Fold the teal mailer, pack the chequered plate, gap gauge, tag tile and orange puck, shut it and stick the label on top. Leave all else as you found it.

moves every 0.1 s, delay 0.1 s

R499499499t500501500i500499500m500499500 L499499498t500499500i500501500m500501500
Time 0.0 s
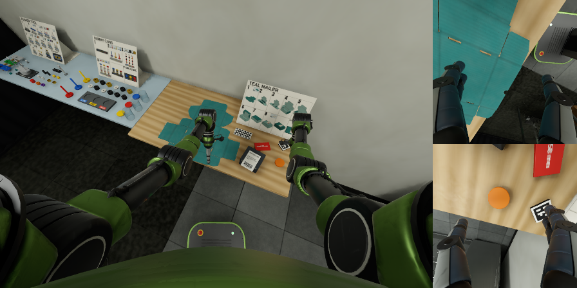C560 R603718361500600500501500600126t500425646i512574647m488574647e575635301 L489718368500600500499500400126t500575645i512426647m488426647e464630309

R494499506502504501500t500509500i500491500m500491500 L497496504501496499500t500491500i500509500m500509500
R485500518506509504500t500512500i500488500m500488500 L493491512501489496500t500488500i500512500m500512500
R478499528508514506500t500511500i500489500m500489500 L490486520502482494500t500489500i500511500m500511500
R474496533509517507500t500510499i500490499m500490499 L488483523502479493500t500489500i500511500m500511500
R473491534509518508500t500511500i500489500m500489500 L487482524502479493500t500489500i500511500m500511500
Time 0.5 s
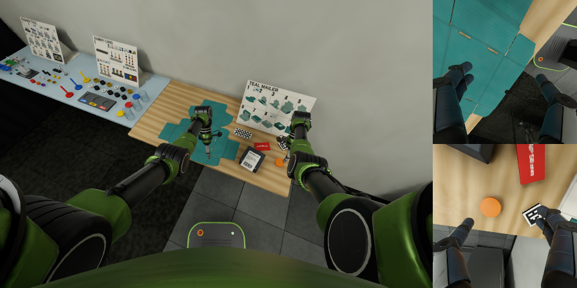C560 R598719368496600506513494599106t500438646i512561647m488561647e575633304 L487715373504600502513501401107t500563646i512439647m488439647e461629311

R473486533509519508500t500511500i500489500m500489500 L487480524502479493500t500498500i500502500m500502500
R473481532508519509500t500512500i500488500m500488500 L487478524501479493500t500487501i500509501m500509501
R473477532507519509500t500511500i500489500m500489500 L487477524501478493500t500498500i500500499m500500499
R473472531507519509500t500511500i500489500m500489500 L486476525501478493500t500489500i500509500m500509500
R474469531506519509500t500511500i500488500m500488500 L485475525502479493500t500501499i500501499m500501499
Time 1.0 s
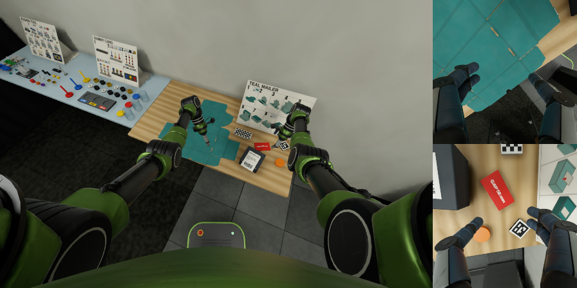C560 R587712384488597520541486590072t500455646i512544647m488544647e575628309 L482707385513599506544500410085t500551646i512448647m488448647e455627314

R473466529506519509500t500512500i500488500m500488500 L483472525502479493500t500492499i500507500m500507500
R473463530505519510500t500512500i500488500m500488500 L483469525502479492500t500504500i500498500m500498500
R473461529505519510500t500512500i500488500m500488500 L482466525502479492500t500504500i500498500m500498500
R473459529505519510500t500513500i500487500m500487500 L480464525502479493500
R473459529505519509500t500513500i500487500m500487500 L479461525503479493500
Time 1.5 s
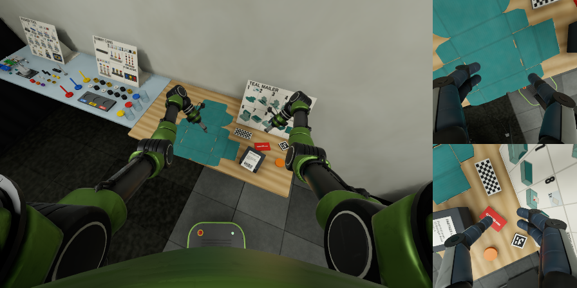C560 R575697398483593532567487573037t500472646i512527647m488527647e573628310 L475694397520597514570495429083t500551646i512451647m488451647e448627315

R473459529504519509500t500507500i500494500m500494500 L479459526503479493500
R473458529504519510500t500509497i500493498m500493498 L479459526503479492500
R473458529504519510500t500505500i500495500m500495500 L479459526503479492500
R473459529505519509500t500508497i500493498m500493498 L479459525503479492500
R472459530505519509500t500515493i500488495m500488495 L480458525503479493500
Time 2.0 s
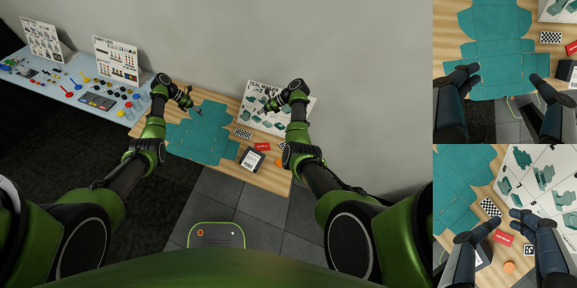C560 R564679412481588543587494549012t500486645i512515646m488515646e570627311 L466676409525594525588489454085t500552646i512450647m488450647e442626316

R473459530505519509500t500503499i500497499m500497499 L480459524503479493500
R473459530505519509500t500505499i500495499m500495499 L480460524503479492500
R473460529505519509500t500494503i500503502m500503502 L480461524503479492500
R473460528505519509500t500493503i500505502m500505502 L480461524503479491500
R478468522504515507500 L484469519502484493500
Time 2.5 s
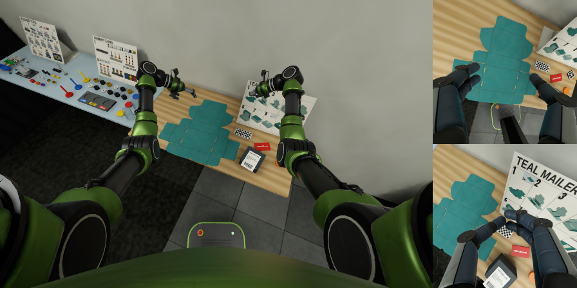C560 R552662426484583554597504522000t500492643i512508645m488508645e566626314 L458659421525590536596479484085t500552646i512450647m488450647e437624317

R488481512503509504500 L491481510
Rt500498501
L500497499501499500500
hold
hold
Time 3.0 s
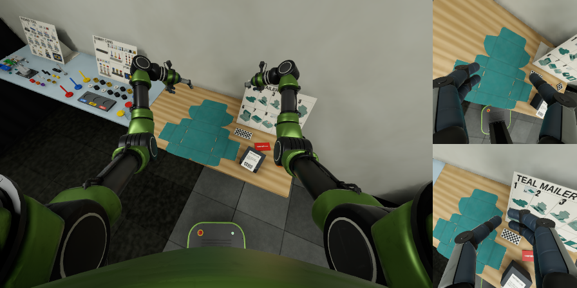C560 R548655431487581558599508512010t500486645i512513646m488513646e563625315 L455653425525588540597475494085t500552646i512450647m488450647e435623318

hold
hold
R499499498
R499499497 L500499497
hold
hold
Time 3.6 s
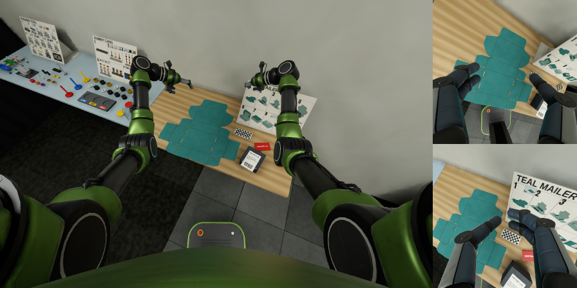C560 R548655430486581558599508512010t500486645i512513646m488513646e563625315 L455653425525588541597475494085t500552646i512450647m488450647e435623318

hold
hold
B500502499
B499509495
B499518490
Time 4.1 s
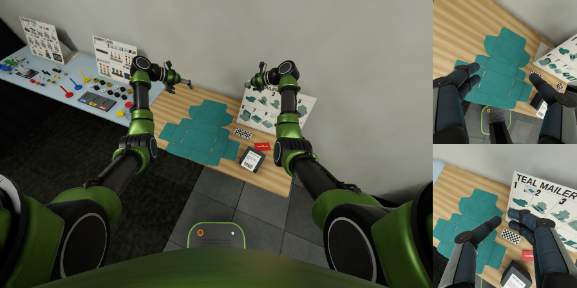C560 R548655430486581558599508512010t500486645i512513646m488513646e563625315 L454653424525588541597475494085t500552646i512450647m488450647e434623317

B499527485
B498535481
B497542477
B497549473
B498554470
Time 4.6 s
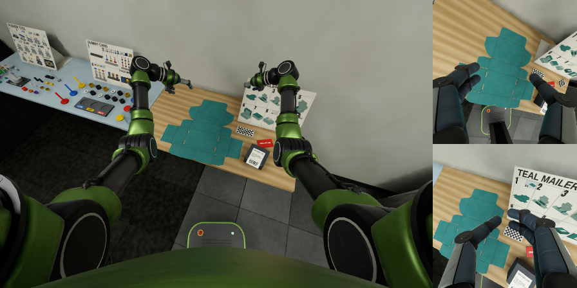C560 R547655430486581558599508512010t500486645i512513646m488513646e564625315 L454653424525588541597475494085t500552646i512450647m488450647e436623317

B498558468
B498561466
B497563465
B497563465
R499498498 B497563465
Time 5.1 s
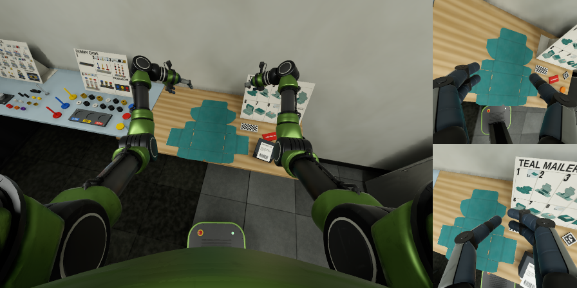C560 R548655430486581558599508512010t500486645i512513646m488513646e565625316 L455653424525588541597475494085t500552646i512450647m488450647e437623317

B498561466
B498557468
B498552471
B497547474
B498540477
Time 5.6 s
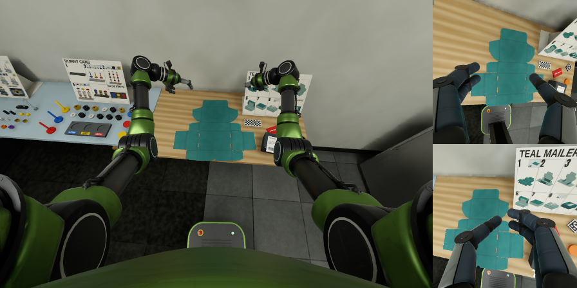C560 R548655430487581558599508512010t500486645i512513646m488513646e566625316 L455653425525588541597475494085t500552646i512450647m488450647e438623317

B498533481
B498525486
B499516491
B500507496
hold
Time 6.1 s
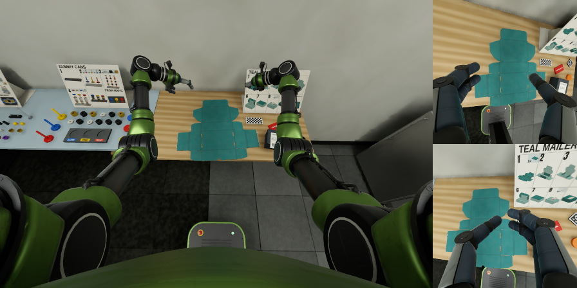C560 R549655430487581558599508512010t500486645i512513646m488513646e565625315 L455653425526588541597475494085t500552646i512450647m488450647e437623318

hold
hold
hold
hold
hold
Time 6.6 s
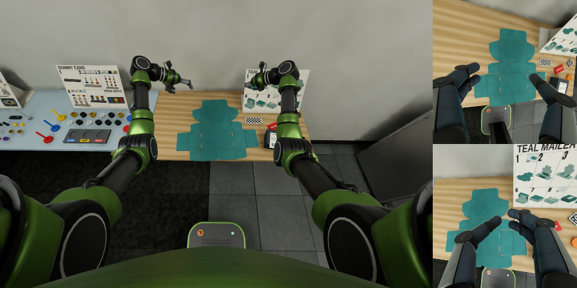C560 R548655430486581558599508512010t500486645i512513646m488513646e562625314 L454653424525588541597475494085t500552646i512450647m488450647e434623317

hold
hold
hold
hold
R500501498 L500501498
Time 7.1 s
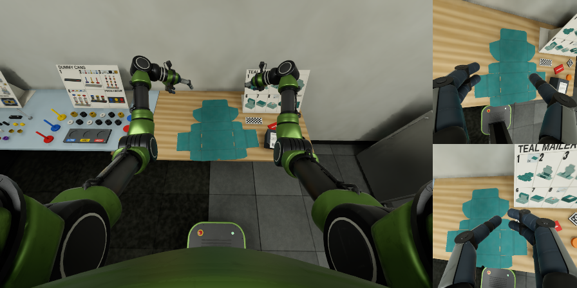C560 R548655430486581558599508512010t500486645i512513646m488513646e563625315 L455653424525588541597475494085t500552646i512450647m488450647e435623318

R500504498e500502503 L500504498e500502503
R499509498e500508503 L499509498e500508503
R500515498e500514503 L500515498e500514503
R500519499e500518503 L500519499e500518503
R500524499e500521503 L500524499e500521503
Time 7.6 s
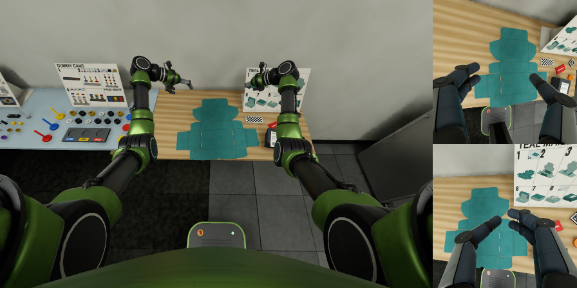C560 R548655430486581558599508512010t500486645i512513646m488513646e563625315 L455653424525588541597475494085t500552646i512450647m488450647e435623318

R500529499e500523502 L500529499e500523502
R500530498e500524502 L500530498e500524502
R500529498e500524502 L500529498e500524502
R500526498e500523502 L500526498e500523502
R500524499e500522503 L500524498e500522503
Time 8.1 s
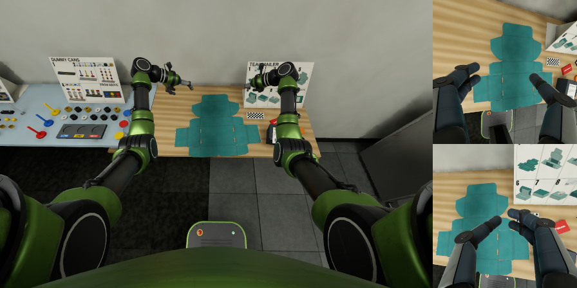C560 R548657430486581558599508512010t500486645i512513646m488513646e563624314 L455655424525588541597475494085t500552646i512450647m488450647e435623317

R500524499e500522503 L501523499e500522503
R500524499e500523503 L501524499e500523503
R500525498e500524502 L500526499e500523503
R500524498e500523502 L500525498e500523502
R500524498e500522502 L500524498e500522502
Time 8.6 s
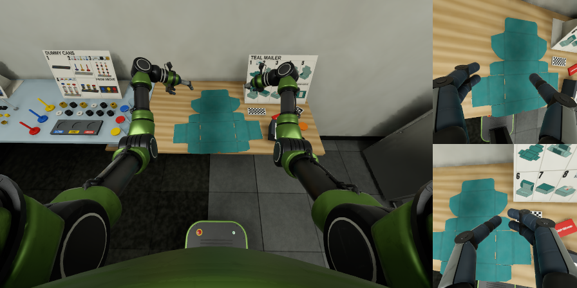C560 R548657430486581558599508512010t500486645i512513646m488513646e563624315 L455655424525588541597475494085t500552646i512450647m488450647e435622317

R500523499e500521503 L500522498e500522502
R500523499e500522503 L500522498e500522503
R500524499e500523503 L500524499e500523503
R500526498e500524502 L500526499e500523503
R500525498e500523502 L500525499e500523503
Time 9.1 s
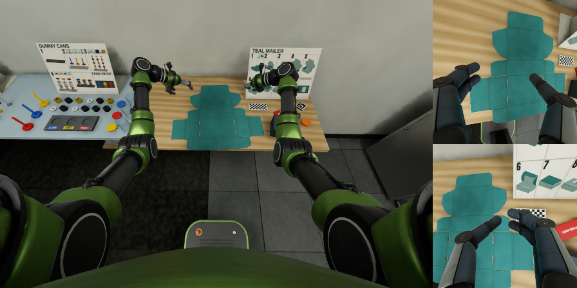C560 R548657430486581558599508512010t500486645i512513646m488513646e563624315 L455654424525588541597475494085t500552646i512450647m488450647e435623318

R500525499e500523502 L500525499e500523502
R500524499e500523503 L500525498e500523502
R500523499e500523503 L500524498e500523502
R500524498e500523502 L500524498e500523502
R500524498e500523502 L500524499e500522503
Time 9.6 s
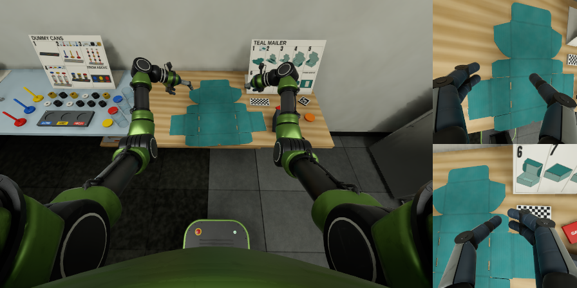C560 R548657430486581558599508512010t500486645i512513646m488513646e563624315 L455654424525588541597475494085t500552646i512450647m488450647e435623318

R500525498e500523502 L500524499e500522503
R500524499e500522503 L500524499e500522503
R500524499e500522503 L500524499e500523502
R500524499e500523503 L500524498e500523502
R500523499e500523502 L500523498e500523502
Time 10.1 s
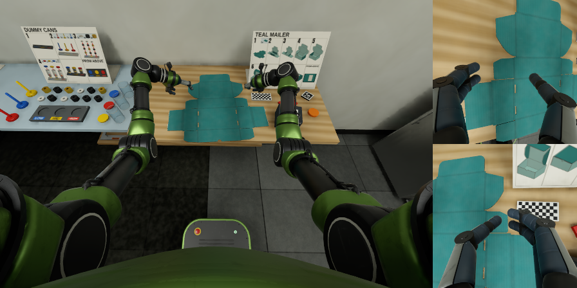C560 R548657430486581558599508512010t500486645i512513646m488513646e563624315 L455655425525588541597475494085t500552646i512450647m488450647e435622318

R500520499e500522503 L500520498e500522503
R500516499e500520503 L500516499e500520503
R500511499e500514503 L501511499e500514503
R500506498
hold
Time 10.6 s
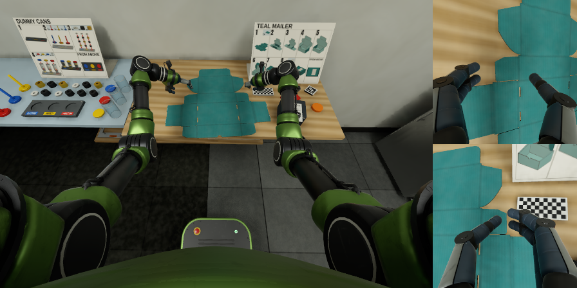C560 R548655430486581558599508512010t500486645i512513646m488513646e563625315 L455653424525588541597475494085t500552646i512450647m488450647e435623318

hold
hold
hold
R501517498 L500517498
R502532496 L500533496
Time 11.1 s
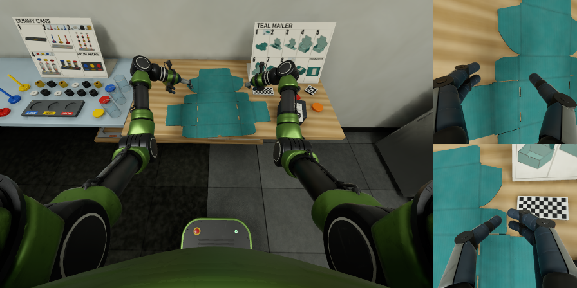C560 R548655430486580558599508512010t500486645i512513646m488513646e563625315 L455653425525588541597475494085t500552646i512450647m488450647e435623318

R502539492 L501540493
R501532490 L501533491
R501521487 L501521487500500500500
R501511482 L501511483
R502503474500501500500 L501504476500501500500
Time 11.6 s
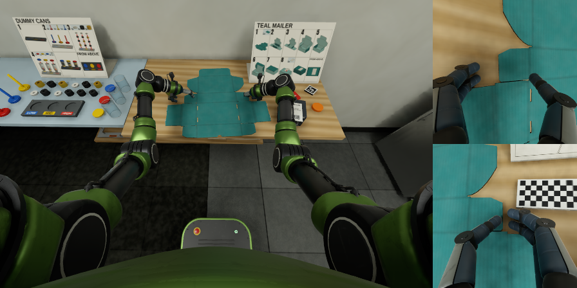C560 R549669427486581558599508512010t500486645i512513646m488513646e563629311 L455666421525588541597475494084t500552646i512450647m488450647e435627314

R502502464500502500500m500500501 L501503469
R501502458500503500500 L501503465499502499500m500498500
R501502455500503501500m500501501 L501503464499503499500
R501502454499503501500m500502501 L502503463499503499500
R501502454499503500500 L502503463499503499500m500497501
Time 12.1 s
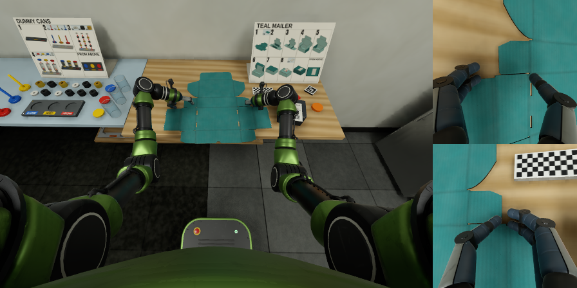C560 R549669412488580559599508509009t500486645i512513646m488512646e562640298 L455666409526588540597476491084t500552646i512450647m488451646e436636305

R501502454499503500500 L502503463499503499500
R501502456m500503501 L502503465499503499500
R501502469499502500500 L502503474m500497500
hold
Rm500504502 Lm500496500
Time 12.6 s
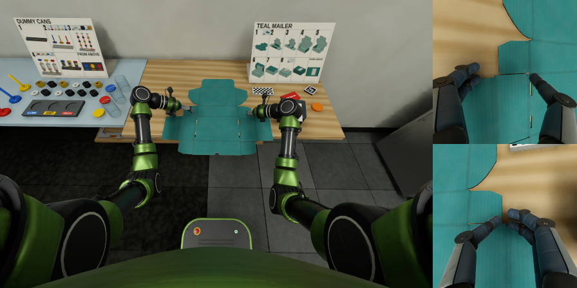C559 R550669395490580559600508505009t500486645i512513646m488512646e560649282 L456666396527588540596476487085t500552646i512450647m488450647e437643294

hold
hold
R495491495 L499497505499501498500
R489481489m500505502 L499492511500501496500
R481480474m500503501 L499489515502503493500
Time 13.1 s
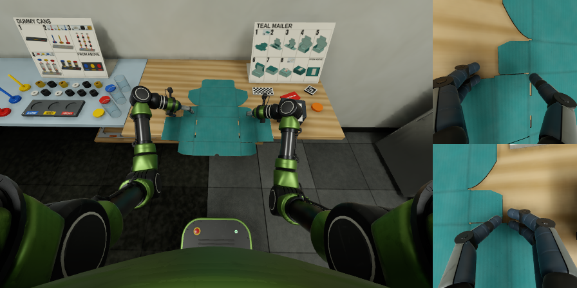C560 R549668394491581558600508505010t500486645i512513646m488514648e560649281 L456666396528588539596475487085t500552646i512450647m488448647e437644294

R474488458499500500500m500499499 L499489514504504491500m500501500
R470496446498500500500m500498499 L500492512506506490500m500502500
R468498442m500498499 L501494511506506489500
R468499442498500501500 L502496511506506489500m500502500
R469500442 L501497512506506489500
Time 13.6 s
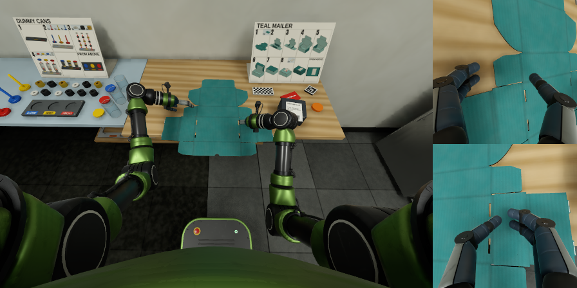C560 R537663375491582557600508504010t500486645i512513646m488514647e556654267 L457662402543580541590463478085t500552646i512450647m488448647e434640299

R469500442498500501500 L501497512506507489500
R469501442498500500500 L501497512506507489500
R471503446 L501497512506507489500
R475508452500499500500 L501497512506506489500
R482516466502499500500 L502499512506506489500
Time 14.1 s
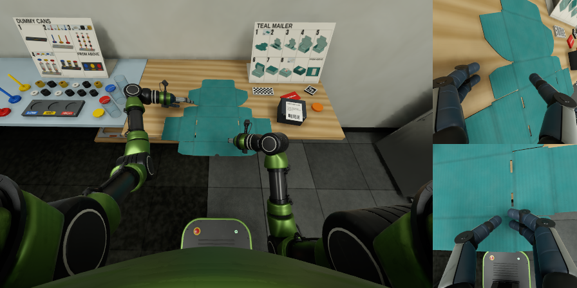C560 R524664350491583555600508504010t500486645i512513646m488514647e555656244 L457661408560568542580451465085t500552646i512450647m488449647e431635306

R489524479 L504499512505505490500
R495528491502500501500 L508501513503505492500
R499528497m500499500 L512502513502504494500
R500523499 L519503511500503496500
R501516500 L525502508498502497500
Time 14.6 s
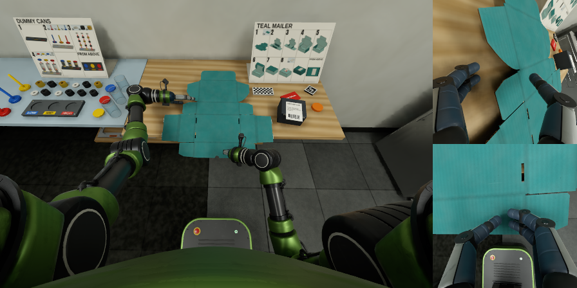C560 R520675343490582557600509504010t500486645i512513646m488513647e558654231 L461662414571557541570443457085t500552646i512450647m488449647e428626315

R501509500 L531500505496501498500
R501504499 L535499502495501499500
R500496499 L532498500495501500500
R499489500501500500500m500501500 L527498500495500500500
R498480501503500500500 L516498499
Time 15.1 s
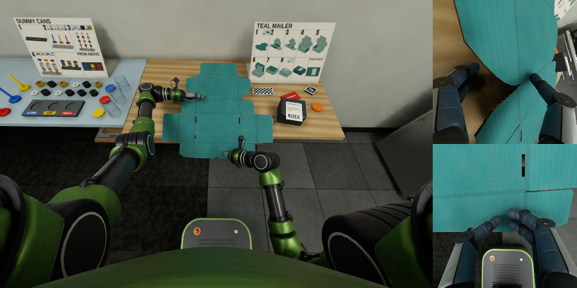C560 R520677343490581557600509504009t500486645i512513646m488512646e558654230 L474662416573558536568439459085t500552646i512450647m488450647e433622320

R497473501504499501500m500502500 L508499499
R494470505506499501500
R492472511508498502500
R487479524513497502500m500500501
R482486535518496503500m500499500
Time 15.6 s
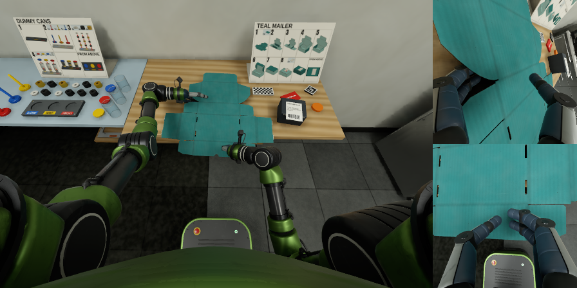C560 R518666347488576564599510507010t500486645i512513646m488514646e558654232 L477662416573558535568438460085t500552646i512450647m488450647e435622320

R478493543521496503500m500499500 Lm500499500
R477495547522496503500
R477496548523496503500
R477496547523495503500
R479499544522495503500
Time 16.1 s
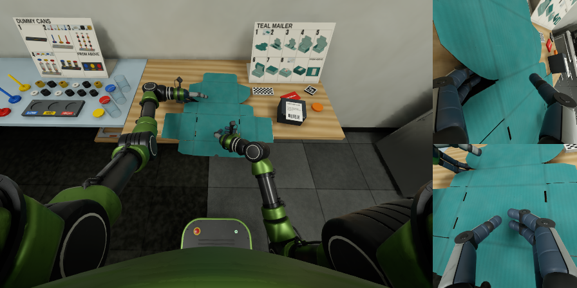C560 R508662366481553583598510516010t500486645i512513646m488513647e556655240 L477662416573558535568438461085t500552646i512449647m488450647e435622320

R482503539519496503500 L500498499
R488512526513498502500 L500496499
R494520513507499501500 L500494499499500500500
R499523503 L501494499
R501519499 L501494499499500500500
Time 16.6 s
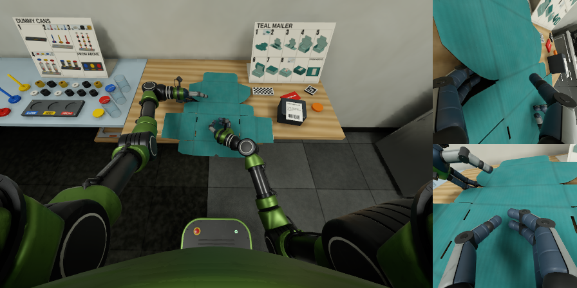C560 R502666379476534591597509522010t500486645i512513646m488513647e554656249 L477661416573558535568438461085t500552646i512449647m488449647e435622319

R501513498
hold
hold
L500498499
Rm500501501 Li500503500
Rm500502501
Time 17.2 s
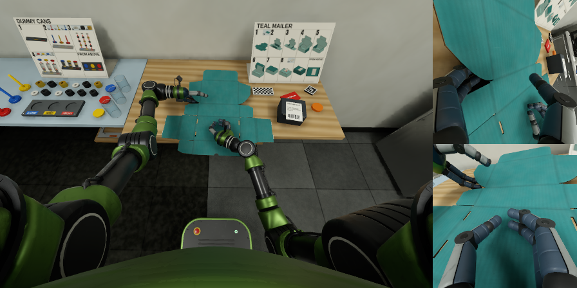C560 R502669380476532592597508523009t500486645i512513646m488512646e554656249 L477660416574558534568437462086t500552646i512448647m488449647e435622320

L500498499501501500500i500504500
L502498497505503498500
L505497494510505496500
L509491492510505495500
Rm500502501 L513484491508504494500i500506501
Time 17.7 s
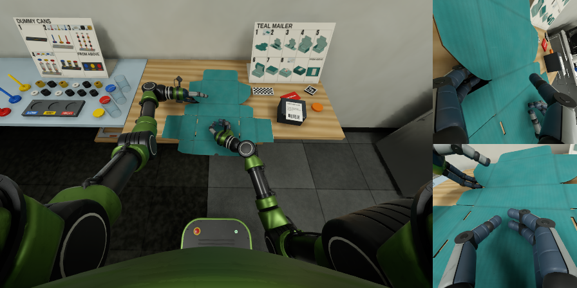C560 R502669380476532592597508523010t500486645i512513646m488512646e554656249 L477660415577554535564438455087t500552646i512446646m488449647e435622320

Rm500502501 L516478490506504493500i500508501
L516478487507504493500i500510501
Rm500501501 L511478483511505493500i500512501m500502500
L505478478515505492500i500513501
Rm500499501 L502480474519504494500i500513501m500505500
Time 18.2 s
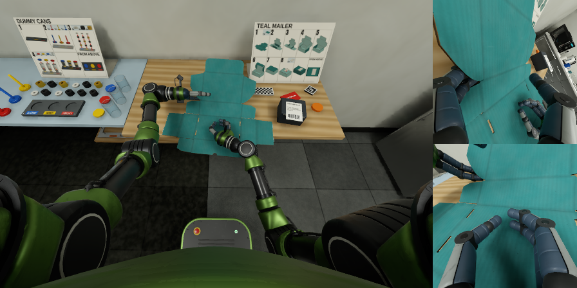C560 R502669380476532592597508522011t500486645i512513646m488515647e554656249 L482651411583541537556439444089t500552646i512446646m488446646e436627316

L501483471522503496500
Rm500498500 L501487469523502498500i500510500m500505500
Rm500497500 L501490467523501498500i500508500m500505500
L501493465523501498500m500505500
Rm500497500 L500496464523501498500i500505501m500505501
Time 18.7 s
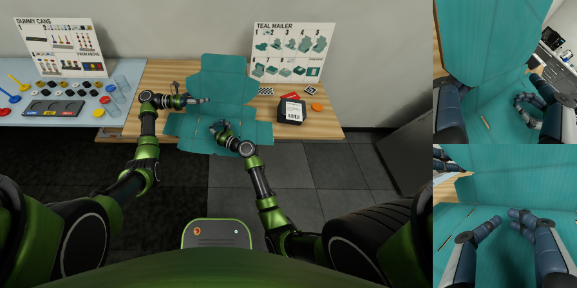C560 R502669380476532592597508522011t500486645i512513646m488515647e554656249 L482644399586524545551457426084t500552646i512453646m488448646e437638303

Rm500496499 L500500464523501499500i500503501m500505501
R499507498 L500503464523501499500i500501501m500505501
L501506464523501499500i500501501m500506501
Rm500497500 L501509464523501499500i500501500
L502514465524501499500i500501500m500508501
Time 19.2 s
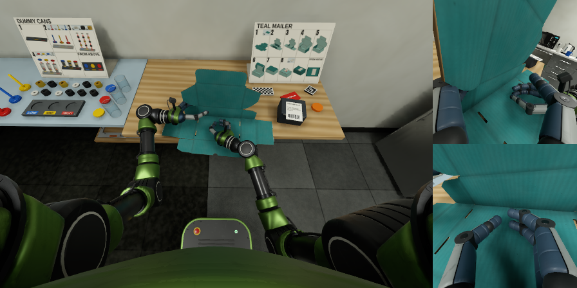C559 R502668380476532592597508522010t500486645i512513646m488513646e555656249 L481645384586506551551484415085t500552646i512452647m488446647e438647288

L502516467522501500500i500501500m500509500
L503513475517501500500m500511500
L503508484510501500500
Rm500501502 L504504493i500501500m500510500
Rm500502502 L504500499499501501500m500510500
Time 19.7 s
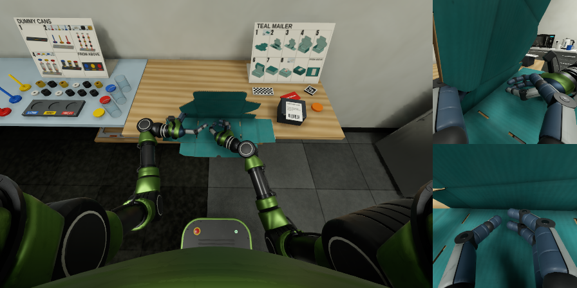C559 R502669380476532592597508522008t500486645i512513646m488510645e555656250 L480650374586491550551505414085t500552646i512451647m488448646e439651277

Rm500503503 L504493510491501501500
Rm500504503 L505487521484501502500m500510501
Rm500505503 L506484529479501502500
L506485532477501502500
Rm500506503 L506488533476501501500
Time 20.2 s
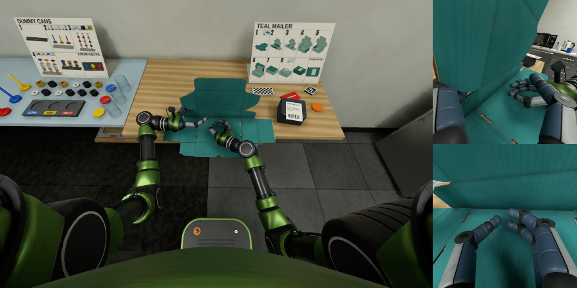C559 R502669380476532592597508522009t500486645i512513646m488510646e555656250 L480646382586501551551490414084t500552646i512450646m488451646e439649282

L504490533477500502500i500502501
Rm500505502 L499493530478500502500m500506501
Rm500505502 L493495527479499503500m500504500
Rm500506502 L483497523481497504500
L474499519483496505500m500500499
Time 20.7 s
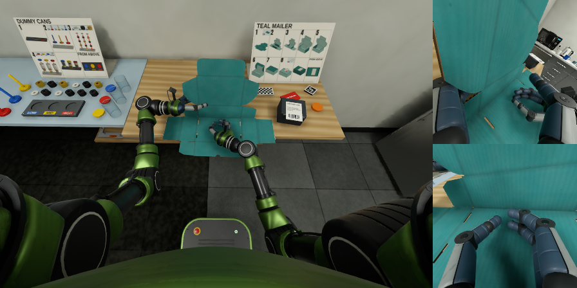C559 R502669380476532592597508523009t500486645i512513646m488511647e554656250 L479643395586520547551464422081t500552646i512451647m488456647e437643296

L468500515486496506500i500499500m500498500
Rm500507502 L466501514489496506500m500497500
L466502514492496506500m500496500
Rm500507502 L469504512494496505500m500496500
L478503508m500496500
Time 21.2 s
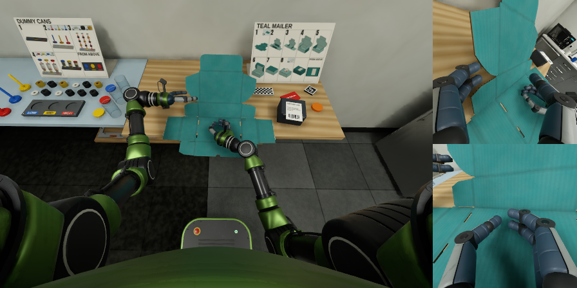C559 R502669380476532592597508523009t500486645i512513646m488512646e554656250 L465644402581535547559455433083t500552646i512450647m488453647e431637303

hold
Rm500507503
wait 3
Rm500508503
L501500501
hold
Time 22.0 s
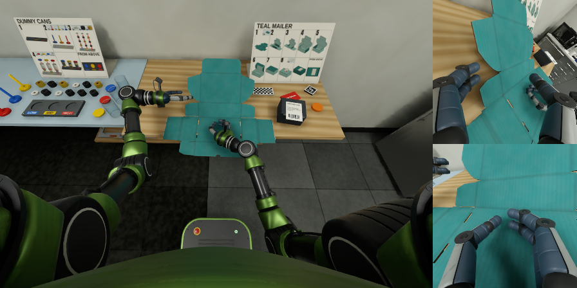C559 R502669380476532592597508523010t500486645i512513646m488512646e554656250 L461645403579538548561455435085t500552646i512450647m488450647e429635305

hold
hold
R501506501491498502500 L511503479497498503500t500497500i500503500m500503500
R502505503484497504500 L521506458495496506500t500489500i500511500m500511500
R503504504479496506500 L530509442493495508500m500511500
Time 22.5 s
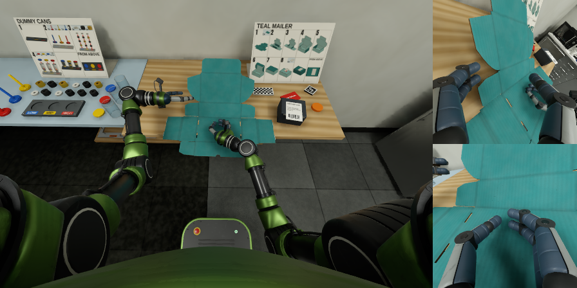C559 R502669380474536590597510523010t500486645i512513646m488513646e554656250 L463646400578540548563455436082t500550646i512452647m488451647e430636304

R503505504477496506500 L532509439492494508500t500489500i500511500m500511500
R502505504476496506500m500509503 L532511439491493509500t500489500i500511500m500512500
R502506505476496505500 L532512440491492509500t500488500i500512500m500512500
R502506505476496505500 L533513440491491510500t500488500i500513500m500512500
R502507504476495505500 L533515441491490511500t500487499i500513499m500513499
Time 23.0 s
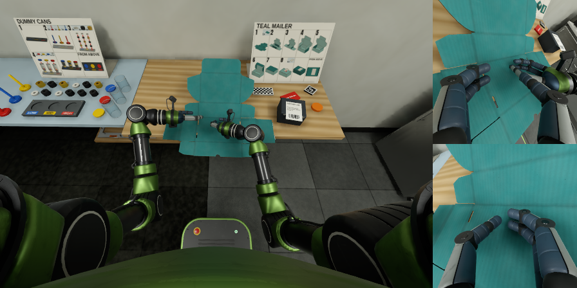C559 R502668383465559573594526523009t500486645i512513646m488511646e552655261 L476651374566556550575457450046t500532646i512469647m488469647e439651277

R501507504477495505500m500511504 L533517441491490512500t500487499i500514499m500513499
R501507504477496505500 L533518442490490513500t500493500i500505500m500506500
R501507504477496505500m500512504 L533519443489490513500t500493498i500506499m500505499
R501508504477496505500m500513505 L533520444489491513500t500498500i500503500m500502500
R501508503480496505500 L533523445488493514500t500496500i500504500m500505500
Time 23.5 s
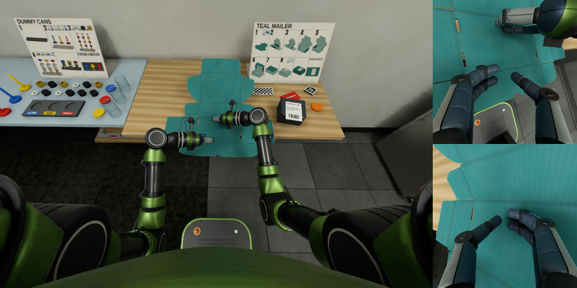C559 R503668385456576547590540518009t500486645i512513646m488510645e552651276 L490659349545575549589467469019t500518645i512483646m488482646e444656250

R501508502484497504500m500514505 L532526446487494514500t500499501i500501500m500501500
R500507500m500516506 L530532452490494514500t500490496i500508497m500508497
L524538461494494512500t500499500i500501500m500502500
Rm500518506 L510540483504493508500t500494498i500505499m500505499
Rm500518506 L496537506513494503500t500490496i500508497m500508497
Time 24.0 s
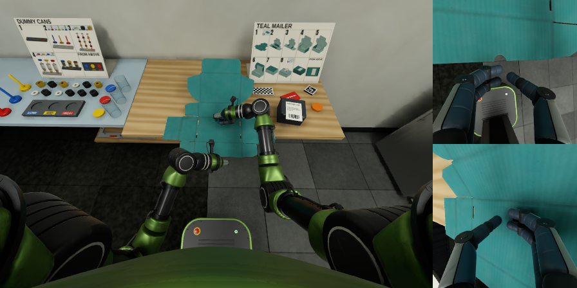C559 R503668385451581532587547514008t500486645i512513646m488510645e552648285 L502673328523588541597483482007t500512644i512488646m488487645e438655236

Rm500519506 L489528524516495499500t500503502i500498501m500499501
L488517530514496498500m500496502
Rm500519505 L492499523509498498500
Rm500520505 L496483512505499499500
L498470504503500500500t500501500
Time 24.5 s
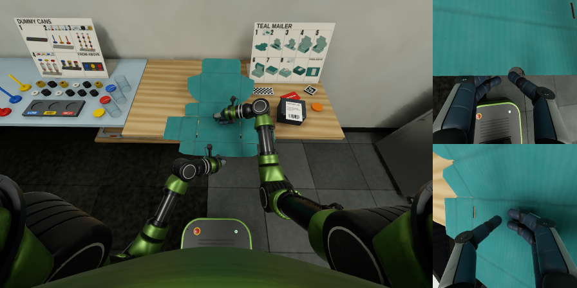C559 R503668386451581533587547514009t500486645i512513646m488510646e552648286 L499681337520579558598486486010t500514646i512487646m488487646e436653230

Rm500521505 L500463503503500500500
L500460508504500500500i500499500
Rm500523506 L500462514504500500500
L501467523505500500500i500499500
Rm500525507 L501473529506501500500
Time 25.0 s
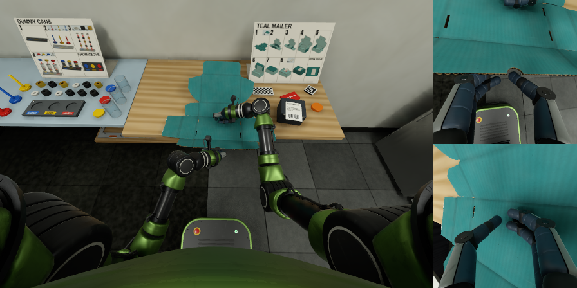C559 R503667386451581533587547514008t500486645i512513646m488509645e552648286 L499666341520576562598486485011t500515646i512486646m488486646e437654233

Rm500526507 L501482535508501500500
Rm500527507 L501490539508500500500
L502497545502500500500
R499512497498500500500m500528506 L502501549494500501500i500498501
R500509498 L502504544490500501500
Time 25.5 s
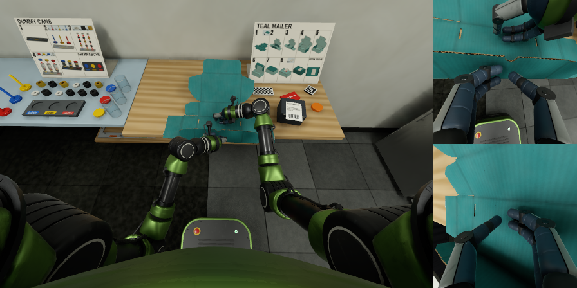C559 R503668386451581533587547514010t500486645i512513646m488513647e552648286 L500660357520571567598487484011t500515645i512488646m488486646e443656246

L501506534490500501500i500497502
L501508521491500501500i500496502
Rm500526505 L500509513494500500500
L500509508496500500500i500494503
Rm500524505 Li500493504m500496502
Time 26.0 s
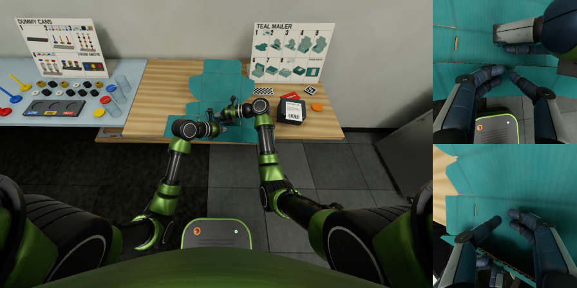C559 R503668386451581533587547514011t500486645i512513646m488514647e552648287 L500662368520579558598486486008t500515645i512490644m488489645e449655263

Rm500523505 Li500491504m500495503
Li500490505m500494504
Li500489505m500493504
Rm500522505 Li500488505m500492504
Li500487505m500492504
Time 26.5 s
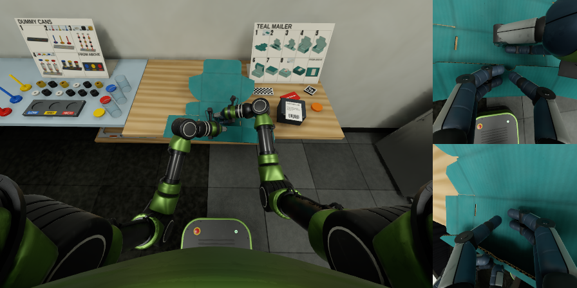C559 R503668386451581533587547514011t500486645i512513646m488515647e552648287 L500662368520580557598486486008t500515645i512490645m488489645e449655264

Li500486505m500491504
Rm500521505 Li500485505m500491504
Li500485505m500490504
Li500484505
Lm500490504
Li500484505
Li500483505m500489505
Rm500521505
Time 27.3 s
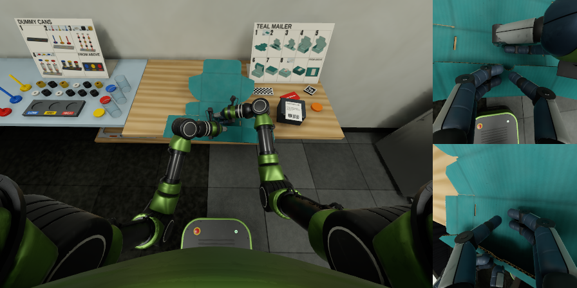C559 R503668386451581533587547514010t500486645i512513646m488514647e552648287 L500662368520580557598486486010t500515645i512488646m488487646e449655264

L500507504i500482505m500489505
L499503493505500500500
Rm500520505 L498500479510500500500i500483505m500489504
L497498465513500500500
Rm500521506 L497496458512500499500i500491502
Rm500522506 L498497459506500499500i500497500m500505498
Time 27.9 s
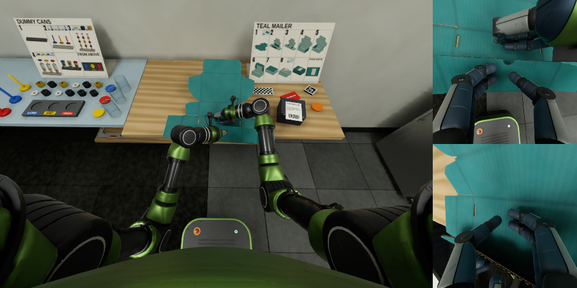C559 R503668386451581532587547514010t500486645i512513646m488512646e552648286 L500661361520574564598487485021t500515645i512475650m488478650e446656254

L498500463500500500500i500502500m500508497
L499505468495500500500i500505499m500508497
L499508472494500500500i500507498
L499507481495500500500i500510497
Li500509497
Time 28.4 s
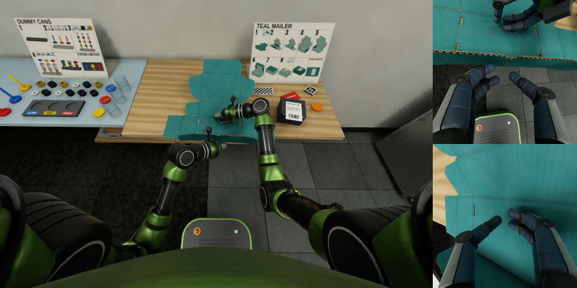C559 R503668386451581532587547514010t500486645i512513646m488512647e552648286 L499661346520573565598487485017t500515645i512477650m488485647e440655239

hold
Rm500522505
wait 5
Rm500523505
hold
hold
R499509497502501499500 L485483503499503499500t500509500i500492500m500492500
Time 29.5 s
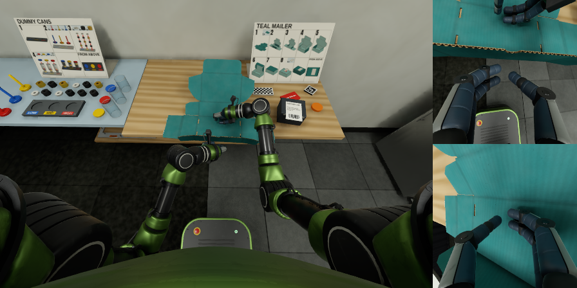C559 R503668386451581532587547514010t500486645i512513646m488513647e552648286 L499662344520575563598487485012t500515645i512485647m488485647e439655238

R499509496505501499500 L470466507498505498500t500517500i500484500m500484500
R499509495507501498500 L458456514496507496500t500524500i500477500m500477500
R499508495507501498500 L455458521494508495500t500522500i500478500m500478500
R499508495507502498500 L454468532493509493500
R499508495507502498500m500523504 L454478541492510492500
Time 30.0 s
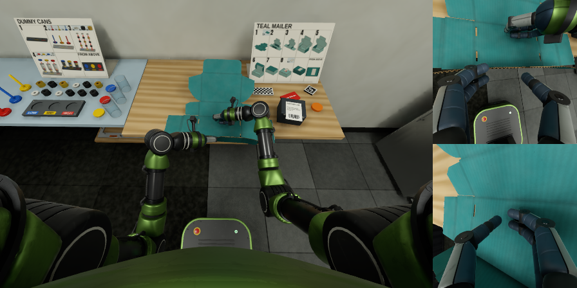C559 R503668385453579540588544517010t500486645i512513646m488513647e552649282 L486648349529577557595481477061t500540646i512462647m488462647e444656247

R499508495507501498500 L456490549491510491500t500502500
R499508495507501498500 L459499554491510491500
R500508495508501498500 L462507556492508491500
R500508495507502498500m500522505 L464513556493506491500
R500508496505501498500 L467518555495504492500
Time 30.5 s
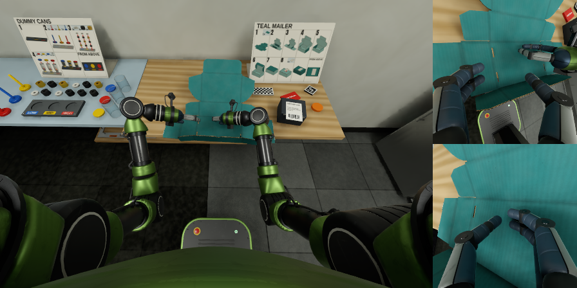C559 R503668384456574551590539520010t500486645i512513646m488514646e552651276 L468646371547577542587464467069t500544646i512457647m488458647e440651276

Rm500521505 L470523554497503493500
L474527554499502495500
L480531553500501495500
L497531550500503493500
Rm500520506 L516530544500505491500
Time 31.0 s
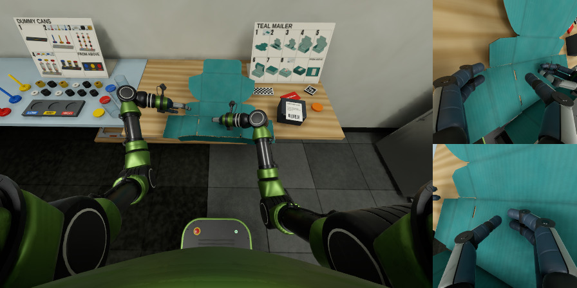C559 R503668384457572554590537521011t500486645i512513646m488514646e552652273 L457657395558573536581453465069t500544646i512457647m488458647e432641297

L534522530500505492500
L544513516500503495500
L548506505
Rm500520505 L546502500
Rm500519505 L541501497500500500500
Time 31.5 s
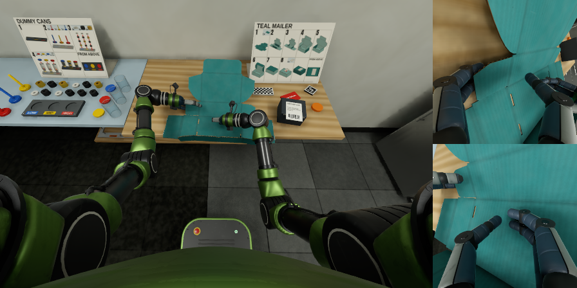C559 R503667384457572554590537521010t500486645i512513646m488514647e552652273 L472664405566568532574446461069t500544646i512457647m488458647e434633308

L536500497m500499500
L533500496
R500509498499500500500m500517505 L531500496502501500500
Rm500517505 L521498494507504501500m500501500
Rm500517505 L512496492512506502500i500503500
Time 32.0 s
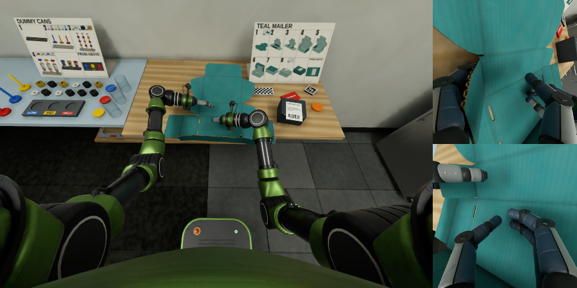C559 R503667384458572555590537521011t500486645i512513646m488515647e552652273 L486664403566568533574447459072t500544646i512455647m488456647e441636307

R499509498m500517505 L505496489516508502500i500504500
Rm500517505 L501497488518510503500m500502500
L499499488520511503500
L498500489520511503500i500503500m500503500
Rm500516504 L497501489521510504500
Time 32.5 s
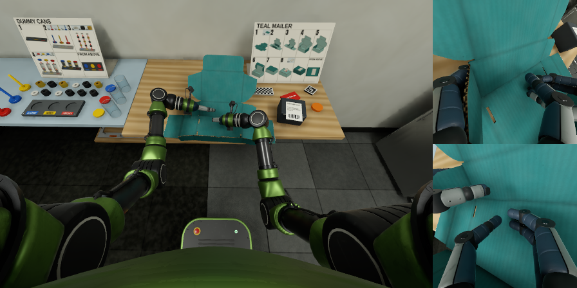C559 R503667384458572555590537521011t500486645i512513646m488514647e552652273 L487663399568561540569463438071t500544646i512456647m488456647e442639302

L497501489521510504500m500503500
L497501489521511504500i500504500
Rm500515505 L497502490520511504500
L497502490520511504500
L497503490520510504500
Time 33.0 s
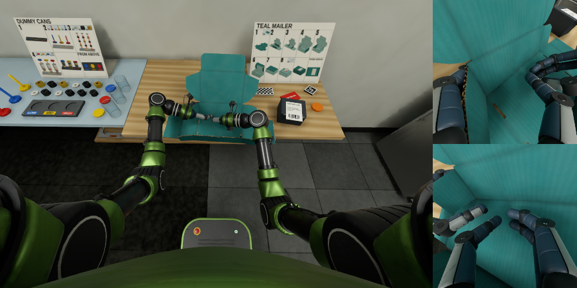C559 R503667384458572555590537521010t500486645i512513646m488514647e552652273 L486663395572551547559489420070t500544646i512457647m488458647e441642297

L496503490521510504500
L496504491521511504500
L496504492521511504500m500500499
Rm500514504 L496506493520511504500m500499500
L497508494517509503500i500504500
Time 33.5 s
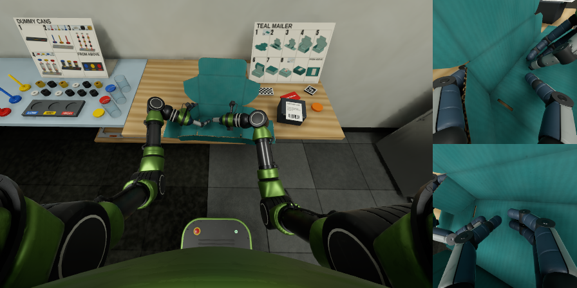C559 R503667384458572555590537521010t500486645i512513646m488514647e552652273 L484665391578540549546517413069t500544646i512457647m488459646e440644294

R499507498 L498510496513507503500
R499496496 L499512497m500499500
R499486495 L500513498i500504500
R500484496m500512503
Rm500502500 L500508499
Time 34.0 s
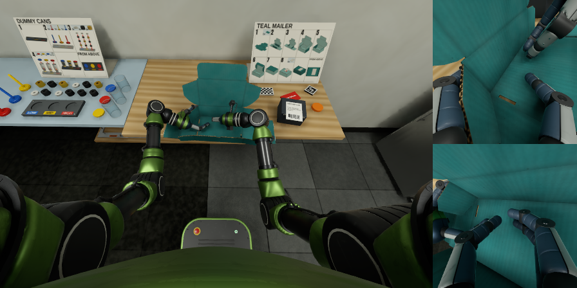C560 R503665383458573554590537521015t500486645i512513646m488524650e552652273 L484668390581534548539531413069t500543646i512457646m488457647e440645292

Rm500490497
R500499500m500488496 Lt500502500
Rm500490497
Lt500503500
hold
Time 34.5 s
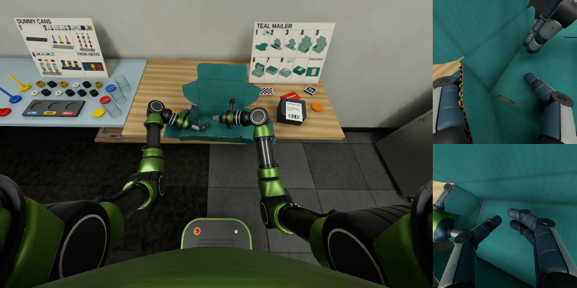C559 R503663383458573554590537521011t500486645i512513646m488515647e552652274 L483668390581534548539530413068t500542645i512458646m488457646e440644293

R500500500
R500500501 Lt500504500i500502500
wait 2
Lt500504500
hold
Lt500505500
R511496493500499502500t500491500i500509501m500508500
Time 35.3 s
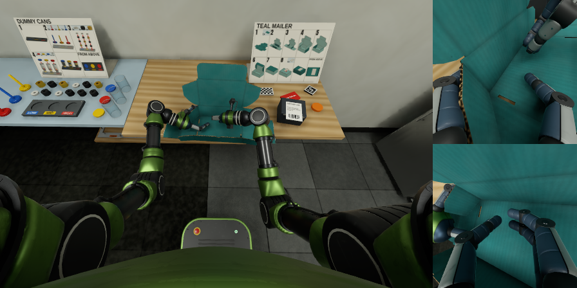C559 R503663383458573554590537521010t500486645i512513646m488513647e552652274 L483668390581534548539530413068t500543645i512458646m488457646e440644293

R529489482500497506500t500483500i500517501m500517500 Li500501501
R546484475501495509500t500476500i500524500m500524500
R555483475501494511500t500478500i500523500m500523500 Lt500505501
R560488483501494511500t500485500
R564495495500494509500 Li500502500
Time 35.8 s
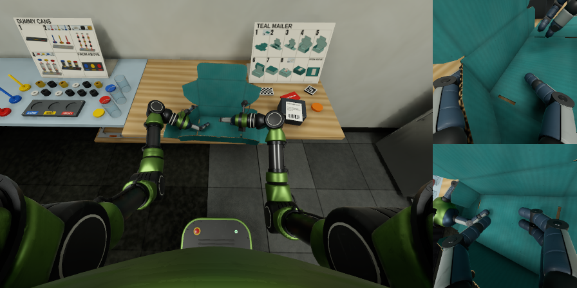C559 R515659376449568552586545525054t500463646i512535647m488535647e556653269 L483668390581534548539530413069t500543645i512457647m488457646e440644293

R566500506500494508500 Lt500506500
R567503512500494508500
R561504521500494507500
R550504533501495505500 Lt500506500
R529503541501495503500 Lt500507500i500502499
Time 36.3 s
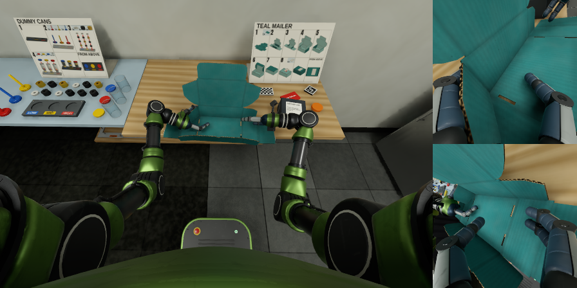C559 R543658378436560547576556533069t500456646i512543647m488542647e565650277 L483668390581534548539530413069t500543645i512457647m488457646e440644293

R505503541501495502500
R485503528501496500500
R473502507501497500500
R472501485
R477499469500499500500
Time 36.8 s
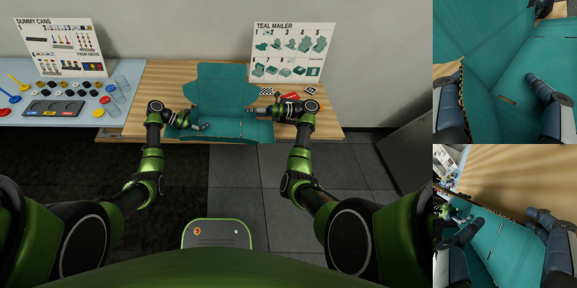C560 R545659391430557543572558539070t500456646i512543647m488543647e570643292 L483668390581534547539530413069t500544645i512458646m488457646e440644293

R479498462 Lt500507500
R475498463
R467498470
R460498480
R456499492 Lt500508500i500500501
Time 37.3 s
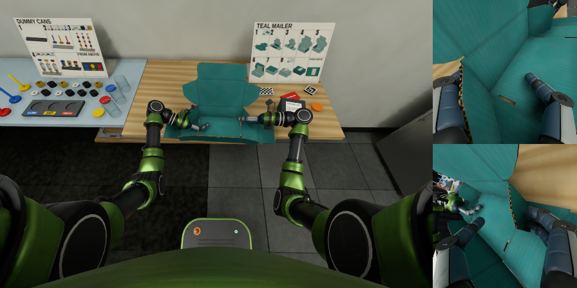C559 R534659377430557543572557540070t500456646i512543647m488544647e563650278 L483668390581534548539530413069t500543645i512458646m488457646e440644293

R455500505m500498500
R461501514
R470501519
R481501517i500498500
R490500511i500498500 Li500502500
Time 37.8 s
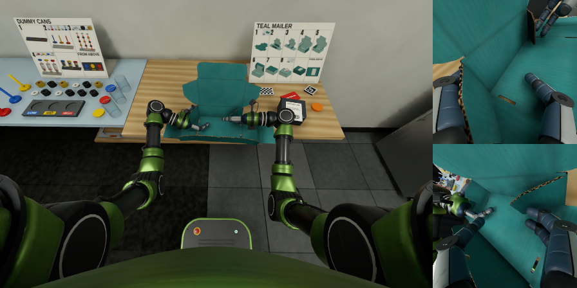C559 R517659379430557543571558540070t500456646i512544647m488543647e558651278 L483668390581534548539530413070t500544645i512456647m488457646e440644293

hold
Ri500498500
R506499494 Lt500508500
R518499483
R532498476i500500499
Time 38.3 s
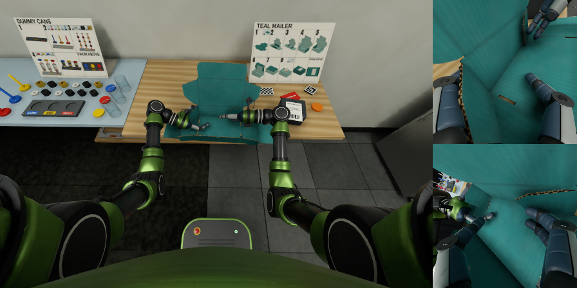C559 R514659381430557543571558540069t500456646i512542647m488543647e558650280 L483668390581534548539530413070t500544645i512456647m488457646e440644293

R543498476 Li500502499
R550498477498501499500
R554497475495502499500i500501500 Lt500509500
R552496469492504499500i500501501 Li500502500
R547495462490506499500
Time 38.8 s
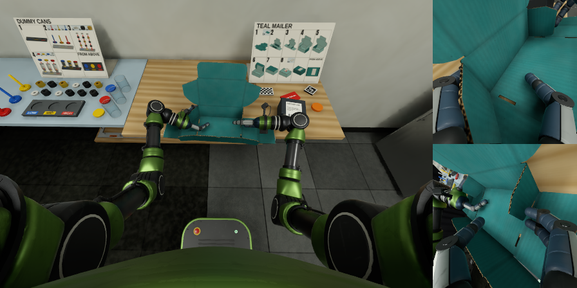C559 R532658371431558543572558538069t500456646i512542646m488543647e562652272 L483668390581534548539530413069t500544645i512457646m488457646e440644293

R536494455489508500500
R523496448488508501500
R509499446489507501500 Lt500509501
R496502448491504502500 Li500501501
R484504462493501502500
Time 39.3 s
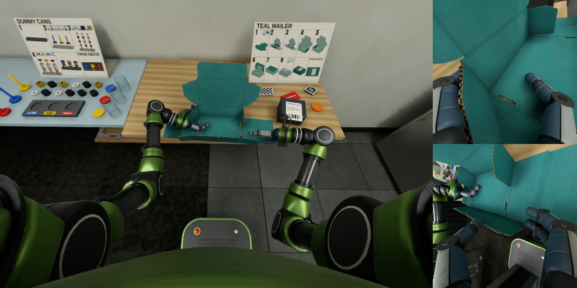C559 R547656352435564540575563520070t500456646i512543647m488543647e560655258 L483668390581534548539530413069t500544645i512457646m488457646e440644293

R474506484496497503500 Lt500509500
R474505509498495503500
R482502529
R485499540498495503500 L501508499
R484495544498494504500i500489500 Lt500510499
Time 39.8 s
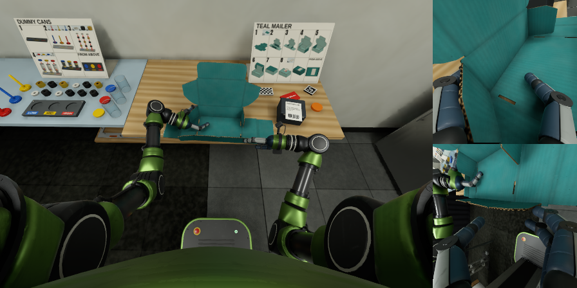C559 R539658347433565535573566518074t500456646i512551646m488543647e557655254 L483668391581534548539530413070t500543646i512456647m488457646e439644294

R480492540497493505500i500493500
R473493533497493506500 Li500502499
R465496523496493507500
R460501512496491508500
R460504502496492507500i500499500 Li500502500
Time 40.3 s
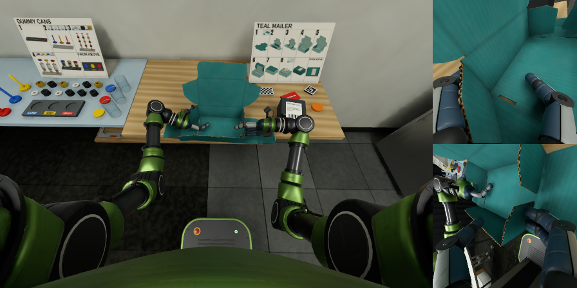C559 R529656362425561525566572521069t500456646i512541647m488543647e561652271 L483668390581534548539530413070t500544645i512457646m488457646e440644293

R464506493498494505500i500501500
R474506489i500503500
R485504491
hold
hold
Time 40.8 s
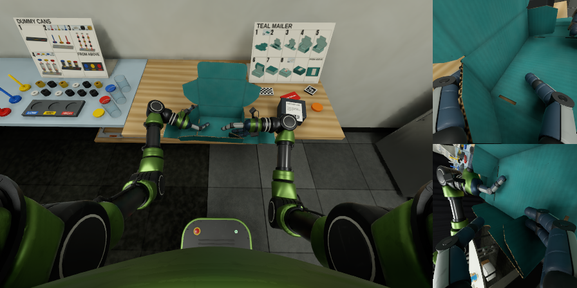C559 R515658361419557517559577523069t500456646i512542647m488543647e558652271 L483668390581534548539530413070t500544645i512457646m488457646e440644293

R508498503500501500500
R523495509501503498500 Li500501501
R538493511503505495500 Lt500509500
R549495509505508492500
R554497502507510489500
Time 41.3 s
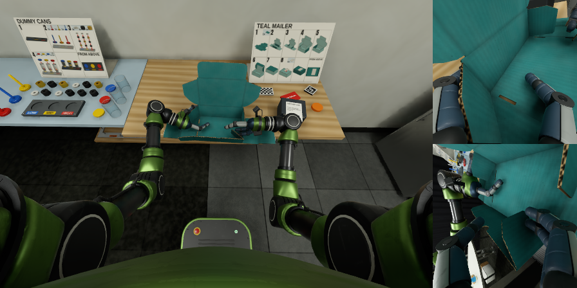C559 R521657363421558520561576523070t500456646i512542647m488543647e560652273 L483668390581534548539530413070t500544645i512457647m488457646e440644293

R555499495508511486500 Li500502500
R552498488510511484500
R548496481511511483500
R544497476512511483500
R541501474512511484500
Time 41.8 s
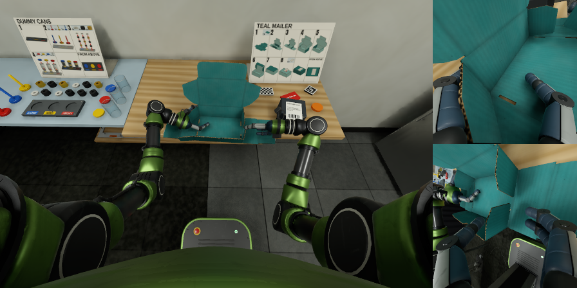C559 R544656361439568540578559521069t500456646i512542647m488543647e562653266 L483668390581534548539530413070t500544645i512457647m488457646e440644293

R539507474513511484500
R538513475513512485500 Li500502499
R537517475513512485500
R536519475513512485500
R528516479510510488500
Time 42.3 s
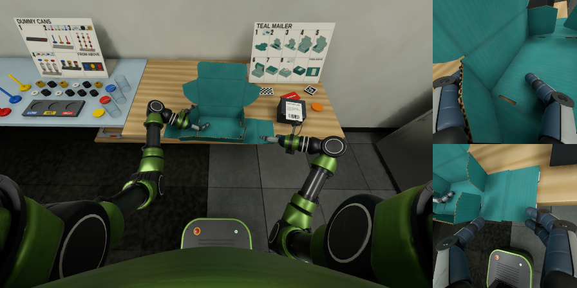C559 R563659351464570562593535515069t500456646i512542647m488543647e556656250 L483668390581534548539530413070t500544645i512457646m488457646e440644293

R516510487506507492500
Lt500509500
hold
R500500500500500500500 Li500501501
R500500500
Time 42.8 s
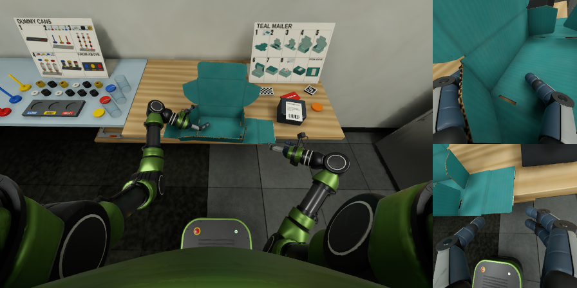C559 R570663346478567571597523508069t500456646i512542647m488543647e550655241 L483668391581534548539530413070t500544645i512457646m488457646e440644294

R502509499501502498500t500495500i500506500m500505500
R505525498502506494500
R507539497504510490500 Li500502500
R508545498504513488500
R506537504504514487500
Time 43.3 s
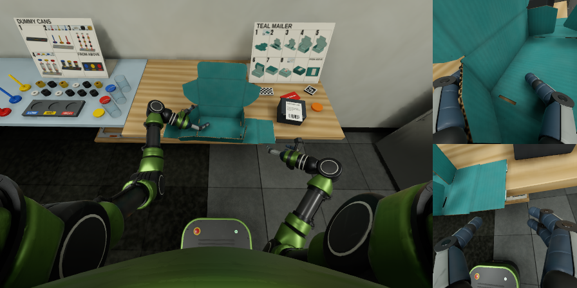C559 R572672345489566574599515501079t500452646i512548647m488547647e547655237 L483668391581534548539530413070t500544645i512457647m488457646e440644294

R504524514504514488500
R503507521503512490500
R503493522502509495500
R504480517501505502500
R504470510500501509500 Li500503500
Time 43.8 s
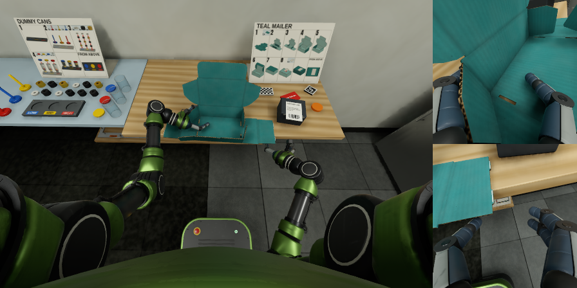C559 R575678352511563577599502484079t500451646i512548647m488547647e546654230 L483668391581534548539530413070t500544645i512457647m488457646e440644294

R501464505499498513500 Lt500508500
R497462503497497516500
R491462503497497517500
R485463503496497517500
R480466502495498517500
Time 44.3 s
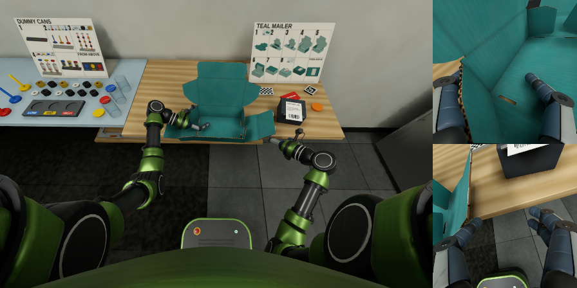C559 R573664354496566575597522486079t500451646i512548647m488547647e549655238 L483668391581534548539530413070t500544645i512457647m488457646e440644294

R477470500494501518500 Li500502499
R474475498492504519500
R472478497491506519500
R470481497490508519500t500499499 Li500502500
R468484497489509519500
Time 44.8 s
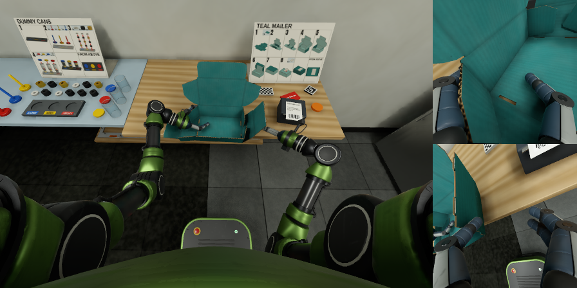C559 R562652354480570568587545479079t500452646i512548647m488547647e552655242 L483668391581534548539530413070t500544646i512457646m488457646e440644293

R466487496488509518500t500498499
R464488496488509518500t500498500 Li500502501
R463490496488509518500
R461492496488510518500
R462496496487510517500
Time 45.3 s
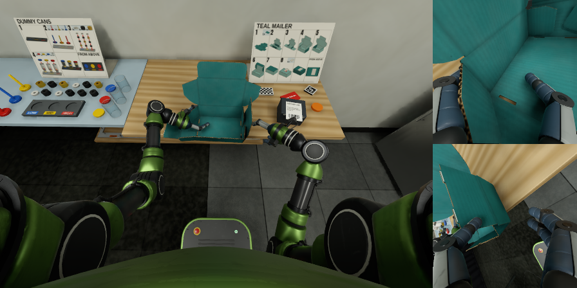C559 R546647352469575558568560458080t500451645i512548647m488547647e552655240 L483668391581534548539530413070t500544646i512457647m488457646e440644294

R465498495485510515500
R468500495484510514500
R470502494484511513500
R470505495485510512500
R470510495486510510500
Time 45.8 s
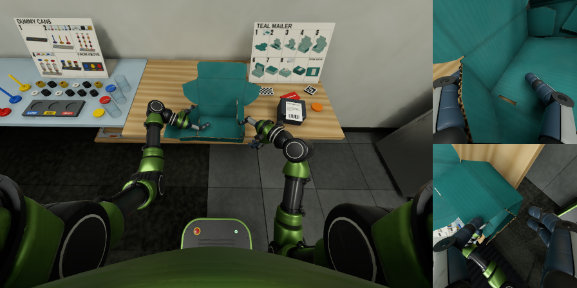C559 R532647350461580546545560434080t500451645i512548647m488547647e554655238 L483668391581534548539530413070t500544646i512457647m488457646e440644293

R473514502488507508500
R479517512492505505500t500499501
R486517523494502502500 Li500503500
R492516531494501500500
R497518529493501496500
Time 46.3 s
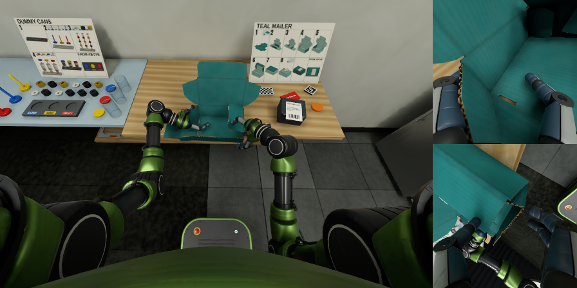C559 R522653354457582538533553422082t500449646i512548647m488547647e555655241 L483668391581534548539530413070t500544646i512457647m488457646e440644294

R501524519490501491500t500501500
R504526505491498487500t500501500i500498500
R507523492495491486500t500506500i500492500m500496500
R510521489499485485500t500513500i500488500m500491499 Lt500509500
R511520493501482486500t500522501i500487500m500488500
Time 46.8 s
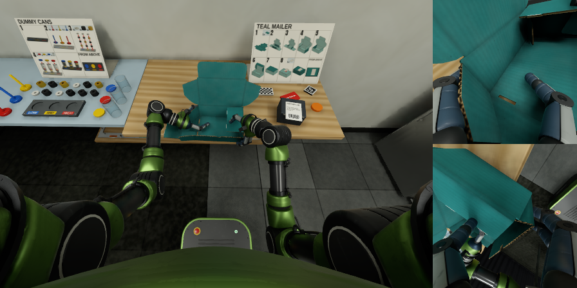C559 R523658359466589531543544421089t500441644i512548646m488546647e555656252 L484668391581533548539530413070t500544646i512456647m488457646e440644294

R511518497502480486500
R510517499502479485500t500526502i500492500m500496500
R510517501502479485500t500525503i500498500m500501500
R509517503503479484500t500524503i500502500m500502500 Li500503500
R508517506505479484500t500523504i500504500m500501500 Lt500509499
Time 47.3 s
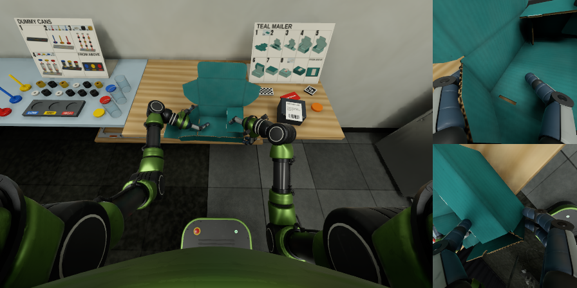C559 R528660360473590534568543441089t500433642i512538646m488541647e555656253 L483668391581533548539530413070t500544646i512457647m488457646e440644294

R508518507505479484500t500522504i500507500m500504500
R507518508505480483500t500521504i500509500m500508500
R507518509505480482500t500525504
R506517510505480481500t500530505 Lt500509500
R505518510505481481500t500534505
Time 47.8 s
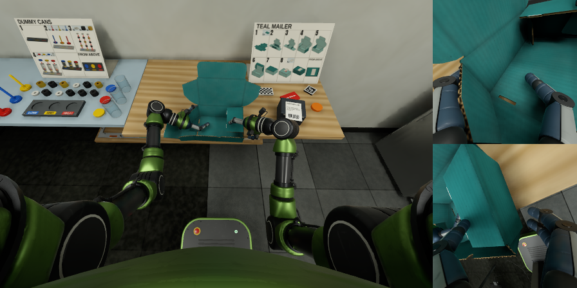C559 R531659365477588542587538469098t500432641i512547647m488547647e555655259 L483668391581533548539530413070t500544645i512457647m488457646e440644294

R505518511506482480500t500538504 Li500504500
R505519511506483479500t500541504
R505520510504486479500t500544503
R504523506501491483500t500545502
Rt500545501
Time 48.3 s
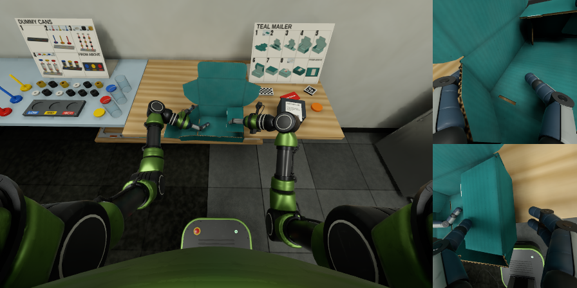C559 R532657370479584550596527496096t500434642i512548646m488548647e556654265 L484668392581533549540530413070t500544645i512457647m488457646e440644295

R504526502496499487500t500545500
Rt500545500 Lt500510500
R505526501t500545499
Rt500546499
Rt500546498
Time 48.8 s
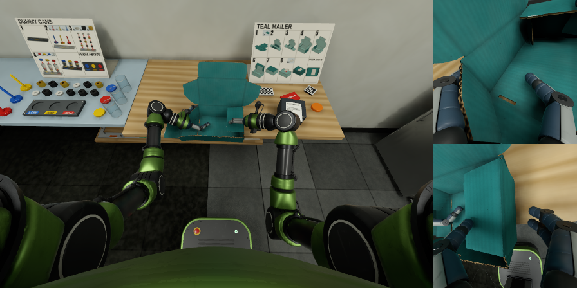C559 R532656370478584550596527498094t500437643i512548646m488548647e556654266 L484668392581533549540530413070t500544646i512457647m488457646e440644295

hold
hold
hold
R504517500
R502508500497500488500
R499499499
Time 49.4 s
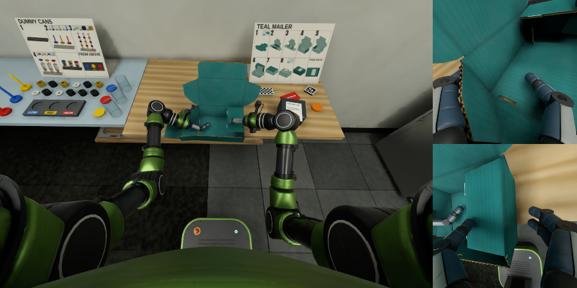C559 R531656370478584549597526498091t500439643i512548646m488548647e557654266 L484668391581533548540530413070t500544646i512457647m488457646e441644295

R500491499498499491500
R504487499498498494500
R508485500499497499500t500523497
R513484500500496504500t500509499 Lt500509499i500502500
R515483500501495507500t500497502
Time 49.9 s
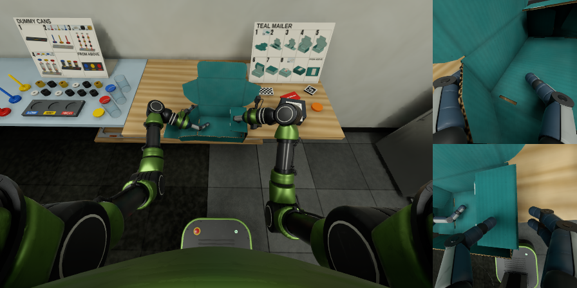C559 R531650369479586547597523500052t500479642i512548646m488548647e556653270 L483668391581533548539530413070t500545646i512458647m488457646e440644293

R512487500501496505500t500490503
Rt500485504 Lt500508500i500502500
Rt500483503
Rt500482502 Li500502500
Rt500484500
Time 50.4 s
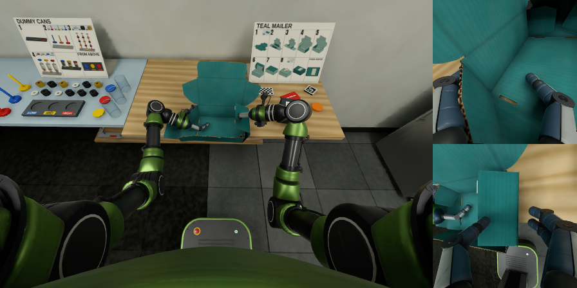C559 R534646369473584547596529504068t500463646i512548646m488548647e558652272 L483668390581534548539530413070t500545645i512458646m488457646e440644293

Rt500487499
Rt500491499 Li500501500
hold
R500501500t500500499 Lt500507500
Rt500503500
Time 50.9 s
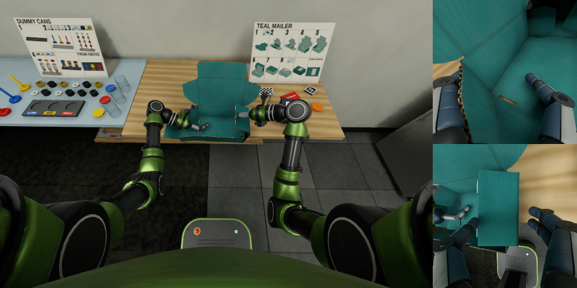C559 R534646369473584547596529504084t500447646i512548646m488548647e558652272 L483668390581534548539530413070t500545645i512457646m488457646e440644293

hold
Rt500503500
Rt500502500
Rt500502500
hold
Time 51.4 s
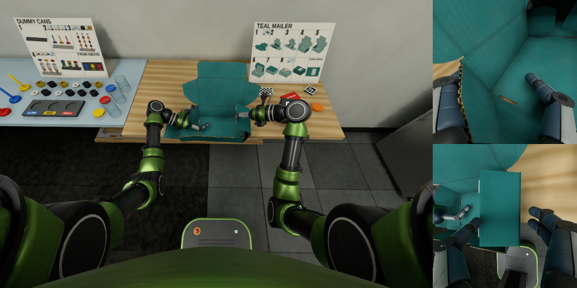C559 R534646369473584547596529504080t500451645i512548646m488548647e558652272 L483668390581534548539530413070t500544645i512457646m488457646e440644293

R499502495498502503500 Lt500499500i500503500m500502500
R498504488496507507500 Lt500491500i500507500m500507500
R497505481493512510500 Lt500485498i500511499m500511499
R497506478492515512500
R496506478492516512500 Lt500490499i500512500m500507500
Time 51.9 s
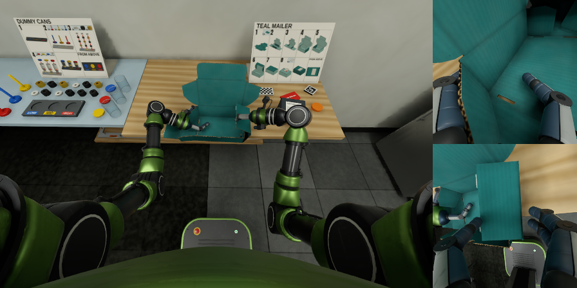C559 R533647364470584545593537494079t500452645i512548646m488548647e557653268 L483668390581534548539530413056t500535644i512460646m488464646e440644293

R495505479492516512500t500499501 Lm500506500
R495504481492516512500 Lt500500501i500507500m500504500
R494504485491516512500 Lt500502501i500504500m500501500
R493504488491516512500 Lt500503501
R492504490491516511500 Lt500504501i500503500m500499500
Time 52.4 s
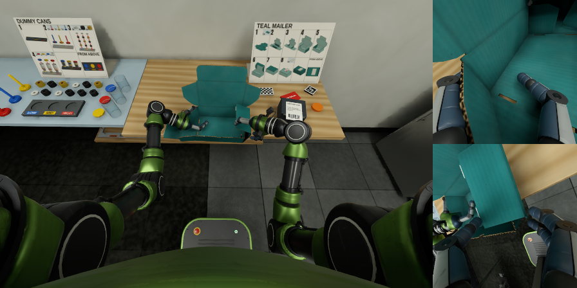C560 R531649356465584542580550466080t500451646i512548646m488548647e556655254 L483669390581534548539531413047t500530644i512464646m488467646e440645293

R492504490491516511500t500500499 Li500502500
R492503491492516511500 Lt500505501
R491503491492517512500
R491502492491517512500 Li500502500
R491501492491516511500
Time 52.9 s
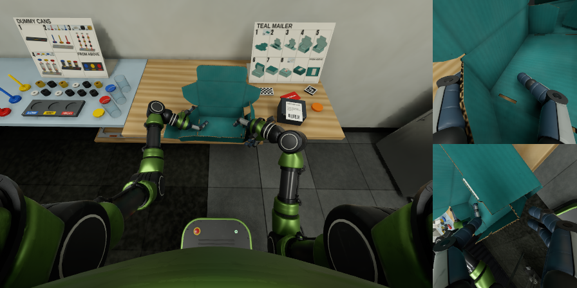C560 R527651352461583540559556442080t500451645i512548646m488548647e555656245 L483669390581534548539531413048t500530644i512464646m488466646e440645293

R491501493491516511500 Lt500506501
R490502496493514510500
R490504502494511508500
R492505509495507505500 Lm500499500
R495506517
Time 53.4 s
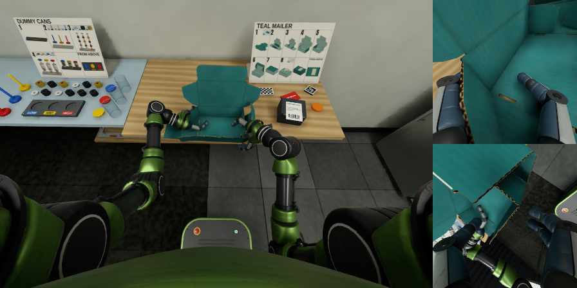C559 R523652351457582538537555425080t500451645i512548646m488548647e555655240 L483669390581534548539531413048t500530644i512464647m488466646e440645293

R498506522497501500500
R499507524497501499500
R499505519
R500502511499500500500
Ri500498500
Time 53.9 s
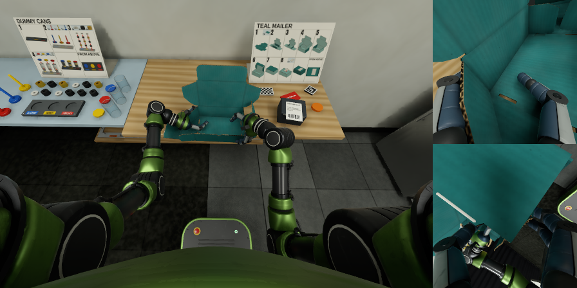C560 R522655360457583536534551421081t500451645i512550646m488548647e555656248 L483669390581534548539531413049t500530644i512464647m488465646e440645293

hold
R500500500i500497501
hold
R503497492501500500500i500496501
R508492479503498499500
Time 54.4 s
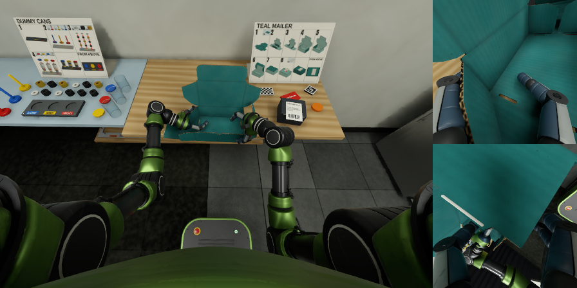C559 R522655361457583535535551421081t500451645i512550647m488548647e555656250 L483669390581534548539531413049t500530644i512464647m488465646e440645293

R518485469507496498500
R532479467511494497500i500500499
R544474474514492497500
R551469486516491496500i500502500
R553475498517491494500
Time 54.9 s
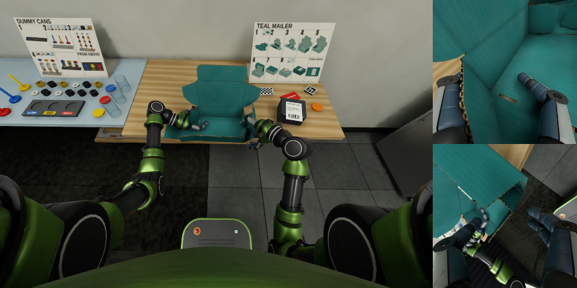C559 R534647350457579543542560432080t500451645i512547646m488548647e554655240 L483669390581534548539531413049t500531644i512464647m488465646e440645293

R552488506516491491500i500501500
R543509509513492489500
R530528510508493488500
R512534509504496491500
R496526507500499496500
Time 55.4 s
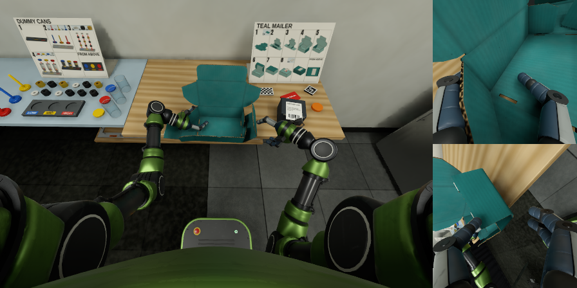C559 R552648352462575553558565450080t500451645i512548647m488548647e553656243 L483669390581534548539531413049t500531644i512464647m488465646e440645293

R483514503496504501500
R475503499491508506500
R472498495487511510500
R471496493486512512500
R470497494485512512500
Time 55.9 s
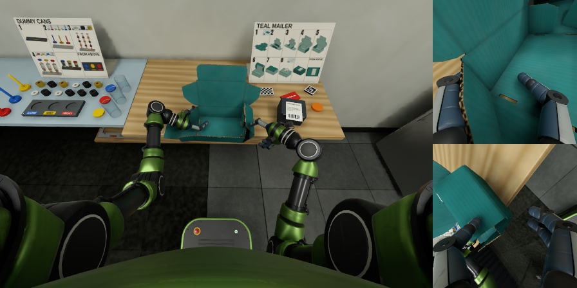C559 R544652353462579548550562439080t500451645i512548647m488548647e553655240 L483669390581534548539531413049t500531644i512464647m488465646e440644293

R468498496485512511500
R468500501486512510500
R468502506488511508500
R472504512490509506500
R477506518493506503500t500500501
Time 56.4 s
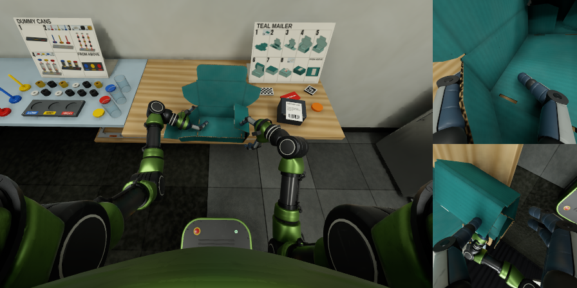C559 R530653353457582538528552420080t500451645i512548647m488548647e554655240 L483669390581534548539531413049t500531644i512464647m488465646e440644293

R482508521495502500500
R485509521496499497500
R490509516497498496500t500501500
R494506509
hold
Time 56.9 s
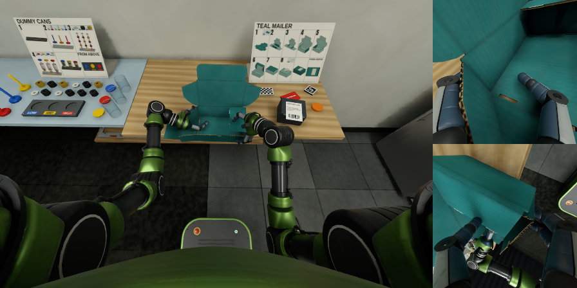C559 R523656361459585533527546415081t500451646i512550646m488548647e555656250 L483669390581534548539531413049t500531644i512464647m488465646e440644293

Ri500497501
Ri500496501
hold
R500505500499498498500i500495500
R498513500497496494500t500499500
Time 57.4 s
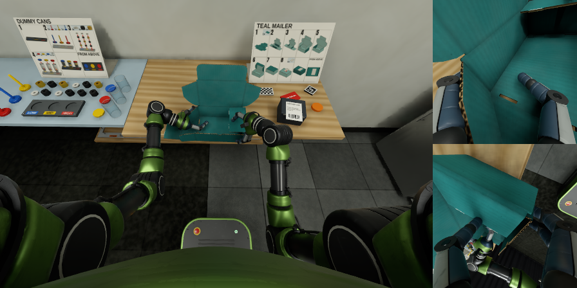C559 R523656362460585533528546415080t500451646i512549647m488548647e555656251 L483669390581534548539531413049t500531644i512464647m488465646e440645293

R499517496498492490500
R502515490500489489500
R505511487502485489500t500500499
R508507488504483489500t500501499i500501500
R509504494506482489500i500502500
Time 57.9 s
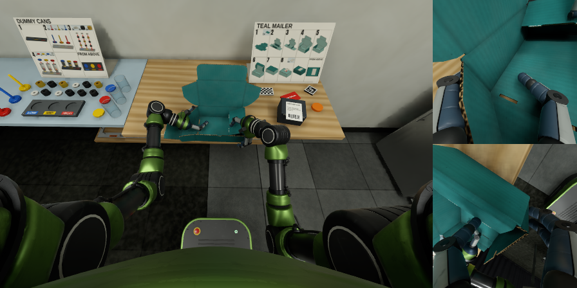C560 R524662358468591527546540421081t500449645i512546647m488548647e555656251 L483669390581534548539531413049t500531644i512464647m488465646e440645293

R510503499506482490500t500503500
R509503503507482490500
R509502505507482490500t500504501
R508502506508483490500
R508502508508483490500t500504501
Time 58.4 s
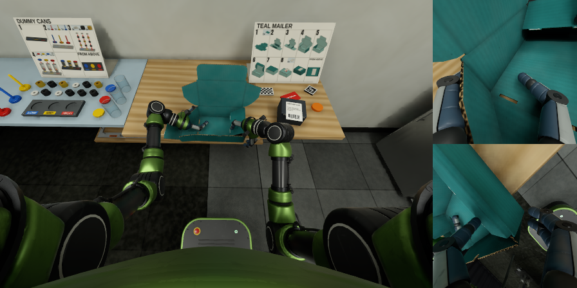C560 R528664359475592529572538441081t500449645i512547647m488548647e555655254 L483669390581534548539531413049t500531644i512464647m488465646e440645293

R508501509509483490500
R508500511509483490500
R507501511509483490500t500503500
R506500512509484490500
R506500512510484490500
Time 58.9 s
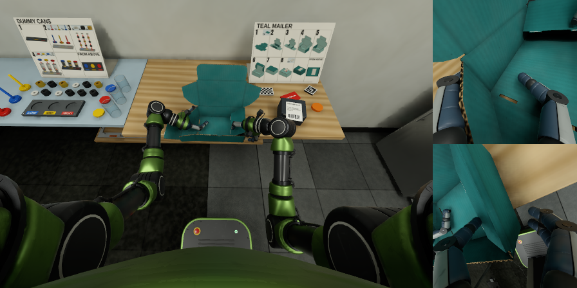C559 R531664363480591536589532468080t500451646i512547647m488548647e555655259 L483669390581534548539531413049t500531644i512464647m488465646e440645293

R505500511510485489500t500503500
R505499511510485489500
R504499512510485488500
R504499510508488490500
hold
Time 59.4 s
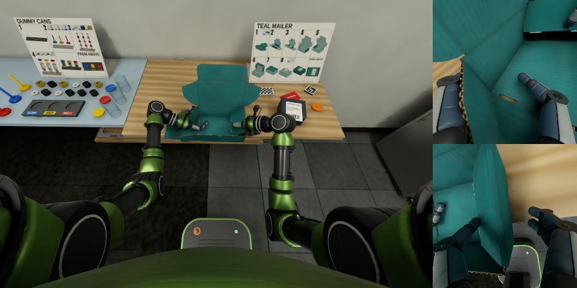C559 R532663368485588545598520494081t500450645i512547647m488548647e556654263 L483669390581534548539531413049t500531644i512464647m488465646e440645293

Rt500505501
hold
R501501501500501499500t500506501
hold
Rt500506500
Rt500506500 L500500500500500500500
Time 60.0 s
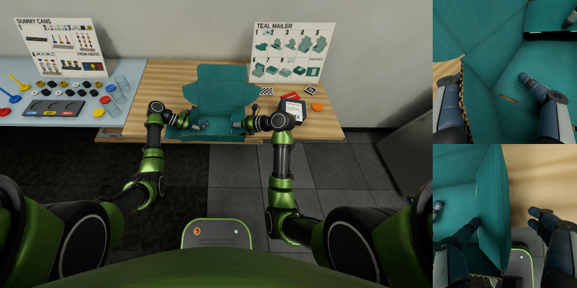C559 R533663370486587547599516499081t500450646i512547647m488548647e556654265 L483669390581534548539531413049t500531644i512464647m488465646e440645293

R502502500
hold
L500500499
hold
L500499499500500500500
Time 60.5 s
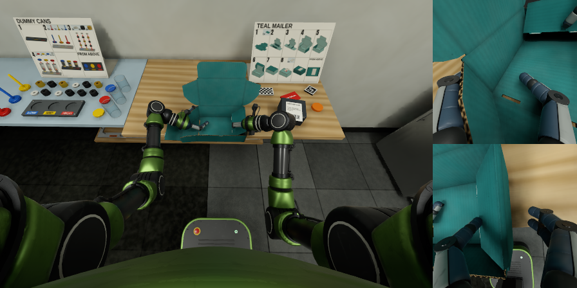C560 R533663370486587548599516499078t500452645i512547647m488548647e555654265 L483668390581534548539531413052t500534645i512464647m488465646e440644293

hold
Rt500502501
Li500501500
Rt500502500i500497500m500497500
R500502499501501498500t500500499i500488500m500489500 Lt500502500i500499500m500498500
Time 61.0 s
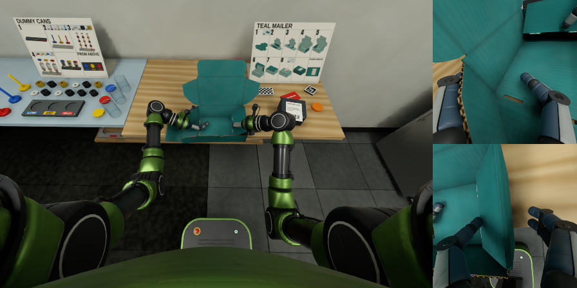C560 R533663369487587548599516499077t500453646i512547647m488548647e555654265 L483668390581534548539530413054t500536645i512465647m488465646e440644293

R499502498502501497500t500499500m500488500 Lt500505500i500495500m500495500
R499502498503501496500i500488500m500488500 Lt500508500i500493500m500492500
R498502497503501496500i500488500m500488500 Lt500508500i500493500
R498502497504501496500i500488500m500488500 Lt500508500
R498503497504502496500t500500499i500488500m500488500 L501501499t500508500i500498500
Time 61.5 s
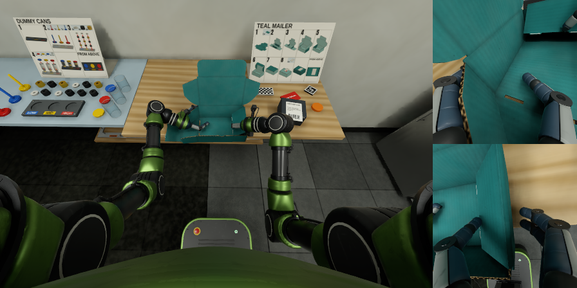C560 R532663369490586551599512499063t500451646i512531647m488532647e555654263 L483668390581533548539530413064t500540645i512458647m488458646e440644293

R498503497503502495500t500499500i500487500m500487500 Lt500508500
R498502497503501495500t500499500i500487500m500487500 Lt500508501
R498502498504501495500t500504500i500499499m500499499 Lt500508501
R498502498504501496500t500510500i500499498m500499498 Lt500508501
R498503497503501496500t500513500i500497498m500496498
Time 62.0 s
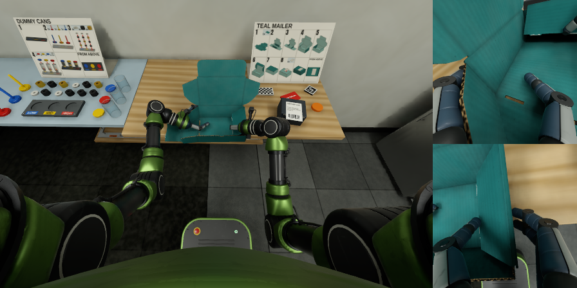C560 R532664369497583556600505498053t500450645i512520647m488521647e554655259 L483668391581533548539530413068t500543646i512457647m488457646e440644293

R499503497503501497500i500493498m500493498 Lt500508500
R501504497502501497500t500509500i500491498m500491498
R503505498t500509500i500490497m500490497
R504506498t500510499 L501504497
R504507498499501499500t500512499i500491497m500491497 L500505497501499502500
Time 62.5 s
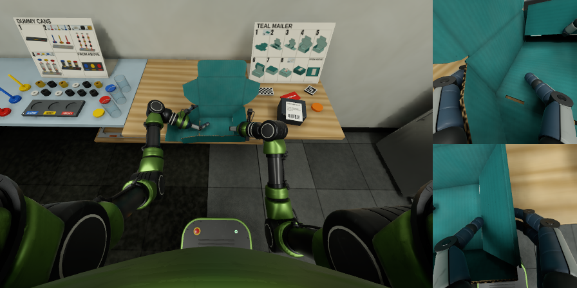C560 R532665369500580559600502497048t500454645i512519646m488520646e554655256 L483668391581533548539530413069t500544646i512457647m488457646e440644293

R505508498 L498500497500499503500t500508499
R506509498t500515499i500492497 L494493498498498502500
R507510498499502498500 L484491498494496501500
R507510498t500517499 L476490499491493499500
R507511498 L471492500487490498500t500492500i500504500m500504500
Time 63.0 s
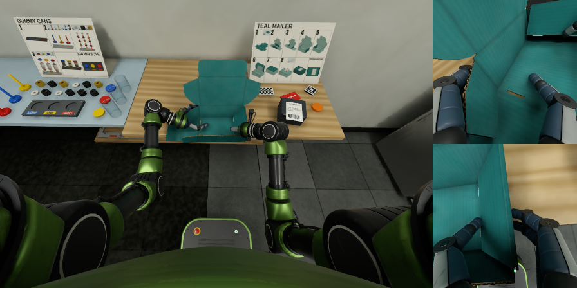C559 R533665369500580560600502497047t500453645i512516645m488517645e555655256 L480666390579536550542527413076t500551645i512457647m488457646e440645292

R506511498i500493498m500493498 L471493501485488497500t500497500i500499500m500499500
L472493503483486496500i500501500m500499500
L473493504483486496500t500498500i500499500
L474493504483486496500i500499500
L474493505483487496500
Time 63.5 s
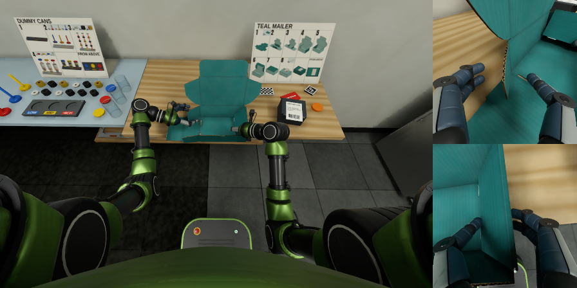C559 R534665369500580560600502496046t500453644i512516645m488517645e555655256 L467663392571545554559504419071t500546645i512458647m488457646e436645292

L482495504488491497500
L491496502494495499500
L498498500498498500500
hold
hold
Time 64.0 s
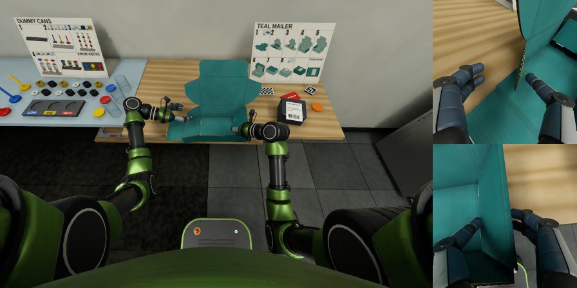C559 R534665369500580560600503496046t500453644i512516645m488516645e555655256 L461662393567550555567492426070t500545645i512457647m488457646e434644292

hold
hold
L502500500
L503499500
hold
L503499500
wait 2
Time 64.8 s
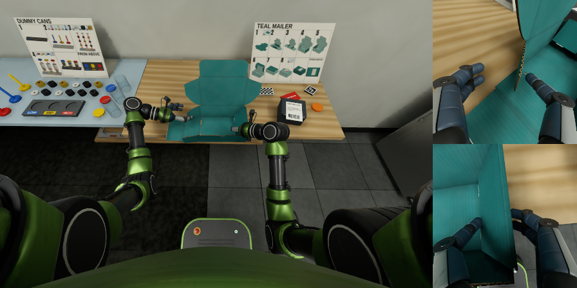C559 R534665369500580560600503496046t500453644i512516645m488516645e555655256 L461662393567550555567492426070t500545645i512457647m488457646e434644292

hold
hold
R505510498
hold
R506510498
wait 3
R504511498
R504513498
R504514498
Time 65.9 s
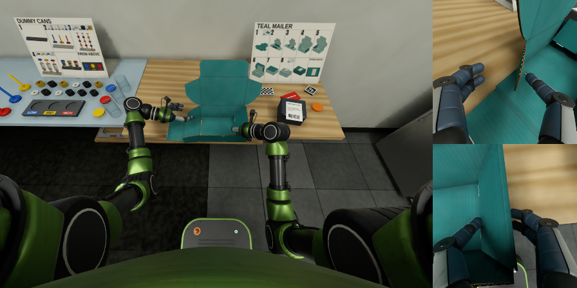C559 R535665369500580560600503496046t500453644i512516645m488516645e555655255 L461662393567550555567492426070t500545645i512457647m488457646e434644292

hold
R503514499
hold
hold
R504514498t500519499i500493498m500492498
hold
Rt500521499i500491497m500491497
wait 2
Rt500523498i500490497m500490497
hold
R504514499t500525498i500489496m500489496
hold
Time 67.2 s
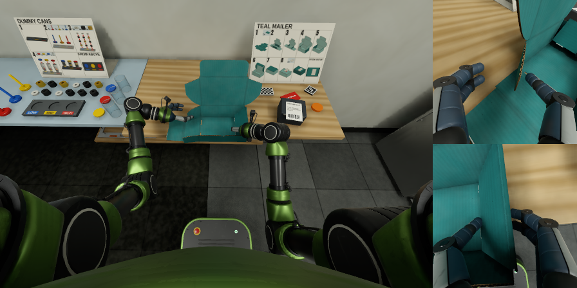C559 R535666369500580561600503496045t500453644i512515645m488516645e555655255 L461662393567550555567492426070t500545645i512457647m488457646e434644293

Rt500526497i500488495m500487495
hold
Rt500528496i500487495m500486495
L503500500501501500500
Rt500530496i500486495m500485495 L511502498506504502500
Ri500485494m500485494 L521504495511508503500
Rt500531495i500484494m500484494 L528506494515510504500
L530506494516511504500
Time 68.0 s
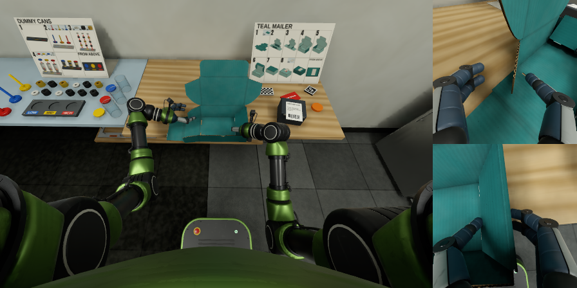C559 R535666369500580561600503496044t500454644i512515645m488516645e555655255 L465662392569547555563500422070t500545645i512457647m488457646e435645292

L531507494516511504500
L530506494516511504500
L530505495514510504500
L529504495512508503500
L529503495510506502500
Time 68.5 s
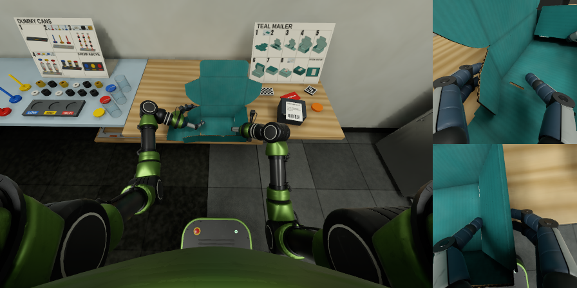C559 R535666369500580561600503496044t500454644i512515645m488516645e555655255 L478665390575538554549522416070t500545645i512457647m488457646e439646290

R504513498 L527504495508504502500
R504511499 L522506496
R503508499 L515510497503502501500i500506500
R502505500 L509511497i500508500
R500502500 L504511498i500510500
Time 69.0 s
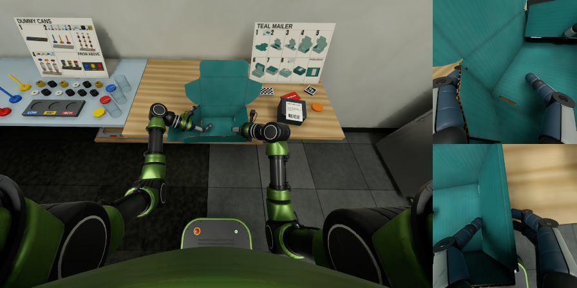C559 R535666369500580560600503496044t500455644i512516645m488516645e555655255 L487667388577534553544531416074t500545645i512450646m488457646e442647288

R500501500 Li500512500
Lt500500501i500513501
Li500514501
Ri500482492m500481492 Lt500501501i500516501
Li500517501
R501501500t500522497i500486494m500486494 Li500518501
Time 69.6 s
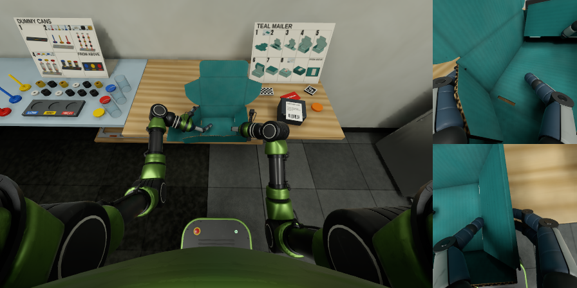C559 R534665369501581559600501496044t500456644i512517646m488517646e555655256 L487668388578534553544530415072t500543645i512451646m488457646e442647288

R501495499497500500500t500507500i500495499m500495499
R500488497494501501500t500499500i500501500m500501500 Li500519500
R500485495492505503500t500498500i500501500m500501500 Lt500501500i500519500
R499486493492509505500t500496500i500502500m500502500
R498493491492513507500t500496500i500503500m500503500 Li500508500
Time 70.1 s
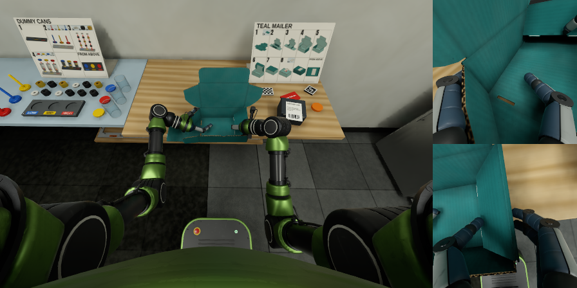C559 R534662368501584554600504493049t500454644i512519646m488520647e554655259 L487668388578534552544530415065t500543645i512463646m488457646e442647288

R498498490492517509500t500496501i500515500m500514500 L502507499i500506500
R498501489491519510500i500517500m500519499 Lt500503500i500505500
R498502489491520510500t500498501 Li500503500
R498501490491520509500t500500501m500506500 Li500502500
R498501490492520509500 Lt500504501i500501500
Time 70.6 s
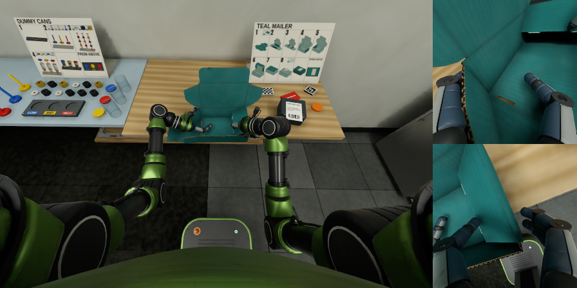C559 R533661363501591542593514466072t500448645i512535647m488539646e554655259 L487668388578533552544530415066t500543645i512463647m488457646e442647288

R497501492492520509500t500502501m500498500 Li500501500
R497501493492520509500m500498500 Lt500505501i500500501
R496501497493519508500 Li500499500
R496501501494517506500t500503500 Li500499500
R496501506496512504500 Lt500506500
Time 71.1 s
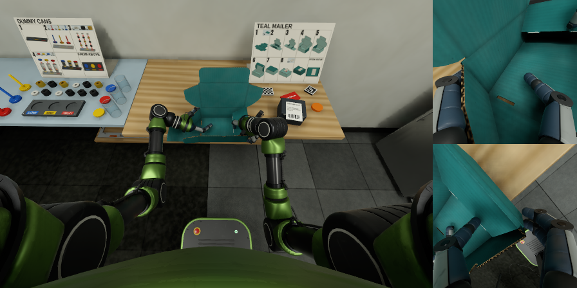C559 R531662360500595530576520438071t500449646i512537646m488537647e554655258 L487668388578534552544530415066t500542646i512460647m488457646e442647288

R497501509t500505500i500495500m500495500 Lt500507500i500499500
R498501507
Rt500504500i500492499m500491499 Lt500508500i500499500
R499500502500500500500t500505500i500490499m500490499
Rt500506500i500489499m500489499 Lt500509500
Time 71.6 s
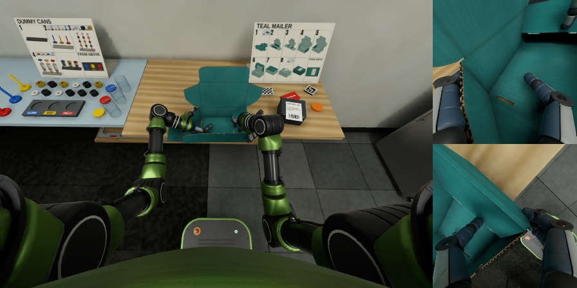C559 R530662362500596528570520432066t500454646i512537647m488536647e553655261 L487668388578534552544530415067t500542645i512458647m488457646e442647288

Rt500507500i500488499m500489499
Rt500507499i500487498m500489498
Rt500506499i500487498m500489498 Lt500510500i500499500
Rt500505499i500489498
Rt500504500i500488498 Lt500511500
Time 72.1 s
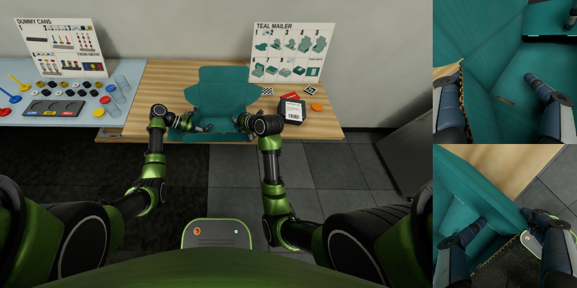C559 R530662362500596527570519431056t500460645i512534647m488533646e553655261 L487668388578534552544530415068t500542645i512457647m488457646e441647288

Rt500501500i500491498m500492499 L502507499501499502500
Rt500498500i500493499m500494499 Lt500512500i500501500
Rt500496500
Rt500500501i500488498m500491498
Rt500502500i500487497m500489498 Lt500513501
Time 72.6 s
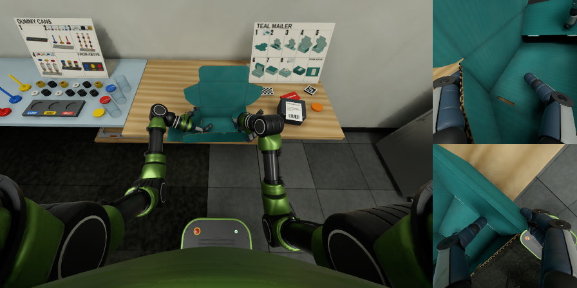C559 R530662362500596527570519432057t500459645i512534647m488533646e553655261 L487668388578534552544530415068t500542645i512457647m488457646e442647288

Rt500504500m500490498
hold
R498499501 Lt500513500
R499500500t500502500 Lt500514499
R501500499
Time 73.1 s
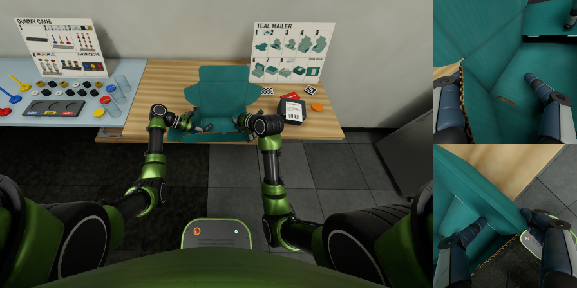C559 R531662362500596527570519432055t500461645i512533646m488532646e553655261 L487668388578534552544530415069t500543646i512457647m488457646e442647288

R502501498i500488498
R503501498501499500500 Lt500514499
R504501498m500493499 Li500502500
R504502498t500503500i500492499 Lt500514499
R505502497500499500500t500509499i500488498m500490499
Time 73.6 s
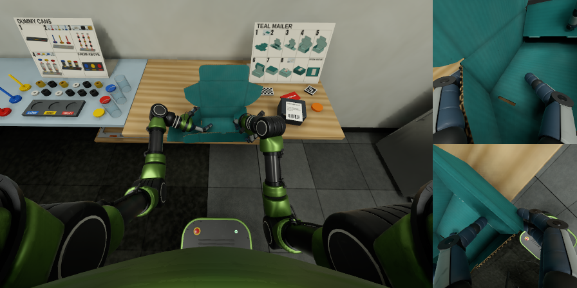C559 R532663361500596528571520432050t500461645i512528646m488527645e554655260 L487668388578534552544530415069t500544646i512457647m488457646e442647288

R505502497
R506502497t500509498i500490498m500491499 Lt500514499
R505502497t500508499i500490498m500491499
R505502497500499500500t500507499i500491498m500492499
R505502498t500507499i500491498m500493499
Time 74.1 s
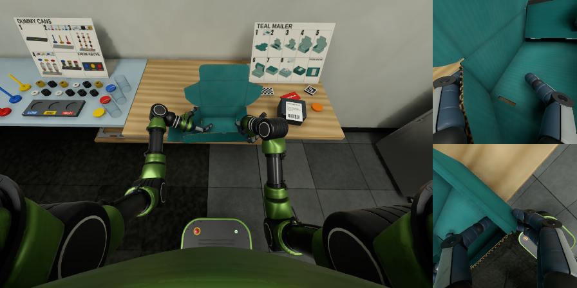C559 R534663360500596527571519432032t500469644i512519645m488519645e554655258 L487668388578534553544530415070t500544645i512457647m488457646e442647288

R505502498t500507499i500492499m500493499
R504501499501499500500i500493499
Rt500506499i500493499m500495500
Rt500506499m500495500 Li500500499
Rt500505499
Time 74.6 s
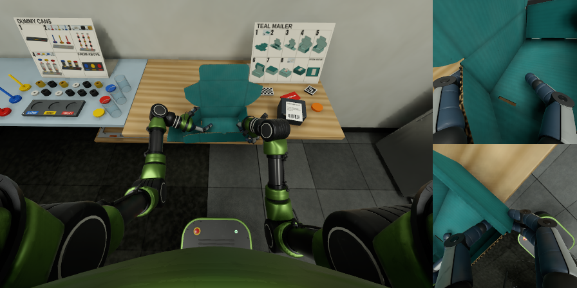C559 R535664359499596527572520433022t500474644i512513645m488513645e554655257 L487668388578534553544530416070t500544645i512457647m488457646e442647288

Ri500494498m500495499
hold
Ri500494498 Li500501500
R501502501t500512496i500488495m500489496 Li500501501
R500504501t500519493i500483492m500483493
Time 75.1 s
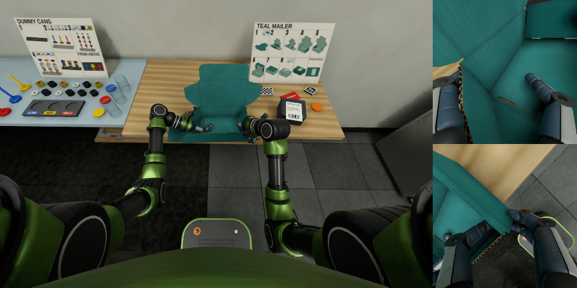C559 R535664359499596527572520433019t500476644i512512645m488513645e554655257 L487668388578534553544530416070t500544645i512457646m488457646e442647288

R500506501i500483492
R499506501t500514495i500480491m500480491 Li500501501
R499507502t500511496i500481492m500480492
R498508502
R498508503t500513494i500485494m500484494 Lt500515500
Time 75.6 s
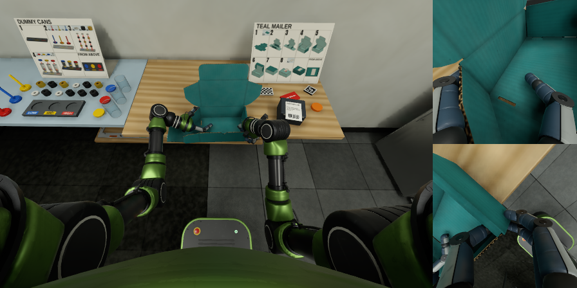C559 R535665359500596528572519433005t500486641i512506643m488508643e554655257 L487668389578534553544531416070t500544645i512455647m488457646e442647289

Li500503500
hold
Li500504500
Lt500515499
Lt500517499i500502500m500498501
R498507502 L502505499t500519498i500501500m500497500
R499505501 L501501499i500500499
R499504500 L496497499499498501500t500519498
R499503500 L487493499497496501500t500516498i500499500
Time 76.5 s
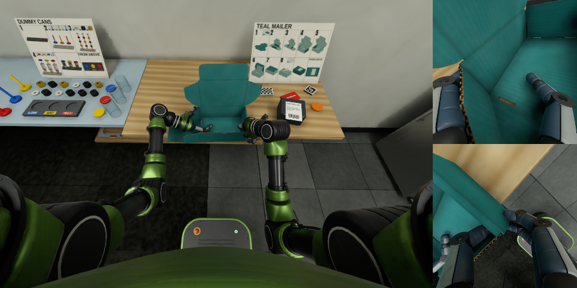C559 R536665359500596528572519433004t500486641i512506643m488507644e554655256 L487667389578534553544530416076t500548646i512456647m488455647e442647289

L477492499493493500500t500504499i500502500m500501500
Ri500487494 L470492500489491498500t500486501i500505500m500506500
R500501499 L469492500486489496500t500471500i500513499m500514499
L470493500484487496500t500465497i500519498m500521498
L472493500484486495500t500501500i500493500m500494500
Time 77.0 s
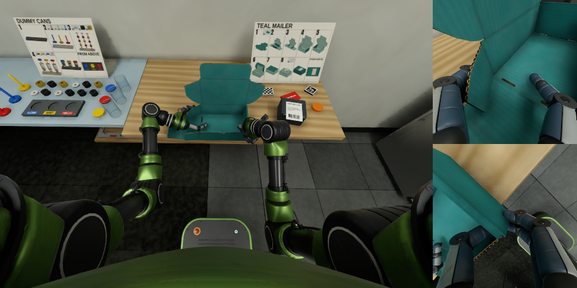C560 R535665358500596528572519433002t500486641i512505643m488505644e554655255 L478665388573539556553519418069t500546646i512461646m488460646e439648286

L472493501484486495500i500487501
Rt500516493i500485493m500486493 L475489499485487495500
L480484495486489495500
L493473486489491496500i500498500
L508463477492493497500
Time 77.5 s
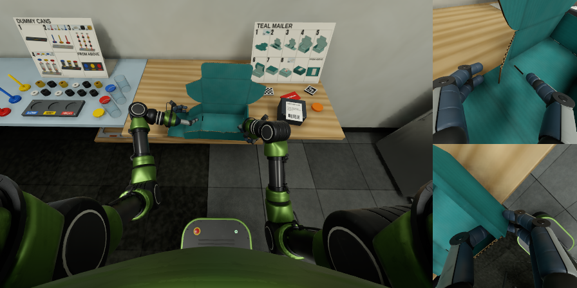C560 R536665358500596528572520433001t500486641i512504643m488504644e554655254 L466661388564548560569496428075t500546646i512455647m488455646e436648284

L526459474493493498500
L540462475492491500500
L553471482490489502500
L561481490488487503500
L565490497487486505500
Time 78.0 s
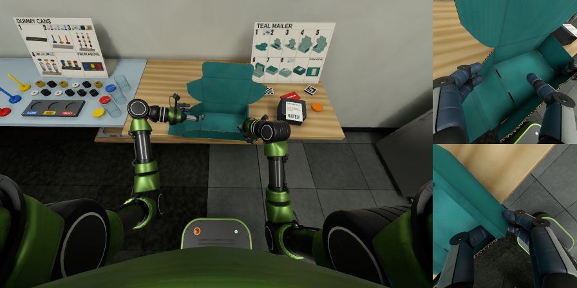C560 R536665358500596528572519433001t500486641i512504643m488503644e554655255 L477646379557556561578486439076t500547646i512454647m488454646e441651277

L566495501486486506500
L567497504486486506500
L568499506486486505500
L568499507485486505500
L567500508484487504500
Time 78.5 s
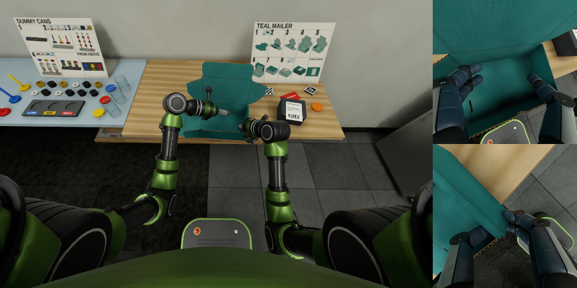C560 R535665358500596528572519433001t500486641i512504643m488503644e554655255 L505644380538573557590483461076t500547646i512454647m488454646e452649282

L567499509483487504500
L567499509483487503500
L567498510483487503500
L565498510483487503500
L550498508487490502500
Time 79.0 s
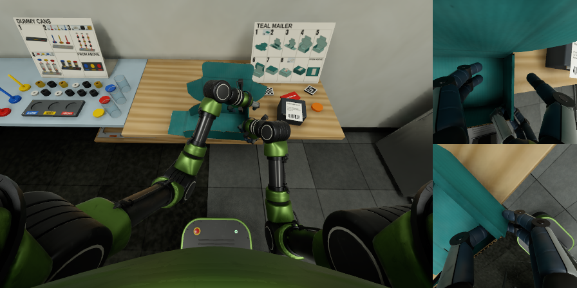C560 R535665358500596528572520433001t500486641i512504643m488503644e554655255 L534644383523587543597482485076t500547646i512454647m488454646e469640295

L528499504493494501500
hold
hold
hold
hold
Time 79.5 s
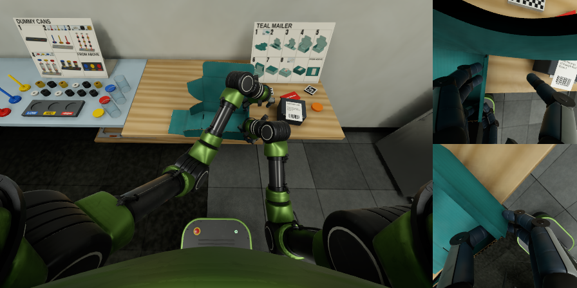C560 R535665358500596528572520433000t500486641i512504643m488502644e554655254 L547644385518592534598482496076t500547646i512454647m488454646e477632301

Rt500513495i500488496m500491496
Rt500509497i500492497m500494497
Rt500512495i500490496m500492496 L497500499
Rt500515493i500487494m500491495
Rt500517492i500486493m500489494
hold
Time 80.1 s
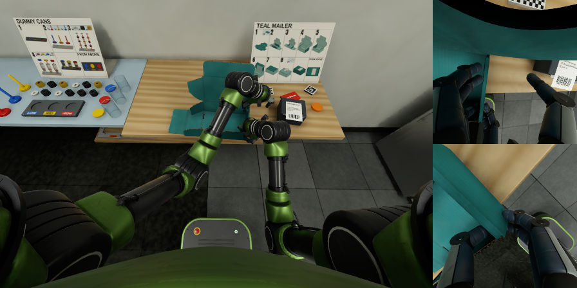C560 R535665358499596528572520433000t500485641i512504644m488502644e554655254 L546644385518592534598482496076t500547646i512454647m488454646e477632301

Rt500518492i500485493m500488494 L499499499
hold
R498500499
R496500498498499500500 L499499499
R494500497497497500500
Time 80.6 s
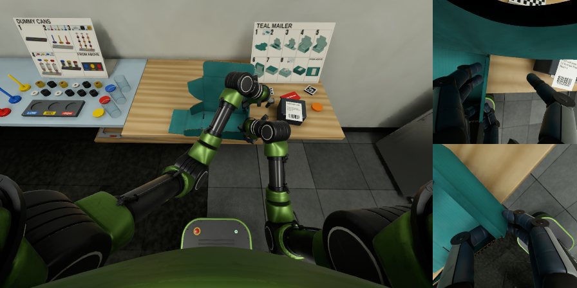C560 R535665358500596528572520433000t500486641i512504644m488502644e554655255 L546644385518592534598482496076t500547646i512454647m488454646e477632301

R492499496496496500500t500515494i500486494m500490495 L498499499
R491499496495496500500t500516492i500485493m500489494 L496499498
R491498495495496500500t500514493i500486493m500491495 L494499496500501500500
R491498496495497500500t500510496i500489496m500495498 L492499495500502500500
R492498496496497500500i500489495 L491499495500502500500
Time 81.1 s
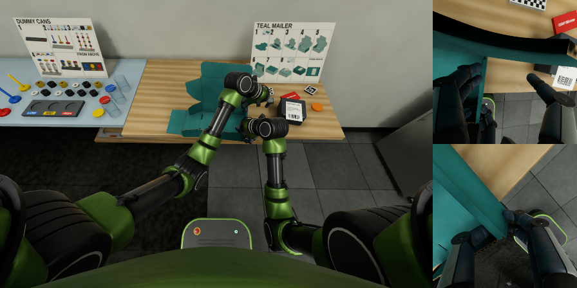C560 R532665356499598522575515436000t500487642i512504644m488501644e553655258 L545644385518592534598482496076t500547646i512454647m488454646e477633300

R492498496496497500500 L491500495500502500500
L491500495500502500500
L491499495500502500500
hold
hold
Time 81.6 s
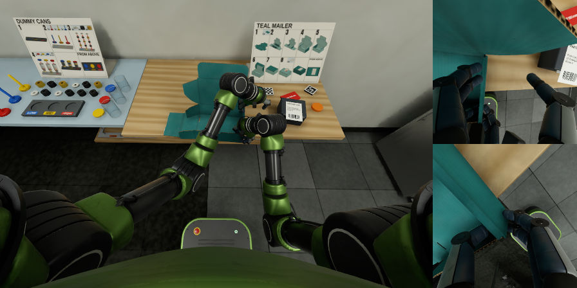C560 R530665355498599517577512438000t500486642i512504645m488501644e553655260 L542644383519592533598482493076t500547646i512454647m488454646e474635299

hold
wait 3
R499499499
hold
hold
Rt500510496i500489495m500498499 L502502499500504500500
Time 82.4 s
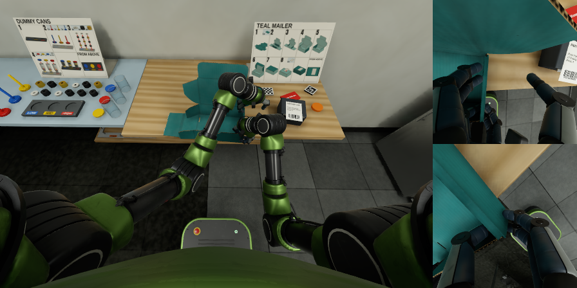C560 R530664355498599517577512438000t500486642i512504645m488501644e553655261 L541644383519592533598482492076t500547646i512454647m488454646e474635299

Rt500508497i500490496m500499499 L505505498500508500500
Rt500507498i500491497m500500499 L505507498500508500500
Rt500506498i500492497m500501500 L503507498
L500507499
Rt500507497i500491496m500499500 L498508499
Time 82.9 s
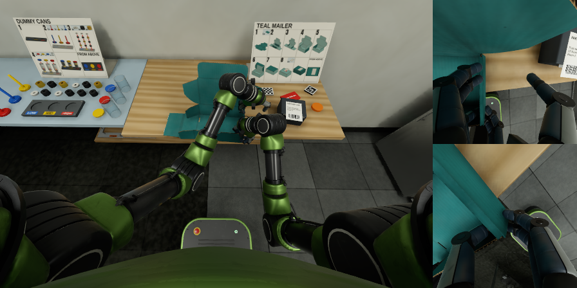C560 R530664355498599517577512438000t500486643i512505645m488502644e553655261 L543646382522592532597483485076t500547646i512454647m488454646e474634300

R499501499t500506498i500492497m500500501 L497511499
Rt500507497i500491496 L496514499
R499502499t500508496i500490495m500499499 L496518499m500499501
R499503499t500509496m500498499 L496521499m500497502
Rt500511496i500488495m500496499 L496522498
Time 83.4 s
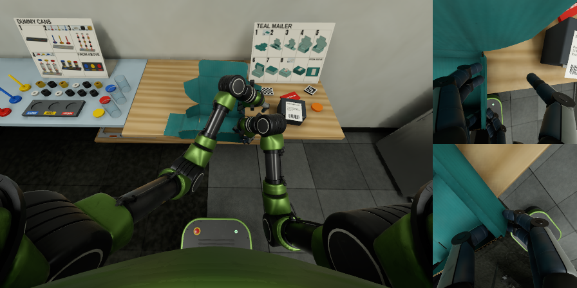C559 R530664356498599517577512438000t500486642i512504645m488502644e553655261 L542648383521592533597483484074t500547646i512454647m488457645e474635300

Ri500489496m500497500 L497523498m500494504
Lm500492504
Rt500511495 Lm500490505
Lm500487505
Lm500486505
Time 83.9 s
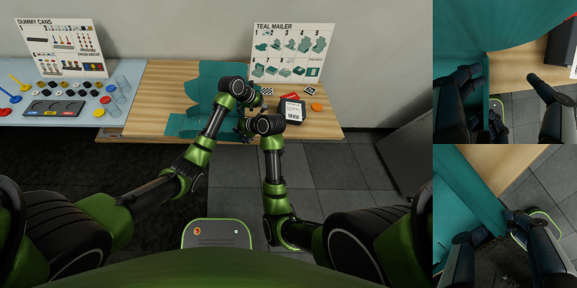C559 R530665356498599517577512438000t500486643i512504645m488501645e553655262 L541649384519592533598485484072t500547646i512454647m488461644e474635301

Lm500484505
Lm500482505
L499518498m500481505
R499502500499499501500 L499515498m500480504
R501502500499497501500 L499514498
R503502500500496500500 L499513499m500479502
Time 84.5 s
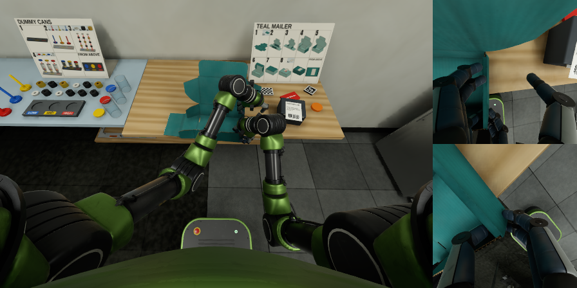C559 R530665356498599517577512438000t500486643i512503645m488501645e553655262 L541648384519592533598486484073t500547646i512454647m488460647e474635301

R504502500500495500500m500499500 L499513499m500479501
R506502500500495500500 Lm500478500
R507502500500494500500 Lm500477499
R507502500500495500500t500513494i500492496m500501500
R504501499500496500500t500513494i500490496m500499500 Lm500505498
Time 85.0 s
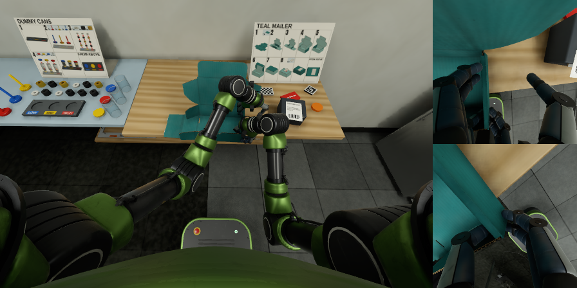C559 R532665356496599517581513443000t500485643i512503645m488500645e554655262 L541651383520593531598485484082t500547646i512454646m488443649e474635300

Lm500514499
Li500501500m500514499
hold
Lm500504500
Rt500510497i500492497m500499500 L499498499t500497500m500504500
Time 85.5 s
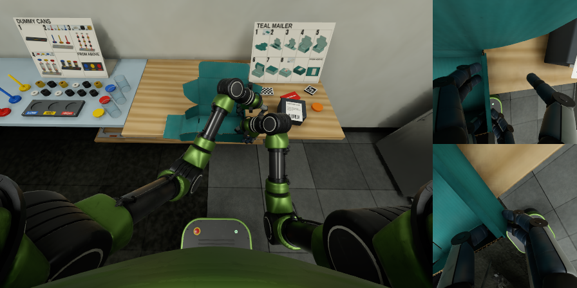C560 R532665355496599517583513446000t500486643i512503645m488500645e554654261 L541651383522592532597483484077t500547646i512453646m488452647e473636298

R500499499t500503499i500497499m500499500 L496486499500500499500i500503500m500502500
R499497499t500499500i500501500m500501500 L489474499501500498500t500489499i500509500m500508500
R499496499t500498500i500502500m500502500 L472470498502500494500t500480497i500517499m500515499
R499495499t500497499i500504500m500504500 L454475497502500489500t500501500i500501500m500501500
R499495499t500497500i500504500m500505500 L439483496503501486500
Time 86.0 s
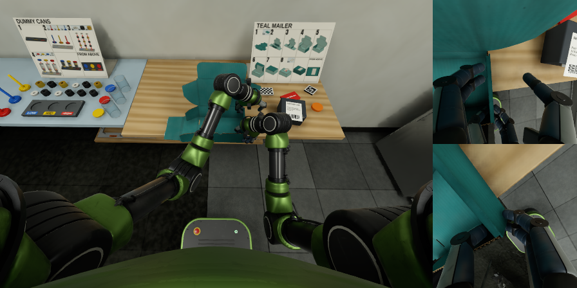C560 R532664355496599516583513446002t500483643i512505645m488500645e553654262 L538644382524591533597480484058t500536645i512461646m488461647e471636299

R498496499t500485501i500518500m500522501 L432487495504502484500
Rt500476502i500527501m500524501 L430491494505504483500
R499499500500499499500t500471502i500526502m500529502 L430494494505505483500
R499501507502494495500t500471501i500531501m500534501 L430496495505506483500
R499503514505488492500t500474500i500529500m500533500 L430498496505507483500
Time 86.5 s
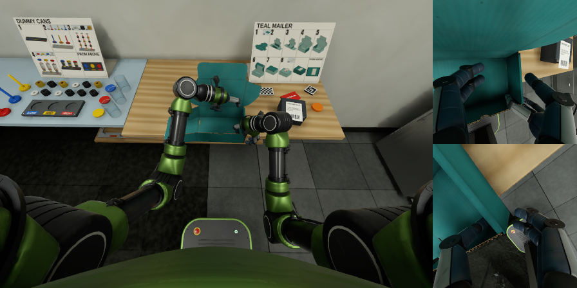C560 R532663355496599516584513447050t500460645i512529647m488525646e554654262 L510638381546581536589459479069t500543645i512458646m488457647e453645292

R498504518507483489500t500485500 L429501499506507484500
R498504520508481488500t500495500m500512499 L429504502505507485500
R497504520508481488500t500502500 L431508508505507488500
R496503521508482488500t500504500 L434512514505507490500
R496503520508482488500 L439518523504505494500
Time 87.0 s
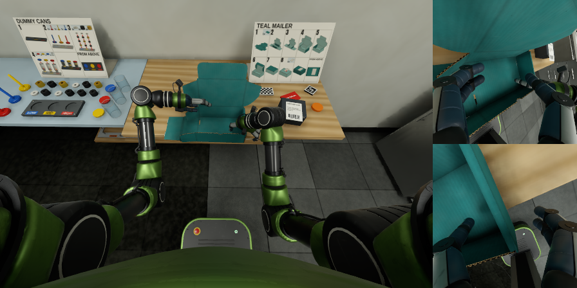C560 R532665363506596526595503468102t500438646i512557647m488557647e553653268 L480639381567565536574442466069t500544645i512458646m488457647e439647288

R495504520508482488500 L448525529504504497500
R495506516506486491500 L469535532505504499500
R495509512503491494500 L490543529506505501500
R495512508500496496500 L507539521505505502500
R495514506498499498500 L514528512
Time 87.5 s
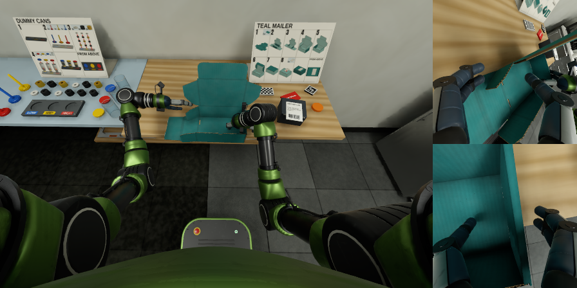C560 R530667371513592537599489490100t500441646i512557647m488558647e551652272 L462651393574557535567440456069t500544645i512458646m488457647e431640298

R497511503498500499500 L512514505502501501500
hold
Rt500497500 L502502501
hold
Rt500496500
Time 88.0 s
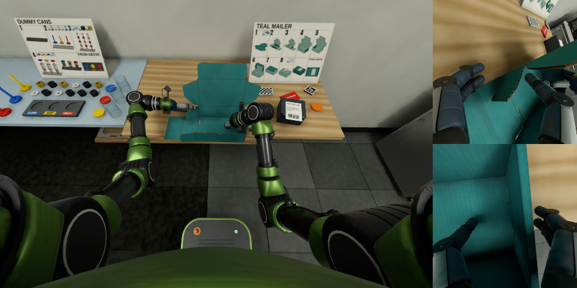C559 R528669374512592536599490492097t500444645i512557647m488558647e551652275 L465659397574557535567442452069t500544645i512458646m488457647e432638303

Rt500495500
Rt500494500
L503501495
Rt500493500 L509502486
L513503476
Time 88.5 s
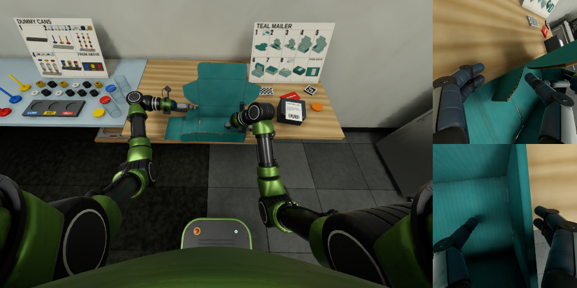C559 R528669374511593536599491493097t500443646i512557647m488558647e551652275 L466659397574557535567443452069t500544645i512458646m488457647e432638302

R500509500t500492500 L515502468
Rt500493499 L517500464
Rt500494499 L522498463
L530497468
L537498475
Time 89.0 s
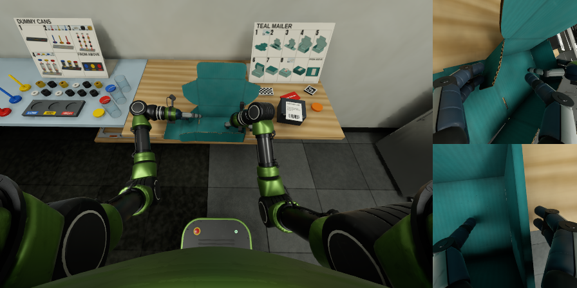C559 R528669374511593536599491492100t500440645i512557647m488558647e551652275 L473659382574557536567443453070t500544645i512458646m488456647e436647289

L541499486
Rt500495500 L543500498m500502500
L539501507
L531501511
L520501511
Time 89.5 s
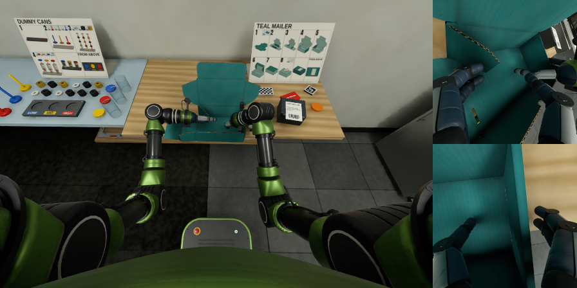C559 R528669374511592536599491492100t500440646i512557647m488558647e551652275 L491659379574557535567443453070t500544645i512456646m488457647e442649283

Rt500496499 Li500502500
L501500501
L495500496
L485499492
L470499488
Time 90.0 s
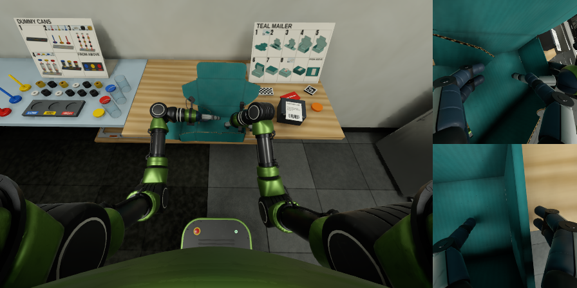C559 R528669374511592536599491492100t500440645i512557647m488558647e551652275 L493659381574557535567443453069t500544645i512458646m488457647e443649284

L456498485499500501500i500500501
L447498484498500501500
L445497481495498501500i500499500
L446496475493496501500
L452495467490494501500
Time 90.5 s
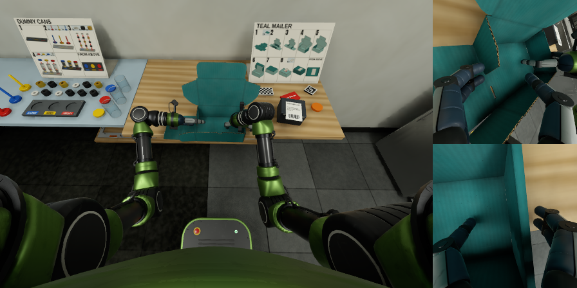C559 R528669374511592536599491492100t500440645i512557647m488558647e551651275 L473658374573559534568442456069t500544645i512458647m488457647e438650280

Rt500497500 L459494460489492501500
L470496453488492501500
L482498447489492500500
L499502450491496499500
L515505460493500498500
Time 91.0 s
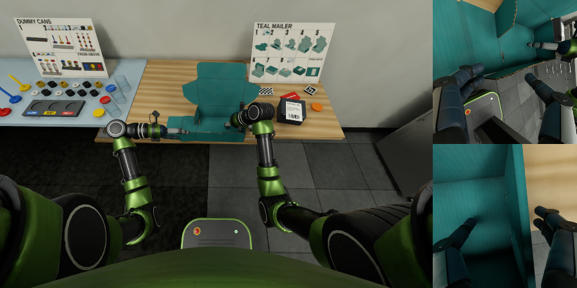C559 R528669374511592536599491492100t500441645i512557647m488558647e551651275 L459656355569565533573437473069t500544645i512457647m488457647e438654266

L525506480496503498500
Rt500497501 L525505504497504498500
L520503524498504498500
L514500538499504498500
L514498542498504497500
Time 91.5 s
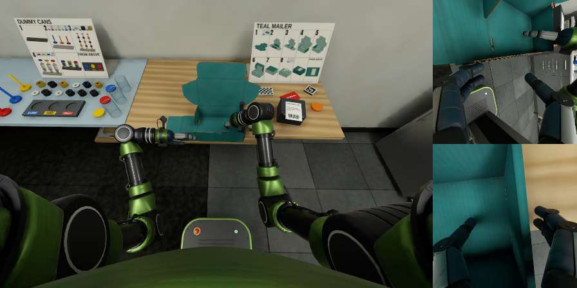C559 R528669374511592536599491492100t500441646i512557647m488558647e551652275 L468658352572565526570433474069t500544645i512457647m488457647e440655261

L519496541497505496500
L527496534497506495500
Rt500496499 L534498525496507495500
L539501513496508494500
L541504502495509493500i500501500
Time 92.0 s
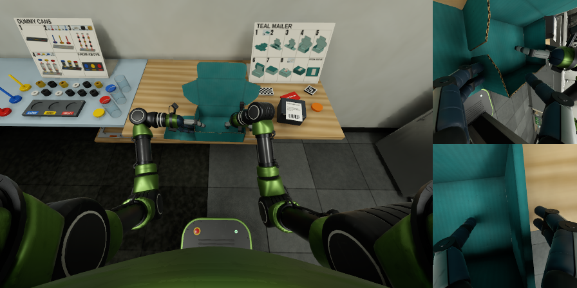C559 R528669374511592536599491492100t500441646i512557647m488558647e551651275 L479657367577561516563428472070t500544645i512456646m488457647e439651278

L537505492496507494500
L530505487
L520503487
L510501491
Rt500497500 L502500497
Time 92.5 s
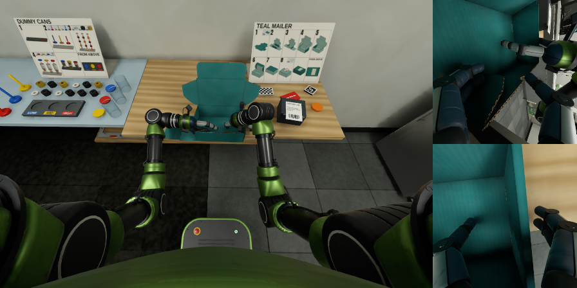C559 R528669374511592536599491492100t500440645i512557647m488558647e551652275 L492659363582557508556423470070t500544645i512457646m488456647e442651279

L498500501
L489499507501499500500
Rt500498500 L475496513502497502500
L461494514504494505500m500501500
L451494511506492509500
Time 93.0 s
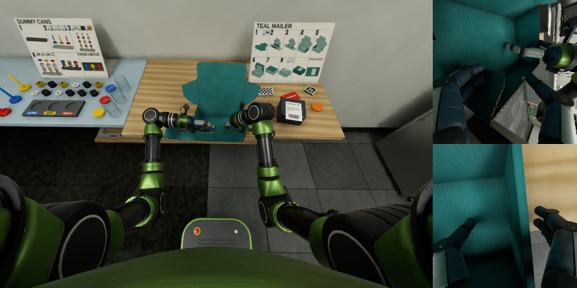C559 R528669374511592536599491492100t500440645i512557647m488558647e551651275 L487658366581558510558424471069t500544645i512457646m488457647e441650280

L447494504508490511500
L446495498510489513500
L449495490512489514500
L452495484513490515500m500499500
L455497480514490515500
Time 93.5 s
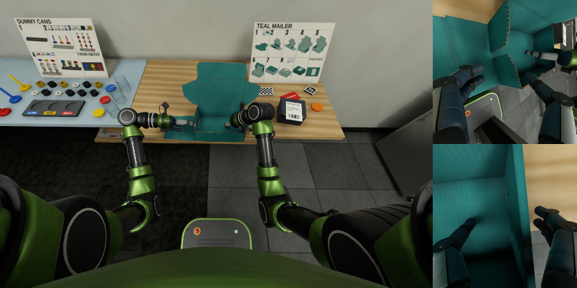C559 R528669374511592536599491492100t500441645i512557647m488558647e551651275 L464656366567568531574440471069t500544645i512457646m488457647e437652276

L457501479514489515500
L459507479514488514500
L461513480514488513500
L462517480514488513500
Rt500498500 L463520480514488513500
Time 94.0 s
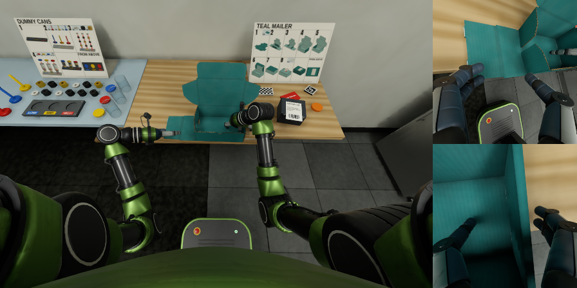C559 R528669374511592536599491492100t500441645i512557647m488558647e551652275 L445658358545570556589463475070t500544645i512457646m488457647e439655260

L470516483511490511500
L482510489
hold
hold
L500500501500500501500
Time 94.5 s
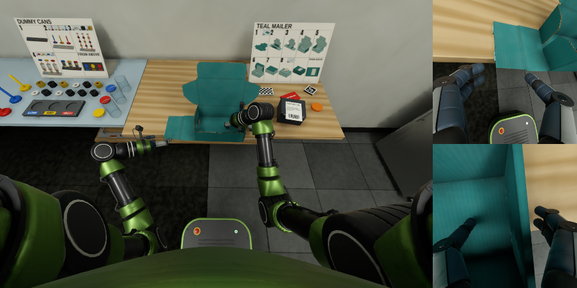C559 R528669374511592536599491492100t500441645i512557647m488558647e551651275 L435663353530567568595477481070t500544645i512457646m488457647e445656249

hold
hold
L497517498502495504500
L495533496504491508500
Rt500498501 L493544494505488511500
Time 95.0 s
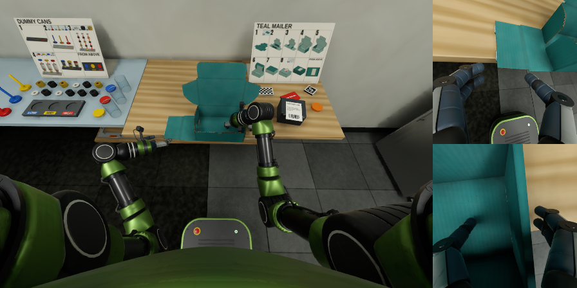C559 R528669374511592536599491492100t500441645i512557647m488558647e551651275 L435666353526567570596480483070t500544645i512457646m488457647e445656248

L494542497506487512500
L496531507506487512500
L499517517505488511500
L500502523504490508500
L499490522503494505500
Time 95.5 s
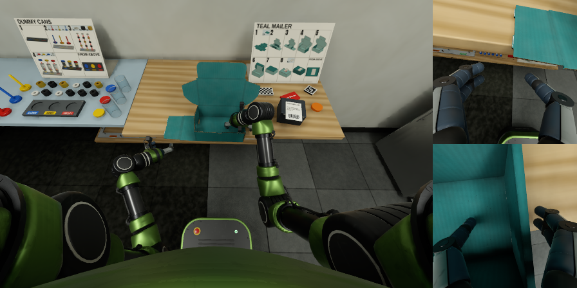C559 R528669374511592537599491492100t500441646i512557647m488558647e551651275 L432680356501563578600497500070t500544645i512457646m488457647e451654236

Rt500498500 L498478517501500500500
L497469510499505496500
L499464506499508493500
L503463504498509492500
Rt500498499 L508463504498510492500
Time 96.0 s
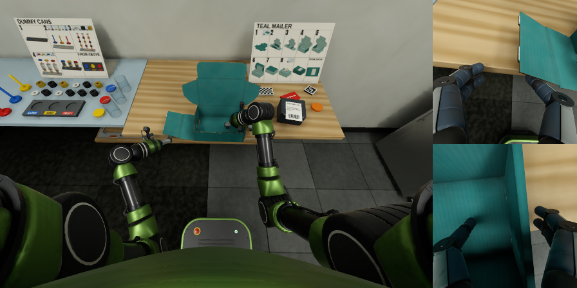C559 R528669374511592537599491492100t500441646i512557647m488558647e551652275 L432669362505563578600494498070t500544645i512457646m488457647e448655242

L512463504498510492500
L516465505498510492500
L521467505498510492500t500501500
L525470505497509492500
L528473506497509492500
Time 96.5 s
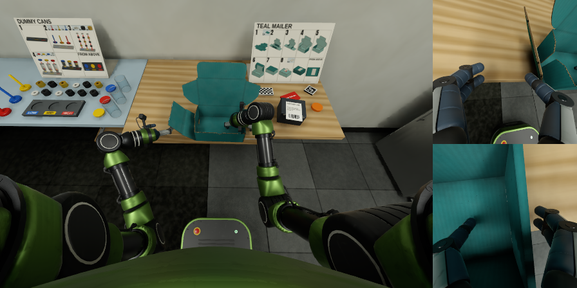C559 R528669374511592536599491492100t500441645i512557647m488558647e551651275 L439654363524563574597483483070t500544645i512457646m488457647e443656253

L531476507497509493500
Rt500499501 L533479508496509493500
L536483507496509493500
L538487507496509493500
L539492507497508493500
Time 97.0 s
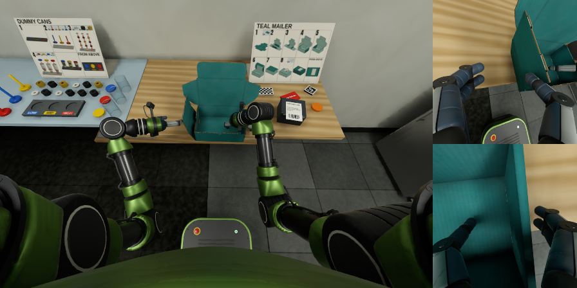C559 R528669374511592536599491492099t500441645i512557647m488558647e551651275 L454644366540564566592472472070t500544645i512457646m488457647e440655262

L540495508497507494500
L539500511497507495500
Rt500498501 L538506514497505497500
L535512515497503500500
L532516513497500503500
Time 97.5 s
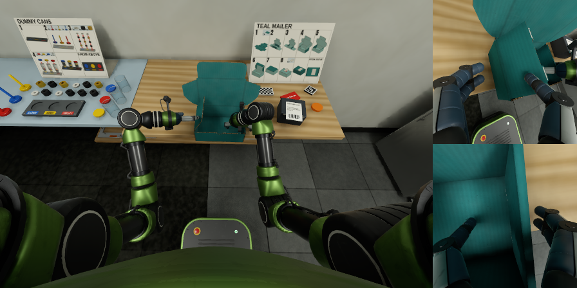C559 R528669374511592536599491492099t500441646i512557647m488558647e551651275 L471644371551564558586464465069t500543645i512457646m488457647e441654268

Rt500498500 L521513508t500502500
L511508503499499502500
hold
Lt500502501
L500500500
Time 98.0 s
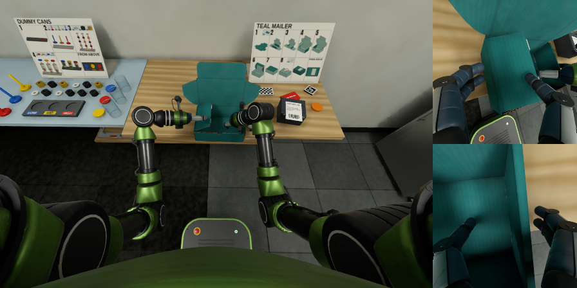C559 R528669374511592536599491492100t500441646i512557647m488558647e551651275 L477648373549566557587465466070t500544645i512457646m488457647e442653270

Rt500498500 L501502501
L505510503499497504500
L509520504498494507500
L508527503497491511500
L503529500497489513500t500499499
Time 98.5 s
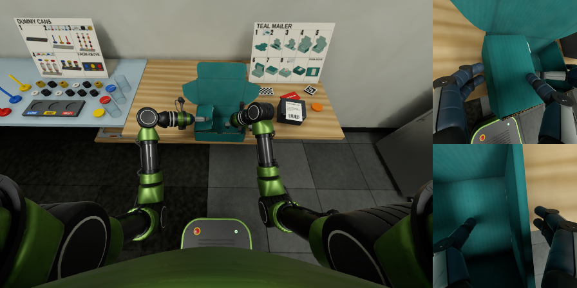C559 R528669374511592536599491492100t500441646i512557647m488558647e551651275 L479652374543570558590469470072t500546646i512457646m488457647e443653269

L495527498498488515500
L490525496498488516500
Rt500499500 L490517497499491511500t500498500
L494509499499495506500t500497500
Lt500497500
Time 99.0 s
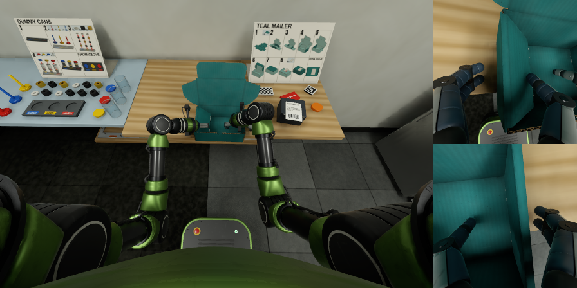C559 R528669374511592536599491492100t500440645i512557647m488558647e551651275 L476663374519577560598486486072t500546645i512457646m488457647e445655263

Lt500497500
L499500500t500497500
hold
Lt500498500i500504500m500504500
L500501499500499501500t500499500i500512500m500512500
L500501499500498502500i500512500m500512500
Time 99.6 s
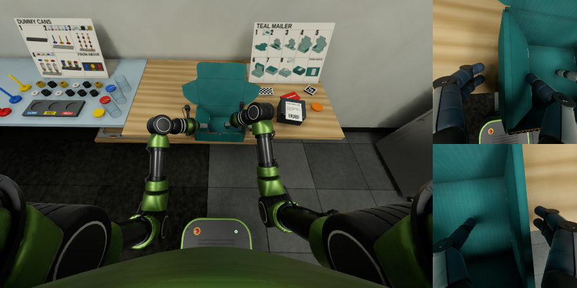C559 R528669374511592536599491492100t500440645i512557647m488558647e551651275 L476663374518578560598487487069t500545645i512459647m488458647e445655263

Rt500500501 L500502498499498503500i500512500m500512500
L500502498499498504500i500512500m500512500
L500502498499497504500i500512500m500512500
L501502498499497504500i500512500m500512500
L501502498499497503500i500512500m500512500
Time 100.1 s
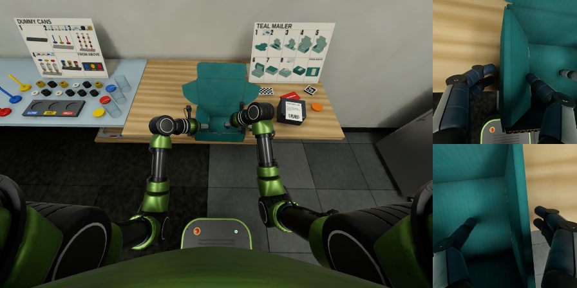C559 R528669374511592536599491492100t500441646i512557647m488558647e551651275 L476663373512579560599492490051t500545645i512478647m488477647e445655263

L500502498499498503500t500493500i500502499m500502499
L500502498499498503500
L500503498499498504500t500489500i500501499m500501499
L500502498499498503500
L499503498500498503500
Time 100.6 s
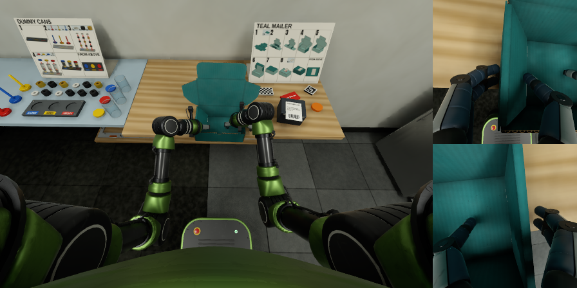C559 R528669374511592536599491492100t500441646i512557647m488558647e551651275 L476664372506581559600497494039t500539645i512483646m488483646e446655262

Rt500499500 L497503499t500494499i500503499m500503499
L496504499t500494499i500504499m500504499
R501505498 L496504499499500501500t500493499i500504499m500504499
R501499498t500500499 L496504499t500493499i500504499m500504499
R502483498t500501500 L495503500500500501500t500492499i500504499m500504499
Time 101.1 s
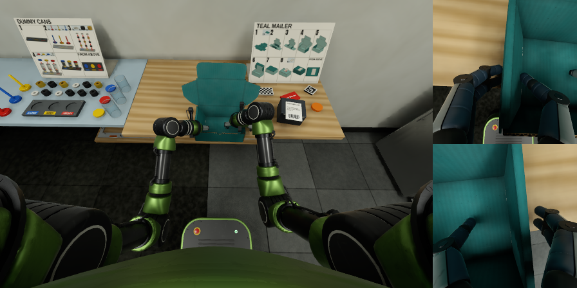C559 R528669374511593536599491492101t500440645i512557647m488558647e551651275 L475666372504581559600499495028t500533645i512488645m488488645e446655261

R502465498 L495503499t500492499i500505499m500505499
R502447499 L495503499t500492499i500506499m500505499
R501441498 L496503499500499501500t500492499i500506499m500506499
R497444500501501503500 L496504499t500491498i500507498m500506498
R492452501502502508500 Lt500490498i500507498m500507498
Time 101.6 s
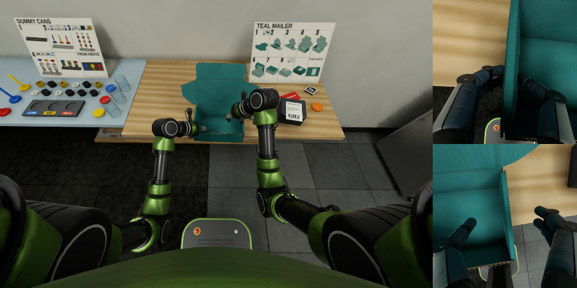C559 R529651373514592536599488492099t500441645i512557647m488558647e549649282 L474667372503581559600500496020t500529644i512492645m488492645e446655260

R486462502504502514500 L497504499t500488497i500508498m500507498
R482471502505503516500 L498504499t500487497m500507498
R486482501504502512500 Lt500486496i500508497m500508497
R492491500502501507500 Lt500485496i500509496
R497497500 Lm500509497
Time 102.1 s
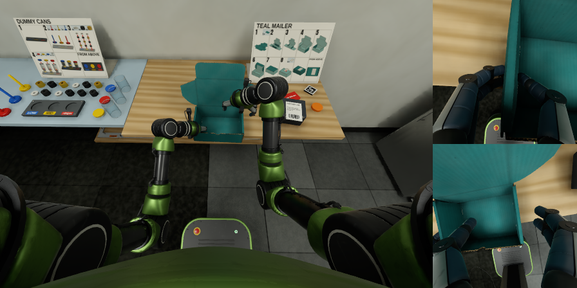C559 R523637375499591540599506488099t500441645i512557647m488558647e549646288 L473667371502581559600500496018t500528644i512493645m488493645e445655260

Lt500484496i500510496
Lt500483495m500510496
hold
Lt500482494i500511495m500511495
hold
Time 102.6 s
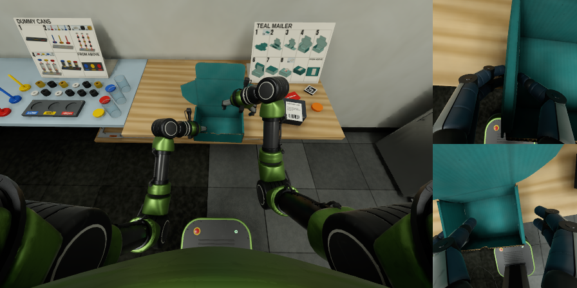C559 R523637375498591541599508488099t500441645i512557647m488558647e549646288 L473667371502581559600500496017t500528644i512494645m488494645e445655260

Lt500481494i500512494m500512494
Lt500480494i500514494m500513494
hold
Lt500481494i500515494m500514494
Lt500481493i500516492m500515493
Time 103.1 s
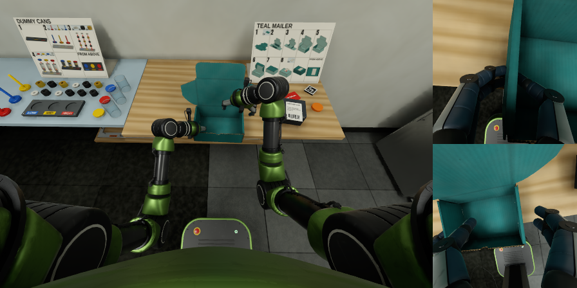C560 R523637375498591541599508488099t500441645i512557647m488558647e550646287 L473667371502581559600500497007t500521643i512497644m488496643e446655260

Lt500486495i500513494m500513495
Lt500483494i500515493m500514494
R492500508500500501500t500509500i500492500m500492500 L501502499t500482493m500515493
R476500525499498503500t500504500i500498500m500498500 Lt500481493i500516492m500516492
R462500539498497504500t500513501i500490501m500490501 L501502505
R453500546498497505500t500505500i500495500m500495500 L501502516
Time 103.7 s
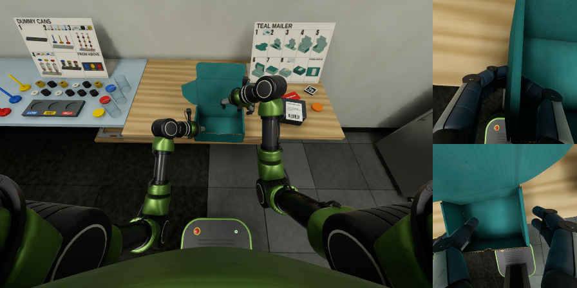C559 R520637378496591540599509489090t500446645i512553647m488554647e549645290 L473667372502581559600500497003t500519643i512499644m488499644e446655260

R451500546498497505500t500505500 L501502528
R449501546499497504500i500497500m500496500 L501502536500499500500
R447501544499497503500t500511499i500493500m500493500 L501502540
R445502541499497503500t500501500i500498500m500498500 L501501542
R443504536499496502500t500498500 L501501540500499500500
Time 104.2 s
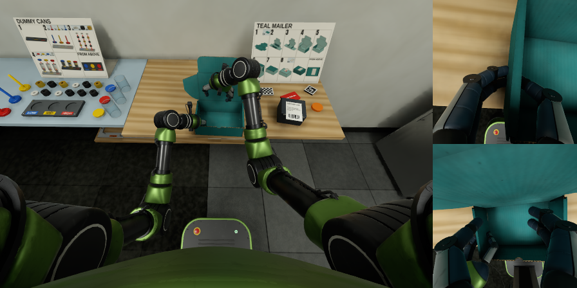C560 R499638398489593536599514493075t500455646i512546647m488546647e540634305 L473667383502581559600500497003t500520643i512499644m488499644e447653270

R440507530500495502500 L501501538
R438511524500494502500 L501501529500499500500
R436515517501492502500
R447513509501492502500
R468508503
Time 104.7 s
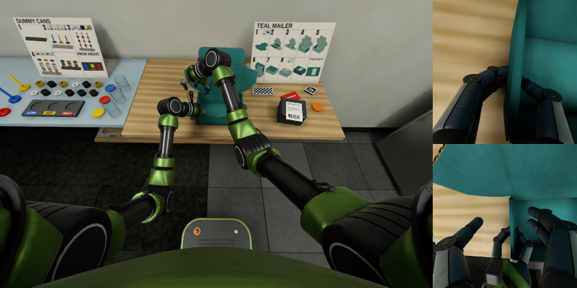C560 R472642411484593533599517500076t500453646i512546647m488546647e528620315 L473667396501581559600500498003t500520643i512500644m488499644e448649282

hold
hold
hold
hold
hold
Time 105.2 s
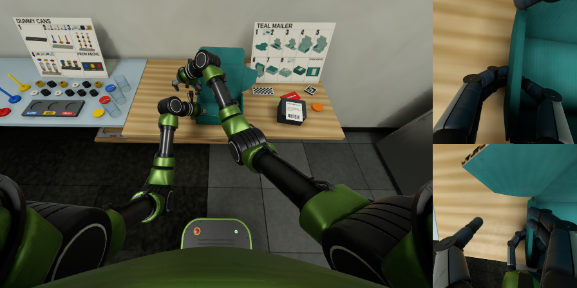C560 R464644412482592533598518505076t500453646i512546647m488546647e525616317 L473667397501581559600500498003t500520643i512500644m488499644e448649283

hold
R502500500
hold
hold
R501499499
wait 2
R502504499500501500500 Lt500485495i500513493m500513493
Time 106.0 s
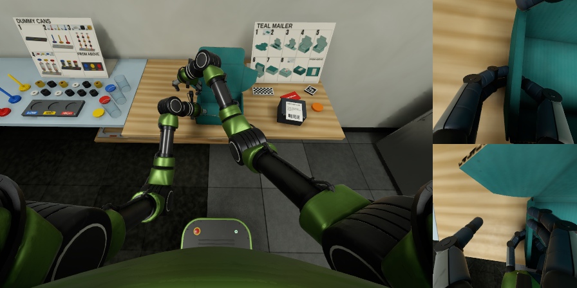C560 R465644412482592533598518505076t500453646i512546647m488546647e525617317 L473667397501581559600500498003t500520643i512500644m488499644e448649283

R504508498500502500500 Lt500488496i500511494m500511494
R506511498 Lt500490497i500509495m500510495
R506512498501502500500 L501502501t500491498i500508496m500509496
R505512499 Lt500492498m500508496
R505514498 Lt500492498i500507497m500507497
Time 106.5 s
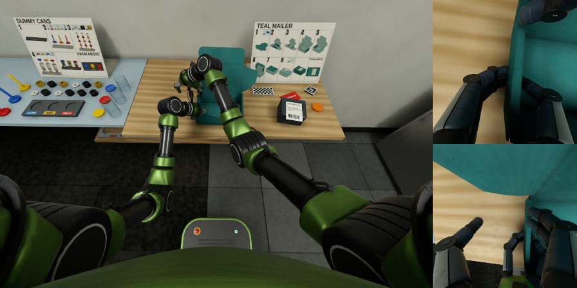C560 R466647412482592535598518503075t500453646i512546647m488545646e526619316 L473667397501581559600500498004t500521644i512500644m488499644e448649283

R505518498 L501503501t500492498i500506497
R504521498m500504501 Lt500493498
R503523498m500507502 L501504501
R502523498498500502500m500509503 Lm500506497
Rm500512504
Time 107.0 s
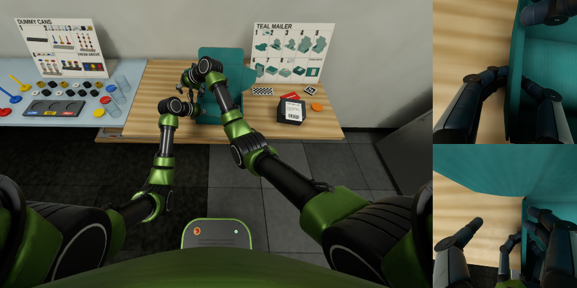C559 R468649413484592536599516503072t500453646i512546647m488538643e526620317 L473668398501581559600500498005t500521644i512499644m488499644e447649284

R501522498m500514505
Rm500516505
Rm500518505 Lt500494499i500505498
Rm500521505
R500519498m500522504 Lt500495499i500504498m500505498
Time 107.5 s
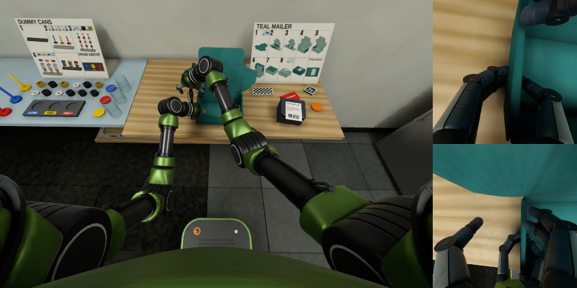C559 R468649414485592536599516502072t500453646i512546647m488538644e526619317 L473668398501581559600500498005t500521644i512499644m488499644e448649284

R500504498m500524504 L502503501t500498499i500501499m500502499
R503488498m500524503 L503502501t500501500i500499500m500499500
R516478495m500524501 L504501501t500502500i500498500m500498500
R531471493m500506498 L505498500t500503500i500497500m500497500
R547474486m500490498 L505490497t500504500i500496500m500496500
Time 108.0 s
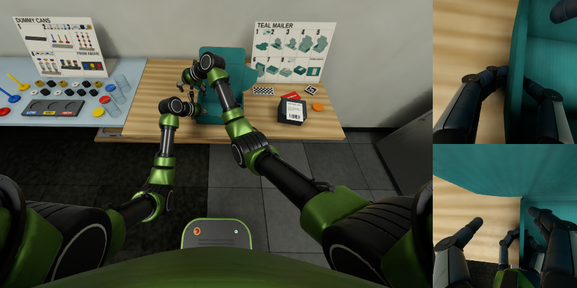C560 R471644411483593534599517502083t500453646i512546647m488561648e528619315 L474668397501581558600500498009t500523644i512498644m488497644e448649282

R558481484m500487499 L504483496t500513501i500477502m500477502
R565488484m500491499 L503470498t500521501i500468502m500472502
R567491485 L502457500t500527501i500464502m500467502
R566493488499502500500 L503448502502500500500t500518501i500475501m500475501
R565494490498506500500m500499500 L505444503505500500500t500508500m500484500
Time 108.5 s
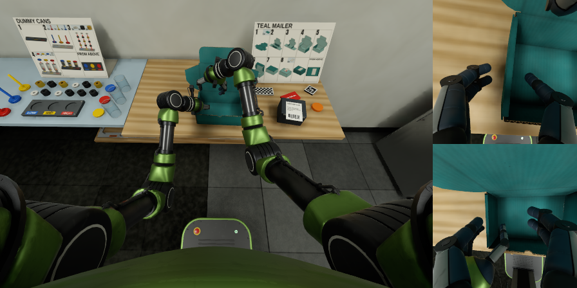C560 R496637406482592535598519502077t500453646i512546647m488547647e539628312 L475657397501581559600500498066t500548646i512464647m488466647e448648285

R563497495496512501500m500499500 L513444506510500500500t500499500i500494500
R561500499494517501500 L520445509516500500500t500496500
R559501504493521502500 L526446512521500500500t500496500m500498500
R558502505493522502500 L528446513523500500500
R557502506494523502500 L529446514524500499500
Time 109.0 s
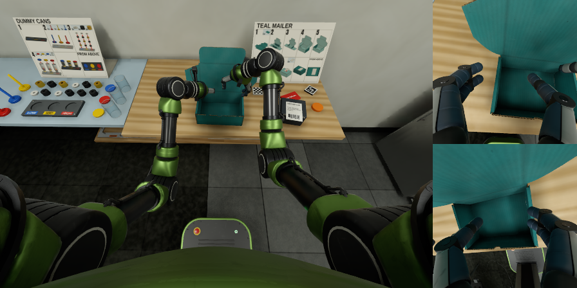C560 R523637405487594532596520480076t500453646i512546647m488547647e550632309 L482633401501567574600500498077t500548646i512455647m488455647e451645291

R556502506494523501500 L528446514524500499500
R556502506494523501500 L528447514524500500500
R555502506494523502500 L528446515524500500500
R555502506494523502500 L528447515524500500500
R554502505494523501500 L528447515524500499500
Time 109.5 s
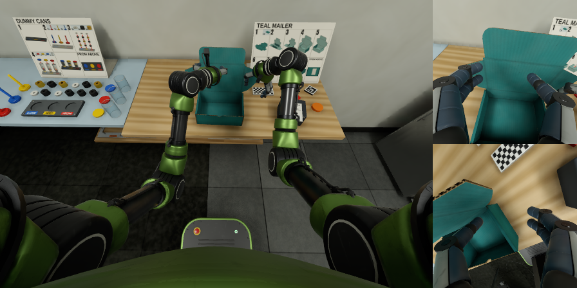C560 R548638408494596526582520447076t500453646i512546647m488546647e559632309 L495609409501537593600500499076t500548646i512455647m488454647e457643293

R553502505494523501500 L529447515525500499500
R552501506494523501500 L527450514523500499500
R551502506494523501500 L519462510518500500500
R550501506494523501500 L511477505511500500500
R548501505494523501500 L504489501
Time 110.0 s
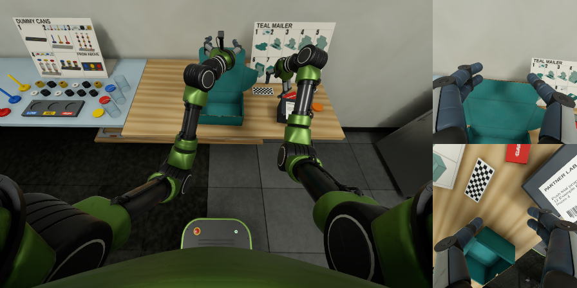C560 R571639410499599517558515420076t500453646i512546647m488546647e567628311 L506588415501507600600500499076t500548646i512455647m488454647e463639297

R546501505494523502500
R545501505494523502500
R544501505494523501500 L499499499
R544501505494523501500
R543501505494523501500
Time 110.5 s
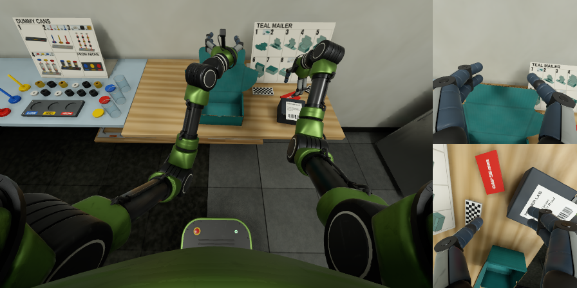C560 R592640413500600507527507404076t500453646i512546647m488546647e574623315 L507586415501504600600500499076t500548646i512455647m488454647e464639298

R542501504494523500500
R538500504494521500500
R526500502496515500500
hold
hold
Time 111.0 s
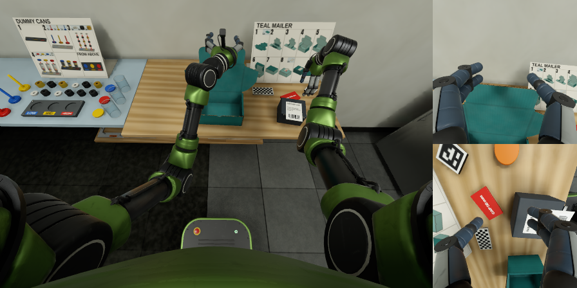C560 R608641415499600499497499400076t500453646i512546647m488546647e580614320 L506586415501504600600500499076t500548646i512455647m488454647e464639298

hold
R499498499
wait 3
R498498499 L499499498
hold
hold
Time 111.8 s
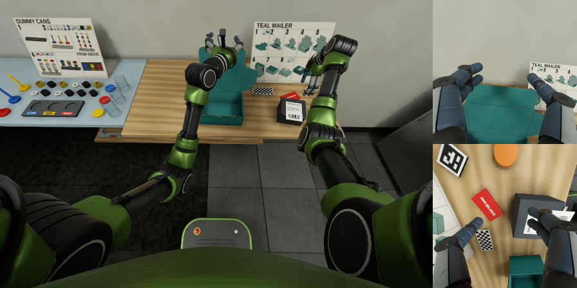C560 R608641415500600499496499400076t500453646i512546647m488546647e580613320 L506586415501504600600500499076t500548646i512455647m488454647e464639298

hold
hold
B504507500
B511518500
B519530500
R493499502 B525540500
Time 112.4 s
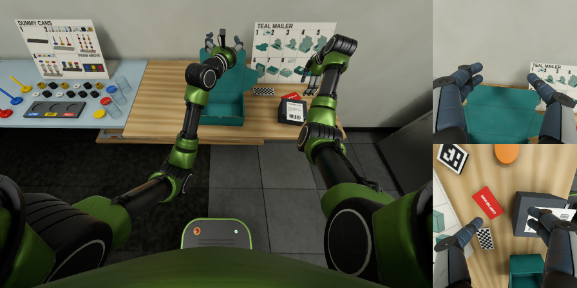C559 R607641415499600499496499400076t500453646i512546647m488546647e578614322 L506585416501503600600501499076t500548646i512455647m488454647e461639299

B529547500
B531550500
B530549500
B527545500
B523537500
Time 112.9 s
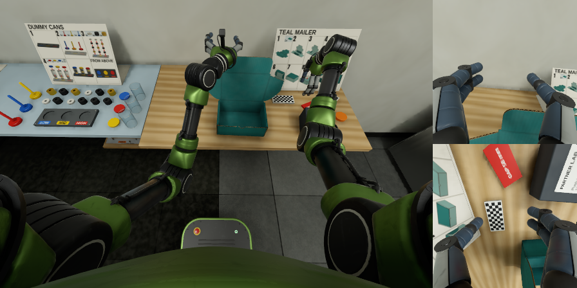C560 R608641415500600499496499400076t500453646i512546647m488546647e581613320 L506586415501504600600500499076t500548646i512455647m488454647e464639297

B517527501
B510516501
hold
hold
hold
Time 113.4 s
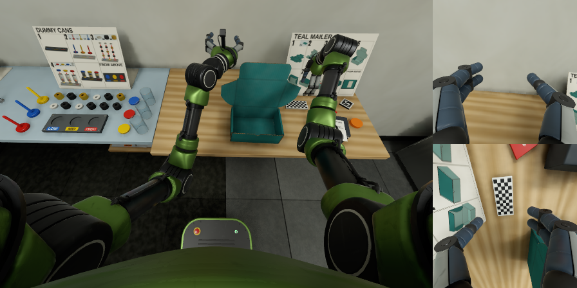C560 R609641414500600499496499400076t500453646i512546647m488546647e582614319 L507586415501504600600500499076t500548646i512455647m488454647e465639296

hold
hold
hold
R498498499
hold
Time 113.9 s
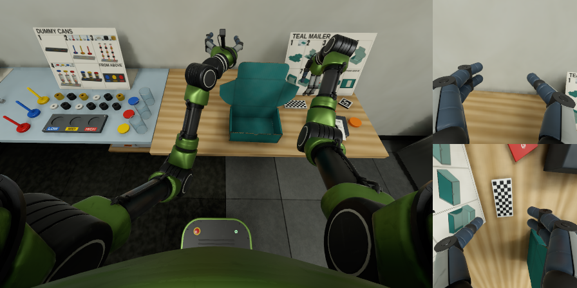C560 R608641415500600499496499400076t500453646i512546647m488546647e580613320 L506586415501504600600500499076t500548646i512455647m488454647e464639297

hold
hold
hold
hold
R499515499t500501500
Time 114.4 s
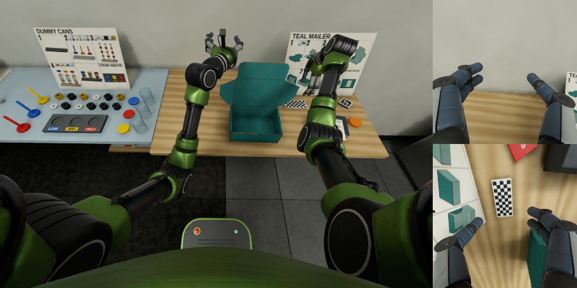C560 R608641415500600499496499400076t500453646i512546647m488546647e580614320 L506586415501504600600500499076t500548646i512455647m488454647e464639298

R500532499t500505500i500497500m500496500
R500546499t500503500m500497500
R501548500500501500500t500503500m500497500
R500548500t500509500i500493500m500493500
R500546500t500503500i500498500m500498500
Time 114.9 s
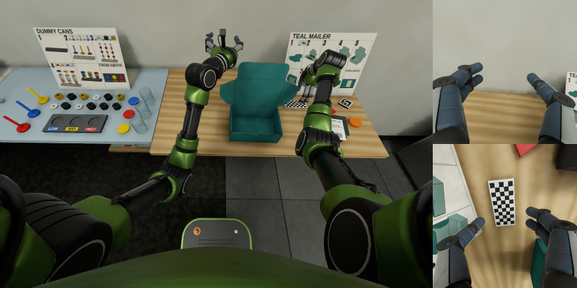C560 R608657415499600498496498400070t500457646i512543647m488543647e580617318 L506586415501504600600500499076t500548646i512455647m488454647e464639298

R499538500t500499500
R499529499
R499517499
hold
hold
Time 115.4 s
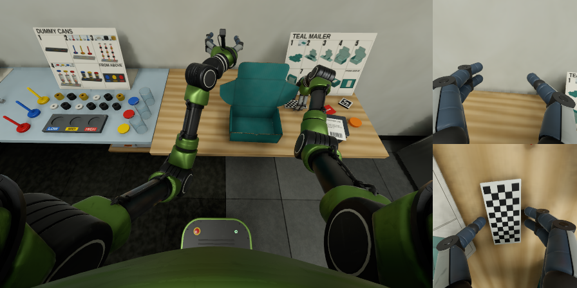C560 R609670415500600499495499400066t500458645i512541647m488541647e579619317 L506586415501504600600500499076t500548646i512455647m488454647e464639298

hold
hold
Rt500505500i500495500m500495500
hold
Rm500495500
Rt500505500i500495500m500495500
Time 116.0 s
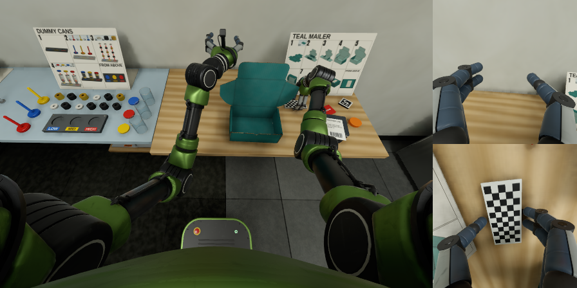C560 R609671416500600499495499400061t500460645i512538647m488538647e579619317 L507586415501504600600500499076t500548646i512455647m488454647e464639298

Rt500505500i500495500m500495500
Rt500505500i500495500m500495500
Rt500505500i500495500m500495500
Rt500500501i500495500m500501500
Rt500501500i500499500m500499500
Rt500505499i500497499m500496499
Rt500509498i500495499m500492499
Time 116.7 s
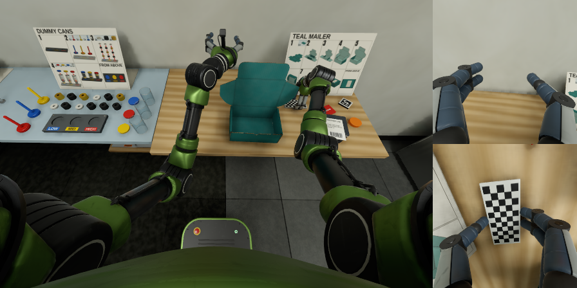C560 R609670416500600499495499400054t500463646i512533647m488534647e579619317 L507586415501504600600500499076t500548646i512455647m488454647e464639298

Rt500511498i500493499m500491499
R499494497
R499481496i500492499
R498470488500498502500
R496467475499494505500m500491498
R493471459499491508500
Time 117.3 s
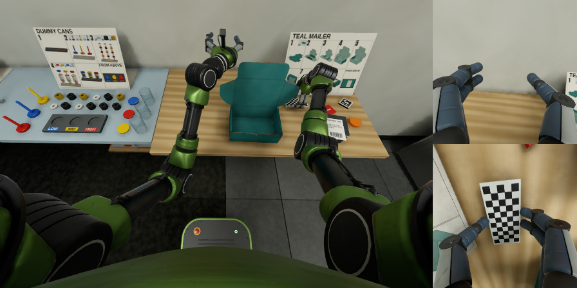C560 R608666414499600499496499400052t500464645i512533647m488533647e579620316 L506586415501504600600500499076t500548646i512455647m488454647e464639297

R490474447499488510500
R485475441499486511500
R479475439500485510500
R471475442501485507500
R462476447502485504500
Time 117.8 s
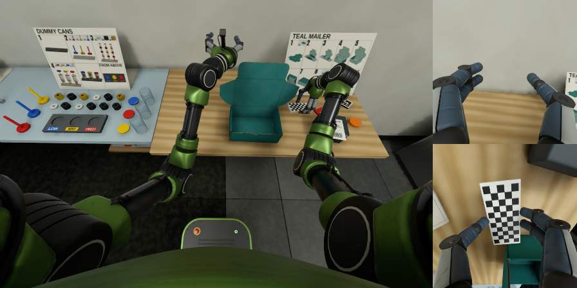C560 R603655393486599497513499401051t500464645i512533647m488533647e580631304 L506586415501504600600500499076t500548646i512455647m488454647e464639298

R451478457503486499500
R442482469504489495500
R434485481504490492500
R431488488504492491500
R430491493502492491500
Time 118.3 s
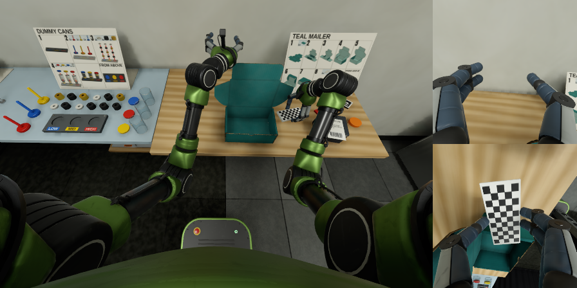C560 R583646377489599501531504405051t500464645i512533647m488533647e571642293 L506586415501504600600500499076t500548646i512455647m488454647e464639298

R430495495500492493500
R430497498499492495500
R430499499497492497500
R443499500497493498500
R465499500
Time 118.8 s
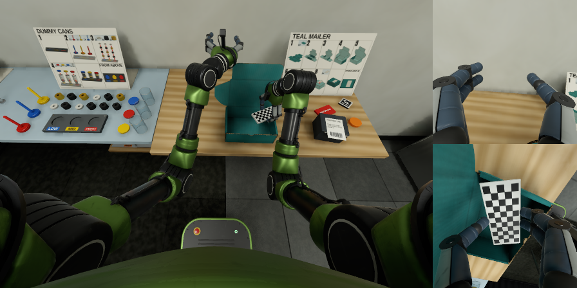C560 R553644375500600501543501410051t500464645i512533647m488533647e557644293 L507586415501504600600500499076t500548646i512455647m488454647e464639298

hold
hold
hold
hold
hold
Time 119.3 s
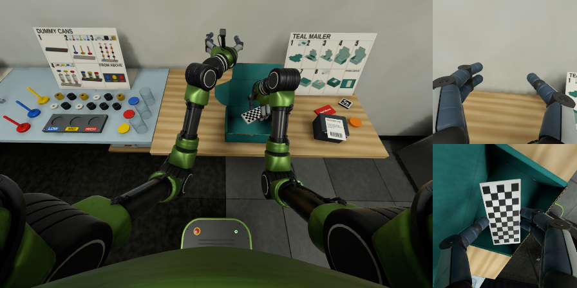C560 R544644376501600499546499411051t500464645i512533647m488533647e553643294 L507586415501504600600500499076t500548646i512455647m488454647e464639298

R491507497500499500500
R484516496500497500500
R485529496
R491539498
R497546499
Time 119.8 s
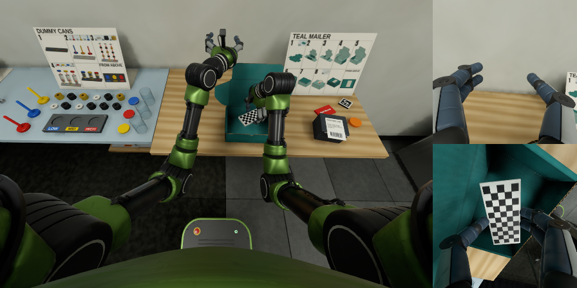C560 R541649375501600499548498413051t500464645i512533647m488533647e552644291 L507586415501504600600500499076t500548646i512455647m488454647e464639298

R499547499
R500539498
R500529499
R500517499
hold
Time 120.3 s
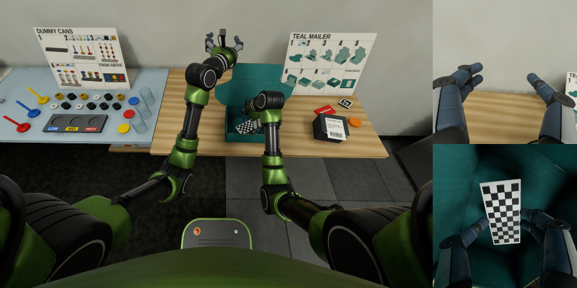C560 R540667375501600498549498413051t500464645i512533647m488533647e552649282 L507586415501504600600500499076t500548646i512455647m488454647e464639298

hold
hold
hold
R500497499t500505499i500496499m500496499 L499498496
R499492499t500501500i500499500m500499500 L499497494
R499475499t500498500i500502500m500501500
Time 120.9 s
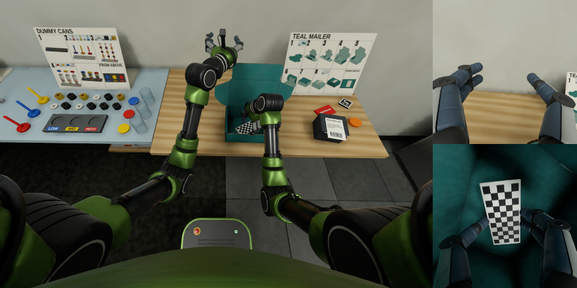C560 R540669375501600499549499413052t500464645i512533647m488533647e553649281 L506586415501504600600500499076t500548646i512455647m488454647e464639298

R500457499t500497500i500503500m500503500
R505447499501500500500t500496500i500504500m500504500 L499499498
R513448499502499500500t500493500i500509500m500509500
R530460498504498500500t500492500i500510500m500511500
R548472497507497501500i500508500
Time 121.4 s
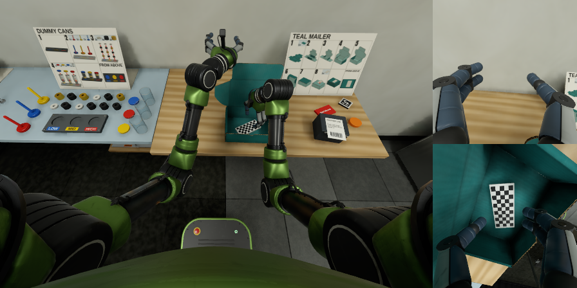C560 R543651375501600501549500413065t500458645i512540647m488540647e553646288 L506586414501504600600500499076t500548646i512455647m488454647e464639297

R561481497508496501500
R566485497509495501500
R567486497510495500500
R563487498510496500500
R543490498
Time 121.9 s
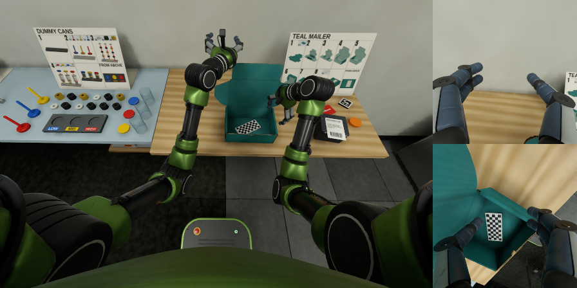C560 R569643374499599514555512417075t500453645i512545647m488546647e563646288 L506585414501504600600500499076t500548646i512455647m488454647e464639297

R521494499
R506498499
hold
hold
hold
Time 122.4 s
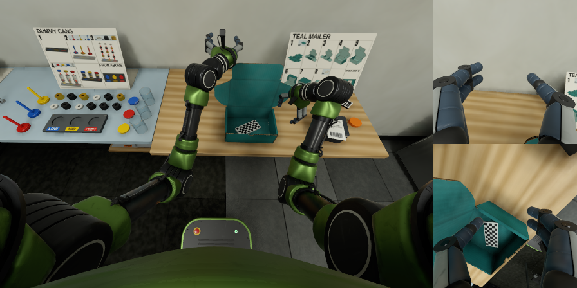C560 R578641374498598518556515418075t500453645i512545647m488546647e568645288 L506586414501504600600500499076t500548646i512455647m488454647e464639297

hold
R499499498500499500500
R498500499
hold
R499500499
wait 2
B501497500
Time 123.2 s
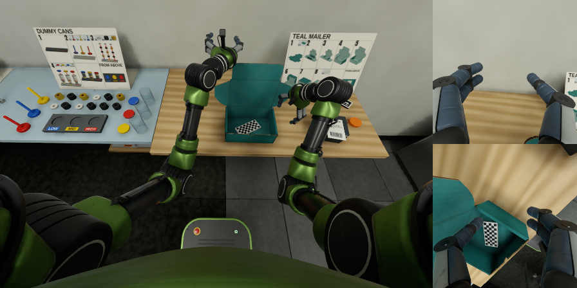C560 R577642374498598517556515419075t500453645i512545647m488546647e568645287 L506585414501504600600500499076t500548646i512455647m488454647e464639297

B503489500
B505477500
L504500500500500500500 B507465500
B510455500
B512447499
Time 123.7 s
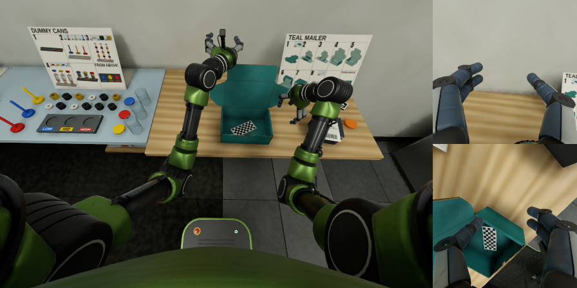C560 R578641374499598518556515419075t500453645i512545647m488546647e570645288 L507585414501504600600500499076t500548646i512455647m488454647e466639298

L502499499 B513443499
B513441500
B513442500
R498498498 B512445500
B511451500
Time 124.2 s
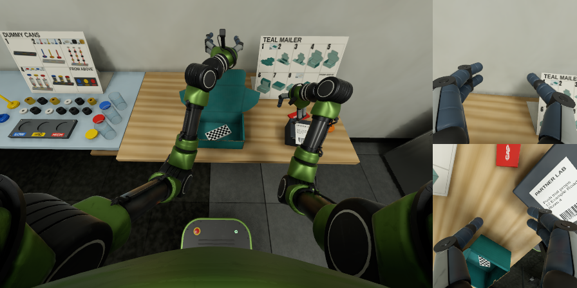C560 R577642374498598517556515419075t500453645i512545647m488546647e567645287 L506585414501504600600500499076t500548646i512455647m488454647e463639297

B509460500
B507470499
B504481500
hold
hold
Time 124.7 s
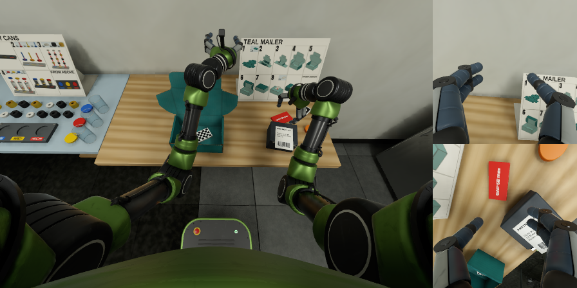C560 R576642374498598517556516419075t500453645i512545647m488546647e566645287 L505585414501504600600500499076t500548646i512455647m488454647e462639297

hold
hold
hold
hold
hold
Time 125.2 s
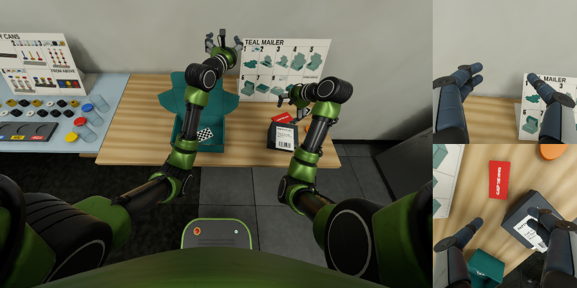C560 R577642374498598517556515419075t500453645i512545647m488546647e568645288 L507585414501504600600500499076t500548646i512455647m488454647e464639297

hold
hold
hold
hold
hold
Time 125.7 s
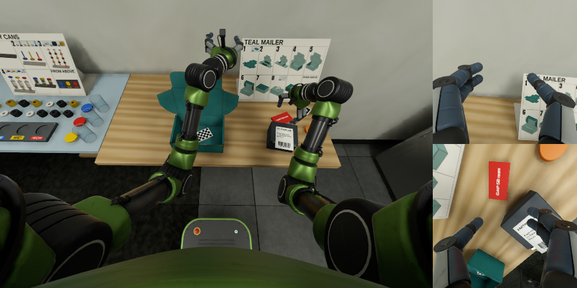C560 R577642374498598518556515419075t500453645i512545647m488546647e568645287 L506585414501504600600500499076t500548646i512455647m488454647e464639297

R505506513497503500500
R511513526494507500500
R514521535491510500500
R515525534490510500500
R515530530490510499500
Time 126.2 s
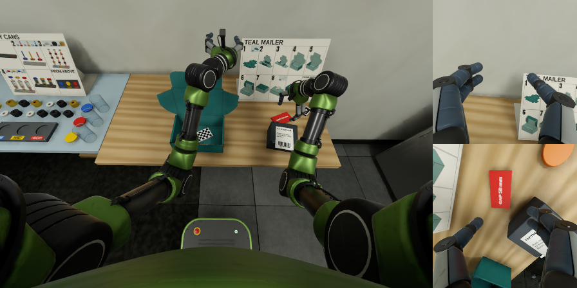C560 R581647383499600510549509414075t500453645i512545647m488546647e569642293 L506585414501504600600500499076t500548646i512455647m488454647e464639297

R514532523491509499500
R509524513494507499500
R504512505497503499500
hold
hold
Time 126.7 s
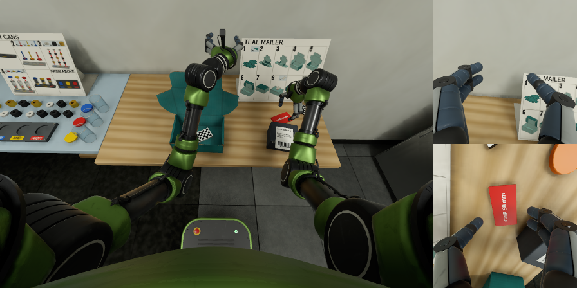C560 R586657390500600499541499409075t500453645i512545647m488546647e570638299 L506585414501504600600500499076t500548646i512455647m488454647e464639297

hold
R500517500t500503501i500497500m500496500
R501533500t500504500i500498500m500498500
R500539499t500503500i500497500m500497500
R500532499t500503500i500498500m500498500
R499519499t500500501i500499500
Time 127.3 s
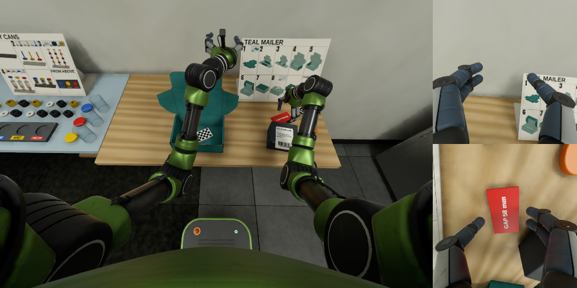C560 R586666391500600499541499409070t500456645i512544647m488544647e570639297 L506585414501504600600500499076t500548646i512455647m488454647e464639297

R499508499t500499500m500499500
Rt500499500
hold
hold
Rt500505500i500495500m500495500
hold
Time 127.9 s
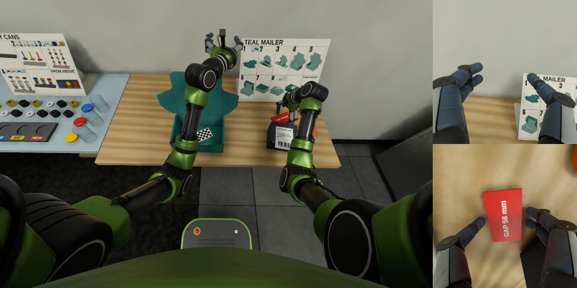C560 R586671391500600499541499409068t500457645i512543647m488543647e569640296 L506585414501504600600500499076t500548646i512455647m488454647e464639298

Rm500495500
Rt500505500i500495500m500495500
Rt500505500i500495500m500495500
Rt500505500i500495500m500495500
Rt500505500i500495500m500495500
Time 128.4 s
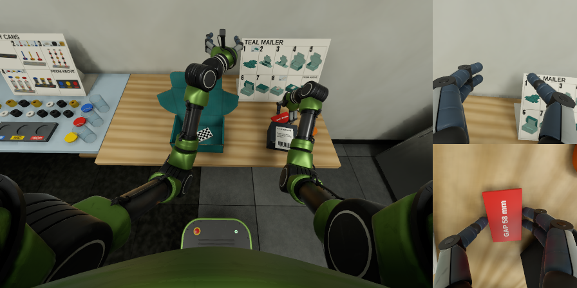C560 R586671391500600499541499409056t500463645i512536647m488536647e569640296 L506585414501504600600500499076t500548646i512455647m488454647e464639297

Rt500501500i500499500m500499500
Rt500504500i500497500m500497500
Rt500508499i500495499m500494499
Rt500511498i500492499m500492499
hold
R499494498t500511498i500492499m500492499 L487499499
R497481498 L465499499
R488470498 L445499499
R472466497 L435499499
R457469494501500499500 L432499499
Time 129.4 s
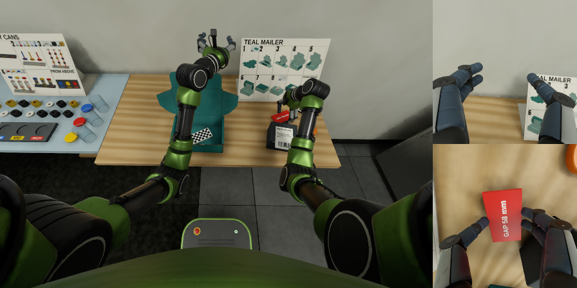C560 R585666390500600499541499409053t500464645i512535647m488535647e569640297 L497585414501504600600500499076t500548646i512455647m488454647e459640297

R446473490501498499500 L432499499
R442476485501496500500 L432499499
R440478480501493501500 L433499499
R441481476501490502500 L433499499
R441483472501488502500 L433499499
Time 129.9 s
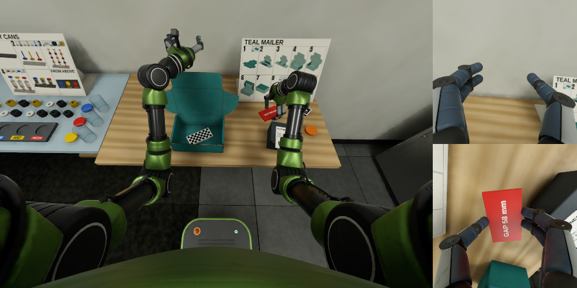C560 R564654386501600501545500410053t500464645i512535647m488535647e561642295 L468585414501504600600500499076t500548646i512455647m488454647e447642296

R443485469501486503500 L444499499
R444486466501485503500 L463499499
R444487466501484503500 L482499499
R443489467501484503500
R442491471501485502500
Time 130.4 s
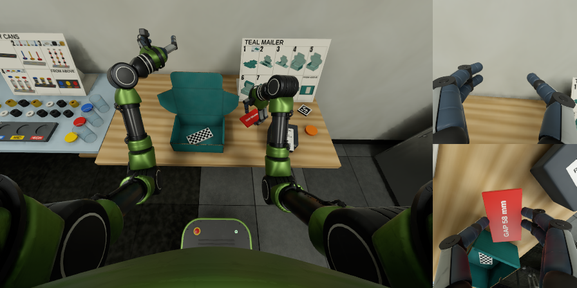C560 R538648373498600503562504422053t500464645i512535647m488535647e553645289 L447585415502504600600500498076t500548646i512455647m488454647e438642296

R440492474500486501500
R437493479500487500500
R436494483499488500500
R435495487499489499500
R435497490498489498500
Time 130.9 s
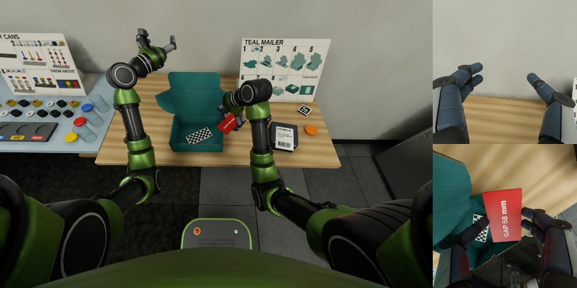C560 R511645363496600503577505436053t500464645i512535647m488535647e544646287 L447585415501504600600500499076t500548646i512455647m488454647e438642296

R434498494498490497500
R434499497498492497500
R445499498499494498500
R467499498
R488499499500498500500
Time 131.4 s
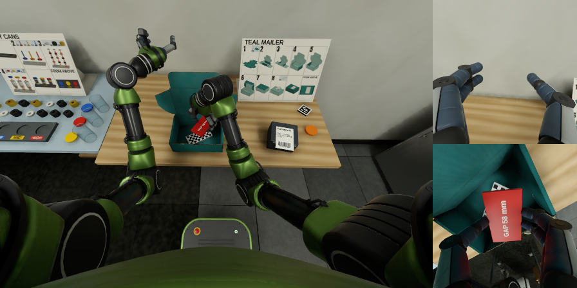C560 R483644361501600499585499447053t500464645i512535647m488535647e531641291 L447585415501504600600500499076t500548646i512455647m488454647e438642296

hold
hold
R501499499
hold
hold
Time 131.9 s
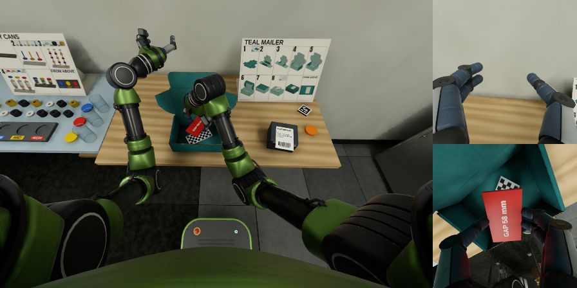C560 R480644361501600499586499449053t500464645i512535647m488535647e529640292 L447585415501504600600500499076t500548646i512455647m488454647e438642296

R502499499 L502499499
hold
hold
hold
hold
R497515498
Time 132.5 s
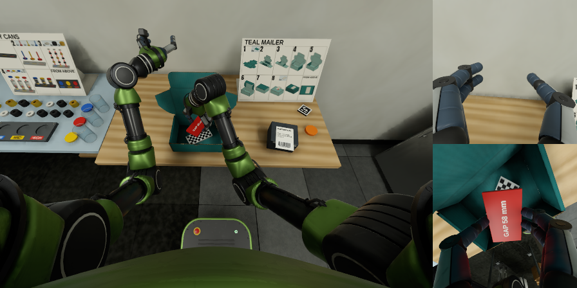C560 R480644361501600499586499449053t500464645i512535647m488535647e529640292 L447585415501504600600500499076t500548646i512455647m488454647e438642296

R494532497
R495546496
R498549497
R500544498
R501534499
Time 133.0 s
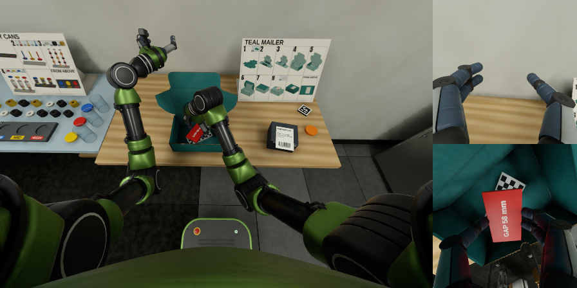C560 R479658360501600499586499449053t500464645i512535647m488535647e532643286 L447585415501504600600500499076t500548646i512455647m488454647e438642296

R501520499
hold
hold
hold
hold
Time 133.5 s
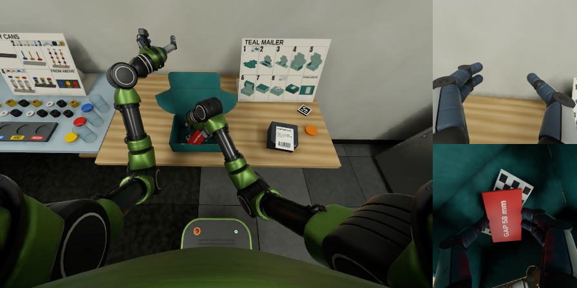C560 R479667360501600499586499449053t500464645i512535647m488535647e534646283 L447585415501504600600500499076t500548646i512455647m488454647e438642296

hold
R501498499t500507499i500494499m500493499
R501494499t500502500i500498500m500498500
R500478499t500499500i500501500m500501500
R501461500t500498500i500502500m500502500
R507453499500501500500t500497500i500503500m500503500
R516454499t500496500i500504500m500504500
R533466500t500491500i500509500m500509500
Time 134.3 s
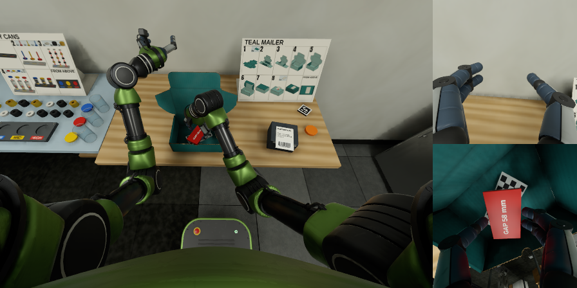C560 R479656360501600500586499449058t500462645i512537647m488537647e532643287 L447585415501504600600500499076t500548646i512455647m488454647e438642296

R548478501500500499500
R560488503501501499500
R564492505
R565494507500501500500
R565495508499501500500m500501500
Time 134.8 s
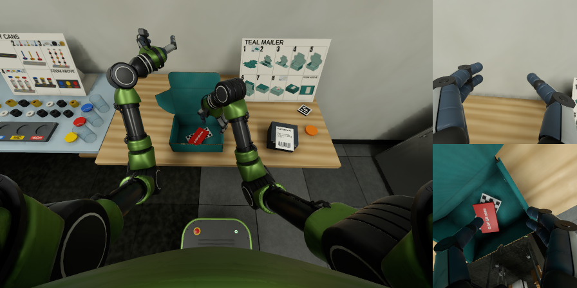C560 R499646361501600501585500448075t500453645i512545647m488545647e538644289 L447585415501504600600500499076t500548646i512455647m488454647e438642296

R564496511499501500500
R564497513499502500500
R564499516498502500500
R563500518498502501500
R562502519498501501500
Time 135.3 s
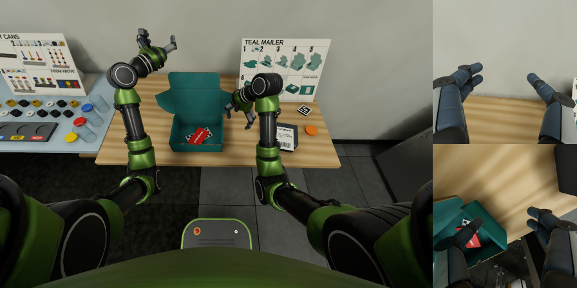C560 R527645367500600499584499446075t500453645i512545647m488546647e550644291 L447585415501504600600500499076t500548646i512455647m488454647e438642296

R561503521498502501500
R561504523497502501500
R560505525497502501500
R560506526498502501500
R559506526498503501500
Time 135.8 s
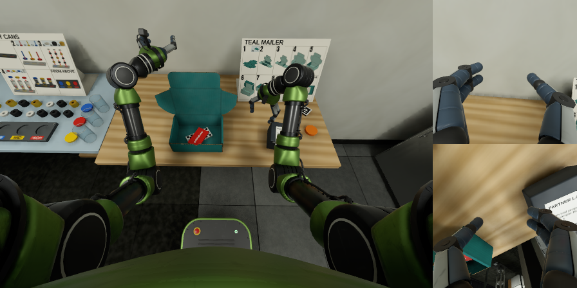C560 R553647376498600495583499444075t500453645i512545647m488546647e561640299 L447585415501504600600500499076t500548646i512455647m488454647e438642296

R560507525499503501500
R559507525499504500500
R559507524500504499500
R559507525501504499500
R559508525502505498500
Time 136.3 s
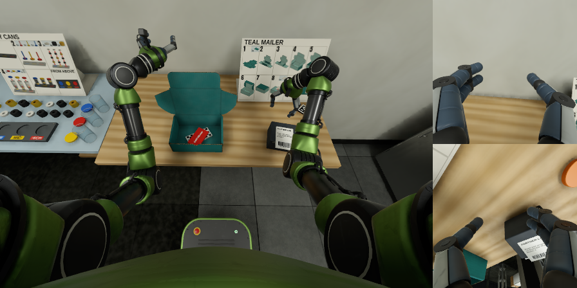C560 R579650388496600492580498440075t500453645i512545647m488546647e573631307 L447585415501504600600500499076t500548646i512455647m488454647e437642296

R559509524502505498500
R558509524503506497500
R558509524504506497500
R558509523504506497500
R554509521505506497500
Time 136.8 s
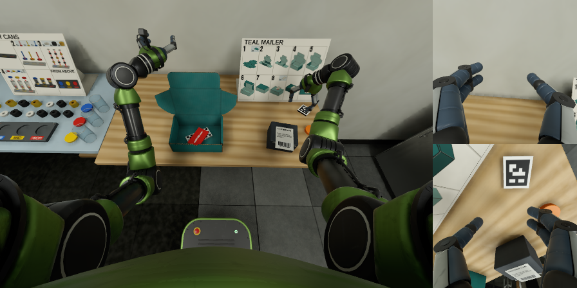C560 R605655399498600495575498434075t500453645i512545647m488546647e585620314 L447585415501504600600500499076t500548646i512455647m488454647e437642296

R538505514504505497500
R518502507
hold
hold
hold
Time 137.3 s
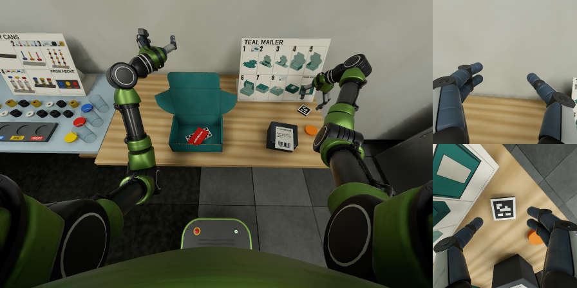C560 R620657405500600499571499429075t500453645i512545647m488546647e592611317 L447585415501504600600500499076t500548646i512455647m488454647e437642296

R499499499
hold
R499508499t500502501i500499500m500499500
R498525499t500506500i500497500m500497500
R497536498t500504500
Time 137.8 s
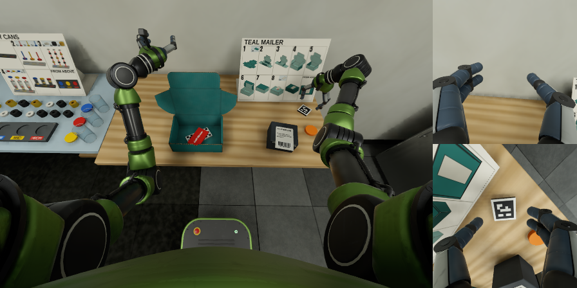C560 R620658405501600499571499429075t500453645i512545647m488546647e592611317 L447585415501504600600500499076t500548646i512455647m488454647e437642296

R497536498500501500500
R498525498t500506500i500494500m500494500
Rt500500501i500499500m500498500
R499503499t500499500
Ri500501500
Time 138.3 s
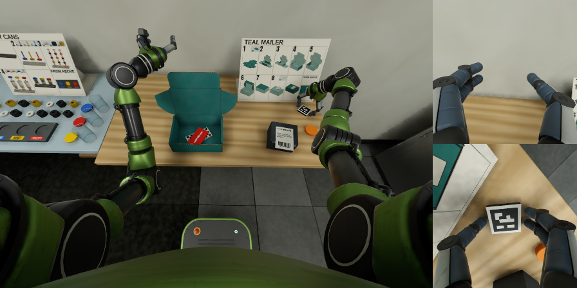C560 R620671405500600499570499429063t500460645i512540647m488540647e591613316 L447585415501504600600500499076t500548646i512455647m488454647e437642296

R499501499t500497500
Rt500497500
Rt500505500i500495500m500495500
hold
hold
Rt500505500i500495500m500495500
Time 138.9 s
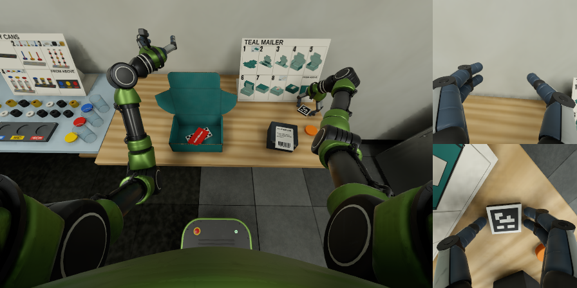C560 R620671406501600499570499429061t500460645i512539647m488539647e592613317 L447585415501504600600500499076t500548646i512455647m488454647e437642296

Rt500505500i500495500m500495500
Rt500505500i500495500m500495500
Rt500505500i500495500m500495500
Rt500502500i500499500m500499500
Rt500506499i500496499m500496499
Rt500510499i500493499m500493499
Rt500511498
Rt500511498i500492499m500492499
R499494498
R498481497
R489472495500499500500
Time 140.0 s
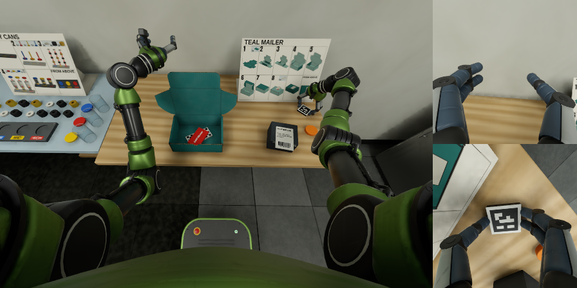C560 R620670405500600499570499429051t500465645i512534647m488534647e591613316 L447585415501504600600500499076t500548646i512455647m488454647e437642296

R475470491499497501500
R459475486498496502500
R448478482498496503500
R441481480499495503500
R438483478499495503500
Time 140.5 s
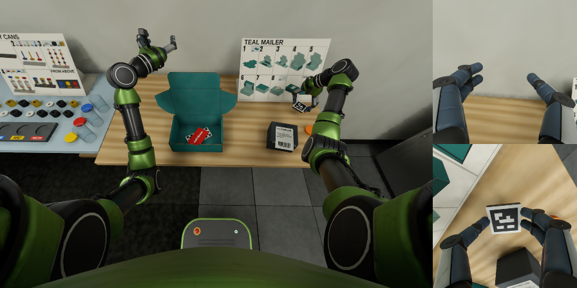C560 R605659401498600498573500432051t500465645i512534647m488534647e586620313 L447585415501504600600500499076t500548646i512455647m488454647e437642296

R437484477499496502500
R438485476500497502500
R438485475500497502500
R438486474501497502500
R438487474501498502500
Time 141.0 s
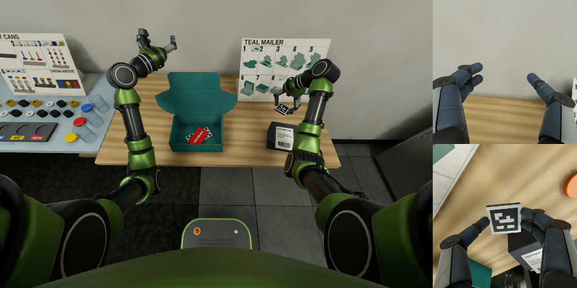C560 R578652391496600498577502436051t500465645i512534647m488534647e573632306 L447585415501504600600500499076t500548646i512455647m488454647e437642296

R439489473501498502500
R439489472502499501500
R439490472502499501500
R439491472503500501500
R439492473503500501500
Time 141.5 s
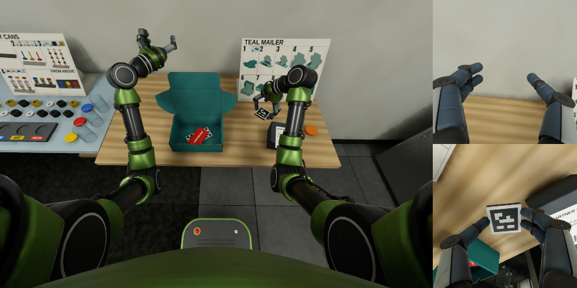C560 R551648380495600501578505438051t500465645i512534647m488534647e561640298 L447585415501504600600500499076t500548646i512455647m488454647e437642296

R438492474502499500500
R438493475
R437494477501498499500
R436495479501498499500
R435495481500497499500
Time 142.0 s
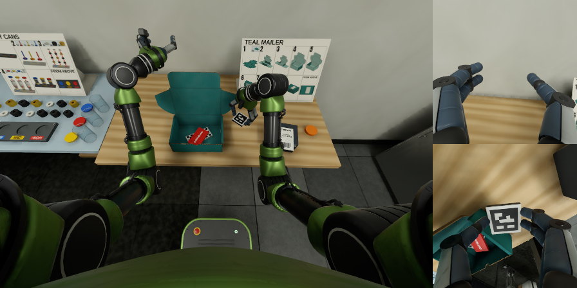C560 R524645370496600504579506439051t500465645i512534647m488534647e550645290 L447585415501504600600500499076t500548646i512455647m488454647e438642296

R435496483499496499500
R435497485499496498500
R434498488498495498500
R434499490498495498500
R433500491497494498500
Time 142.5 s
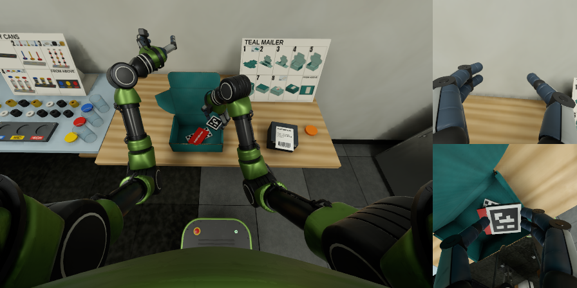C560 R496644363499600502583502444051t500465645i512534647m488534647e538643290 L447585415501504600600500499076t500548646i512455647m488454647e438642296

R446500493497495498500
R467499496
R488499498
hold
hold
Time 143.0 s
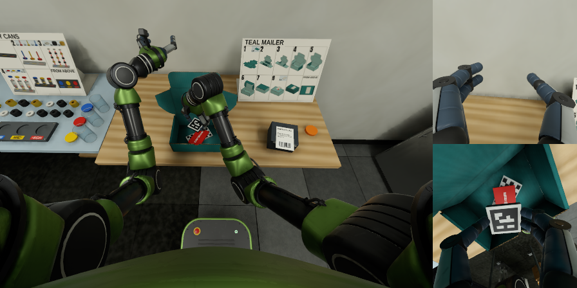C560 R479644362501600499586498448051t500465645i512534647m488534647e528639293 L447585415501504600600500499076t500548646i512455647m488454647e438642296

hold
hold
R501515499
R501532499
R501543499500499500500
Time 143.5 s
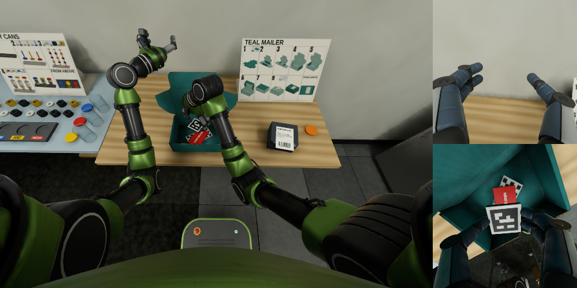C560 R479647362501600499586499448051t500465645i512534647m488534647e529639292 L447585415501504600600500499076t500548646i512455647m488454647e438642296

R501544499
R501537499
R501528499
R501516499
R501507499
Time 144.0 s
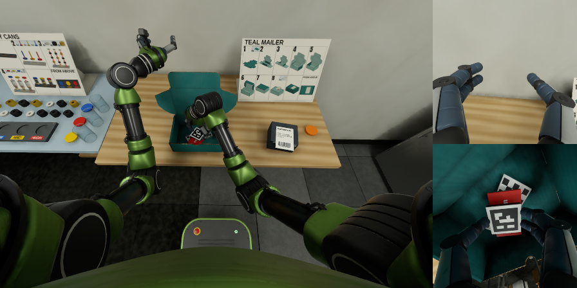C560 R479663362501600499586499449051t500465645i512534647m488534647e532644286 L447585415501504600600500499076t500548646i512455647m488454647e438642296

hold
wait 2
R500498499t500505499i500496499m500496499
R500493499t500499500i500499500m500499500
R501478499t500498500i500502500m500502500
R503462499t500498500i500503500m500503500
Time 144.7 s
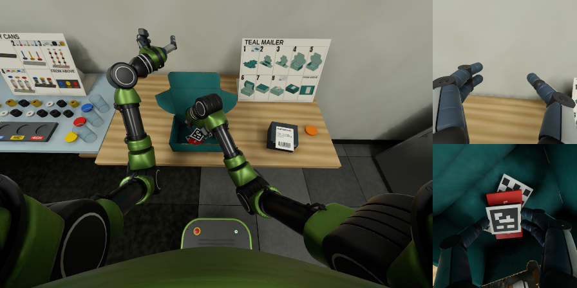C560 R478664362501600499586499449053t500465645i512534647m488534647e532644285 L447585415501504600600500499076t500548646i512455647m488454647e438642296

R512457500500501500500t500497500i500504500m500504500
R524461500501502499500t500493500i500508500m500508500
R541473500501503499500t500491500i500510500m500510500
R554483501501504499500
R562491502501504499500t500496500i500504500m500504500
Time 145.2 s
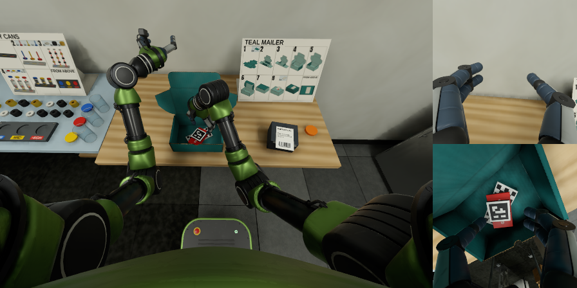C560 R486649362501600500585499447068t500457645i512542647m488542647e533642290 L447585415501504600600500499076t500548646i512455647m488454647e438642296

R565493502501504499500
R565494502500504499500
R565495503500504499500
R565496504500503499500
R565497503500503499500
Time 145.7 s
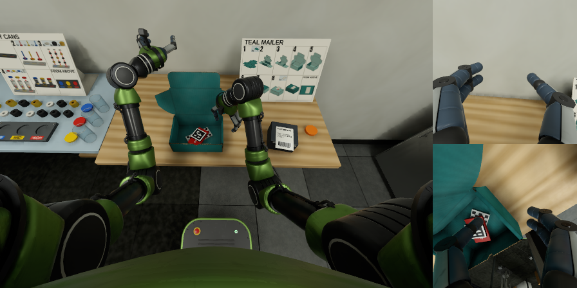C560 R513645364502600501582499442075t500454645i512546647m488546647e543645289 L447585415501504600600500499076t500548646i512455647m488454647e438642296

R565497503501503500500
R565498504501503500500
R565499504500503500500
R565500505
R565501505499502500500
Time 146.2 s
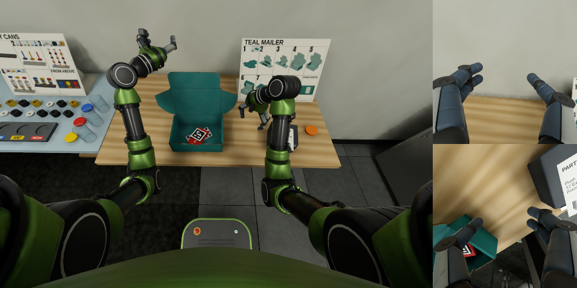C560 R541645366502600502579500439075t500454645i512546647m488546647e555646289 L447585415501504600600500499076t500548646i512455647m488454647e438642296

R565502505500502500500
R565504504500503500500
R565505504
R564507504499502499500
R563508505
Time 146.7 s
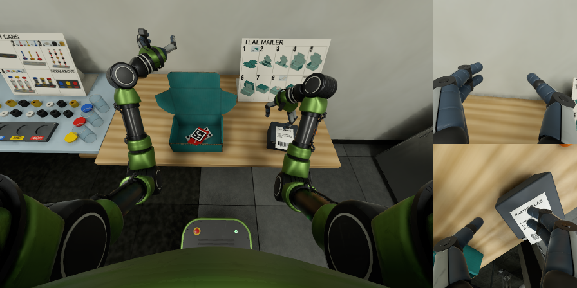C560 R570646368501600501577500436075t500454645i512546647m488546647e566644290 L447585415501504600600500499076t500548646i512455647m488454647e437642296

R563511504499502500500
R563512504
R563514503
R563514504500501500500
R562516504
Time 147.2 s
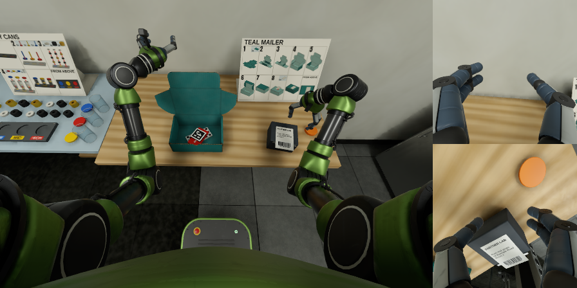C560 R597651370501600500575500434075t500454645i512546647m488546647e578640292 L447585415501504600600500499076t500548646i512455647m488454647e437642296

R558516503
R540511501500501499500
R520505500
R505500500500500499500
R500499499
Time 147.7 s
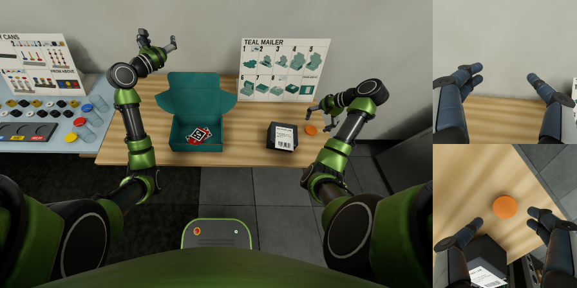C560 R618657371500600499575499434075t500454645i512546647m488546647e587636294 L447585415501504600600500499076t500548646i512455647m488454647e437642296

hold
R499502499t500504500i500496500m500496500
R501517499i500498500m500498500
R502532500i500497500m500497500
R501537500t500503500i500498500m500498500
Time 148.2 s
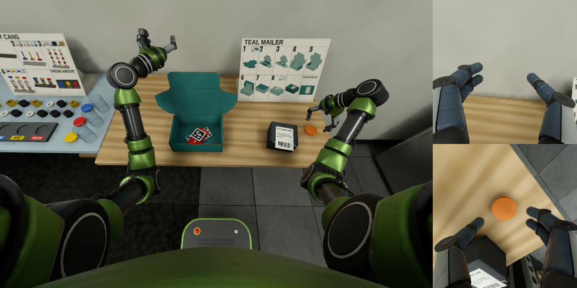C560 R619659372501600499575499434071t500456645i512544647m488544647e587636294 L447585415501504600600500499076t500548646i512455647m488454647e437642296

R501531500t500507500i500494500m500494500
R500519499t500500501i500499500m500499500
Rt500498500
hold
R499501499t500497500
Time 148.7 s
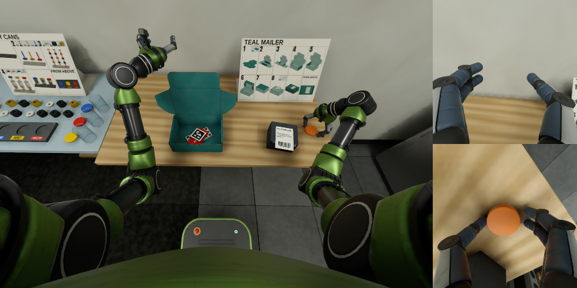C560 R620671372501600499575499434064t500460645i512541647m488541647e586638292 L447585415501504600600500499076t500548646i512455647m488454647e437642296

Rt500498500
Rt500504500i500496500m500496500
Rt500505500i500495500m500495500
hold
Rt500505500i500495500m500495500
Rt500505500i500495500m500495500
Ri500495500m500495500
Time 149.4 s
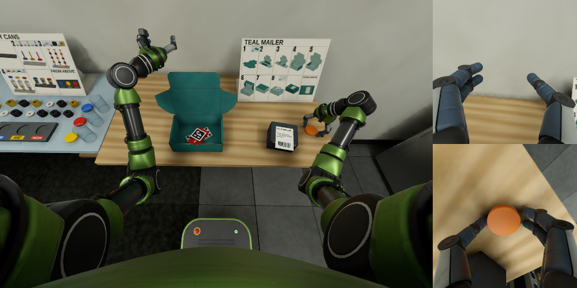C560 R620671372501600500575499434059t500462645i512537647m488538647e586638292 L447585415501504600600500499076t500548646i512455647m488454647e437642297

Rt500505500i500495500m500495500
Rt500505500i500495500m500495500
Rt500500501i500495500m500499500
Rt500499500i500495500
Rt500502500i500499500m500498500
Rt500507499i500497499m500495499
Rt500511498i500494499m500492499
Rt500511498
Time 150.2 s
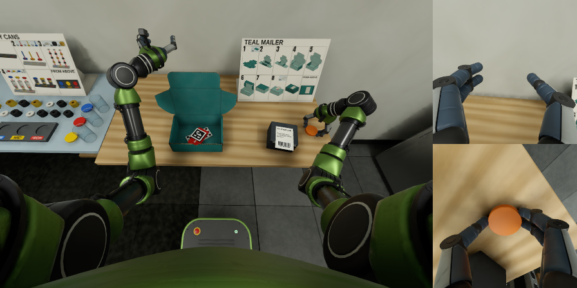C560 R620671372501600500575499434050t500465645i512531647m488534647e586638292 L447585415501504600600500499076t500548646i512455647m488454647e437642297

Rt500511498i500493499m500492499
Rm500491499
Ri500492499
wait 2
R499488499
R495475501
R484465506
R470464511
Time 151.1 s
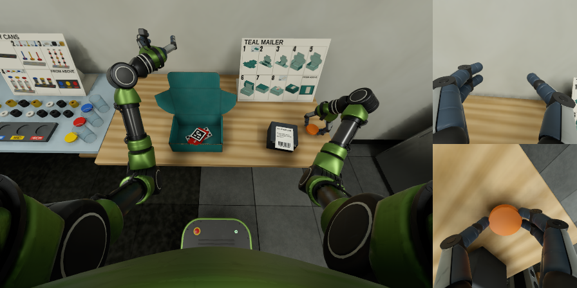C560 R618666372501600499575499434049t500466645i512530647m488533647e585638292 L447585415501504600600500499076t500548646i512455647m488454647e437642296

R457466514
R449467515
R444469514
R442471511
R441472508500500501500
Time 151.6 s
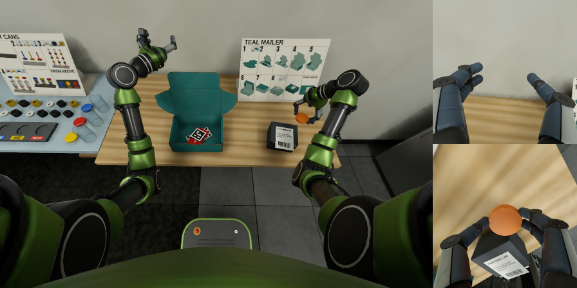C560 R599652379501600499575499434049t500466645i512530647m488533647e580636298 L447585415501504600600500499076t500548646i512455647m488454647e437642296

R440473504
R440474501
R439475499
R439476498
R439476498500499500500
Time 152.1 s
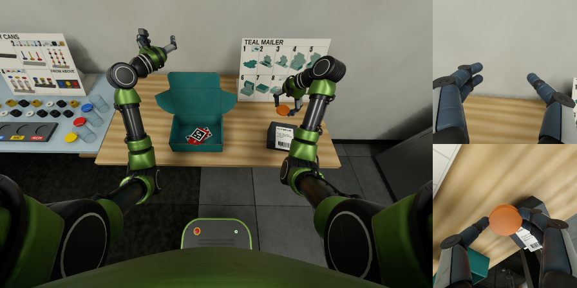C560 R573641380501600499575499434049t500466645i512530647m488533647e570636301 L447585415501504600600500499076t500548646i512455647m488454647e437642296

R439476497
R439476496
R439476495
R443477496
R460484497
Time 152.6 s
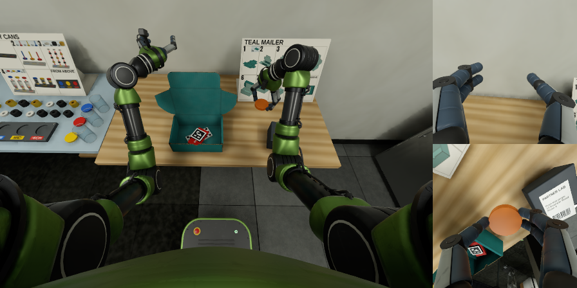C560 R546631379501600499575499434049t500466645i512530647m488533647e558635305 L447585415501504600600500499076t500548646i512455647m488454647e438642296

R480491498
hold
hold
hold
R501500499500499500500 B499500500
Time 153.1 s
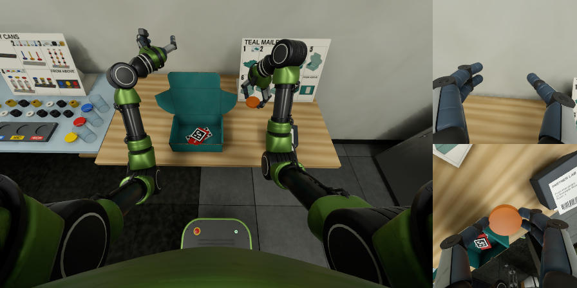C560 R539628379501600499575499434049t500466645i512530647m488533647e553633307 L447585415501504600600500499076t500548646i512455647m488454647e437642296

B493505500
R500499498 B482513500
L498498496501500500500 B469521500
B460527500
B454531500
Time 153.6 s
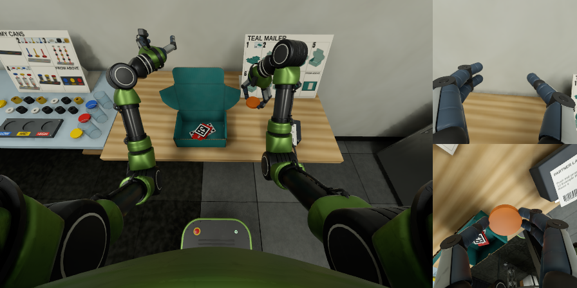C560 R538628378500600499576499435049t500466645i512530647m488533647e554633307 L447586413501504600600500499076t500548646i512455647m488454647e438642296

B454531500
B458529500
B466524500
B476516500
B489507500
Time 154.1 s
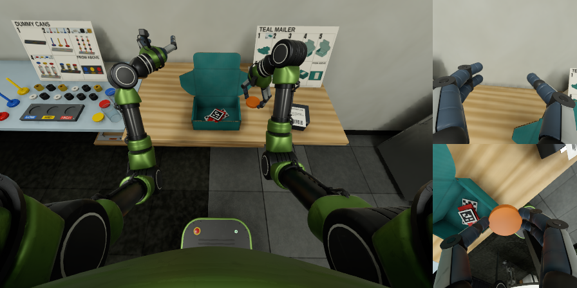C559 R539627380501600499576499435049t500466645i512530647m488533647e555633310 L447585416501503600600500499076t500548646i512455647m488454647e440642299

hold
L504500501
hold
hold
hold
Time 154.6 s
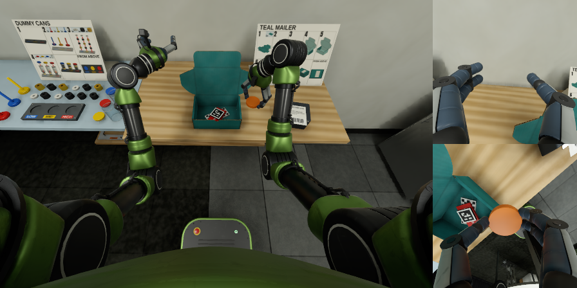C560 R539628379501600499576499435049t500466645i512530647m488533647e553633307 L447586415501504600600500499076t500548646i512455647m488454647e437642295

hold
hold
hold
hold
hold
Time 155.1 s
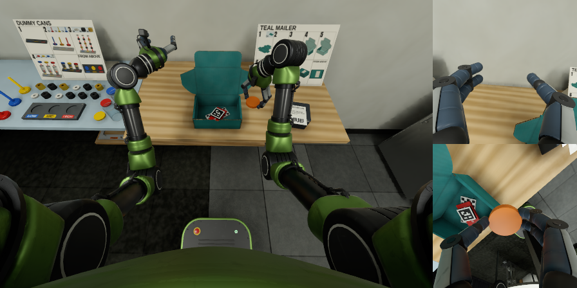C560 R539628379501600499576499435049t500466645i512530647m488533647e553633307 L447585415501503600600500499076t500548646i512455647m488454647e438642296

hold
hold
R482507506
R464515514
R450521520
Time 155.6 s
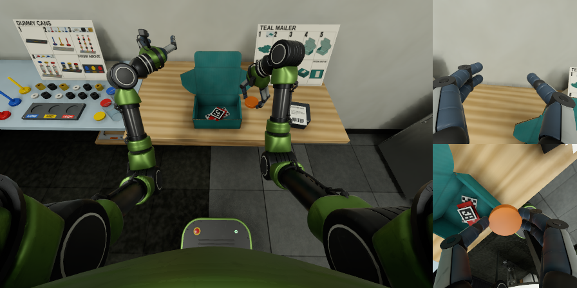C560 R536629380501600499576499435049t500466645i512530647m488533647e552633308 L447585415501503600600500499076t500548646i512455647m488454647e437642296

R446522521
R446523521501501500500
R447523521
R447523521
R450521520
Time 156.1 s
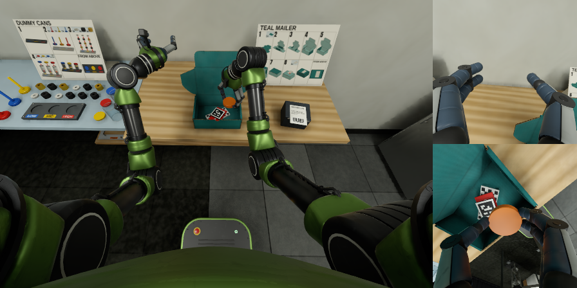C560 R513639390501600498575498434049t500466645i512530647m488533647e542631308 L447585415501503600600500499076t500548646i512455647m488454647e438642296

R464514513
R482507506
hold
hold
hold
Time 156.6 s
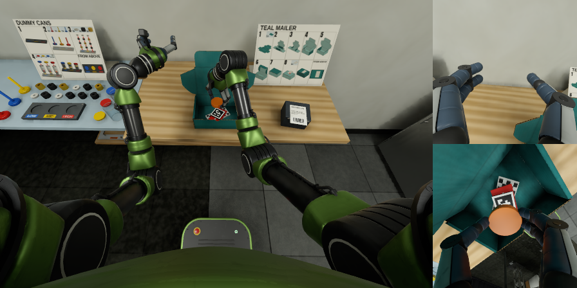C560 R501644395501600499575498434049t500466645i512530647m488533647e536628310 L447585415501503600600500499076t500548646i512455647m488454647e438642296

R501513499
R500528499
R500538499
R500538499
R500532499
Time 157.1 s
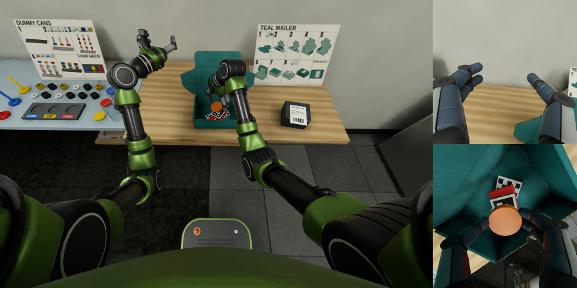C560 R501654395501600499575499434049t500466645i512530647m488533647e537631308 L447585415501503600600500499076t500548646i512455647m488454647e438642296

R500524498
R501514498
hold
hold
hold
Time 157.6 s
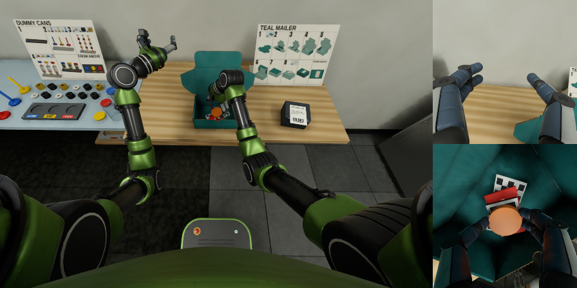C560 R501662394501600499575499434049t500466645i512530647m488533647e538633305 L447585415501503600600500499076t500548646i512455647m488454647e438642296

hold
R500498499t500505499i500496499m500496499 L523499499t500492500i500508500m500508500
R500493499t500500501i500499500m500499500 L546499499t500489500i500512500m500512500
R501477500t500498500i500502500m500502500 L563499499t500489500i500512500m500512500
R504462500501499500500t500497500i500503500m500503500 L568499498t500498500i500502500m500502500
R512458502505496500500t500497500i500504500m500504500 L568499498t500488498i500509499m500509499
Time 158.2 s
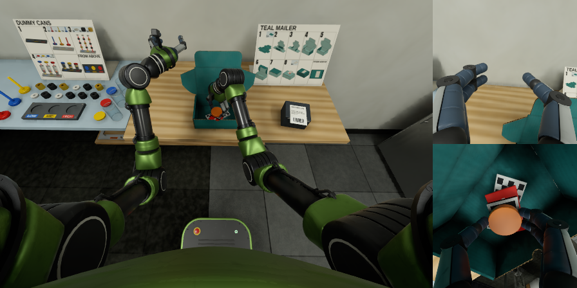C560 R501660394501600499575499434052t500464646i512531647m488534647e538633305 L459586415501503600600500499057t500538646i512464647m488464647e443642296

R520465504509491501500t500493500i500510500m500508500 L567499498500501500500t500498500i500501500m500501500
R529476505513488501500i500510500 L567499499t500488497i500510498m500510498
R533483507515485501500t500495500 L567499499t500500501i500501500m500501500
R534486508516484501500 L567499498
R534487508516484501500 L563499498t500504501i500497501
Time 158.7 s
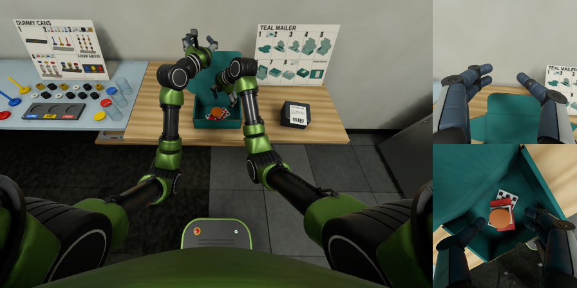C560 R510646397499599513583508445068t500457645i512542647m488542647e542633306 L488586415502504600600500498040t500528644i512472646m488471646e456641297

R532488507516484501500 L547499498
R531488507516484501500 L527499498
R529488507517484500500 L511499499
R528488508517484500500
R527489507516484500500
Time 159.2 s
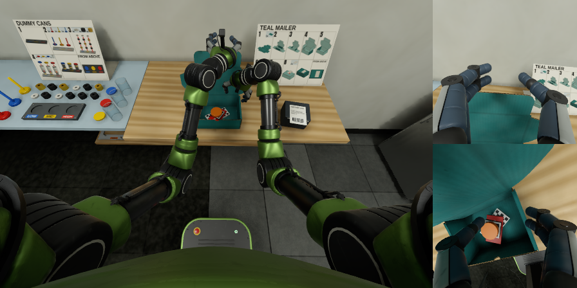C560 R523640401492593536594520471070t500456645i512543647m488543647e550637302 L506586415502503600600500498046t500532645i512469647m488470646e464639297

R527490507516484501500
R525491507516484501500
R523491508516484502500
R521492508516484502500
R519492507516484501500
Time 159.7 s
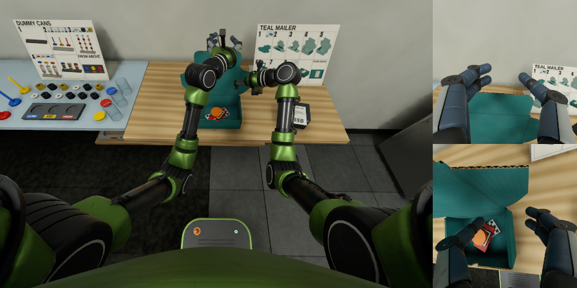C560 R535636405480581555597524500070t500456645i512543647m488543647e558639300 L507586415502503600600500498046t500532645i512469647m488470646e464639298

R518493507516483501500
R517493507516483501500
R516493508516483502500
R515494508516483502500
R514495508516484502500
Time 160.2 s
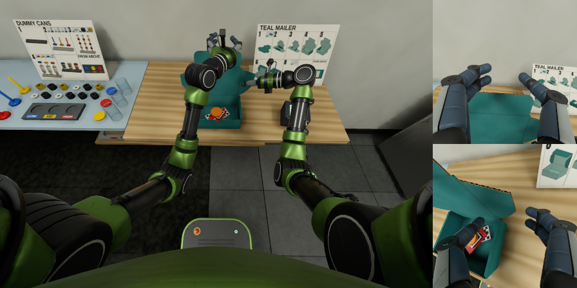C560 R542633409463566565593523530070t500456645i512543647m488543647e565637301 L507586415502503600600500498046t500532645i512469647m488470646e464639298

R513494508516484501500
R513494507516484501500
R512494507516483501500
R512495507516484501500
R510495507515485500500
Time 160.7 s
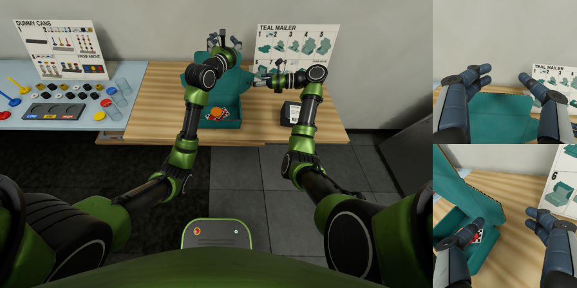C560 R548631413444549568581514557070t500456645i512543647m488543647e571632306 L507586415502503600600500498046t500532645i512469647m488470646e464639297

R507497505511490500500
hold
hold
hold
hold
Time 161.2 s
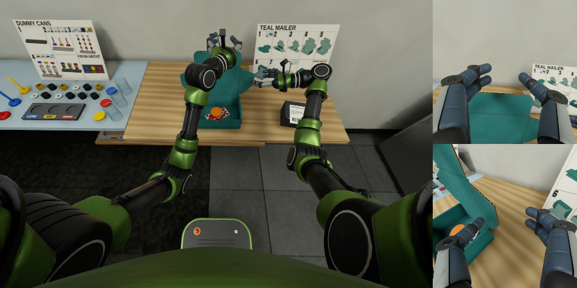C560 R551629415435538565572505569070t500456645i512543647m488543647e575628310 L507586415502503600600500498046t500532645i512469647m488470646e464639297

hold
hold
R498499499 L498499499
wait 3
L498505516
L498510533
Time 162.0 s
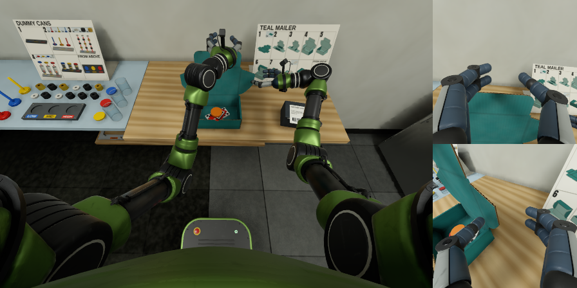C560 R551629416435539566572505569070t500456645i512543647m488543647e574628310 L506586415502503600600500498046t500532645i512469647m488470646e464639297

L498514543
L498515538500499500500
L499515520
L499513500
L498511484
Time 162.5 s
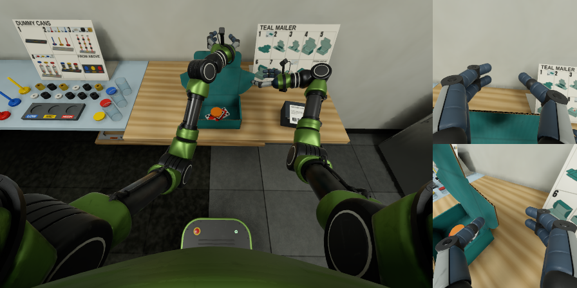C560 R551629415435539565572505569070t500456645i512543647m488543647e574628310 L506592429501504600600500499046t500532645i512469647m488470646e464635303

L498510476
L499509474
L499509474
L499511475
L499516476
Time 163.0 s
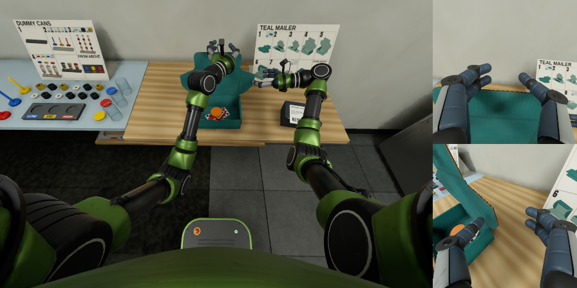C560 R551629416435539565572505569070t500456645i512543647m488543647e574628310 L506596420501503600600501499046t500532645i512469647m488469646e462640297

L499524478
L499531480
L500537482m500499500
L499535482
L499526480
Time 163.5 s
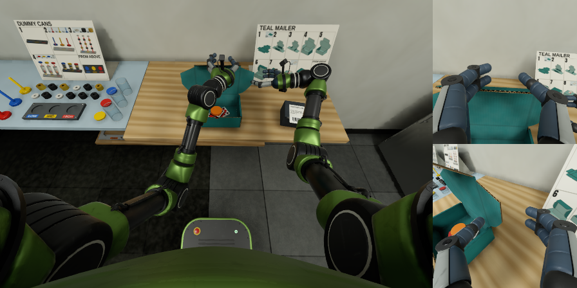C560 R551629416435539565572505569070t500456645i512543647m488543647e574627311 L506604411501504600600502499046t500532645i512469647m488469646e460645288

L499523479
L499523480
L499525484m500500501
L499527488
L499528490
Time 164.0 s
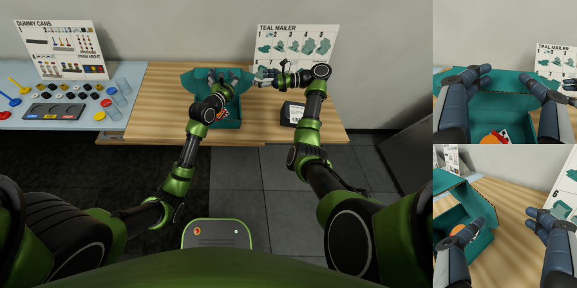C560 R551629416435539566572505569070t500456645i512543647m488543647e574628311 L506614403501503600600501499046t500532645i512469647m488469647e457650277

L499525493
L499520495
L499513497
hold
Lm500500499
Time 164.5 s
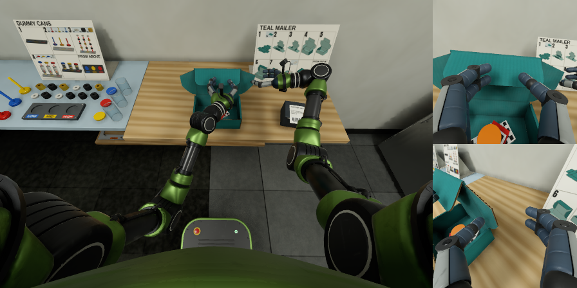C560 R551629416435539566572505569070t500456645i512543647m488543647e574628311 L506623400501503600600501499046t500532645i512469647m488469647e454652271

L499500499
L499493498
L498484497
L497472496
L496463496
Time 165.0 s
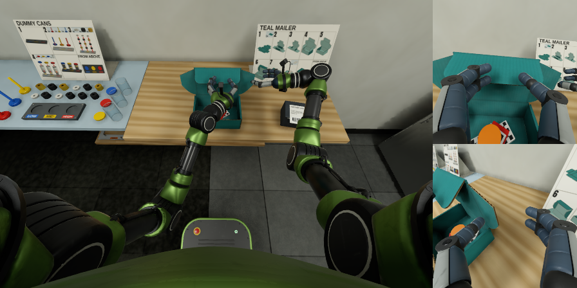C560 R551629416435539565572505569070t500456645i512543647m488543647e574628311 L506620400501503600600500499046t500532645i512469647m488469646e455652271

L494454496
L489452496m500499501
L474462494
L458478491499501500500
L448497487497504501500
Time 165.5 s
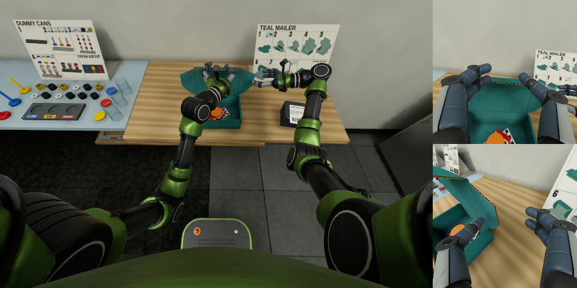C560 R551629416435539565572505569070t500456645i512543647m488543647e574628310 L500603398501504600600500499046t500532645i512469647m488469647e456650277

L445512484493508503500
L448524486490512504500
L450530492488515504500
L452532504487518503500
L453531516487519502500
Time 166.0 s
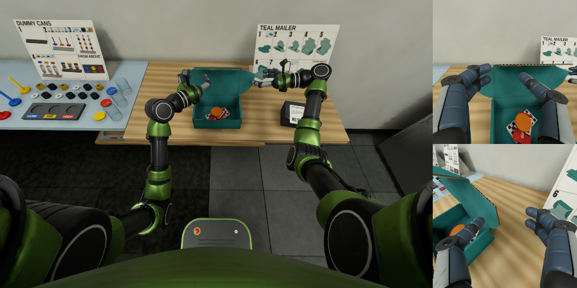C560 R551629416435539565572505569070t500456645i512543647m488543647e575628311 L478610394516517597598504483046t500532645i512469647m488469647e447652273

L454528526487520501500
L457526532487519501500
L461523533487519501500
L465520531486518502500
R499499498500499500500 L469517528486517503500
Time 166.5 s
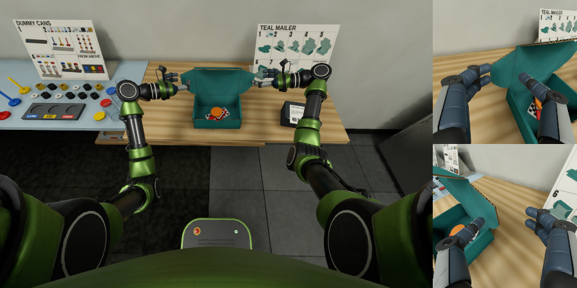C560 R551629416435539566572505569070t500456645i512543647m488543647e575628310 L460623405543535583589500455046t500532645i512469647m488469647e437646289

L474514524486515503500
L483509516490510502500
R500499499
hold
hold
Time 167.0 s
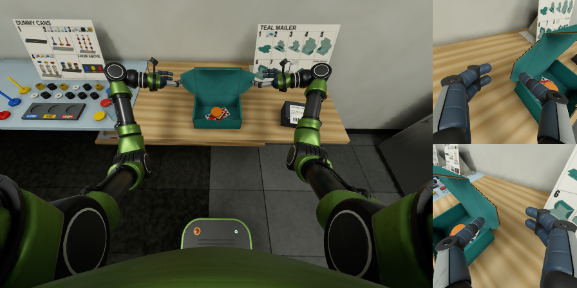C560 R551629415435539565572505569070t500456645i512543647m488543647e575627310 L452629413555548569580494440046t500532645i512469647m488469647e429633306

hold
L500500499500500500500
L500500499
R492500499t500508500i500492500m500492500 L507500499500499501500t500498500i500502500m500502500
R479500498499500500500t500512500i500488500m500488500 L521500500500496502500t500491498i500507498m500508498
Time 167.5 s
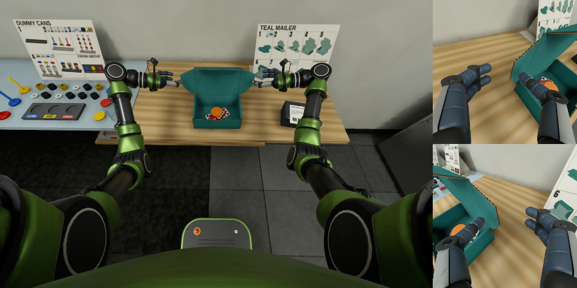C560 R551629415435539565572505569069t500456645i512543647m488543647e575627311 L452629413554548569580494441046t500532645i512469647m488469647e428633307

R470500498t500512500i500488500m500488500 L531501501500495502500t500498500i500502500m500503500
R468500499499500500500t500503500i500498500m500498500 L533502503t500491498i500508498m500508498
R475500501t500512497i500491498m500491498 L525501504t500502501i500499501m500499501
R485500500t500503499i500497499m500497499
Rt500512497i500489498m500489498
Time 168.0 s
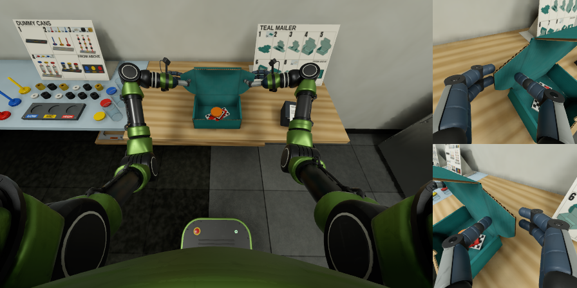C560 R539630416435540564572506569041t500472644i512529646m488529646e570629310 L463630415550549571583496444034t500526645i512475646m488475646e434635305

Rt500498502i500500501m500500501 Lm500498500
R500499499t500505500i500496500m500496500
Rt500495502i500503501m500503501
hold
L500500499
R501499499
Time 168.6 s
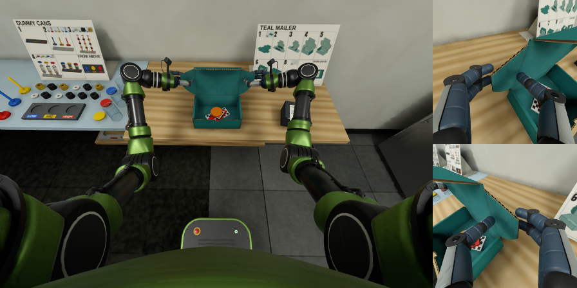C560 R538630416435540564572506569037t500473645i512527646m488527646e569629310 L464630415550549571583496444039t500529645i512473647m488472647e434635306

hold
hold
hold
Rt500505500i500496500m500496500 Lt500496500i500505500m500504500
Ri500495500m500495500 Lt500495500m500505500
Rt500505500i500495500 Li500505500m500505500
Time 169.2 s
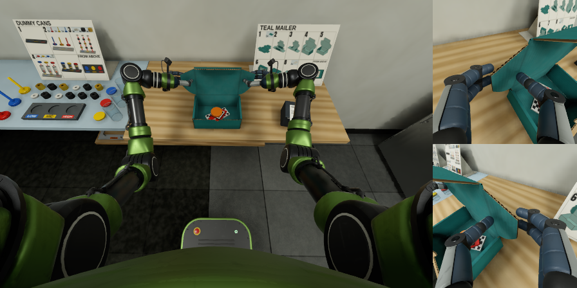C560 R539630416435540564572506569035t500473646i512526647m488526647e569629310 L464630415550549571583496444036t500527645i512475647m488474647e435635305

Rt500505500i500495500m500495500 Lt500495500i500505500m500505500
Rt500505500i500495500m500495500 Lt500495500i500505500m500505500
Rt500505500i500495500m500495500 Lt500495500i500505500m500505500
Rt500505500i500495500m500495500 Lt500495500i500506500m500505500
Rt500505500i500495500m500495500 Lt500495500i500505500m500505500
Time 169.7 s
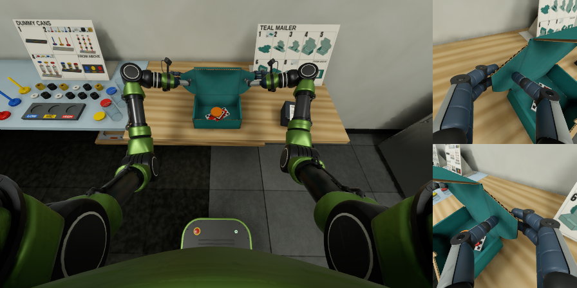C560 R539630416435540564572506569021t500481646i512519647m488519646e569629310 L464630415550549571583496444021t500520645i512482647m488480647e435635305

Rt500505500i500495500m500495500 Lt500495500i500506500m500501500
Rt500505500i500495500m500495500 Lt500495500i500506500m500499500
Rt500501500i500495500m500495500 Lt500495500i500506500
Ri500495500m500499500 Lt500495500i500506500
Ri500495500 Lt500498500i500506500
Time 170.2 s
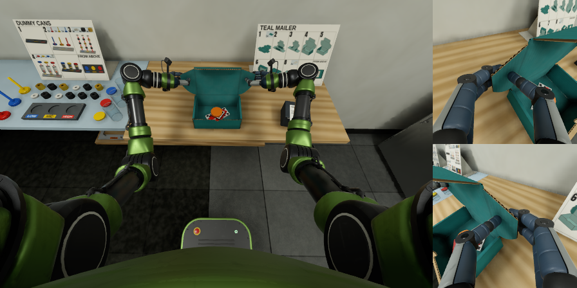C560 R539630416434540564572506569010t500486646i512511647m488514647e569629310 L464630415550549571583496444010t500513646i512490647m488481647e435635305

R500499498499502499500i500495500 L500499499t500498499i500503499m500504499
R500498497498504498500i500495500 L500499499499499500500t500492496i500506496m500508497
R499498495496510496500t500506497i500497498m500495498 L501499497498495502500t500486493i500510494m500511496
R498498493495515494500t500512495i500494496m500490496 L502498495496489504500t500485493i500510495m500511496
R496497492493519493500t500515493i500491495m500487495 L503498494494485505500i500509496m500509497
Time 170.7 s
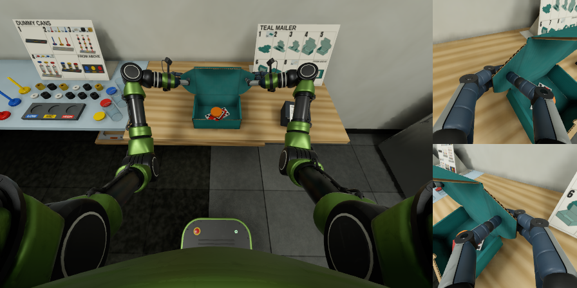C560 R539630415441544568577506564005t500487645i512506646m488513647e568631308 L464630414548551572585496447004t500510644i512494646m488485646e435635305

R496497491492520493500 L503497494493483505500
R496497492492521494500 L503498494493482504500
R497497493492521494500t500512495 L503498494492482504500t500488495m500509497
R496497493491522494500 L503497493491482504500
R496497492490522495500 L504497493491482504500
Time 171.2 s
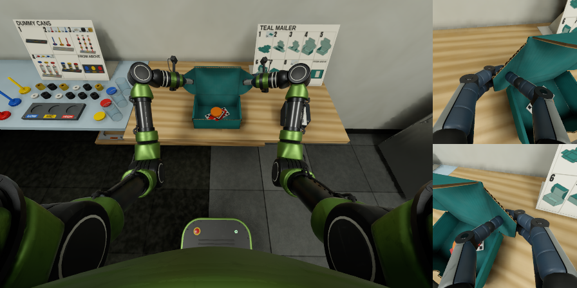C560 R537629413467557575593504538003t500489644i512505645m488512647e563637302 L466629413526561575595497470003t500509644i512494646m488484646e440639302

R495497492489521495500 L505498492490482504500
R495498492488521496500 L505498492490482503500
R494498492488521496500i500494497m500487494 L506498493489482503500
R493498492487521497500 L507498493489482503500t500489495i500507497m500511495
R488498491486520498500 L513498492488483502500
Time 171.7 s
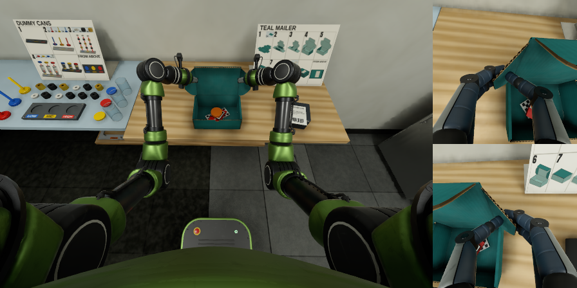C560 R535629410494571570600501508002t500489644i512504645m488512647e556639300 L468629410504573568600499495002t500509644i512495645m488484647e445639302

R482498490486519498500 L519498491488484501500
R473498493488515499500t500510496m500486493 L527498493490488501500
R467498496491511500500 L531498496493492500500i500508497m500512495
R473498498t500507497i500493497 L524499498496496500500t500493497i500510496m500510496
R484499499497502500500i500491496m500490495 Li500513495m500506498
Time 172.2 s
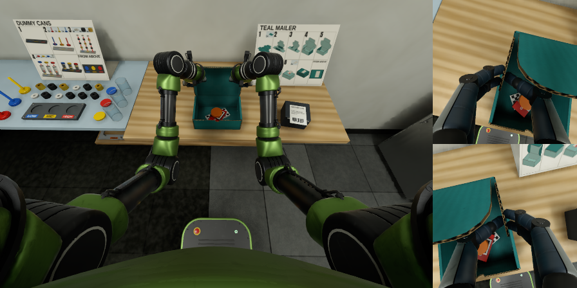C560 R526628407510582557599499484000t500492643i512507645m488508645e548636304 L477628407491582557599501514000t500506643i512492646m488489645e453636305

Ri500488495m500494497 L506500499t500492497i500514494m500503499
Lm500502499
Lt500491496i500515493
R497500499500499500500
R497500498
R498500495502499500500 L501500496502502500500
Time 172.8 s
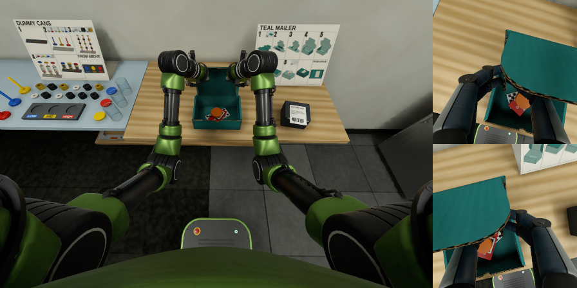C560 R524628407511583555598499482000t500491643i512508646m488506644e546635305 L478628407490582556599501515000t500507644i512491646m488490644e455635306

R499500491504499500500m500496499 L501501492504502500500
R499503486510499500500 L501504486511502500500
R498506481516499500500 L501507481517501500500
R498510478521499500500 L501510478521501500500
R498512478523499499500 L502511478522501500500
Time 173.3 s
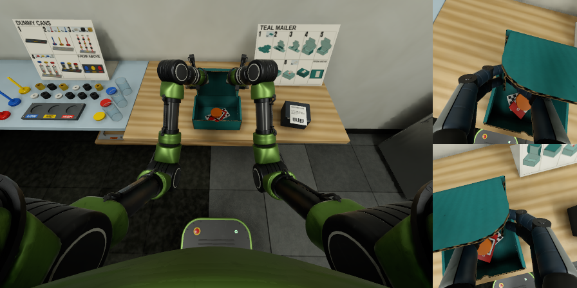C560 R524629403511576564598501482000t500491643i512508646m488506645e546640297 L478629404491576564599500515000t500507644i512491646m488490644e454640298

R498513479523499499500 L502513479522501500500t500492496i500516493m500501500
R497515480522498499500 L502515480522502500500
R498517482522497499500t500508497i500486494m500496498 L501517482522503500500
R499518483522496498500 L501518483523504501500
R500520484522495497500 L499519484523505502500
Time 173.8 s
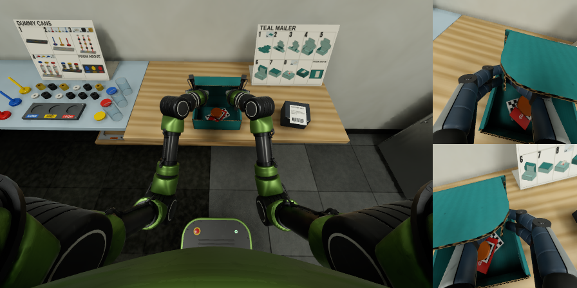C559 R524634396511551585599506484000t500491643i512508646m488506645e549652273 L478634397492551586599495513000t500506644i512491646m488490644e450652275

R502522485522495497500 L497521485522505503500
R504523486522495497500 L495522486522505503500
R505524488522495497500 L495523487522504503500i500518492
R505525490522496497500 L495524490522504502500
R505524492521498497500 L496523491521502502500
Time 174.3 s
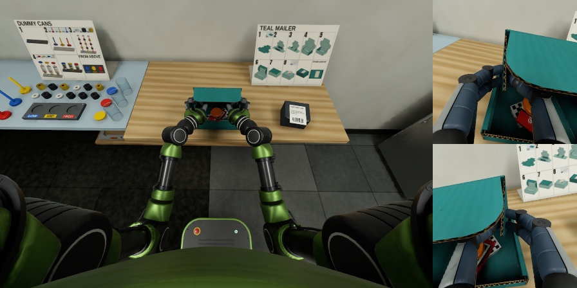C559 R525641390506520598600506493000t500491644i512508646m488506644e554656253 L477641391497520598600495504000t500506644i512491646m488490645e445656254

R504518494515500498500 L496516494515501501500
L497509496508500501500
hold
hold
hold
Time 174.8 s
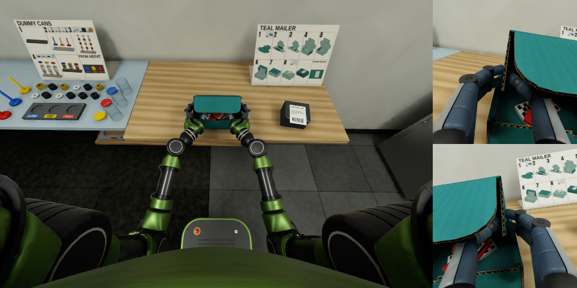C559 R526647388505500600600505495000t500491644i512507645m488507644e555656246 L475647389498500600600496502000t500506644i512492646m488490645e444656248

R500501499t500506497i500490496m500497499
R499501497t500502499i500497499m500499500
R499500493t500499500i500501500m500501500
R499500487t500498500i500502500m500502500
R500500472t500497500i500503499m500503499
R503500459499499500500t500495500i500503499m500504499 L501499499
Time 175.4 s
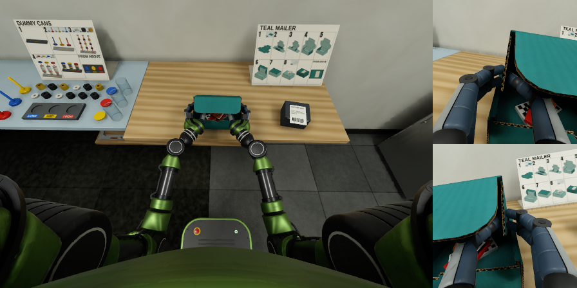C560 R526647386505500600600504495002t500490644i512509646m488509645e555656244 L475647388498500600600496502000t500506643i512492646m488489645e444656247

R518499460496498501500t500487501i500515500m500514501
R535499470492496502500t500487501i500515500m500518501
R549499483488495503500t500490501i500512501m500512502
R553498493486494503500t500495501m500505501
R543490506484492503500
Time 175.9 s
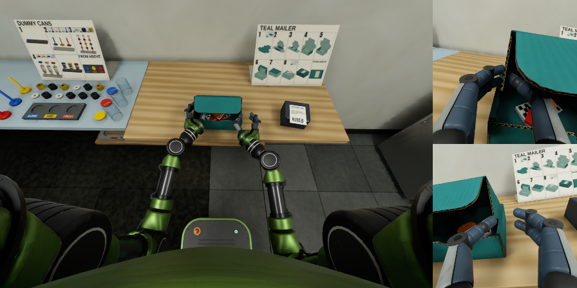C559 R536647373501509600600506499031t500476645i512524646m488525646e555654231 L476647389499500600600496501000t500507643i512493646m488489645e444656248

R528482517483491503500
R516475526482490503500t500499500
R508473531481490503500
R502471533480490504500
R495470534479491504500
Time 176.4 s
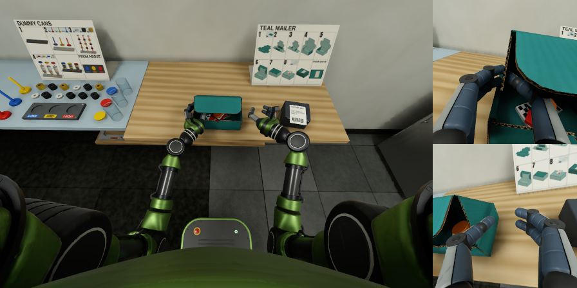C559 R548641380486533593599512511035t500474646i512525646m488526647e556656251 L476647389499500600600496501000t500507643i512493646m488490645e444656248

R486471535478493503500
R476472535477495502500 Lt500493497i500517491m500501500
R464475534477498501500
R453480532477499499500
R446487528477500498500
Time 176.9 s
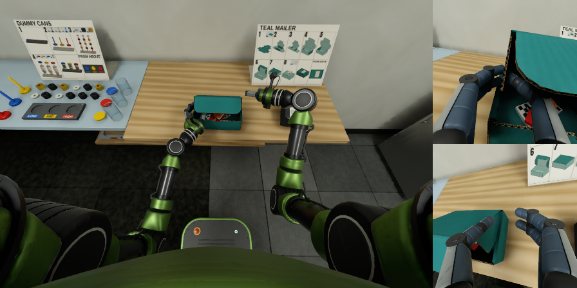C560 R540630395475560576597521515035t500473646i512525646m488526647e560648284 L475647388499500600600496501000t500507644i512493646m488489645e444656247

R442493523478499498500
R441500518478499498500
R440505515478499498500
R443511511479498499500
R450516508482498499500
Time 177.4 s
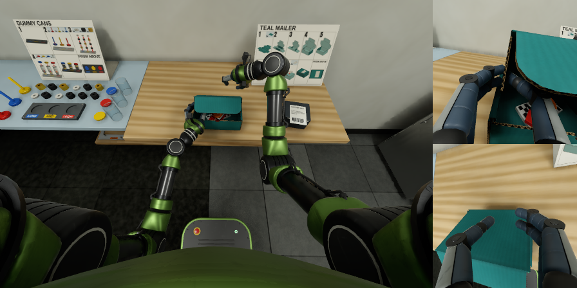C560 R516628405477583550597522508035t500473646i512525646m488526647e551634307 L476647388499500600600496501000t500507644i512493646m488489645e444656247

R466523502487499500500
R482526498
R493519496 Lt500491497i500518491m500502500
R499510497
hold
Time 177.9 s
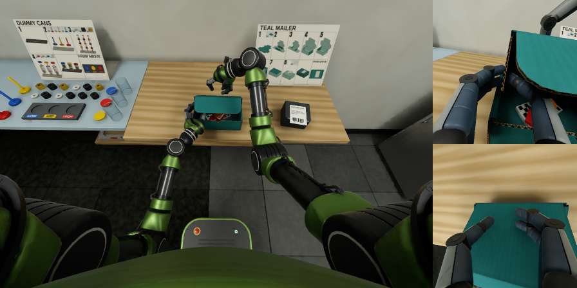C560 R502638406477591534597523505035t500473646i512525646m488526647e544629311 L476647388499500600600496501000t500507644i512493646m488490645e444656247

hold
hold
R502499497 L500500499t500493497i500514493
R503499496500501500500 L500500498t500498499i500505498m500501500
R503499496 L500500495t500501500i500499500m500499500
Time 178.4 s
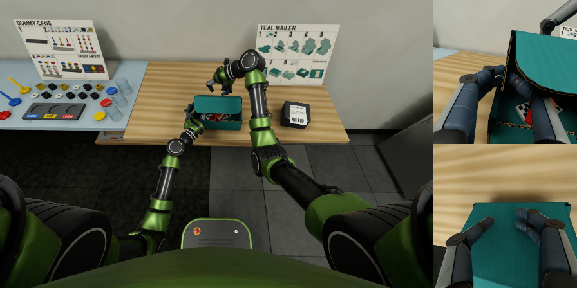C560 R502638405477591534597523505035t500473646i512525646m488526647e544630311 L476647388499500600600496501000t500507644i512493646m488490646e444656247

L500500489t500502500i500498500m500498500
L500499474t500503500i500497500m500496500
L497499460500500500500t500504500i500496500m500495500
L484498460497502499500t500513501i500486500m500487501
L469499470493504499500t500515501i500485500m500487501
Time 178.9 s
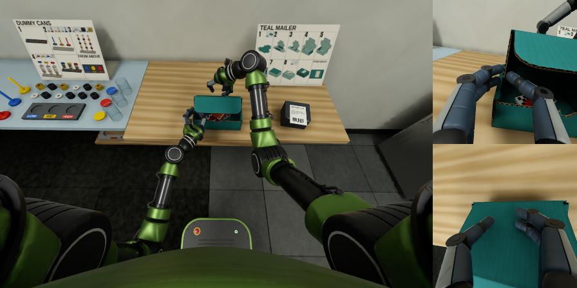C560 R502638405477591534597523505035t500473646i512525646m488525646e545630310 L475647378499501600600496501008t500512645i512488647m488485646e443655239

L453499484489507498500m500492501
L447500493486508498500t500507500m500497500
L456500502484508497500i500498500m500499500
R500501499 L470501508482508498500
Rm500501500 L484501513480507498500
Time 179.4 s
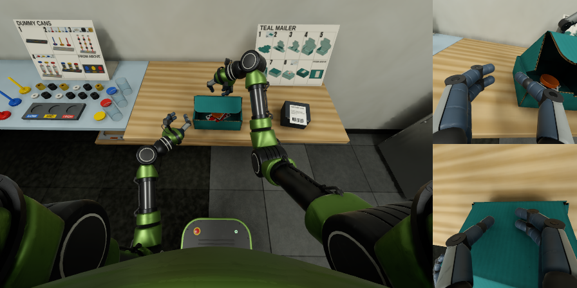C560 R502638405477591534597523505035t500473646i512525646m488525646e545630310 L457648374510519598599492491034t500526645i512475647m488475647e446655235

R501501498 L491501515478506499500
L495500515478505499500
R500501497 L496499515478504500500
Rm500502501 L497498514478503500500
L498498514478503500500
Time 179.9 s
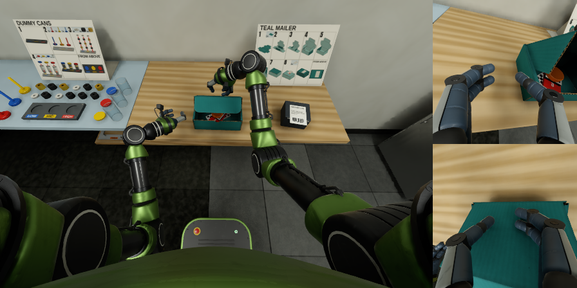C560 R502638404477591534597523505035t500473646i512525646m488525646e545631310 L453649380519548586598486486035t500526645i512475647m488475647e443655254

L498498513478503499500
L498498513478503499500
Rm500502501 L498498514478503499500
L498498514478504499500
L498498514478504499500
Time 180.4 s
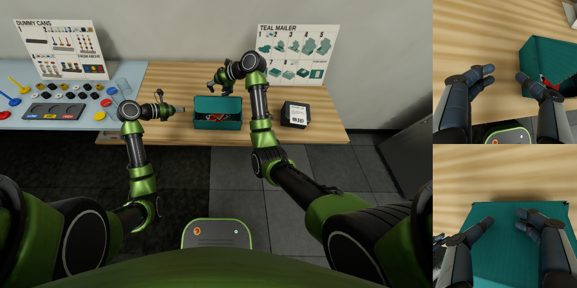C560 R502638404477591534597523505035t500473646i512525646m488525646e545631310 L452650386523573564597481487035t500526645i512475647m488475647e439652274

L498498513479504499500
L499498509485503500500
Rm500503501
hold
L500499498
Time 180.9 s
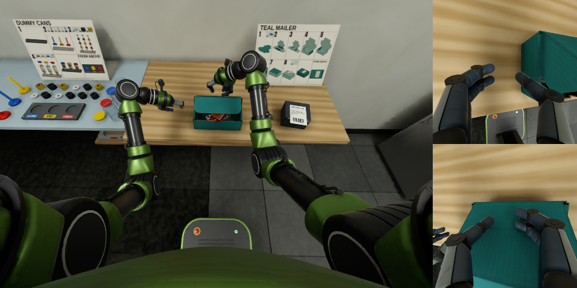C560 R502638404477591534597523505035t500473646i512525646m488525646e545631309 L452650390526586544597477488035t500526645i512475647m488475647e436645291

hold
hold
Rm500503501
L501499499
L502499499
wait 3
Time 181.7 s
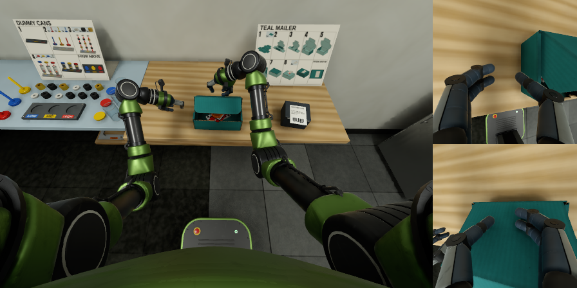C560 R502638404477591534597523505035t500473646i512525646m488525647e545631310 L452649390526586544597477488035t500526645i512475647m488475647e436645291

R501501498500501500500 L507478493505497505500
L514457487511495510500
R501501497 L523443481515494514500
R501501496 L529442478516494515500
L535445477516495515500
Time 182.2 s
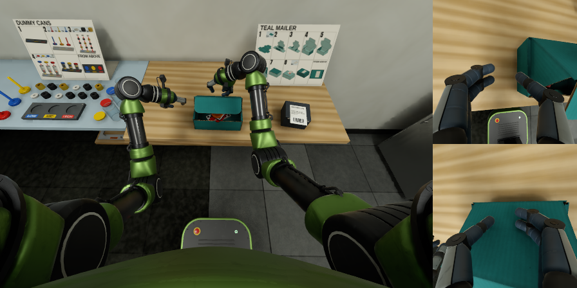C560 R502638404478591535597522504035t500473646i512525646m488525647e545631309 L456638386516583554599488490035t500526645i512475647m488475647e439646289

Rm500503501 L541451476516496515500
L548459475515498515500
L553468475514499516500
L557482476513500515500
L558497477512500514500
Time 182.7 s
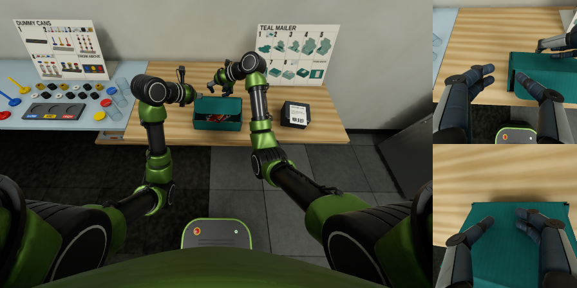C560 R502639404478591535597523504035t500473646i512525646m488526647e545631309 L473618377494569572599513496035t500527645i512475647m488475647e451647287

L554517479510499511500
R500500499 L547531483508499508500
Rm500502500 L530528489
L514516494
L504505497501500500500
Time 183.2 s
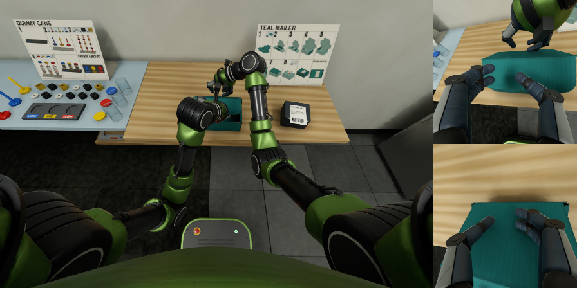C560 R502639404477591535597523504035t500473646i512525646m488526647e544631309 L495624370483557581596529500035t500527645i512475647m488475647e459651274

hold
L500499499
L500500499
R500500497500501500500 L500508496
R500500496 L499516494
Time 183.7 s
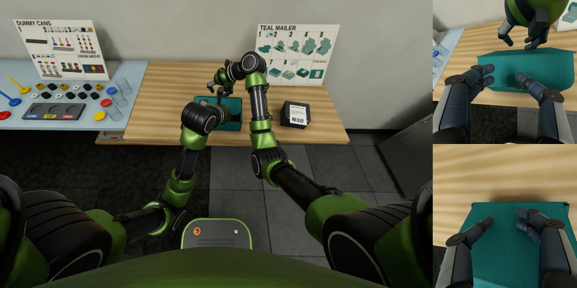C560 R502639404477591535597523504035t500473646i512525646m488526647e544631309 L496625369483556581596529500035t500527645i512475647m488475647e458651272

Rm500501501 L499521496
L500521501
L500521507
L501519512
R500499499 L501516515
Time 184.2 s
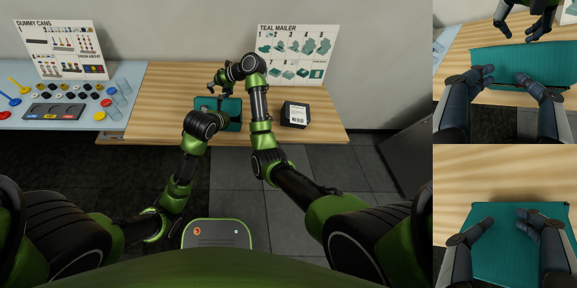C560 R502639403478591535597523503036t500473646i512525646m488526647e544632309 L496634370483556581596529500034t500526645i512475647m488475647e455653267

L500513516
R500499499m500500499 L500509512
hold
Lt500501501
hold
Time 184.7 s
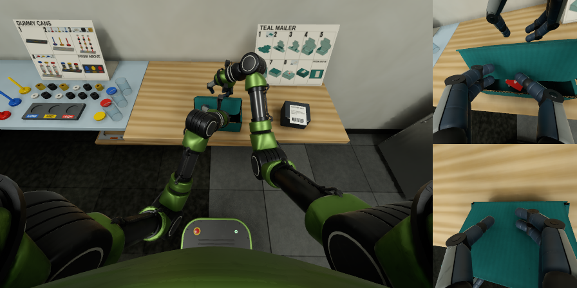C560 R502639403478591535597523503035t500473646i512525646m488526646e544632309 L496638375483556581596529500034t500526645i512475647m488475647e455653268

Lt500502501
Rm500499500 L500500499
R500501497500501500500 L500505498500501500500
R501503495 L499511496
R500505494 L499515495500501500500t500502500
R500507493m500500501 L499517494
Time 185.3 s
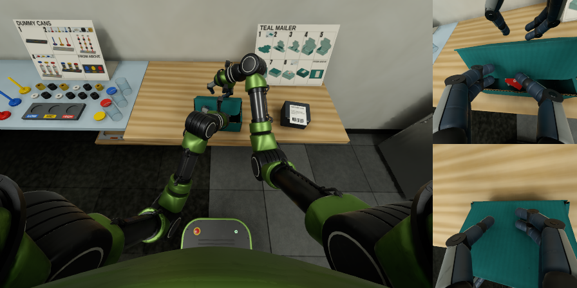C560 R502639402478591535597523502035t500473646i512525646m488525646e544632308 L496641374484556581596528499034t500526646i512475647m488475647e454653267

R500508493 L500515494t500502500
R500510493 L500513492
R499511494 L499504486
R499513494m500502501 L499496479
R499514495 L498491475
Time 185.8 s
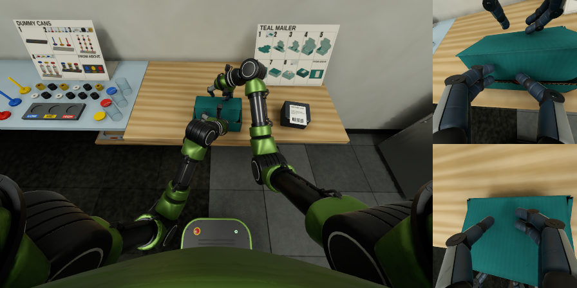C560 R503642400478591535597522502034t500473646i512525646m488524646e545635305 L496646370485556581596528499036t500528646i512475647m488475647e452654261

R499516495m500503501 L498490476t500499500
R499515497 L498493483
R499514498m500504501
Lt500499500
R500506499
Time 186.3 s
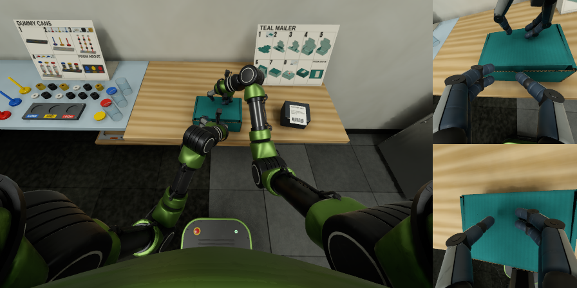C560 R502648399478591535597522502034t500473646i512525646m488524646e545637303 L495643363485556581596528499035t500527646i512475647m488475647e450655257

Rm500504501
hold
hold
R502491498501500499500t500503500i500498500m500501501
R506481497502499497500t500505499i500497499m500498500
R514479493506496493500t500511497i500492498m500492498
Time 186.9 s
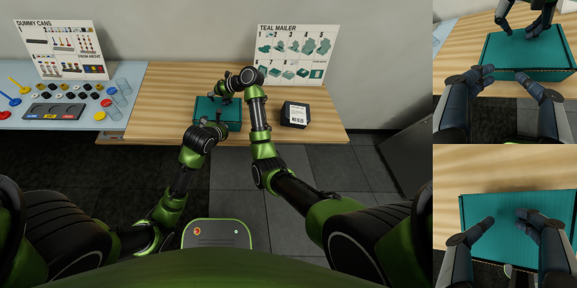C560 R503648399479591535598522502034t500474646i512525646m488525647e545637302 L495643363484556581596528499035t500527646i512475647m488475647e450655257

R523486489509493488500t500515495i500488497m500487497 L500499501499501499500
R530495485511491485500t500497501i500501501m500501501 L499497511494502495500
R534500484511490483500 L496496523488504491500
R536503484511490482500 L495494532484504487500
R537504484511490481500 L493495537482505486500
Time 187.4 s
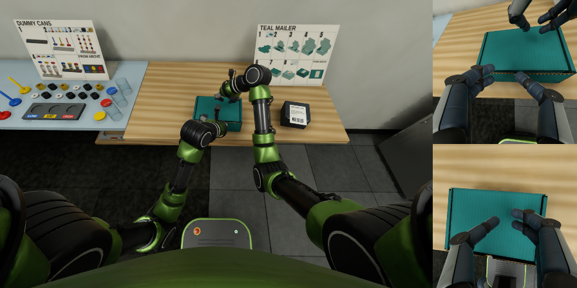C559 R513643395490589545599504514024t500480645i512520646m488520646e547639300 L495643367489562578597523495035t500527646i512475647m488475647e451654262

R538503483511490481500m500501500 L493494540482505485500
R539503481510490481500 L492493542482505485500
R541504480510490481500 L492493543483505485500
R543506479510490481500 L492494543483505485500
R545507479510489481500 L492495540482505485500
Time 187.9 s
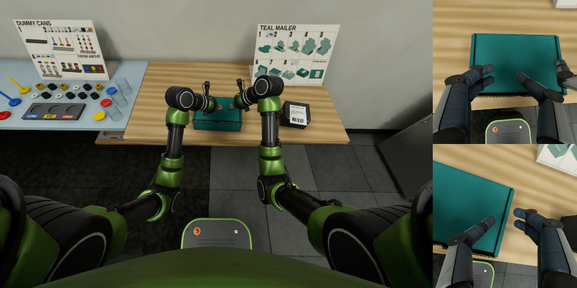C560 R530645388506581559593474527030t500476645i512523647m488523647e550645290 L492641384510581558599499485035t500527646i512475647m488475647e453647286

R546507478510489481500 L492495536482505485500
R547507478509489481500 L493495532482505485500
R548508477509489481500 L493496528483505485500
R548508477508489481500 L494496526483505485500
R547508477508489481500 L494497523484504485500
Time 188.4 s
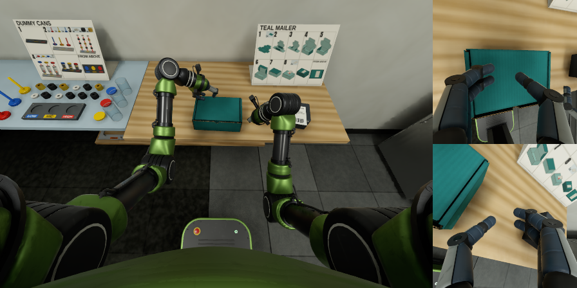C560 R551648379515567572576445535030t500476645i512523647m488523647e555651275 L490640399533588533594472481035t500527646i512475647m488475647e449635307

R547508478507488481500 L496497517487503488500
R546508479506488480500 L497498511491502492500
R545508479505488480500
R544507479504489479500
R544508480504489479500
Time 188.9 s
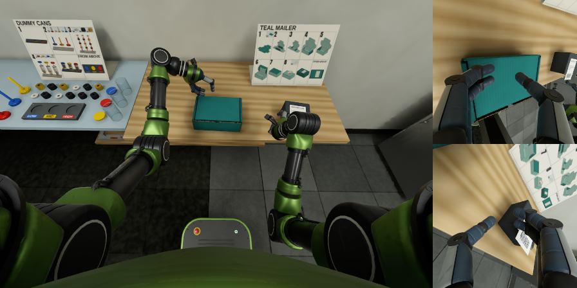C560 R571651370519554582549423540030t500476645i512523647m488523647e557655260 L489639406548586515587454484035t500527646i512475647m488475647e445624318

R543507481504488479500
R541507481503488480500
R538506482502489481500
R526504487501493486500
R513502493
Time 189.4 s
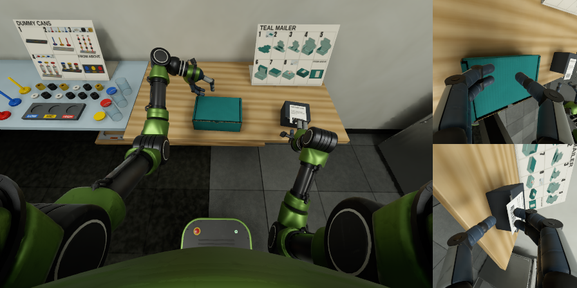C560 R590654362518544588516411542030t500476645i512523647m488523647e556656250 L489639406548586515587454484035t500527646i512475647m488475647e445624318

hold
hold
hold
R502499510
R505499521
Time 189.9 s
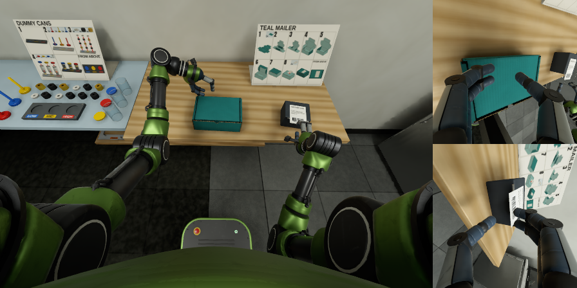C560 R593655361518543589509410542030t500476645i512523647m488523647e555656248 L489639406548586515587454484035t500527646i512475647m488475647e445624318

R506499525
R505500522
R503499513
hold
hold
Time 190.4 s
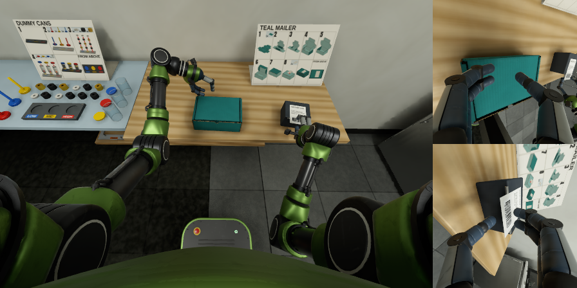C560 R595655369518543588509410542030t500476645i512523647m488523647e558655256 L489639406548586515587454484035t500527646i512475647m488475647e445624318

hold
hold
Rt500504500i500496500m500495500
Rt500505500i500495500m500494500
Rt500505500i500495500
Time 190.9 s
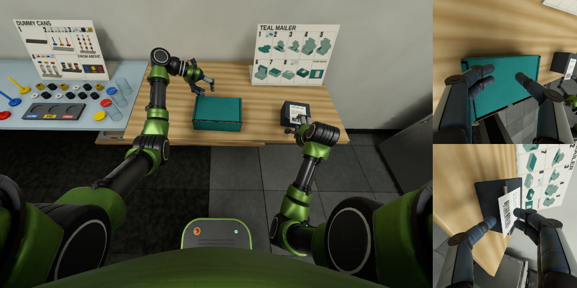C560 R595655370519543588509410542027t500478646i512521647m488521647e558655256 L489639406548586515587454484035t500527646i512475647m488475647e445624318

Rt500505500i500495500m500494500
Rt500505500i500495500m500494500
Rt500505500i500495500m500494500
Rt500505500i500495500m500494500
Rt500505500i500495500m500494500
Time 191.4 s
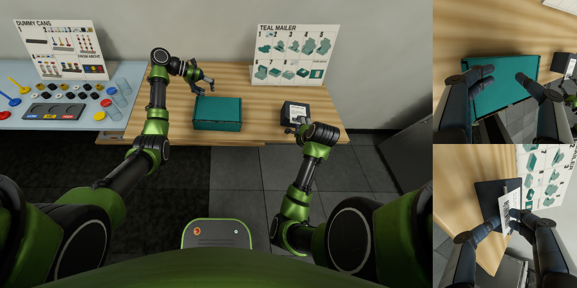C560 R595655370519543588509410542011t500485645i512514647m488513647e558655256 L489639406548586515587454484035t500527646i512475647m488475647e445624318

Rt500505500i500495500m500494500
Rt500505500i500495500m500494500
Rt500505500i500495500
Rt500503500i500497500m500497499
Rt500510495i500493497m500490495
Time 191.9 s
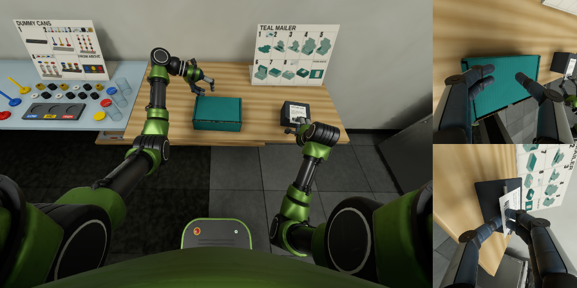C560 R595655370519543589509410542001t500490646i512508647m488508648e558655256 L489639406548586515587454484035t500527646i512475647m488475647e445624318

Rt500519488i500486492m500482490
Rt500526483i500480488m500477487
Rt500524485i500481490
R499500498
R499495495t500522487
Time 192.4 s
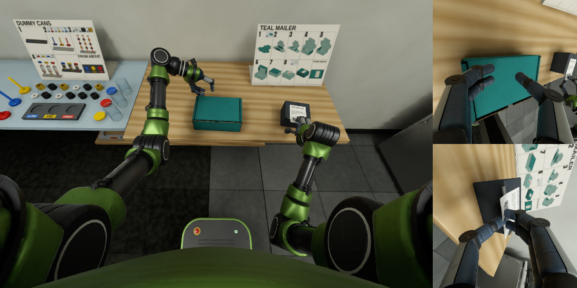C560 R596654370519542589509409541000t500494644i512506646m488506646e559655256 L489639406548586515587454484035t500527646i512475647m488475647e445624318

R498489491
R496481483
R495474474500500500500 L499498498
R497470469502499500500
R498470468504499499500t500519489i500481490
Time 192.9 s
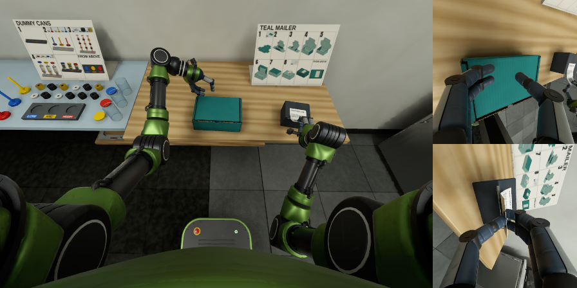C560 R594648364519542589509409541000t500495643i512506646m488506646e558655255 L489639406548586515587454484035t500527646i512475647m488475647e445625318

R492469469508498499500
R482468475511497498500
R465472490511498498500
R451478508509499499500
R442486521507500500500
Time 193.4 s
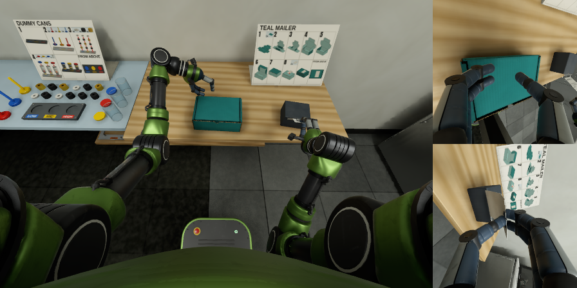C560 R587635355517531594506405530000t500495643i512506646m488506646e554656246 L489639406548586515587454484035t500527646i512475647m488475647e445624318

R440490528505500500500
R440493531
R440494531502500501500
R439495530
R438495529
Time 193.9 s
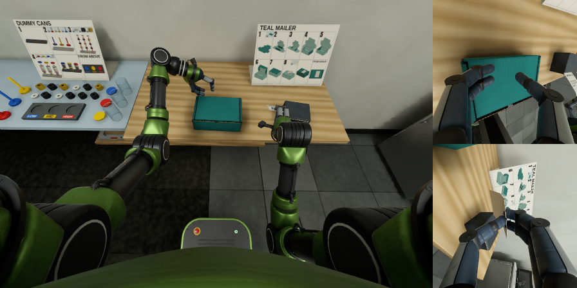C560 R561631368518525595506403525000t500495643i512506646m488506646e555655252 L489639406548586515587454484035t500527646i512475647m488475647e445624318

R438495528i500480489m500478488
R438495527499499500500
R437496525497498500500
R436496523495496500500
R436497521493495500500
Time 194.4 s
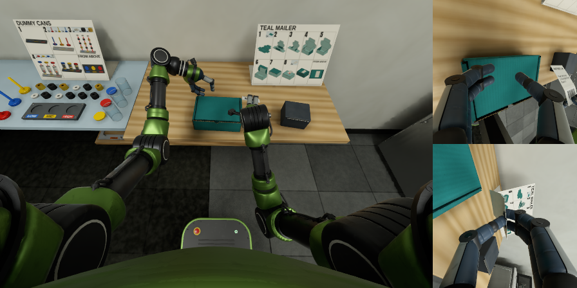C560 R534629380517527595506404526000t500495643i512506646m488506646e548653268 L489639406548586515587454484035t500527646i512475647m488475647e445624318

R435497518492494501500
R435498514490493501500
R438499510489492501500
R457499506491494500500
R478499502
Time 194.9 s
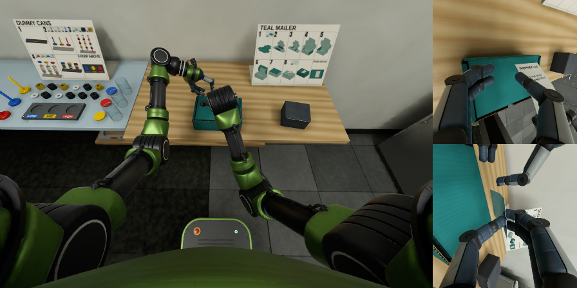C560 R506629387508540591504408540000t500495643i512506646m488506646e535646283 L489639406548586515587454484035t500527646i512475647m488475647e446624318

Rt500518490
hold
hold
hold
hold
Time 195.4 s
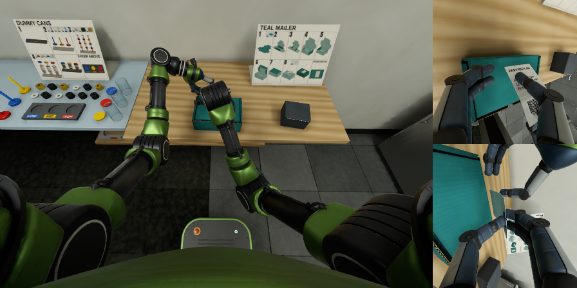C560 R502629388507542590503409542000t500495643i512506646m488506646e532644286 L489639406548586515587454484035t500527646i512475647m488475647e445624318

R501509501
R501518502
R501522500
R500520496499500501500i500479488 L502499499
R500518492497500501500 L505500498
R500517489496500501500 L512502496
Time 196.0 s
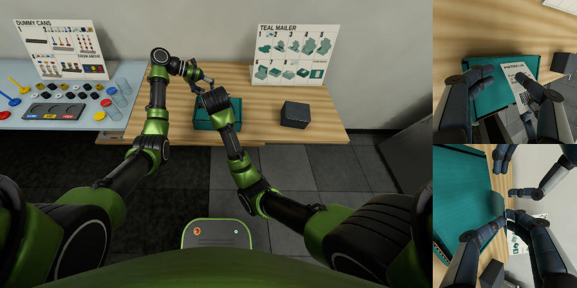C560 R502636388507543590503410543000t500495643i512506646m488506646e534645284 L489639406548586515587454484035t500527646i512475647m488475647e445624318

R500516488495500500500 L523504493
R500517488494500500500 L534506491
R500517489493500500500 L540508489
R500517490493500501500 L539510490
R500515492494500501500 L530515491
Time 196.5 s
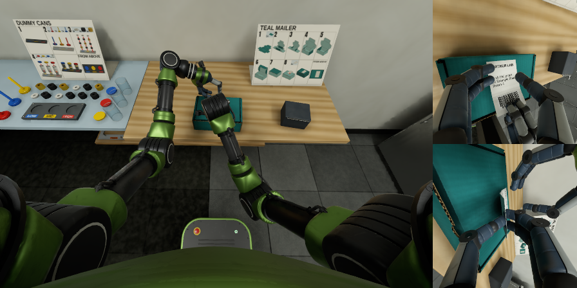C560 R502644384507550586504413550000t500495643i512506646m488506646e535647281 L499641404548586515587454484035t500527646i512475647m488475647e450626316

R500513494495500501500 L519519493
R500508496496500500500 L509520495
Rt500517491 L503516497
L501512498
L501511499m500496501
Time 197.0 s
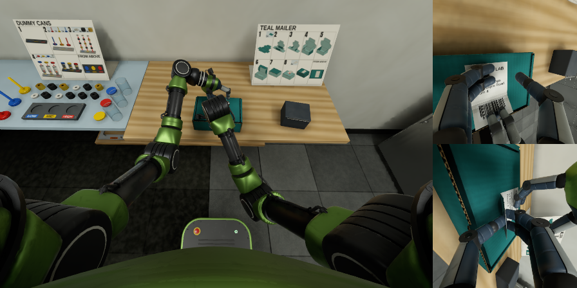C560 R502649382506556583504417556000t500495643i512506646m488506646e536647280 L507648402548586515587454484033t500527646i512475647m488478645e454629313

Lm500493502
Lm500491504
L502508498m500489504
Li500498501m500488505
Li500497501m500486505
Rt500513494i500484491m500483491 Lm500485505
Rt500505498i500494497m500494497 Lm500483505
Rt500499500i500501500m500501500 Li500497501m500482506
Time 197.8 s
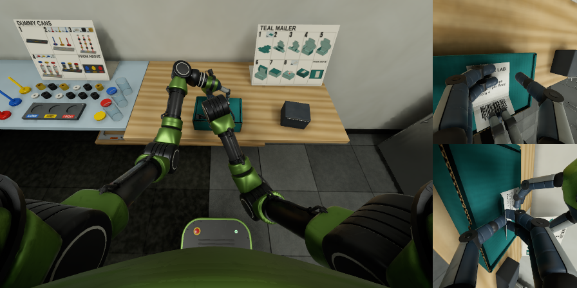C559 R502649382507556583504417556000t500494643i512506646m488506646e536647281 L507649402547587515588455483031t500527646i512476646m488481644e454629313

Rt500498500i500502500m500502500 Li500497501m500481506
Rt500497500i500503500m500503500 Li500497501m500480506
Rt500496500i500504500m500504500 Li500497501m500478505
Rt500493501i500506501m500507500 Lm500477505
Rt500491501 Lm500476505
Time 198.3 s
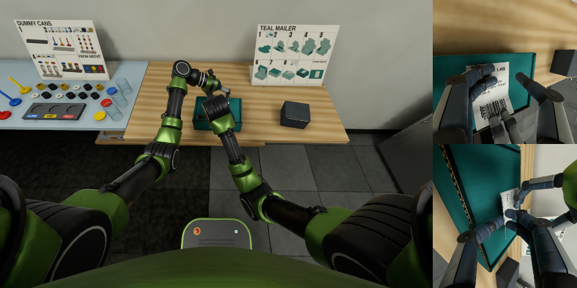C559 R502649382506556583504417556001t500491644i512509646m488509647e536647281 L507648402548587515588455483032t500527646i512475647m488480645e454629314

Rt500491501i500504500 Li500497500m500475505
Rt500493501i500502500m500502500 Lm500474505
Rt500495501 Lm500473504
Lm500472504
Rt500498501 Li500499500m500471504
Lm500470504
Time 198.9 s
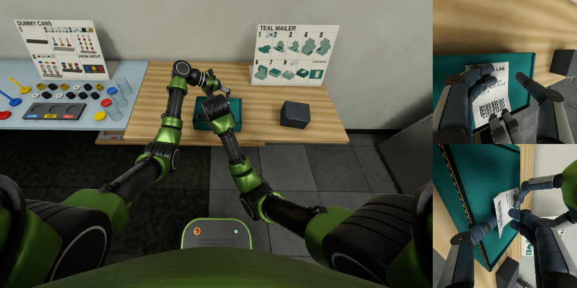C559 R502649382506556583504417556017t500481645i512514646m488515647e536647282 L507648402548587515588455483033t500527646i512473647m488479645e454629314

Lm500469504
Rt500499501 Li500501500m500468504
Lm500467504
R500501498t500499501 Li500502500
R500501496t500499501 Lm500466503
R500500494t500500501 Lm500465503
R500500492 Lm500464503
R500500491 Lm500464503
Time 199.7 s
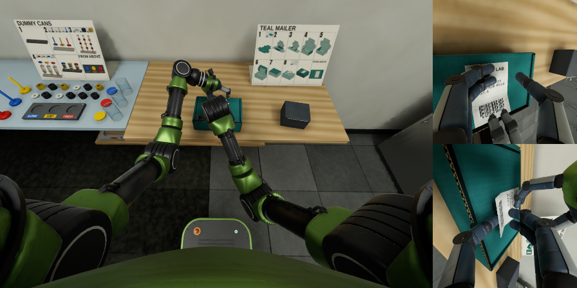C559 R502649381506556583504417556015t500483646i512514646m488515647e536647281 L507648402548587515588454484033t500527646i512475647m488478646e454629314

R499500489 Lm500463503
R500499500500500500500 L500500500500500500500
Rt500498499 Lm500462502
R501499503 L500501501m500462502
hold
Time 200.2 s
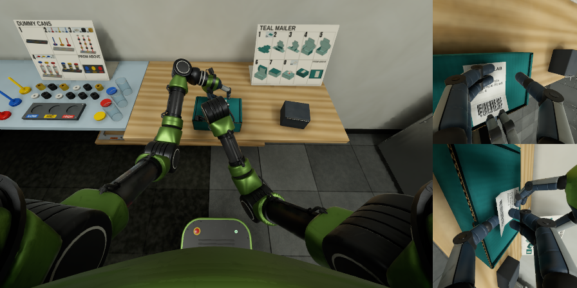C559 R501649381506556583504417555015t500482646i512514646m488515647e535648280 L508647402548587514588455484036t500527646i512475647m488472647e454629314

Lm500469500
Lm500470500
L497504500m500471500
Rt500500499 L497498500m500472500
L497494496m500474500
Rt500501500 L495496486m500478500
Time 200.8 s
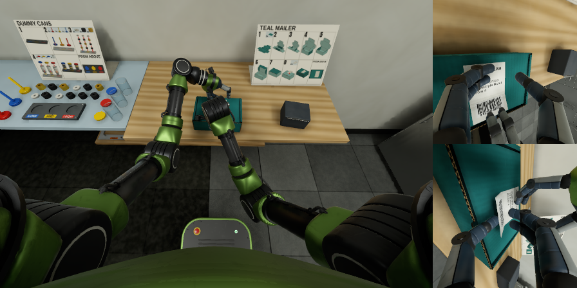C560 R502649381506556583504417555015t500482645i512514646m488515647e536648280 L508646402548587515588454484040t500527646i512475647m488464648e454628314

L494501475501501499500m500486500
L494506468m500494501
L496511469m500500501
Rt500501500 L498516478m500504501
L500521488m500505501
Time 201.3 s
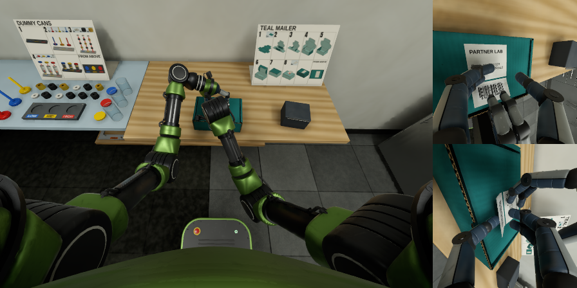C560 R502649381506556583504417555015t500483645i512514646m488515647e536648280 L506646392548586516587455482042t500527646i512475647m488460648e453635307

L501523495m500503501
L502522497m500499502
L503519498m500495503
Lm500489505
Lm500486505
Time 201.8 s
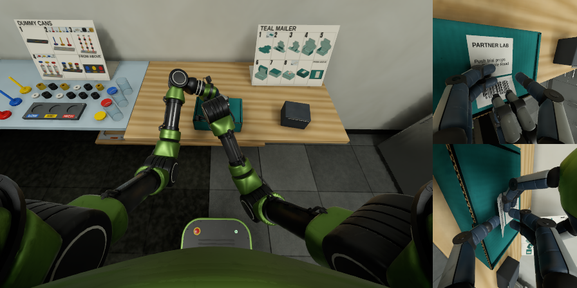C559 R502649381507556583504417555014t500484645i512514646m488515647e536648281 L505649392548586516588455482031t500527646i512476646m488481644e452637305

Li500497501m500484506
Lm500482506
R501500500 Li500496501m500481506
R501500498 Lm500479506
R501500497 Li500496501m500478506
Li500495501m500477506
Lm500476506
Li500495501m500474506
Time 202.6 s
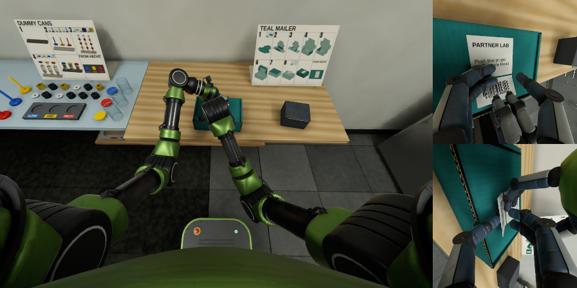C559 R502649380506556583504417555014t500484645i512514646m488515647e536648280 L505649392547587516588455482031t500527646i512476646m488480644e452637305

Lm500473506
Li500495501m500472506
Lm500472506
Lm500471506
hold
Lm500470505
R502501501
Lm500469505
R502501501
Lm500468505
hold
L504515498m500467505
Li500497501
R501500499 Lm500466504
R501500498
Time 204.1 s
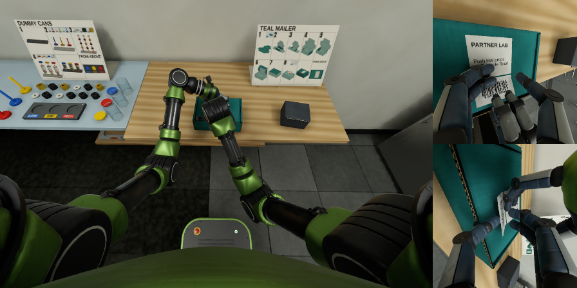C559 R502649381506556583504417555014t500484645i512514646m488515647e536648280 L505649392548587515588455483033t500527646i512474647m488479645e452637306

R501500497 Lm500466504
Lm500465504
Li500498501
hold
Li500499501
Lm500464503
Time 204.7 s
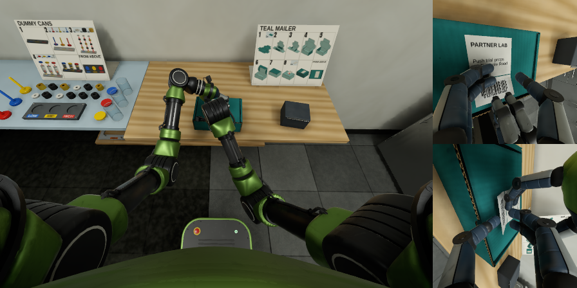C559 R502649380506556583504417555014t500484645i512514646m488515647e536648280 L505649392548586516588455483034t500527646i512474647m488478645e452637306

hold
hold
R501500500
R500500498
Lm500464504
R500501498 Li500499500m500464503
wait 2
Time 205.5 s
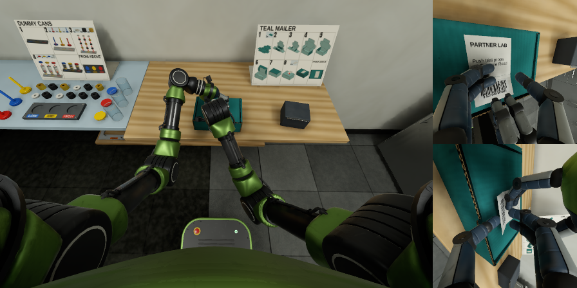C559 R502649379506556583504417555014t500484645i512514646m488515647e536648280 L505649392548586516588455483034t500527646i512474647m488477645e452637306

hold
R501498491501500500500
R500494482503500500500 L502514498i500500501
R500488473508500501500 L502509498
R502482469513501502500 L501503499
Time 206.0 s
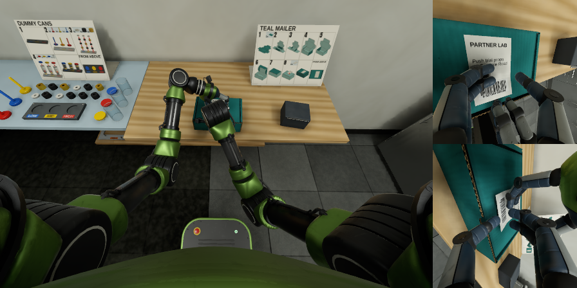C559 R502648376506554584504416554014t500484645i512514646m488515647e537649277 L505649392548587515588455483034t500527646i512474647m488477644e452637305

R511478471516503504500 L501494505i500500499
R520477475517505508500 L500488514m500466503
R532481481513506512500 L500488527m500470502
R541486485508507516500 L500494536m500480501
R548490488503508519500 L501503534m500490500
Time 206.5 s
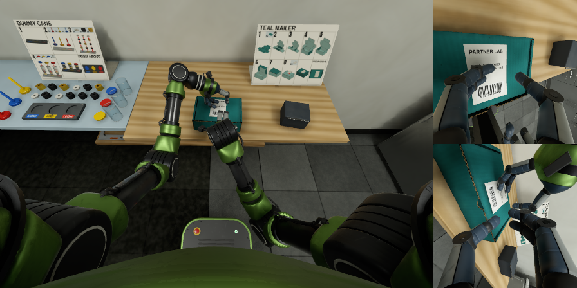C559 R507639365507537593514408535014t500484645i512514646m488515647e545654262 L506645395548586515587454483044t500527646i512474646m488457649e452633309

R551491489501508520500 L501511526m500498500
R551492489500508520500 L501518515m500503500
R547493489499507518500 L501522506m500505500
R532496493499505513500 L502522502m500504501
Lm500502502
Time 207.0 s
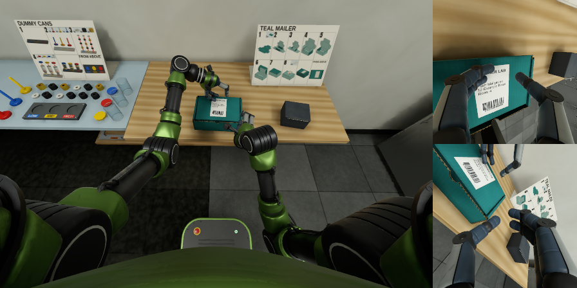C559 R529635360507537593544415530014t500484645i512514646m488515647e554656252 L505646406547587515588455483040t500527646i512474646m488464647e453626318

R506500500 L504508499m500499503
L503496496
L501490482
L499488467m500491503
R499499498 L497491454
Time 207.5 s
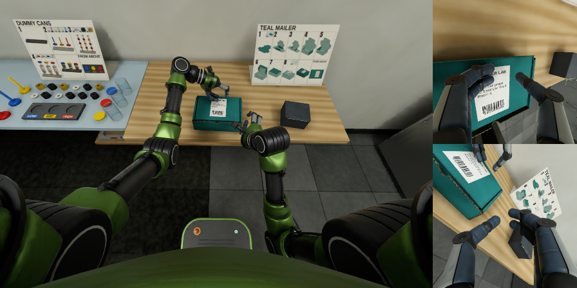C560 R533635359507538592549418530014t500484645i512514646m488515647e554656249 L506647404548587515587455483036t500527646i512474646m488473648e453627315

L496496451m500502499
L497505458m500506498
L498512470m500506498
L499517484499500500500
L499518493m500502499
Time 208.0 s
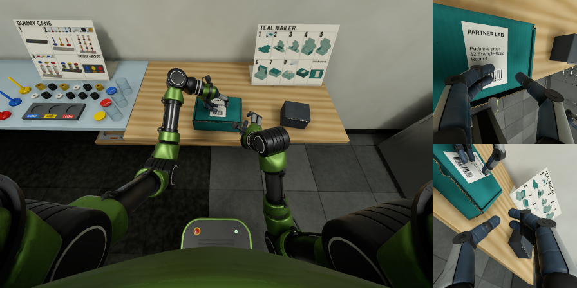C560 R533635359507537592549418529014t500484645i512514646m488515647e554656249 L505647387548586516587454483036t500527646i512474646m488472647e452639302

L499514497
hold
Li500499501m500492503
Lm500490504
Li500497502m500488505
Li500496502m500486505
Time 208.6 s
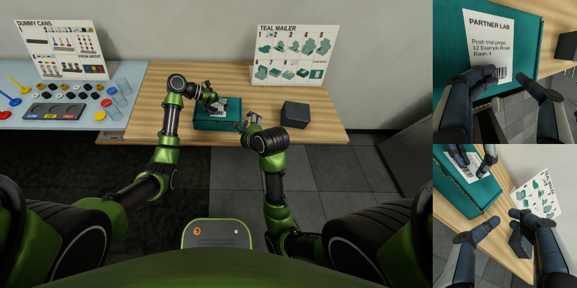C559 R533635359507537592549418529014t500484645i512514646m488515647e554656249 L504650386548586516587454483030t500527646i512477645m488482644e451640300

Lm500485505
L502508498i500495502m500483505
Lm500482505
Lm500481505
Li500495501m500480505
Lm500478505
Li500495501m500477505
Li500495501m500476505
Li500495501m500475505
Li500495501m500474504
R501498499t500491500i500510500m500509500 L501503498t500507500i500487501m500464503
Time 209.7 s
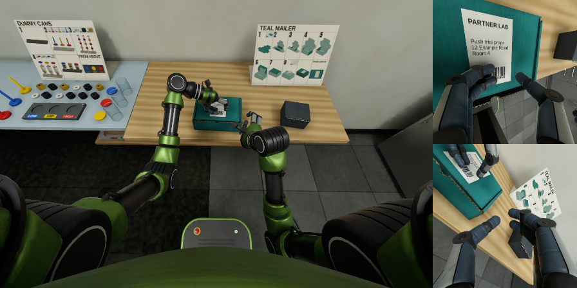C559 R533635359507537592549418529014t500484645i512514646m488515647e554656250 L504649386548586515587454483032t500527646i512475647m488480645e451640300

R503494498t500483500i500518500m500518500 L501492498t500513500i500479500m500456500
R505491497t500479500i500522500m500522500 L493480499500499500500i500478500m500454499
R506489496 L477471501502499500500t500507500i500485499m500457497
R507489496 L461470502505498501500i500501499m500470495
R507488495 L448474501508496501500i500507500m500501499
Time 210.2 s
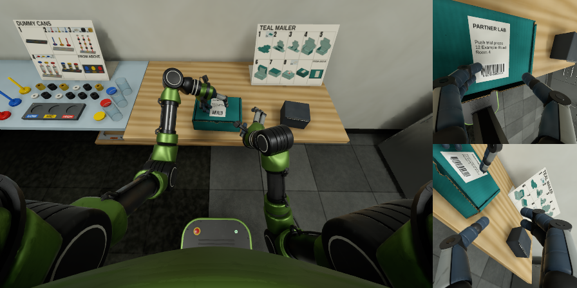C560 R534632358507538592549418530056t500463645i512536646m488536647e554656250 L500642385548586516588455483077t500539646i512453647m488437646e450639301

R506490495 L441480500509495502500i500508500m500523502
R504493496 L437484499510495503500m500527503
L437485500510495503500m500520501
L436487501510495503500
R500499500 L448490501508496503500
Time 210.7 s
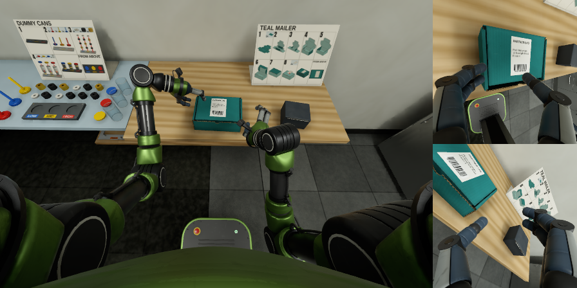C560 R536629357507538592549418530059t500461645i512538646m488538647e554656252 L474634386543584532590460484062t500539646i512461647m488459647e441641299

L469494500m500502500
L488497499502499501500
hold
hold
hold
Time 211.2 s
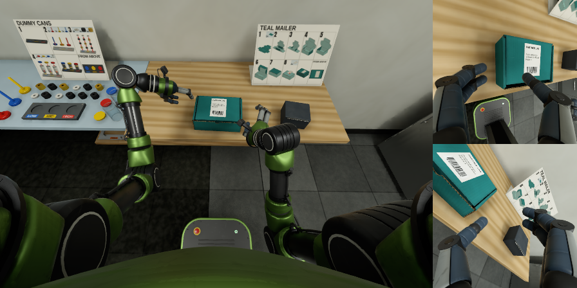C560 R536629357507538592549418530059t500461645i512538646m488538647e554655252 L463632387541583538591463484060t500539646i512462647m488462647e436641298

hold
hold
R500499498
hold
hold
R500500498
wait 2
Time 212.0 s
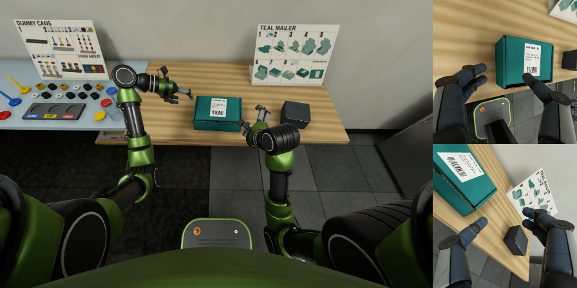C560 R536629357507538592549418530059t500461645i512538646m488538647e554655252 L464632387541583538591463484060t500539646i512462647m488462647e436641298

hold
hold
hold
hold
hold
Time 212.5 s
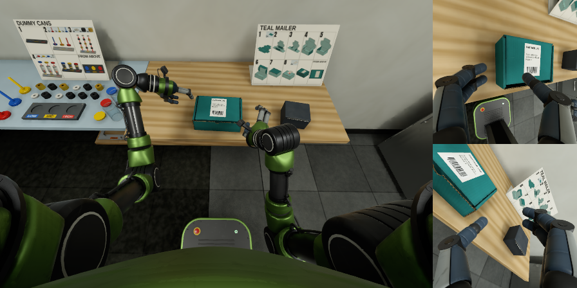C560 R536629356507538592549418530059t500461645i512538646m488538647e554656252 L464632387541583538591463484060t500539646i512462647m488462647e436641298

hold
hold
hold
hold
hold
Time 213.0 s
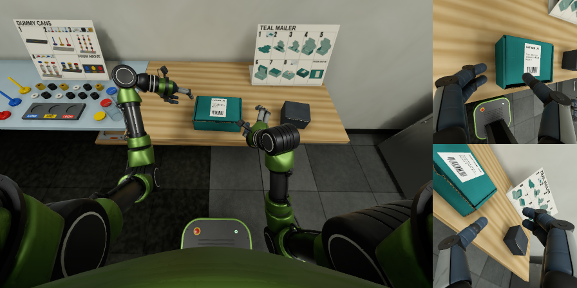C560 R536629356507538592549418530059t500461645i512538646m488538647e554656252 L464632387541583538591463484060t500539646i512462647m488462647e436641298

done
